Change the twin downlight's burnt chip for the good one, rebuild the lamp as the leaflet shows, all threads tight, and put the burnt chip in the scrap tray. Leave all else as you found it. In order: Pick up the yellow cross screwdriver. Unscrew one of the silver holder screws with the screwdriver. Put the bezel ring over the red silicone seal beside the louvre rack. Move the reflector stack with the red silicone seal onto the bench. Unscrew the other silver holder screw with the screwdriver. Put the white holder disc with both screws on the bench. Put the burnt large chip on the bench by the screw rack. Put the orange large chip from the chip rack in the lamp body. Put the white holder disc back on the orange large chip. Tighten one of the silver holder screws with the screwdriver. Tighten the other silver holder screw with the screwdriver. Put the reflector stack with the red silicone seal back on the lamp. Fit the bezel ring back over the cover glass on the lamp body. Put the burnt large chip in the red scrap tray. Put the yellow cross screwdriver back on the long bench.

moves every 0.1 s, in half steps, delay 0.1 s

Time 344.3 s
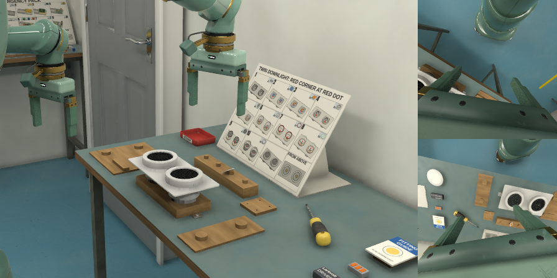C520 R507589536500600500416500555110e486513470 L411614566500600500416500555110e338555565

hold
R500498500 L500498500
Re503506497 Le500512497
Re504512495 Le498524496
Re505514494 Le500530494
R500498500e505512494 Le500526494
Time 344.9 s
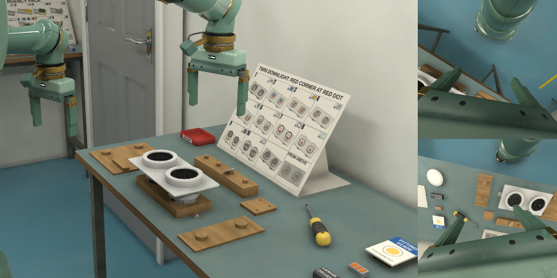C520 R507589536500600500416500555110e486514469 L411614566500600500416500555110e338557565

Re503510497 L498500499
hold
hold
hold
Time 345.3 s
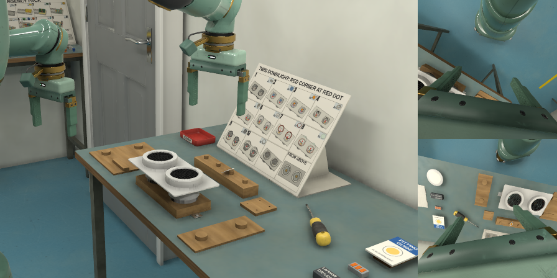C520 R507589536500600500416500555110e487516468 L411614566500600500416500555110e338561564

R498502499
R501506496500500497500 L500500500
R505512494498498493500
R509518489495496490500
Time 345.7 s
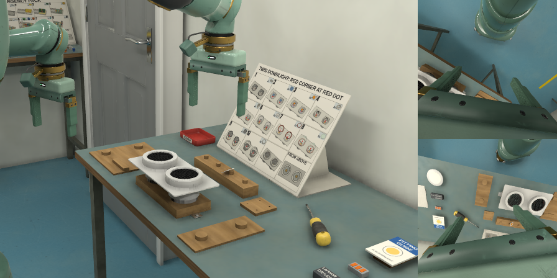C520 R507589536500600500416500555110e487516468 L411614566500600500416500555110e338561564

R513524488493494486500e500502503
R515528486493490481500e500502503
R519530487494488476500e499504502
R522534487494484476500e497506500
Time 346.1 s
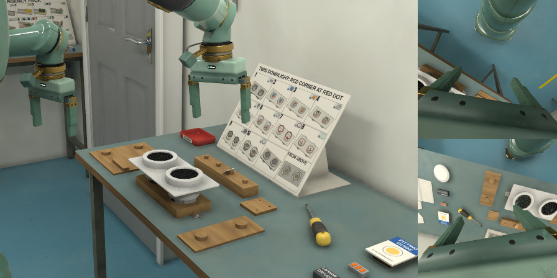C520 R510593533509600496415510551110e487517469 L411614566500600500416500555110e338561564

R525534492497480473500e497506503
R527530502498474469500e498508506
R528526516502466467500e499508507
R528518535505460467500e499508510
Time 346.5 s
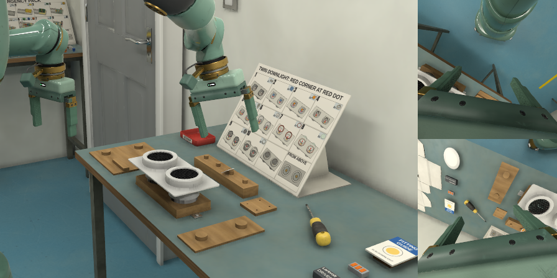C520 R515601531528596495412528539110e486519469 L411614566500600500416500555110e338561564

R525508553509452465500e500506513
R518498574512442465500e501504517
R508490592512434465500e502504520
R495480607513426464500e502504523
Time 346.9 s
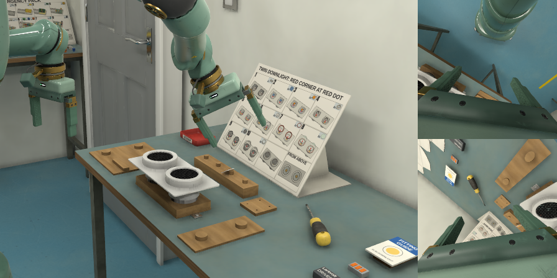C520 R521604542552584515414551508110e486520472 L411614566500600500416500555110e338561564

R478474618511418462500e502502525
R458472620510412461500e503500527
R438472613507406461500e505498528
R417478600503402460500e503496527
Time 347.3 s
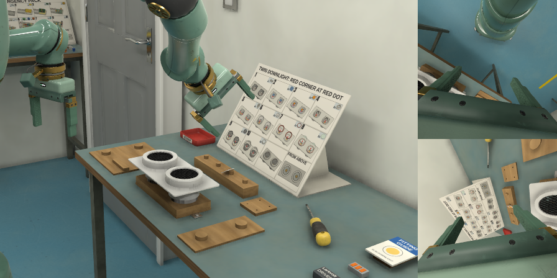C520 R517600566553567552439572468110e487521478 L411614566500600500416500555110e338561564

R400484586498400459500e504494530
R389494568494398458500e504494532
R386504547491398458500e504492532
R388514526487398457500
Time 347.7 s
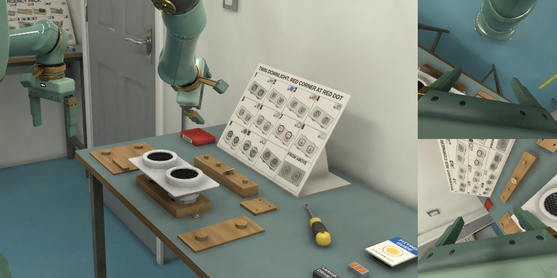C520 R497597584522557579497582442110e487519485 L411614566500600500416500555110e338561564

R398522502484400457500
R412530483481402457500
R435534465477406456500e504482530
R455536454474412457500e504480530
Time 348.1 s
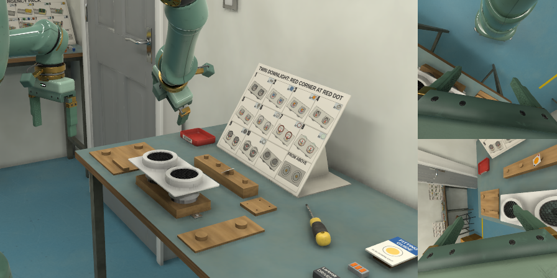C520 R476602586483565574561566456110e488517492 L411614566500600500416500555110e338561564

R482538445473420458500e502482531
R503534442471426460500e502480528
R521528442470434461500e501484527
R535522443470442461500e502482525
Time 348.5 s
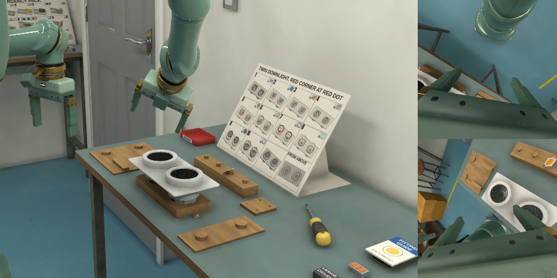C520 R471609576471582549591539489110e489513498 L411614566500600500416500555110e338561564

R544514448472448462500e502480523
R549506455473456467500e500484521
R548502462475464471500e499486520
R546498468480470475500e500488518
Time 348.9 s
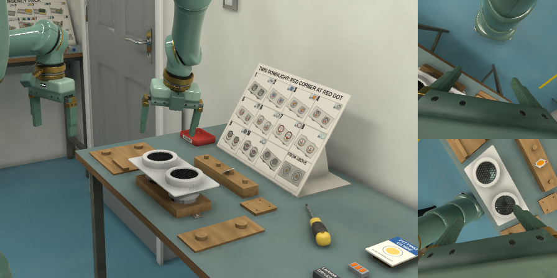C520 R480613564483597517596512526110e489510502 L411614566500600500416500555110e338561564

R541494477483476480500e500490513
R533494483486482485500
R522494490491490489500
R511496493495494493500
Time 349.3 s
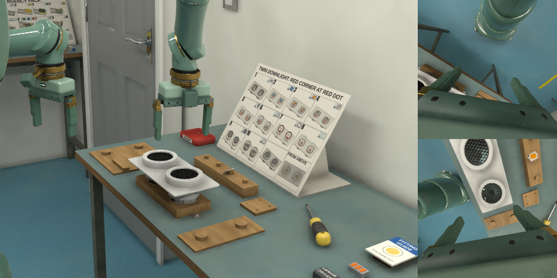C520 R488613558496600502590502543110e489508505 L411614566500600500416500555110e338561564

hold
hold
hold
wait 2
R500500500 L502500504501500498500
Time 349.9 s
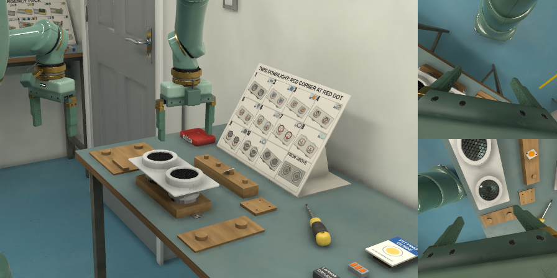C520 R490613557499600500589501545110e489507505 L411614566500600500416500555110e338561564

L505500512504500495500
L510500522508498494500
L517498533512498489500
L522498545516498485500
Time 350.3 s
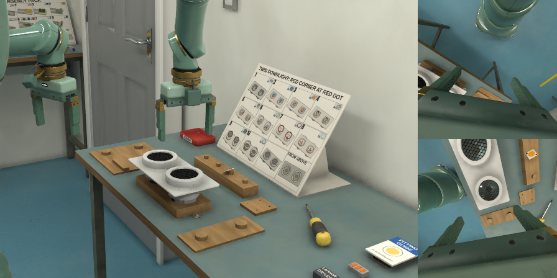C520 R490613558499600500589501545110e489507505 L412614569503600504416501554110e338561565

L526496556520500480500
L532490567525502477500
L540484576529504472500
L546476584533508468500
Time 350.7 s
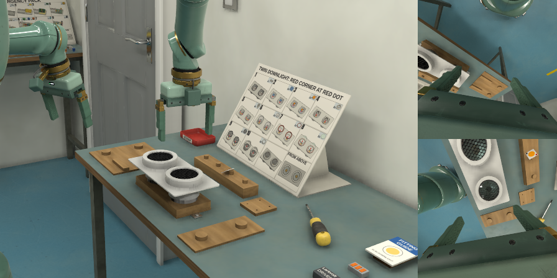C520 R490613558499600500589501545110e489507505 L419613582518596520417504555110e337560572

L551466588536514465500
L554452591538520462500
L555440589542526460500
L556428582545532460500
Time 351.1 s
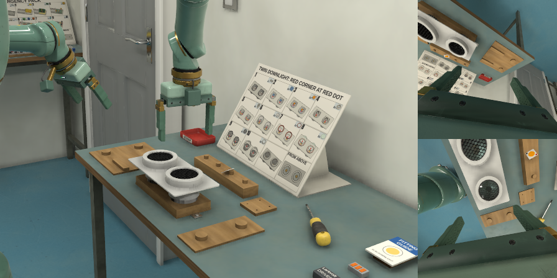C520 R490613558499600500589501545110e489507505 L430605601545580540425509566110e334557582

L554420570548540459500
L548414554550548464500
L538414535550556469500e470458569
L527420515551562475500e468452568
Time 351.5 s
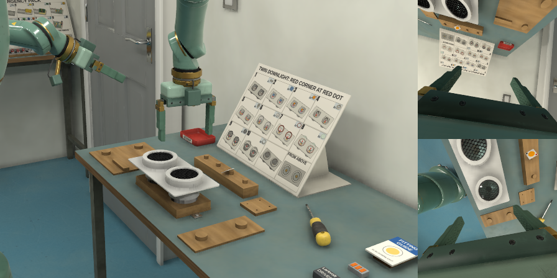C520 R490613558499600500589501545110e489507505 L440590614572553545446502584110e329551595

L514430496551566481500e467450564
L498442477551572486500e466448558
L486452461555578494500e467442556
L472462447560582501500e474434554
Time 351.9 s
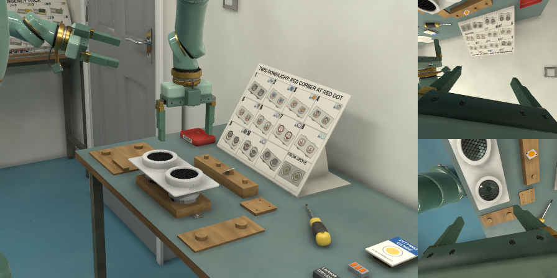C520 R490613558499600500589501545110e489507505 L443575613595527514496467594110e322540609

L456476441562586508500e480428551
L438496447564586518500e482422548
L418516464564582526500e486420544
L398532489564576533500e484422537
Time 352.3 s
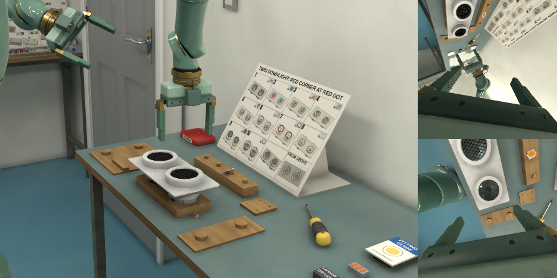C520 R490613558499600500589501545110e489507505 L435571603590535475543436563110e318525620

L383540516561568539500e482424530
L377540542557558544500e482428524
L374532563553548546500e482432518
L377522576547538546500e480436514
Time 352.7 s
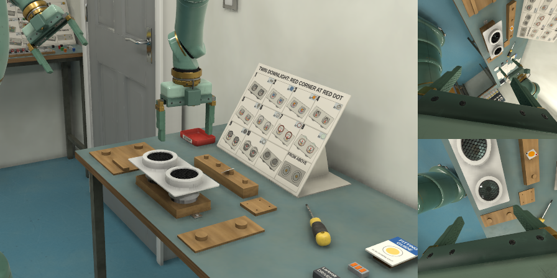C520 R490613558499600500589501545110e489507505 L408579607554575462580441496110e313509627

L383512581543530545500e481442510
L393502582540524542500e484448507
L404492578536518538500e486458504
L416488570531512535500
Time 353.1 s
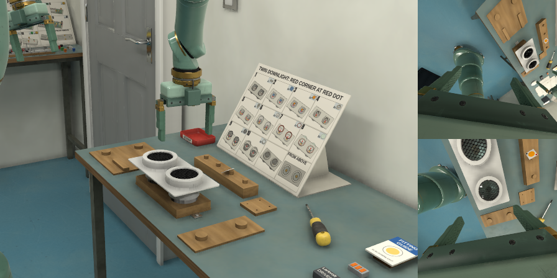C520 R490613558499600500589501545110e489507505 L384581624522596481590473465110e308497629

L431486559526508528500
L445486545519506521500
L461488533513502516500e490486499
L477492520509502511500
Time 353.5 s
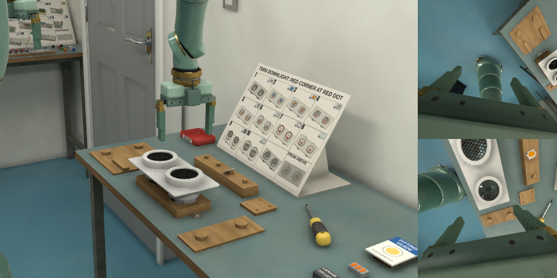C520 R490613558499600500589501545110e489507505 L371578636503600497590496458110e306490629

L491496508
L497498500502500501500
hold
hold
hold
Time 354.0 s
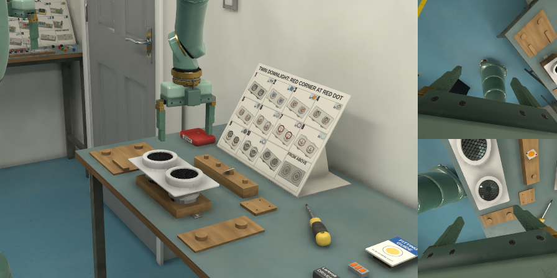C520 R490613558499600500589501545110e489507505 L369577638500600500590500457110e305489629

L501498498
R500498500
Re503502497 Le500502500
hold
Re504504495 Le496506499
hold
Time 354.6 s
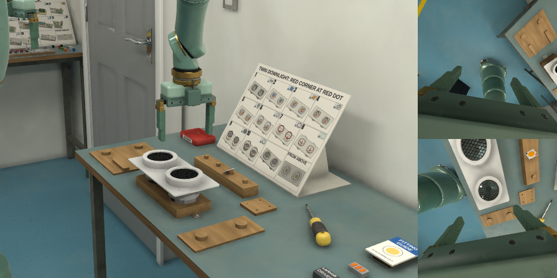C520 R490613558499600500589501545110e489508505 L369578637500600500590500457110e305490629

Re505506494 Le494508500
L500496500
Re507508492 Le494512500
R500496500e506508490 Le494512500
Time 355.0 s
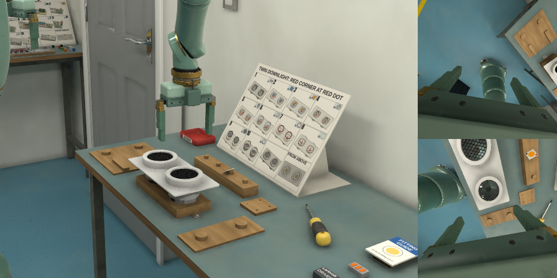C520 R490613558499600500589500545110e490509504 L369577637500600500590500457110e304491629

Re506512490 Le493514499
Re507508492 Le494512500
Re507512492 Le494514500
Re506512490 Le494514500
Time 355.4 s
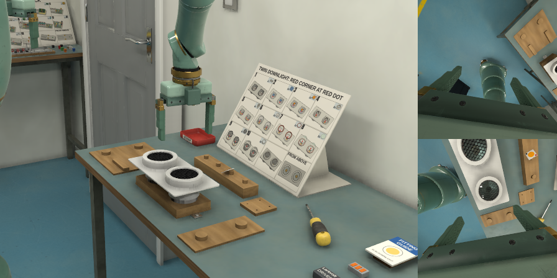C520 R490612558499600500589500545110e491511502 L369577637500600500590500457110e303494629

Re506512490 Le494516500
Re506514490 Le493518499
Re506516490 Le493518499
Re506516490 Le493518499
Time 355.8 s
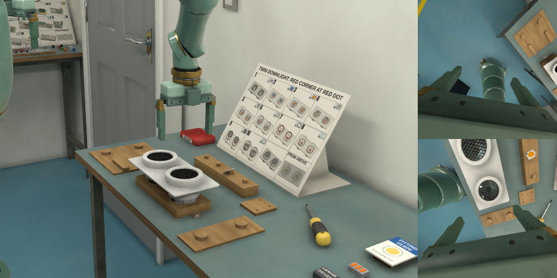C520 R490612558499600500589500545110e493513500 L369577637500600500590500457110e301497629

Re506516490 Le494520498
Re506520487 Le494522498
Re506522487 Le493524499
Re505520488 Le494522498
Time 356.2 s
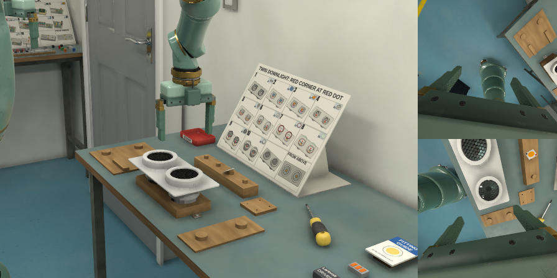C520 R490612558499600500589500545110e494517497 L369577637500600500590500457110e300501629

R500498500e505520488 Le496522499
Re505522488 Le496522499
Re505522488 L500498500e496522499
Re503524490 Le496524499
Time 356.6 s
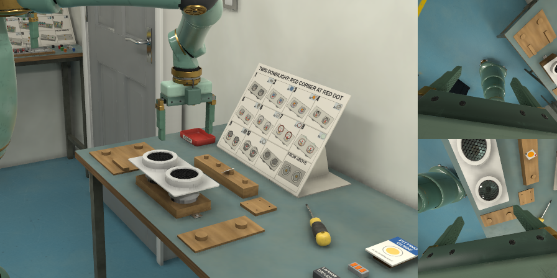C520 R490612558499600500589500545110e495522494 L369577637500600500590500457110e299506628

Re503522490 Le496524499
Re503524490 Le496524499
R498500499e503526490 Le496524499
Re503526490 Le497524500
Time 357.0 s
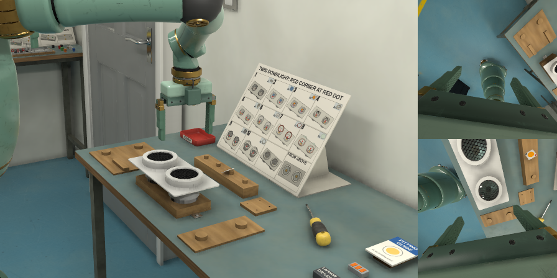C520 R490612558499600500589500545110e496527492 L369577637500600500590500457110e298511628

Re504522493 Le498522499
Re504524493 Le498522499
Re503530490 Le498526499
Re503530490 Le498528499
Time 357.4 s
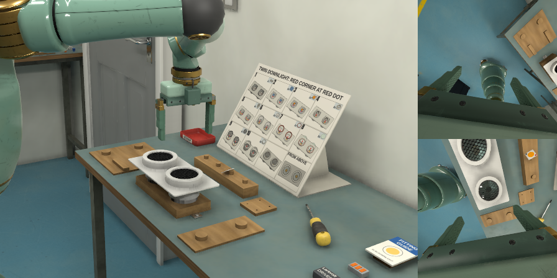C520 R490612558499600500589500545110e497532490 L369577637500600500590500457110e297516628

Re504530493 Le500528500
Re504532493 Le500528500
Re504532493 Le500528500
Re502532494 Le502528501
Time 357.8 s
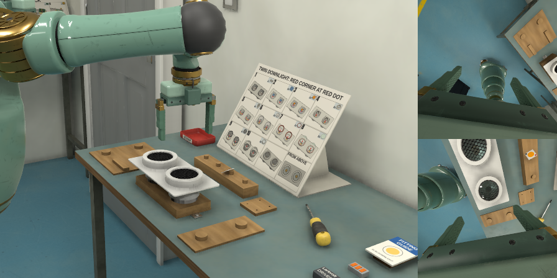C520 R490612558499600500589500545110e498539488 L369577637500600500590500457110e297522628

Re504532495 L498500499e502526501
Re503530497 Le503522500
Re503530497 Le503524500
Re504534498 Le504528501
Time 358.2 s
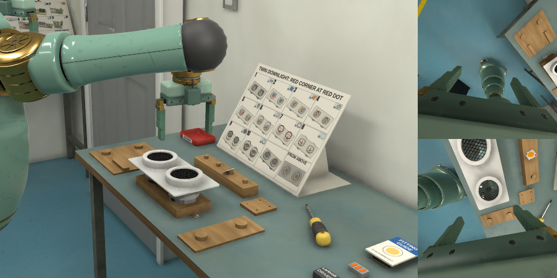C520 R490612558499600500589500545110e498545486 L369577637500600500590500457110e297528628

Re504534498 Le504528501
Re504534498 Le504526501
Re504532501 Le504524501
Re504528501 Le504522501
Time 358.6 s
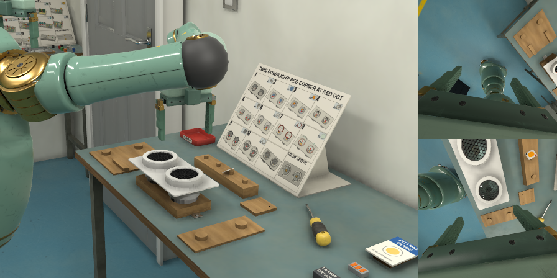C520 R490612558499600500589500545110e499553486 L369577638500600500590500457110e298534628

Re503524503 Le504520501
R498502499e503522503 L500502500e506518500
Re503522503 Le506516500
Re503522503 Le504514501
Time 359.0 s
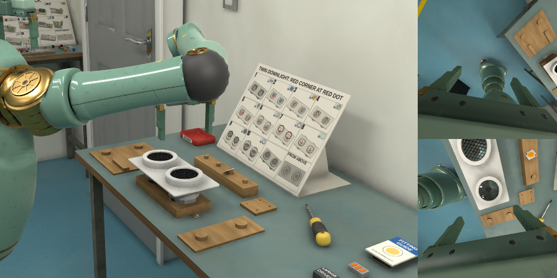C520 R490612558499600500589500545110e500558486 L369577638500600500590500457110e299538628

Re503518503 Le504512501
Re503516503 Le504512501
Re503514503 Le504512501
Re500512503 Le503510500
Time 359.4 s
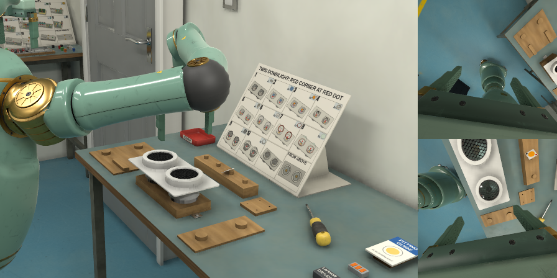C520 R490612557499600500589500545110e500562486 L369577637500600500590500457110e299541628

hold
R500502500e500510503 Le503508500
Re502510501
L500504500
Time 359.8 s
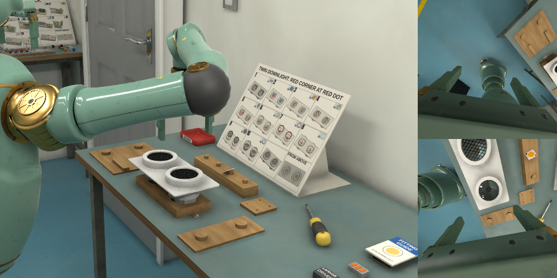C520 R490612558499600500589500545110e501564486 L369577638500600500590500457110e300542628

hold
hold
L498500499
hold
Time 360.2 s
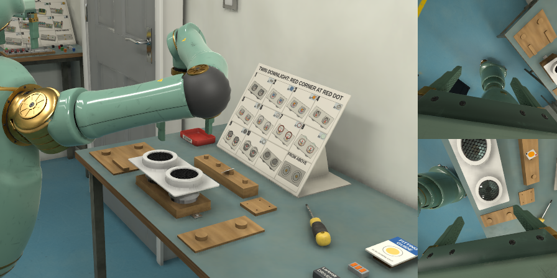C520 R490612558499600500589500545110e501565486 L369577638500600500590500457110e300543628

hold
hold
hold
B502499496
B506498489
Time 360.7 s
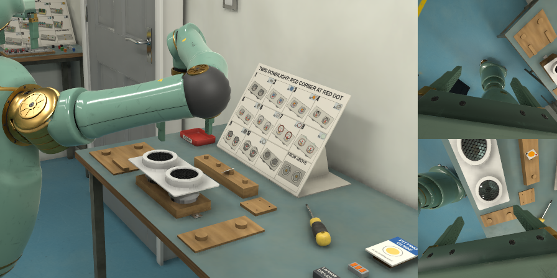C520 R490613558499600500589501545110e501565486 L369577638500600500590500457110e300543628

B510497481
B514496474
B517494467
B520493462
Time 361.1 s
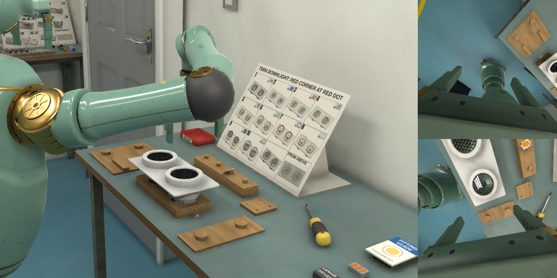C520 R496613553499600500592500539110e502565482 L381577640500600500587500452110e309543634

B523492458
B524491455
B525491453
B525491453
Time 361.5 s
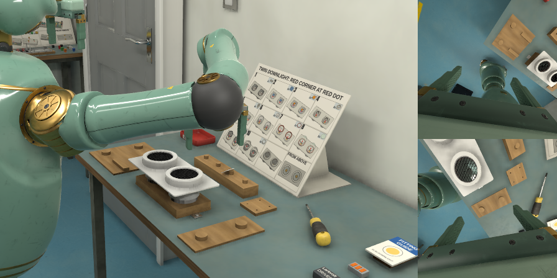C520 R509613541499600500596501527110e505565471 L405578643500600500581500441110e332543645

B525492453
B523492455
B522492459
B520493464
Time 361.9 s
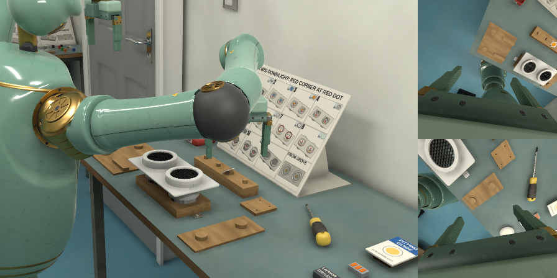C520 R520613528499600500599501514110e507565458 L431578642500600500572500430110e360543655

R498498499 B516495470
B512496476
B509497483
B505498491
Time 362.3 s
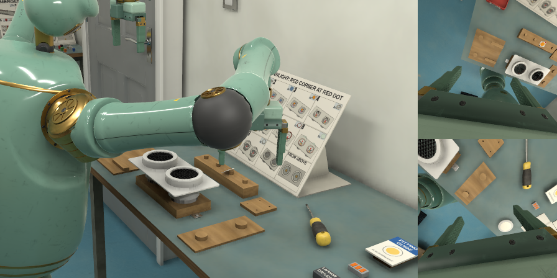C520 R526613519499600500600501506110e507565449 L446578640500600500566500425110e379543659

hold
hold
hold
hold
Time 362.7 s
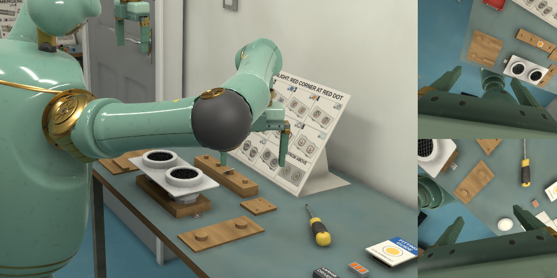C520 R527613517499600500600501505110e507565448 L449577640500600500565500424110e382543659

hold
R506504502502522501497
R513508503500548503490
R522514508502578504500
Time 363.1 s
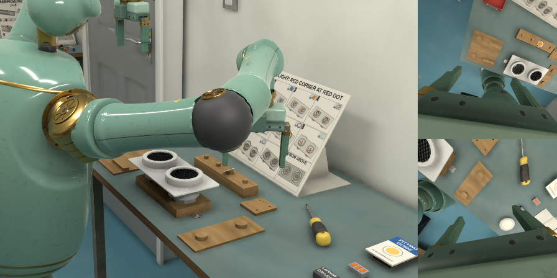C520 R527613517499600501600501499107e507566448 L449577640500600500565500424110e382543659

R529518512505598504494
R532520512505608504500
R532520512506610502493
R534520513507610501500e506512505
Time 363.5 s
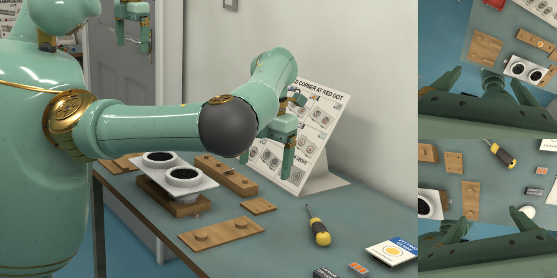C520 R533617520497600504578505437094e510568450 L449578640500600500565500424110e382543659

R535518512506610500494e506510505
R535520512506610500500e506510505
R535520512507610498494e508512507
R535520512505610497500e509508511
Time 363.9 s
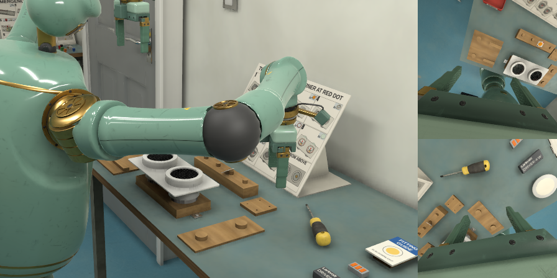C520 R540621522502600509508509401081e511571451 L449578640500600500565500424110e382543659

R535522512505610494493
R535522512504610493500
R535520509502610494494
R536522507502604494500
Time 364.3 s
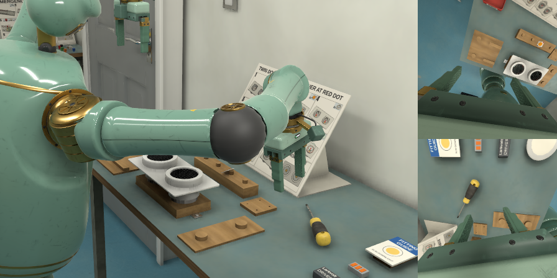C520 R548626525512599506434513426068e514573455 L449577640500600500565500424110e382543659

R536528507502592494500
R535538509500572494500
R533548507498552496500
R532554509500528497500
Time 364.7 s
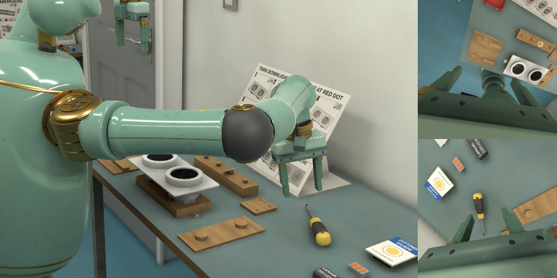C520 R556632527517598497403516484062e518575462 L449577640500600500565500424110e382543659

R528552508501512498503e509514521
R519540506e507512516
R510524501501500498495
R503510500
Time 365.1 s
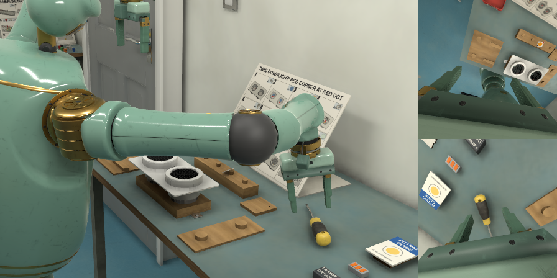C520 R562644528517598494402517498064e520579467 L449578640500600500565500424110e382543659

hold
hold
hold
R500500500
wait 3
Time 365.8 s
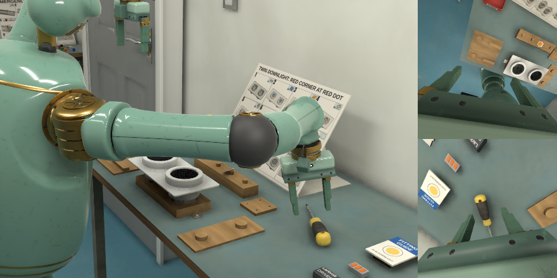C520 R562644529518598495402518497060e520580467 L449578640500600500565500424110e382543659

hold
hold
R498496499
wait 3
R508514509500498500496
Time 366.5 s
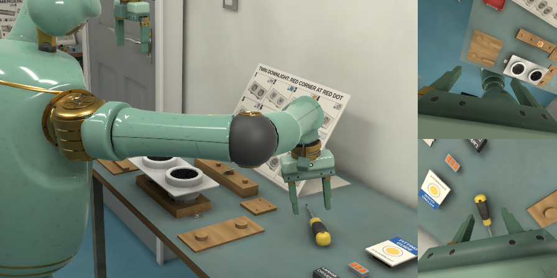C520 R562644528518598495402518497060e520580467 L449578640500600500565500424110e382543659

R517532517500498500489
R526550522
R530558520500498500500
R522552514
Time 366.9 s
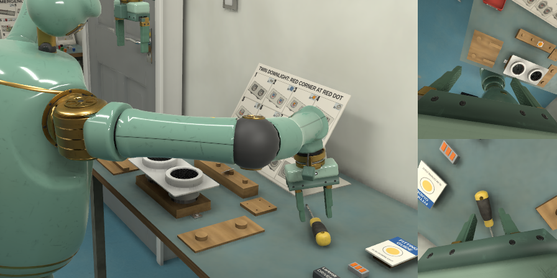C520 R567652532517598495402517496049e522583472 L449578640500600500565500424110e382543659

R512540505
R504524501
R502514501500500500503
hold
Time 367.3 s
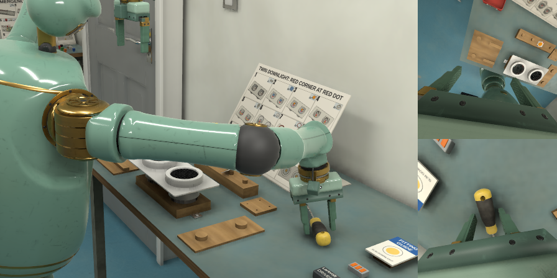C520 R569659533517598495402517495049e523588476 L449578640500600500565500424110e382543659

R500502500500500500496
hold
R498498499501500498460
R498498499500500500460
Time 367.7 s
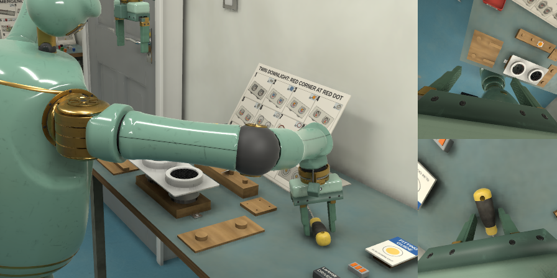C520 R569661534517598495402517495034e523588477 L449578640500600500565500424110e382543659

R500498500500500500490
R500498500500500500490
R500498500500500500490
hold
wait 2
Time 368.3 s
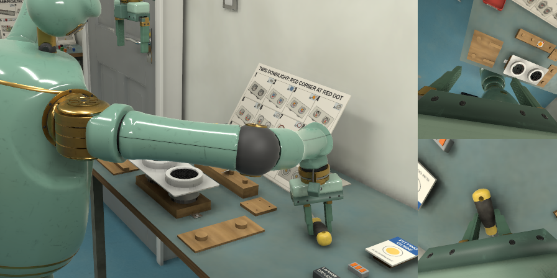C520 R569661534517598495402517495031e523588477 L449578640500600500565500424110e382543659

hold
R490480497 L514496480500502500495
R481460492 L531492458500506500486
R475438483500498500500 L550488432500510500500
R469424481498494499500 L563484414500512500491
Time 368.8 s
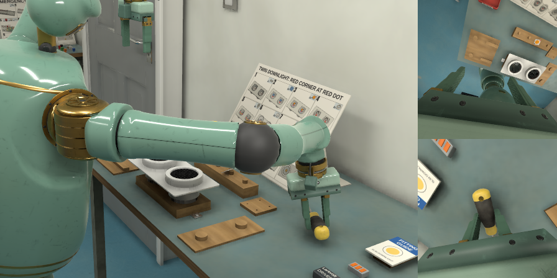C520 R567657533518598495402517495031e522586475 L452577636500600500564500423096e386542658

R466420481494478500500 L570482410500514500500
R466428484490460502500 L573484412498514499491
R469438490486440501500e490458484 L574486413498514499500
R474446496482422500500e491458489 L576486412500512497491
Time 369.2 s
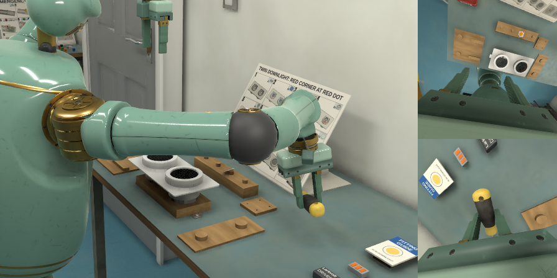C520 R560639529519598494405517474031e520578467 L468573615499600500555500416078e404536649

R477448496480410496500e489460488 L574488411500512497500
R477450496478406492500 L573490412498514499493
R479450497482404487500 L563488420498512499500
R479452500483402486500 L553488432500510497500
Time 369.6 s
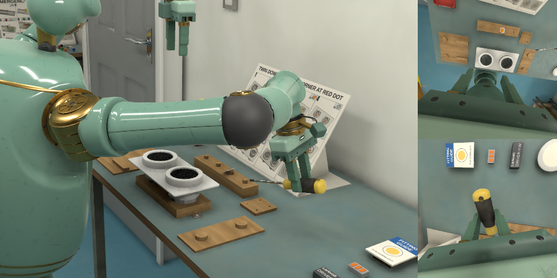C520 R555629528528596495443512419031e517570464 L484571597499600500547500412062e422533635

R479452503487402481500 L537490450500508497500
R479454506491402479500 L523494467
R475454508494402479500 L510496485
R474452509498402477500 L504498495500502500503
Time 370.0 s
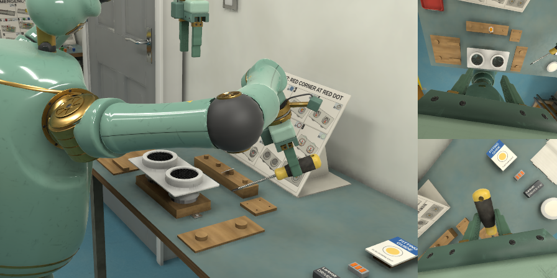C520 R552620529538592508504507400031e512568454 L491569588500600500543500410062e430533623

R471452512504404477500
R469452518510406479500 L497498500500500500495
R459454533517412477500
R446458551525420477500
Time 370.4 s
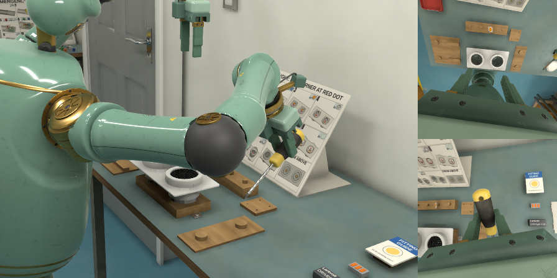C520 R545609532535584542575502433031e505573442 L491569587499600500542500409059e431533622

R432464570534430482500
R421468585541438485500e492510493 L500500500
R412470593546442489500e502506504
R404470597548444494500e517504517
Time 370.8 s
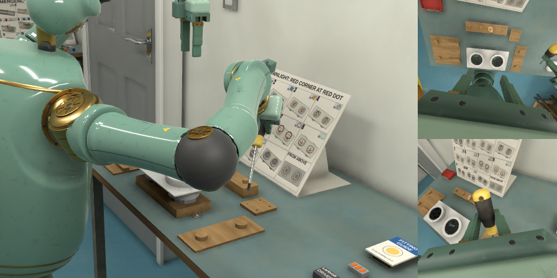C520 R530602548517564575598500478031e502577438 L492569587499600500542500409060e431532622

R403470598548446499500e529502533
R401466600550446503500e541504551
R402466595550446509500e552528568
R405470590546446513500
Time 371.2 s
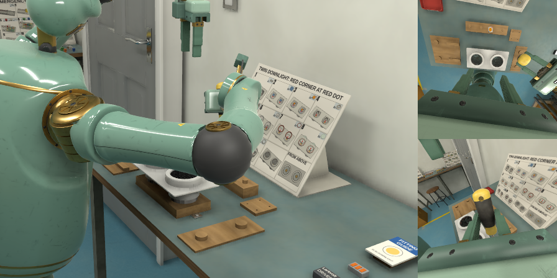C520 R509595569483535592598499518031e508577445 L491569587499600500542500409060e431533622

R416474583541452517500
R427478572537458518500
R446484551527470515500
R465490531516482512500
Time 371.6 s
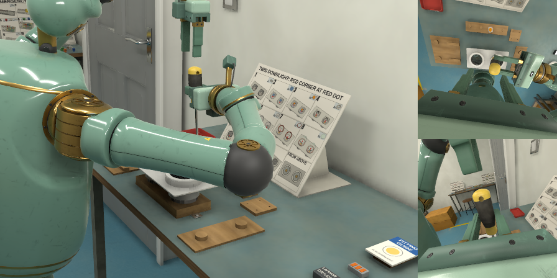C520 R493590585451506587587500550031e519591463 L492569587499600500542500409060e431533622

R483494514508490507500
hold
hold
hold
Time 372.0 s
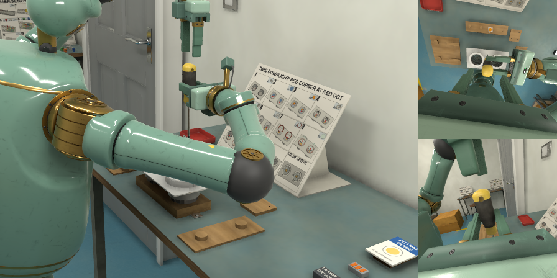C520 R490589588445500584584500555031e520598470 L492569587499600500542500409060e431533622

hold
hold
R499498502 L498498499
hold
L497498500
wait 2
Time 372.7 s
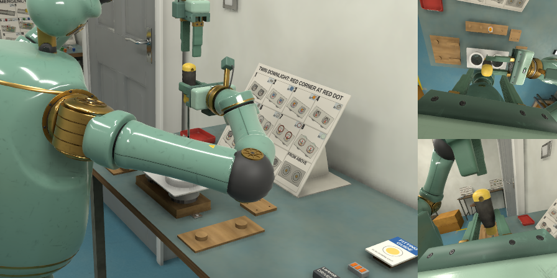C520 R490589588445500584584500555031e520598470 L491569587499600500542500409060e431533622

L497512497500500497496
L494530498501500496492
L493548499
L494558500501500498500
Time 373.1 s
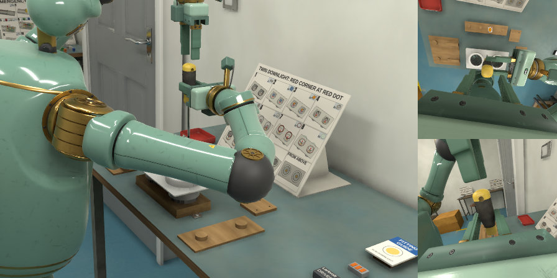C520 R490589588445500584584500555031e520598470 L491572587501600500542500409052e431534624

L498564499501500498500
L500560497
L500546497
L500532500
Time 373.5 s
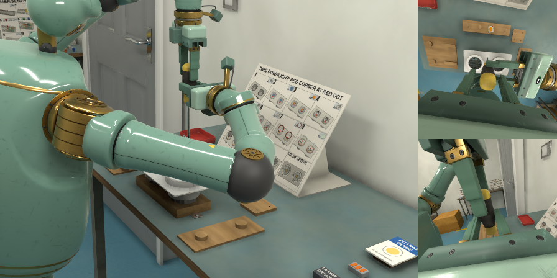C520 R490589588445500584584500555031e520598470 L491585587502600501542500409052e433540630

L499520502
L497512500
hold
hold
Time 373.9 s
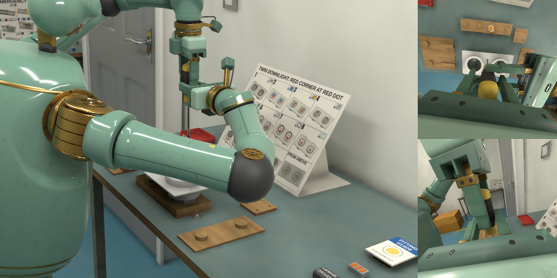C520 R490589588445500584584500555031e520598470 L491591587502600501542500409052e433543632

hold
L497498500500500500460
L497498500500500500460
L498498499500500500460
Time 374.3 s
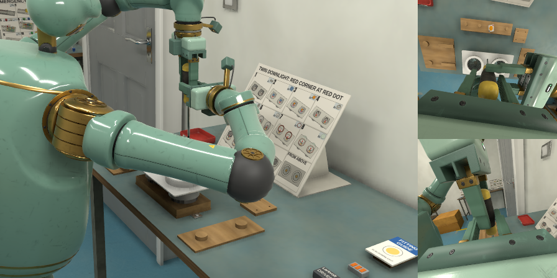C520 R490589588445500584584500555031e520598470 L490591587502600501542500409032e433543632

L500500500500500500490
L500500500500500500490
L499500502500500500490
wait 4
R498500499500500500521
hold
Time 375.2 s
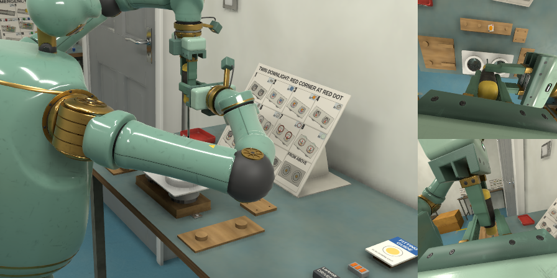C520 R490589588445500584584500555031e520598470 L490591587502600501542500409029e433543632

L498498499
hold
R500500500
hold
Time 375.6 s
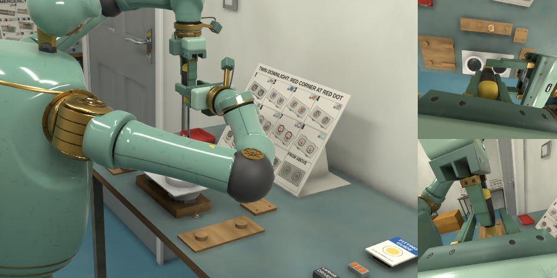C520 R490589588445500584584500555052e520598470 L490591587502600501542500409029e433543632

R499500502
hold
R504500493 L489500509
R513500479 L472502526500496500500
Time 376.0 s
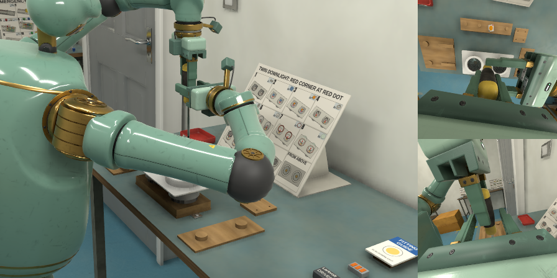C520 R490590588445500584584500555052e520598470 L490591587502600501542500409029e434543632

R520504464495506496500 L449500551500492500500
R526512451487516491500 L429498573500488500500
R525522450475524486511 L421498580499488502500
R521530457463532484500 L425500575500488503500
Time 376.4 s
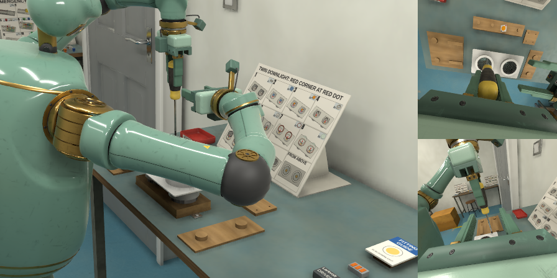C520 R495592580452508588588500548052e518595462 L479591599503600501548499412029e424543643

R518532463459536483519 L432500570500490503500
R513530469459538486500e476412469 L440498564500490503500
R507526474458538490500e482420487 L443496557500492503500e460502519
R507524477457538492500e489428504 L447496552502492501500e437506528
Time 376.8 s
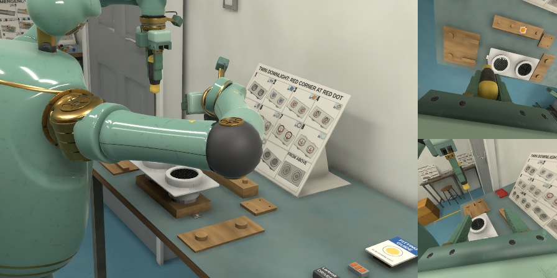C520 R498599573478537590597501523072e512578451 L465591614501600500554499416029e408545655

R504532480449544495510e500424531 L442498561500490500500e423510529
R495540485439556500500e508404573 L431496578499488502500
R483542498432568505509 L424494585499488502500
R469544515431572512500 L426496577499490502500
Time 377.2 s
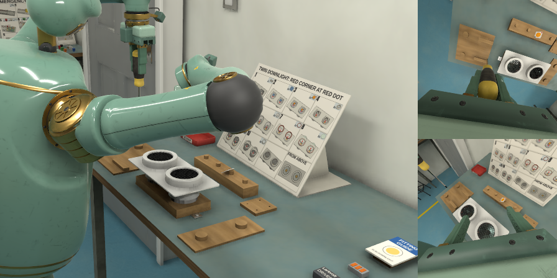C520 R498606569507570571599502487092e512561457 L452591628501600500561499420029e392548661

R454546532434572522509 L444498560502492501500
R442544546439572532500e473438706 L463498540502494501500
R437538549447568537507 L479498521
R437532546457562537500 L491496508
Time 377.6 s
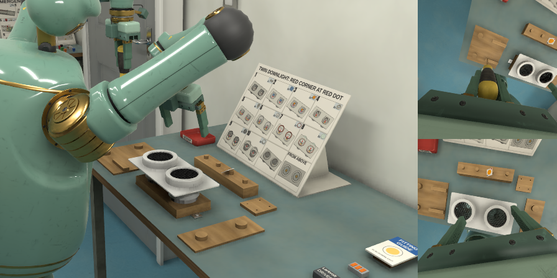C520 R488616576517596524578501438108e510541497 L442591639501600500565499424029e376552664

R447526537470548532500
R464518524482530521500 L501498498
R480510511491516513500
R490502505
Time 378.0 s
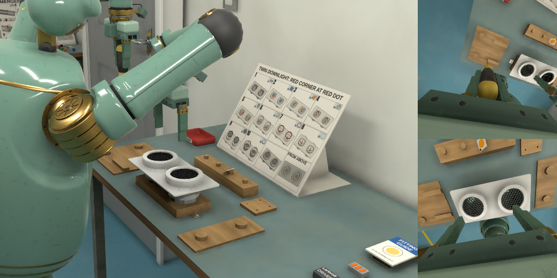C520 R479621583501600500555500417107e507545519 L441591640501600500565500424029e375553664

hold
hold
hold
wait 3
R506508487500522500500
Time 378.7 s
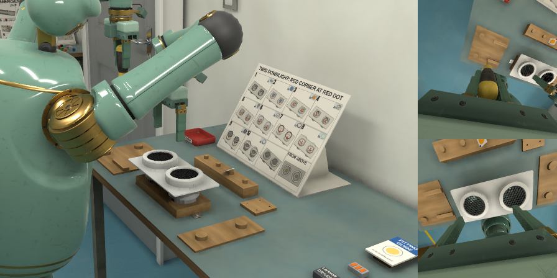C520 R478621584500600500554500416107e507546520 L441591640501600500565499424029e375553664

R512516476500548500500
R519522466500576500500
R524526460500598500500
R526530457500608500500
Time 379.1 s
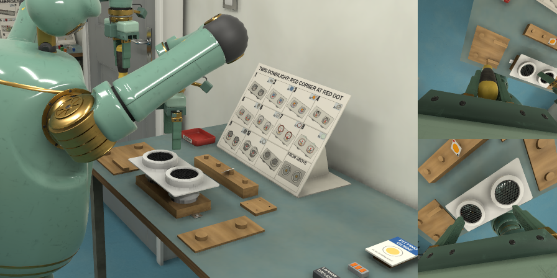C520 R481624579500600500515501401107e509547517 L441591640501600500565499424029e375553664

R525532456500608500500
R522532459498604499500e515510468
R520534462498596499500e511510475
R516540469500574500500
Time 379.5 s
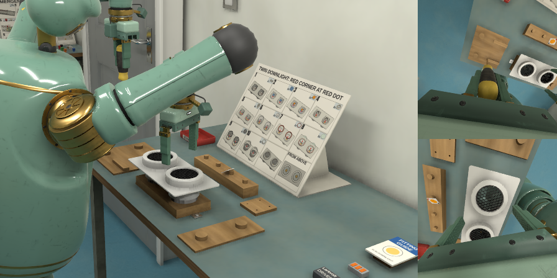C520 R487632570500600500441501419107e513550509 L441591640501600500565499424029e375553664

R512546476500550500500
R506544487500526500500
R501534496
R500522500
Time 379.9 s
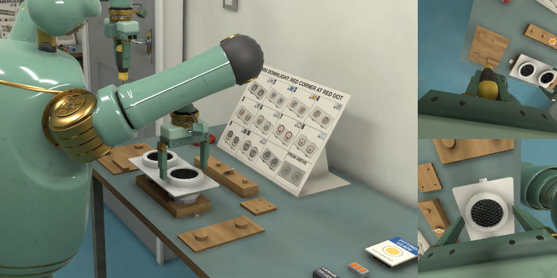C520 R489641566500600500418501442107e516555506 L441591640501600500565500424029e375553664

R498512499500500500460
R498504499500500500460
R498502499500500500460
R498502499500500500490
R498502499500500500490
R498502499500500500490
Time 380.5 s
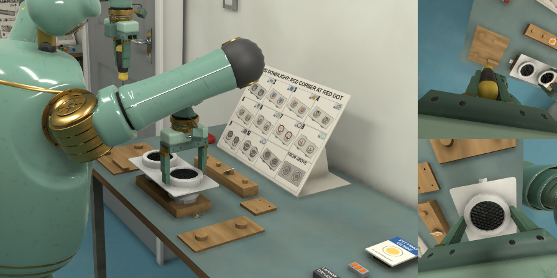C520 R489643566500600500418501442093e517556507 L441591640501600500565500424029e375553664

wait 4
R498500499498454499500
R498498499498408499500
R497498497498388499500
R497498497500388500500e492488506
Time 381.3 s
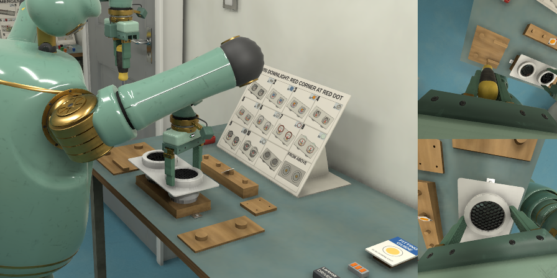C520 R489643566501600500441501419093e517556507 L441591640501600500565499424029e375553664

R497498497500388500500
R498498496500388500500
R498498496500388500500
R498496496500388500500
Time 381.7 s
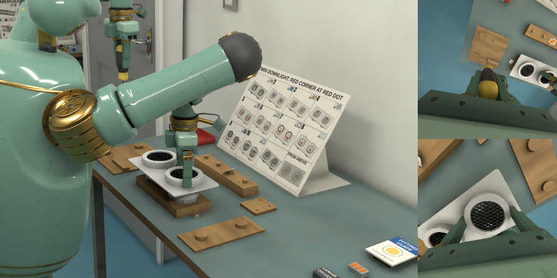C520 R489643566500600501530501405093e516554507 L441591640501600500565499424029e375553664

R500496497500388500500e494488500
R500496497500388500500
R501496496500388500500
R501496496500386500500
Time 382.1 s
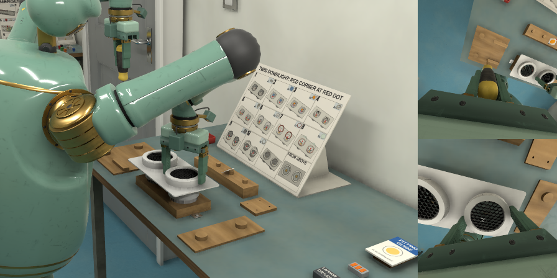C520 R489643566500600501591500458093e515552508 L441591640501600500565499424029e375553664

R501494496500388500500
R501494496500388500500
R501494496500388500500e497492497
R501494496500388500500
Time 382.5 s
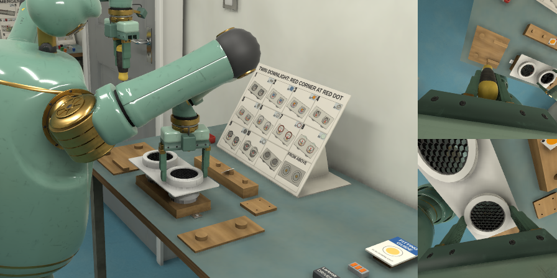C520 R489643566499600500596501529093e515552508 L441591640501600500565499424029e375553664

R501494496500388500500
R501494496500388500500
R500494497500388500500e495492503
R500496497500388500500
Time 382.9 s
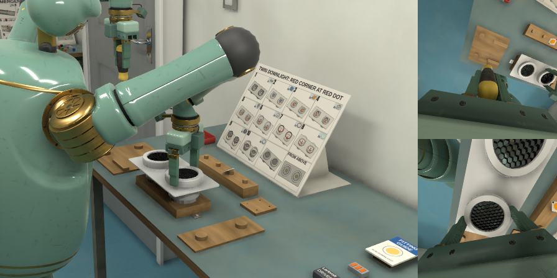C520 R489643566499600500533500594093e514551508 L441591640501600500565499424029e375553664

R501496498500388500500
R501496498500388500500
R501496498500388500500
R498496499501388498500
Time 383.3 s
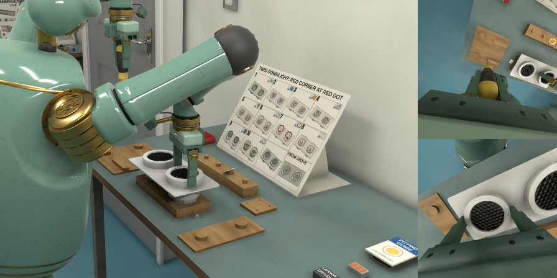C520 R489643566499600499453500588093e514551508 L441591640501600500565499424029e375553664

R498496499501388498500e495492503
R498496499500394500500
R498490499500434500500
R501484498500476500500
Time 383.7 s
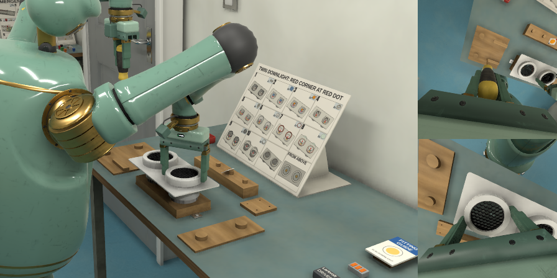C520 R489642566500600499405500530093e513550509 L441591640501600500565499424029e375553664

R501488498
hold
hold
R500490497500502500500
R502480494500506500500
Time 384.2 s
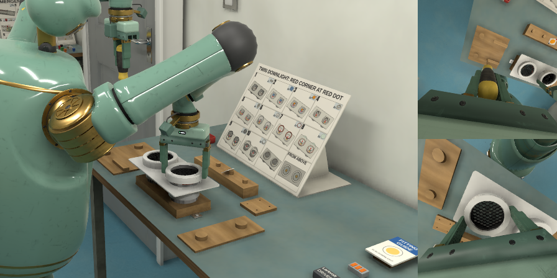C520 R489641566500600499403500526093e513549508 L441591640501600500565499424029e375553664

R508474478500522500500
R515472461500544500500
R528480437498570499500
R538490419497588500500
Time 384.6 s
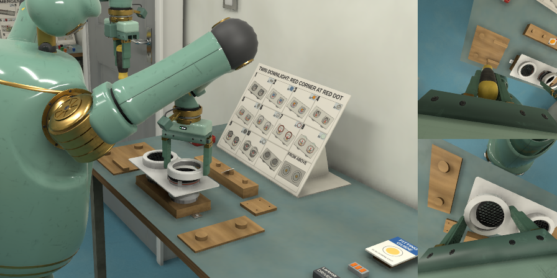C520 R491636561500600500409500542093e513546501 L441591640501600500565499424029e375553664

R541498409499600502500e511526389
R542504405499606502500e514556373
R545514402499608502500e508578367
R546524403497608500500e497590371
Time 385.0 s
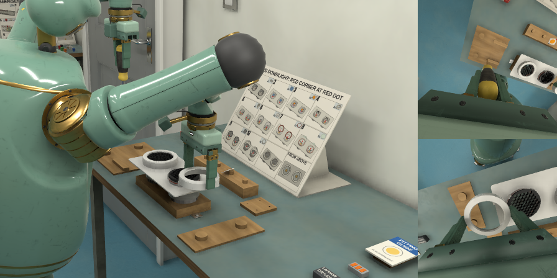C520 R500635543498600500459500591093e515552478 L441591640501600500565499424029e375553664

R548538404498608499500e482596379
R547552406498606499500e470594390
R544556409499604502500e454582403
R542556415499598502500e450570414
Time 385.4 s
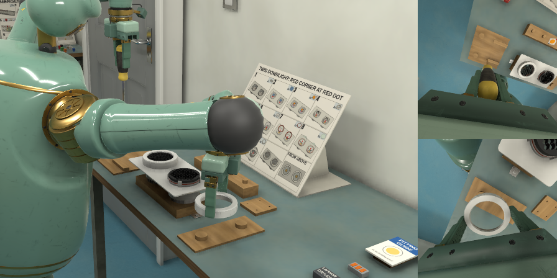C520 R510643523498600501536500593093e512572452 L441591640501600500565499424029e375553664

R532558430498578499500e457554442
R522560450498556499500
R511550472498532499500
R503538487498514499500
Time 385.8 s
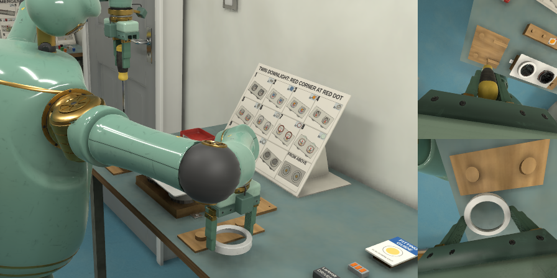C520 R517655508497600502581501558093e503583438 L441590640501600500565499424029e375553664

R500522494
R500512497500500500517
R501504498
hold
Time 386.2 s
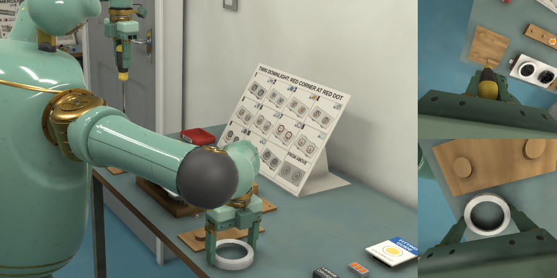C520 R517661506498600502585501553094e503585438 L441591640501600500565500424029e375553664

hold
hold
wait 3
R499482502
R498464506
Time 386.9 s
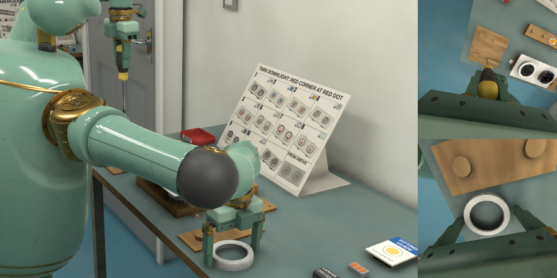C520 R517661506498600502585501553110e503585438 L441591640501600500565500424029e375553664

R490446518
R480434536500500500497
R470432559
R465436578498500499497
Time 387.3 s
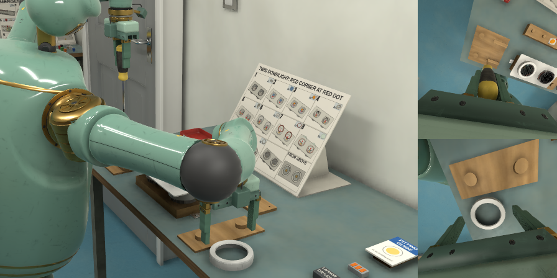C520 R515649512498600502585500553107e504582439 L441591640501600500565500424029e375553664

R457438590e555450589
R450440595e550444598
R448448600500500500500
R450460607500500500495 L498498499
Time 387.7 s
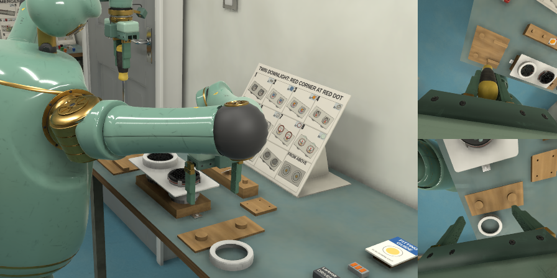C520 R506636531499600501585500553104e515572457 L441591640501600500565500424029e375553664

R447478610
R446492606
R450498595500500500500
R458500580500500500497
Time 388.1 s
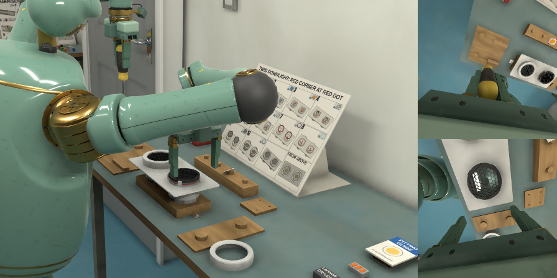C520 R495632554500600500585500553099e521566484 L441591640501600500565500424029e375553664

R470500559
R483500538
R494500519
R498500506
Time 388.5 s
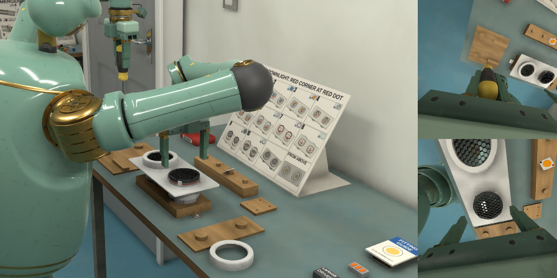C520 R489632565500600499585501553096e521566501 L441591640501600500565500424029e375553664

hold
hold
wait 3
R500516500
R499534502
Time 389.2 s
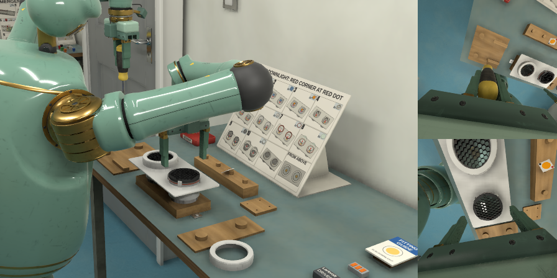C520 R489632565500600500585500553096e521566501 L441591640501600500565499424029e375553664

R499546502
R500550500
R500538500
R500522500
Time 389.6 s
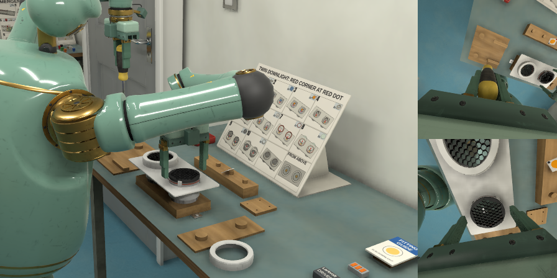C520 R489641566500600500585501553096e522571503 L441591640501600500565499424029e375553664

R500508500
hold
hold
R498498499500498500460
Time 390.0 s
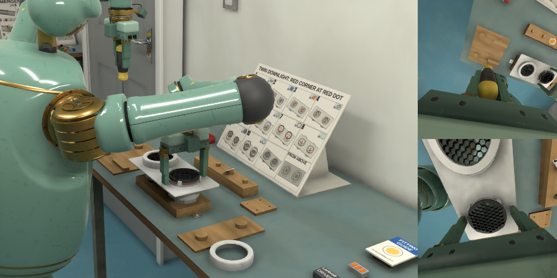C520 R489644566500600500585500553096e522573503 L441591640501600500565499424029e375553664

R498498499500498500460
R500500500500500500460
R500500500501500498490
R500500500501500498490
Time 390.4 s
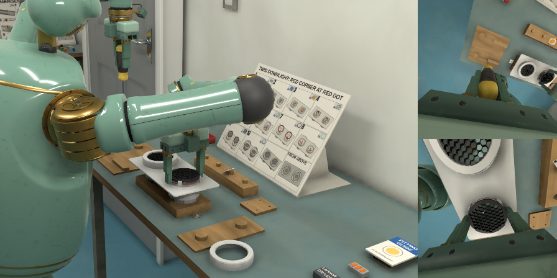C520 R489644566500600500584501554077e522573503 L441591640501600500565499424029e375553664

R500500500500500500490
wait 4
R500496500
R499490502
R497478500
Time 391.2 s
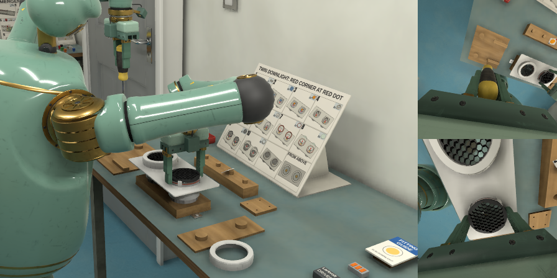C520 R489644566500600500584500554077e522573503 L441591640501600500565500424029e375553664

R496466502
R499456502
R502450501
R501458498
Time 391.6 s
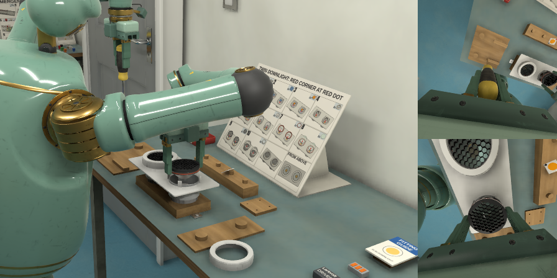C520 R489636566500600500584500554077e522569503 L441591640501600500565499424029e375553664

R500472497
R500486497
hold
hold
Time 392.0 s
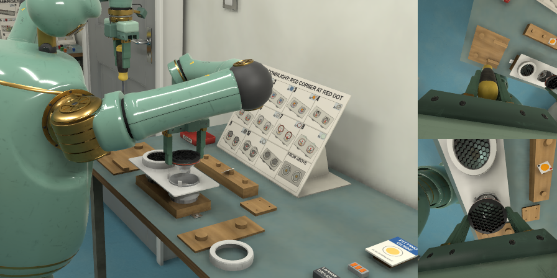C520 R489631566500600500584500554077e521566502 L441591640501600500565500424029e375553664

hold
R521500481500520500500
R548500459502542501500
R579500433503564500500
R599500416501582498500
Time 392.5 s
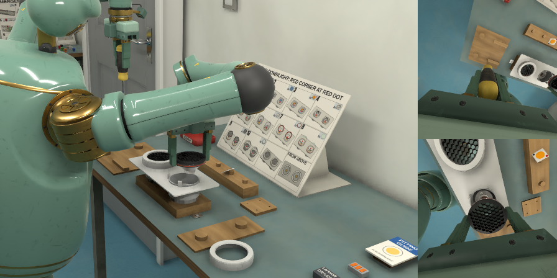C520 R494631562499600500591501541077e522567495 L441591640501600500565499424029e375553664

R602504409500590500500
R599514409500590500500
R600532412501588498500e477526407
R599548416500584497500
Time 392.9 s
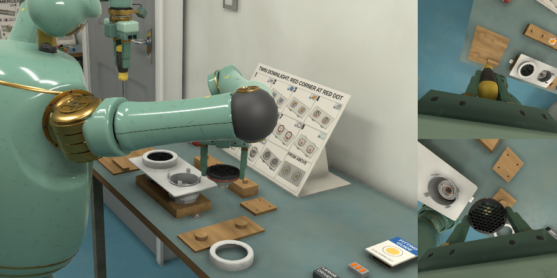C520 R515633544499600502598501479077e520572471 L441591640501600500565499424029e375553664

R599560419500580497500
R593566422500574497500
R572566438500560497500
R544562458500542497500
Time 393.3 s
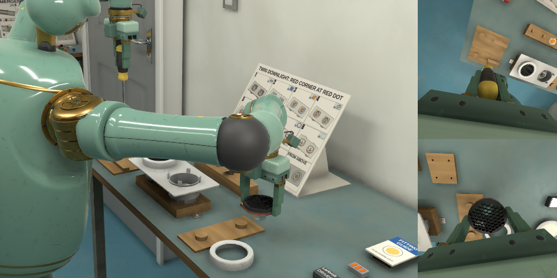C520 R536645527501600502570501428077e515579457 L441591640501600500565499424029e375553664

R523550480500522497500
R508534494
R500520500500500500500
R498510499500500500520
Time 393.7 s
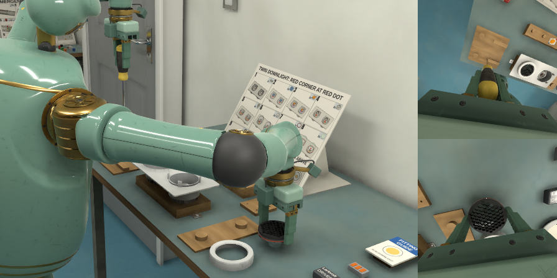C520 R542656521503600502554500416077e515584455 L441591640501600500565500424029e375553664

hold
R501504498
hold
hold
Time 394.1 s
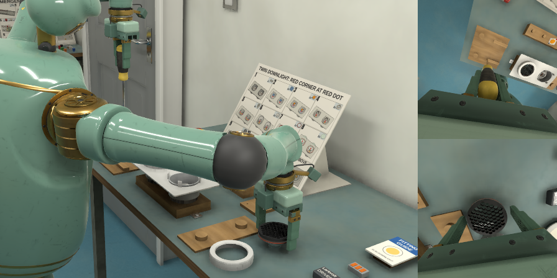C520 R542658521502600502554500416097e515584455 L442591640501600500565500424029e375553664

hold
R502498501
hold
R499498502
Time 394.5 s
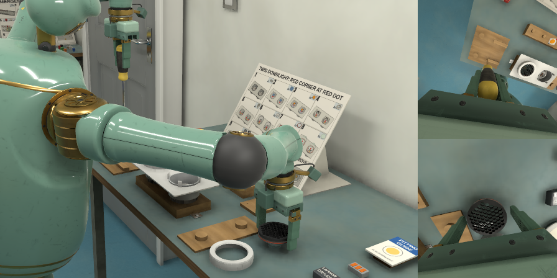C520 R542657521502600502554500416097e515584455 L441591640501600500565500424029e375553664

R499498502
hold
hold
hold
R498478499 L507498485500524500500
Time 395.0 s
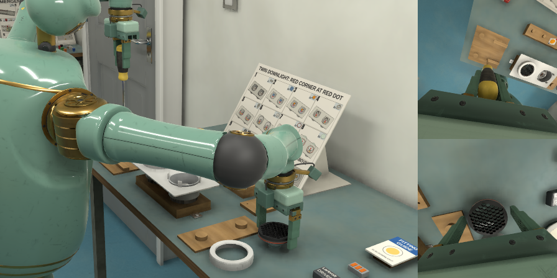C520 R542657521502600502554500416097e515584455 L441591640501600500565500424029e375553664

R497456500 L520498467500552500500
R498446499 L534500448502582501500
R501452498 L545500433500604500500
R501470498 L548502425500614500500
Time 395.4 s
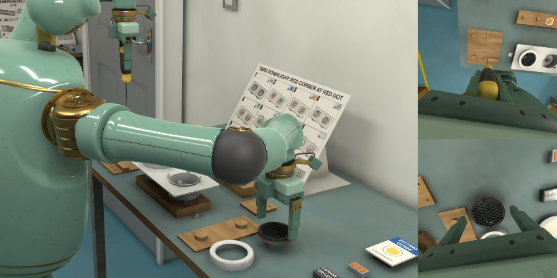C520 R542650521503600502554500416097e514582454 L446591634500600500534500406029e381550663

L548502425498616499500
L547502424498618499500e570476471
L550502424498618499500
L550500424500618500500
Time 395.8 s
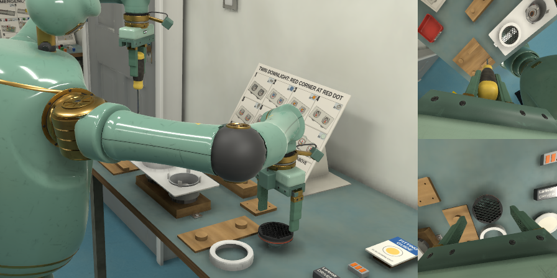C520 R542646521503600502554500416097e514581454 L456591618500600500452500412029e397545658

L550498424500618500500
L550500424498618499500
L548504425498618499500
L545504426500618500500
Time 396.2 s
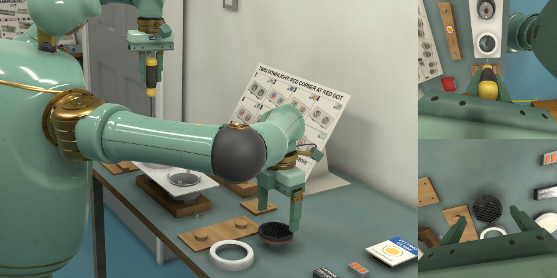C520 R542646521503600502554500416097e514581454 L467592602500600501402500481029e413542650

L544504424500618500500
L545504426498616499500
L546506428498610499500
L542518436500590500500
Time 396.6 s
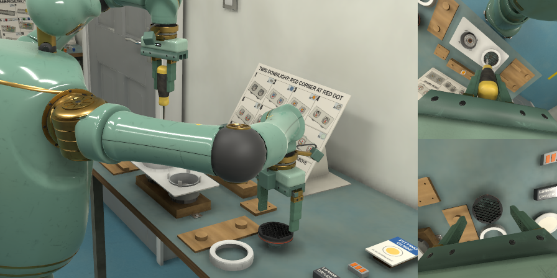C520 R542646521503600502554500416097e514581454 L476593586500600500422500562029e427541639

L538534443500568500500
L531552455498540499500
L520564467500518497500
R499498502 L511564481
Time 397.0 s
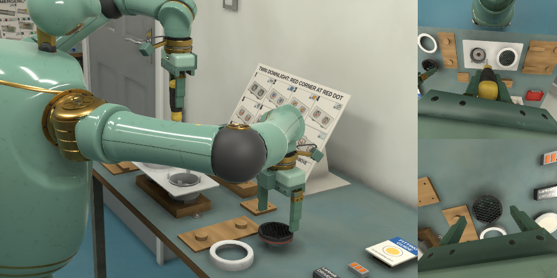C520 R542646521503600502554500416097e514581454 L484600574500600500463500593029e437545629

L505554488
L502536494
L500520497
L498508499
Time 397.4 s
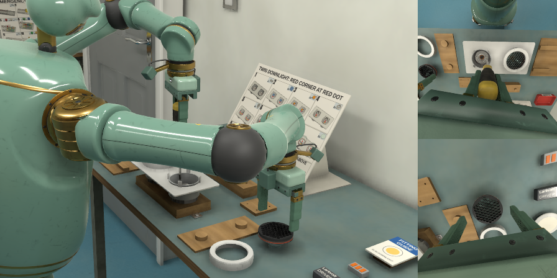C520 R542646521502600502554500416097e514581454 L486612571500600500465500594029e442551628

L498502499
hold
hold
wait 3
L496498499
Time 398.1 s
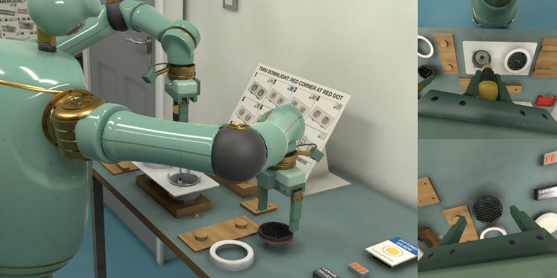C520 R542646521502600502554500416097e514581454 L486613570501600500465500594029e442551628

L496500499
L496508499
L496514499500492500500
L497510500500450500500
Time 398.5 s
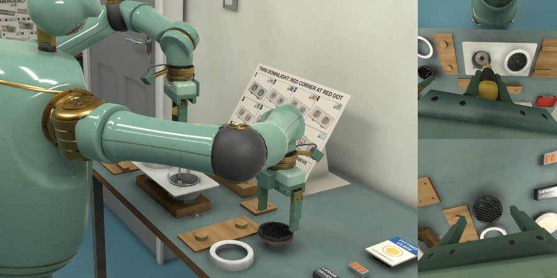C520 R542646521503600502554500416097e514581454 L486614570501600500465500594029e442552628

L497504500499406502500
L498504499499384502500
L498504499499380502500
L498504499499380502500
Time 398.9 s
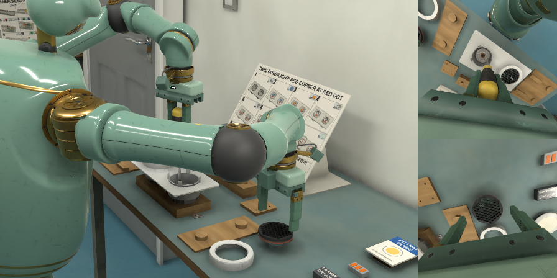C520 R542646521502600502554500416097e514581454 L486614570501600501414501551029e442553628

L497504500499380502500
L497506500499380502500
L497506500499380502500
L498506499497380503500
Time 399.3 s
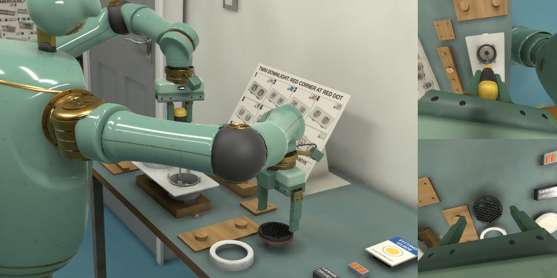C520 R542646521503600502554500416097e514581454 L486614570501600500406501466029e443554629

L498506499497380503500
L497506497499378502500
L497506497499378502500
L497506497496380502500
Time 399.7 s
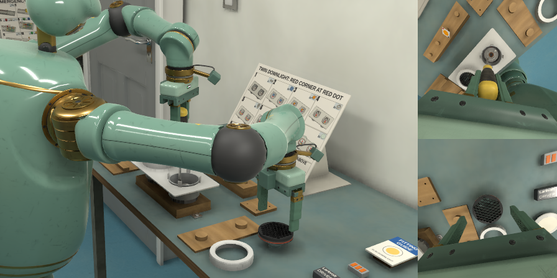C520 R542646521503600502554500416097e514581454 L486614570501600501467501406029e443555629

L497506500496380502500
L498506499496380502500
L498504499497380503500
L497504497499380502500
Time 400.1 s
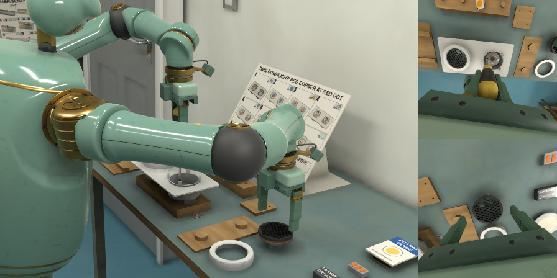C520 R542646521503600502554500416097e514581454 L486614570501600501551500414029e444557629

L497504497497380500500
L498504499497380500500
L498506499496380502500e506528508
L498506499497380500500
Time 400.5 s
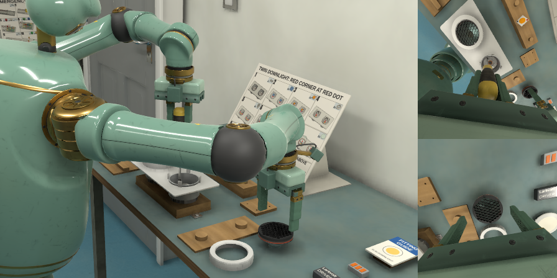C520 R542646521503600502554500416097e514581454 L486614570501600501599499485029e445559630

L498506499497388500500
L498506499497428500500
L498506499499472502500
hold
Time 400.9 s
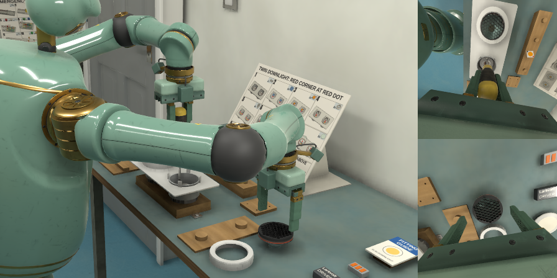C520 R542646521503600502554500416097e514581454 L486614570501600501588498547029e446563630

hold
L498496499499510502500
L500486500499526502500
L498484499499562502500
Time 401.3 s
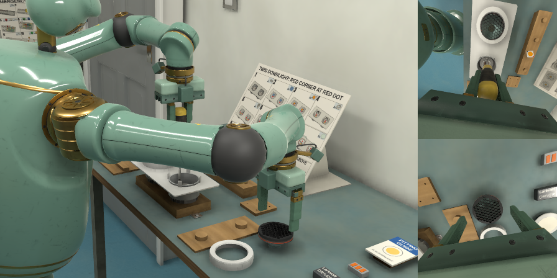C520 R542646521502600502554500416097e514581454 L486614570501600501590499543029e446563630

L496492499499596502500
L497498500500614500500
L499500502500616500500
L500498500500616500500
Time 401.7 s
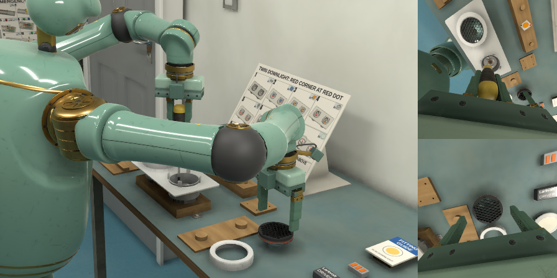C520 R542646521503600502554500416097e514581454 L486612570500600500597500475029e445559630

L498498499500616500500
L498498499501618498500
L497498500500618500500
L499498502500618500500
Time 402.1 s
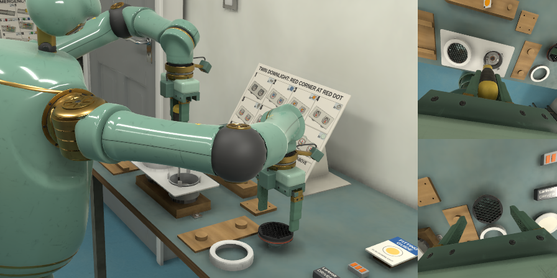C520 R542646521502600502554500416097e514581454 L486612570500600500544500410029e444556629

L499498502500616500500
L499500502500616500500
L500500500500618500500
L500498500500618500500
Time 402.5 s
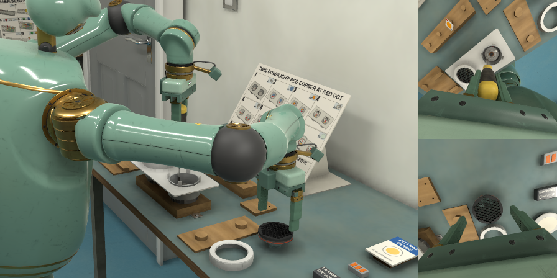C520 R542646521502600502554500416097e514581454 L486612570500600500470500405029e443554629

L498496499500618500500
L498498499500618500500
L498500499500616500500
L498500499500616500500
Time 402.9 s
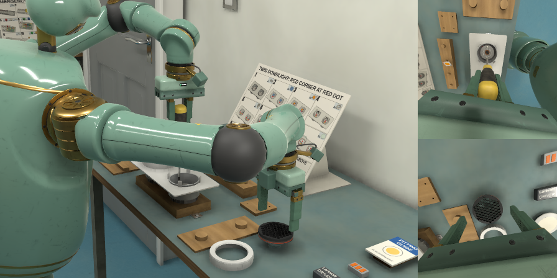C520 R542646521502600502554500416097e514581454 L486612570500600500404500472029e442552628

L498498499500618500500
L500498500500618500500
L500498500500618500500
L500498500502616501500
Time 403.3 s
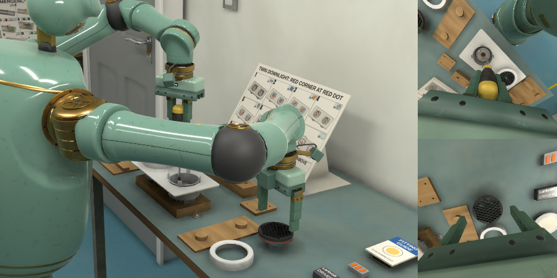C520 R542646521502600502554500416097e514581454 L486612570500600500416500555029e442551628

L498498499502608501500
L498498499500570500500
hold
L499500502500504500500
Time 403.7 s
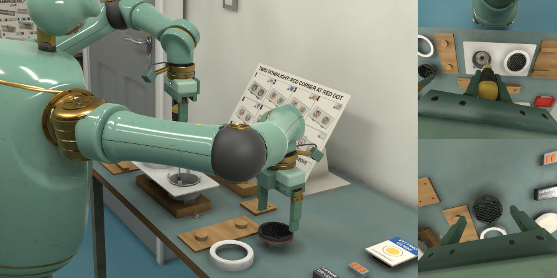C520 R542646521502600502554500416097e514581454 L486612570500600500465500593029e442550627

hold
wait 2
L499500502
L499510502
L499518502500492500500
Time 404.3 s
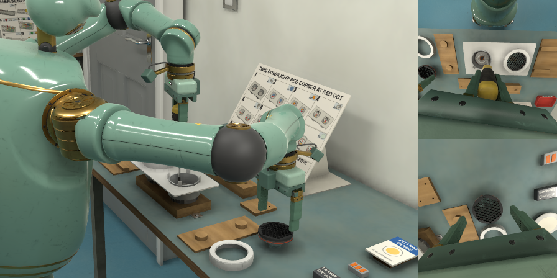C520 R542646521502600502554500416097e514581454 L486613570500600500465500594029e442550627

L500512500500452500500
L499506502500406500500e503512505
L499506502500384500500
L499506502500380500500
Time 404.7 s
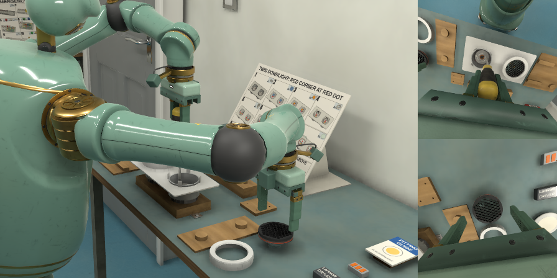C520 R542646521503600502554500416097e514581454 L486614570500600500435500576029e442552628

L497506500500380500500
L497506500502380501500
L497506500500378503500
L497506500500378503500
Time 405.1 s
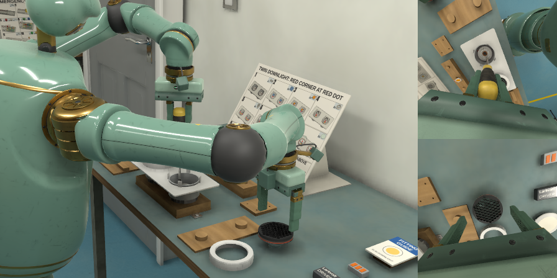C520 R542646521503600502554500416097e514581454 L486614570501600500400501499029e443553629

L497506500499380502500
L497506500499380502500e506518505
Re500494500 L497506500499378502500
L497506500497378503500
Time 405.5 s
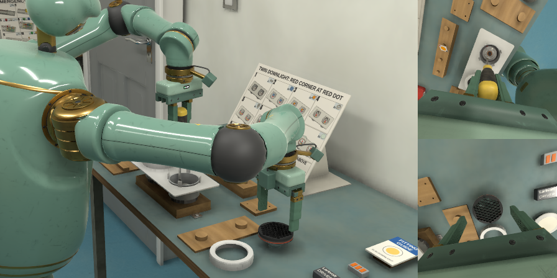C520 R542646521503600502554500416097e514581454 L486614570501600500437501422029e443555629

L497506500497380503500
L498506499499380502500
L498506499499380502500
L498506499497378503500
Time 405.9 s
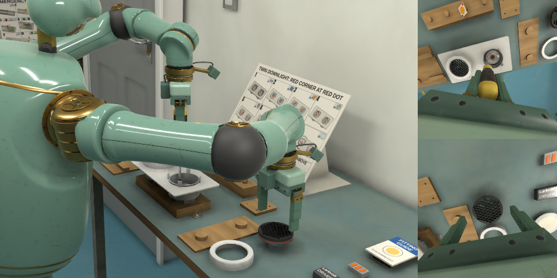C520 R542646521502600502554500416097e514580454 L486614571501600500520500402029e444557630

L500506500497378503500
L500506500499380502500
L497506500499380502500
L497506500497380500500e508530507
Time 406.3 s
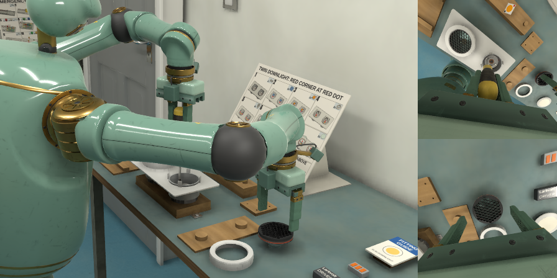C520 R542646521503600502554500416097e514580454 L486614571501600500583499444029e445560630

L497506500497378500500
L498506499499386502500
L498506499499428502500
hold
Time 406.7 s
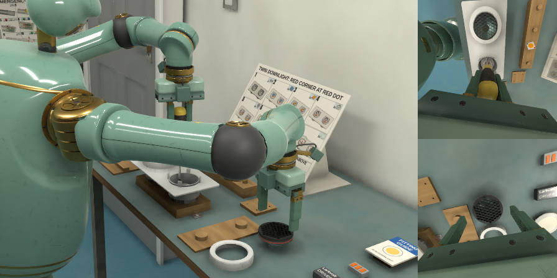C520 R542646521503600502554500416097e514580454 L486614571501600501593499537029e446564631

hold
L500508500499498502500
hold
hold
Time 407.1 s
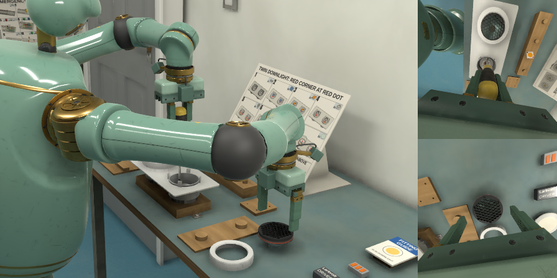C520 R542646521503600502554500416097e514580454 L486614571501600501588499547029e446564631

L497496500499510502500
L497488500499526502500
L497486500500562500500
L498492499500596500500
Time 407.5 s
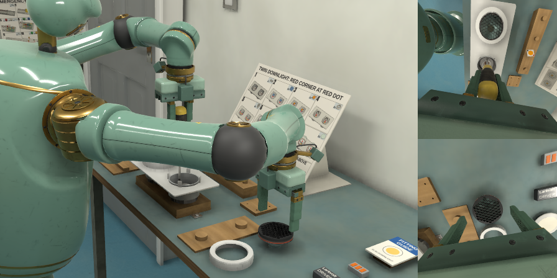C520 R543646521502600502554500416097e514580454 L486613571500600500592500540029e446564631

L498498499500614500500
L500498500500616500500
L500498500500616500500
L500498500500618500500
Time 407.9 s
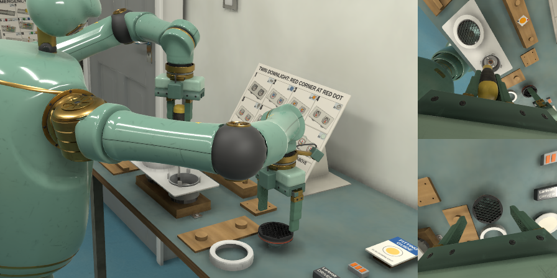C520 R543646521502600502554500416097e514580454 L486613571500600500594500465029e445560630

L498498499498618499500
L497498500500616497500
L499498502501616498500
L500498500500618500500
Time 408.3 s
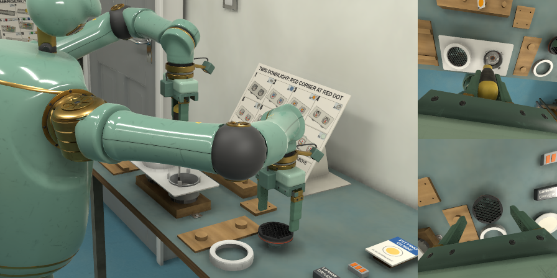C520 R542646521502600502554500416097e514580454 L486612570500600499544499410029e444557630

L498498499500618500500
L498500499500618500500
L498500499500618500500
L500498500500616500500
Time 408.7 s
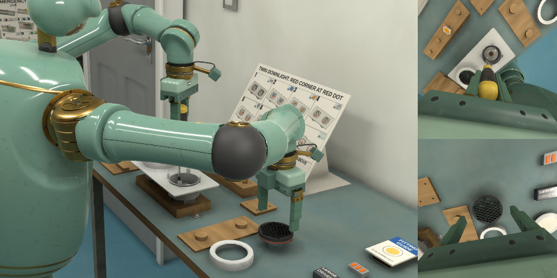C520 R543646521502600502554500416097e514580454 L486612570500600500460500409029e443555629

L500498500501616498500
L498498499500618500500
L497500500500618500500
L499500502500616500500
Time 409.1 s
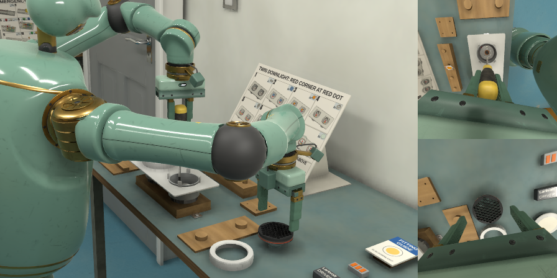C520 R542646521502600502554500416097e514580454 L486612570500600500402500482029e442553628

L500500500500616500500
L500498497502618501500
L500498497501618498500
L498498499501610498500
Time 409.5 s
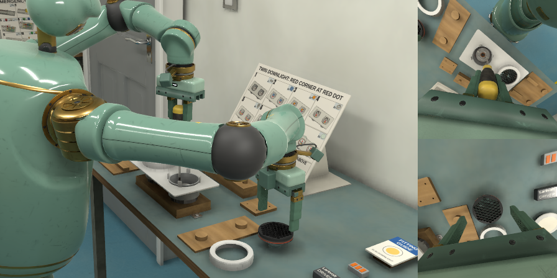C520 R542646521502600502554500416097e514580454 L486613570500600500423500563029e442552628

L497498500500570500500
hold
L500500500
hold
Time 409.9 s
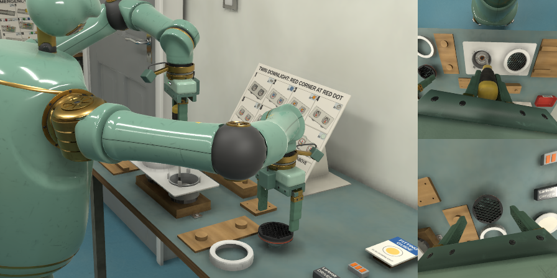C520 R542646521502600502554500416097e514580454 L486613570501600500465500594029e442551628

hold
L498498499
L498502499
L497508500
L496512502500474500500
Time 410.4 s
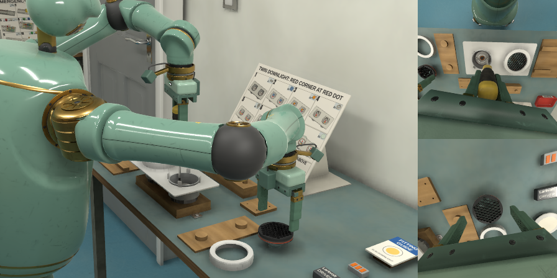C520 R542646521502600502554500416097e514580454 L486613570501600500464500593029e442551627

L499508502500428500500
L499504502499394502500
L499504502499382502500e505516507
L499504502499380502500
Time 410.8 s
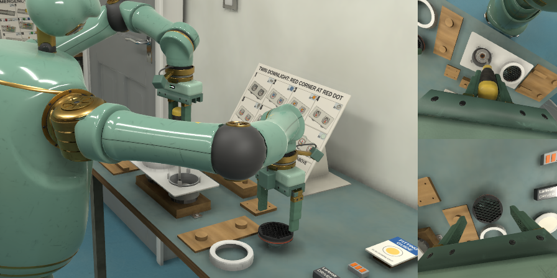C520 R542646521503600502554500416097e514580454 L486614570501600500420500560029e442552628

L499504502499378502500
L499504502499378502500
L498504499502380501500
L497502500502380501500
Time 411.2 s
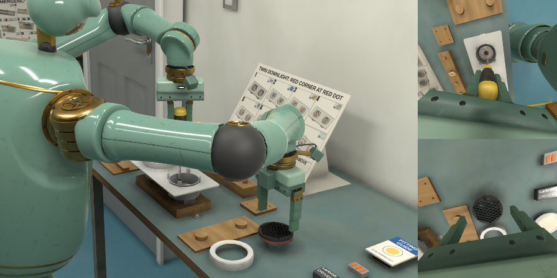C520 R542646521503600502554500416097e514580454 L486614570501600500403500477029e443554629

L499502502499380502500
L497502503499380502500
L499502502499380502500
L500502500500378503500
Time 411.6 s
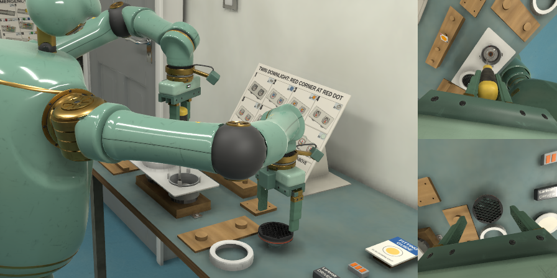C520 R542646521502600502554500416097e514580454 L486614571501600499456500410029e443556630

L500502500500378503500
L498504499500380500500e507518501
L497504500500380500500
L497504500500380500500
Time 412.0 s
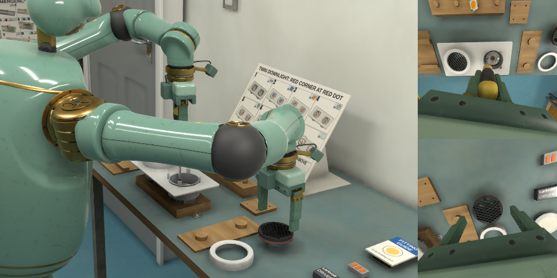C520 R542646521503600502554500416097e514580454 L486614571501600500531500405029e444558630

L497504500499378502500
L497504500499378502500
L497504500499380502500
L500504500499380502500
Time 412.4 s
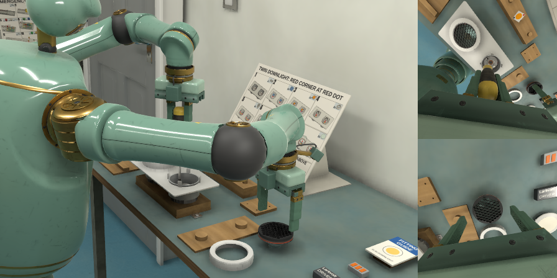C520 R542646521503600502554500416097e514580454 L486614571501600500597499474029e445561631

L500504500499380502500
L500498500499410502500e506522502
L500488500498466499500
L498484499500528500500
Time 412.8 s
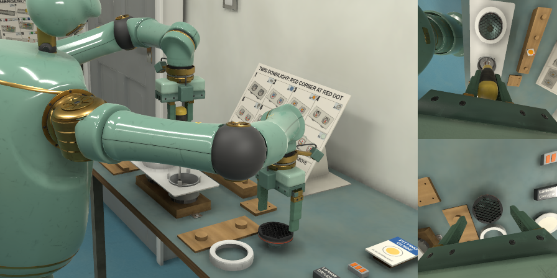C520 R543646521502600502554500416097e514580454 L486614571500600500590500544029e446565631

L498488499500580500500
L498496499500608500500
L499500502500616500500
L499500502500616500500
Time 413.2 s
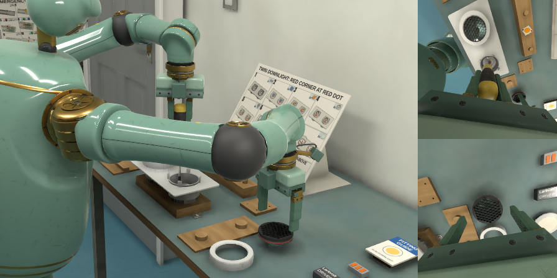C520 R542646521503600502554500416097e514580454 L486612571500600500600500496029e445562630

L497498500500616500500
L497498500501618498500
L499498502501618498500
L499498502500618500500
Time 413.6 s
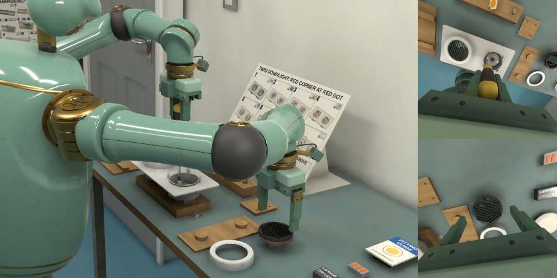C520 R542646521502600502554500416097e514580454 L486612571500600500553500415029e444558630

L498496499500616500500
L498498499500616500500
L498498499500618500500
L498500499500618500500
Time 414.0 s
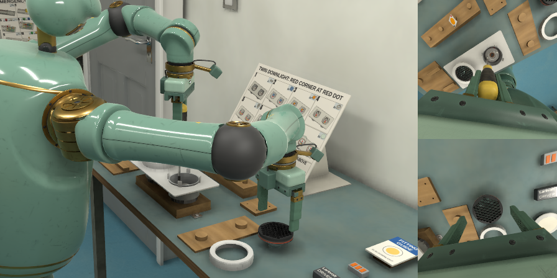C520 R542646521502600502554500416097e514580454 L486612571500600500480500402029e443555629

L498500499500618500500
L498500499500618500500
L500498500500616500500
L500498500500616500500
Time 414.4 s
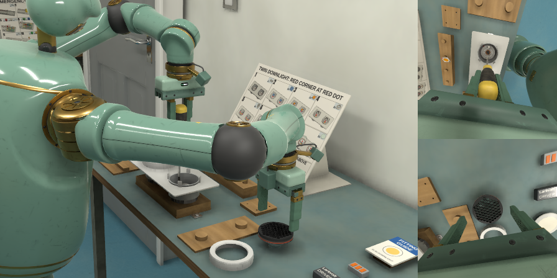C520 R542646521502600502554500416097e514580454 L486612570500600500412500452029e443554629

L500498500500618500500
L500498500500618500500
L500498500500616500500
L499498502501616498500
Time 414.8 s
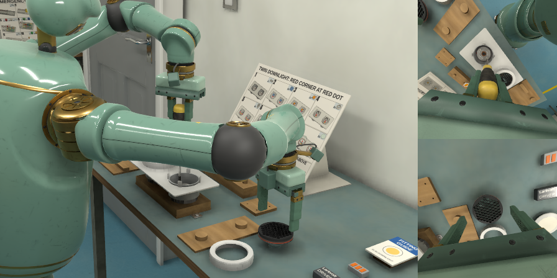C520 R542646521502600502554500416097e514580454 L486612570500600500407500536029e442552628

L497500500501618498500
L497500500502592501500
L498498499502546501500
hold
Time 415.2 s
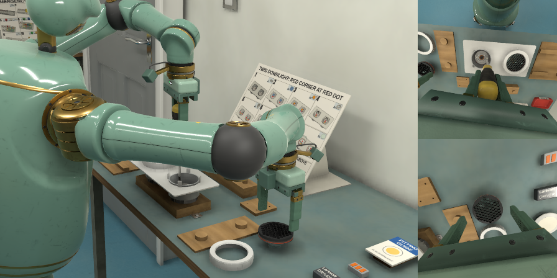C520 R542646521502600502554500416097e514580454 L486612571500600501463500593029e442551628

hold
hold
L500508500
L500516500500492500500
L498512499500450500500
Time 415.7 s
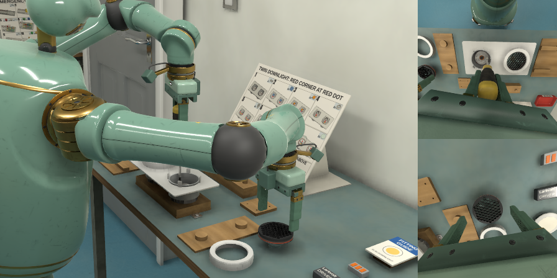C520 R542646521503600502554500416097e514580454 L486613571500600501465499594029e442551628

L498504499498406499500e505516507
L500504500498386499500
L500504500497380500500
L500504500497380500500
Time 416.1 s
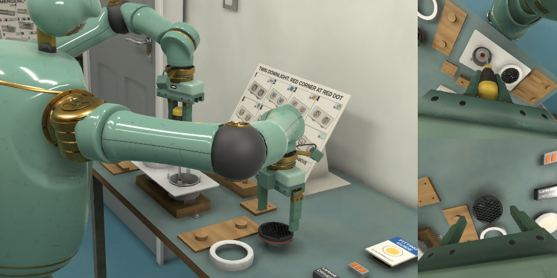C520 R542646521503600502554500416097e514580454 L486614570500600500414500552029e443553628

L498504499498380499500
L498504499500380500500
L498504499500378500500
L497504500498378499500
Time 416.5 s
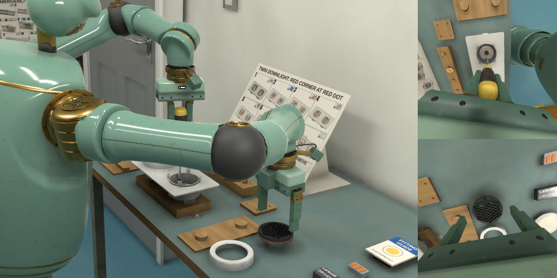C520 R542646521503600502554500416097e514580454 L486614570500600500406500467029e443555629

L496504502498380499500
L499504502499380502500
L500504500499380502500
L498504499499380502500
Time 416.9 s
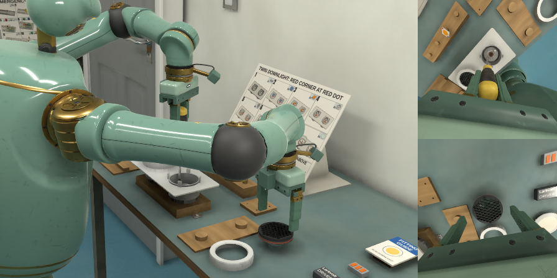C520 R542646521503600502554500416097e514580454 L486614571501600499456500410029e443557630

L498504499500380500500e506518502
L500506500499378502500
L499506502499378502500
L499506502499380502500
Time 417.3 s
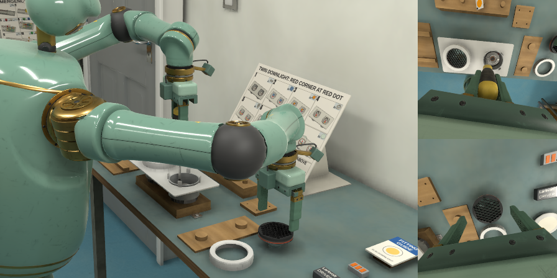C520 R542646521503600502554500416097e514580454 L486614570501600500541500409029e444559630

L499506502499380502500
L497506500499378502500
L497506500499378502500
L497506500499380502500
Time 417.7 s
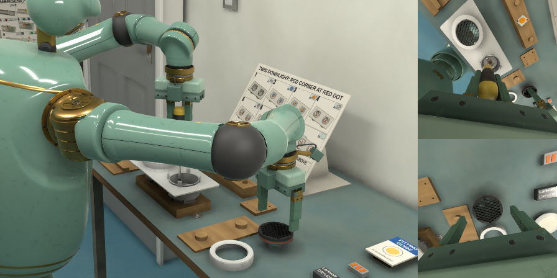C520 R542646521503600502554500416097e514580454 L486614571501600500597499474029e445562631

L497504500499390502500e508524499
L499494502499438502500
L499486502499496502500
L499486502500556503500
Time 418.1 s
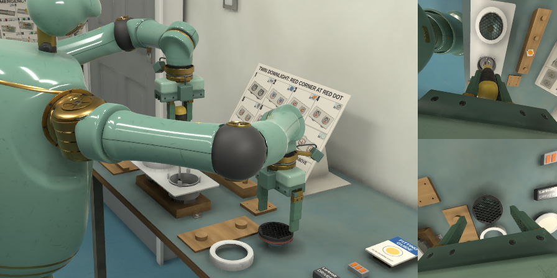C520 R543646521502600502554500416097e514580454 L486613571501600500591499542029e446565631

R498498499 L498492499502596501500
L500498497500614500500
L500498497500616500500
L498498499500616497500
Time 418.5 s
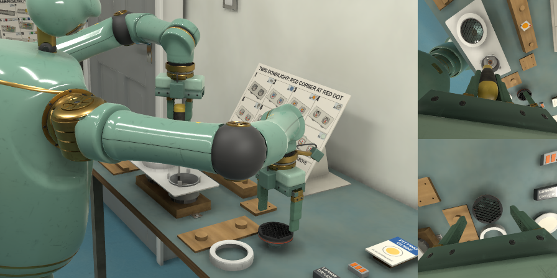C520 R542646521502600502554500416097e514580454 L486612571500600500599500485029e445561630

L497498500500618497500
L499498502500618500500
L499498502502616501500
L498498499500616500500
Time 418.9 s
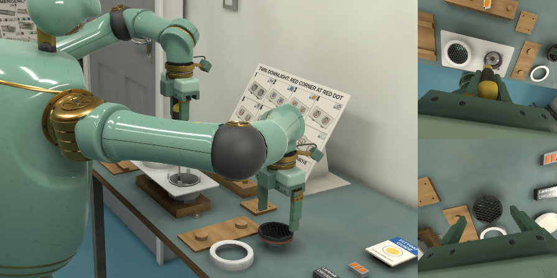C520 R542646521503600502554500416097e514580454 L486612571500600500543500410029e444558630

L498498499500618500500
L498498499500618500500
L500500500500618500500
L499500502500618500500e500500500
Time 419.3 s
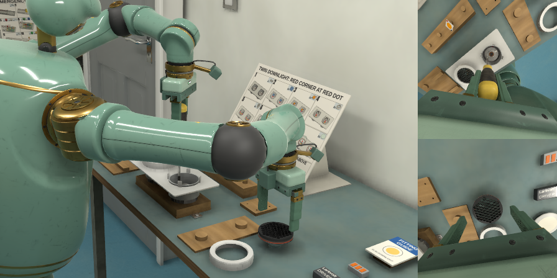C520 R542646521502600502554500416097e514580454 L486612570500600500470500405029e443555629

L499498502500616500500
L497498500500616500500
L497498497500618500500
L498498499500618500500
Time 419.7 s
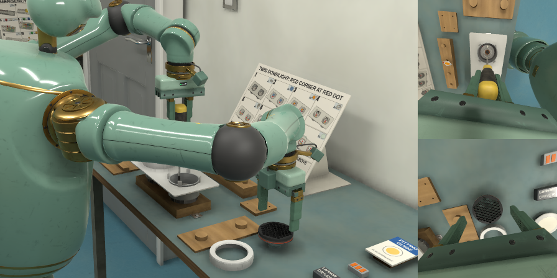C520 R542646521502600502554500416097e514580454 L486612570500600500404500472029e443554629

L500500500500616500500
L500500500500616500500
L500500500500618500500
L499498502500618500500
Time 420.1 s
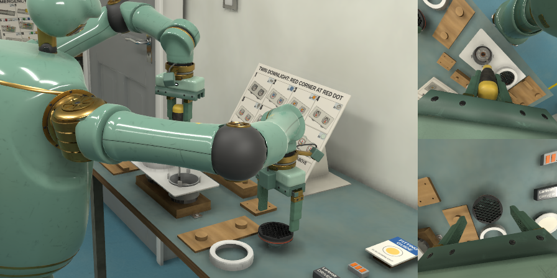C520 R543646521502600502554500416097e514580454 L486612570500600500411500545029e442553628

L499498502500610500500
L497498500500570500500
hold
hold
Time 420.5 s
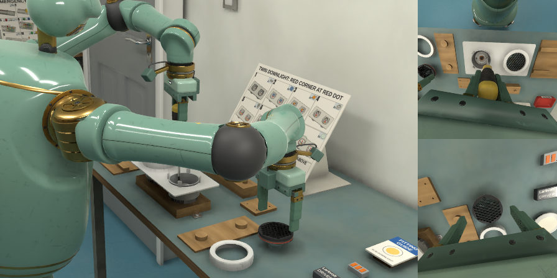C520 R542646521502600502554500416097e514580454 L485612571500600500465500594029e442552628

L500500500
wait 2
L500506497
L500514497501492498500
L500512500501452498500
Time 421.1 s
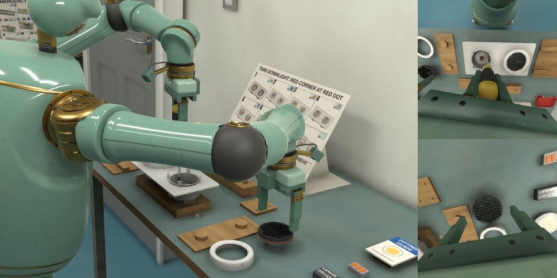C520 R542646521502600502554500416097e514580454 L486612571500600500465500594029e442552628

L498504499500408500500
L499504502499384502500
L499504502499380502500
L497504500500380500500
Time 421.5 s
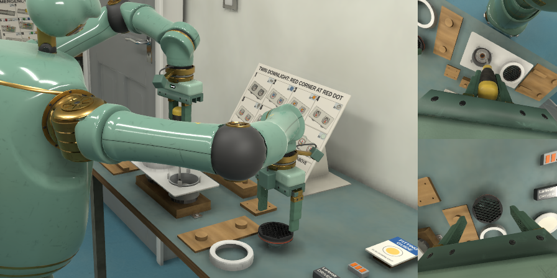C520 R542646521503600502554500416097e514580454 L486614570500600500420500561029e443553628

L498504499500380500500
L500504500500378500500e507518504
L500504500499378502500
L499504502499380502500
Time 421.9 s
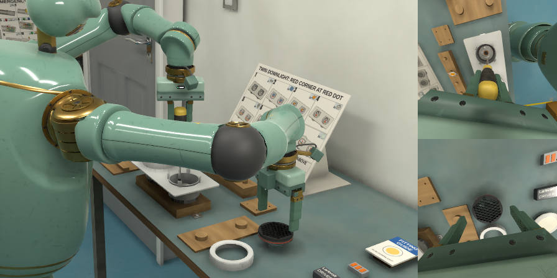C520 R542646521503600502554500416097e514580454 L486614570500600500403500477029e443555629

L497504500500380500500
L497504500500380500500
L498504499500380500500
L500504500499378502500
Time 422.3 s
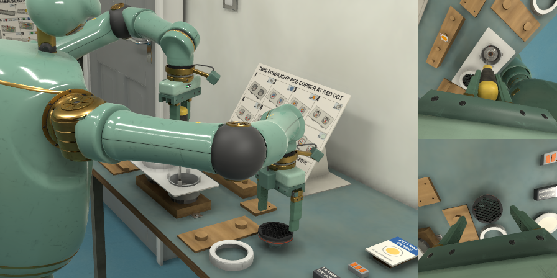C520 R542646521502600502554500416097e514580454 L486614570500600500455500410029e444557630

L500504500499378502500
L499504502498380499500
L497504500498380499500
L500504500500378500500
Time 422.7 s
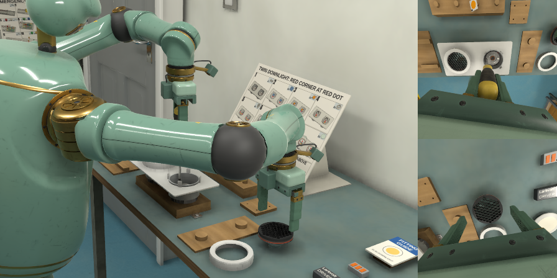C520 R542646521503600502554500416097e514580454 L486614571500600500531500405029e445559630

L500504500499378502500e509526502
L500504500499380502500
L500504500498380499500
L500506500498378499500
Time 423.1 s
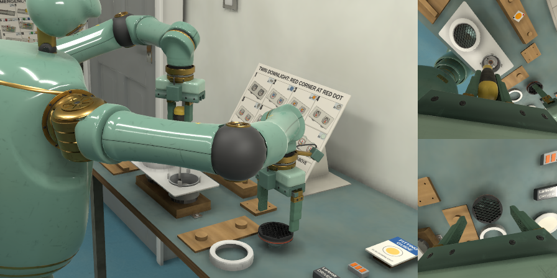C520 R542646521502600502554500416097e514580454 L486614571501600500596500474029e446563630

L500504500498388499500
L500494500
L502486501500498500500
L500486500500556500500
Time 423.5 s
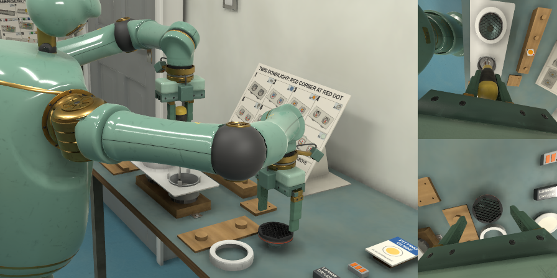C520 R542646521502600502554500416097e514580454 L486614571501600500590499543029e447566631

L497494497500596500500
L498498499500612500500
L500498500500616500500
L499498502500616500500
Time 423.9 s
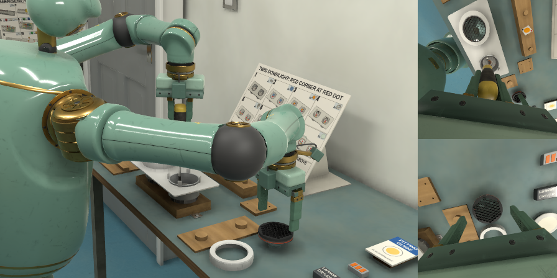C520 R542646521503600502554500416097e514580454 L486612571500600500599500485029e446562630

L497498500500616500500
L498498499500618500500
L498498499500618500500
L497498500498618499500
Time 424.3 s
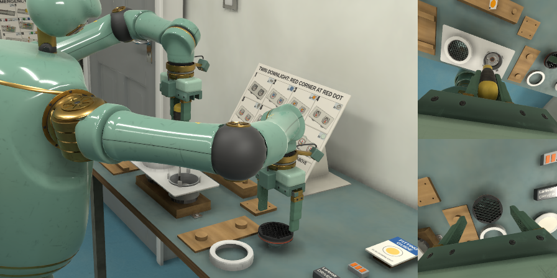C520 R542646521502600502554500416097e514580454 L486612571500600500553500415029e444559630

L499498502500616500500
L499498502500616500500
L500498500500618500500
L499500502500618500500
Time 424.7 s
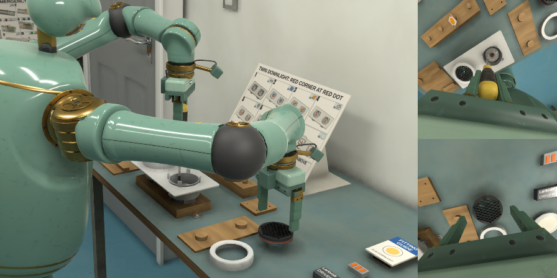C520 R542646521502600502554500416097e514580454 L486612571500600500470500405029e443556629

L499500502500618500500
L500498500500616500500
L500498500500616500500
L498498499500618500500
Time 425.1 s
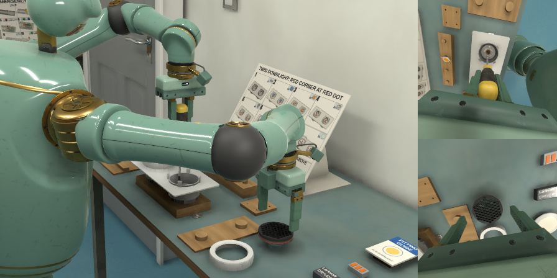C520 R542646521502600502554500416097e514580454 L486612571500600500408500461029e443554629

L498500499500618500500
L497500500500618500500
L497498500500618500500
L498498499500616500500
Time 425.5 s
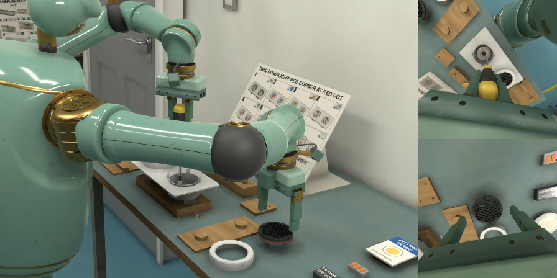C520 R542646521502600502554500416097e514580454 L486612571500600500411500546029e442552628

L498498499500608500500
L500498500500570500500
L500498500
hold
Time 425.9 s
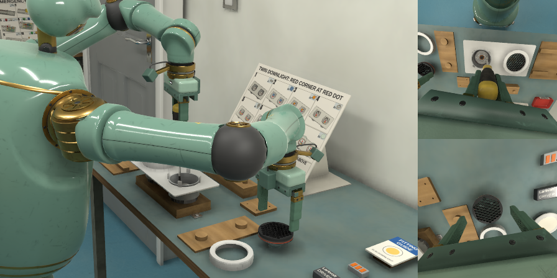C520 R542646521502600502554500416097e514580454 L486612571500600500463500593029e442551628

hold
L497508500
L497516500500492500500
L497512500500452500500e506516505
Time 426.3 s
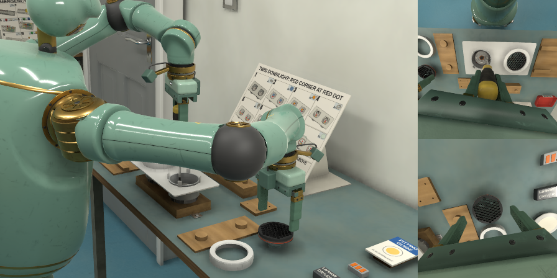C520 R542646521502600502554500416097e514580454 L486613571500600500465500594029e442552628

L498504499500408500500
L500504500500384500500
L500504500500380500500
L500504500500378500500
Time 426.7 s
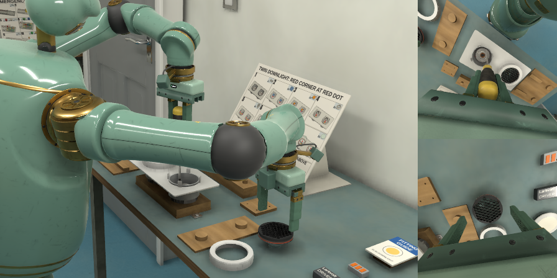C520 R542646521503600502554500416097e514580454 L486614570500600500414500552029e443554628

L500504500500378500500
L499504502500380500500
L499504502500380500500
L497504500500378500500
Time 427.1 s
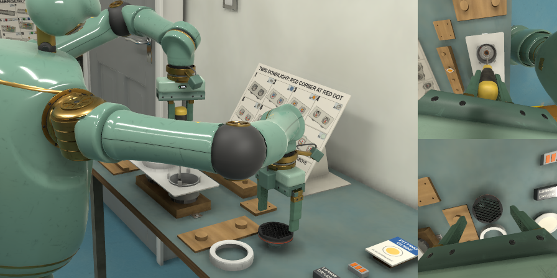C520 R542646521503600502554500416097e514580454 L486614570500600500406500467029e443555629

L498504499500378500500
L498504499500380500500e505522507
L500504500500380500500
L500504500500378500500
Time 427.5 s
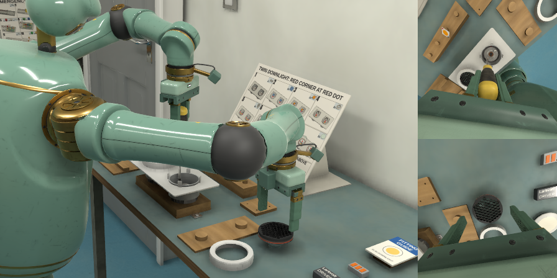C520 R542646521502600502554500416097e514580454 L486614570500600500465500406029e444558630

L501504498500378500500
L498504499500380500500
L500504500500380500500
L499504502498378499500
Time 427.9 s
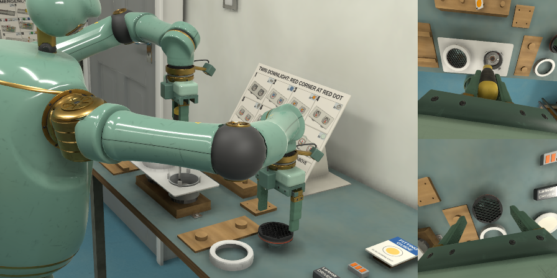C520 R542646521503600502554500416097e514580454 L486614570501600500551500414029e445560630

L497504500500378500500
L497506500500380500500
L500506500499380502500
L500506500497380500500
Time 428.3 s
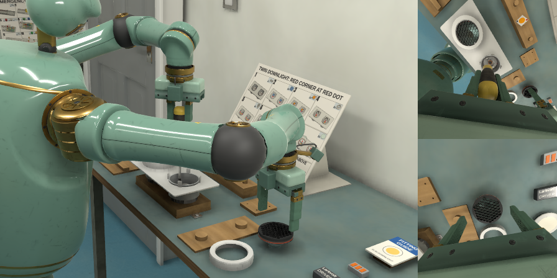C520 R542646521503600502554500416097e514580454 L486614571501600501599499484029e446563631

L500504500497388500500e507532504
L498496499
L500486497499496502500
L498484499500554500500
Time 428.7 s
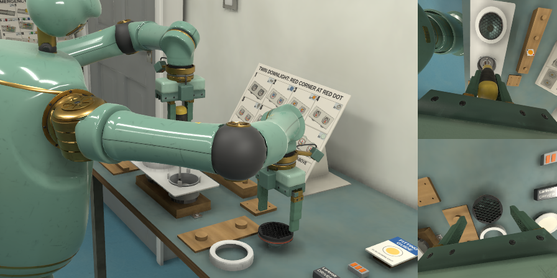C520 R543646521502600502554500416097e514580454 L486613571501600500591499542029e447568631

L497488497501596498500
L497494497500614500500
L500494497500616500500
L502496494500616500500
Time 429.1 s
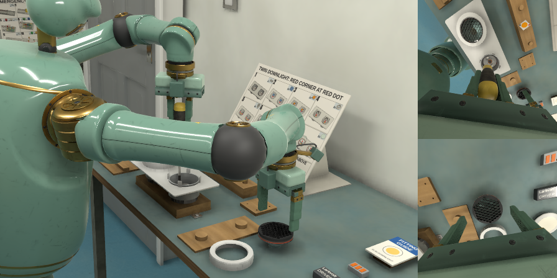C520 R542646521503600502554500416097e514580454 L486611570500600500597500475029e446563630

L503496490500618500500
L506498487501618498500
L508496488501616498500
L509496487500616500500
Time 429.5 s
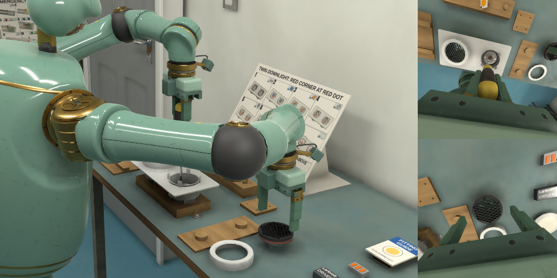C520 R543646521502600502554500416097e514580454 L487611568500600500543500410029e446559628

L510496485500618500500
L509498484500618500500
L509498484500618500500
L507498485500618500500
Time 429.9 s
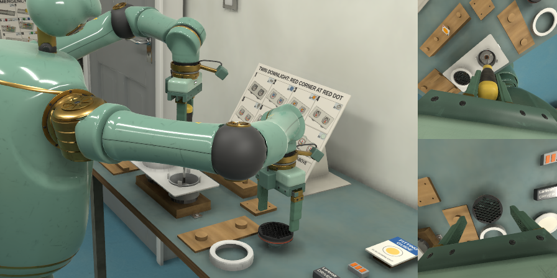C520 R543646521502600502554500416097e514580454 L490611565500600500459500409029e446556624

L509500487500616500500
L508502488498616499500
L506502490498618499500e504502493
L505504494500618500500e504502493
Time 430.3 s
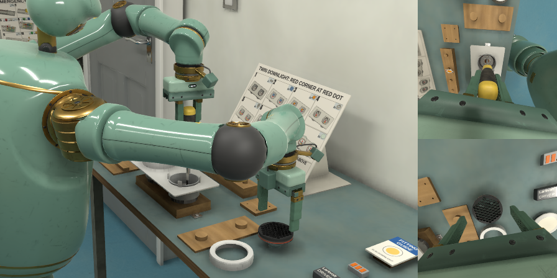C520 R543646521502600502554500416097e514580454 L491611562500600500404500472029e447554620

L503504497500618500500e502500494
L500504497500616500500
L498504499501616498500
L498502499501618498500
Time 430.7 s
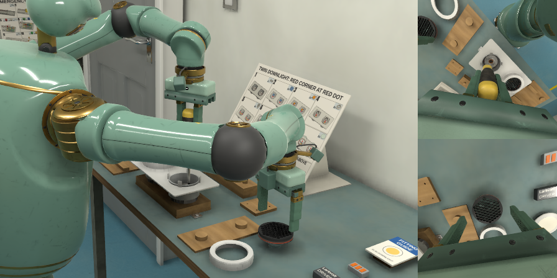C520 R542646521502600502554500416097e514580454 L492612561500600500416500555029e448554619

L498502499500610500500
L498502499502570501500
hold
L499498502500504500500
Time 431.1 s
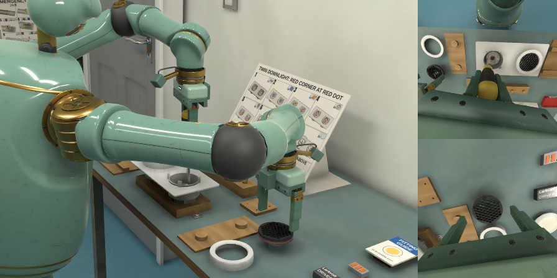C520 R543646521502600502554500416097e514580454 L492613561500600501465500594029e447553618

L499498502
hold
L498500499
L498508499
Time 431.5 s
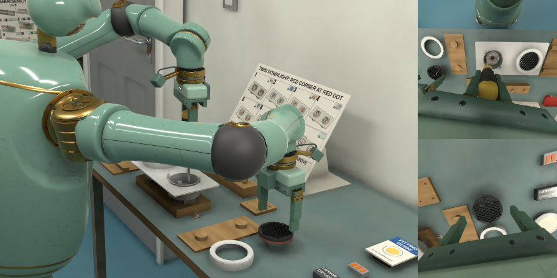C520 R542646521502600502554500416097e514580454 L492613561500600500465500594029e447553618

L500514500500492500500
L500512500500450500500
L498504499500406500500
L498506499500384500500
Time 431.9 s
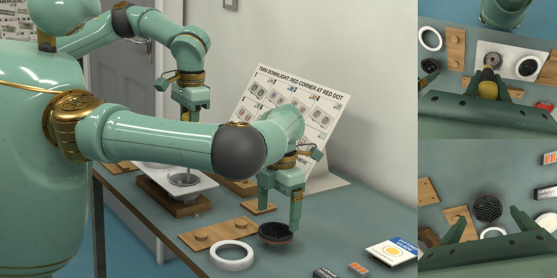C520 R542646521503600502554500416097e514580454 L492614561500600500452500588029e448554618

L498506499498380499500e506516505
L500506500498380499500
L500504500498380499500
L500504500499380502500
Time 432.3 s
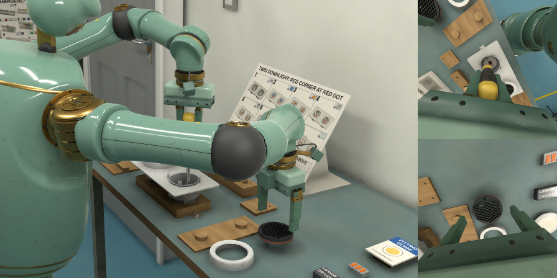C520 R542646521503600502554500416097e514580454 L492614561500600501401500510029e448556619

L500504500500380500500
L497504500500380500500
L497504500498378499500
L499504502498378499500e503518508
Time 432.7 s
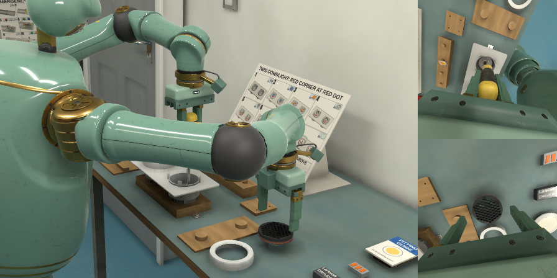C520 R542646521503600502554500416097e514580454 L492614561500600500429500430029e449557619

L500504500499380502500
L500504500499380502500
L498504499500380500500
L498506499500380500500
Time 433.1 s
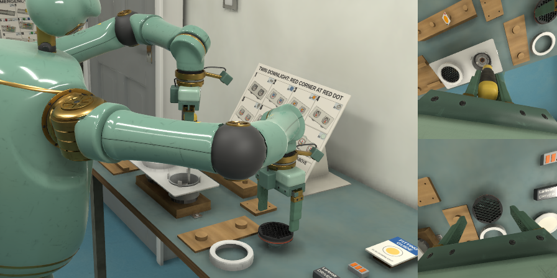C520 R542646521503600502554500416097e514580454 L492614561500600500509500400029e450560620

L500506500500378500500
L500506500499378502500e505524507
L499506502497380500500
L500506500498380499500
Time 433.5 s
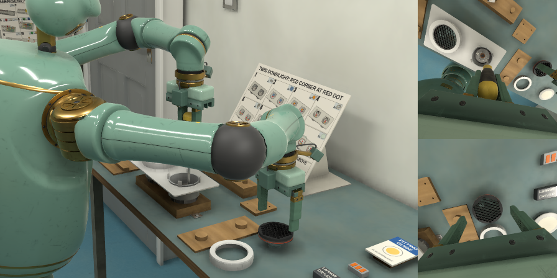C520 R542646521502600502554500416097e514580454 L492614561500600500583500444029e450563620

L498506499500380500500
L500506497500380500500e507530501
L498504499497388500500
L500496500497436500500
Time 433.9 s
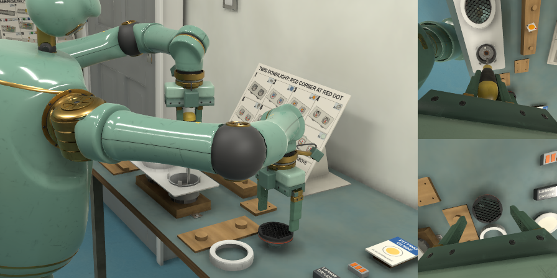C520 R542646521503600502554500416097e514580454 L492614561501600501596499527029e452567621

L500488500497498500500
L498488499500556500500
L498492499500596500500
L498496499500614500500
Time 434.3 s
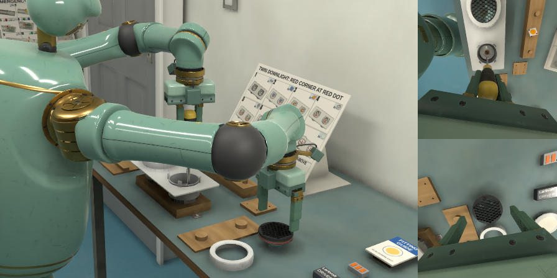C520 R542646521502600502554500416097e514580454 L492613561501600500599499517029e451567621

L499498502500616500500
L499498502501616498500
L497498500500618500500
L498498499500618500500
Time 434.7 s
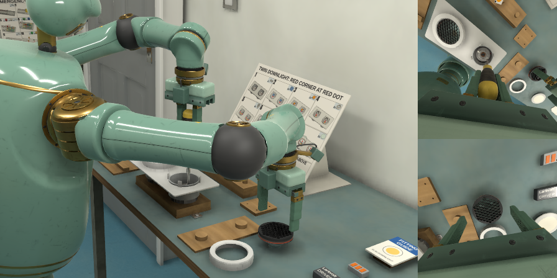C520 R542646521502600502554500416097e514580454 L492613561500600500577499436029e450562620

L500498500500616500500
L497498500501616498500
L497498500500618500500
L497500500500618500500e500494500
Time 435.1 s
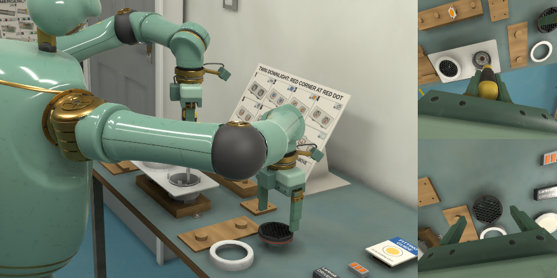C520 R543646521502600502554500416097e514580454 L492613561500600500501500400029e449559620

L500498500500618500500
L500498500500616500500
L498498499500616500500
L498500499500618500500
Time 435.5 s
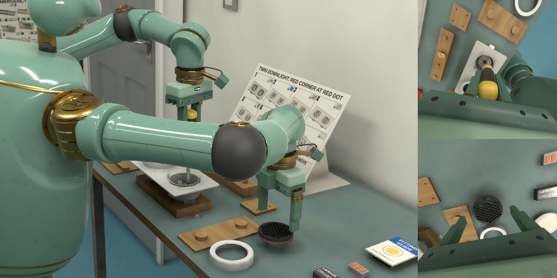C520 R542646521502600502554500416097e514580454 L492613561500600500425500434029e449557619

L500500500500618500500
L500498500500616500500
L498498499500616500500
L498500499500618500500
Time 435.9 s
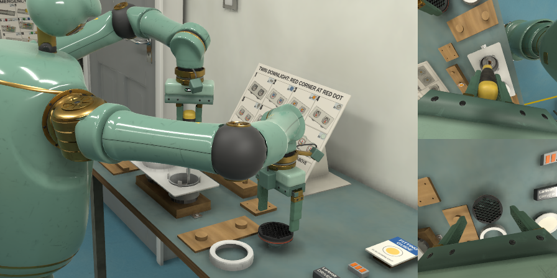C520 R543646521502600502554500416097e514580454 L492613561500600500400500504029e448555619

L499500502500618500500
L499498502500618500500
L499498502500610500500
L498500499500568500500
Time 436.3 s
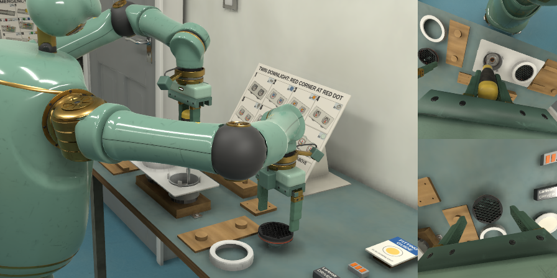C520 R543646521502600502554500416097e514580454 L492613561500600500447500585029e447553618

L498500499500524500500
hold
hold
L499504502
L500512500500492500500
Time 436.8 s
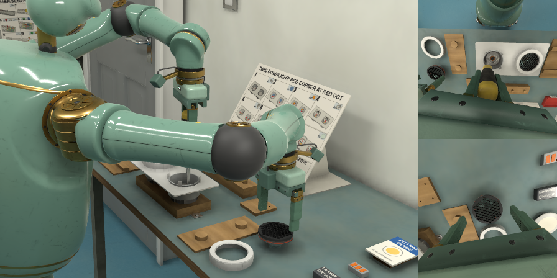C520 R542646521502600502554500416097e514580454 L492613561500600500465500594029e447553618

L500510500500452500500e506514502
L500504500500408500500e506514502
L500502500500384500500
L500502500500380500500
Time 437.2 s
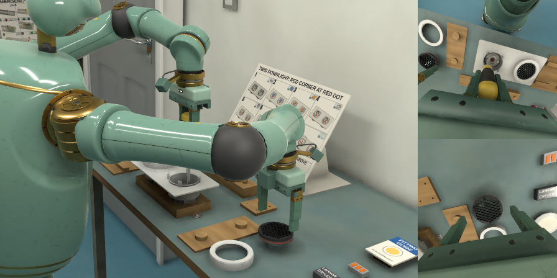C520 R542646521502600502554500416097e514580454 L492614561500600500436500577029e448555619

L500502500500380500500
L500502500500380500500
L498502499500378500500
L497502500500378500500
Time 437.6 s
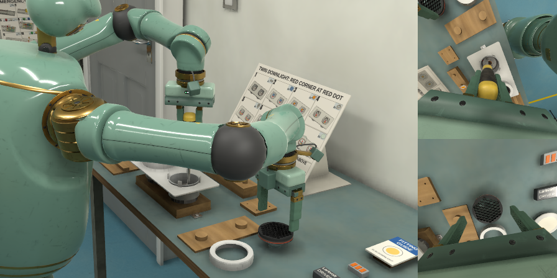C520 R542646521503600502554500416097e514580454 L492614561500600500400500500029e448556619

L497502500500380500500e506514505
L497502500500380500500
L498502499500378500500
L498502499500378500500
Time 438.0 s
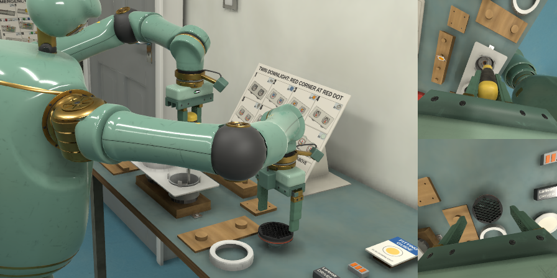C520 R542646521502600502554500416097e514580454 L492614561500600500437500422029e449558620

L500502500499380502500
L499502502499380502500e506522505
L499502502500380500500
L497502500500378500500
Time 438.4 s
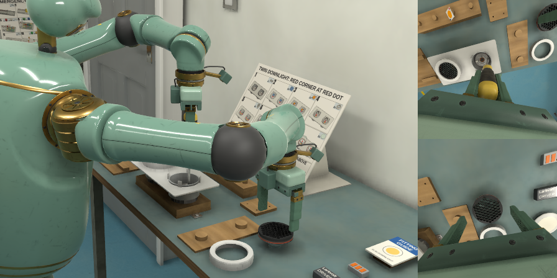C520 R542646521503600502554500416097e514580454 L492614561500600500520500402029e450561620

L497502500500378500500
L498502499499380502500
L498504499499380502500
L498504499499378502500
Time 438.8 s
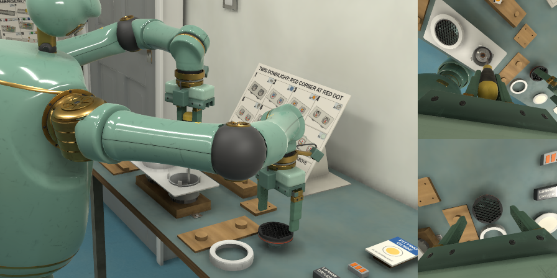C520 R542646521502600502554500416097e514580454 L492614561501600500588500453029e451564621

L497504500498378499500
L498504499498390499500e506526502
L500494500497438500500
L502486501499496502500
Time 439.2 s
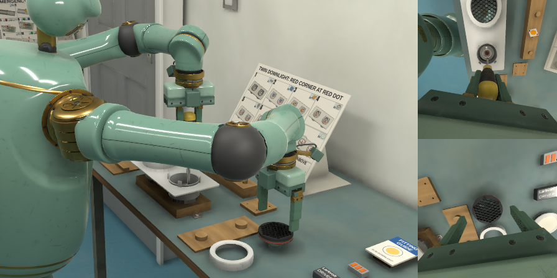C520 R542646521503600502554500416097e514580454 L492614561501600501593499536029e452568621

L500486500499556502500
L497492500500596500500
L497496500501612498500
L498498499500616500500
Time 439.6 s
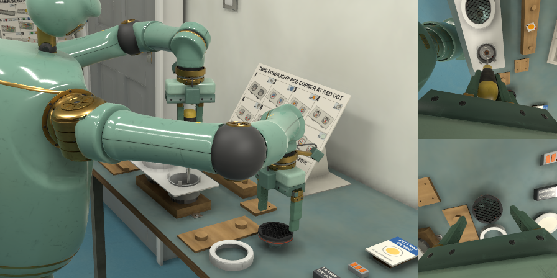C520 R542646521502600502554500416097e514580454 L492612561500600500600500506029e451565621

L498498499500618500500
L500498500500618500500
L499496502500616500500e496492502
L497498500500616500500
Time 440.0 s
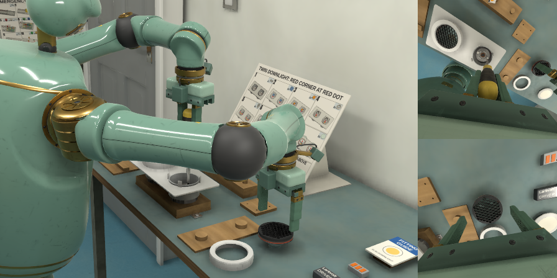C520 R543646521502600502554500416097e514580454 L492612561500600500569500428029e450561620

L498498499500618500500
L498498499500618500500
L498498499500616500500
L500500500498616499500
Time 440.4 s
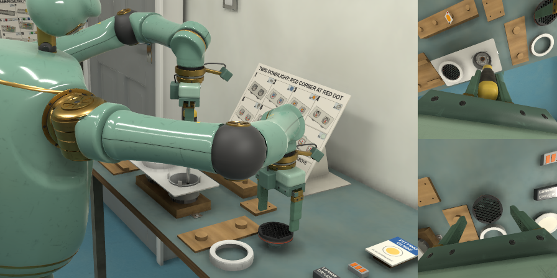C520 R543646521502600502554500416097e514580454 L492612561500600500490500400029e449559619

L500498500500618500500
L498498499500618500500
L498498499500618500500
L499498502500618500500
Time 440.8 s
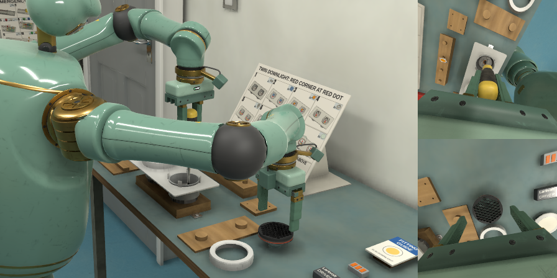C520 R543646521502600502554500416097e514580454 L492612561500600500418500443029e448556619

L499500502500616500500
L498500499500616500500
L498498499500618500500
L498498499500618500500
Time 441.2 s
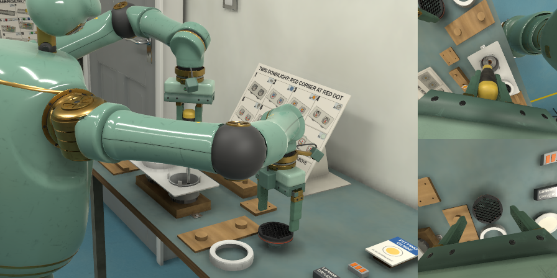C520 R542646521502600502554500416097e514580454 L492612561500600500403500525029e448554618

L498498499500616500500
L498498499500608500500e499500502
L498498499500570500500
hold
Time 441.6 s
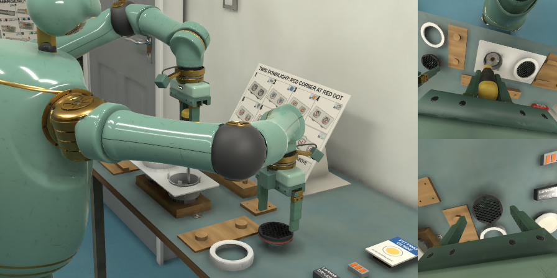C520 R542646521502600502554500416097e514580454 L492612561500600500455500589029e447553618

L500498500501504498500
hold
L497502500500500500500
L499510502
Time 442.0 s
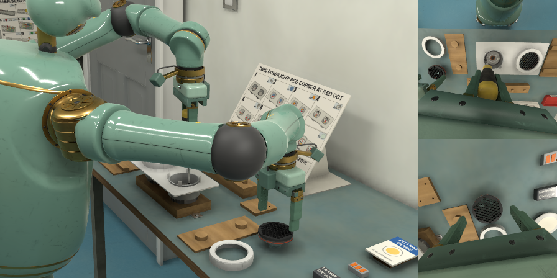C520 R542646521503600502554500416097e514580454 L492612561501600500465500594029e447553618

L499516502500492500500
L500512500500450500500
L498504499500406500500
L497504500500386500500
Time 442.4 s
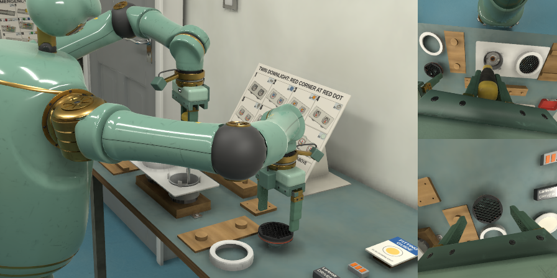C520 R542646521503600502554500416097e514580454 L492614561501600500452500588029e448554618

L499504502500380500500
L499504502499380502500
L497504500499380502500e505516507
L497504500500380500500
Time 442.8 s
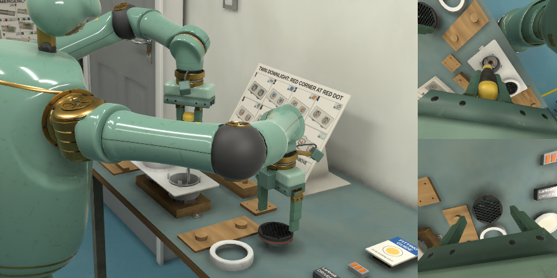C520 R542646521503600502554500416097e514580454 L492614561500600500402500521029e448555619

L497504500500378500500
L497504500499378502500
L497504500499380502500
L497504500499380502500
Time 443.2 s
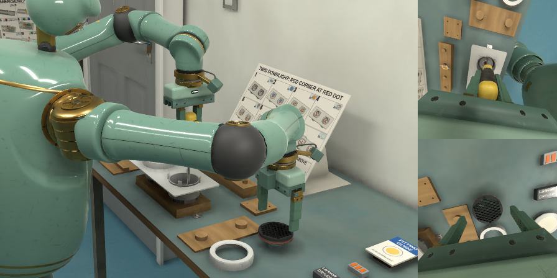C520 R542646521503600502554500416097e514580454 L492614561501600500415501447029e449558620

L497504500499380502500e507518501
L499504502499378502500
L500504500499378502500
L498504499499380502500
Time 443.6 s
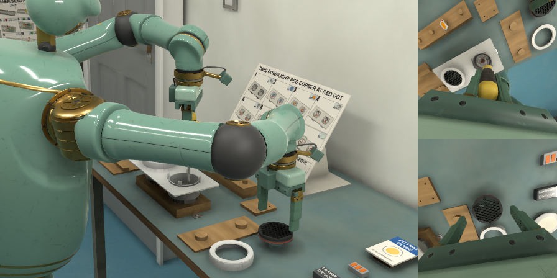C520 R542646521503600502554500416097e514580454 L492614561501600500498500400029e449560621

L498504499500380503500
L500504497499380502500e508524499
L500502500499378502500
L500504500499378502500
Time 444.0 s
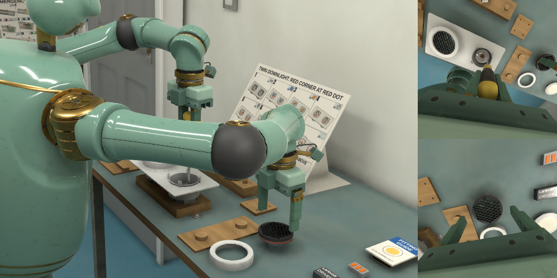C520 R542646521503600502554500416097e514580454 L492614561501600500576500435029e451563620

L500504500498380499500
L498504499500380500500
L500504500498388499500
L500494500
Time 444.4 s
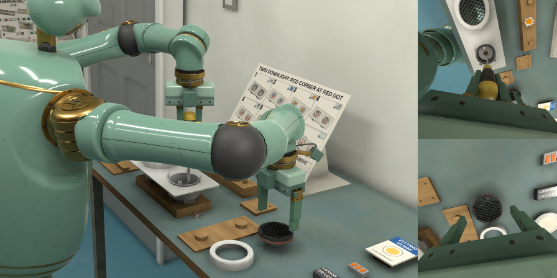C520 R542646521503600502554500416097e514580454 L492614561500600500599499517029e452567621

L500486500498498499500
L500486500500556500500e498492499
L497492500500596500500e498484496
L497498500500612500500e494480500
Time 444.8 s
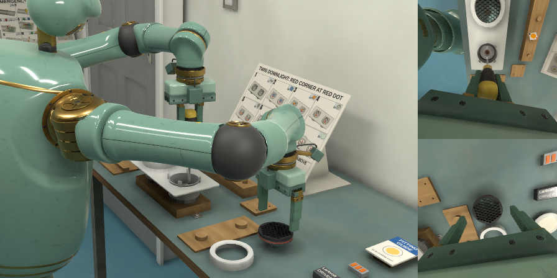C520 R542646521502600502554500416097e514580454 L492612561501600500597499526029e452567621

L499498502500616500500
L500500500500618500500
L500498500501618498500
L498498499501616498500
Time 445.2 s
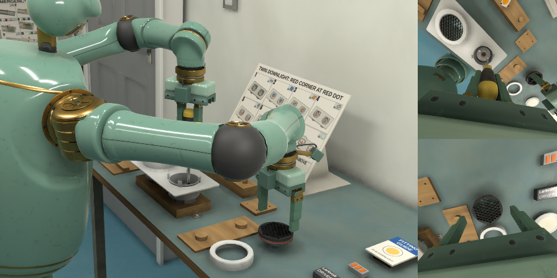C520 R543646521502600502554500416097e514580454 L492612562500600500583500445029e450563620

L498498499500616500500
L498498499500618500500
L500498500500618500500
L499498502500616500500e497494500
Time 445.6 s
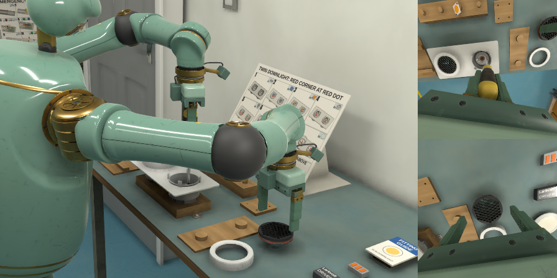C520 R542646521503600502554500416097e514580454 L492612561500600500523500403029e449559620

L497498500500616500500
L497498500500618500500
L497498500500618500500
L497498500500618500500
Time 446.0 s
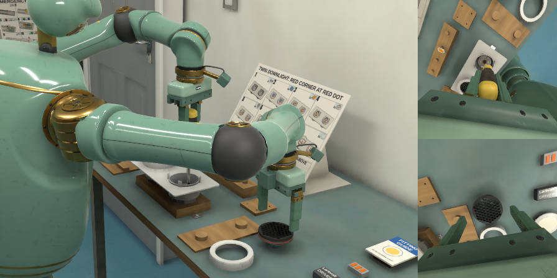C520 R543646521502600502554500416097e514580454 L492612561500600500432500427029e449557619

L499498502500616500500
L500498500500616500500
L498498499500618500500
L498498499500618500500
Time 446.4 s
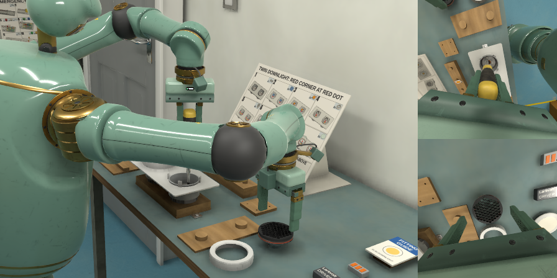C520 R543646521502600502554500416097e514580454 L492612561500600500400500504029e448555619

L498498499500618500500
L498498499500616500500
L500498500501608498500
L499498502501570498500
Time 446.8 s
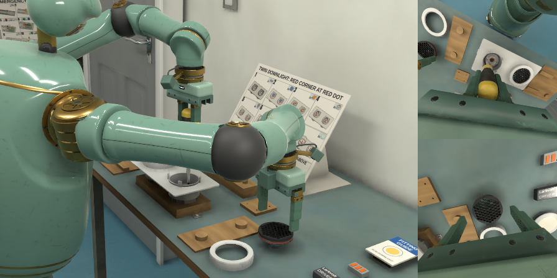C520 R542646521502600502554500416097e514580454 L492612561500600500438500579029e447553619

hold
hold
hold
L498510499500500500500
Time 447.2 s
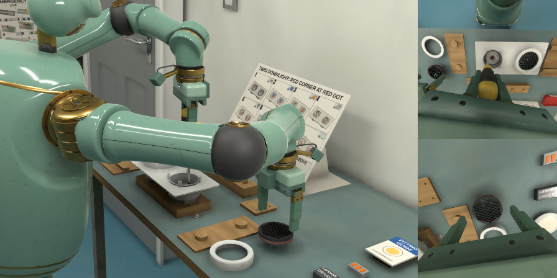C520 R542646521502600502554500416097e514580454 L492612561501600500465500594029e447553619

L498518499500492500500
L498514499499452502500
L500504500500408500500e506514502
L498504499500384500500
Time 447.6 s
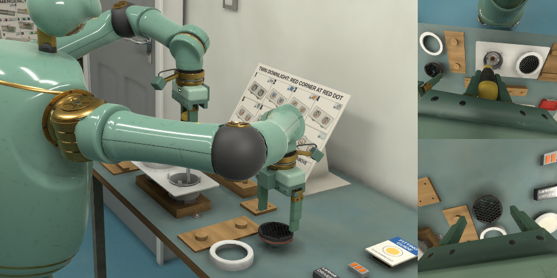C520 R542646521503600502554500416097e514580454 L492614561501600500452500588029e448554619

L500506500500380500500
L499506502499380502500
L497506500500378500500
L497506500500378500500
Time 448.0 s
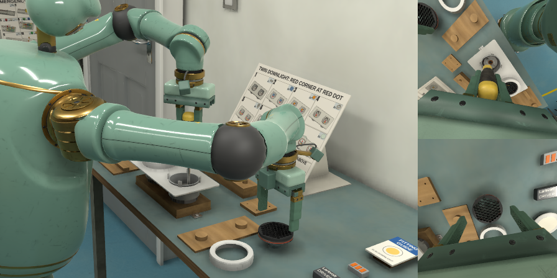C520 R542646521503600502554500416097e514580454 L492614561500600500402500522029e448556619

L497506500500380500500
L499506502499380502500
L499504502499380502500e507518501
L497504500499378502500
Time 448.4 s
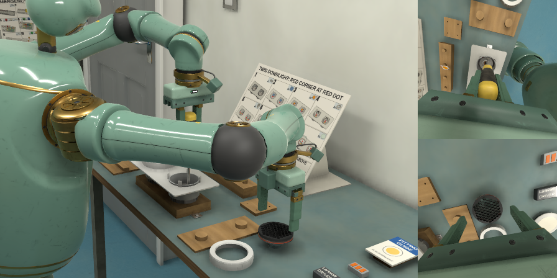C520 R542646521503600502554500416097e514580454 L492614561501600500415501447029e449558620

L498504499499378502500
L498504499500380503500
L498506499500380503500
L497504500499380502500e506524505
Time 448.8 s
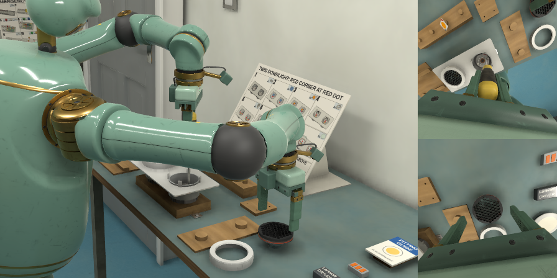C520 R542646521503600502554500416097e514580454 L492614561501600500498500400029e450560620

L497504500499380502500
L497504500499378502500
L497504500499378502500
L497504500499380502500
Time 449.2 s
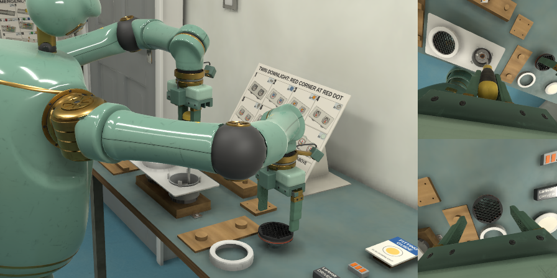C520 R542646521503600502554500416097e514580454 L492614561501600500576499435029e451564621

L497506500499380502500
L497504500499380502500
L498502499499388502500e506532502
L500494500
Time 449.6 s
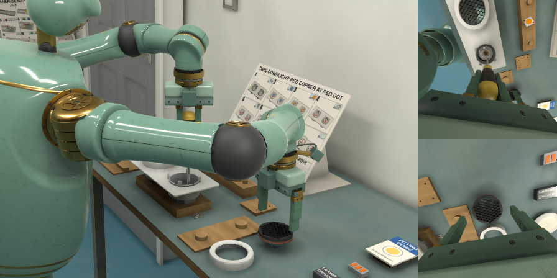C520 R542646521503600502554500416097e514580454 L492614561501600500599499517029e452568621

L500486500499496502500
L500486500499556502500
L499492502500596500500
L499498502500612500500
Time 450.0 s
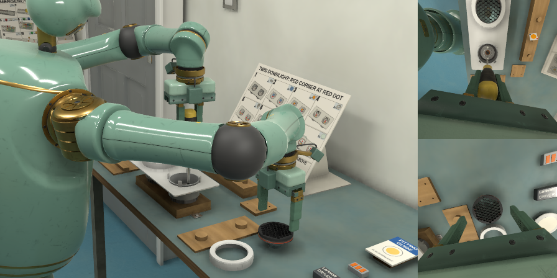C520 R542646521503600502554500416097e514580454 L492612561500600500597500526029e452568621

L500500500500616500500
L498498499500618500500
L497498500501618498500
L497498500500616500500
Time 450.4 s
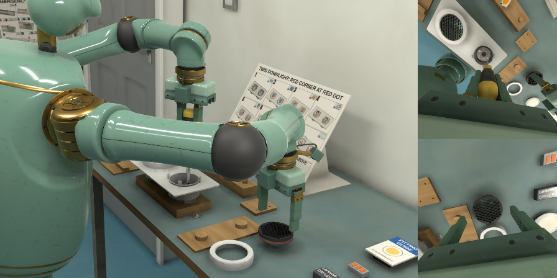C520 R543646521502600502554500416097e514580454 L492612562500600500589500454029e451563620

L498500499500616500500
L501498498500618500500
L500498500500618500500
L498498499500618500500e497494500
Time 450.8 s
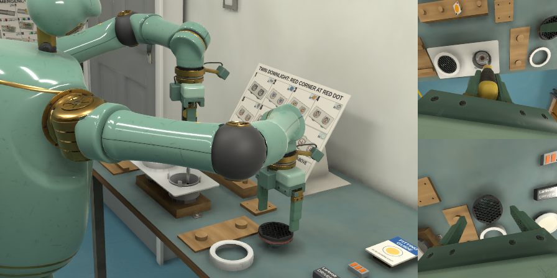C520 R543646521502600502554500416097e514580454 L492612561500600500512500401029e450559620

L500500500500618500500
L500500500500616500500
L500498500500616500500
L497498500500618500500
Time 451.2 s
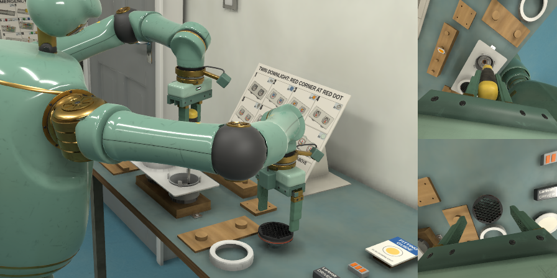C520 R543646521502600502554500416097e514580454 L492612561500600501432500427029e449558619

L499498502500618500500
L499498502500616500500
L497498500500616500500
L497498500500618500500
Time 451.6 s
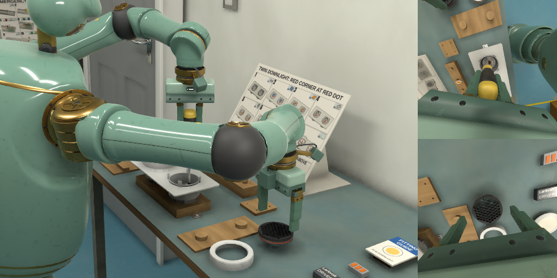C520 R543646521502600502554500416097e514580454 L492612561501600500400501504029e448555619

L498498499500618500500
L498500499500616500500
L498500499502610501500
L500498500500570500500
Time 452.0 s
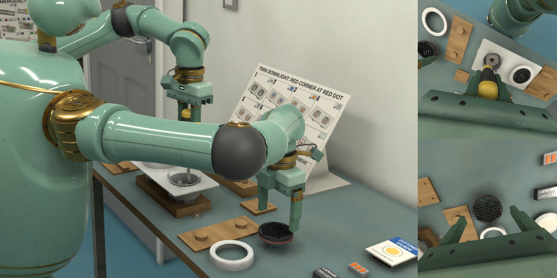C520 R542646521502600502554500416097e514580454 L492612561501600500438501579029e447554619

L500498500500526500500
hold
hold
L498508499
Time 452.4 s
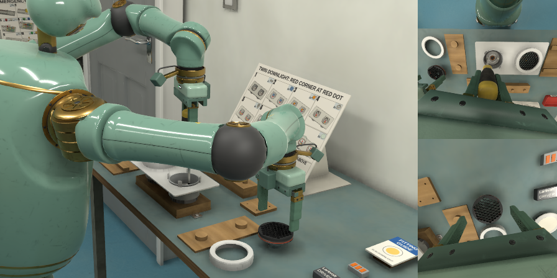C520 R542646521502600502554500416097e514580454 L492612561500600500466500594029e447553618

L498514499500492500500
L498512499500450500500e507518504
L498504499500406500500e506514502
L500504500500384500500
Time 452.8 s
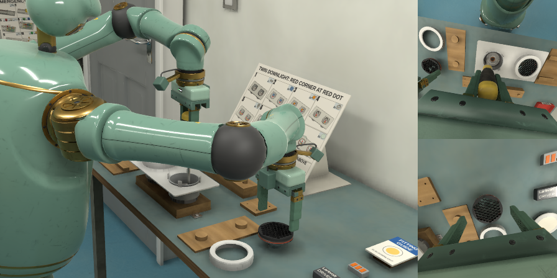C520 R542646521503600502554500416097e514580454 L492614561500600500444500583029e448555619

L500506500500380500500
L499506502500380500500
L497506500498380499500
L498506499500380500500
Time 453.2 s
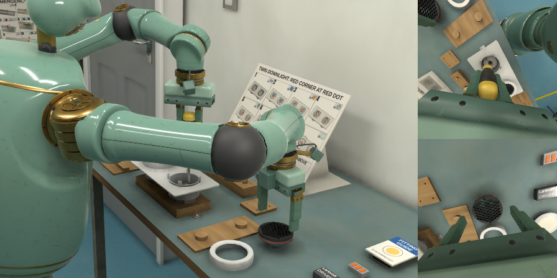C520 R542646521503600502554500416097e514580454 L492614561500600500401500511029e448556619

L498506499500380500500
L498506499499378502500e505518504
L499504502497378500500
L499504502497380500500
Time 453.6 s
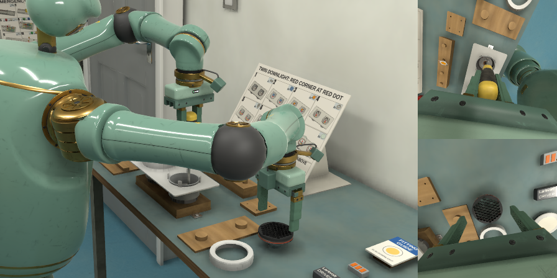C520 R542646521503600502554500416097e514580454 L492614561501600500429501430029e449558619

L498504499499380502500
L500504497500378500500e508522499
L498504499500378500500
L497504500497380500500
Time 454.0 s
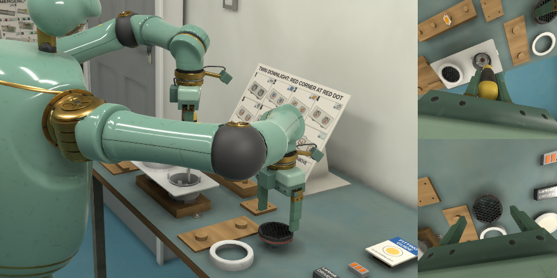C520 R542646521503600502554500416097e514580454 L492614561501600501509501400029e450561620

L497506500497380500500
L498506499499380502500
L498506499499378502500
L498506499497378500500
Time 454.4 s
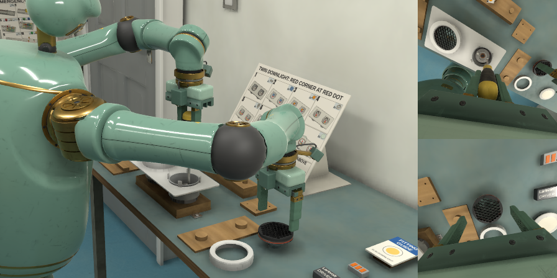C520 R542646521503600502554500416097e514580454 L492614561501600501576500434029e451564620

L500506500497380500500e506532505
L500506500497380500500
L500504500497388500500
L500496500
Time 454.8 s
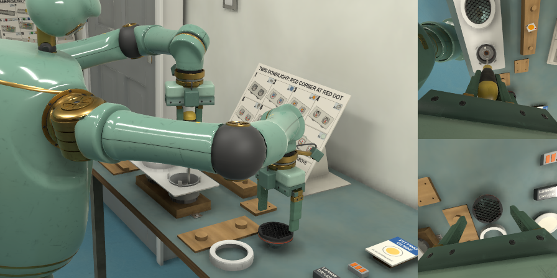C520 R542646521503600502554500416097e514580454 L492614561501600501596499527029e452568620

L500486500499496502500
L500486500499556502500
L498492499500596500500
L499498502500612500500
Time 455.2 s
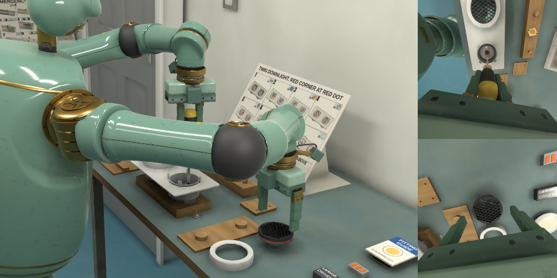C520 R542646521503600502554500416097e514580454 L492612561500600500599500516029e452568620

L499498502500616500500
L499498502500618500500
L497498500498618499500
L498498499498616499500e496490502
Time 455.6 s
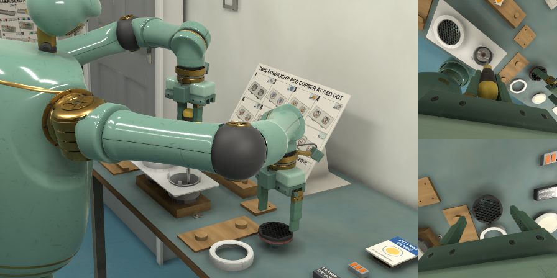C520 R543646521502600502554500416097e514580454 L492612562500600500577500436029e451563620

L500498500501616498500
L500498500501618498500
L498498499500618500500
L498498499500616500500
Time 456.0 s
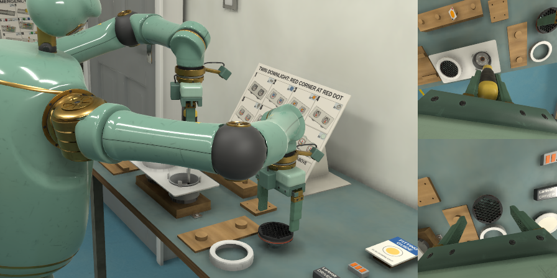C520 R543646521502600502554500416097e514580454 L492612561500600500512500401029e450560620

L498500499500616500500
L498500499500618500500
L500498500500618500500
L499498502500618500500e497494500
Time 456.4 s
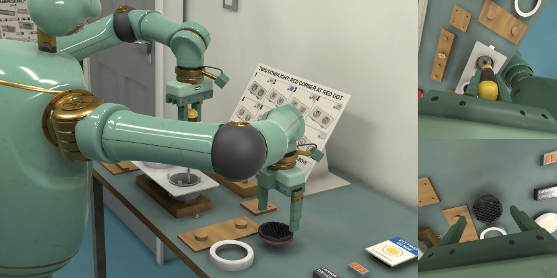C520 R543646521502600502554500416097e514580454 L492612561500600500424500435029e449557619

L497500500500616500500
L498500499500616500500
L498498499500618500500
L498498499500618500500
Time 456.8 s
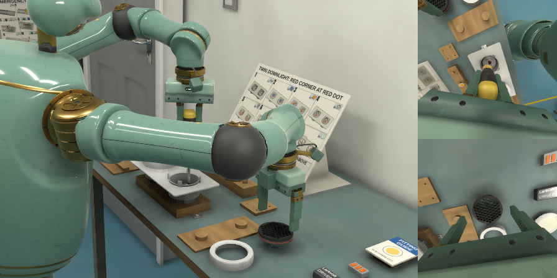C520 R542646521502600502554500416097e514580454 L492612561500600500401500515029e448556619

L500498500500618500500
L500498500501616498500
L499498502501608498500
L497498500500570500500
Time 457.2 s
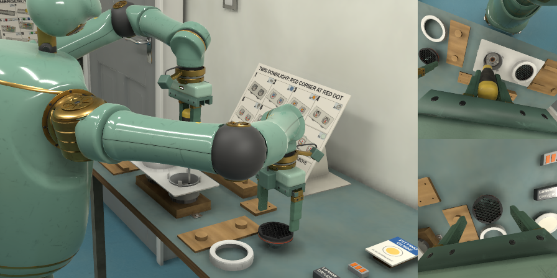C520 R543646521502600502554500416097e514580454 L492612561501600500447500585029e448554618

hold
hold
hold
L499508502500500500500
L497516503500492500500
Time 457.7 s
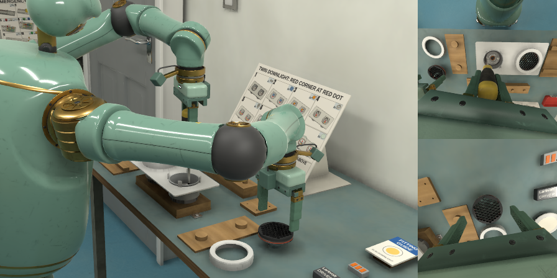C520 R543646521502600502554500416097e514580454 L492612561500600500465500594029e447553618

L499512502500452500500e505516507
L497504500500408500500
L499504502502384501500
L499504502502380501500
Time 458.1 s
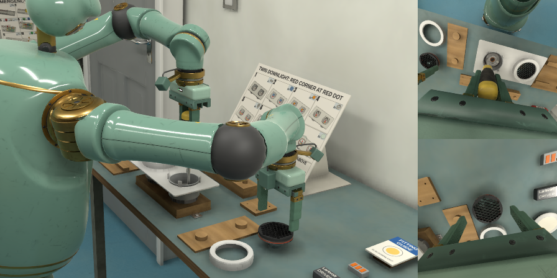C520 R542646521503600502554500416097e514580454 L492614561501600499436501577029e448556620

L499506502502378501500
L497506500500378500500
L497506500500380500500
L497506500502380501500e504518501
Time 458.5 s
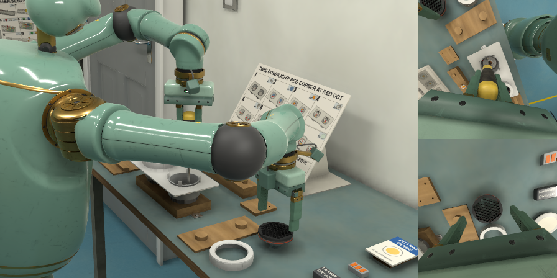C520 R542646521503600502554500416097e514580454 L492614561501600499400501499029e448557620

L497506500500380503500
L497506500500378503500
L497506500499378502500
L497506500500380500500
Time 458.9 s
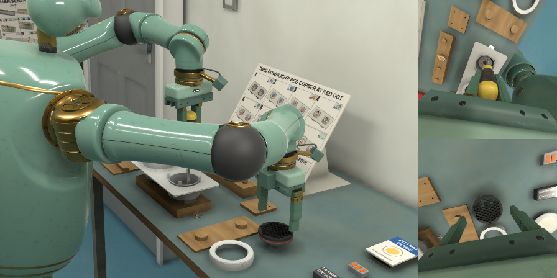C520 R542646521502600502554500416097e514580454 L492614561501600500437500423029e449559621

L497506500500380503500
L498506499500378503500
L498506499500378503500e507524501
L497506500499380502500
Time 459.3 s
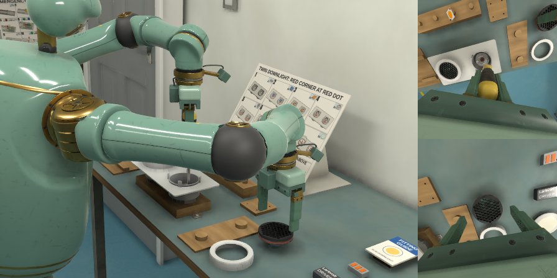C520 R542646521503600502554500416097e514580454 L492614561501600500520500402029e450562621

L497506500499380502500
L498506499499380502500
L500506497500380503500
L501506498499378502500
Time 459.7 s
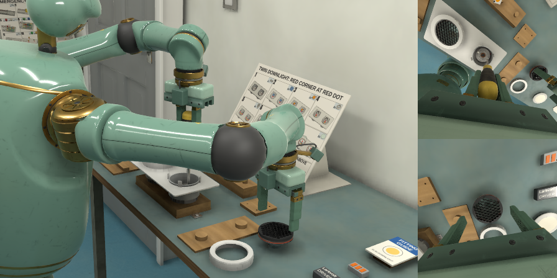C520 R542646521503600502554500416097e514580454 L492614561501600500588499453029e451566621

L498506499499378502500
L497506500499388502500e506532502
L497506500499428502500
L498506499499472502500
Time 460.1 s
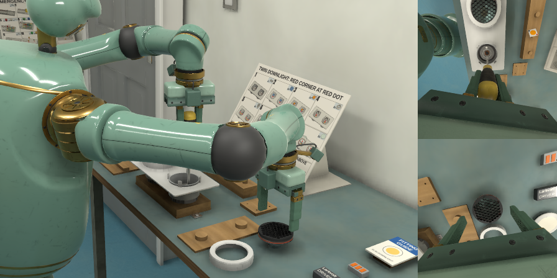C520 R542646521503600502554500416097e514580454 L492614561501600501593499536029e452570621

hold
hold
L497494500499510502500
L497482500499518502500
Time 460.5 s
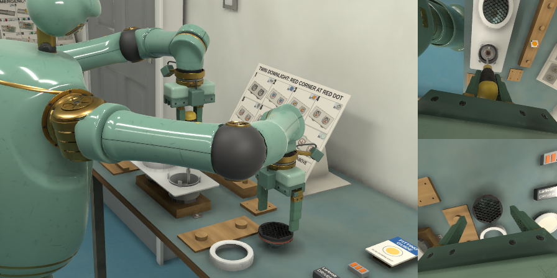C520 R542646521503600502554500416097e514580454 L492614561501600501588499547029e452571621

L497466500
L497456500501504498500
L495442506501504498500
R496498502500498500497 L488434516500508500500
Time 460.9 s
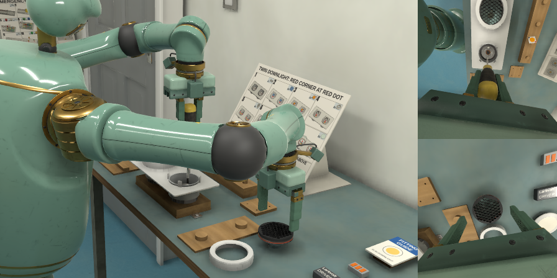C520 R542646521503600502554500416097e514580454 L492608562500600500592500539029e452566620

R484488513500488500507 L476438537500514500500
R469476526500474500490 L462450557500522500500
R445464545500454500490 L447468583500530500500
R423458563499438502486 L436482603500538500500
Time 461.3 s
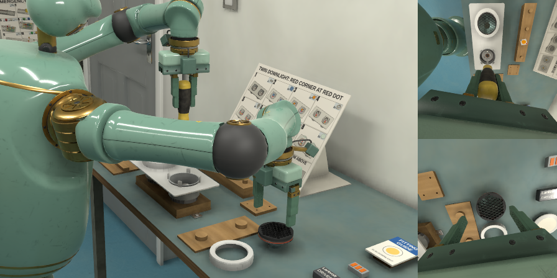C520 R540645523502600502559500419094e515579455 L488597567501600500595499532029e446558626

R408464577499426502500 L431490612502542501500
R401472581499422502489 L429494613502542501500
R400480583499418502500 L430494609500542503500
R399484587499418502490e521468602 L430494606500542503500
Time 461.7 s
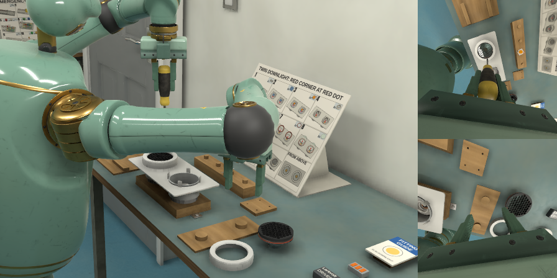C520 R522637539501600502592500462063e519574466 L473593591502600500600499501029e430556647

R399490587499416502500e516474611 L430494609502544501500
R401498581499418502490e509484613 L428496612502544501500
R410506571499426502500e502488602 L428496612502542501500
R426508558500438500500e498496585 L432494607502542501500
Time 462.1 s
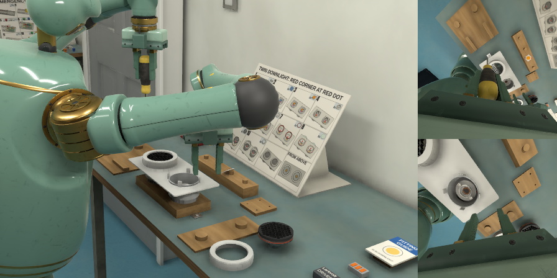C520 R501635557500600500598500522043e522569488 L459592614501600499595499469029e407557661

R451514539502458501500e496504560 L437494598502538501500
R470520522502476501500 L444496584502534501500
R487518510502490501500 L459496560503524500500
R497512503500496500500 L475496539503514500500
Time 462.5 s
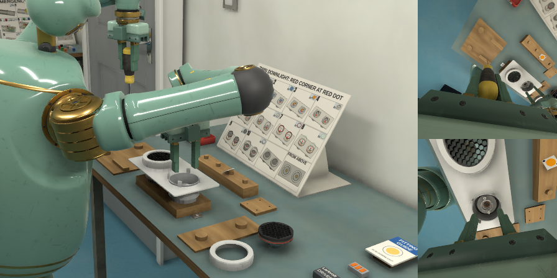C520 R489638566500600500585500553043e521569503 L446591635500600499583499444029e384559667

L487498518502506501500
R500502500
hold
hold
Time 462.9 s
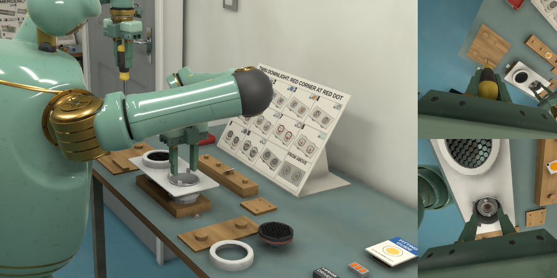C520 R489639566500600500584500554043e521569504 L442591640500600500579500439029e379559667

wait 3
R501514498
R503530497
R501544496502502501500
R501548496
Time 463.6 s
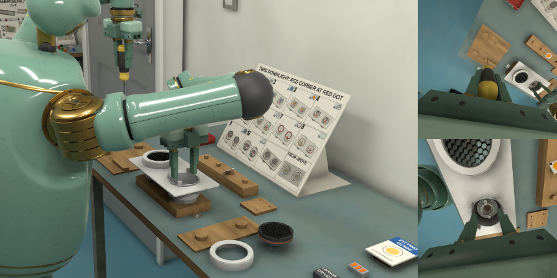C520 R489643566500600500584500554043e522571504 L442591640500600500579500439029e379559667

R500536497
R498518499
R500504500500500500500
R500500500
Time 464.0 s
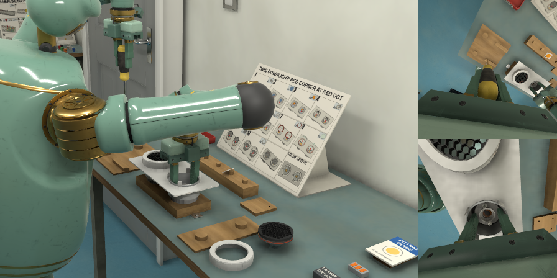C520 R489650566500600500585500553043e523576504 L442591640500600500579500439029e379559667

hold
R498500499500500500492
hold
R498500499500500500492
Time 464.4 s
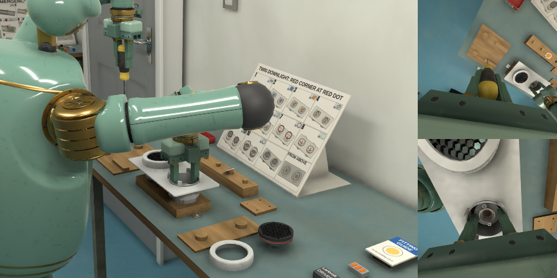C520 R490650566499600500585500553043e523576504 L442591640500600500579500439029e379559667

hold
hold
hold
R498494499500500500492
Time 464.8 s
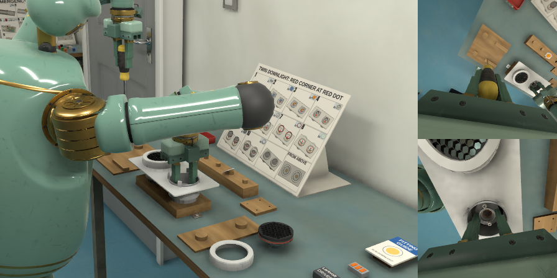C520 R489650566500600500585500553033e523576504 L442591640500600500579500439029e379559667

R498488499
R500484500
R500484500
hold
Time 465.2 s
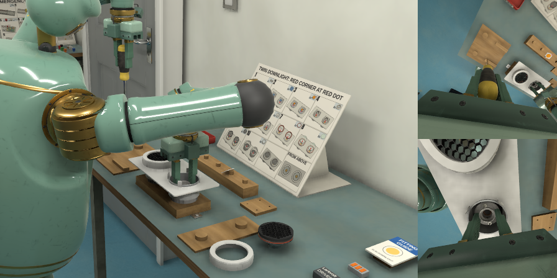C520 R489648566500600500584500554033e522575504 L442591640500600500579500439029e379559667

R498496499
hold
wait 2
R500486500
R500470500
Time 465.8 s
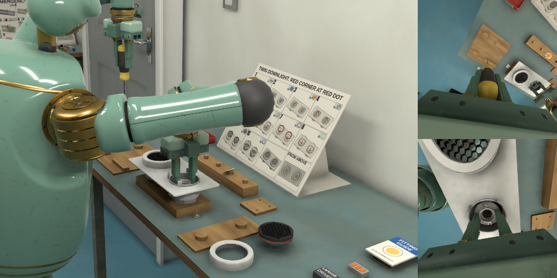C520 R489647566500600500585500553033e522574504 L442591640500600500579500439029e379559667

R504456498
R511448493
R534452482
R559464471
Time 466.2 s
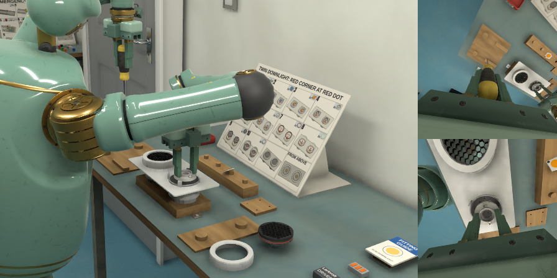C520 R491639565500600500584500554033e522569501 L442591640500600500579500439029e379559667

R587480456
R607492446
R616504442
R619512444
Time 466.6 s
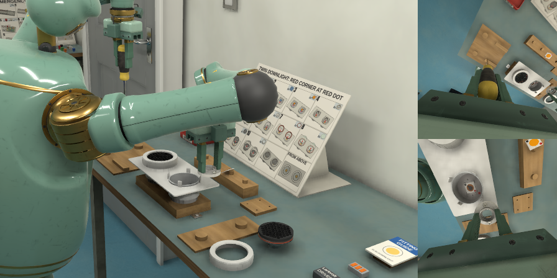C520 R508634557499600501584501554033e522567486 L442591640500600500579500439029e379559667

R621522445
R619530447
R615542449
R610552449
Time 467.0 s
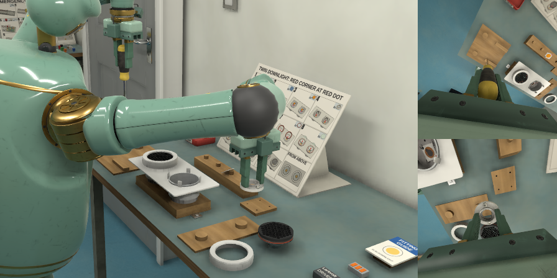C520 R533638545499600500584501553033e521571475 L442591640500600500579500439029e379559667

R602560455
R591564462
R570562471
R548556478
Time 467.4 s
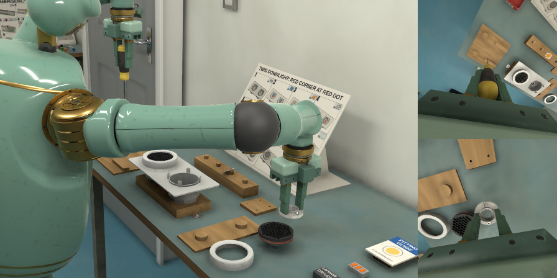C520 R555650536498600500585501553033e522577474 L442591640500600500579500439029e379559667

R525542487
R507530495
R498520499
R497512500500500500515
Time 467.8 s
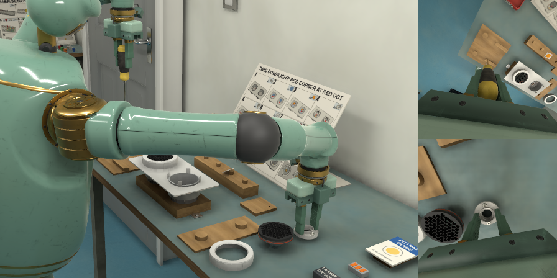C520 R561660533499600500584501553033e522582476 L442591640500600500579500439029e379559667

R498504499500500500510
R500504497
hold
L500498500
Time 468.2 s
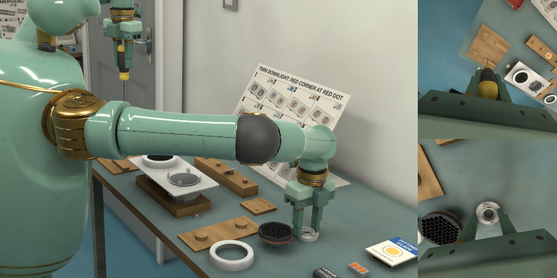C520 R561661532500600500584500553043e522583476 L442591640500600500579500439029e379559667

hold
hold
hold
R496486499
R490466502502500501503
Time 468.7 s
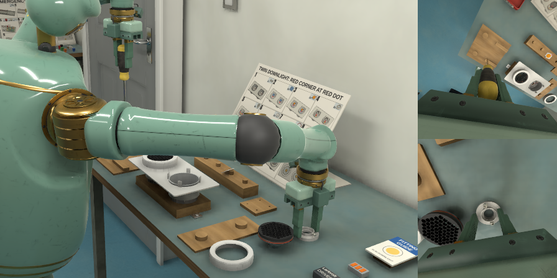C520 R561661532500600500584500554043e522583476 L442591641500600500579500439029e379559667

R471444512
R449436522503500503493
R422436536505500504500
R403442546506500505500e494468492
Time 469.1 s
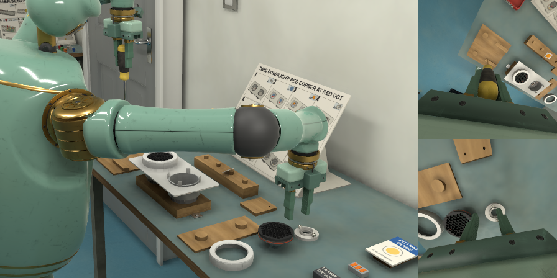C520 R554649536498600502585500553039e521578473 L442591641500600500579500439029e379559667

R391444554506500505500
R387446558508500507496
R381454556508500507500
R378464553508500507500
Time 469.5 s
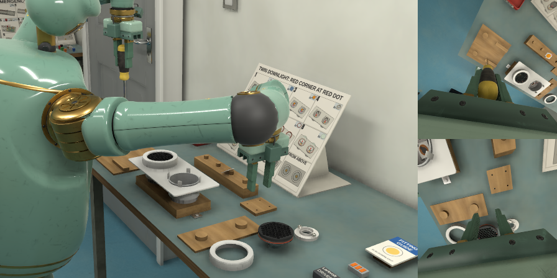C520 R531638547495600507585500553035e520572472 L442591641500600500579500439029e379559667

R375478556508500507500
R374490558509500508495
R378500556509500508500
R390510548508500507500e508506562
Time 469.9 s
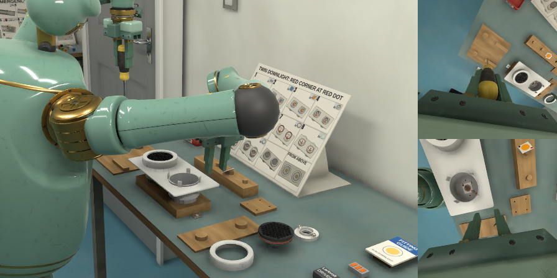C520 R505634559492599513585500553030e522571479 L442591641500600500579500439029e379559667

R415528538506498505500
R441542526505498504500
R467548514
R486548504
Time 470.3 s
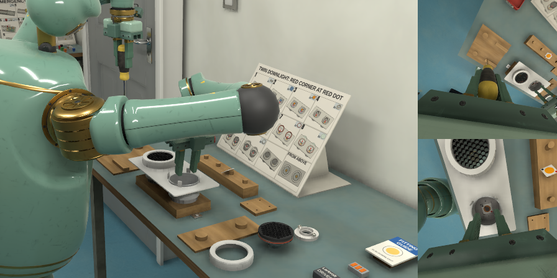C520 R489640566489598516584500554030e523574491 L442591641500600500579500439029e379559667

R494536500502500501500
R499522502
hold
R500502500
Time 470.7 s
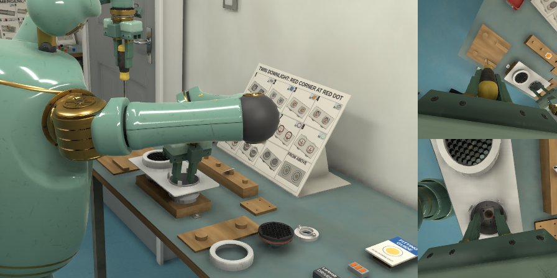C520 R488647567489598517584501554030e524579493 L442591641500600500579500439029e379559667

hold
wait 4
R500504500
R500510500
R500514500
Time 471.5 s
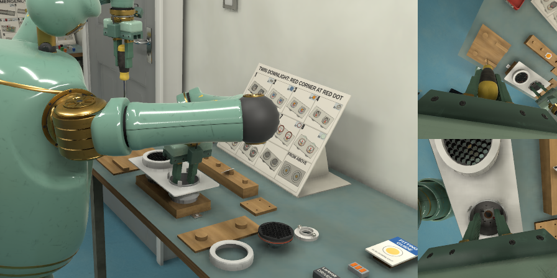C520 R489648567489598517584500554030e524579493 L442591641500600500579500439029e379559667

R500514500
R500508500
R500504500
R500504500
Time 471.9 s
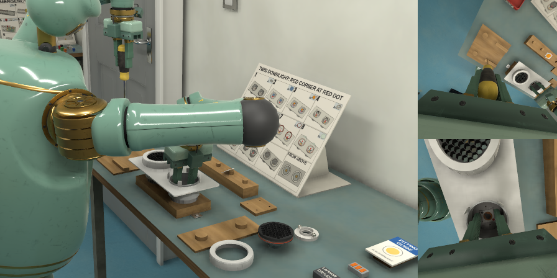C520 R489651567489598517584501554030e524581493 L442591641500600500579500439029e379559667

R500506500
hold
hold
R498500499500500500494
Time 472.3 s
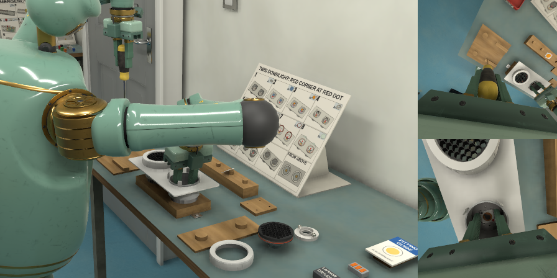C520 R489651567489598517584501554030e524581493 L442591640500600500579500439029e379559667

hold
R498502499500500500494
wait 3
R501500498
R500498500
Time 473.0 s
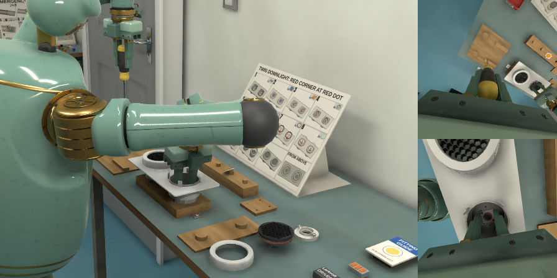C520 R489651567489598517584500554027e524581493 L442591641500600500579500439029e379559667

R500496500
R500494500
R500492500
R500492500
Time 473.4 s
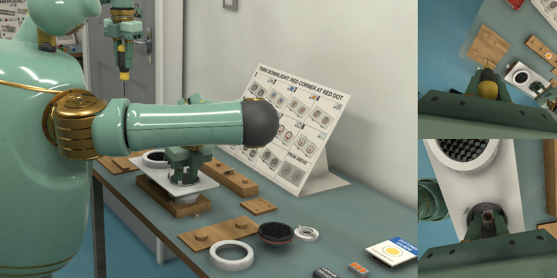C520 R489651567488598517584501554027e524581493 L442591641500600500579500439029e379559667

hold
hold
hold
R500480500
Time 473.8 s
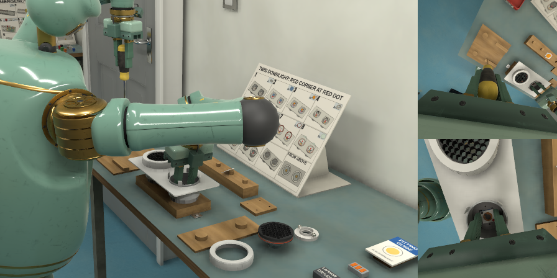C520 R489650567489598517584501554027e524581493 L442591641500600500579500439029e379559667

R500460500
R498450499
R498454499
R498472499
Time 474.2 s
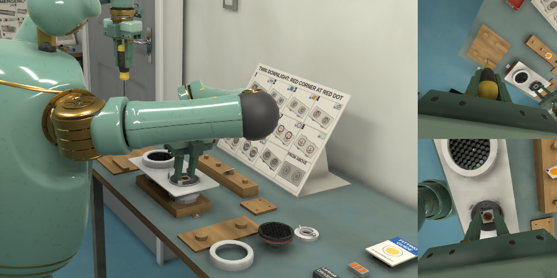C520 R489642567489598517584500554027e524577492 L442591641500600500579500439029e379559667

hold
hold
R500500500
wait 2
R511486496
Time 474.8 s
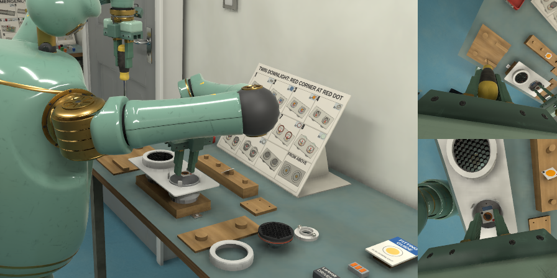C520 R489640567489598517584501554027e523575492 L442591641500600500579500439029e379559667

R525474492
R550472485
R575476477
R598486468
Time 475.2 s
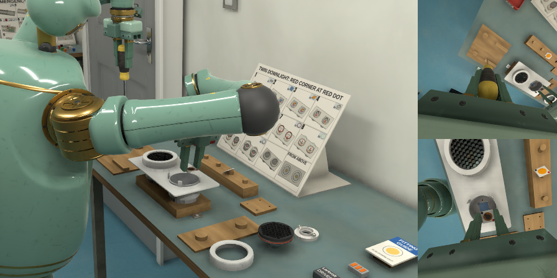C520 R495636566489598517584500554027e523573488 L442591641500600500579500439029e379559667

R614496466502500501500
R621504467
R623510471
R616528476
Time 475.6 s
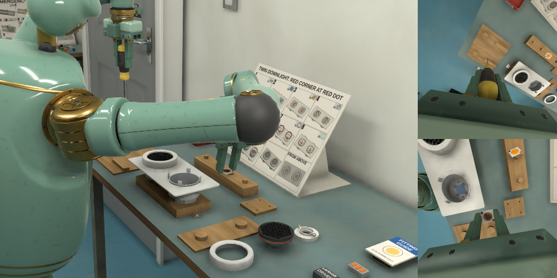C520 R518634559487598518584501554027e522574477 L442591640500600500579500439029e379559667

R602550479
R585574481500500500500
R570588483
R550586485
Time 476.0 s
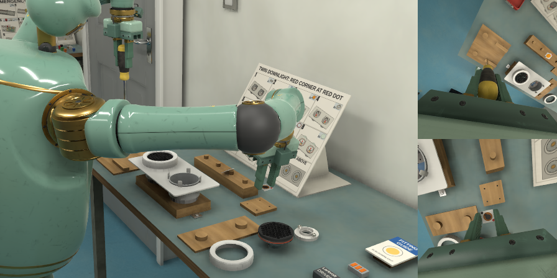C520 R540644554486597518584502554027e522579477 L442591641500600500579500439029e379559667

R535574487e502528513
R518552492e502520510
R505534497
R500520500
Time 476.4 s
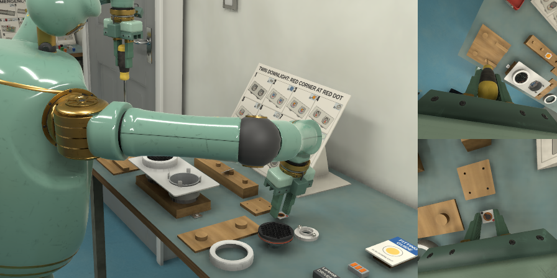C520 R548660551486597518584502554027e523586480 L442591641500600500579500439029e379559667

R500510500500500500515
R500504500500500500513
R501504498
hold
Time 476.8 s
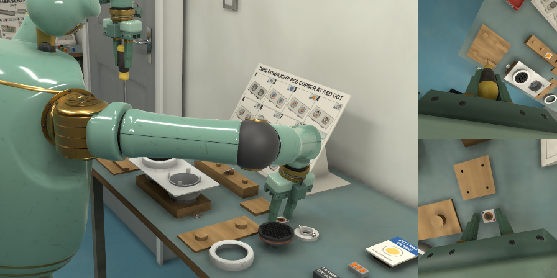C520 R548662551487598518584501554040e523587480 L442591640500600500579500439029e379559667

hold
hold
R504504501
hold
hold
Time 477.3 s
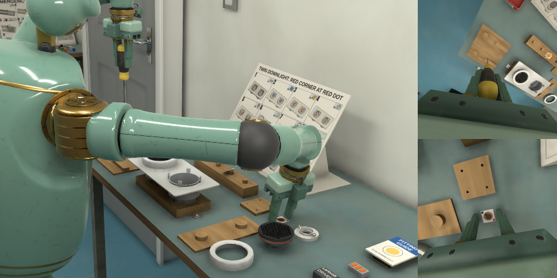C520 R548662551487597518584502554039e523587480 L442591640500600500579500439029e379559667

hold
R503488500
R502468501
R496444507
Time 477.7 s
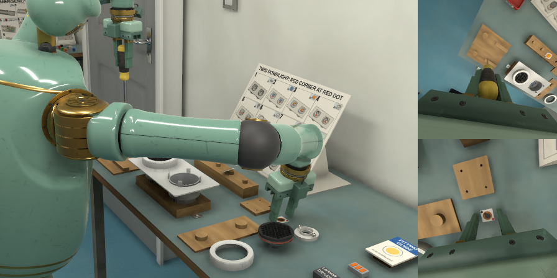C520 R549660551487597518584502554040e523587480 L442591641500600500579500439029e379559667

R488432516
R476438540
R462454565502500501500
R446466588
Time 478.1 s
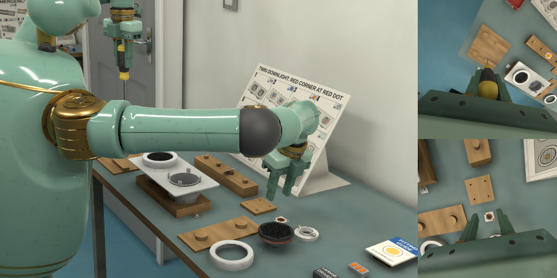C520 R546648557487597518584501554040e523581481 L442591640500600500579500439029e379559667

R432472600503500500500
R427474606504500501500
R430474606
R433478606
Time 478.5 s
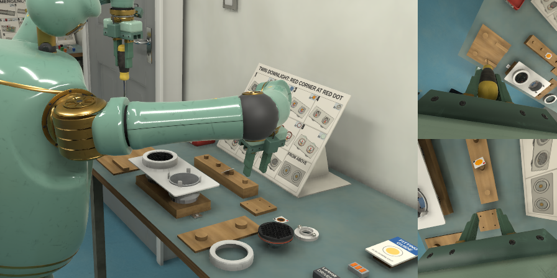C520 R532642579486597520584501554040e524579495 L442591641500600500579500439029e379559667

R437484601503500500500
R448494582504500501500
R463504558
R480506533
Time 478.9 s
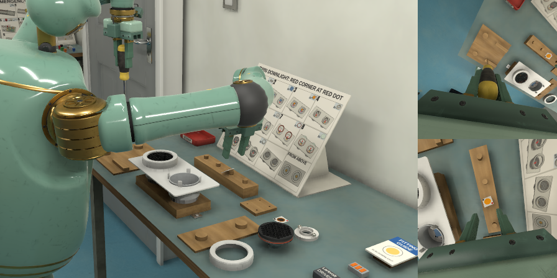C520 R520640598485597521584501554040e521578514 L442591641500600500579500439029e379559667

R490504518
R496500507
hold
hold
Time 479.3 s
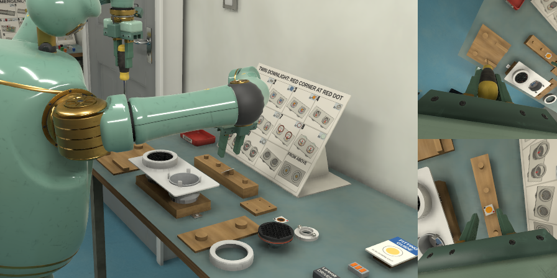C520 R518641602485597521584501554040e519579518 L442591641500600500579500439029e379559667

hold
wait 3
R497508500489496491500
R495516503476492482503
R491524508462486473500
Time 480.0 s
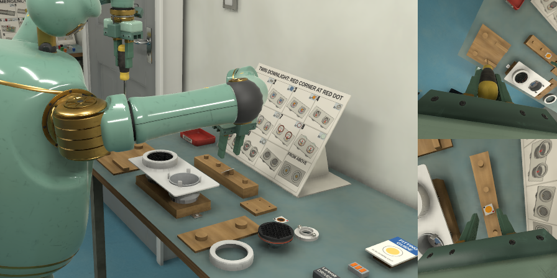C520 R518641602487597519584500555040e519579520 L442591640500600500579500439029e379559667

R490528512454482468500
R492526512456484468495
R495522509468488473500
R497514503482492482500
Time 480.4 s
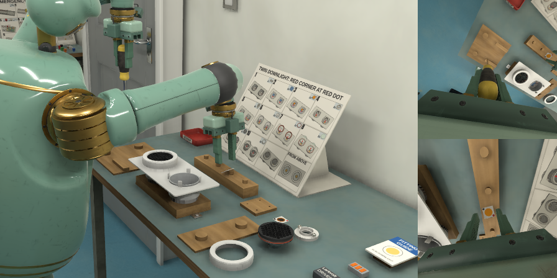C520 R516648605510599486577501564038e507575540 L442591641500600500579500439029e379559667

R499508502489494488500
R499504502
hold
hold
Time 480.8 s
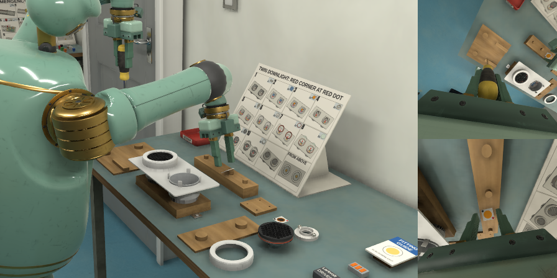C520 R516650605517596480574501567038e501576547 L442591641500600500579500439029e379559667

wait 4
R501502496
R502508494
R504514493498500499500
R504516493
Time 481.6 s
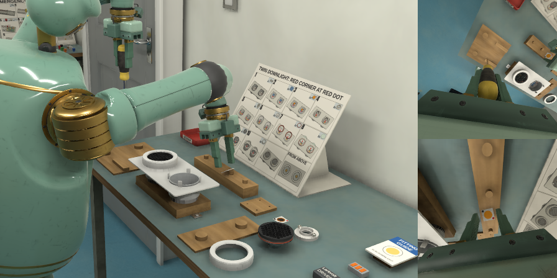C520 R516650604517596480574500567038e501576546 L442591641500600500579500439029e379559667

R502512494
R501508496501500498500
hold
hold
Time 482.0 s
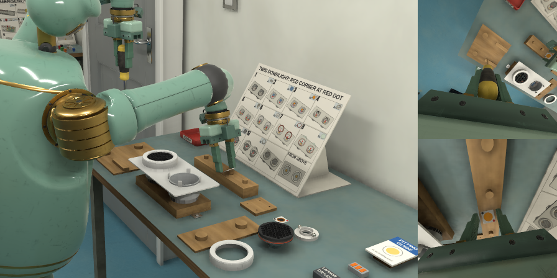C520 R517653604518596479574500567038e502578546 L442591641500600500579500439029e379559667

hold
R501500498500500500494
hold
R500500500500500500494
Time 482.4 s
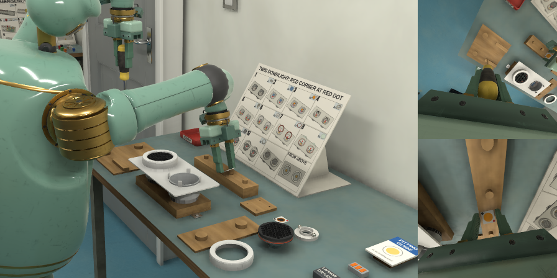C520 R517654603518596480574500567032e502578546 L442591641500600500579500439029e379559667

R498498499
R498498499500500500494
hold
R498498499500500500494
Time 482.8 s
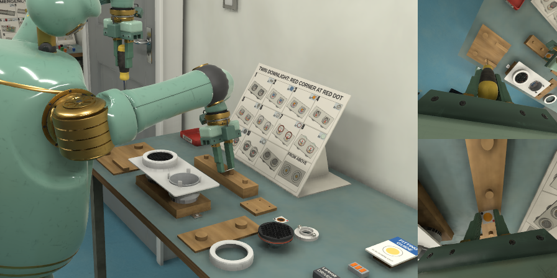C520 R517653603518596480574500567027e502578546 L442591641500600500579500439029e379559667

hold
R500498500
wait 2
R496482502
R495466506
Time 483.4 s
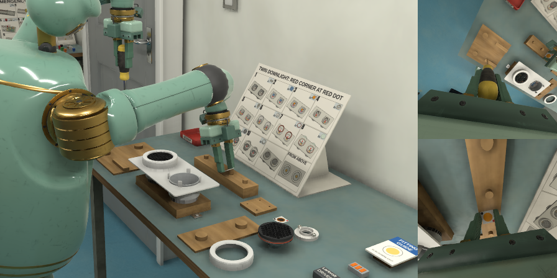C520 R517653603518596480574500567027e502578546 L442591641500600500579500439029e379559667

R495454506
R495452503
R497468500
R498488499
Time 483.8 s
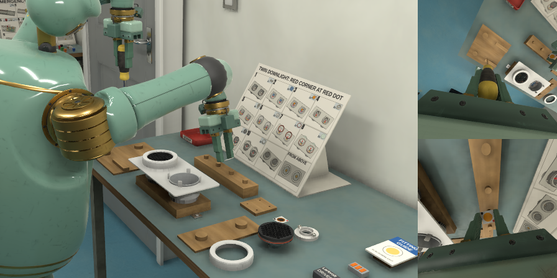C520 R516645605518596480574500567027e501573546 L442591641500600500579500439029e379559667

hold
hold
R490484487505502504500
R478468470509504508500
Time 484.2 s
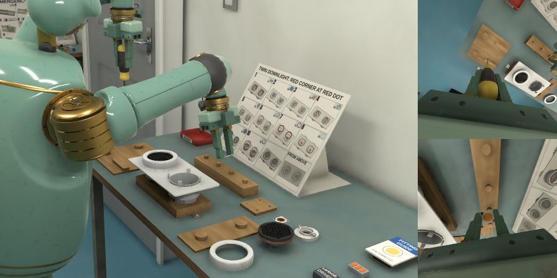C520 R516644604518596480574500567027e501572546 L442591641500600500579500439029e379559667

R462460443518508516500
R443462422524510524500
R429472405531512529500
R423486397533514529500
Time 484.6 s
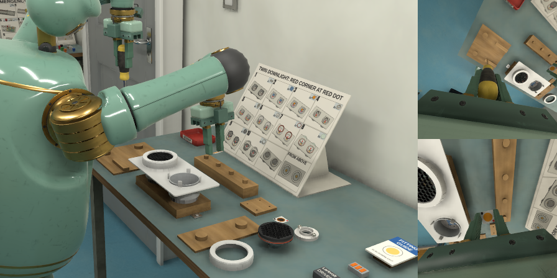C520 R508637594508599492577499563027e512565529 L442591641500600500579500439029e379559667

R425502396533514529500
R433516403530512526500
R449534424523508520500
R464550450515506513500
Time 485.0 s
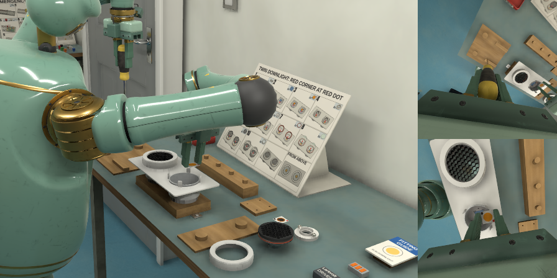C520 R492637571489598518583499555027e523572497 L442591640500600500579500439029e379559667

R480556475
R492550491503502503500
R498534499502500501500
R501518498e500504500
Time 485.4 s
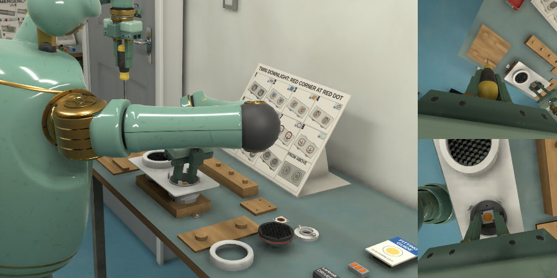C520 R488647567485596523585501553027e524581488 L442591641500600500579500439029e379559667

R500506500
R498500499
R498500499
hold
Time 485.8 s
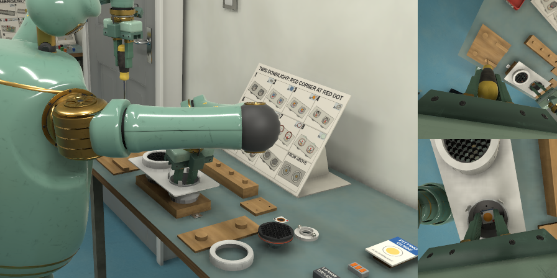C520 R489650567484596523584501554027e524582488 L442591641500600500579500439029e379559667

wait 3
R499500502504500498500
R500500503507500498500
R500500503510500498500
R500500503510500498500
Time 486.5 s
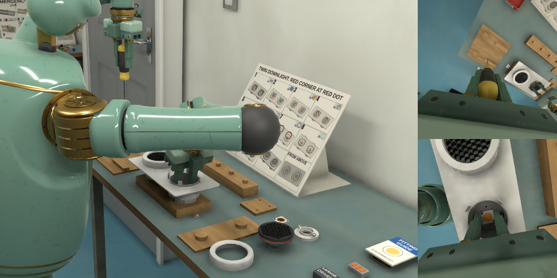C520 R489650567485595527584498554027e524582487 L442591641500600500579500439029e379559667

hold
R498500499
R500500497
hold
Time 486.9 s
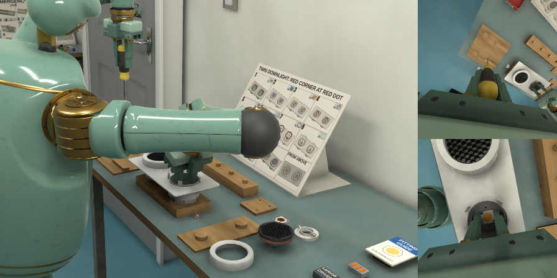C520 R489650567486594530584495554027e524583486 L442591641500600500579500439029e379559667

R498500496
hold
R498502499497500500500
R498502499492500501500
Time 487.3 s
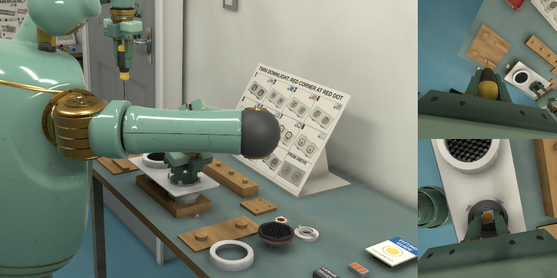C520 R489651567486594530584496554027e524583485 L442591641500600500579500439029e379559667

R500504500490500502500
R499504502490500502500
hold
hold
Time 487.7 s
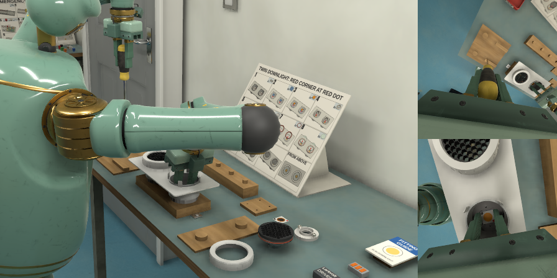C520 R489651567485596523584500554027e524582489 L442591640500600500579500439029e379559667

hold
R500500500500500500514
R500500500500500500507
hold
hold
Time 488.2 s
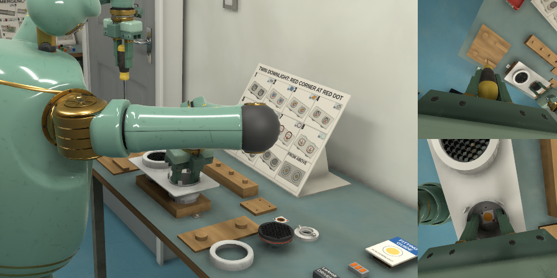C520 R489651567485596523584500554039e524582489 L442591641500600500579500439029e379559667

hold
hold
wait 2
R500494500
R498484499
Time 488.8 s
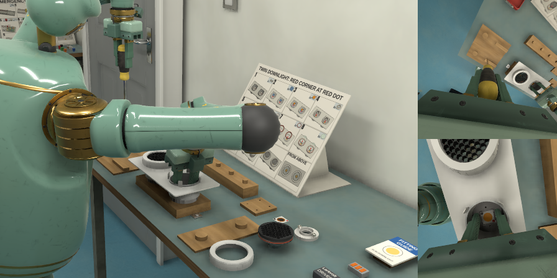C520 R489651567485596523584500554034e524582489 L442591641500600500579500439029e379559667

R498468499500500500504
R500452500
R501448498500498500506
R501456498
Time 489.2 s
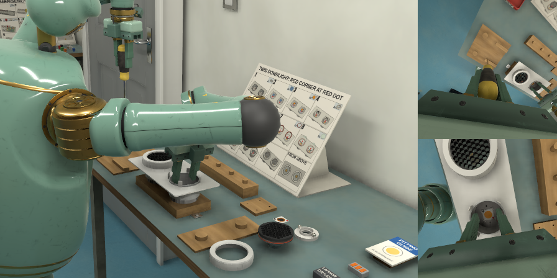C520 R489643567485596523584500554040e524579488 L442591641500600500579500439029e379559667

R500472500500500500500
hold
hold
hold
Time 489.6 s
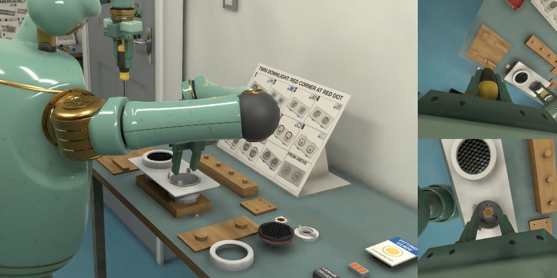C520 R489639567485596523584500554040e523576488 L442591641500600500579500439029e379559667

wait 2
R516494490498500499500
R538488480497500497500
R567482468494500498500
R590482459491500495504
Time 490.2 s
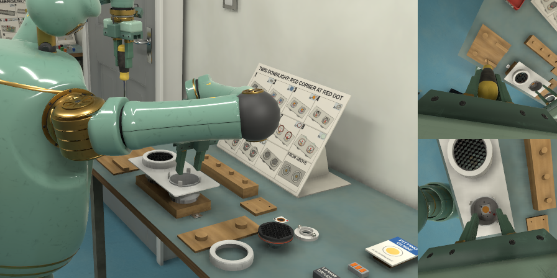C520 R493638565486596522584500554040e523575485 L442591641500600500579500439029e379559667

R607492452490500494500
R614504447488500492497
R619508444488500492500
R623508445488500492500
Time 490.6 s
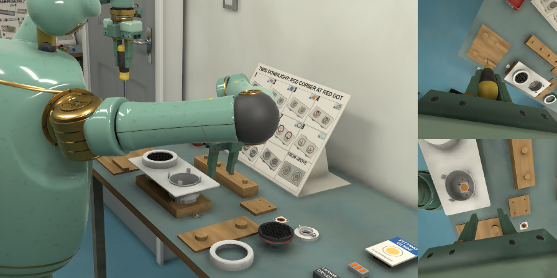C520 R514636556489598515584501554041e521573475 L442591641500600500579500439029e379559667

R622514441488500490500e496494489
R616522439488500490500e497494492
R613528442489500491500
R610534449489500491505
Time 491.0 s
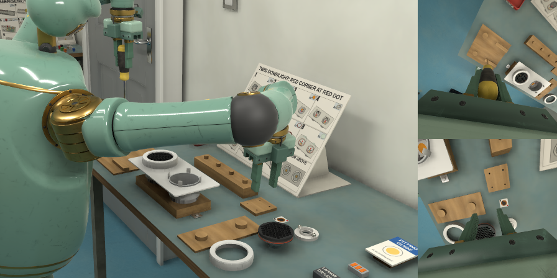C520 R540639543494600507584501554041e520572471 L442591641500600500579500439029e379559667

R592538460491500492500
R569534472492500493500
R543526481494500495497
R522516487
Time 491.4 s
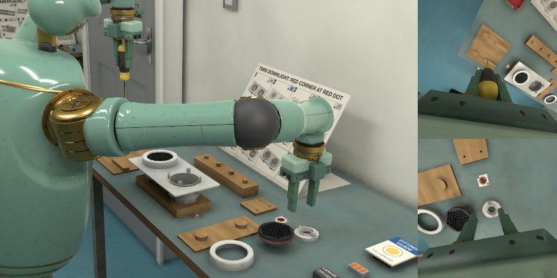C520 R559647535498600501584501554046e521575475 L442591641500600500579500439029e379559667

R509508492
hold
hold
hold
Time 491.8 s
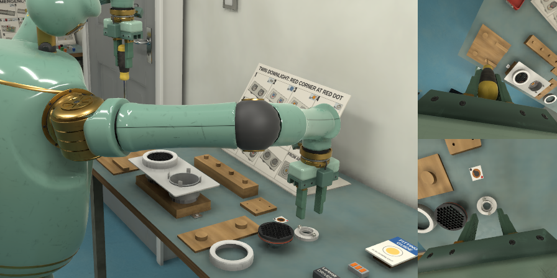C520 R562649533500600500584500554043e522576475 L442591641500600500579500439029e379559667

hold
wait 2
R497516500500494500500
R494532500500488500500
R493544499500484500500
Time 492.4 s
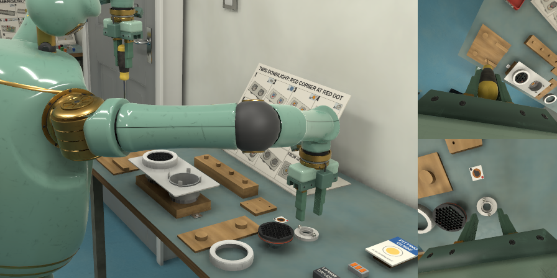C520 R562652533500600500583500556043e522577476 L442591641500600500579500439029e379559667

R494546498500482500500
R496536499500488500500
R497520500
R500506500501498498500
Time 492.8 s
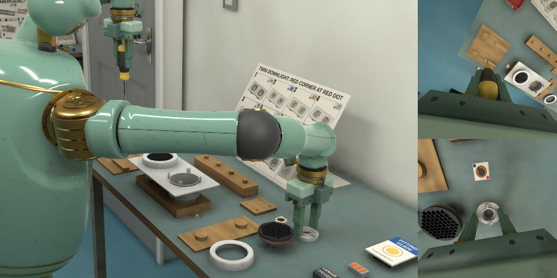C520 R561660533499600500577501564043e522581476 L442591641500600500579500439029e379559667

hold
R498500499500500500500
R498500499500500500492
hold
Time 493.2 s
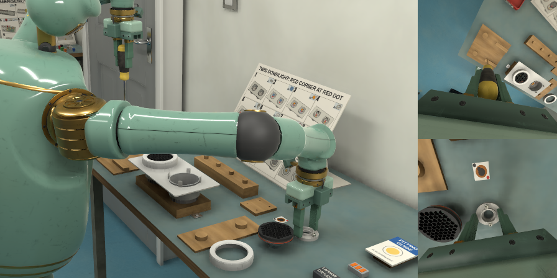C520 R561661533500600500576500565043e522582476 L442591640500600500579500439029e379559667

R500498500
hold
hold
hold
R498498499500500500492
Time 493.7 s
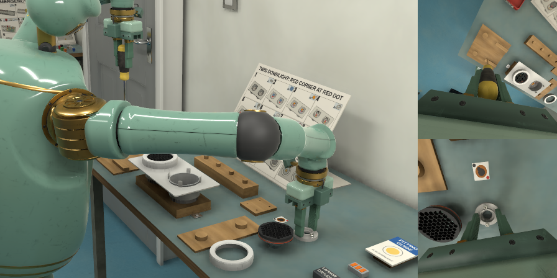C520 R561661533500600500576500565035e522582476 L442591641500600500579500439029e379559667

hold
hold
hold
R500476500500500500492
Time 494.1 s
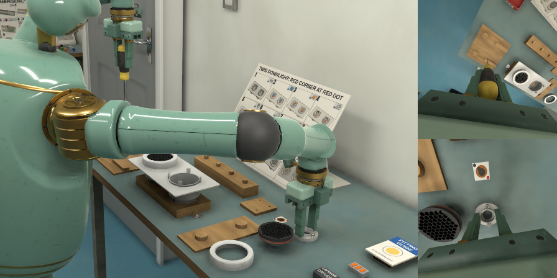C520 R561660533500600500576500565033e522582476 L442591641500600500579500439029e379559667

R500454500
R498444499
R495452496
R498470496
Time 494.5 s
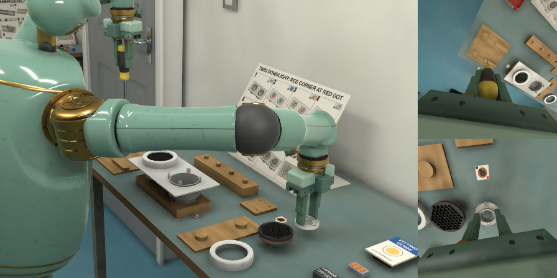C520 R561652533500600500576500565032e522578475 L442591641500600500579500439029e379559667

hold
R500498500
hold
hold
R485486505500502500500
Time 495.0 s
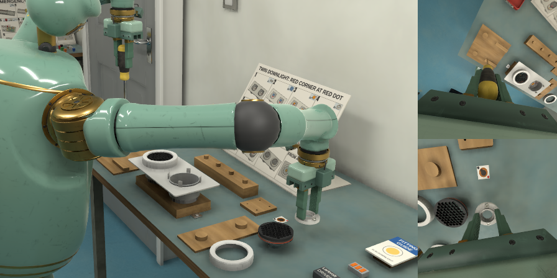C520 R561649533500600500576500565032e522576474 L442591641500600500579500439029e379559667

R466472515
R438458529500502500500
R414452539500504500500
R396452548500506500500
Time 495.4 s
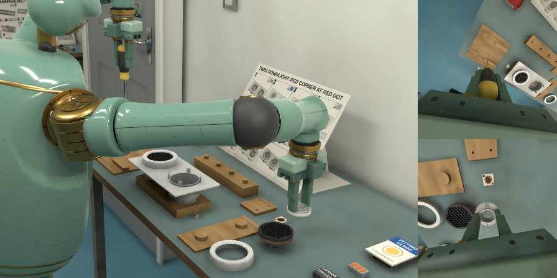C520 R554644536500600500577500564032e521574473 L442591640500600500579500439029e379559667

R383456553499506502500
R379466555500506503500e501474527
R379476555500506503500
R378484556500506503500
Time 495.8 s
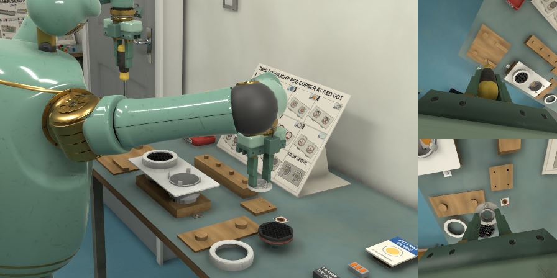C520 R531635547501600500580500560032e520568476 L442591641500600500579500439029e379559667

R377490558499506502500
R377496558500506500500
R379504555502506501500
R401522544
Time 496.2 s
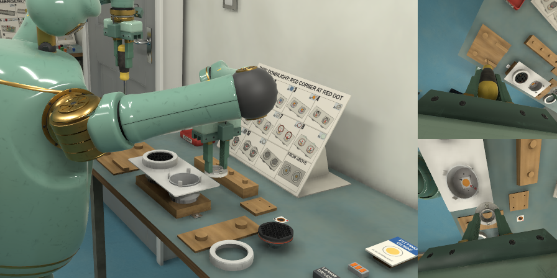C520 R509633557501600499582500557032e521565490 L442591641500600500579500439029e379559667

R429540531500504503500
R459550517
R481548507
R493534502
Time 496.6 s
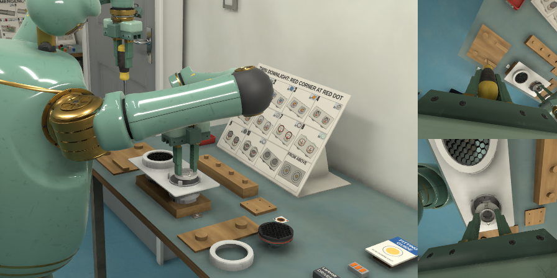C520 R490640566500600499584501554032e522570503 L442591641500600500579500439029e379559667

R498520499
hold
hold
hold
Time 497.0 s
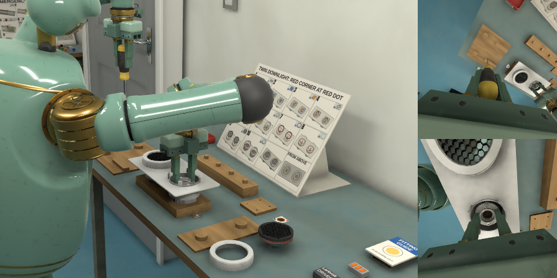C520 R489646566500600499584501554032e522573504 L442591641500600500579500439029e379559667

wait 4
R500504500504500498500
R500510500507500498500
R498512499507500498500
R498512499506500500500
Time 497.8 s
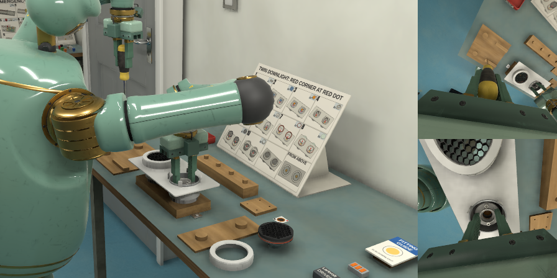C520 R489647566501600502584499554032e522574504 L442591641500600500579500439029e379559667

R499510502
R499510502503500500500
hold
R500504500
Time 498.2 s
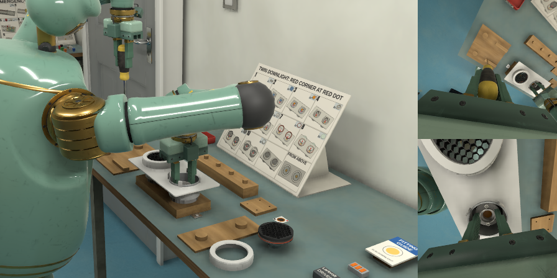C520 R489649566501600505584497554032e523576503 L442591641500600500579500439029e379559667

R500506503
hold
R502508501497500500500
R502510501494500500500
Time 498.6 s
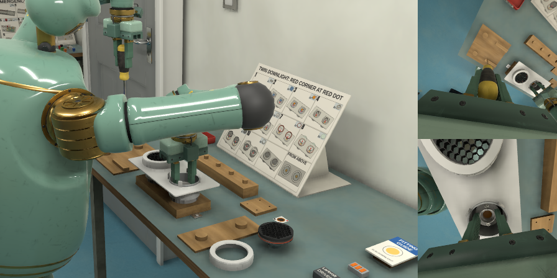C520 R489649567501600505584497554032e523576503 L442591640500600500579500439029e379559667

R500510500494500500500
R500512500496500499500
hold
hold
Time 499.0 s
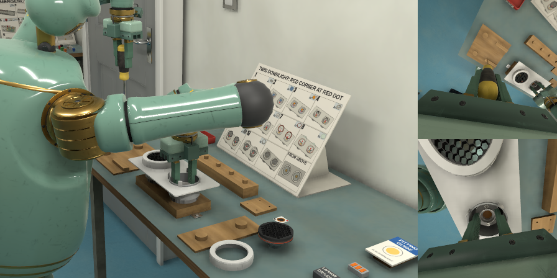C520 R489649567500600501584500555032e522575505 L442591640500600500579500439029e379559667

hold
R500512500500500500514
R501512498500500500510
hold
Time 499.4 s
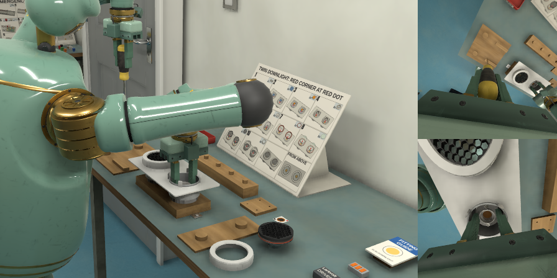C520 R489649567500600500584500555046e522575505 L442591640500600500579500439029e379559667

hold
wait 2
R500504497
R500492497
R500476497
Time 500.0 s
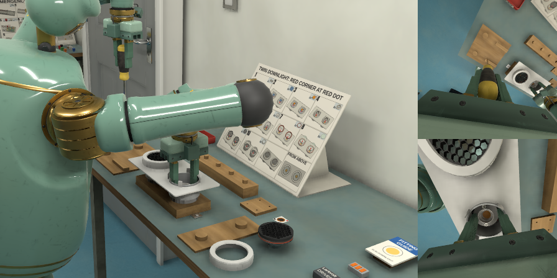C520 R489649567500600500584500555043e522575505 L442591641500600500579500439029e379559667

R498456499
R497454500
R498462499
R500476500
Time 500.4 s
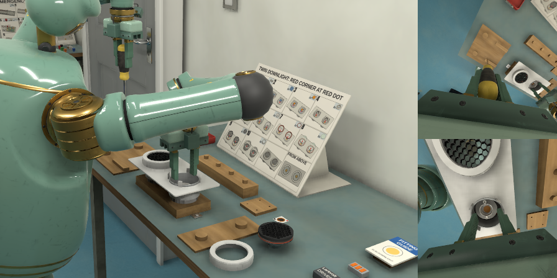C520 R489641567500600501584499555042e522571504 L442591640500600500579500439029e379559667

hold
hold
hold
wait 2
R498514499500500500503
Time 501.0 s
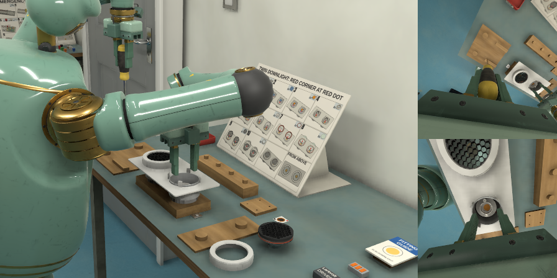C520 R489639567500600500584500555042e521569503 L442591641500600500579500439029e379559667

R496528499
R494540498499500502496
R497542497
R498532499
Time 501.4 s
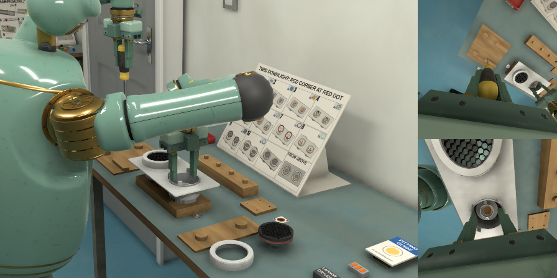C520 R489645566500600500584500555045e522573504 L442591641500600500579500439029e379559667

R498518499
hold
hold
R500500500500500500492
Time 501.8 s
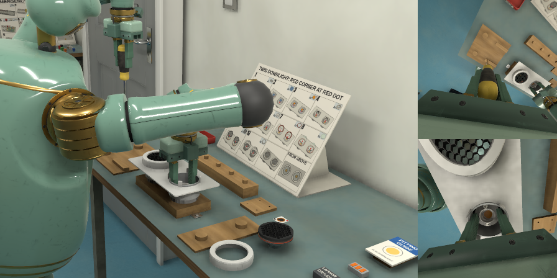C520 R489649566499600500584501555040e522575505 L442591641500600500579500439029e379559667

hold
R498500499500500500492
hold
hold
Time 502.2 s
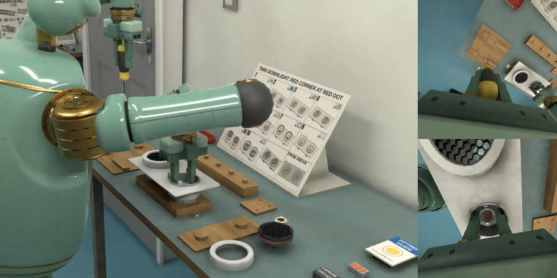C520 R489649566500600500584501555033e522575505 L442591641500600500579500439029e379559667

hold
R500496500
R500492500
R500490500
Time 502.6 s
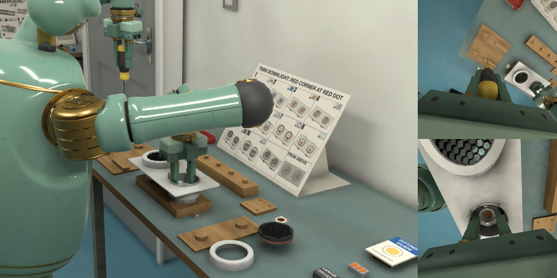C520 R489649566499600500584501555032e522575505 L442591641500600500579500439029e379559667

R498490499
R501492498500494500500
R503494500500486500500
R501496498500482500500
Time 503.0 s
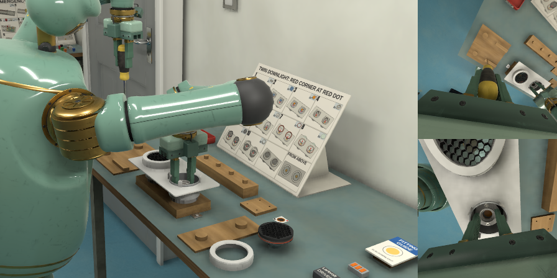C520 R489647566499600500583501556032e522574505 L442591641500600500579500439029e379559667

R500496497500482500500
hold
R501498498
hold
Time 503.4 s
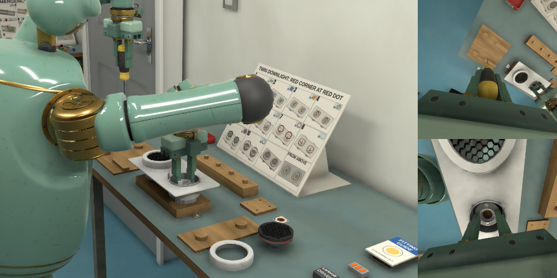C520 R489647566499600500576501565032e522573505 L442591641500600500579500439029e379559667

hold
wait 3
R500502500503498500500
R500504500504496498500
R500506497507496498500
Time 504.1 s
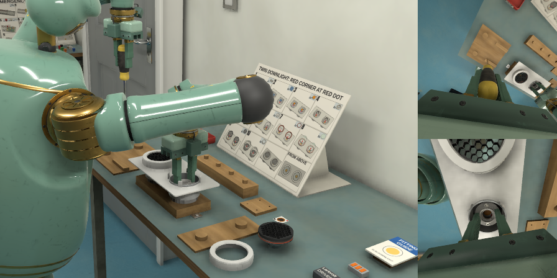C520 R489647566499600500576500565032e522573504 L442591641500600500579500439029e379559667

R500506497507496498500
R500506497
R498506499
R499506502
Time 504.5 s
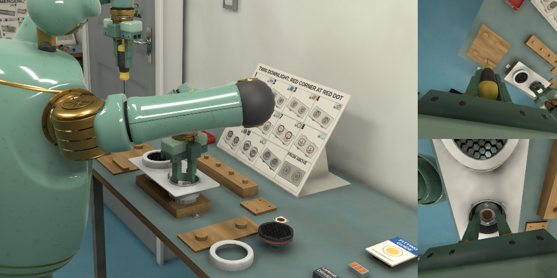C520 R489648566501600504574497567032e523574502 L442591640500600500579500439029e379559667

hold
R500500503501500498500
hold
R500500503497500500500
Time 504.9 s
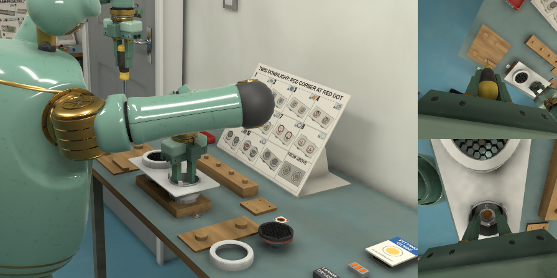C520 R489649566501600504574497567032e523575503 L442591640500600500579500439029e379559667

R502502501496500502500
R502504501494500500500
hold
R502502501497500500500
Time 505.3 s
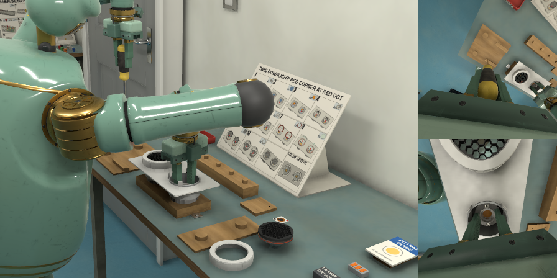C520 R489650566500600501574500567032e522575504 L442591640500600500579500439029e379559667

hold
hold
R499502502501502498514
R499502502501502498511
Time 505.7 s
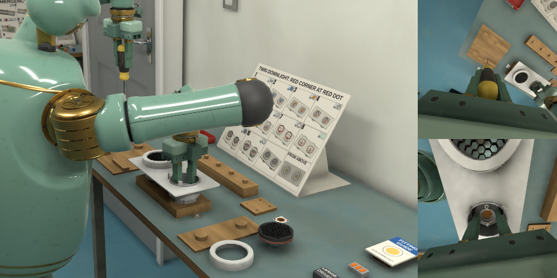C520 R489650566499600499574501568032e522575505 L442591640500600500579500439029e379559667

hold
hold
hold
hold
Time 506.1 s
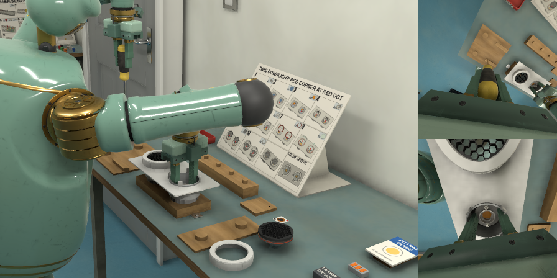C520 R489650566500600500574500567043e522575505 L442591641500600500579500439029e379559667

R500496500
R500488500500504500500
R498476499500508500500
R498462499500514500500
R498454499500518500500
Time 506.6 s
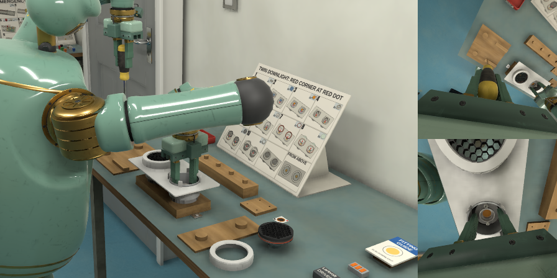C520 R489648566500600500576500565043e522574505 L442591641500600500579500439029e379559667

R498460499500518500500
R498472499500512500500
R500484500
R500494500500502500500
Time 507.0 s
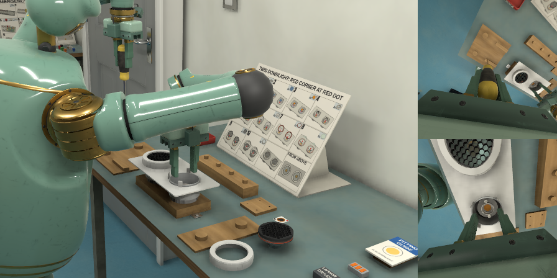C520 R489640566500600500583500556043e522570503 L442591641500600500579500439029e379559667

hold
hold
hold
R513494485500500500505
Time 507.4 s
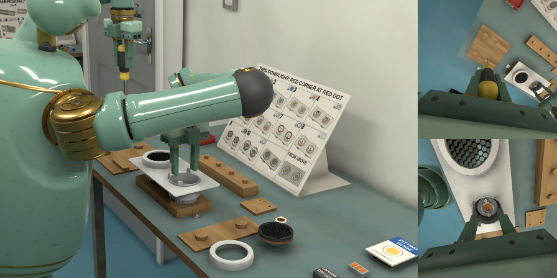C520 R489639566500600500584500555043e522569503 L442591641500600500579500439029e379559667

R533488468500500500514
R563486446
R585486428500500500511 L502498494
R597490417e490488389 L514500475500488500500
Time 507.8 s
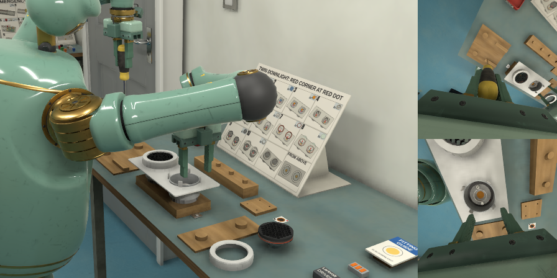C520 R499637558499600500584500555068e522568494 L442591641500600500579500439029e379559667

R602496411498500499511e483496393 L530500449500474500500
R601506410 L553498419500458500500
R599514409498502499511 L569498395500446500500
R598524410 L575502382500440500500
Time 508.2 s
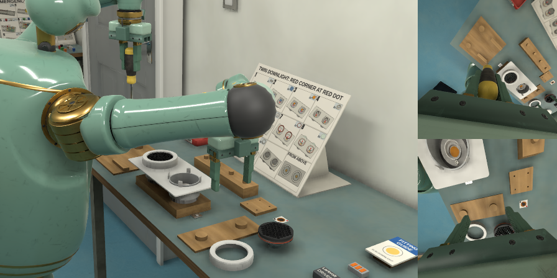C520 R520637540499600500584500555090e519569471 L451591628500600500591500459029e389557666

R594530415498500499507 L573506378498440499500
R579532433 L573506378498440499500
R557530452 L574506379498440499500
R535522469 L573506381498440499500e616510417
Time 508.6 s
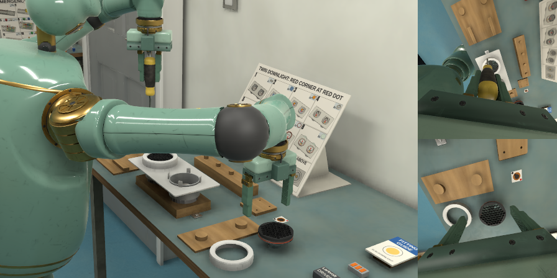C520 R538643524499600500584501554097e515573457 L466592602500600501600500502029e417556656

R519514484 L569510386498442499500e604514413
R508506494 L560522399498450499500e583524421
R501502498e500492503 L552534415500462497500
Re500494503 L538554438500476497500
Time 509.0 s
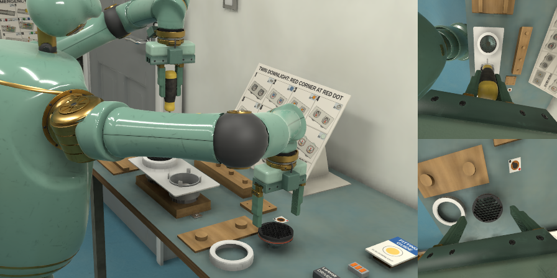C520 R542646521500600500584500554097e515576456 L480596580499600500592501540029e439558638

L527566460
L518564479498496499500
L509550489
L502532494
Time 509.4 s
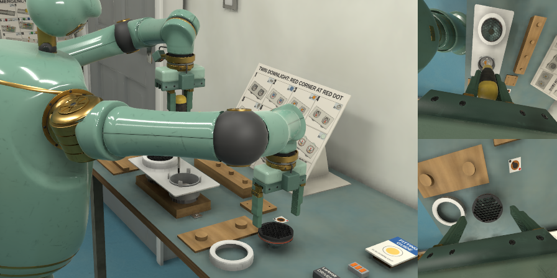C520 R542646521500600500584500554097e515575456 L486608572500600500588500547029e447567631

L501516496
L500506497
hold
hold
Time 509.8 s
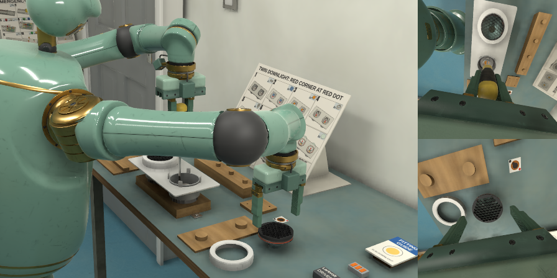C520 R542646521500600500584500554097e515575456 L486612571500600500588500547029e448570631

hold
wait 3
L500510500
L500520500498508499500
L500514500498548499500
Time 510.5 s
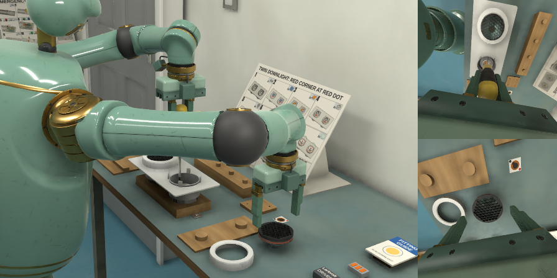C520 R542646521500600500584500554097e515575456 L486613571500600500588500547029e448571631

L499506502500592500500
L498506499502616501500
L497506500503620500500
L497506500503620500500
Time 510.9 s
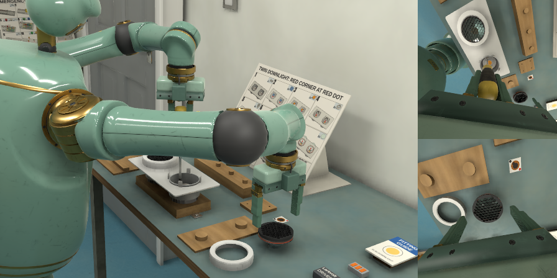C520 R542646521500600500584500554097e515575456 L486614571500600499600500493029e447568631

L497506500502620501500
L497504500502620501500
L497506500502622501500e496486499
L497506500502622501500
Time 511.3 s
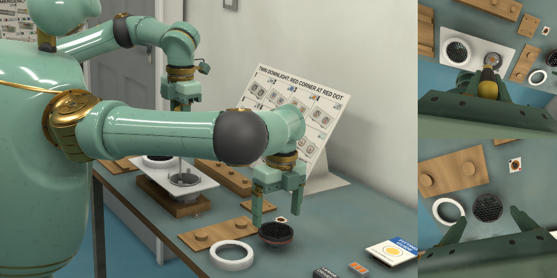C520 R542646521500600500584500554097e515575456 L486614571500600499549499413029e446563631

L497506500502620501500
L497506500502620501500
L497506500502622501500
L497506500502622501500
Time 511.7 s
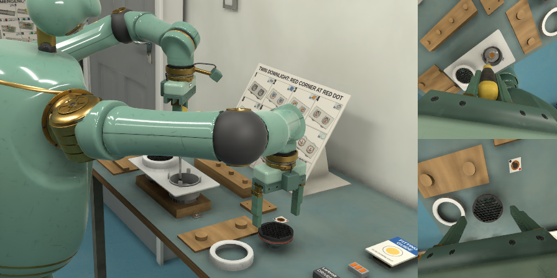C520 R542646521500600500584500554097e515575456 L486614571500600500464500407029e445560630

L500506500502620501500
L500506500502620501500
L500506500500622500500e499498502
L497506500500622500500
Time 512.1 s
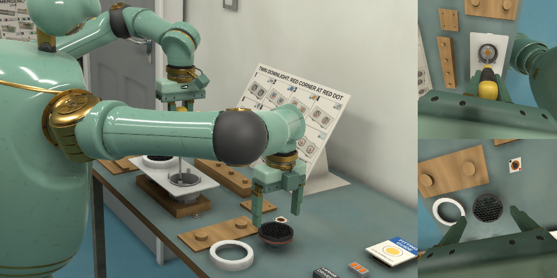C520 R542646521500600500584500554097e515575456 L486614570500600500405500468029e444557629

L498506499500620500500
L498506499502620501500
L498506499502622501500
L500506500500622500500
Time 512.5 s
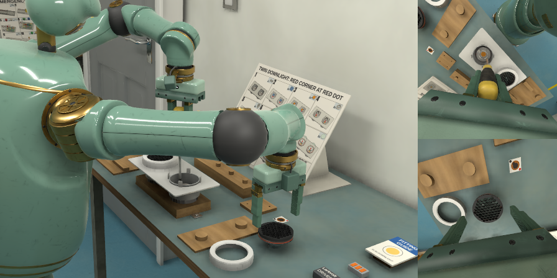C520 R542646521500600500584500554097e515575456 L486614570501600501415500553029e443555629

L500504500500612500500
L498494499
L498486499500502500500
L498486499500444500500
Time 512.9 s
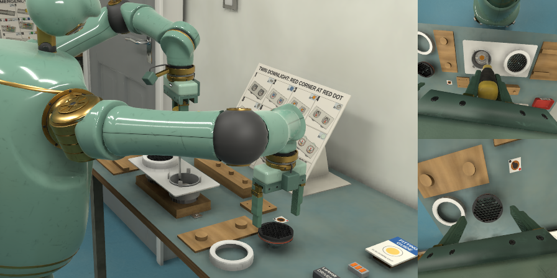C520 R542646521500600500584500554097e515575456 L486613570501600500459500591029e443553629

L498492499500404500500
L498498499500388500500
L498498499500384500500e506514502
L497498500498382499500
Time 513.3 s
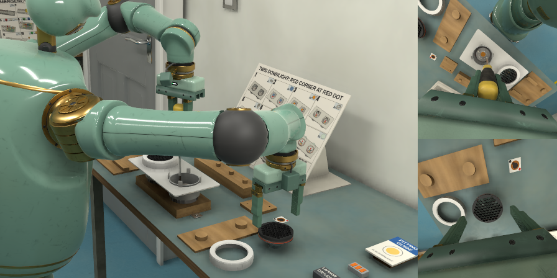C520 R542646521500600500584500554097e514575456 L486612570500600501410500545029e443553628

L497498500498382499500
L497498500500384500500
L497500500500384500500
L500500500500382500500
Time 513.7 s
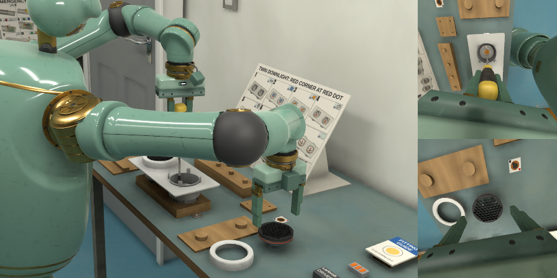C520 R542646521500600500584500554097e515575456 L486612570500600501408500461029e443555629

L500500500500382500500
L498498499500382500500
L497498497498384499500
L498500499500384500500e505518504
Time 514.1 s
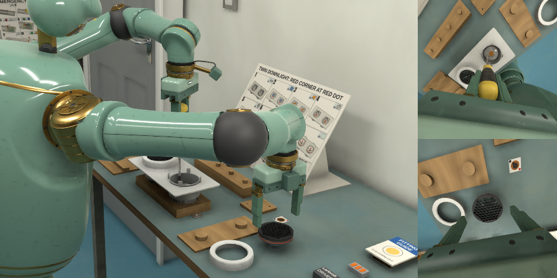C520 R542646521500600500584500554097e515575456 L486612570500600500471500404029e444557629

L499500502500382500500
L500500500500382500500
L499500502500384500500
L500498500500384500500
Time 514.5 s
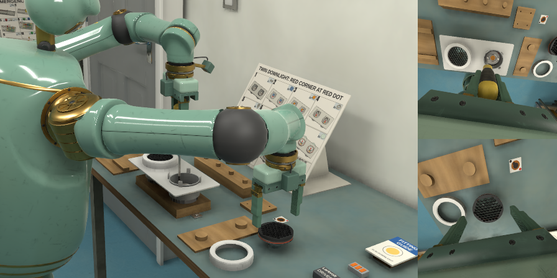C520 R542646521500600500584500554097e515574456 L486612571500600500554500416029e445561630

L498500499500382500500
L498500499500382500500
L500498500500384500500e508524499
L500498500500384500500
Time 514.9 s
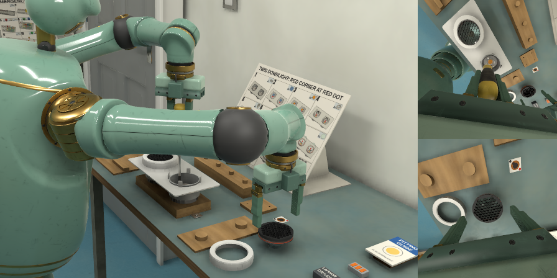C520 R542646521500600500584500554097e514574456 L486612571501600500599499486029e446564631

L498500499500390500500
L498498499500430500500
L498498499500474500500
hold
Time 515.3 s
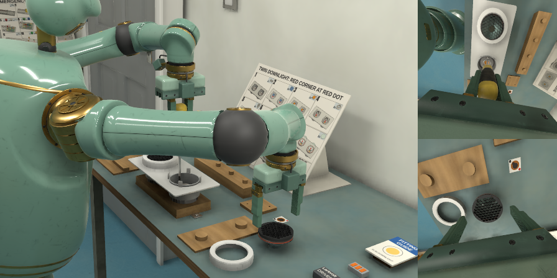C520 R542646521500600500584500554097e514575456 L486612571501600500588499548029e447569631

hold
L498510499
L498518499500508500500
L498514499500550500500
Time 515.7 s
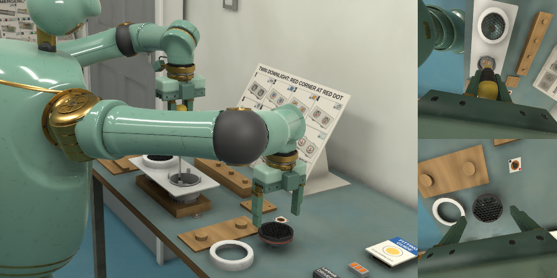C520 R542646521500600500584500554097e515575456 L486613570501600500588499547029e447569631

L497506500499594502500
L497506500499616502500
L497506500502620501500
L497506500502620501500
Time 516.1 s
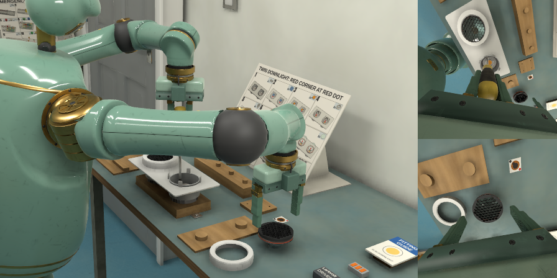C520 R542646521500600500584500554097e515575456 L486614571501600499598499483029e447567631

L499504502502620501500
L499504502502620501500
L499504502500622500500e497492500
L497504500500622500500
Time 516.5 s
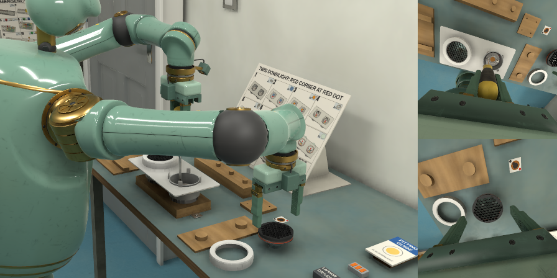C520 R542646521500600500584500554097e515575456 L486614571500600500550500413029e445562630

L497504500500620500500
L498504499500620500500
L498504499500622500500
L500504500500622500500
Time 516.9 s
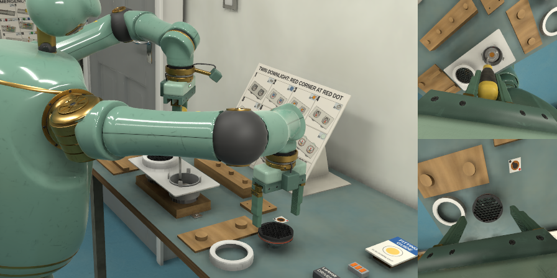C520 R542646521500600500584500554097e515575456 L486614571500600500464500407029e445559630

L498504499500620500500
L498504499500620500500
L498504499500622500500
L498504499499622502500
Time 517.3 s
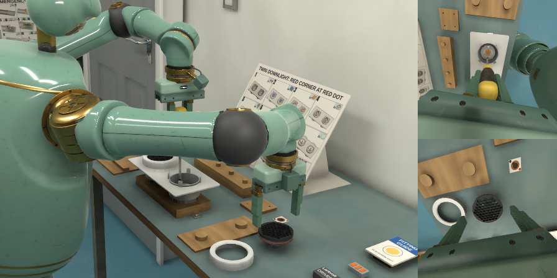C520 R542646521500600500584500554097e515575456 L486614570501600501405501468029e444556629

L498504499500622503500
L498504499500620503500
L498504499500620503500
L498504499500622503500
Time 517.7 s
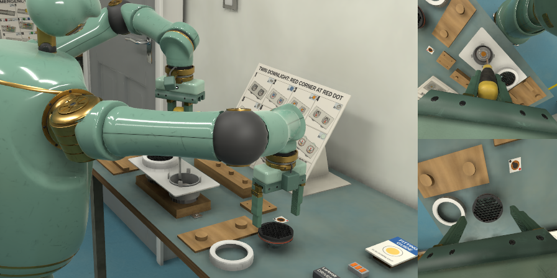C520 R542646521500600500584500554097e515575456 L486614570501600501415500553029e443554628

L497502497500612503500
L497494497499562502500
L497484497499502502500
L498484499499444502500
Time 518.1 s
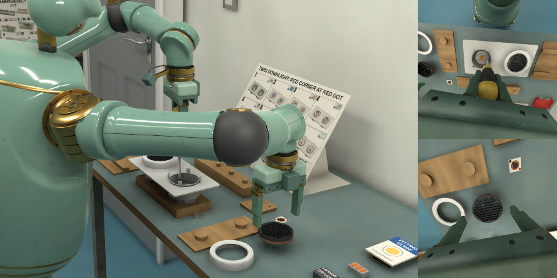C520 R542646521500600500584500554097e515575456 L486613570501600501459500591029e442552628

L500492500500404500500e502508504
L499498502500388500500
L499500502500384500500
L498500499498382499500
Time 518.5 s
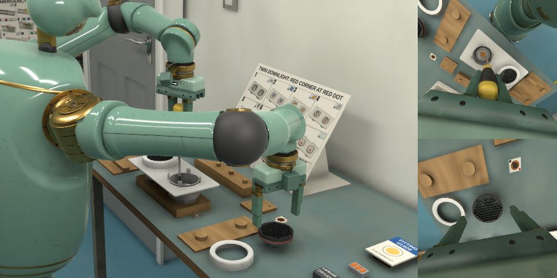C520 R542646521500600500584500554097e514575456 L486612570500600501410500544029e443553628

L498498499498382499500
L498498499500384500500
L498498499500384500500
L498500499500382500500
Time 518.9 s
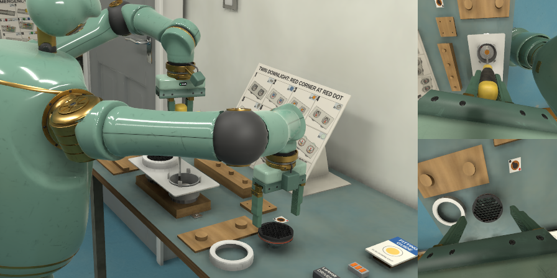C520 R542646521500600500584500554097e515575456 L486612570500600500408500461029e443555629

L497500500500382500500
L497500500500382500500
L497498500500384500500e505514507
L498498499500384500500
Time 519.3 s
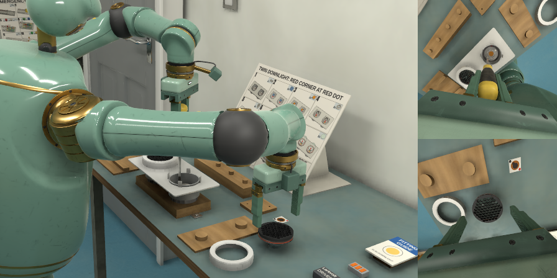C520 R542646521500600500584500554097e515575456 L486612570500600500471500404029e444556629

L498498499500382500500
L500498500500382500500
L500500500500384500500
L499500502500382500500
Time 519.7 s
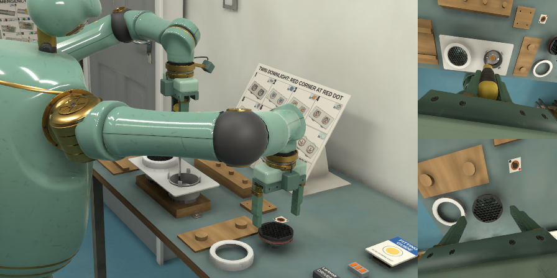C520 R542646521500600500584500554097e515575456 L486612570500600499554500416029e445559630

L497500500500382500500e507520501
L498498499500384500500
L500500497500384500500
L501500498500382500500
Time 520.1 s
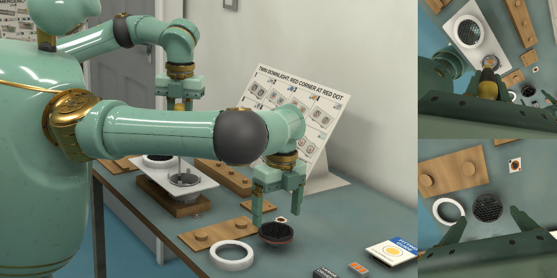C520 R542646521500600500584500554097e515575456 L486612570500600499599500486029e446563631

L500500500500390500500
L498500499500430500500
hold
hold
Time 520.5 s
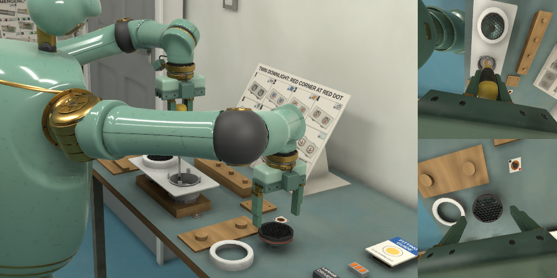C520 R542646521500600500584500554097e515575456 L486612570501600500588500548029e447566631

L500498500
L500500500
L499506502
L499514502498508499500
L499512502498548499500
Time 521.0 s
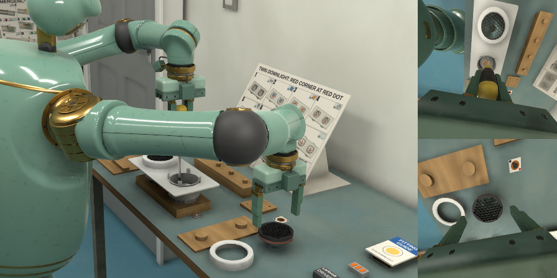C520 R542646521500600500584500554097e515575456 L486613570501600500588500548029e447567631

L496504502500592500500
L496502502500616500500
L497502503502620501500e496484499
L499502502502620501500
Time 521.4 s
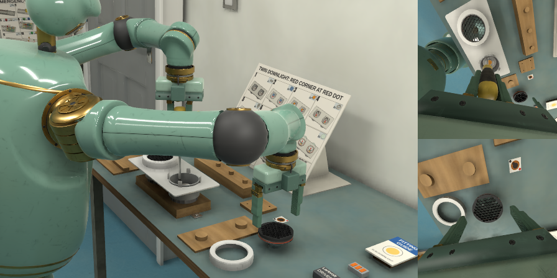C520 R542646521500600500584500554097e515575456 L486614571501600498598499483029e446565632

L499502502503620500500
L497502500503620500500
L497502500503620500500
L500502500503622500500
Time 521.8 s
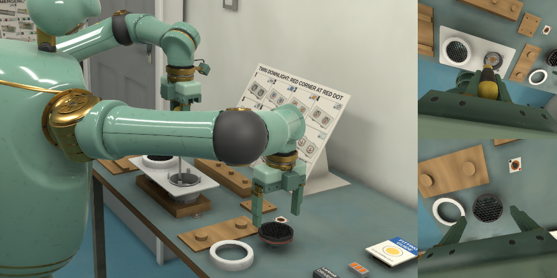C520 R542646521500600500584500554097e515575456 L486614571500600499550499413029e445561631

L500502500502622501500
L500502500502620501500
L498502499501620498500
L498502499501620498500
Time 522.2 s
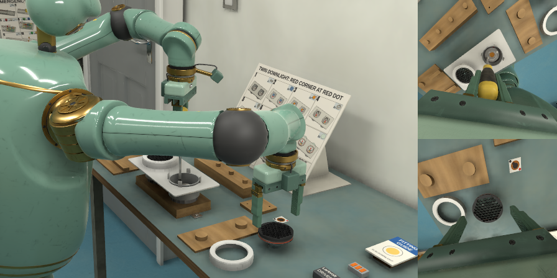C520 R542646521500600500584500554097e515575456 L486614570499600500464500407029e444558629

L500502500500622500500
L500502500500622500500e500496497
L498502499500620500500
L498502499500620500500
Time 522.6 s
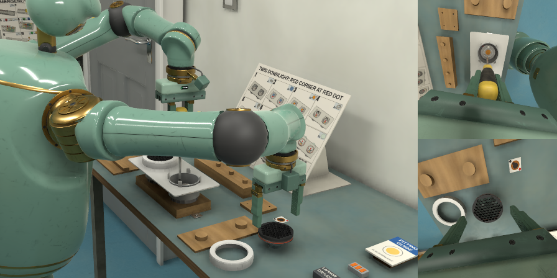C520 R542646521500600500584500554097e515575456 L486614570500600501409500458029e444555628

L498502499500622500500
L498502499500622500500
L498502499500620500500
L498502499500620500500
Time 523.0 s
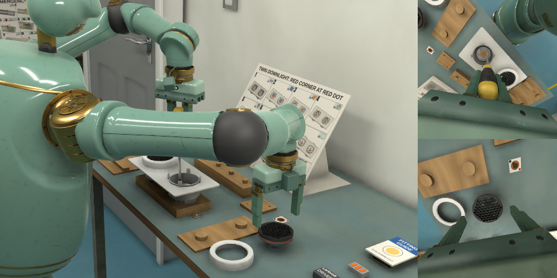C520 R542646521500600500584500554097e515575456 L486614570501600502410500544029e443553628

L498500499500612500500
L500492500
L500484500499502502500
L497484500499444502500
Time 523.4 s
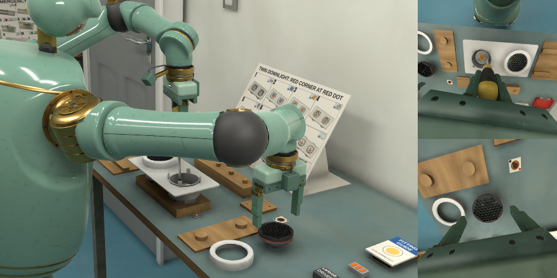C520 R542646521500600500584500554097e515575456 L486613570502600500459500591029e442552628

L497492500500404500500
L499498502500386500500
L497498500500384500500
L497498500500384500500e505512504
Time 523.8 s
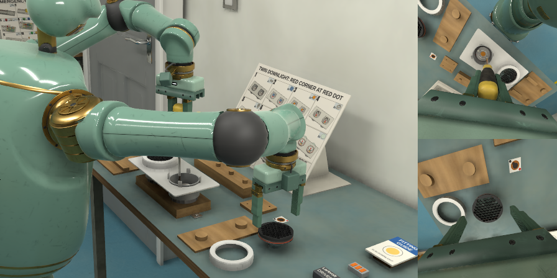C520 R542646521500600500584500554097e515575456 L486612571501600501416500554029e442552628

L497498500500382500500
L498498499500382500500
L499498502500382500500
L499498502500384500500
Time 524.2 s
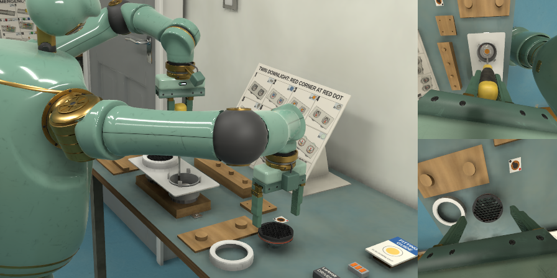C520 R542646521500600500584500554097e515575456 L486612571499600501408500460029e443554628

L497500500500384500500
L498500499501382498500
L501498498501382498500
L498498499500382500500
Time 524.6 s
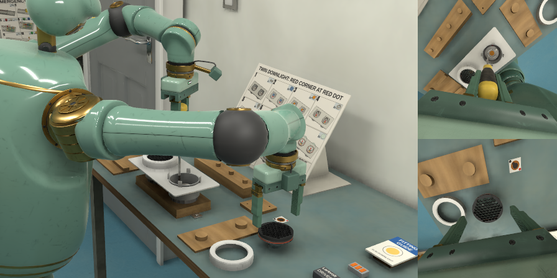C520 R542646521500600500584500554097e515575456 L486612571499600501471500404029e443555629

L498500499498384499500
L498500499498384499500
L498498499500382500500e506522505
L498498499500382500500
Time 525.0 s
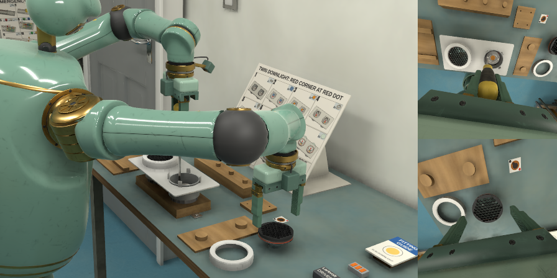C520 R542646521500600500584500554097e515575456 L486612571500600499554499416029e444558630

L498500499500382500500
L500500500500384500500
L500500500499384502500
L500498500500382500500
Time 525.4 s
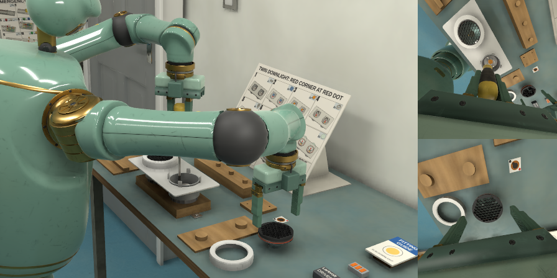C520 R542646521500600500584500554097e515575456 L486612571500600499599499486029e445562631

L500498500500390500500
L498498499500432500500
L498498499500474500500
hold
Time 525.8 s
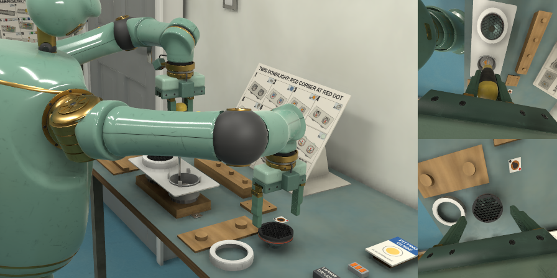C520 R542646521500600500584500554097e515575456 L486612571501600499588500547029e446565631

hold
L498510499
L498520496498508499500
L498516499498550499500
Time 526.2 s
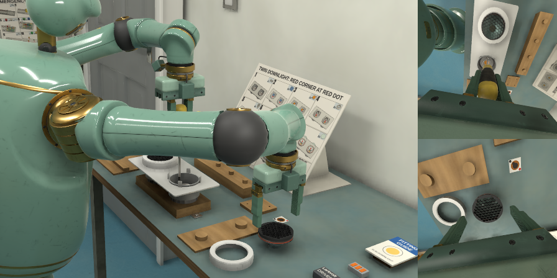C520 R542646521500600500584500554097e515575456 L486613570501600499588500548029e446566631

L497506500500594500500
L500504500502616501500
L500506500502620501500
L499506502502620501500
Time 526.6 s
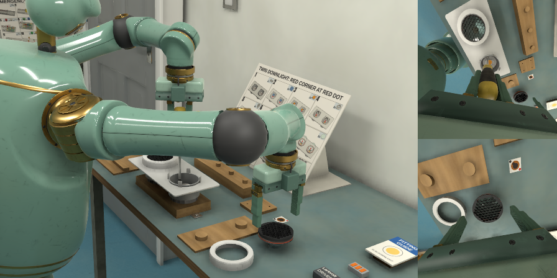C520 R542646521500600500584500554097e515575456 L486614570500600498598499483029e446564631

L499506502500620500500
L500506503500620500500
L502506501501620498500
L500506500501622498500
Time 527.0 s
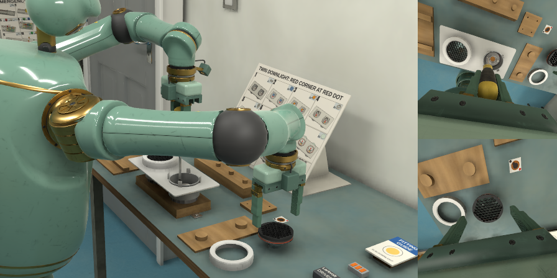C520 R542646521500600500584500554097e515575456 L486614571499600499550500413029e445560630

L498506499501622498500
L498506499501620498500
L500504497500620500500
L498506499500622500500
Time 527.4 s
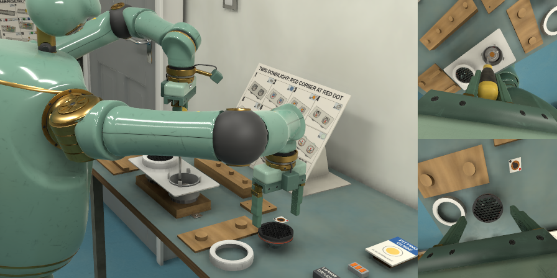C520 R542646521500600500584500554097e515575456 L486614570499600501465501406029e444557629

L498506499500622500500
L500506500499620502500
L500506500499620502500
L500506500499622502500e498502506
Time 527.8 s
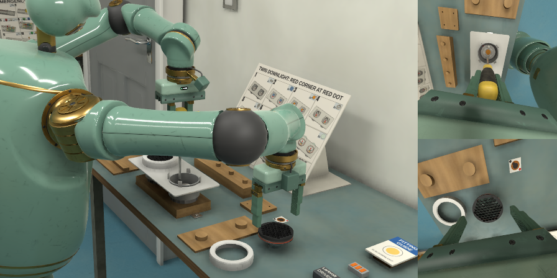C520 R542646521500600500584500554097e515575456 L486614570500600502405501468029e444554627

L498506499499622502500
L498506499499620502500
L497506497499620502500
L498506499499622502500
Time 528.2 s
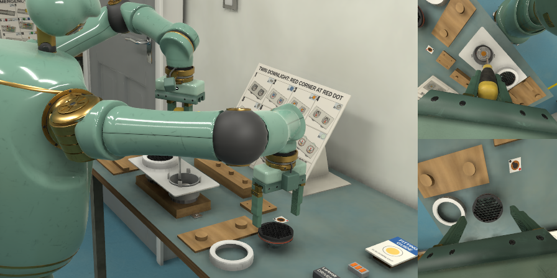C520 R542646521500600500584500554097e515575456 L486614570502600502415500553029e443553628

L498504499499612502500
L498496499499562502500
L497486497499502502500
L496484499499444502500
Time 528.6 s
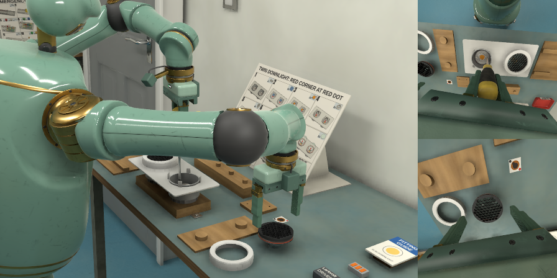C520 R542646521500600500584500554097e515575456 L486614570502600501460500592029e442552628

L497490500500404500500
L500498500500388500500
L500500500500384500500
L499500502500382500500
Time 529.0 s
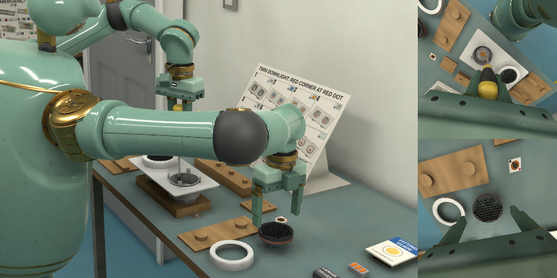C520 R542646521500600500584500554097e515575456 L486612570501600501416500554029e442551627

L497498500500382500500e503512505
L497498500500384500500
L500500500500384500500
L498500499501382498500
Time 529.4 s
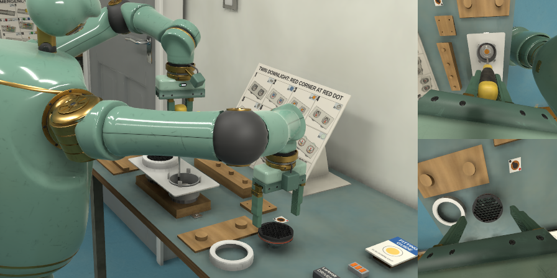C520 R542646521500600500584500554097e515575456 L486612570499600501404500471029e443553628

L497500500501382498500
L497498500500382500500
L498498499498382499500
L498498499500384500500
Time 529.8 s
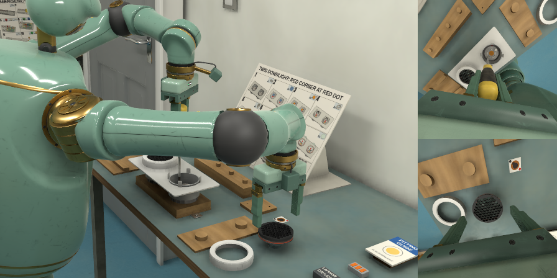C520 R542646521500600500584500554097e515575456 L486612570499600500471500404029e443555628

L498498499500384500500
L498498499500382500500
L498500499500382500500e503516505
L498500499500384500500
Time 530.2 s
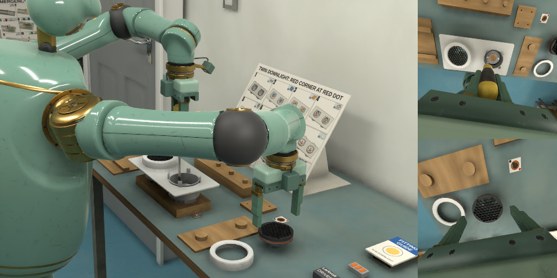C520 R542646521500600500584500554097e515575456 L486612570499600499554500416029e444557629

L500500500500384500500
L499498502500382500500
L497498500500382500500
L500500500500382500500e505524507
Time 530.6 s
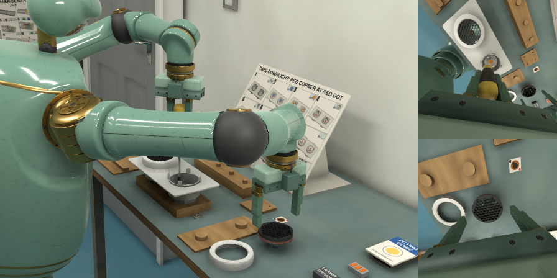C520 R542646521500600500584500554097e515575456 L486612571500600499599500487029e445560631

L500500500500390500500
L500500500500432500500
L500500500500476500500
L498498499500496500500
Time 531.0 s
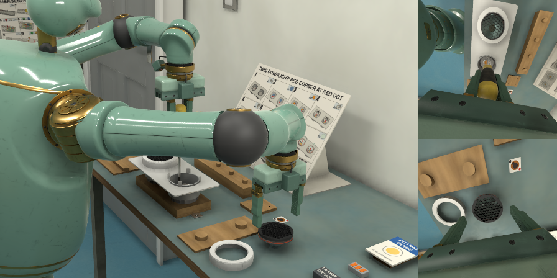C520 R542646521500600500584500554097e515575456 L486613571501600499588500547029e446564631

hold
hold
L498508499
L501516498498508499500
L501514498498548499500
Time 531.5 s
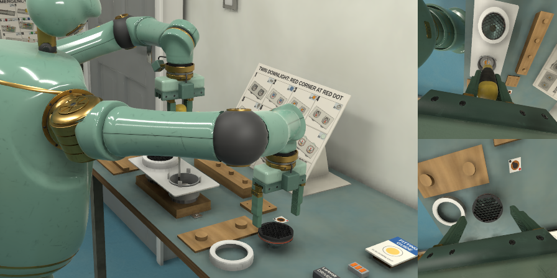C520 R542646521500600500584500554097e515575456 L486613570501600499588500548029e446564631

L498506499500594500500
L498504499500616500500
L500506500500620500500
L502506501500620500500
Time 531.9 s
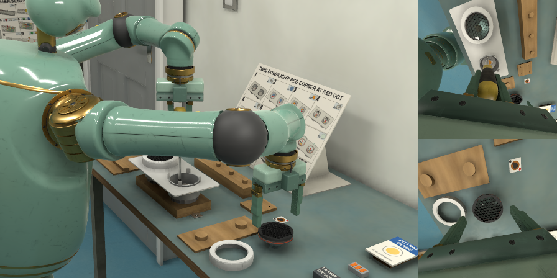C520 R542646521500600500584500554097e515575456 L486614570501600498600499494029e445563631

L502506501500622500500
L501506498500622500500
L501506498501620498500
L500506497501620498500
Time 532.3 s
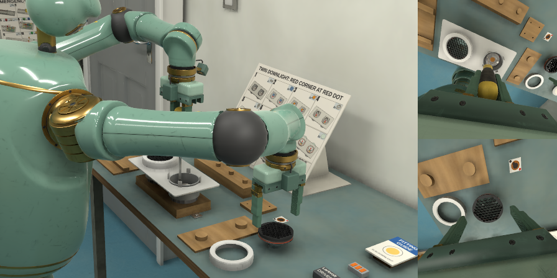C520 R542646521500600500584500554097e515575456 L486614570498600499559500419029e445559629

L498506499498622499500
L500506500498622499500
L501506498498622499500
L500506497500620500500
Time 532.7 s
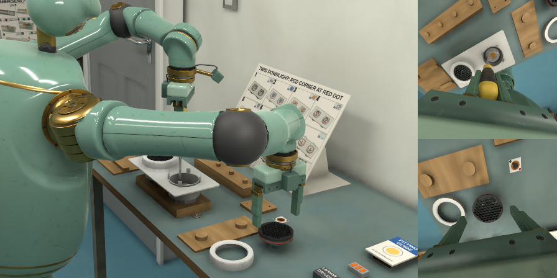C520 R542646521500600500584500554097e515575456 L486614570498600501486501401029e444556628

L500506497500620500500
L500506497497622500500
L498506499497622500500
L498506499497622500500
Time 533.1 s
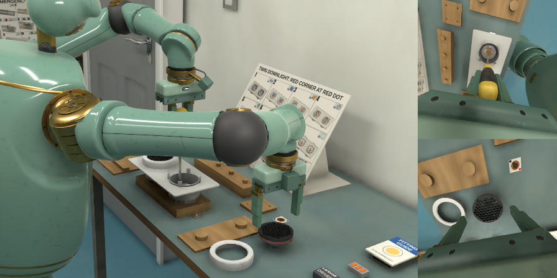C520 R542646521500600500584500554097e515575456 L486614570499600503409501458029e444553627

L498506499499620502500
L497506500499620502500
L497506500499622502500
L499506502499622502500
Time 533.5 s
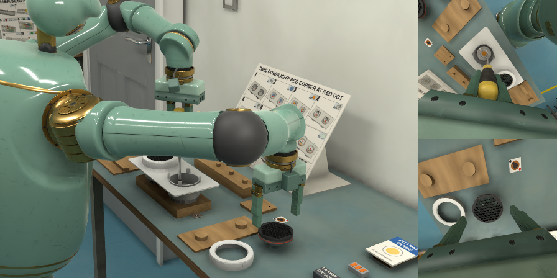C520 R542646521500600500584500554097e515575456 L486614570502600503410500543029e443552627

L500504500499612502500
L500494497500562500500
L500486497500504500500
L498486499500444500500
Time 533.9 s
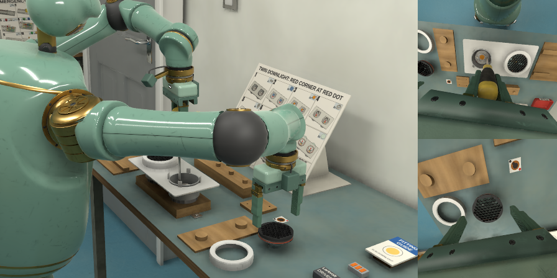C520 R542646521500600500584500554097e515575456 L486614570502600501459500591029e442551628

L499492502500404500500
L499498502500386500500e503508503
L500498500500384500500
L498498499498384499500
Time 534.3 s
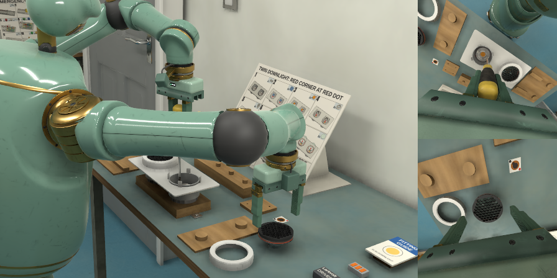C520 R542646521500600500584500554097e515575456 L486612570501600502415500553029e442551627

L498498499498382499500
L497500500500382500500
L497500500500384500500
L498500499500384500500
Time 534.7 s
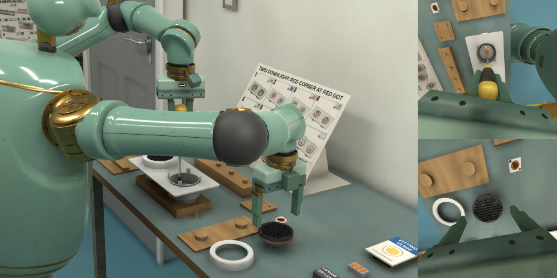C520 R542646521500600500584500554097e515575456 L486612570500600502405500470029e443552627

L498500499500382500500
L498500499500382500500
L498498499500382500500
L498498499500382500500
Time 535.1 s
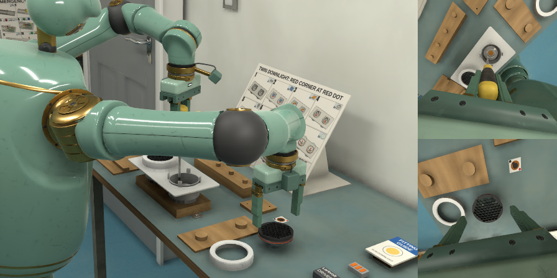C520 R542646521500600500584500554097e515575456 L486613570498600501451500413029e443554628

L498498499500384500500
L498500499500384500500e503516508
L498498499500382500500
L500498500500382500500
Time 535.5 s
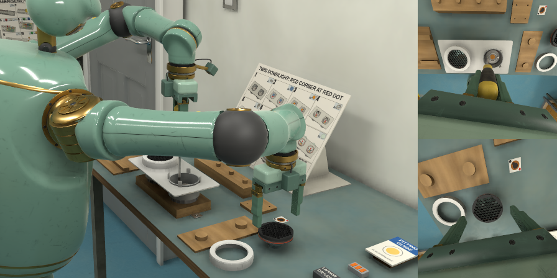C520 R542646521500600500584500554097e515575456 L486613570498600499544500410029e444556629

L500500500500384500500
L500500500500384500500
L498500499500382500500
L498500499500382500500
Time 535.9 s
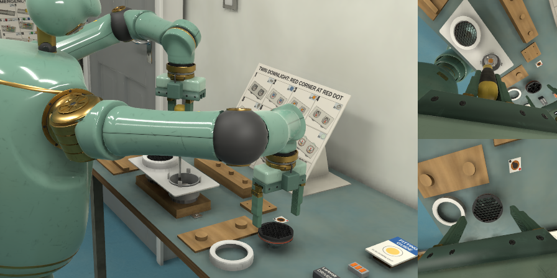C520 R542646521500600500584500554097e515575456 L486613570500600498597500476029e444559630

L500498500500390500500
L499498502500432500500e503512503
L500498500500474500500
hold
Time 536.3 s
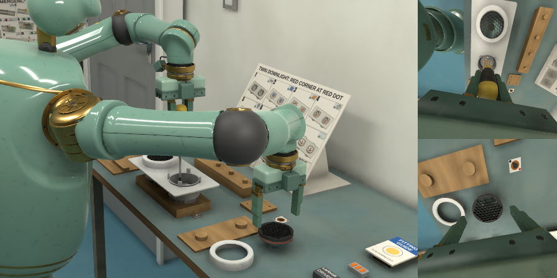C520 R542646521500600500584500554097e515575456 L486613570501600498590500544029e445562631

hold
L497508500
L497516500500510500500
L499512502500550500500
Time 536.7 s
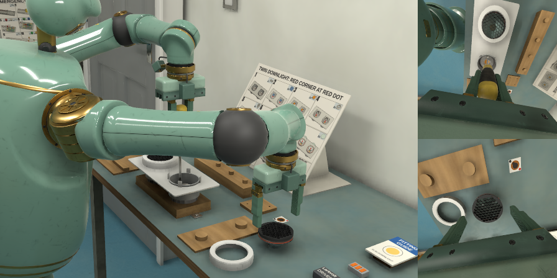C520 R542646521500600500584500554097e515575456 L486613570501600498588500548029e445562631

L500504500500592500500
L499504502500614500500
L499506502500618500500
L499506502500618500500
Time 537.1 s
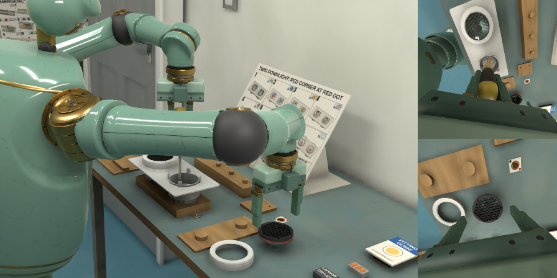C520 R542646521500600500584500554097e515575456 L486614570500600498600500505029e445561631

L500506500500620500500
L500506500501620498500
L498506499501620498500
L497506500501620498500
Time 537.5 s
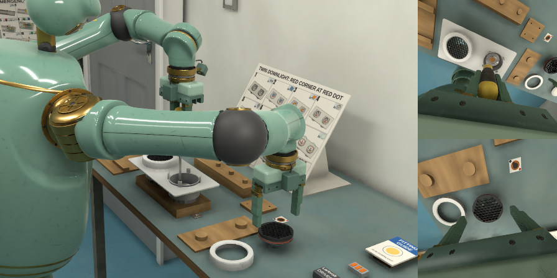C520 R542646521500600500584500554097e515575456 L486614571499600499560500420029e444558630

L497506500500612500500
L497506500500572500500
hold
hold
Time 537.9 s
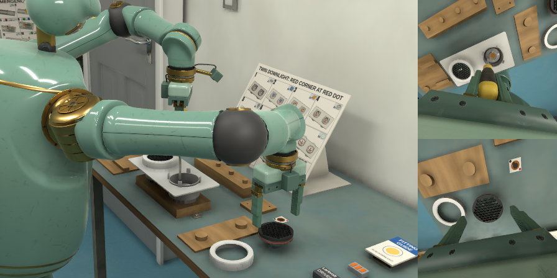C520 R542646521500600500584500554097e515575456 L486615570499600500491500400029e444555629

hold
L498506499500550500500
L497506500502590501500
L497506500502570501500
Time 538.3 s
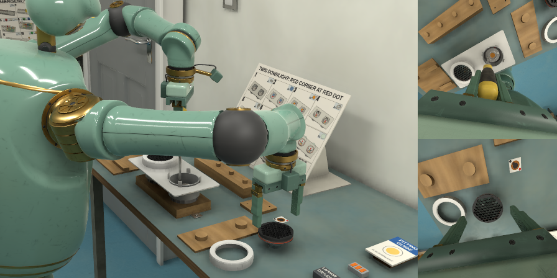C520 R542646521500600500584500554097e515575456 L486615570499600500476500403029e443555628

hold
L497506500499506502500
hold
L498506499500510503500
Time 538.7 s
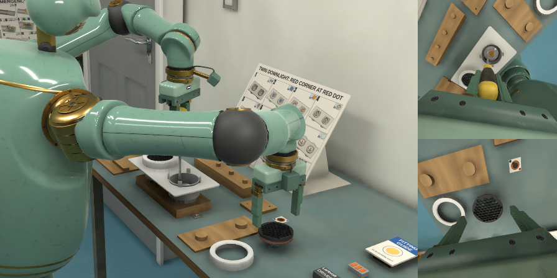C520 R542646521500600500584500554097e515575456 L486615571499600501449501414029e443554628

L498506499502550501500
L497506500502584501500
L499506502500566500500
L499506502499528502500
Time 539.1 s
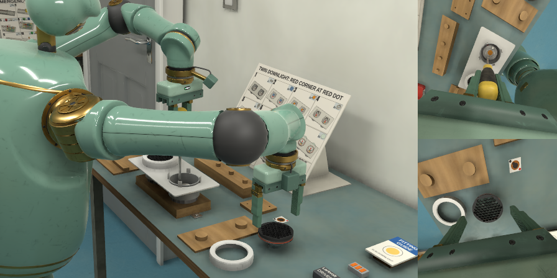C520 R542646521500600500584500554097e515575456 L486615570500600502424501435029e443553628

hold
hold
L498506499502552501500
L498506499502592501500
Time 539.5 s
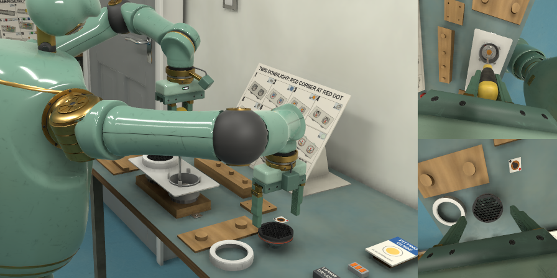C520 R542646521500600500584500554097e515575456 L486615571500600501417501444029e443553628

L498506499502572501500
hold
hold
hold
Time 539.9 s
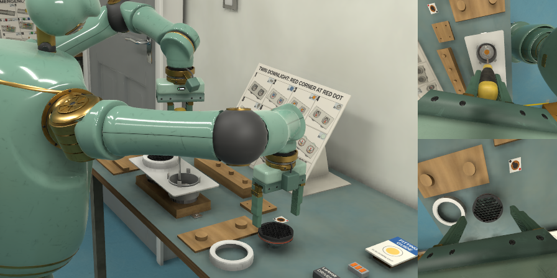C520 R542646521500600500584500554097e515575456 L486615570500600502401501483029e443552627

L499506502500552500500
L499506502500592500500
L499506502500572500500
L500506500502530501500
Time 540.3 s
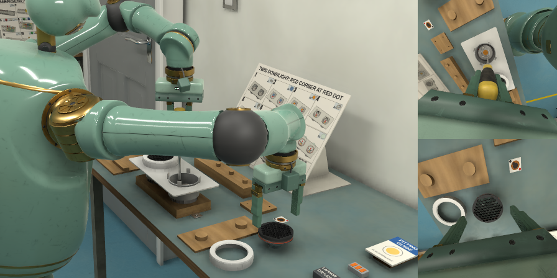C520 R542646521500600500584500554097e515575456 L486615571501600502401501515029e442552628

hold
hold
L497506500500552500500
L497508500500594500500
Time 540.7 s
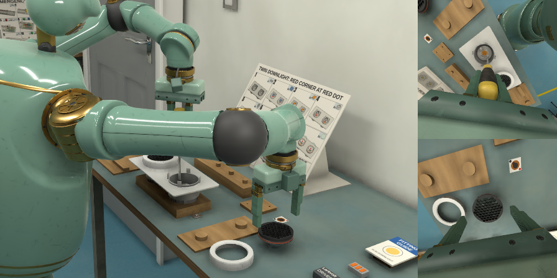C520 R542646521500600500584500554097e515575456 L486615570501600502404500526029e442552627

L498508499500574500500
hold
L500508500502510501500
hold
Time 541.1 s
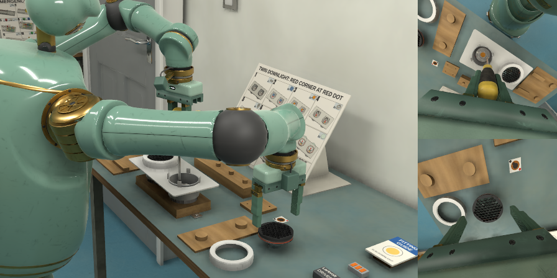C520 R542646521500600500584500554097e515575456 L486615570502600501423501564029e442551628

hold
L497506500500552500500
L497506500500592500500
L498506499502574501500
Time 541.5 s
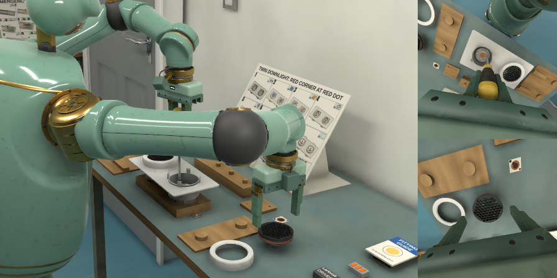C520 R542646521500600500584500554097e515575456 L486615570502600501426500567029e442551628

hold
hold
L499506502500508500500
hold
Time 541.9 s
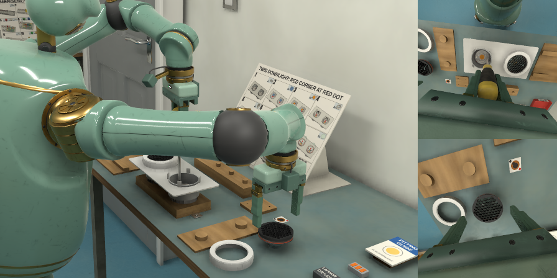C520 R542646521500600500584500554097e515575456 L486615570502600501457500590029e442551628

hold
L498494499502496501500
L498484499502480501500
L498482499500442500500
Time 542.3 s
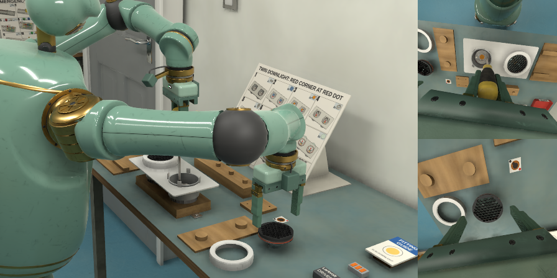C520 R542646521500600500584500554097e515575456 L486615571502600501457500590029e442551628

L497486500501404498500
L500492500500386500500e504506498
L503494497498384499500
L504494495498384499500
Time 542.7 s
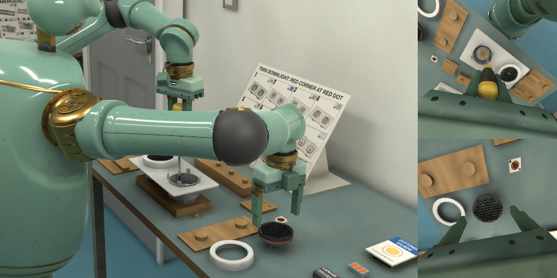C520 R542646521500600500584500554097e515575456 L486612570501600502413500549029e442550627

L504492493500386500500
L503494487500384500500
L506496484500384500500
L509498484500384500500
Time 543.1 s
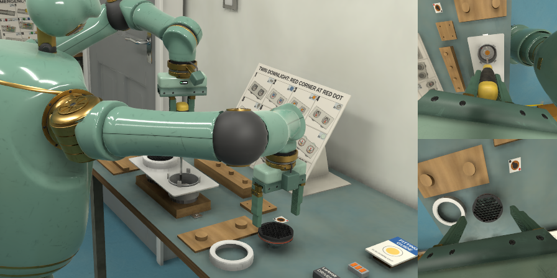C520 R542646521500600500584500554097e515575456 L487611569499600502406500467029e443551625

L507498482500384500500
L507496482501384498500
L509496484501384498500
L510498485498384499500
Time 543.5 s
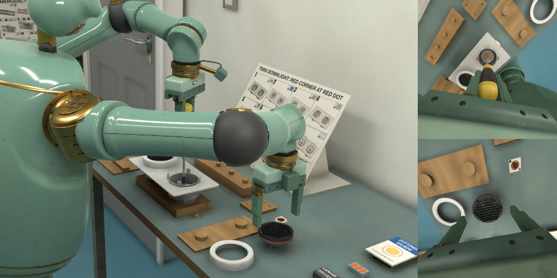C520 R542646521500600500584500554097e515575456 L489610565498600501463500407029e445552622

L509502484498384499500
L509502487500384500500
L505502488500384500500
L502502491500384500500e507516501
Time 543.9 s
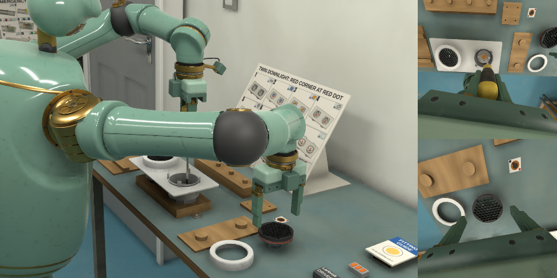C520 R542646521500600500584500554097e515575456 L491610562498600499546500411029e447554619

L502502494500386500500
L501502496500384500500
L498504499500384500500
L500504500500384500500
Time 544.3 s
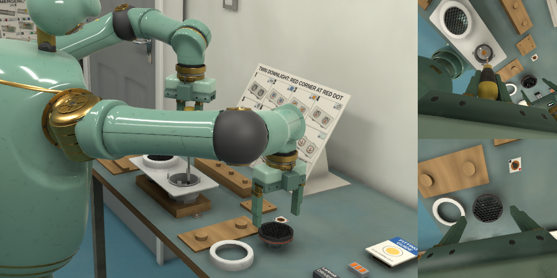C520 R542646521500600500584500554097e515575456 L492611561499600498594500466029e448556619

L502504501500392500500
L500502500500432500500
L498500499500474500500
hold
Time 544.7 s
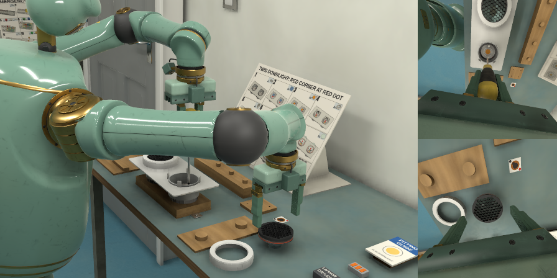C520 R542646521500600500584500554097e515575456 L492612561501600499590500544029e449558620

hold
L499498502
hold
hold
hold
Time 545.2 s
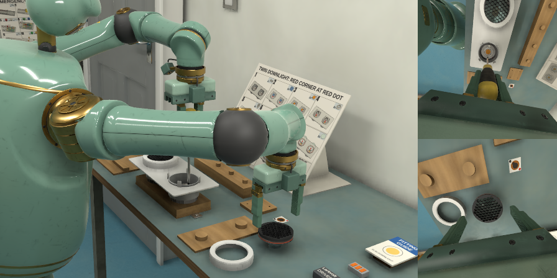C520 R542646521500600500584500554097e515575456 L492612561501600499588500548029e449558620

L498510499
L497518500498508499500
L497514500498550499500
L499508502501594498500
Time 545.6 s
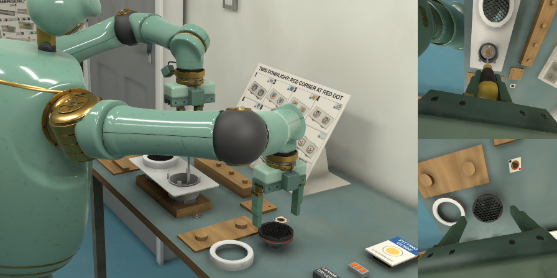C520 R542646521500600500584500554097e515575456 L492614561501600498589500546029e449559621

L499506502503616500500
L499506502503620500500
L499506502503620500500
L499506502503620500500
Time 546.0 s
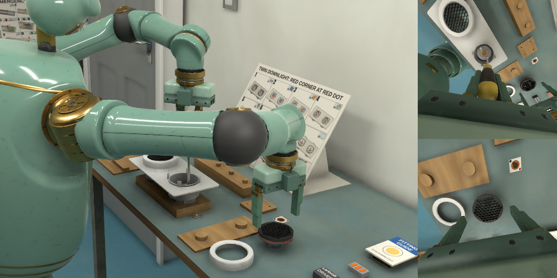C520 R542646521500600500584500554097e515575456 L492614561500600498596499472029e449558620

L502506501503620500500
L502504501503620500500
L502504501501620498500
L500504500501620498500
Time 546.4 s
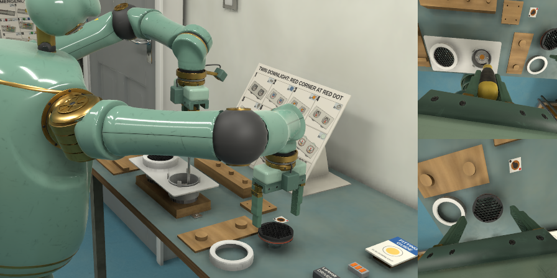C520 R542646521500600500584500554097e515575456 L492614561498600499529500404029e448555618

L500504500501620498500
L500504500501620498500
L500504500500622500500
L500504500500622500500
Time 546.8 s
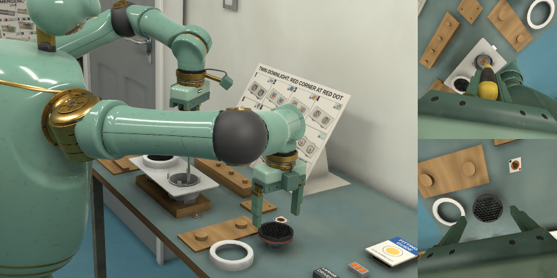C520 R542646521500600500584500554097e515575456 L492614561498600501445500417029e448553617

L500504500500620500500
L499504502500620500500
L499504502500620500500
L499506502500622500500
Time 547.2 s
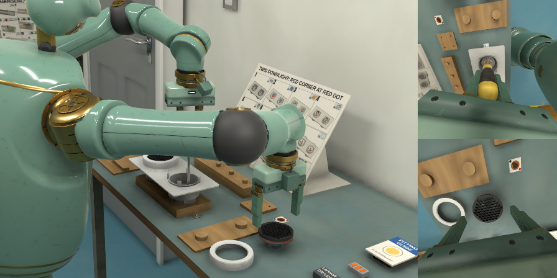C520 R542646521500600500584500554097e515575456 L492614561500600502401500490029e447552616

L499506502500622500500
L499506502500620500500
L500506500500620500500
L500504500502610501500
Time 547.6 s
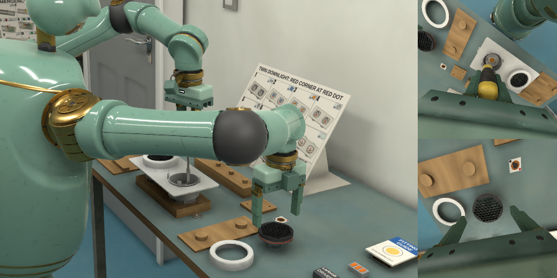C520 R542646521500600500584500554097e515575456 L492614561502600501422500562029e447551617

L500496500502562501500
L500486497500504500500
L498486499500444500500
L497492500500404500500
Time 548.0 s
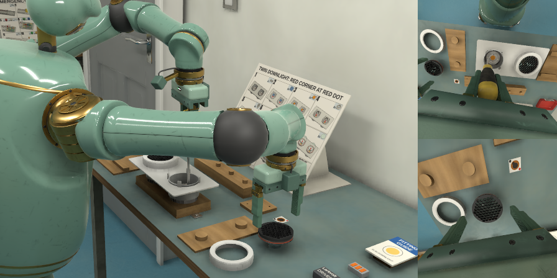C520 R542646521500600500584500554097e515575456 L492613561502600501452500588029e446550617

L499498502500386500500e503506500
L500500500500384500500
L498500499500384500500
L498498499500382497500
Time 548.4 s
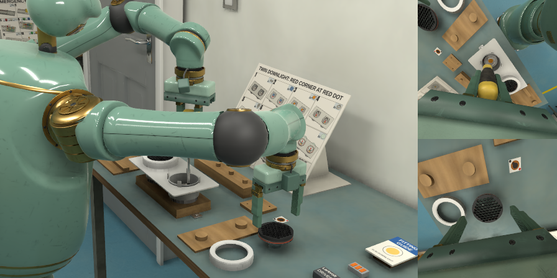C520 R542646521500600500584500554097e515575456 L492612561500600502403500524029e447551617

L497496500500382497500
L497498500500382500500
L498500499499382502500
L498500499500384500500
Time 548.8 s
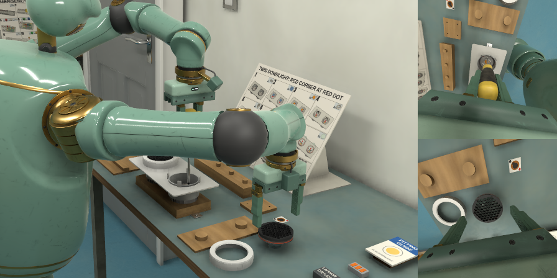C520 R542646521500600500584500554097e515575456 L492612561499600502419500441029e447551617

L498500499500384500500
L498500499498382499500e503512508
L498498499498382499500
L499498502500384500500
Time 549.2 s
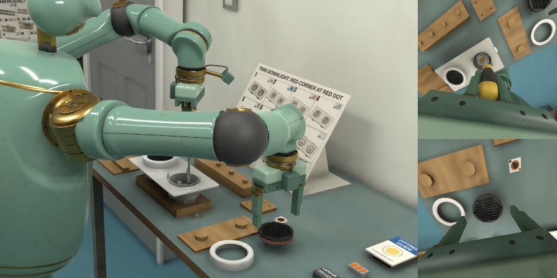C520 R542646521500600500584500554097e515575456 L492612561499600500492500400029e448553617

L499500502500384500500
L500498500500382500500
L498498499500382500500
L498498499500382500500
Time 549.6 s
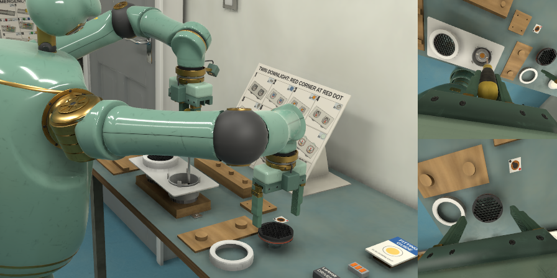C520 R542646521500600500584500554097e515575456 L492612561499600498571499429029e448554619

L498500499500384500500
L499500502500384500500
L499498502500382500500
L498498499500390500500e502512507
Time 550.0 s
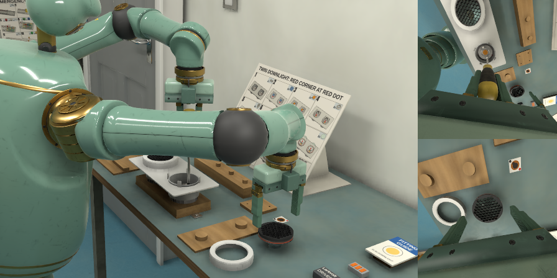C520 R542646521500600500584500554097e515575456 L492612561501600498600499508029e448556620

L498498499500430500500
hold
hold
hold
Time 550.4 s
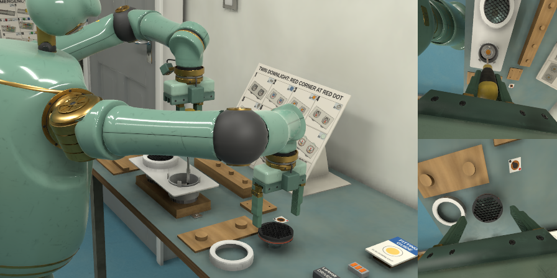C520 R542646521500600500584500554097e515575456 L492612561501600499588499548029e448557620

L500508500498500499500
L500514500498508499500
L498512499500548500500
L497504500500592500500
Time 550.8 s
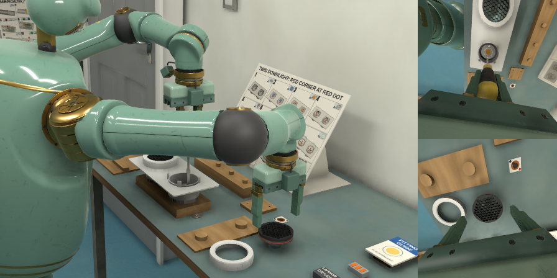C520 R542646521500600500584500554097e515575456 L492614561502600498591499542029e449558621

L499504502502616501500
L499504502502622501500
L499504502503620500500
L499506502501620498500
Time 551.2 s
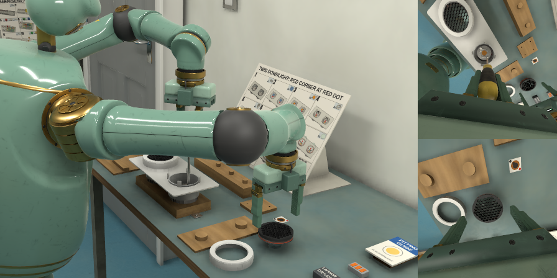C520 R542646521500600500584500554097e515575456 L492614561499600497592500461029e448557620

L500506503501622498500
L500506500503622500500
L501506498503620500500
L500506500501620498500
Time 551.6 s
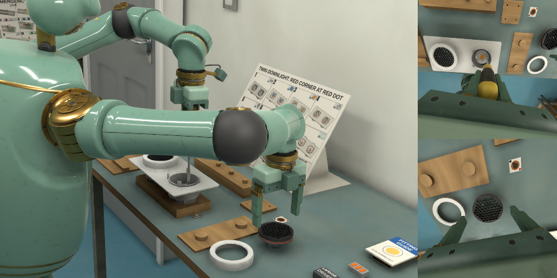C520 R542646521500600500584500554097e515575456 L492614561498600498539499408029e448555618

L500506500501620498500
L500506500501622498500
L500506500500622500500
L500506500500622500500
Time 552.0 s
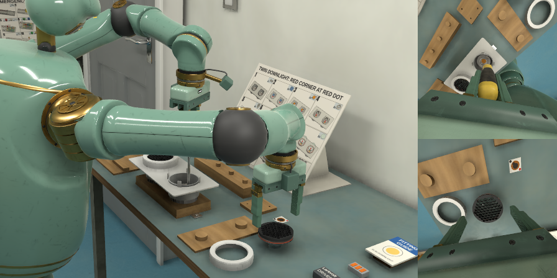C520 R542646521500600500584500554097e515575456 L492614561498600501454500411029e448553616

L498506499498620499500
L498506499498620499500
L498506499500622500500
L498506499500622500500
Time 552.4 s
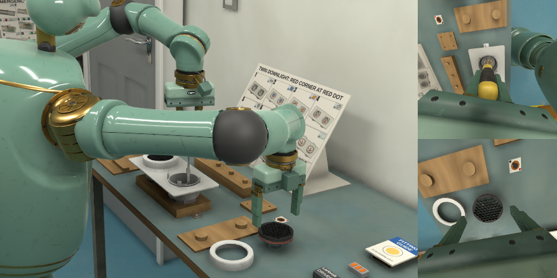C520 R542646521500600500584500554097e515575456 L492614561500600503401500490029e447552616

L500506500500620500500
L502506501499620502500
L502506501499622502500
L502504501500612500500
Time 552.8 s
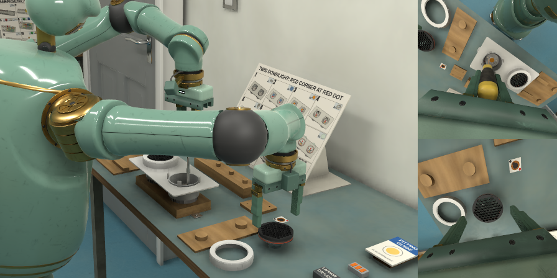C520 R542646521500600500584500554097e515575456 L492614561502600502429500570029e447551617

L500494500500562500500
L500486500500502500500
L499486502500444500500
L499492502500404500500
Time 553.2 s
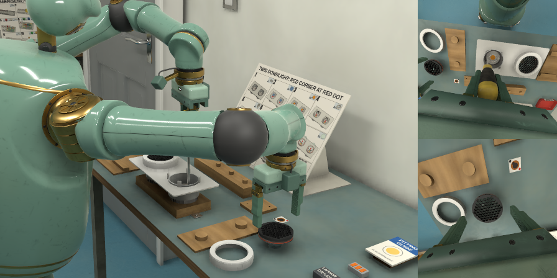C520 R542646521500600500584500554097e515575456 L492613561502600501452500588029e446550617

L500498500500386500500
L498500499500384500500e505508497
L497500500500384500500
L497500500500384497500
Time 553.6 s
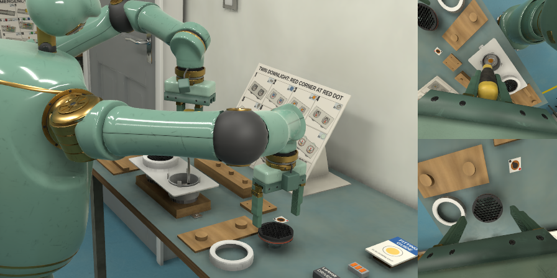C520 R542646521500600500584500554097e515575456 L492612561500600502406500534029e447550616

L497498500500382497500
L497498497500382500500
L497500497499382502500
L497500497500384500500
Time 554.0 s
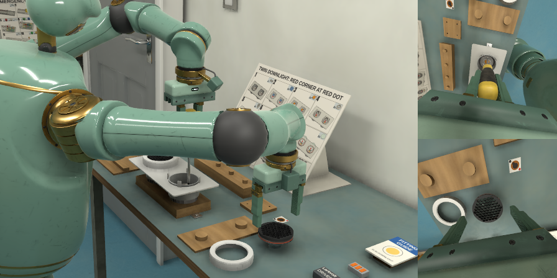C520 R542646521500600500584500554097e515575456 L492612561499600502419500442029e447551616

L498500499500384500500
L498498499500382500500
L498498499500382500500
L498498499500384500500
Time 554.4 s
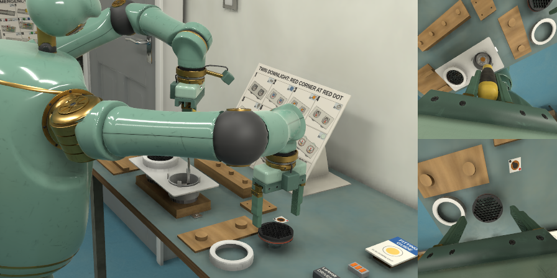C520 R542646521500600500584500554097e515575456 L492612561498600500492500400029e447552617

L498498499500384500500
L500498500500382500500e501508508
L500500500500382500500
L498500499500382500500
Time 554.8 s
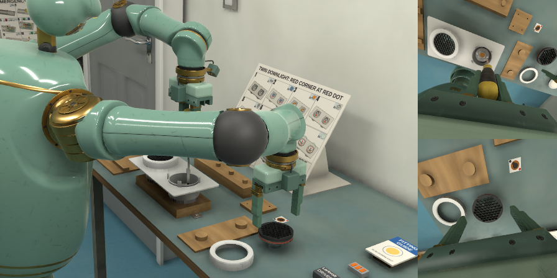C520 R542646521500600500584500554097e515575456 L492612561499600498571500429029e448553618

L498498499500382500500
L500498500500384500500
L500500500500384500500
L500500500500390500500
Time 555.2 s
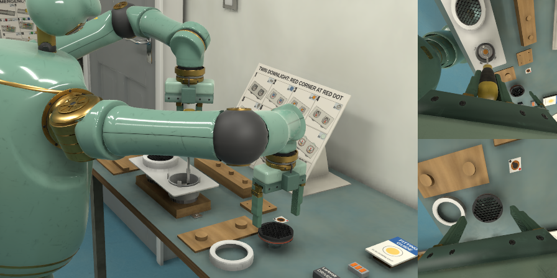C520 R542646521500600500584500554097e515575456 L492612561501600498600500508029e448555619

L500498500500430500500
L499498502500474500500
hold
hold
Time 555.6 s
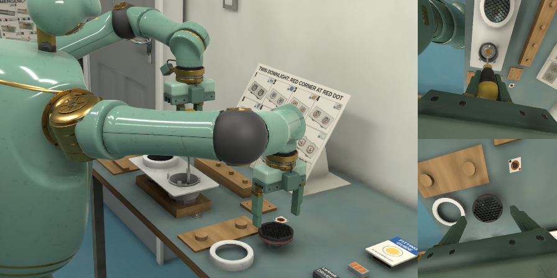C520 R542646521500600500584500554097e515575456 L492612561501600498588500548029e448555620

L497510497e505514504
L496518499500508500500
L497512500500550500500
L496506502502594501500
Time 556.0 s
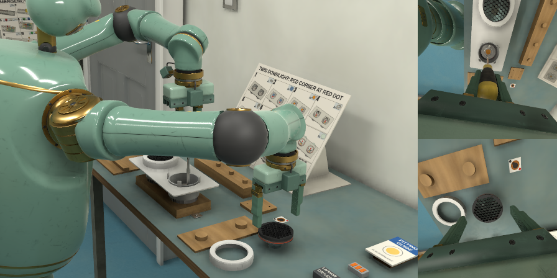C520 R542646521500600500584500554097e515575456 L492614561502600498589499546029e448557620

L497508500502616501500
L499508502502620501500
L499508502502620501500
L500506503502620501500
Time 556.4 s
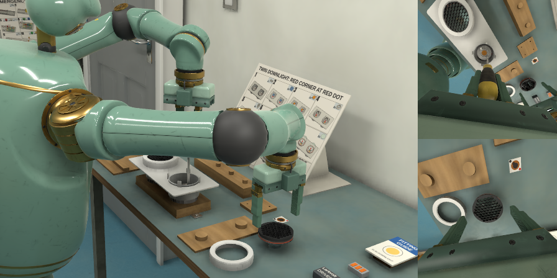C520 R542646521500600500584500554097e515575456 L492614561500600497596499472029e448556620

L499506502503622500500
L500506500501622498500
L500504500501620498500
L500504500500620500500
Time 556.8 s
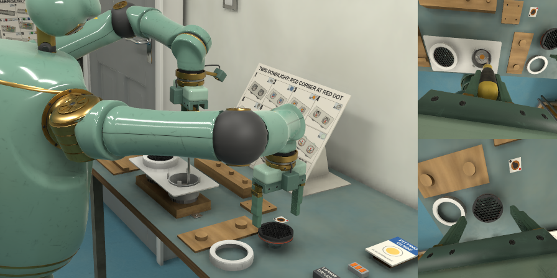C520 R542646521500600500584500554097e515575456 L492614561498600499529500404029e448554618

L500504500500622500500
L500506500500622500500
L498506499500620500500
L498506499500620500500
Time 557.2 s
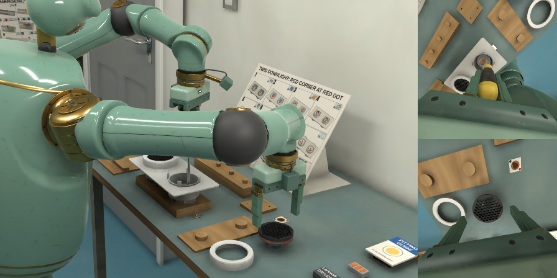C520 R542646521500600500584500554097e515575456 L492614561498600501445500417029e448553617

L498506499500622500500
L500506500500622500500
L498506499500622500500
L497506500499620502500
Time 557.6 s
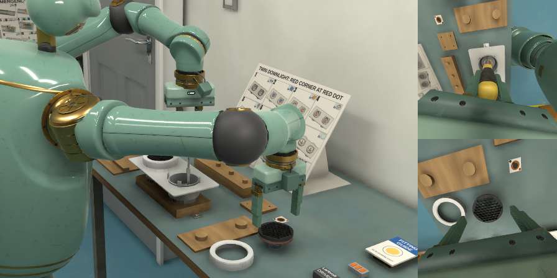C520 R542646521500600500584500554097e515575456 L492614561500600503401500490029e447551616

L499506502499620502500
L499506502500622503500
L499508502502622501500
L499506502502612501500
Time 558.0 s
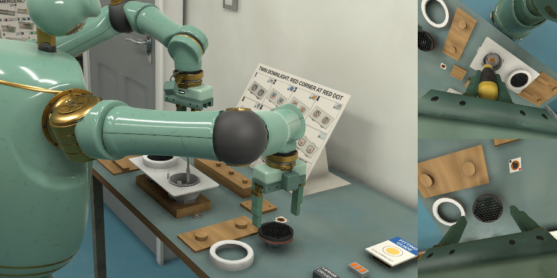C520 R542646521500600500584500554097e515575456 L492614561502600502429500571029e447551617

L500496503
L502488501502502501500
L500486503502444501500
L499492502500406500500
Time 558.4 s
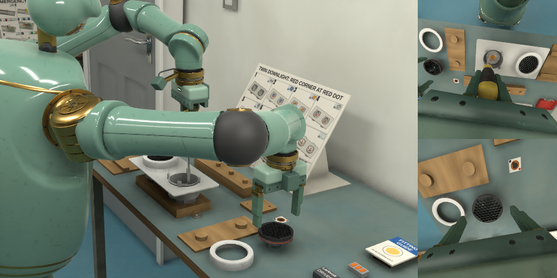C520 R542646521500600500584500554097e515575456 L492613561502600502452500588029e446550617

L497498500498388499500
L497500500500384500500
L496498499500382500500
L497498497498382499500
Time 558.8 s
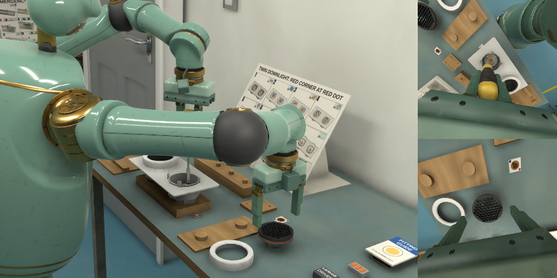C520 R542646521500600500584500554097e515575456 L492613562501600503406500535029e446550616

L497500497498384499500
L497500500500384500500e506512502
L498498499500382500500
L498498499500382500500
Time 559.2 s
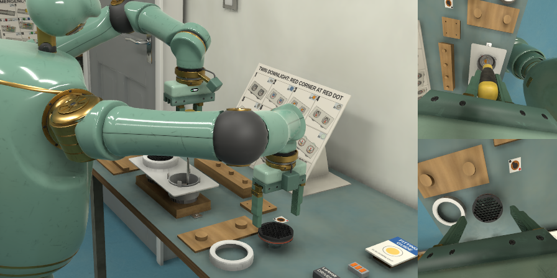C520 R542646521500600500584500554097e515575456 L492613561498600502419500442029e447551617

L498498499500382500500
L498498499500384500500
L498498499500384500500
L497498497500382500500
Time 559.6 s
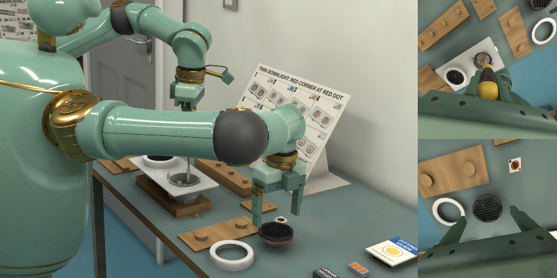C520 R542646521500600500584500554097e515575456 L492613561498600500491500400029e447552617

L498498499500382500500
L501500498500382500500
L501500498500382500500
L500500500501384498500
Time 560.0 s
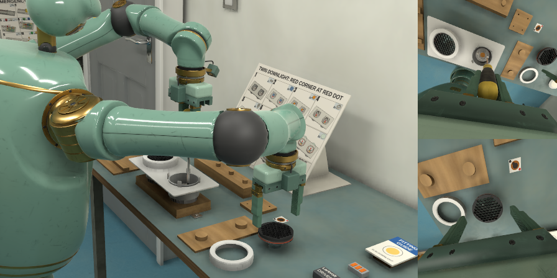C520 R542646521500600500584500554097e515575456 L492613561498600498571500429029e447553618

L500498500500384500500
L498498499500382500500
L498498499500382500500
L497500500500392500500
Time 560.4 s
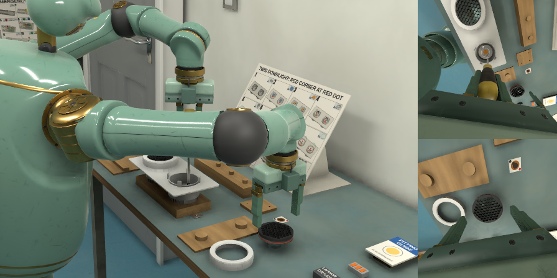C520 R542646521500600500584500554097e515575456 L492613561501600498600499508029e447554619

L499500502500432500500
L500498500500474500500
hold
L498498499
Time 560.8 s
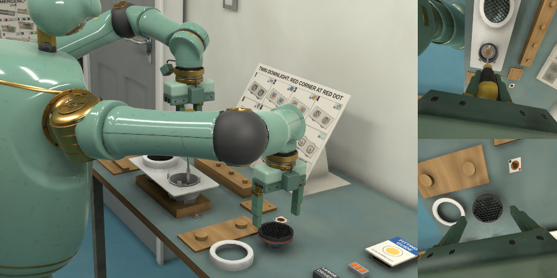C520 R542646521500600500584500554097e515575456 L492613561501600498588499548029e447554619

L497500500
L500508500498500499500
L501514498498508499500
L501512498500548500500
L500504500500592500500
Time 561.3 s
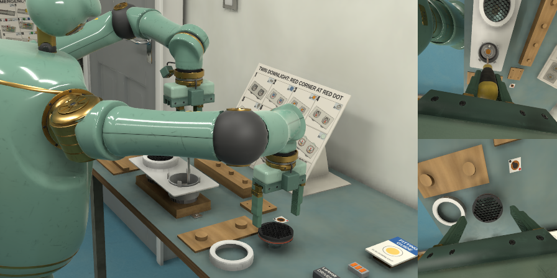C520 R542646521500600500584500554097e515575456 L492614561502600498589499546029e448555620

L499504502500616500500
L499504502500622500500
L499504502501622498500
L499504502501620498500
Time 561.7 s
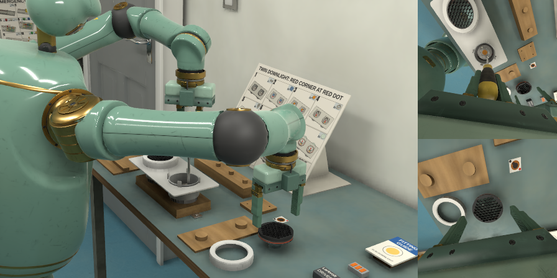C520 R542646521500600500584500554097e515575456 L492614561499600497596500472029e448555619

L500504503501620498500
L502506501501620498500
L502506501501620498500
L499506502501622498500
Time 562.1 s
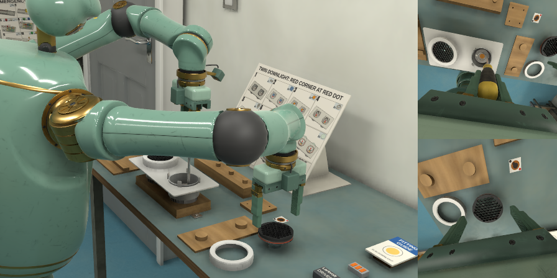C520 R542646521500600500584500554097e515575456 L492614561497600498539500408029e448554618

L500506500501622498500
L500506500501622498500
L500506500501620498500
L500506500500620500500
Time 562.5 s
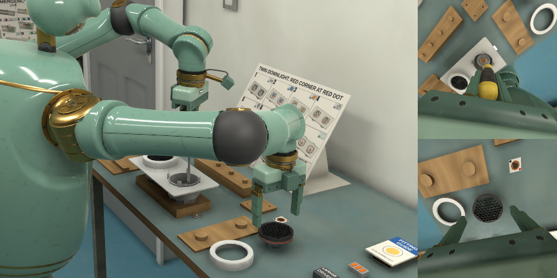C520 R542646521500600500584500554097e515575456 L492614561497600501454500411029e448552616

L500506500500622500500
L498506499500622500500
L498504499500620500500
L500504500499620502500
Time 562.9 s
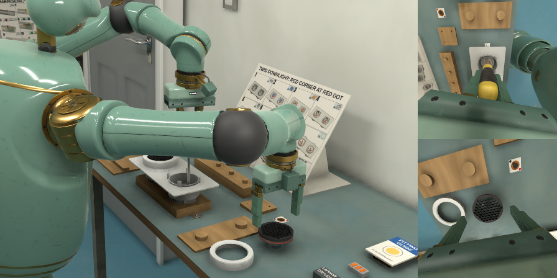C520 R542646521500600500584500554097e515575456 L492614561499600503405500469029e447551615

L502504501499622502500
L500504500499622502500
L500504500500620500500
L499504502500610500500
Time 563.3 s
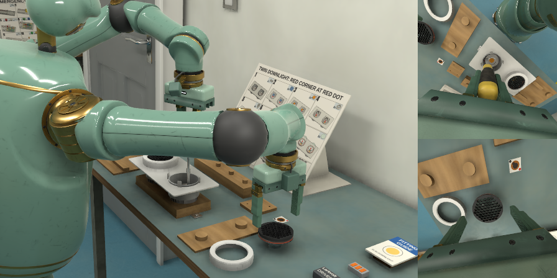C520 R542646521500600500584500554097e515575456 L492614561502600503422500562029e447550616

L499494502500562500500
L499486502500504500500
L499486502500446500500
L498492499500404500500
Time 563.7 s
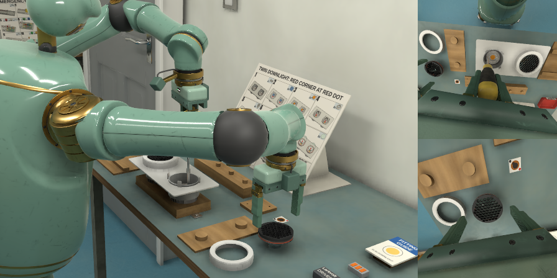C520 R542646521500600500584500554097e515575456 L492613561503600502457500590029e446550617

L498498499500386500500
L500500500500384500500
L497500500498384499500
L497500500498382499500
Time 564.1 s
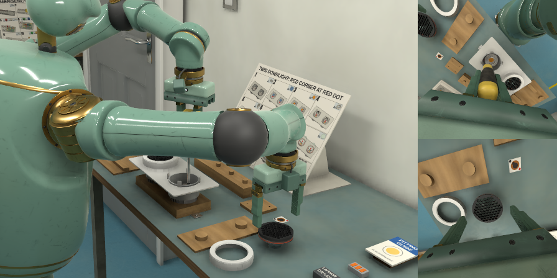C520 R542646521500600500584500554097e515575456 L492613561501600503406500535029e446549616

L497498500500382500500
L498498499500382500500
L498498499500384500500
L497500500500384500500e505510504
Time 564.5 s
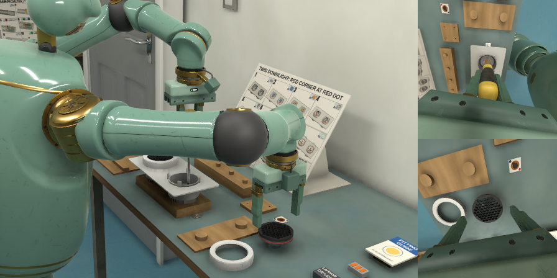C520 R542646521500600500584500554097e515575456 L492613561499600502413500451029e447550616

L497500500500382500500
L498498499501382498500
L497498497500384500500
L497498497500384500500
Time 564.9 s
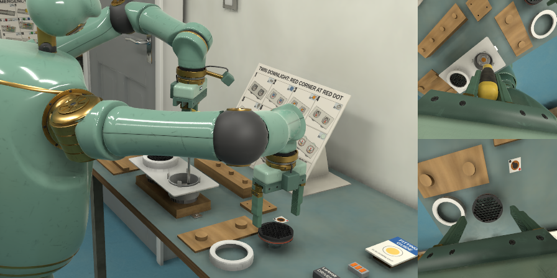C520 R542646521500600500584500554097e515575456 L492613561497600501481500402029e447551617

L498500499500382500500
L501498498500382500500
L501498498500382500500
L501498498500382500500
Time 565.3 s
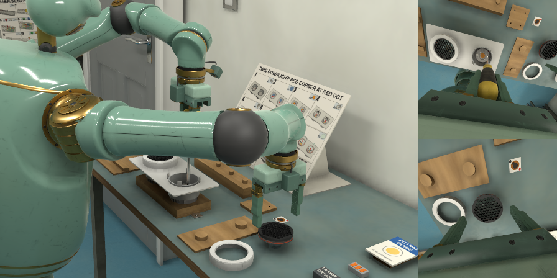C520 R542646521500600500584500554097e515575456 L492613561498600498562500422029e447552618

L500498500500384500500
L500498500500384500500
L500500500500382500500
L499500502500390500500
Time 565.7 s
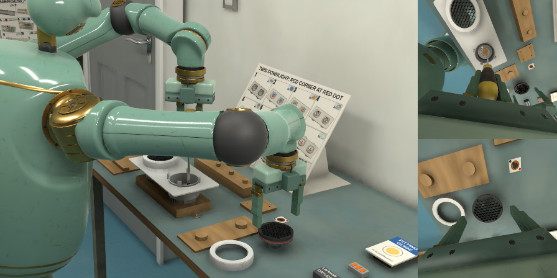C520 R542646521500600500584500554097e515575456 L492613561500600497600500497029e447552619

L497498500500430500500
L498498499
hold
hold
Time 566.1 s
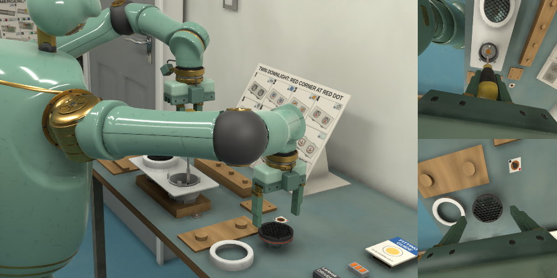C520 R542646521500600500584500554097e515575456 L492613561501600498588500548029e447553619

L497508500
L497516500498508499500
L497512500498548499500
L497504500500592500500
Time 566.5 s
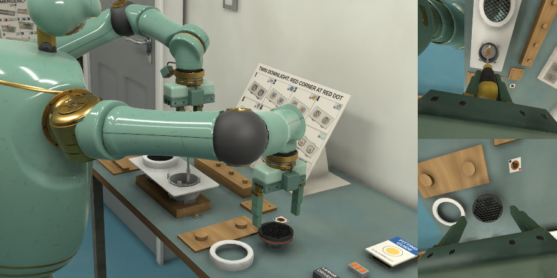C520 R542646521500600500584500554097e515575456 L492614561502600497589500546029e447554620

L497504500502616501500
L497504500503620500500
L499504502501620498500
L500504503500622500500
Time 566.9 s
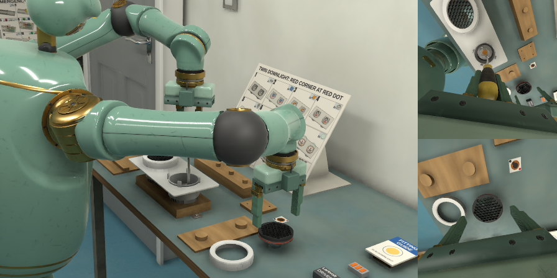C520 R542646521500600500584500554097e515575456 L492614561500600497596499472029e447553619

L502504501502622501500
L500504500503620500500
L498504499501620498500
L498506499501622498500
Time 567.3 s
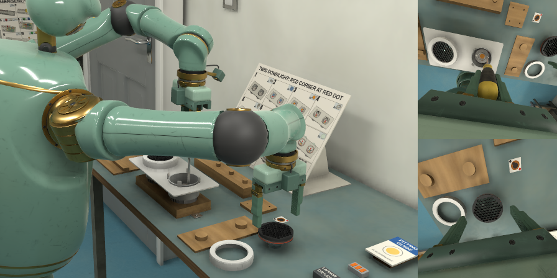C520 R542646521500600500584500554097e515575456 L492614561497600499539500408029e447553617

L500506500500622500500
L500504500500620500500
L500506500500620500500
L498506499500622500500
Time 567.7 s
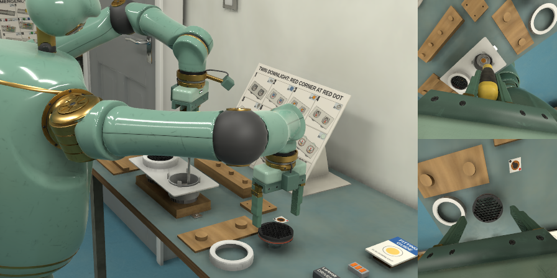C520 R542646521500600500584500554097e515575456 L492614561497600502454500411029e447551615

L498506499500622500500
L498504499499622502500
L498506499499622502500
L498506499499622502500
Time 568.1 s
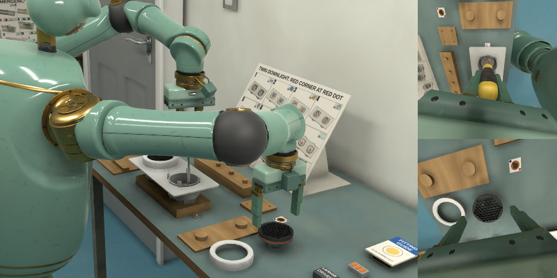C520 R542646521500600500584500554097e515575456 L492614561500600504402501479029e447550615

L500506500499622502500
L500506500499622502500
L500506500499622502500
L500504500499612502500
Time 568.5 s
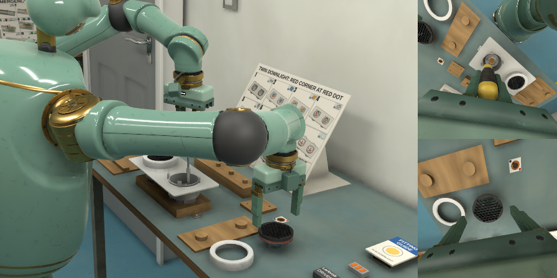C520 R542646521500600500584500554097e515575456 L492614561502600504415500553029e446550616

L500496500
L499486502500504500500
L499484502500446500500
L497488500498404499500
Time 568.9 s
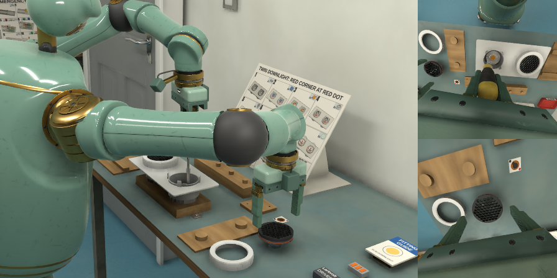C520 R542646521500600500584500554097e515575456 L492614561503600502457500590029e446550617

L498498499498386499500
L500500500500384500500
L497500500500384500500
L496498502500384500500
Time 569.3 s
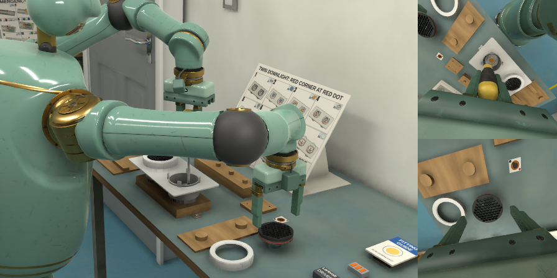C520 R542646521500600500584500554097e515575456 L492613561501600503406500534029e446549616

L496498502500382500500
L497500500500382500500
L497500497500382500500
L497498497500382500500e503510505
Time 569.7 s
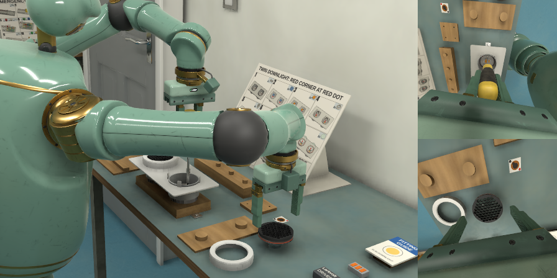C520 R542646521500600500584500554097e515575456 L492613561498600503413500451029e446549615

L497498497500384500500
L498500499500384500500
L500500497501382498500
L500500497501382498500
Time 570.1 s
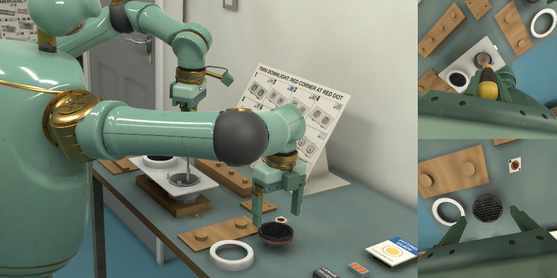C520 R542646521500600500584500554097e515575456 L491613561497600500481500402029e447551616

L500498497500384500500
L500498500498384499500
L500498500498382499500
L500500500500382500500
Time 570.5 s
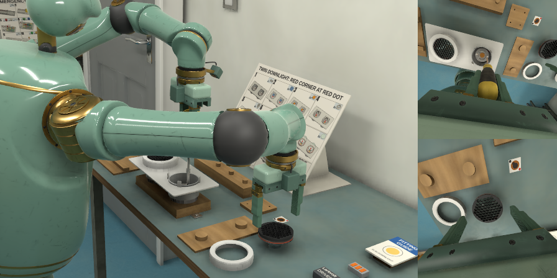C520 R542646521500600500584500554097e515575456 L492613561498600498562500422029e447552617

L500500500500382500500
L498500499500384500500
L498498499499384502500
L500498500499390502500
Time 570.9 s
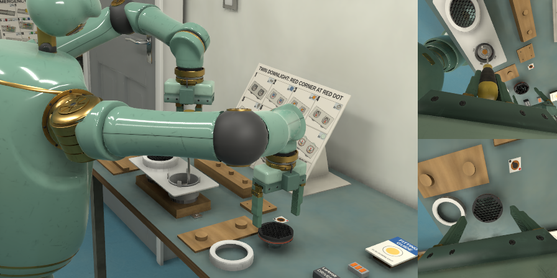C520 R542646521500600500584500554097e515575456 L492613561501600497600499497029e447552619

L500498500500430500500
L498498499500474500500
hold
hold
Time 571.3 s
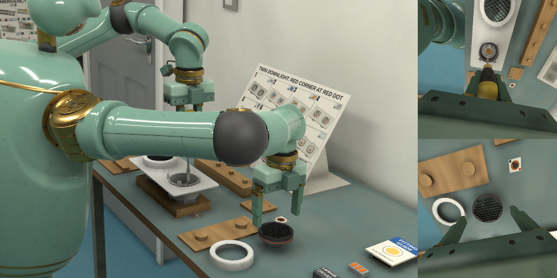C520 R542646521500600500584500554097e515575456 L492613561502600498588500548029e447552619

L499508502
L499516502501508498500
L499512502501548498500
L497506500500592500500
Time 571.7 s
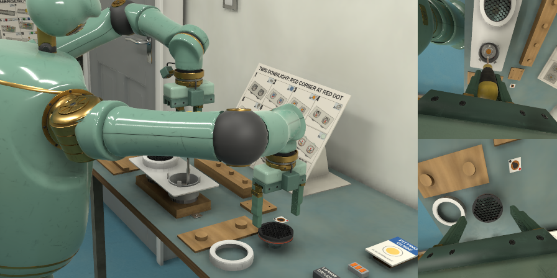C520 R542646521500600500584500554097e515575456 L492615561502600498589499546029e447553619

L499506502502614501500
L499504502502620501500
L499504502502620501500
L499504502501620498500
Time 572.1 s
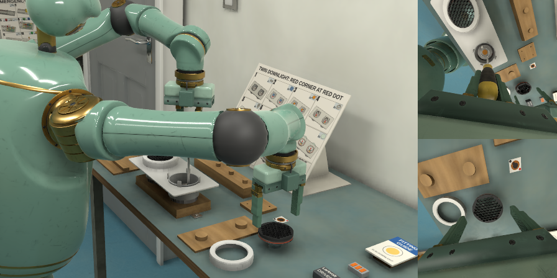C520 R542646521500600500584500554097e515575456 L492615561500600497599500484029e447553619

L499504502501620498500
L498504499501620498500
L497504500501620498500
L497504500500614500500
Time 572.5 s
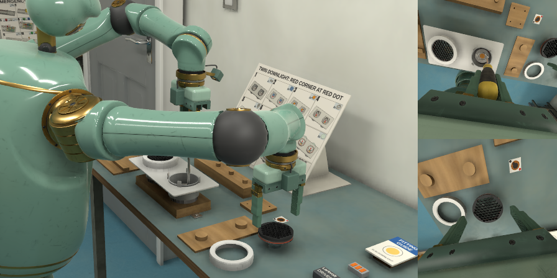C520 R542646521500600500584500554097e515575456 L492615561498600499542500409029e447552617

L497504500500574500500
hold
hold
hold
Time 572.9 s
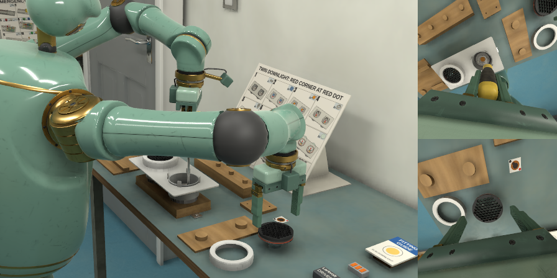C520 R542646521500600500584500554097e515575456 L491615561498600501490500400029e447551616

L500504500499552502500
L500504500500592500500
L500504500500572500500
hold
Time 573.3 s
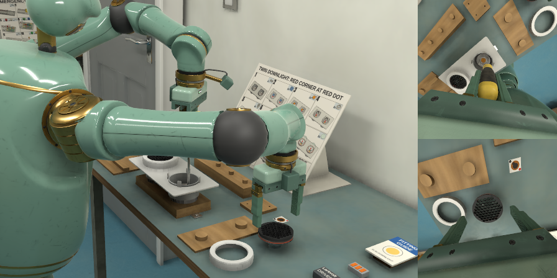C520 R542646521500600500584500554097e515575456 L492615561498600501459500409029e447551616

hold
hold
L499504502500552500500
L499504502500592500500
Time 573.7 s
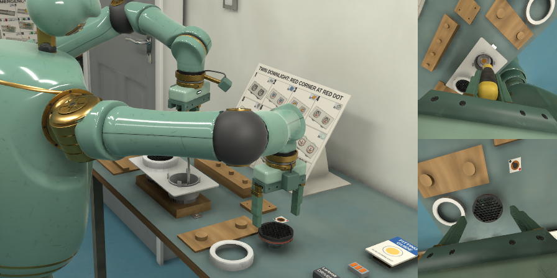C520 R542646521500600500584500554097e515575456 L492615561498600502449500414029e447551616

L499504502500572500500
L500504500500532500500
hold
L498504499
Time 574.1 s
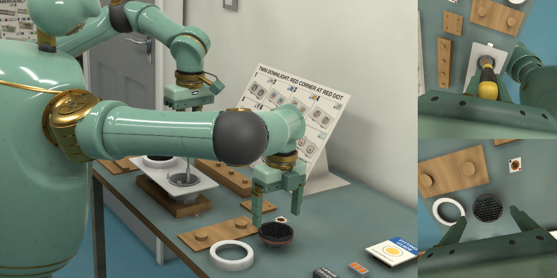C520 R542646521500600500584500554097e515575456 L492615561499600502418500442029e447551616

L498504499500512500500
L499504502500552500500
L499504502502588501500
L499506502502570501500
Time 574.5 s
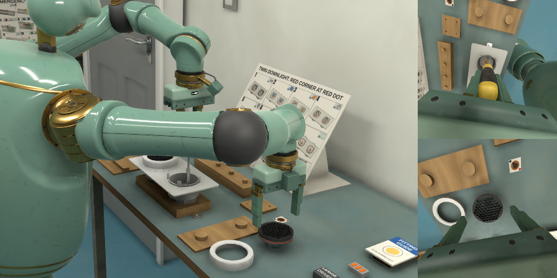C520 R542646521500600500584500554097e515575456 L492615561499600503414500448029e447551616

L498506499502532501500
hold
L497506500500508500500
hold
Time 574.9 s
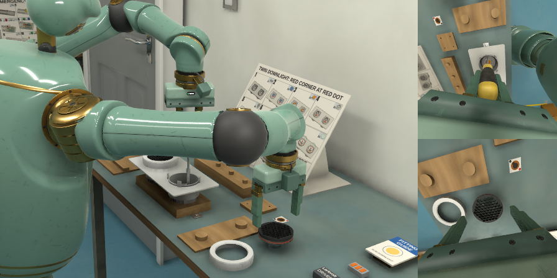C520 R542646521500600500584500554097e515575456 L492615561500600503402500482029e447550616

hold
R500512500 L498494499500496500500
R500528500 L497482500502488501500
R501540498 L497466500500490500500
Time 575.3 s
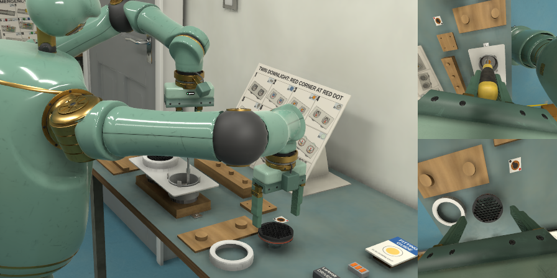C520 R542647521500600500584500554097e515575456 L492615561500600503402501481029e447550616

R501542498 L497454500
R503530500 L495442506500498500500
R502516501500500500460 L491432513
R500506500500500500460 L478438531500496500500
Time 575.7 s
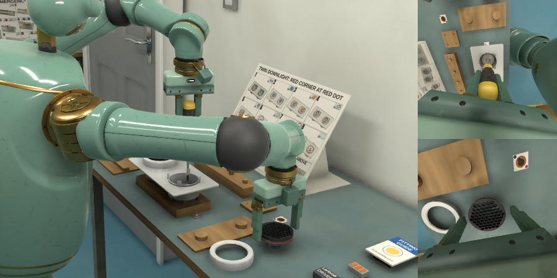C520 R542655521500600500584500554097e516578457 L491605562500600503403500476029e444545615

R499500502501500498460 L463452555500492500500
R499498502500500500490 L445468585499490502500
R500500500500500500490 L433480606499488502500
R500500500500500500490 L425486615500488500500
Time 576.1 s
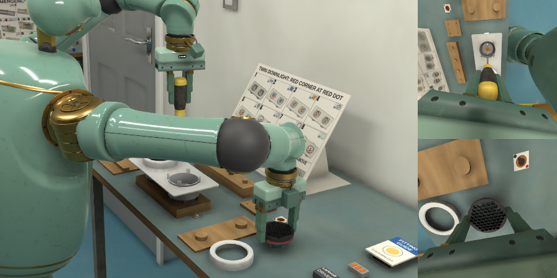C520 R542656521500600500584500554077e516579458 L484595573500600502404501472029e435539626

L424490616500486500500
L427492616499486502500
L429494613500486503500
L430496609502486501500
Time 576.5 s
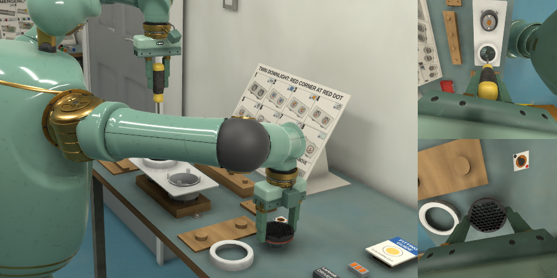C520 R543656521499600500584501554077e516579457 L469593598501600501407501463029e415540647

L430496609502486501500
L430494609499486502500
L432490607499486502500
L435490597502488501500
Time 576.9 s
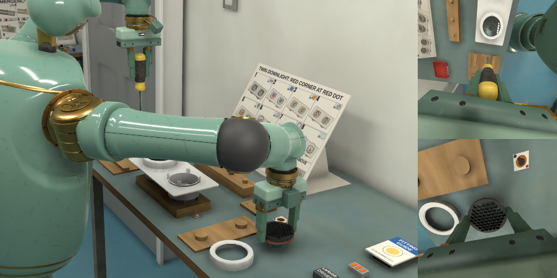C520 R543656521499600500584501554077e516579457 L454592621501600500411501453029e393544659

L442490582502490501500
L459494560502492501500
L476498540e472518508
L489498519e490512505
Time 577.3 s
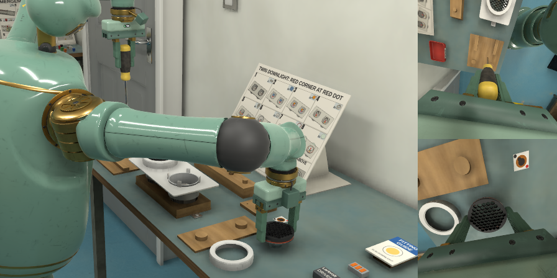C520 R543656521500600500584501554077e516579457 L443590637501600500415500447029e376550663

hold
hold
hold
hold
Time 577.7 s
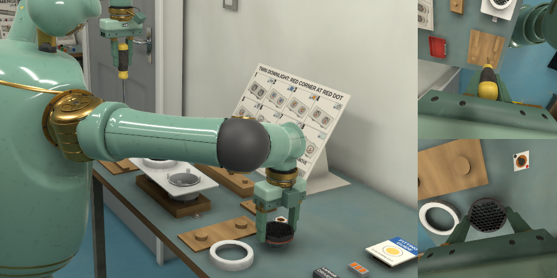C520 R543656521499600500584501554077e516579458 L441590641500600500415500447029e374552664

R500478503
R502456504
R502444504
R500446503
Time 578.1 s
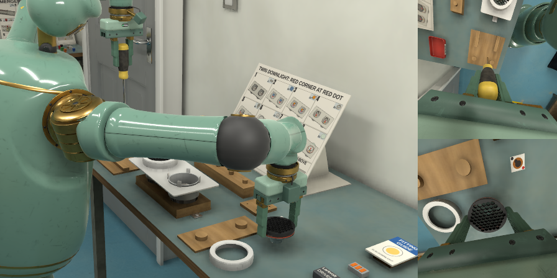C520 R543653521500600500584500554077e516577457 L441590641500600500415500447029e374552664

R499466502
R498488499
R498498499
hold
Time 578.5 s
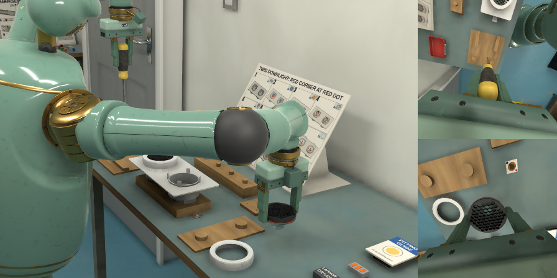C520 R543645522500600500584501554077e515575457 L441590641500600500415500447029e374552664

R496496502
R487488510
R472478521
R452466538
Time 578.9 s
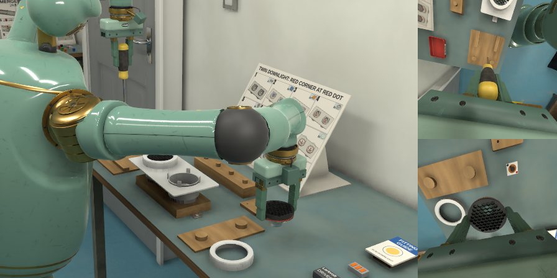C520 R541643523500600500584500554077e515574457 L441590641500600500415500447029e374552664

R433456553e510474532
R420454566e513466543
R413460573
R407468578500500503500
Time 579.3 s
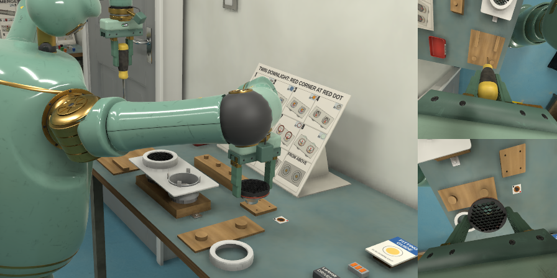C520 R527635535500600499584500554077e517569463 L441590641500600500415500447029e374551664

R404478578
R401486578
R401492578
R406502575
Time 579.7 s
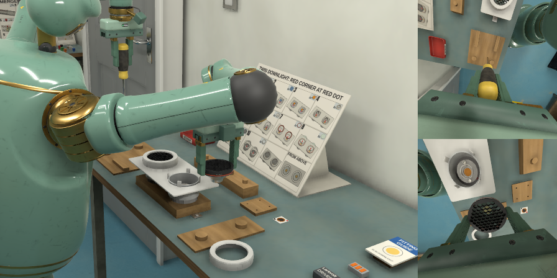C520 R506630552499600499584501554077e520565480 L441590641500600500415500447029e374551664

R417514569
R440522551
R463526531
R480524517
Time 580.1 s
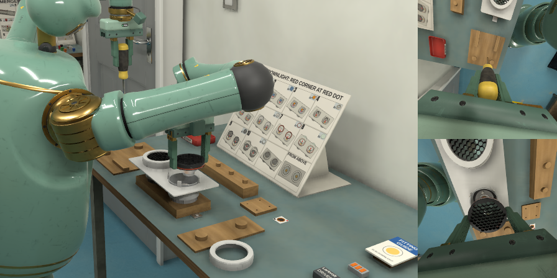C520 R491634564499600499584501554077e521565499 L441590641500600500415500447029e374551664

R489518509502500501500
R496510505
hold
hold
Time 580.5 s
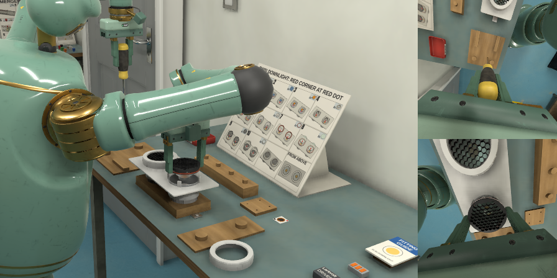C520 R489637566498600500584502554077e521568503 L441590641500600500415500447029e374551664

hold
R498498499
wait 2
R497504500506500505500
R496510502513502509500
R496514502515502510500
R495514503513502509500
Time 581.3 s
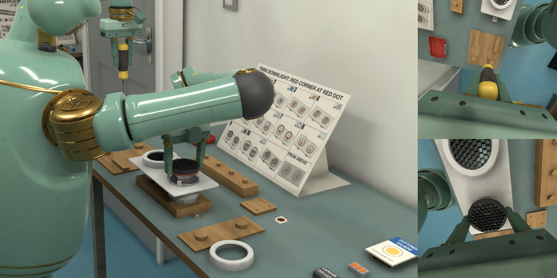C520 R489638567495600504584502554077e522570500 L441590641500600500415500447029e374551664

R496512502510502506500
R500510500
R501506498
R501502496
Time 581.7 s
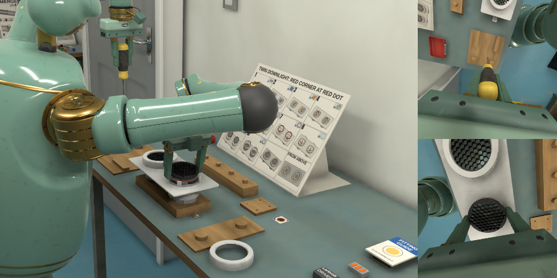C520 R488641567491599511585502553077e523575496 L441590641500600500415500447029e374551664

R502500494
R502500494498500499500
R501500496494500498500e497488513
R501500498491500495500e496480520
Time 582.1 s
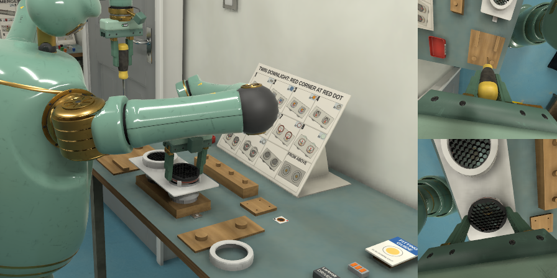C520 R489642566491599511585502553077e523575495 L441590641500600500415500447029e374551664

R498500499490500494500
R498500499488500492500
R498502499488500492500
R500502500491500492500
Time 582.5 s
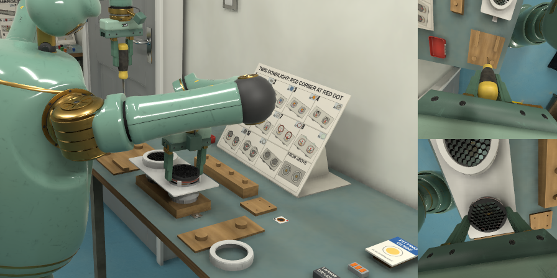C520 R489642566495600504585502553077e522571500 L441590641500600500415500447029e374551664

R499500502
R497500503498500499500
R499504502
R497506500
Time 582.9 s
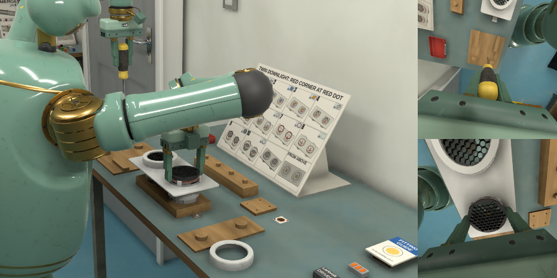C520 R489642566499600499585502553077e522570504 L441590641500600500415500447029e374551664

R497506500
R497508500
R497510500
hold
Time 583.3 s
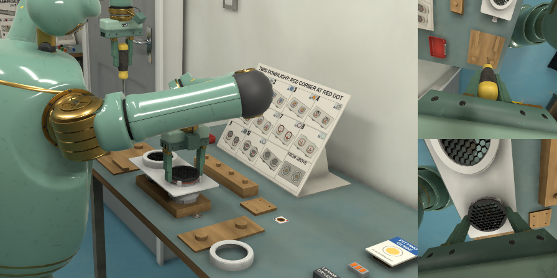C520 R489643566499600499585502553077e522570504 L441590641500600500415500447029e374551664

hold
hold
R499502502
R499494502
R499490502
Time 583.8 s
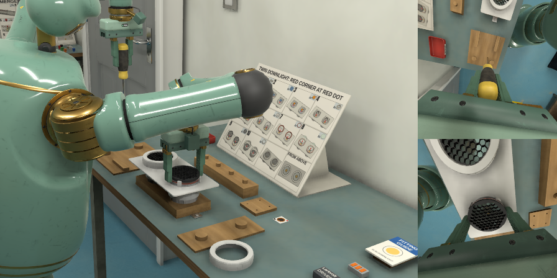C520 R489643566499600499585502553077e522570504 L441590641500600500415500447029e374551664

R497486500
R499484502498500499500
R499484502494500498500
R498484499491500495500
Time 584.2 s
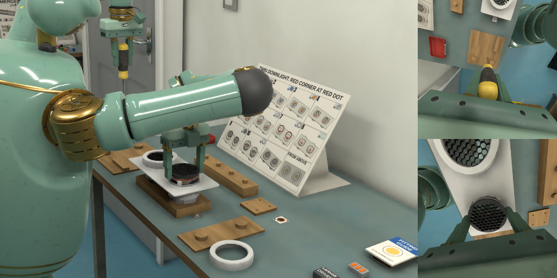C520 R489641566499600498585502553077e521569504 L441590641500600500415500447029e374551664

R500486497491500495500
hold
R498498499498500499500
hold
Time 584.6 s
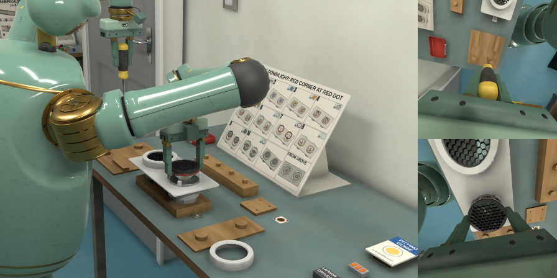C520 R489638566501600493585503553077e520566507 L441590641500600500415500447029e374551664

R498498499
hold
hold
hold
R499504502509498505500
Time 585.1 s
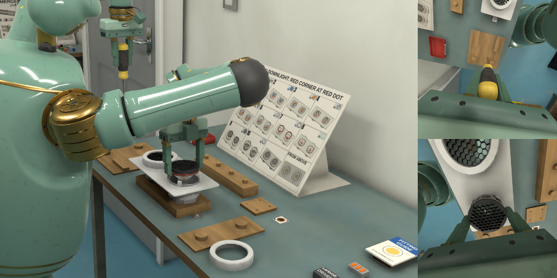C520 R489638566502600493585502553077e520566507 L441590641500600500415500447029e374551664

R497508503518498510500
R497510503521500513500
R495510503518500513500
R496508502512500508500
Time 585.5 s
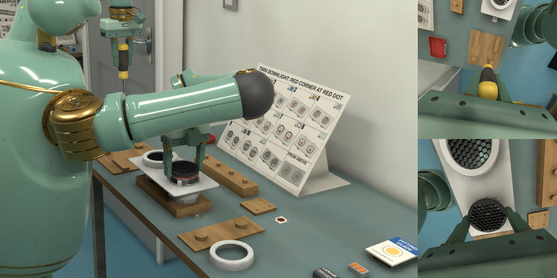C520 R489640567495600504585502553077e522570501 L441590641500600500415500447029e374551664

R497506500
R501504498
R503502497
R502500494
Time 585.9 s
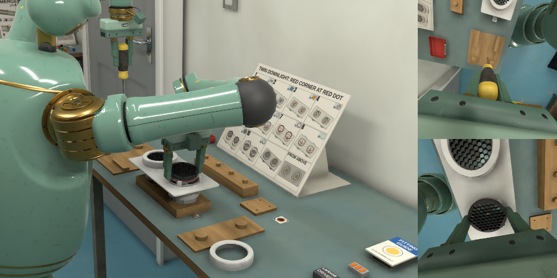C520 R489641567493599508584502554077e523573498 L441590641500600500415500447029e374551664

hold
R501500496494500498500
R503500497491500495500
R501500498490500494500
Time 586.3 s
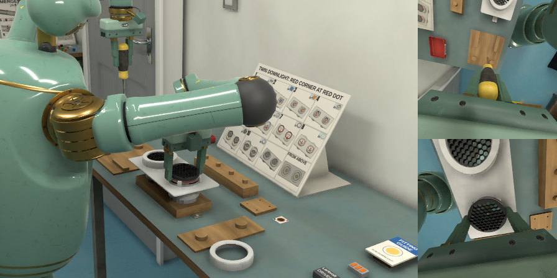C520 R489642566494600505584503553077e523572498 L441590641500600500415500447029e374551664

R500500500490500494500
R500500500490500494500
R500500500491500492500
R499500502494500495500
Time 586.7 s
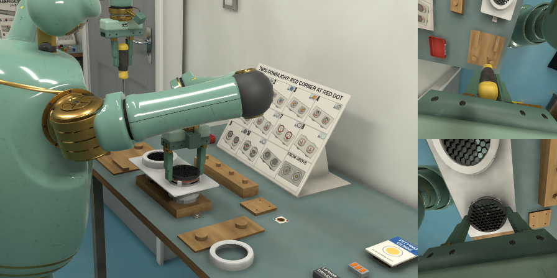C520 R489642566498600499585503553077e522570503 L441590641500600500415500447029e374551664

hold
R499502502
R499506502
R499506502
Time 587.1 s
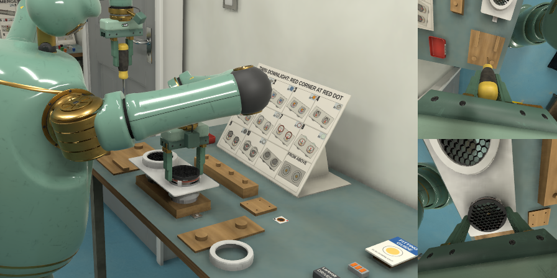C520 R489642566500600496585502553077e521569506 L441590641500600500415500447029e374551664

R499506502
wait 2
R497498500
R497490500
R497484500
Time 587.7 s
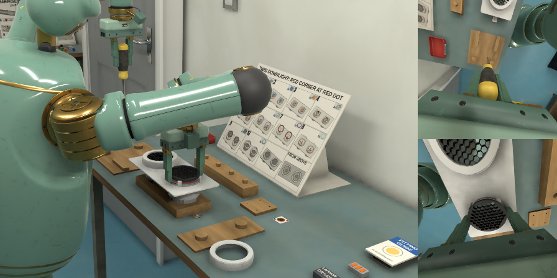C520 R489643566500600496585502553077e521569506 L441590641500600500415500447029e374551664

R497482500 L498498499
R497484500497500497500
R498484499493500496500
R498486499491500495500
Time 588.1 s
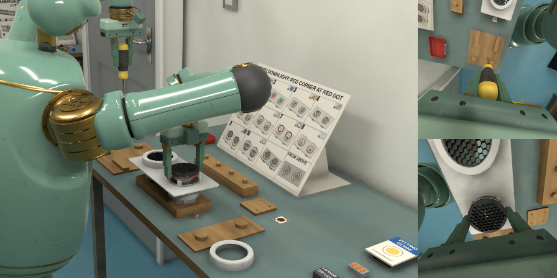C520 R489640566501600495585502553077e521567506 L441590641500600500415500447029e374551664

R498488499492500493500
R498492499495500496500
hold
hold
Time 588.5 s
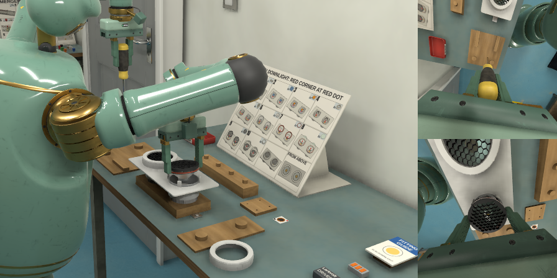C520 R489637566504599490585502553077e519564510 L441590641500600500415500447029e374551664

hold
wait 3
R499504502512500508500
R497510503524500515500
R497512503530500520500
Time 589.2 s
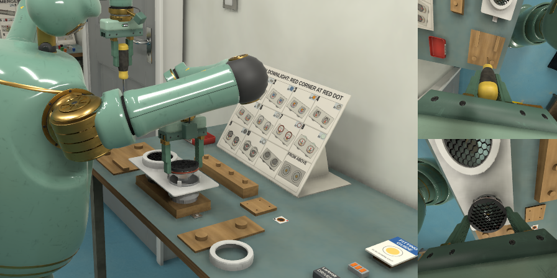C520 R489638566502600493585502553077e520566508 L441590641500600500415500447029e374551664

R498512506528500519500
R499512504518500510500
R499510502507500504500
R498506499
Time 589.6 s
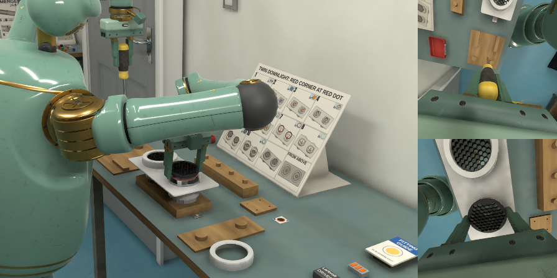C520 R488641567490599511584502554077e523574496 L441590641500600500415500447029e374551664

R501502496
R502500494
R504500495498500499500
R503502497495500496500
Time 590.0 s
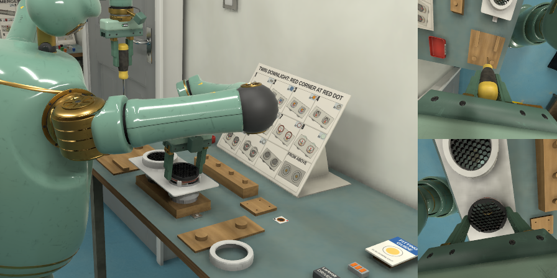C520 R489642567490599512584502554077e523575495 L441590641500600500415500447029e374551664

R501502498491500495500
R498502499490500494500
R497500500488500492500
R497502500488500492500
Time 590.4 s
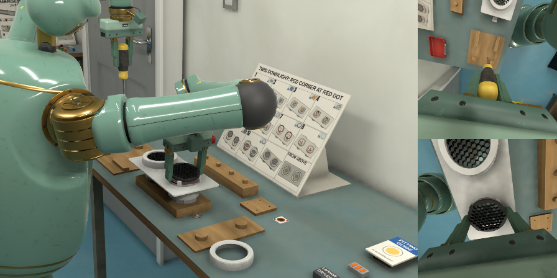C520 R489642566493600507585502553077e523573498 L441590641500600500415500447029e374551664

R497502500490500494500
R499502502
R497502503
R497504503
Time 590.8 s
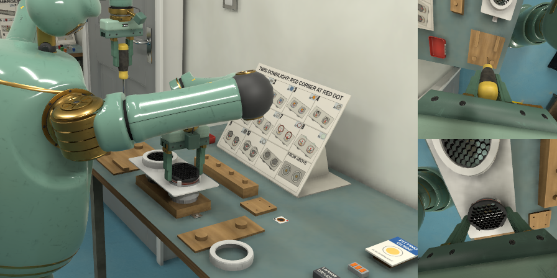C520 R489642566498600500585502553077e522571503 L441590641500600500415500447029e374551664

R497508503
R499510502
R499512502
hold
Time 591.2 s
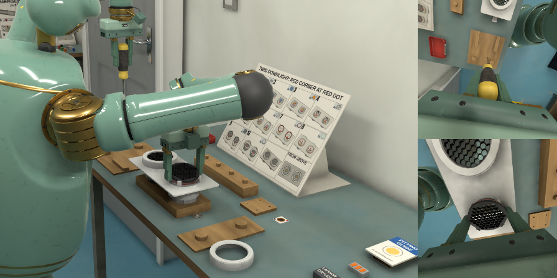C520 R489642566498600500585502553077e522571504 L441590641500600500415500447029e374551664

hold
hold
R499504502
R498498499
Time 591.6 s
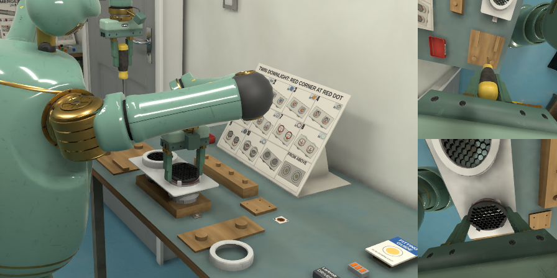C520 R489643567497600500585502553077e522571504 L441590641500600500415500447029e374551664

R498490499
R497484500498500499500
R500484500490500494500
R501486498478500489500
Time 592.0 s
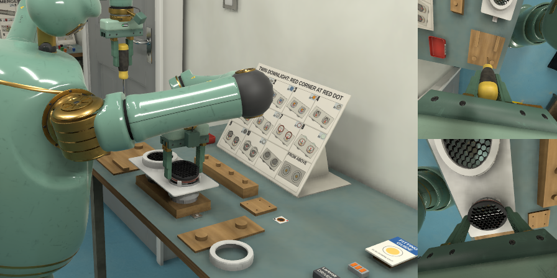C520 R489641567498600499585502553077e522570504 L441590641500600500415500447029e374551664

R501486498473500485500
R500486497473500485500
R500490497485500490500
R500496497495500496500
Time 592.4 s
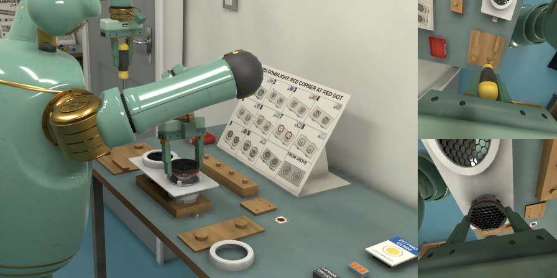C520 R489638566507598482585504553077e517564515 L441590641500600500415500447029e374551664

hold
hold
hold
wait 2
R497504500505500504500
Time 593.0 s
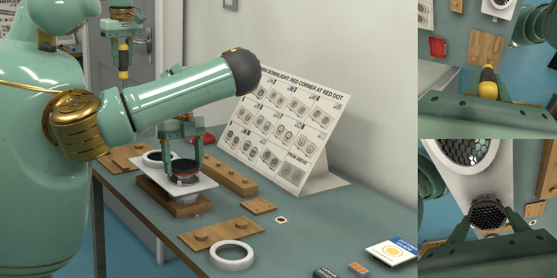C520 R489638566508598480585503553077e517563516 L441590641500600500415500447029e374551664

R497508500511500509500
R497510497514500512500
R497512497514498512500
R497510500509498508500
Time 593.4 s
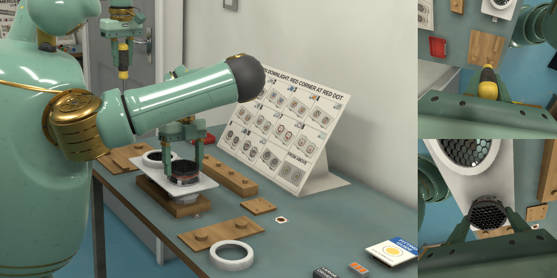C520 R489640566503599486585505553077e519566512 L441590641500600500415500447029e374551664

R497510500
R498506499
R501502496
R502498494
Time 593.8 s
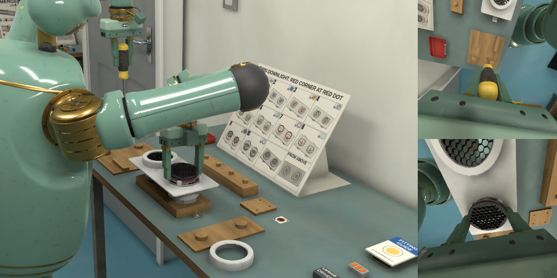C520 R488642566500599490584506554077e520568509 L441590641500600500415500447029e374551664

hold
R500500497494500498500
R500500497491500495500
R500500497490500494500
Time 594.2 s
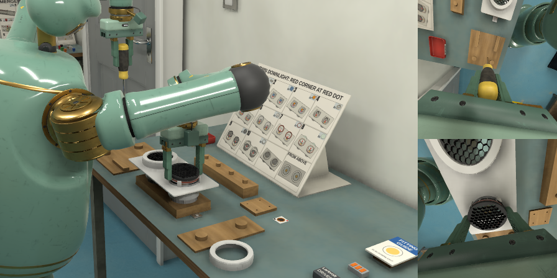C520 R489642566500599490584505554077e520568509 L441590641500600500415500447029e374551664

R500500497488500492500
R501500496488500492500
R500500497490500494500
R498500499
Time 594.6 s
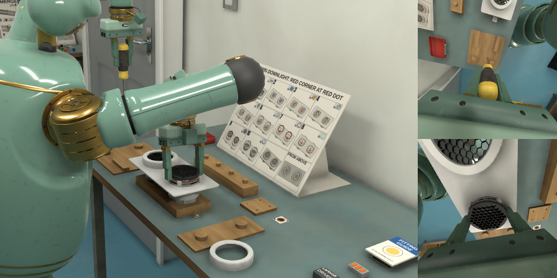C520 R489642565505598481584506553077e518566515 L441590641500600500415500447029e374551664

R497500500
R497504500
R498506499
R498508499
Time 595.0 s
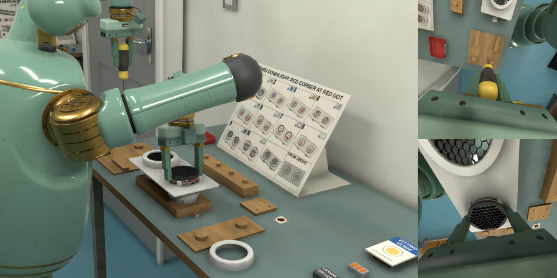C520 R489643565507597478585506553077e517566517 L441590641500600500415500447029e374551664

R498510499
hold
R498508499497500503500
hold
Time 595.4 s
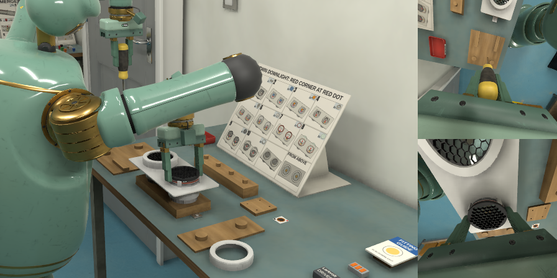C520 R489643565508597479585504553077e517566517 L441590641500600500415500447029e374551664

R498506499
hold
R498504499
R498502499499500502519
hold
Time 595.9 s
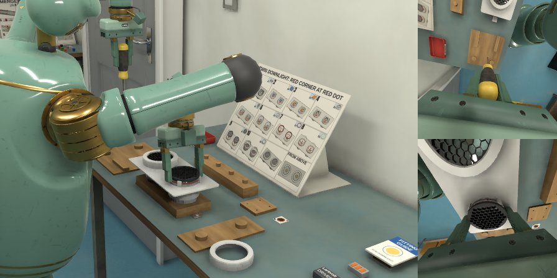C520 R489643565508597478585505553077e517566517 L441590641500600500415500447029e374551664

R500500500
hold
hold
R500502500
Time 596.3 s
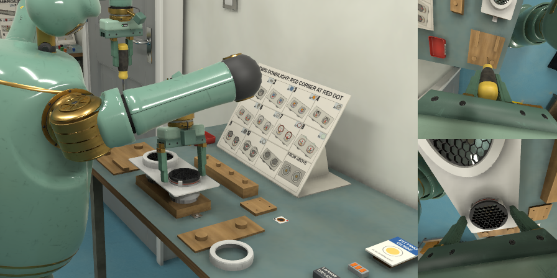C520 R489643565507597478585506553096e517566517 L441590641500600500415500447029e374551664

R500498500502500501500
R500482500512500505500
R500462503523500510500
R500450500531500510500
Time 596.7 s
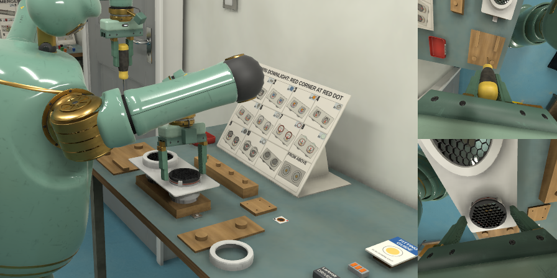C520 R489641566505598484584504553096e518566515 L441590641500600500415500447029e374551664

R500454500529500509500
R500472500516500506500
R499490502
R499498502
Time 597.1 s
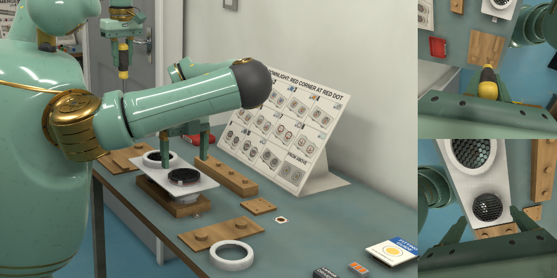C520 R489633566500600500584500554096e521565502 L441590641500600500415500447029e374551664

R500500500500500500500
R501500496500500500504
R510502477
R522502453
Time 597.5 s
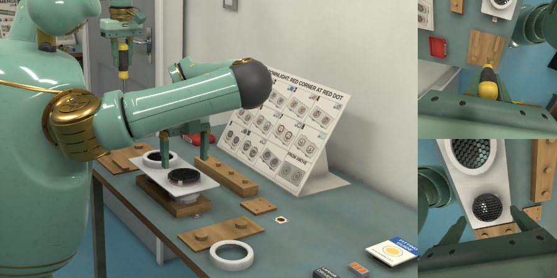C520 R490633565500600499584501554100e521565502 L441590641500600500415500447029e374551664

R538504425
R547506406500498500503
R551510394
R552514387500500500500
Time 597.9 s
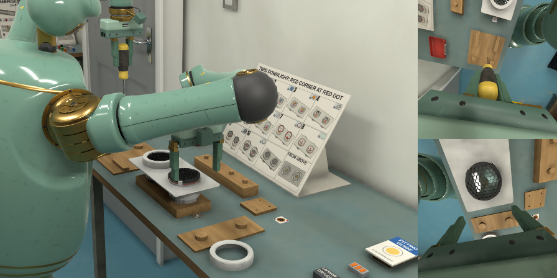C520 R498635549499600500584500555103e521566485 L441590641500600500415500447029e374551664

R554522385
R552530384498500499505
R550536387
R544540393
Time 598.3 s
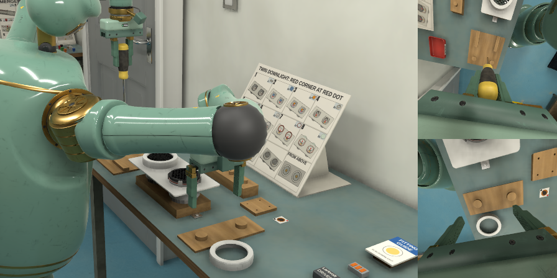C520 R509640525500600501584500555108e514572456 L441590641500600500415500447029e374551664

R536540415
R525536437
R517526462
R510516477
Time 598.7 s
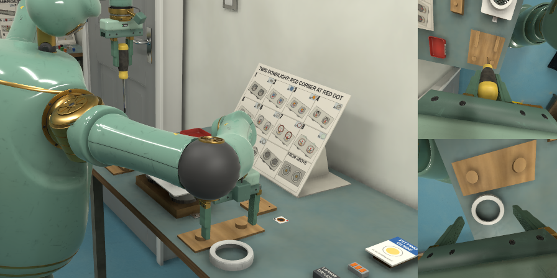C520 R516648508500600501584500555108e503581439 L441590641500600500415500447029e374551664

hold
hold
hold
hold
hold
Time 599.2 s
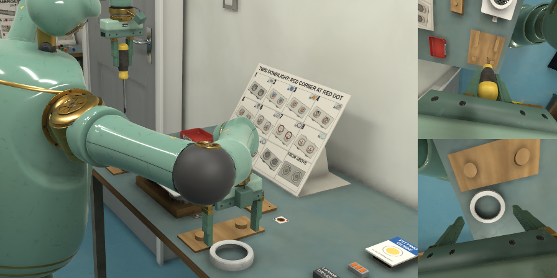C520 R517649507500600500584500555108e501583437 L441590641500600500415500447029e374551664

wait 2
R500516500
R500534500
R500550500
R501554498
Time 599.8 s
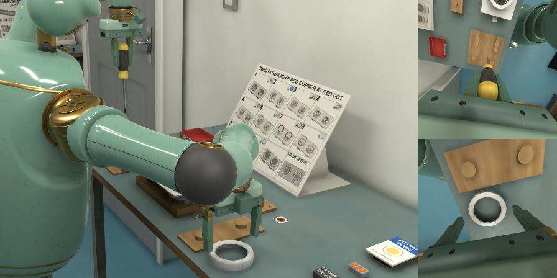C520 R517654507500600500584500554108e502583437 L441590641500600500415500447029e374551664

R500540497
R498520499
R498508499
hold
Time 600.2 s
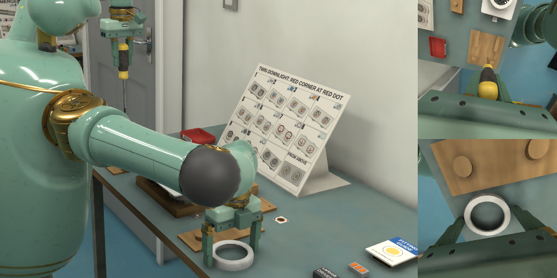C520 R517662507500600500584500555108e504585439 L441590641500600500415500447029e374551664

hold
R500498500500500500460
R500498500500500500460
R500498500500500500460
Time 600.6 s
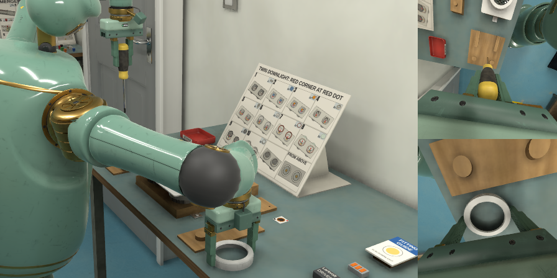C520 R517662506500600500584500554093e504585439 L441590641500600500415500447029e374551664

R500498500500500500490
R498498499500500500490
R498500499500500500490
hold
hold
R500498500
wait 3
R499478502
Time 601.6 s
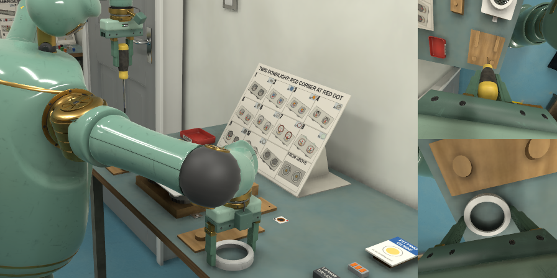C520 R517662506500600500584500554093e504585439 L441590641500600500415500447029e374551664

R499456502
R500444500
R501448498
R501468498
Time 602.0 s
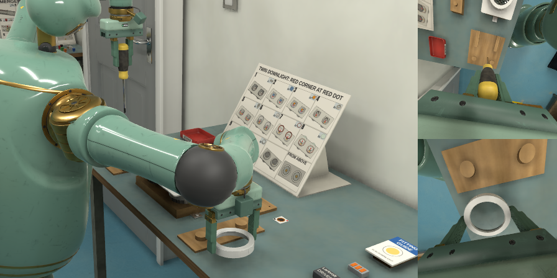C520 R517653507500600500584500554093e502584437 L441590641500600500415500447029e374551664

hold
R500498500
hold
R499496502500498500500
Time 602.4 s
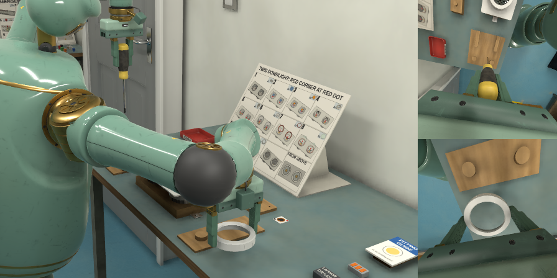C520 R518650507500600500584500555093e502583437 L441590641500600500415500447029e374551664

R492486512500486500500
R485474527500470500500
R474464552500446500500
R466460574500422500500
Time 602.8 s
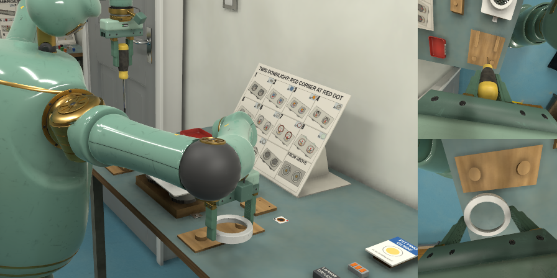C520 R516647511500600500574500567093e503582439 L441590641500600500415500447029e374551664

R461460588502404501500
R459464597502394501500
R457468600502390501500
R455474598502390501500e536454615
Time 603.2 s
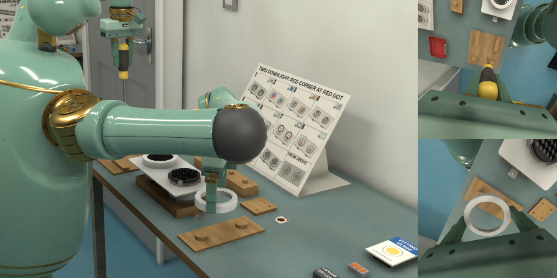C520 R508639530500600499512501599093e514573456 L441590641500600501415500447029e374551664

R452482596502390501500
R452490596502392501500
R454498597502392501500
R456502597502396501500
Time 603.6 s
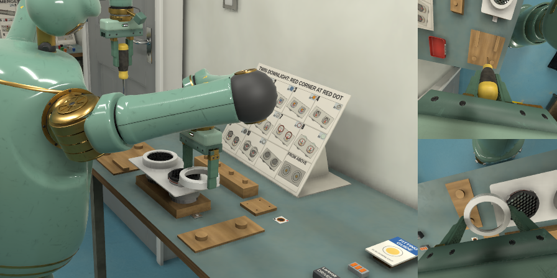C520 R498636550500600499437501577093e520565480 L441590641500600500415500447029e374551664

R462510578502416501500
R470514556502440501500
R481512534503462500500
R488508516503478500500
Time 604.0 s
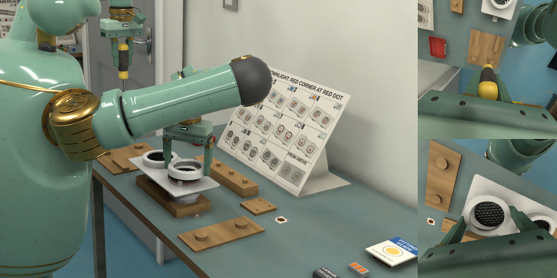C520 R490638565500600499405500532093e520563501 L441590641500600500415500447029e374551664

R495504506
R499500502
R500498500500500500500
hold
hold
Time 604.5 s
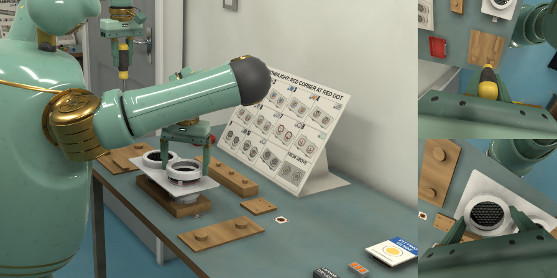C520 R490639567500600500403500526093e520564504 L441590641500600500415500447029e374551664

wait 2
R498504499
R497508497
R500512497497500500500
R501512498
R500512500
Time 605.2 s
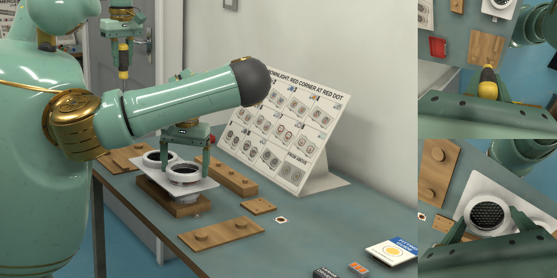C520 R489641566500600499403500526093e520565504 L441590641500600500415500447029e374551664

R499512502501506498500
R500508500500546500500
R500502500500588500500
R500500500501608498500
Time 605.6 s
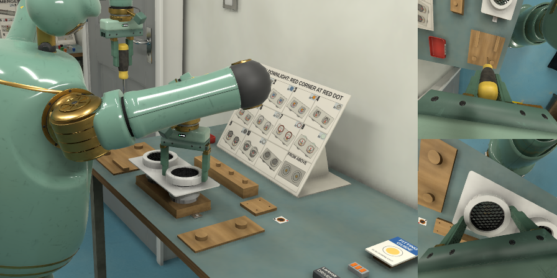C520 R489643566499600498408500539093e521567505 L441590641500600500415500447029e374551664

R500500500501610498500
R500500500500610500500
R500498500500612500500
R500498497500612500500
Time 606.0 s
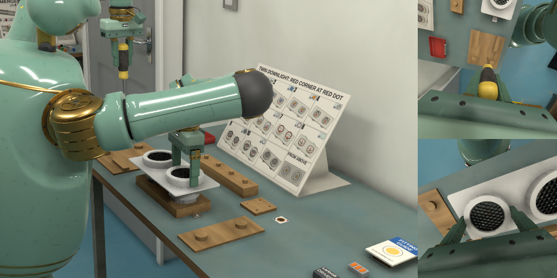C520 R490643566499600499464500593093e522571504 L441590641500600500415500447029e374551664

R500498497500612500500
R500498497500612500500
R500496497500612500500
R500496497500612500500
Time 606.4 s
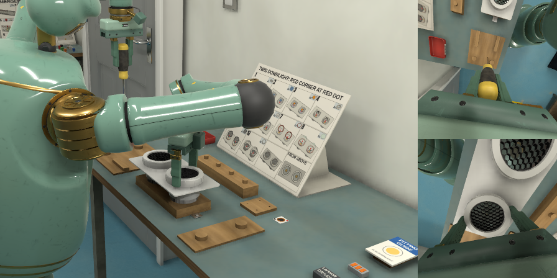C520 R490643566499600500544500590093e523575502 L441590641500600500415500447029e374551664

R500496497500612500500
R498496499500612500500
R498496499500612500500
R498496499500612500500
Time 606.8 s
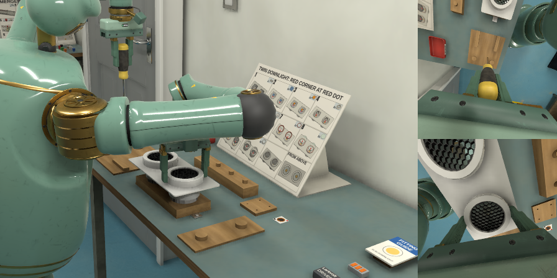C520 R489643566499600501596500528093e523580502 L441590641500600500415500447029e374551664

R498496499500612500500
R497496500500612500500
R497496500500610500500
R498496499500610500500
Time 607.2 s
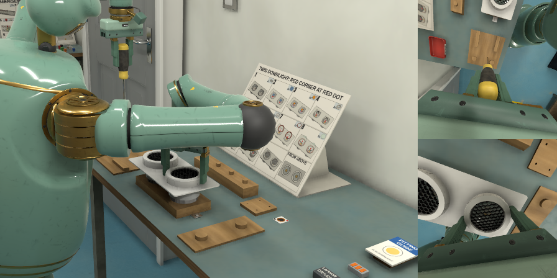C520 R489643566500600501590500457093e523586502 L441590641500600500415500447029e374551664

R498496499500612500500
R498496499500612500500
R500496500500612500500
R500496500500612500500
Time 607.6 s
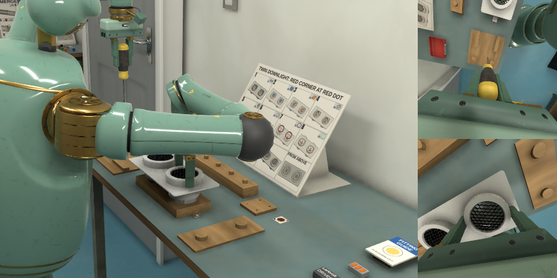C520 R489643566501600500520500402093e523592502 L441590641500600500415500447029e374551664

R500496500500604500500
R498496499500564500500
R498496499500524500500
hold
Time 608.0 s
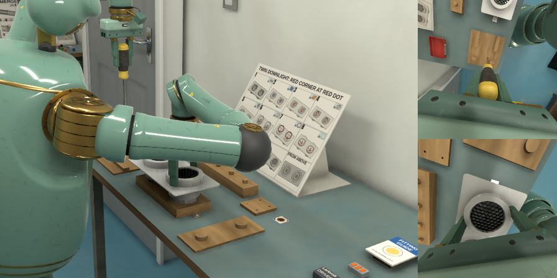C520 R489643566501600499453500412093e522597503 L441590641500600500415500447029e374551664

hold
R498496499500512500500
R498498499500520500500
R498498499500516500500
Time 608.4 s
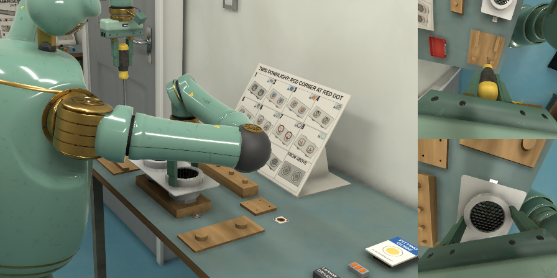C520 R489643566501600499451500413093e522598503 L441590641500600500415500447029e374551664

hold
hold
R500496500500514500500
R499494502500524500500
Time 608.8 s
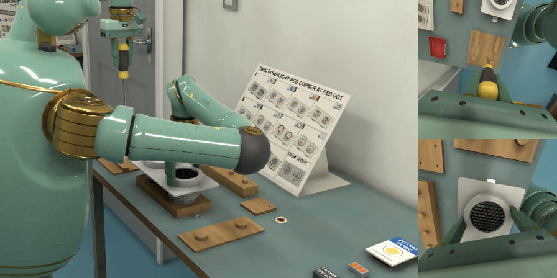C520 R489643566501600499443500418093e522599503 L441590641500600500415500447029e374551664

R497494500500520500500
hold
hold
R500496500
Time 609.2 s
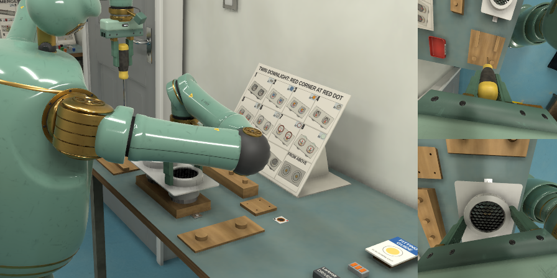C520 R489643566501600499433500426093e522600503 L441590641500600500415500447029e374551664

R500496500500504500500
R500496500500520500500
R498496499500534500500
R498496499500526500500
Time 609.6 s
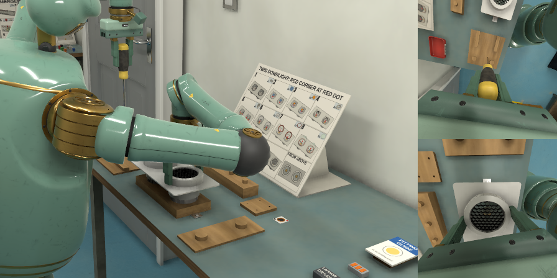C520 R489643566501600499427500432093e522600503 L441590641500600500415500447029e374551664

hold
hold
R500496500500502500515
hold
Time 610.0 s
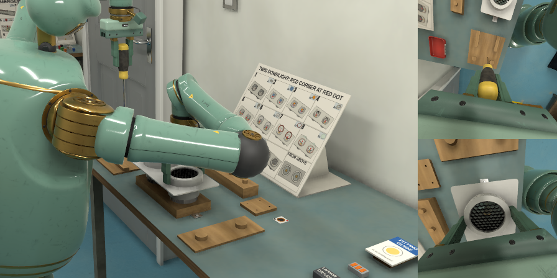C520 R489643566501600498422500438093e522601503 L441590641500600500415500447029e374551664

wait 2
R500500500
hold
R497500500501494498500
R498500499501468498500
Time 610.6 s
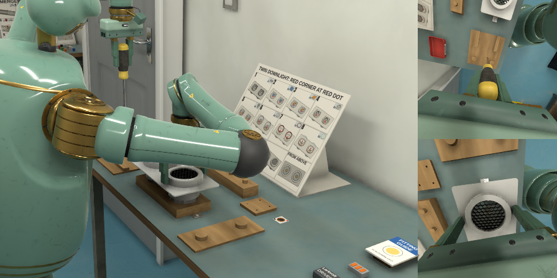C520 R489643566501600498421499438108e522601504 L441590641500600500415500447029e374551664

R498498499500438500500
R500498500502414501500
R501500498502402501500
R501500498500398500500
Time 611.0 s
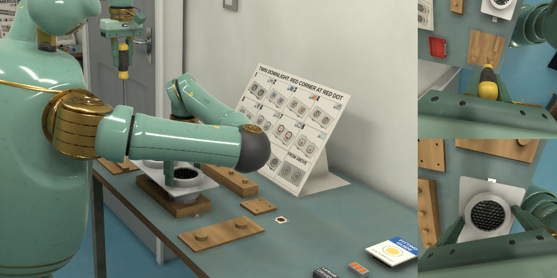C520 R489643566501600500452500412108e522597503 L441590641500600500415500447029e374551664

R500498500500398500500
R500498500500396500500
R498498499500396500500
R500498497500398500500e503480497
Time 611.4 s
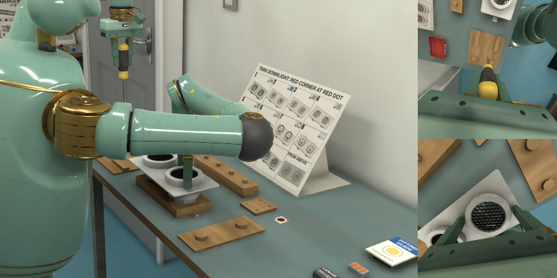C520 R489643566501600500516500401108e523591502 L441590641500600500415500447029e374551664

R500498497499398502500
R500500500499396502500
R499498502500396500500
R498500499502398501500
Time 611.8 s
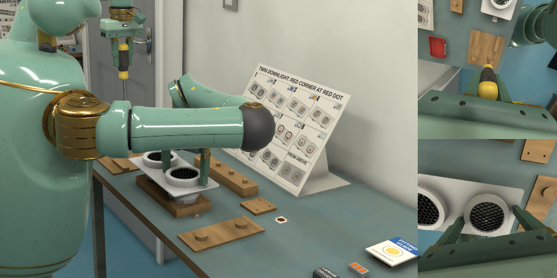C520 R490643566500600500580500440108e523586502 L441590641500600500415500447029e374552664

R498500499500398500500
R500500497500408500500
R498498499500422500460
R498498499500454500460
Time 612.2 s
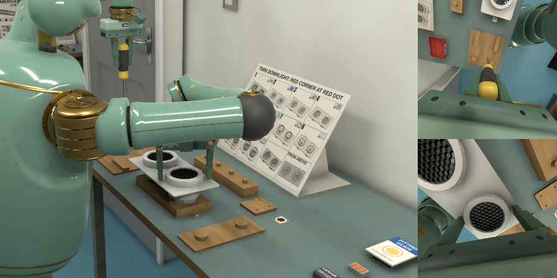C520 R489643566500600500598500519108e523580502 L441590641500600500415500447029e374552664

R500498500500484500460
R500498500500498500490
R500498500500500500490
R500498500500500500490
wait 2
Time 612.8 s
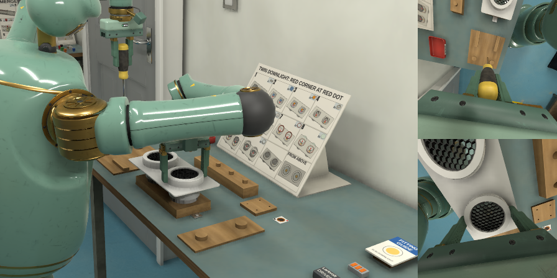C520 R489643566500600500592500539092e523579503 L441590641500600500415500447029e374552664

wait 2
R498498499500532500500
R498498499500556500500
R498498499500544500500
hold
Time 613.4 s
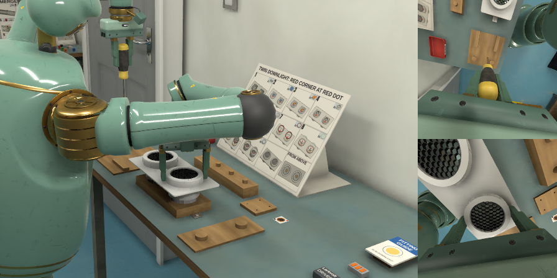C520 R489643566500600500599500516092e523580502 L441590641500600500415500447029e374552664

hold
hold
R500498500500534500500
R498498499500560500500
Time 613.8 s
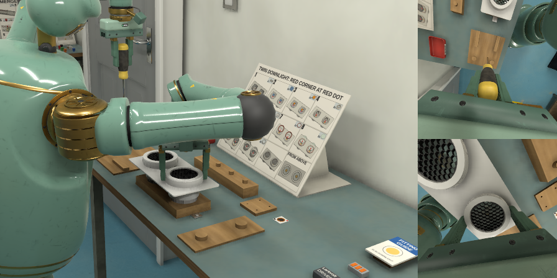C520 R489643566500600500599500511092e523581502 L441590641500600500415500447029e374552664

R498498499500548500500
hold
hold
hold
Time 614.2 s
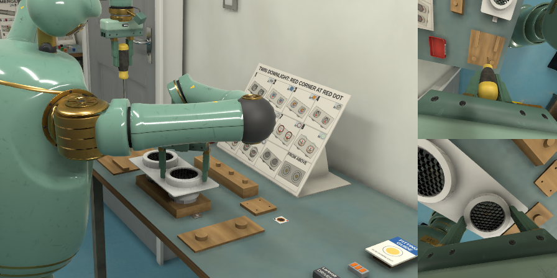C520 R489643566500600500599500487093e523582502 L441590641500600500415500447029e374552664

R500498500500502500500
R500496500500498500517
hold
R500496500500498500500
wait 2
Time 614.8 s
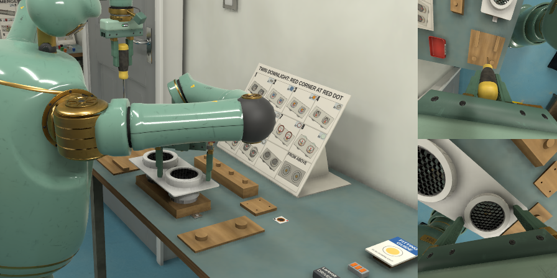C520 R489643566500600500599500489110e523582502 L441590641500600500415500447029e374552664

hold
R498496499
R498478499
R497458500
R497450500
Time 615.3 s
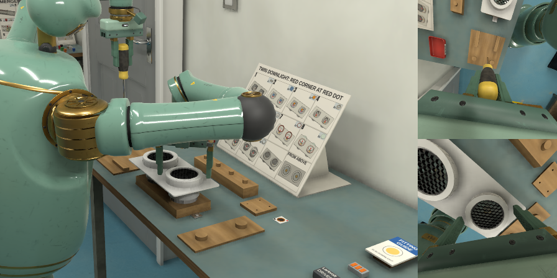C520 R489640566500600500599500489110e523581502 L441590641500600500415500447029e374552664

R498454499
R500470500
hold
R498498499
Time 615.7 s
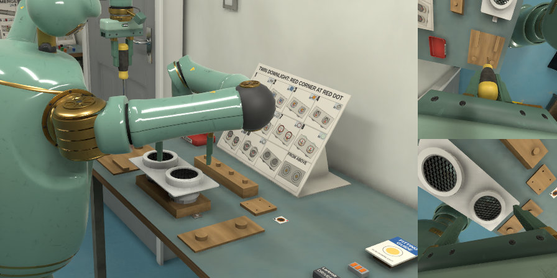C520 R489632566500600500599500489110e523576502 L441590641500600500415500447029e374552664

hold
R504500498500500500493
R525500495503492500500
R552500489506484500482
R584498479511474499500
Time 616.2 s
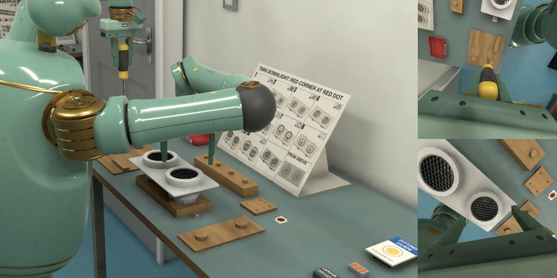C520 R493632565500600501600500493090e523576500 L441590641500600500415500447029e374552664

R608498472514464499485
R618502473514460502500
R617506474514462502486
R614512474514462502500
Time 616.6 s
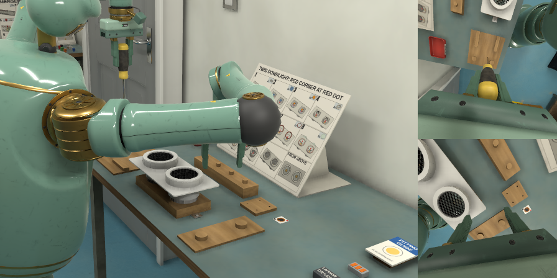C520 R515633560497599511598501518060e523576484 L441590641500600500415500447029e374552664

R610520470513464503488
R600536470513466503500
R587546475512468505493
R571552482510476503500
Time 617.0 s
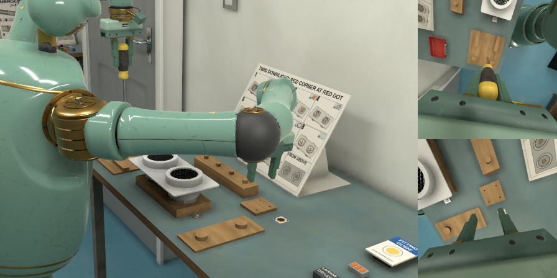C520 R538639554490598519590501543039e522581475 L441590641500600500415500447029e374552664

R554550486506482502500
R535538490503488500500
R520524496503494500500
R508512499
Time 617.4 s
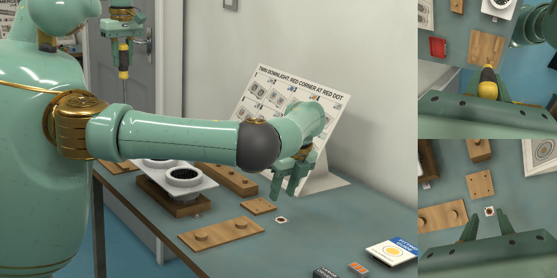C520 R548647552486597521584501554040e523586476 L441590641500600500415500447029e374552664

hold
hold
R498498499
hold
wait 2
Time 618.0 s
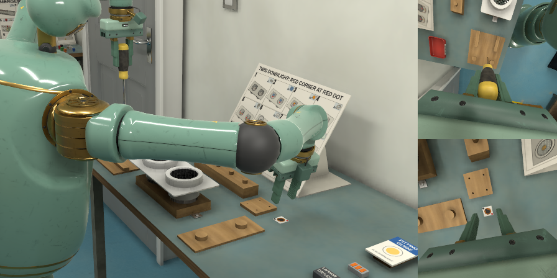C520 R549649551485596522584500554040e523587476 L441590641500600500415500447029e374552664

R496512502
R495526503502500501503
R494540500505498504500
R496548499506498502495
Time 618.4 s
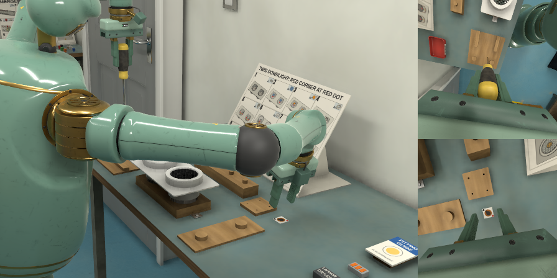C520 R549653552485596523584501554043e523588476 L441590641500600500415500447029e374552664

R497544497506500502500
R496530499
R496516499
R497508500
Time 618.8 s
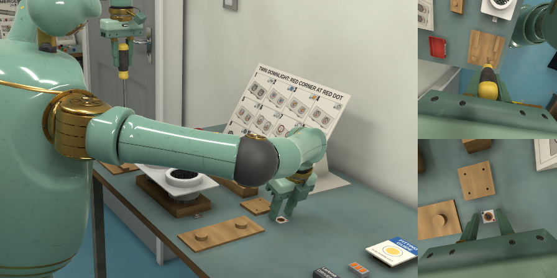C520 R548661552483595525584500555038e522593476 L441590641500600500415500447029e374552664

hold
hold
R498500499500500500494
hold
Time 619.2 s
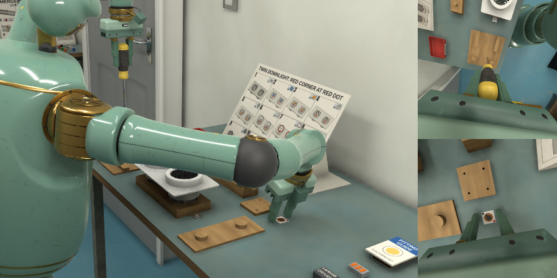C520 R548662552483595526584500555038e522594476 L441590641500600500415500447029e374552664

R500500500500500500494
R500498500
R498498499500500500494
hold
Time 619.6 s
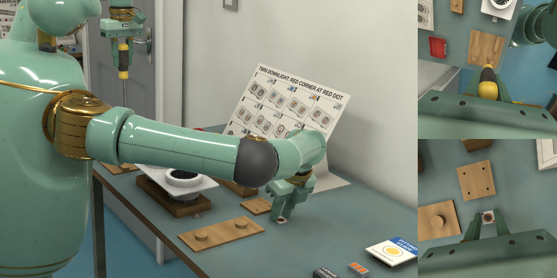C520 R548662552483595525584500555027e522594476 L441590641500600500415500447029e374552664

R500500500500500500494
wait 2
R498498499
hold
R500496500
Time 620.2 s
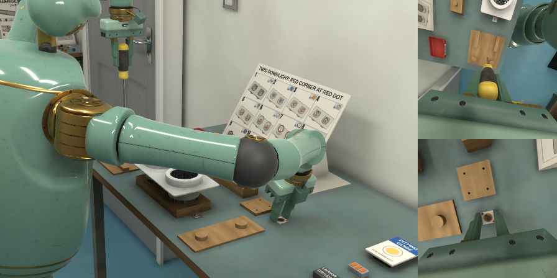C520 R548662552483595525584501555027e522594476 L441590641500600500415500447029e374552664

R500482500
R498464499500502500500
R489440491500516500500
R475420483500532500500
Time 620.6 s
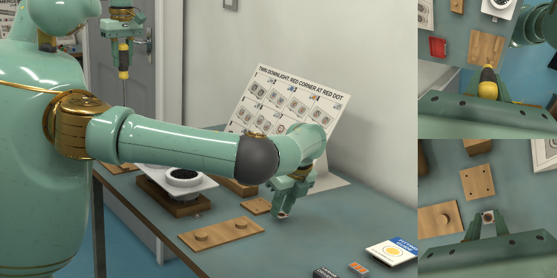C520 R548657552483595526585500553027e522592475 L441590641500600500415500447029e374552664

R460404473500554500500
R449400467500572500500
R448410466502576501500
R454422471502568501500
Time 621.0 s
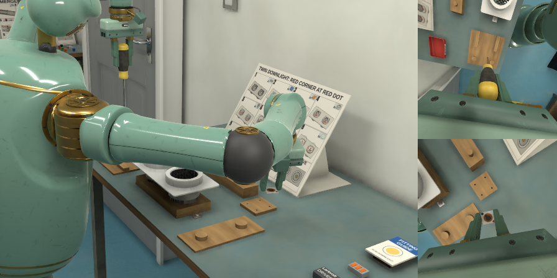C520 R539637546497595531599499513027e518585462 L441590641500600500415500447029e374552664

R466444479499550502500
R478466486499532502500
R490484494
R496494499500504500500
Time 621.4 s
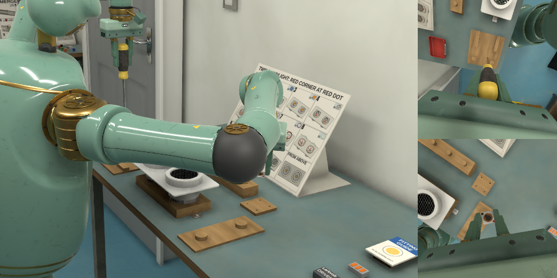C520 R533627542506595530598500480027e515582455 L441590641500600500415500447029e374552664

hold
hold
B500501500
B502508505
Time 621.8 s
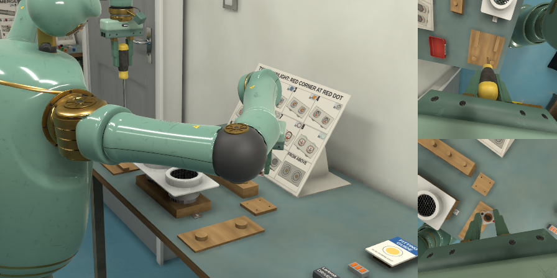C520 R533626542507595530598500480027e515581455 L441590641500600500415500447029e374552664

B506521515
B509535525
B512546533
B513553537
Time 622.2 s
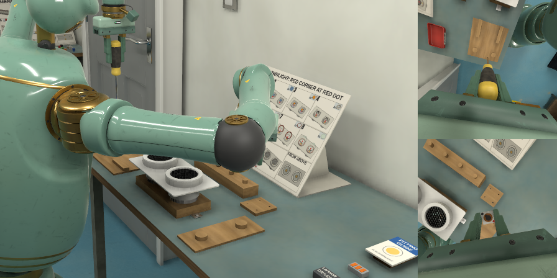C520 R528627560505595531599500485027e515581468 L432590654500600501418500442029e366551671

R498498499 B513556539
B513554538
B512547533
B509536525
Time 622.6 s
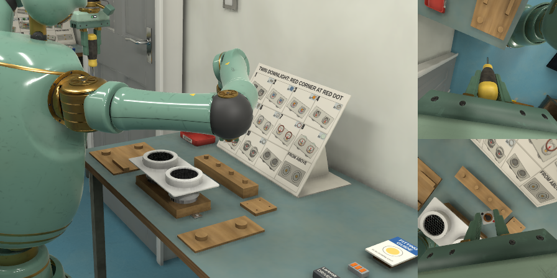C520 R517626593502595531600500495027e513581504 L412590677500600500425500434029e342552689

B506522516
hold
hold
hold
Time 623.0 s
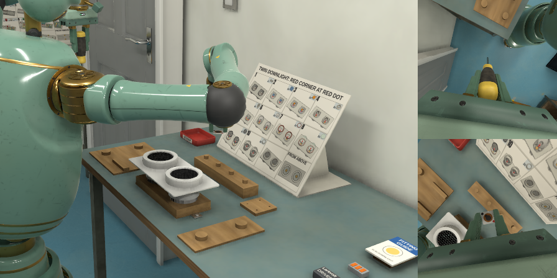C520 R511626609500595531600500500027e511581520 L401590688500600500428500431029e331552697

hold
hold
hold
hold
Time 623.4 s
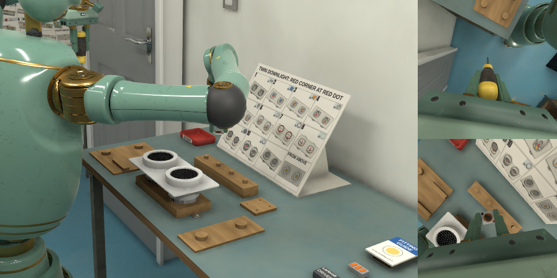C520 R511626609500595531600500500027e511581520 L401590688500600500428500431029e331552697

R497504529500510500500
R491508563500522500500
R483514599500534500500
R480516622502544501500
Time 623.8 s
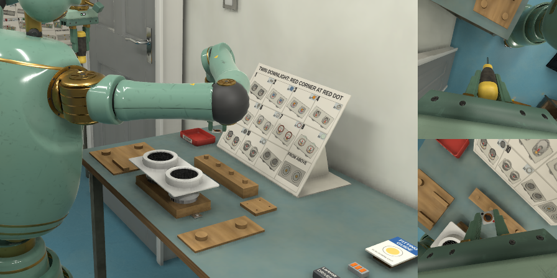C520 R510628618503595530599500489027e512581527 L401590688500600500428500431029e331551697

R478516634503550500500
R478514636503550500500
R478516636503550500500
R478516634503550500500
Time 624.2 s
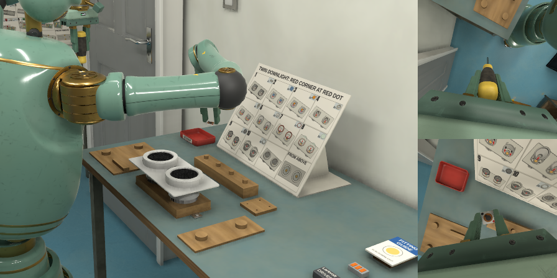C520 R505632646512595528590501456027e513582556 L401590688500600501428500431029e331551697

R473514633503550497500
R472512631503550497500
R478522615504546498500
R486536596504538498500
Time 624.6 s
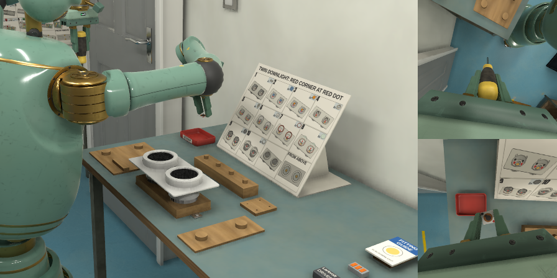C520 R500635674522595522568501427027e500583587 L401590688500600500428500431029e331551697

R491544566503526500500
R493544539501514498500
R496534517501506498500
R496522507
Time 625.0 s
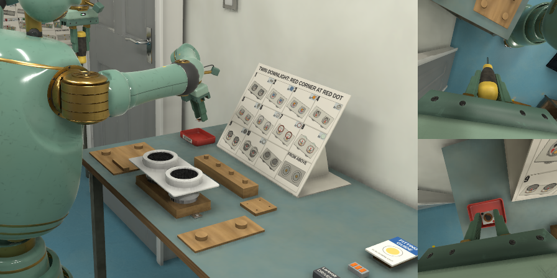C520 R498644686525595518555501416027e485588603 L401590688500600500428500431029e331552697

hold
R498502499
hold
hold
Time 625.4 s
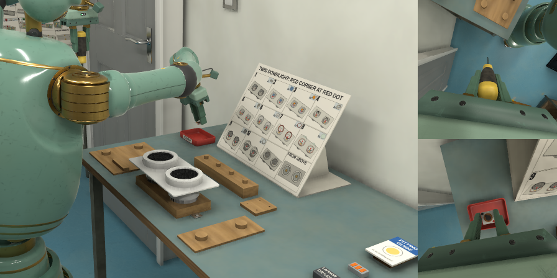C520 R498646687526595519555502416027e484590604 L401590688500600500428500431029e331552697

hold
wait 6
R495510503504502498500
R492522503
R492540501504500498500
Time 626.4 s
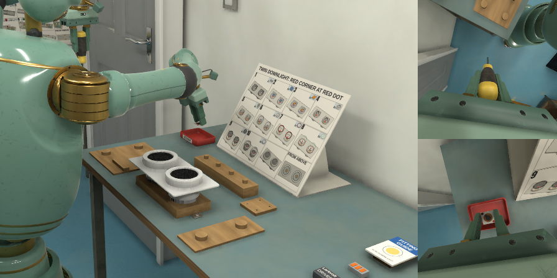C520 R497648687526594520554503416027e484591604 L401590688500600500428500431029e331552697

R494550500
R497546500501500498500
R499534502
R498522499
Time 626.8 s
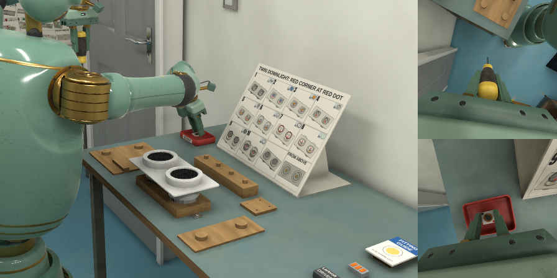C520 R496657688527594521554503416027e483596604 L401590688500600500428500431029e331552697

R497510500500500500515
R497502500500500500510
hold
hold
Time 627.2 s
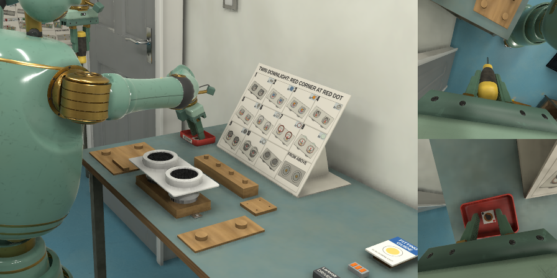C520 R496660688527594521554503416037e482598605 L401590688500600500428500431029e331552697

hold
R500498500
hold
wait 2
R500480494 L513500488500490500500
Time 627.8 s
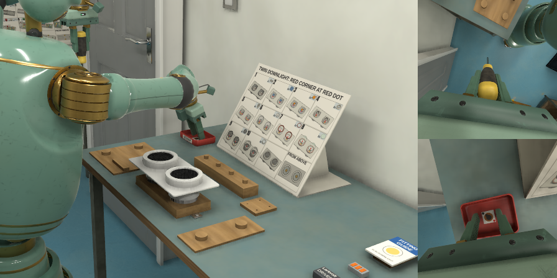C520 R496660688527594521554503416037e482598605 L401590688500600500428500431029e331552697

R502460489501498498500 L532502475500476500500
R507440474501494498500 L554502459500464500500
R511428459503486497505 L570502449500454500500
R519422438505474494500 L575502443500450500500
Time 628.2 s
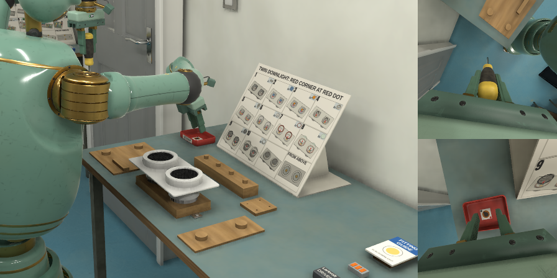C520 R497650684528593523557503418037e487594601 L410591682499600500443500418029e338550697

R526424417507462492500 L574502442500448500500
R530430397509450489500 L574500445500448500500
R531436384510442488500 L574498448500448500500
R531438381512440489500 L574498448500448500500
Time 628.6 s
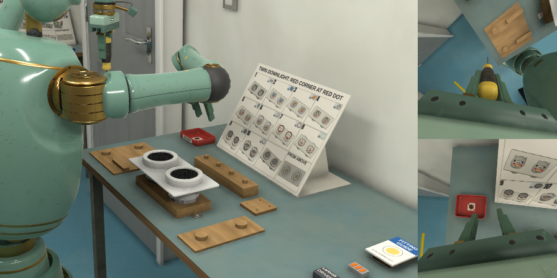C520 R502635666525589537579503439042e505585580 L426591670498600500478500402029e357546696

R529434383515440492503 L572498446500448500500
R527434383516438493500 L572498446501448498500
R524432383518438494504 L574500445501448498500
R522432385518438497500 L574504445500448500500
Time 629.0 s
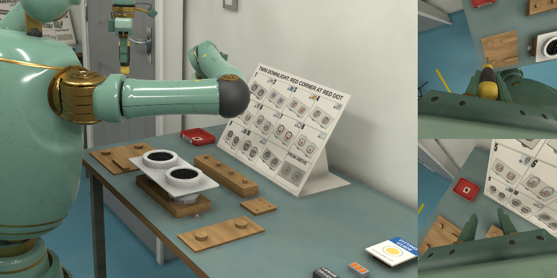C520 R508622641511583555598501479047e514583545 L441591659498600500516500401029e375544691

R521434386518438500500 L571506445500448500500
R515438394520438501500 L566502451498452499500
R504442406523442504505 L556498459498460499500
R481448439531448510500 L540498471500472500500
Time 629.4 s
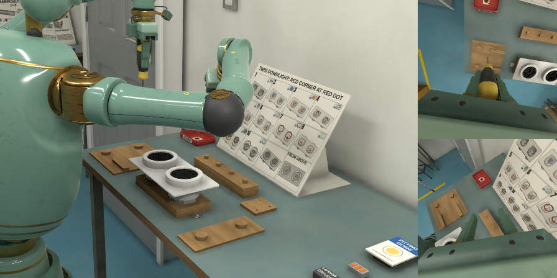C520 R512608618484574565597500523052e509584515 L456592648497600498550500413029e391545682

R457452476537456516500 L525498480501482498500
R429456515543464521500 L511498491
R408460540549468526505
R396462553549472532500 L499500502
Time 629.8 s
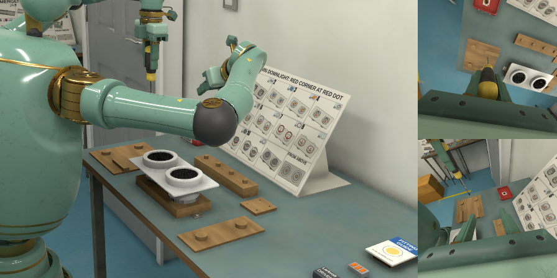C520 R501599615456551574586500551057e505586507 L461592645498600499559500419029e397545678

R396462556547474535500
R406464551542476534500e516538543
R420470544536480531503e515540547
R444480534527488523500 L498498499500498500500
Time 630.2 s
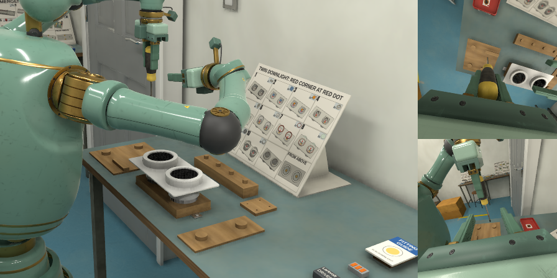C520 R480591626434514574575500566060e508593513 L461592645498600499559500419029e397545678

R466488524518492516500
R484494513
hold
hold
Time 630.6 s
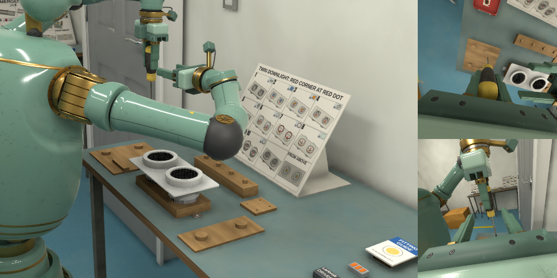C520 R474589631430500571571500570060e510599520 L461592645498600498560500420029e397545678

R498498499
hold
hold
L497498500
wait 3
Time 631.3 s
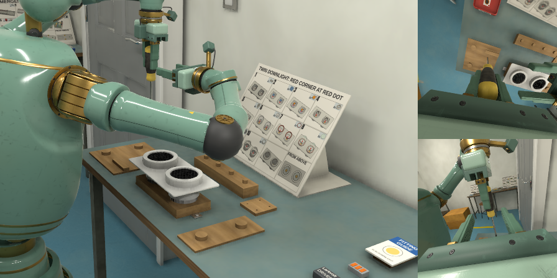C520 R474589631430500571571500570060e510599520 L461592645498600498560500420029e397545678

B499498499
B497492494
B495482487
B492473480
B489465475
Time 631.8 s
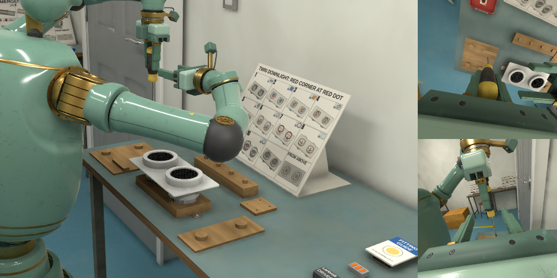C520 R476589626431500573573500569060e510599514 L463592641498600498558500419029e401545674

L500498497 B487460471
B486457469
B486455467
B486456468
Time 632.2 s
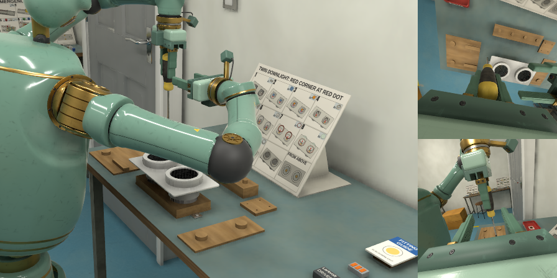C520 R487589605437500577577500563060e513599487 L475592620498600499552500415029e417545656

B487460471
B489466475
B492473481
B495482487
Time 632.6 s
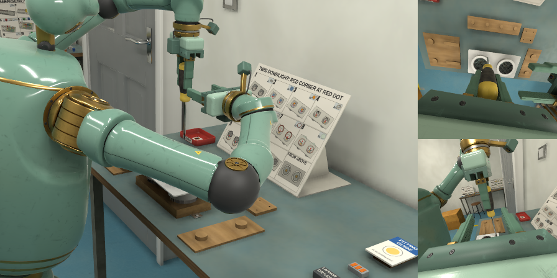C520 R499589575445500583583500555060e513599460 L488592592497600499544501410029e432545636

B497491494
hold
hold
hold
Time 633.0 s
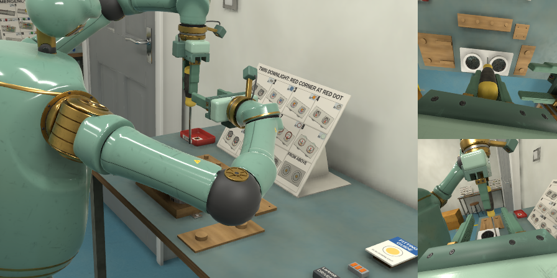C520 R501589568446500584584500554060e513599452 L491592585497600499542500409029e436545630

hold
hold
hold
R491500513500500500497
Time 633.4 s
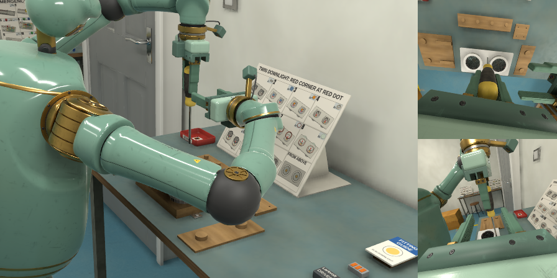C520 R501589568446500584584500554060e513599452 L491592585497600499542500409029e436545630

R482500530500500500492
R474500546
R470500553498500499500
R469500552
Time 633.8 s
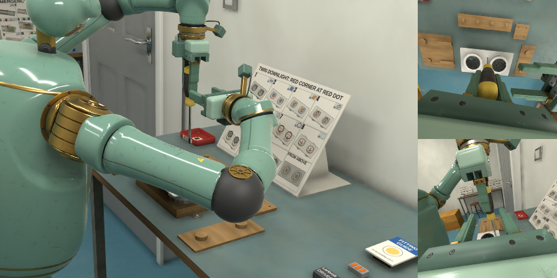C520 R498590574446500584584500554052e515600457 L491592585497600499542500409029e436545630

R471500546
R474500536
R481500526
R488500516
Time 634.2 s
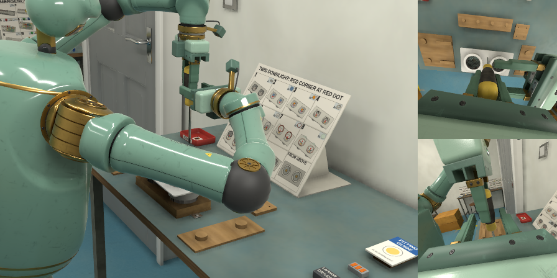C520 R492590584446501584584500554052e519600466 L491592585497600499542500409029e436545630

R495500509
R497500503
hold
hold
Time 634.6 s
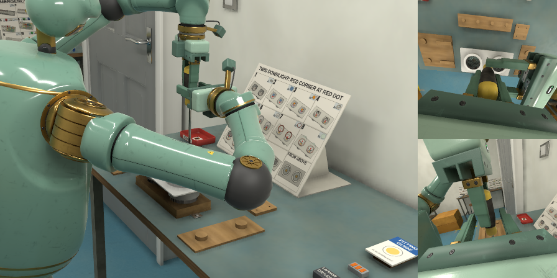C520 R491590587446501584584500554052e519600468 L491592585497600499542500409029e436545630

R500498500500500500460
R500498500500500500460
R498498499500500500460
hold
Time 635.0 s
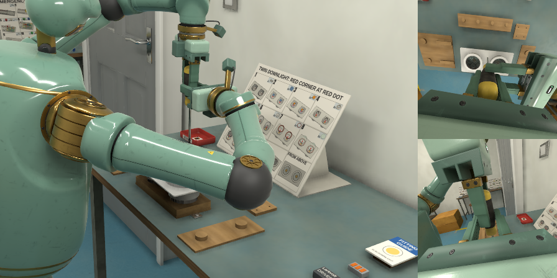C520 R491590587446501584584500554032e519600469 L491592585497600499542500409029e436545630

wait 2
L500500500500500500526
hold
L497498500
hold
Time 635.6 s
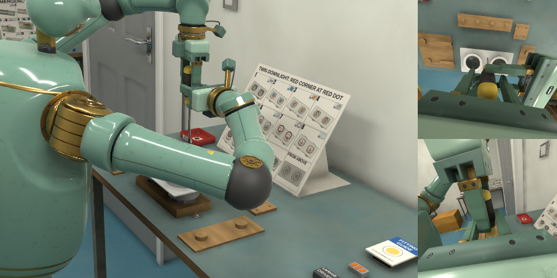C520 R491590587446501584584500554031e519600468 L491592585497600499542500409055e436545630

L498498499
hold
L500486500
L500464500
L499440502
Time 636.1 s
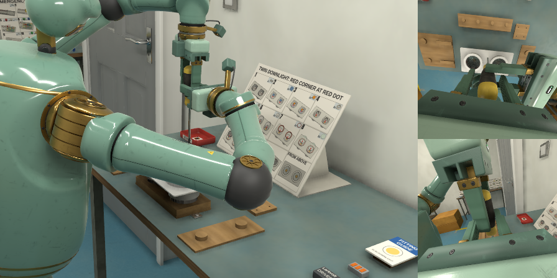C520 R491590587446501584584500554031e519600468 L491591585497600499542500409055e436545630

L500420503
L500420503
L499438502
R510502488495508496500 L499464502
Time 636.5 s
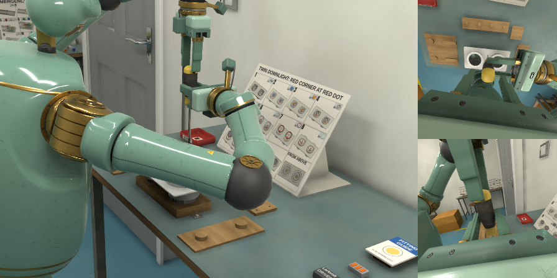C520 R491590587446501584584500554031e519600468 L492578586497600499542500409055e433537624

R533508468487518491500
R558518442474532488500
R581528422461546485500
R595532405452556485500 L498498499
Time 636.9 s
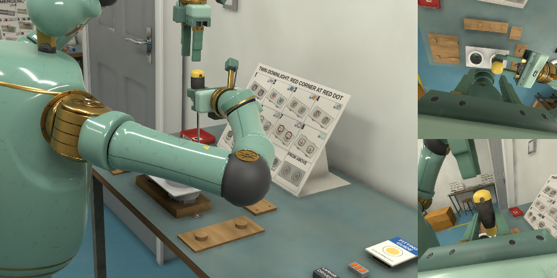C520 R497592580458512590591500542031e517593458 L492572586497600499542500409055e432535622

R598532392448558490500
R599530385447560494500
R601528386446562501500
R598526389447562507500e472488471
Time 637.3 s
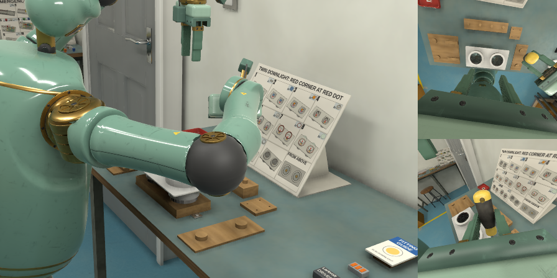C520 R518599558498546589600501502031e504580439 L492572586497600499542500409055e432535622

R595528389448564511500e485486487 Le497496500
R586532400453568518500
R576536418461576521500
R563540446471586525500
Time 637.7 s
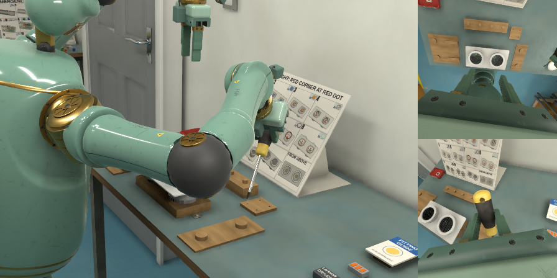C520 R537605535528575560590502456031e500578434 L491572586497600499542500409055e432534622

R546544471481594526500e540466555
R532546488488600524500e545462565
R526544494493604523500e545466573
R524544500500604524500
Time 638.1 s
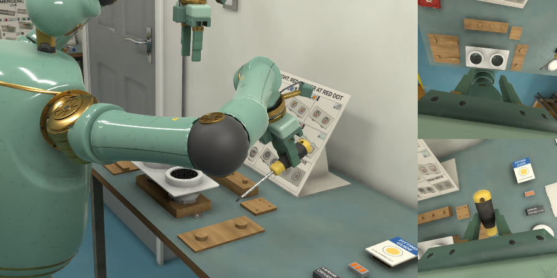C520 R548615527540588525542506410031e507572444 L492572586497600499542500409055e432534622

R523546501506604524500
R521548503510602522500
R520548504513602519500
R519546506518602516500
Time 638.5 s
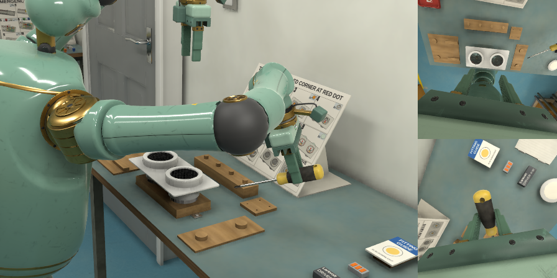C520 R554625527532595499466510406031e515571458 L492572586497600499542500409055e432534622

R520544507522604511500
R523544507522598505500e513528525
R526548509520586501500e512528523
R526552512516568500500
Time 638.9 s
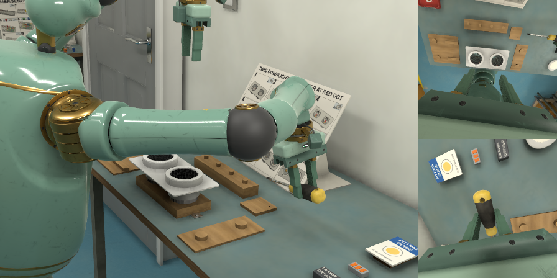C520 R559635528520598493411515457031e519576465 L492572586497600499542500409055e432534622

R529554512511548499500
R526554512507528498500
R524550515
R518540513
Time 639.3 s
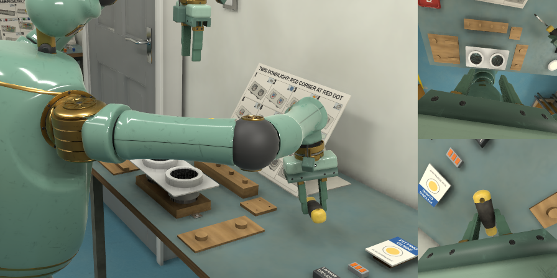C520 R565647531517598494402517495031e521583471 L492572586497600499542500409055e432534622

R511526509501500498500
R505512504
hold
hold
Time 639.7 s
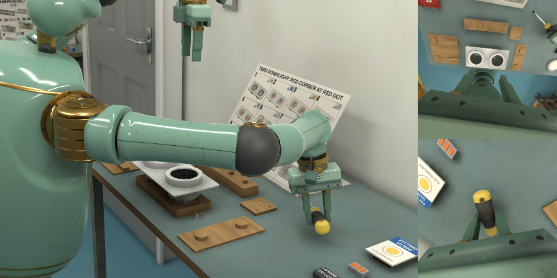C520 R568653533518598494402517497031e522587474 L492572586497600499542500409055e432534622

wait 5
R498498499 L500498497
R500498497
hold
hold
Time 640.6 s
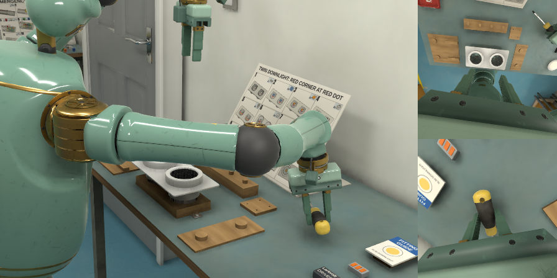C520 R568653532518598494402518496031e522587474 L492572586497600499542500409055e432534621

L497500500
R499500502
R502506501
R503514503
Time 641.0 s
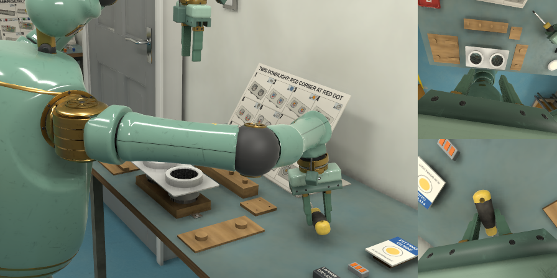C520 R568654533518598494402517496031e522587474 L492572586497600499542500409055e432534622

R503522503503500500500
R503526503
R502520501
R497510500500500500518
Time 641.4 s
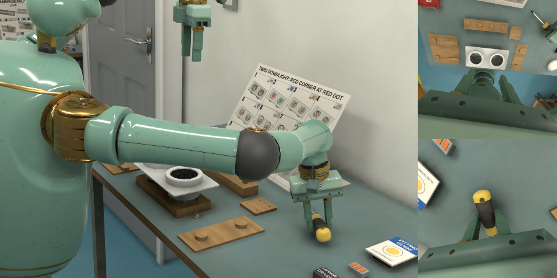C520 R569658533518598495402517497031e522590475 L492572586497600499542500409055e432534622

hold
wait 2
R498500499
R497500500
hold
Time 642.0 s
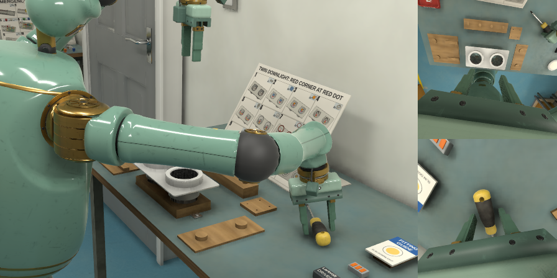C520 R569660533517598495402517497049e522590475 L492572586497600499542500409055e432534622

R497498500
hold
hold
R494482500
R490462502
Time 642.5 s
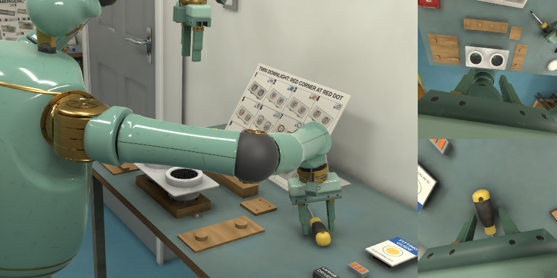C520 R568660533518598495402517497049e522590475 L492572586497600499542500409055e432534622

R481438497 L498498499
R471422488
R455414472
R442414460
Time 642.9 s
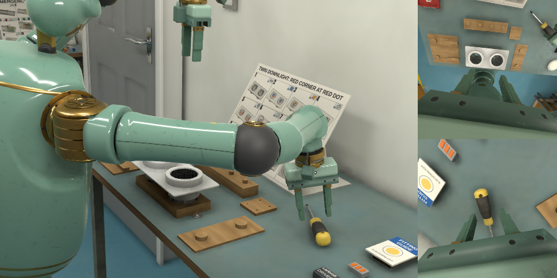C520 R565648532518598496402518497049e521585471 L492572586497600499542500409055e432534621

R431416449
R428418443
R431428449
R440440459499500502500e472476452
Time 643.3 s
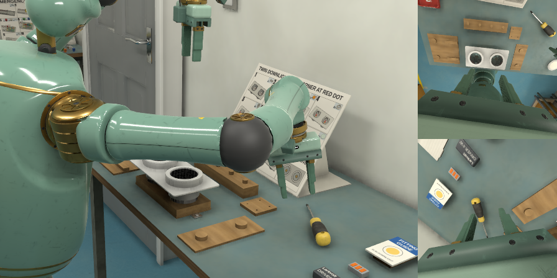C520 R551630522518598496402518497049e516578457 L492572585497600499542500409055e432534621

R458458469
R471472478
R486486488
hold
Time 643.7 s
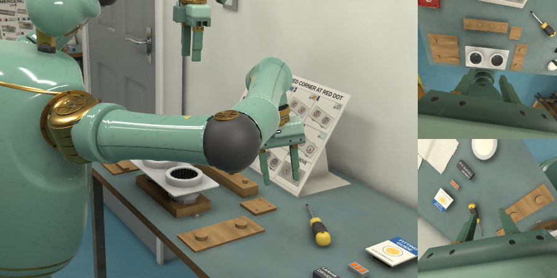C520 R542621516518598496402518496049e511574449 L492572585497600499542500409055e432534621

R498500499
hold
hold
hold
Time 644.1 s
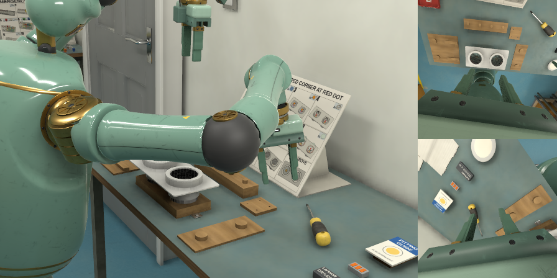C520 R541620515518598496402518497049e511574448 L492572585497600499542500409055e432534621

hold
hold
hold
hold
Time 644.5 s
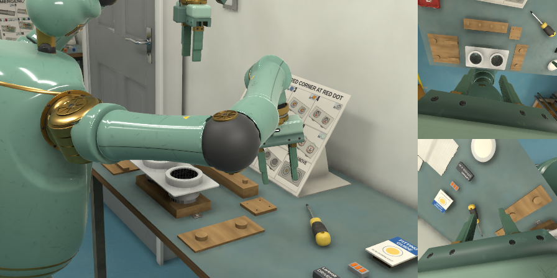C520 R541620515518598495402518497049e511574448 L492572585497600499542500409055e432534621

hold
hold
hold
hold
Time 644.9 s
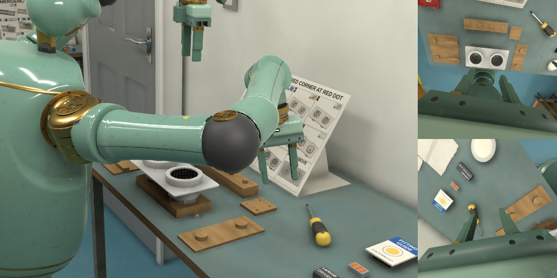C520 R541620515518598495402518497049e511574448 L492572585497600499542500409055e432534621

done
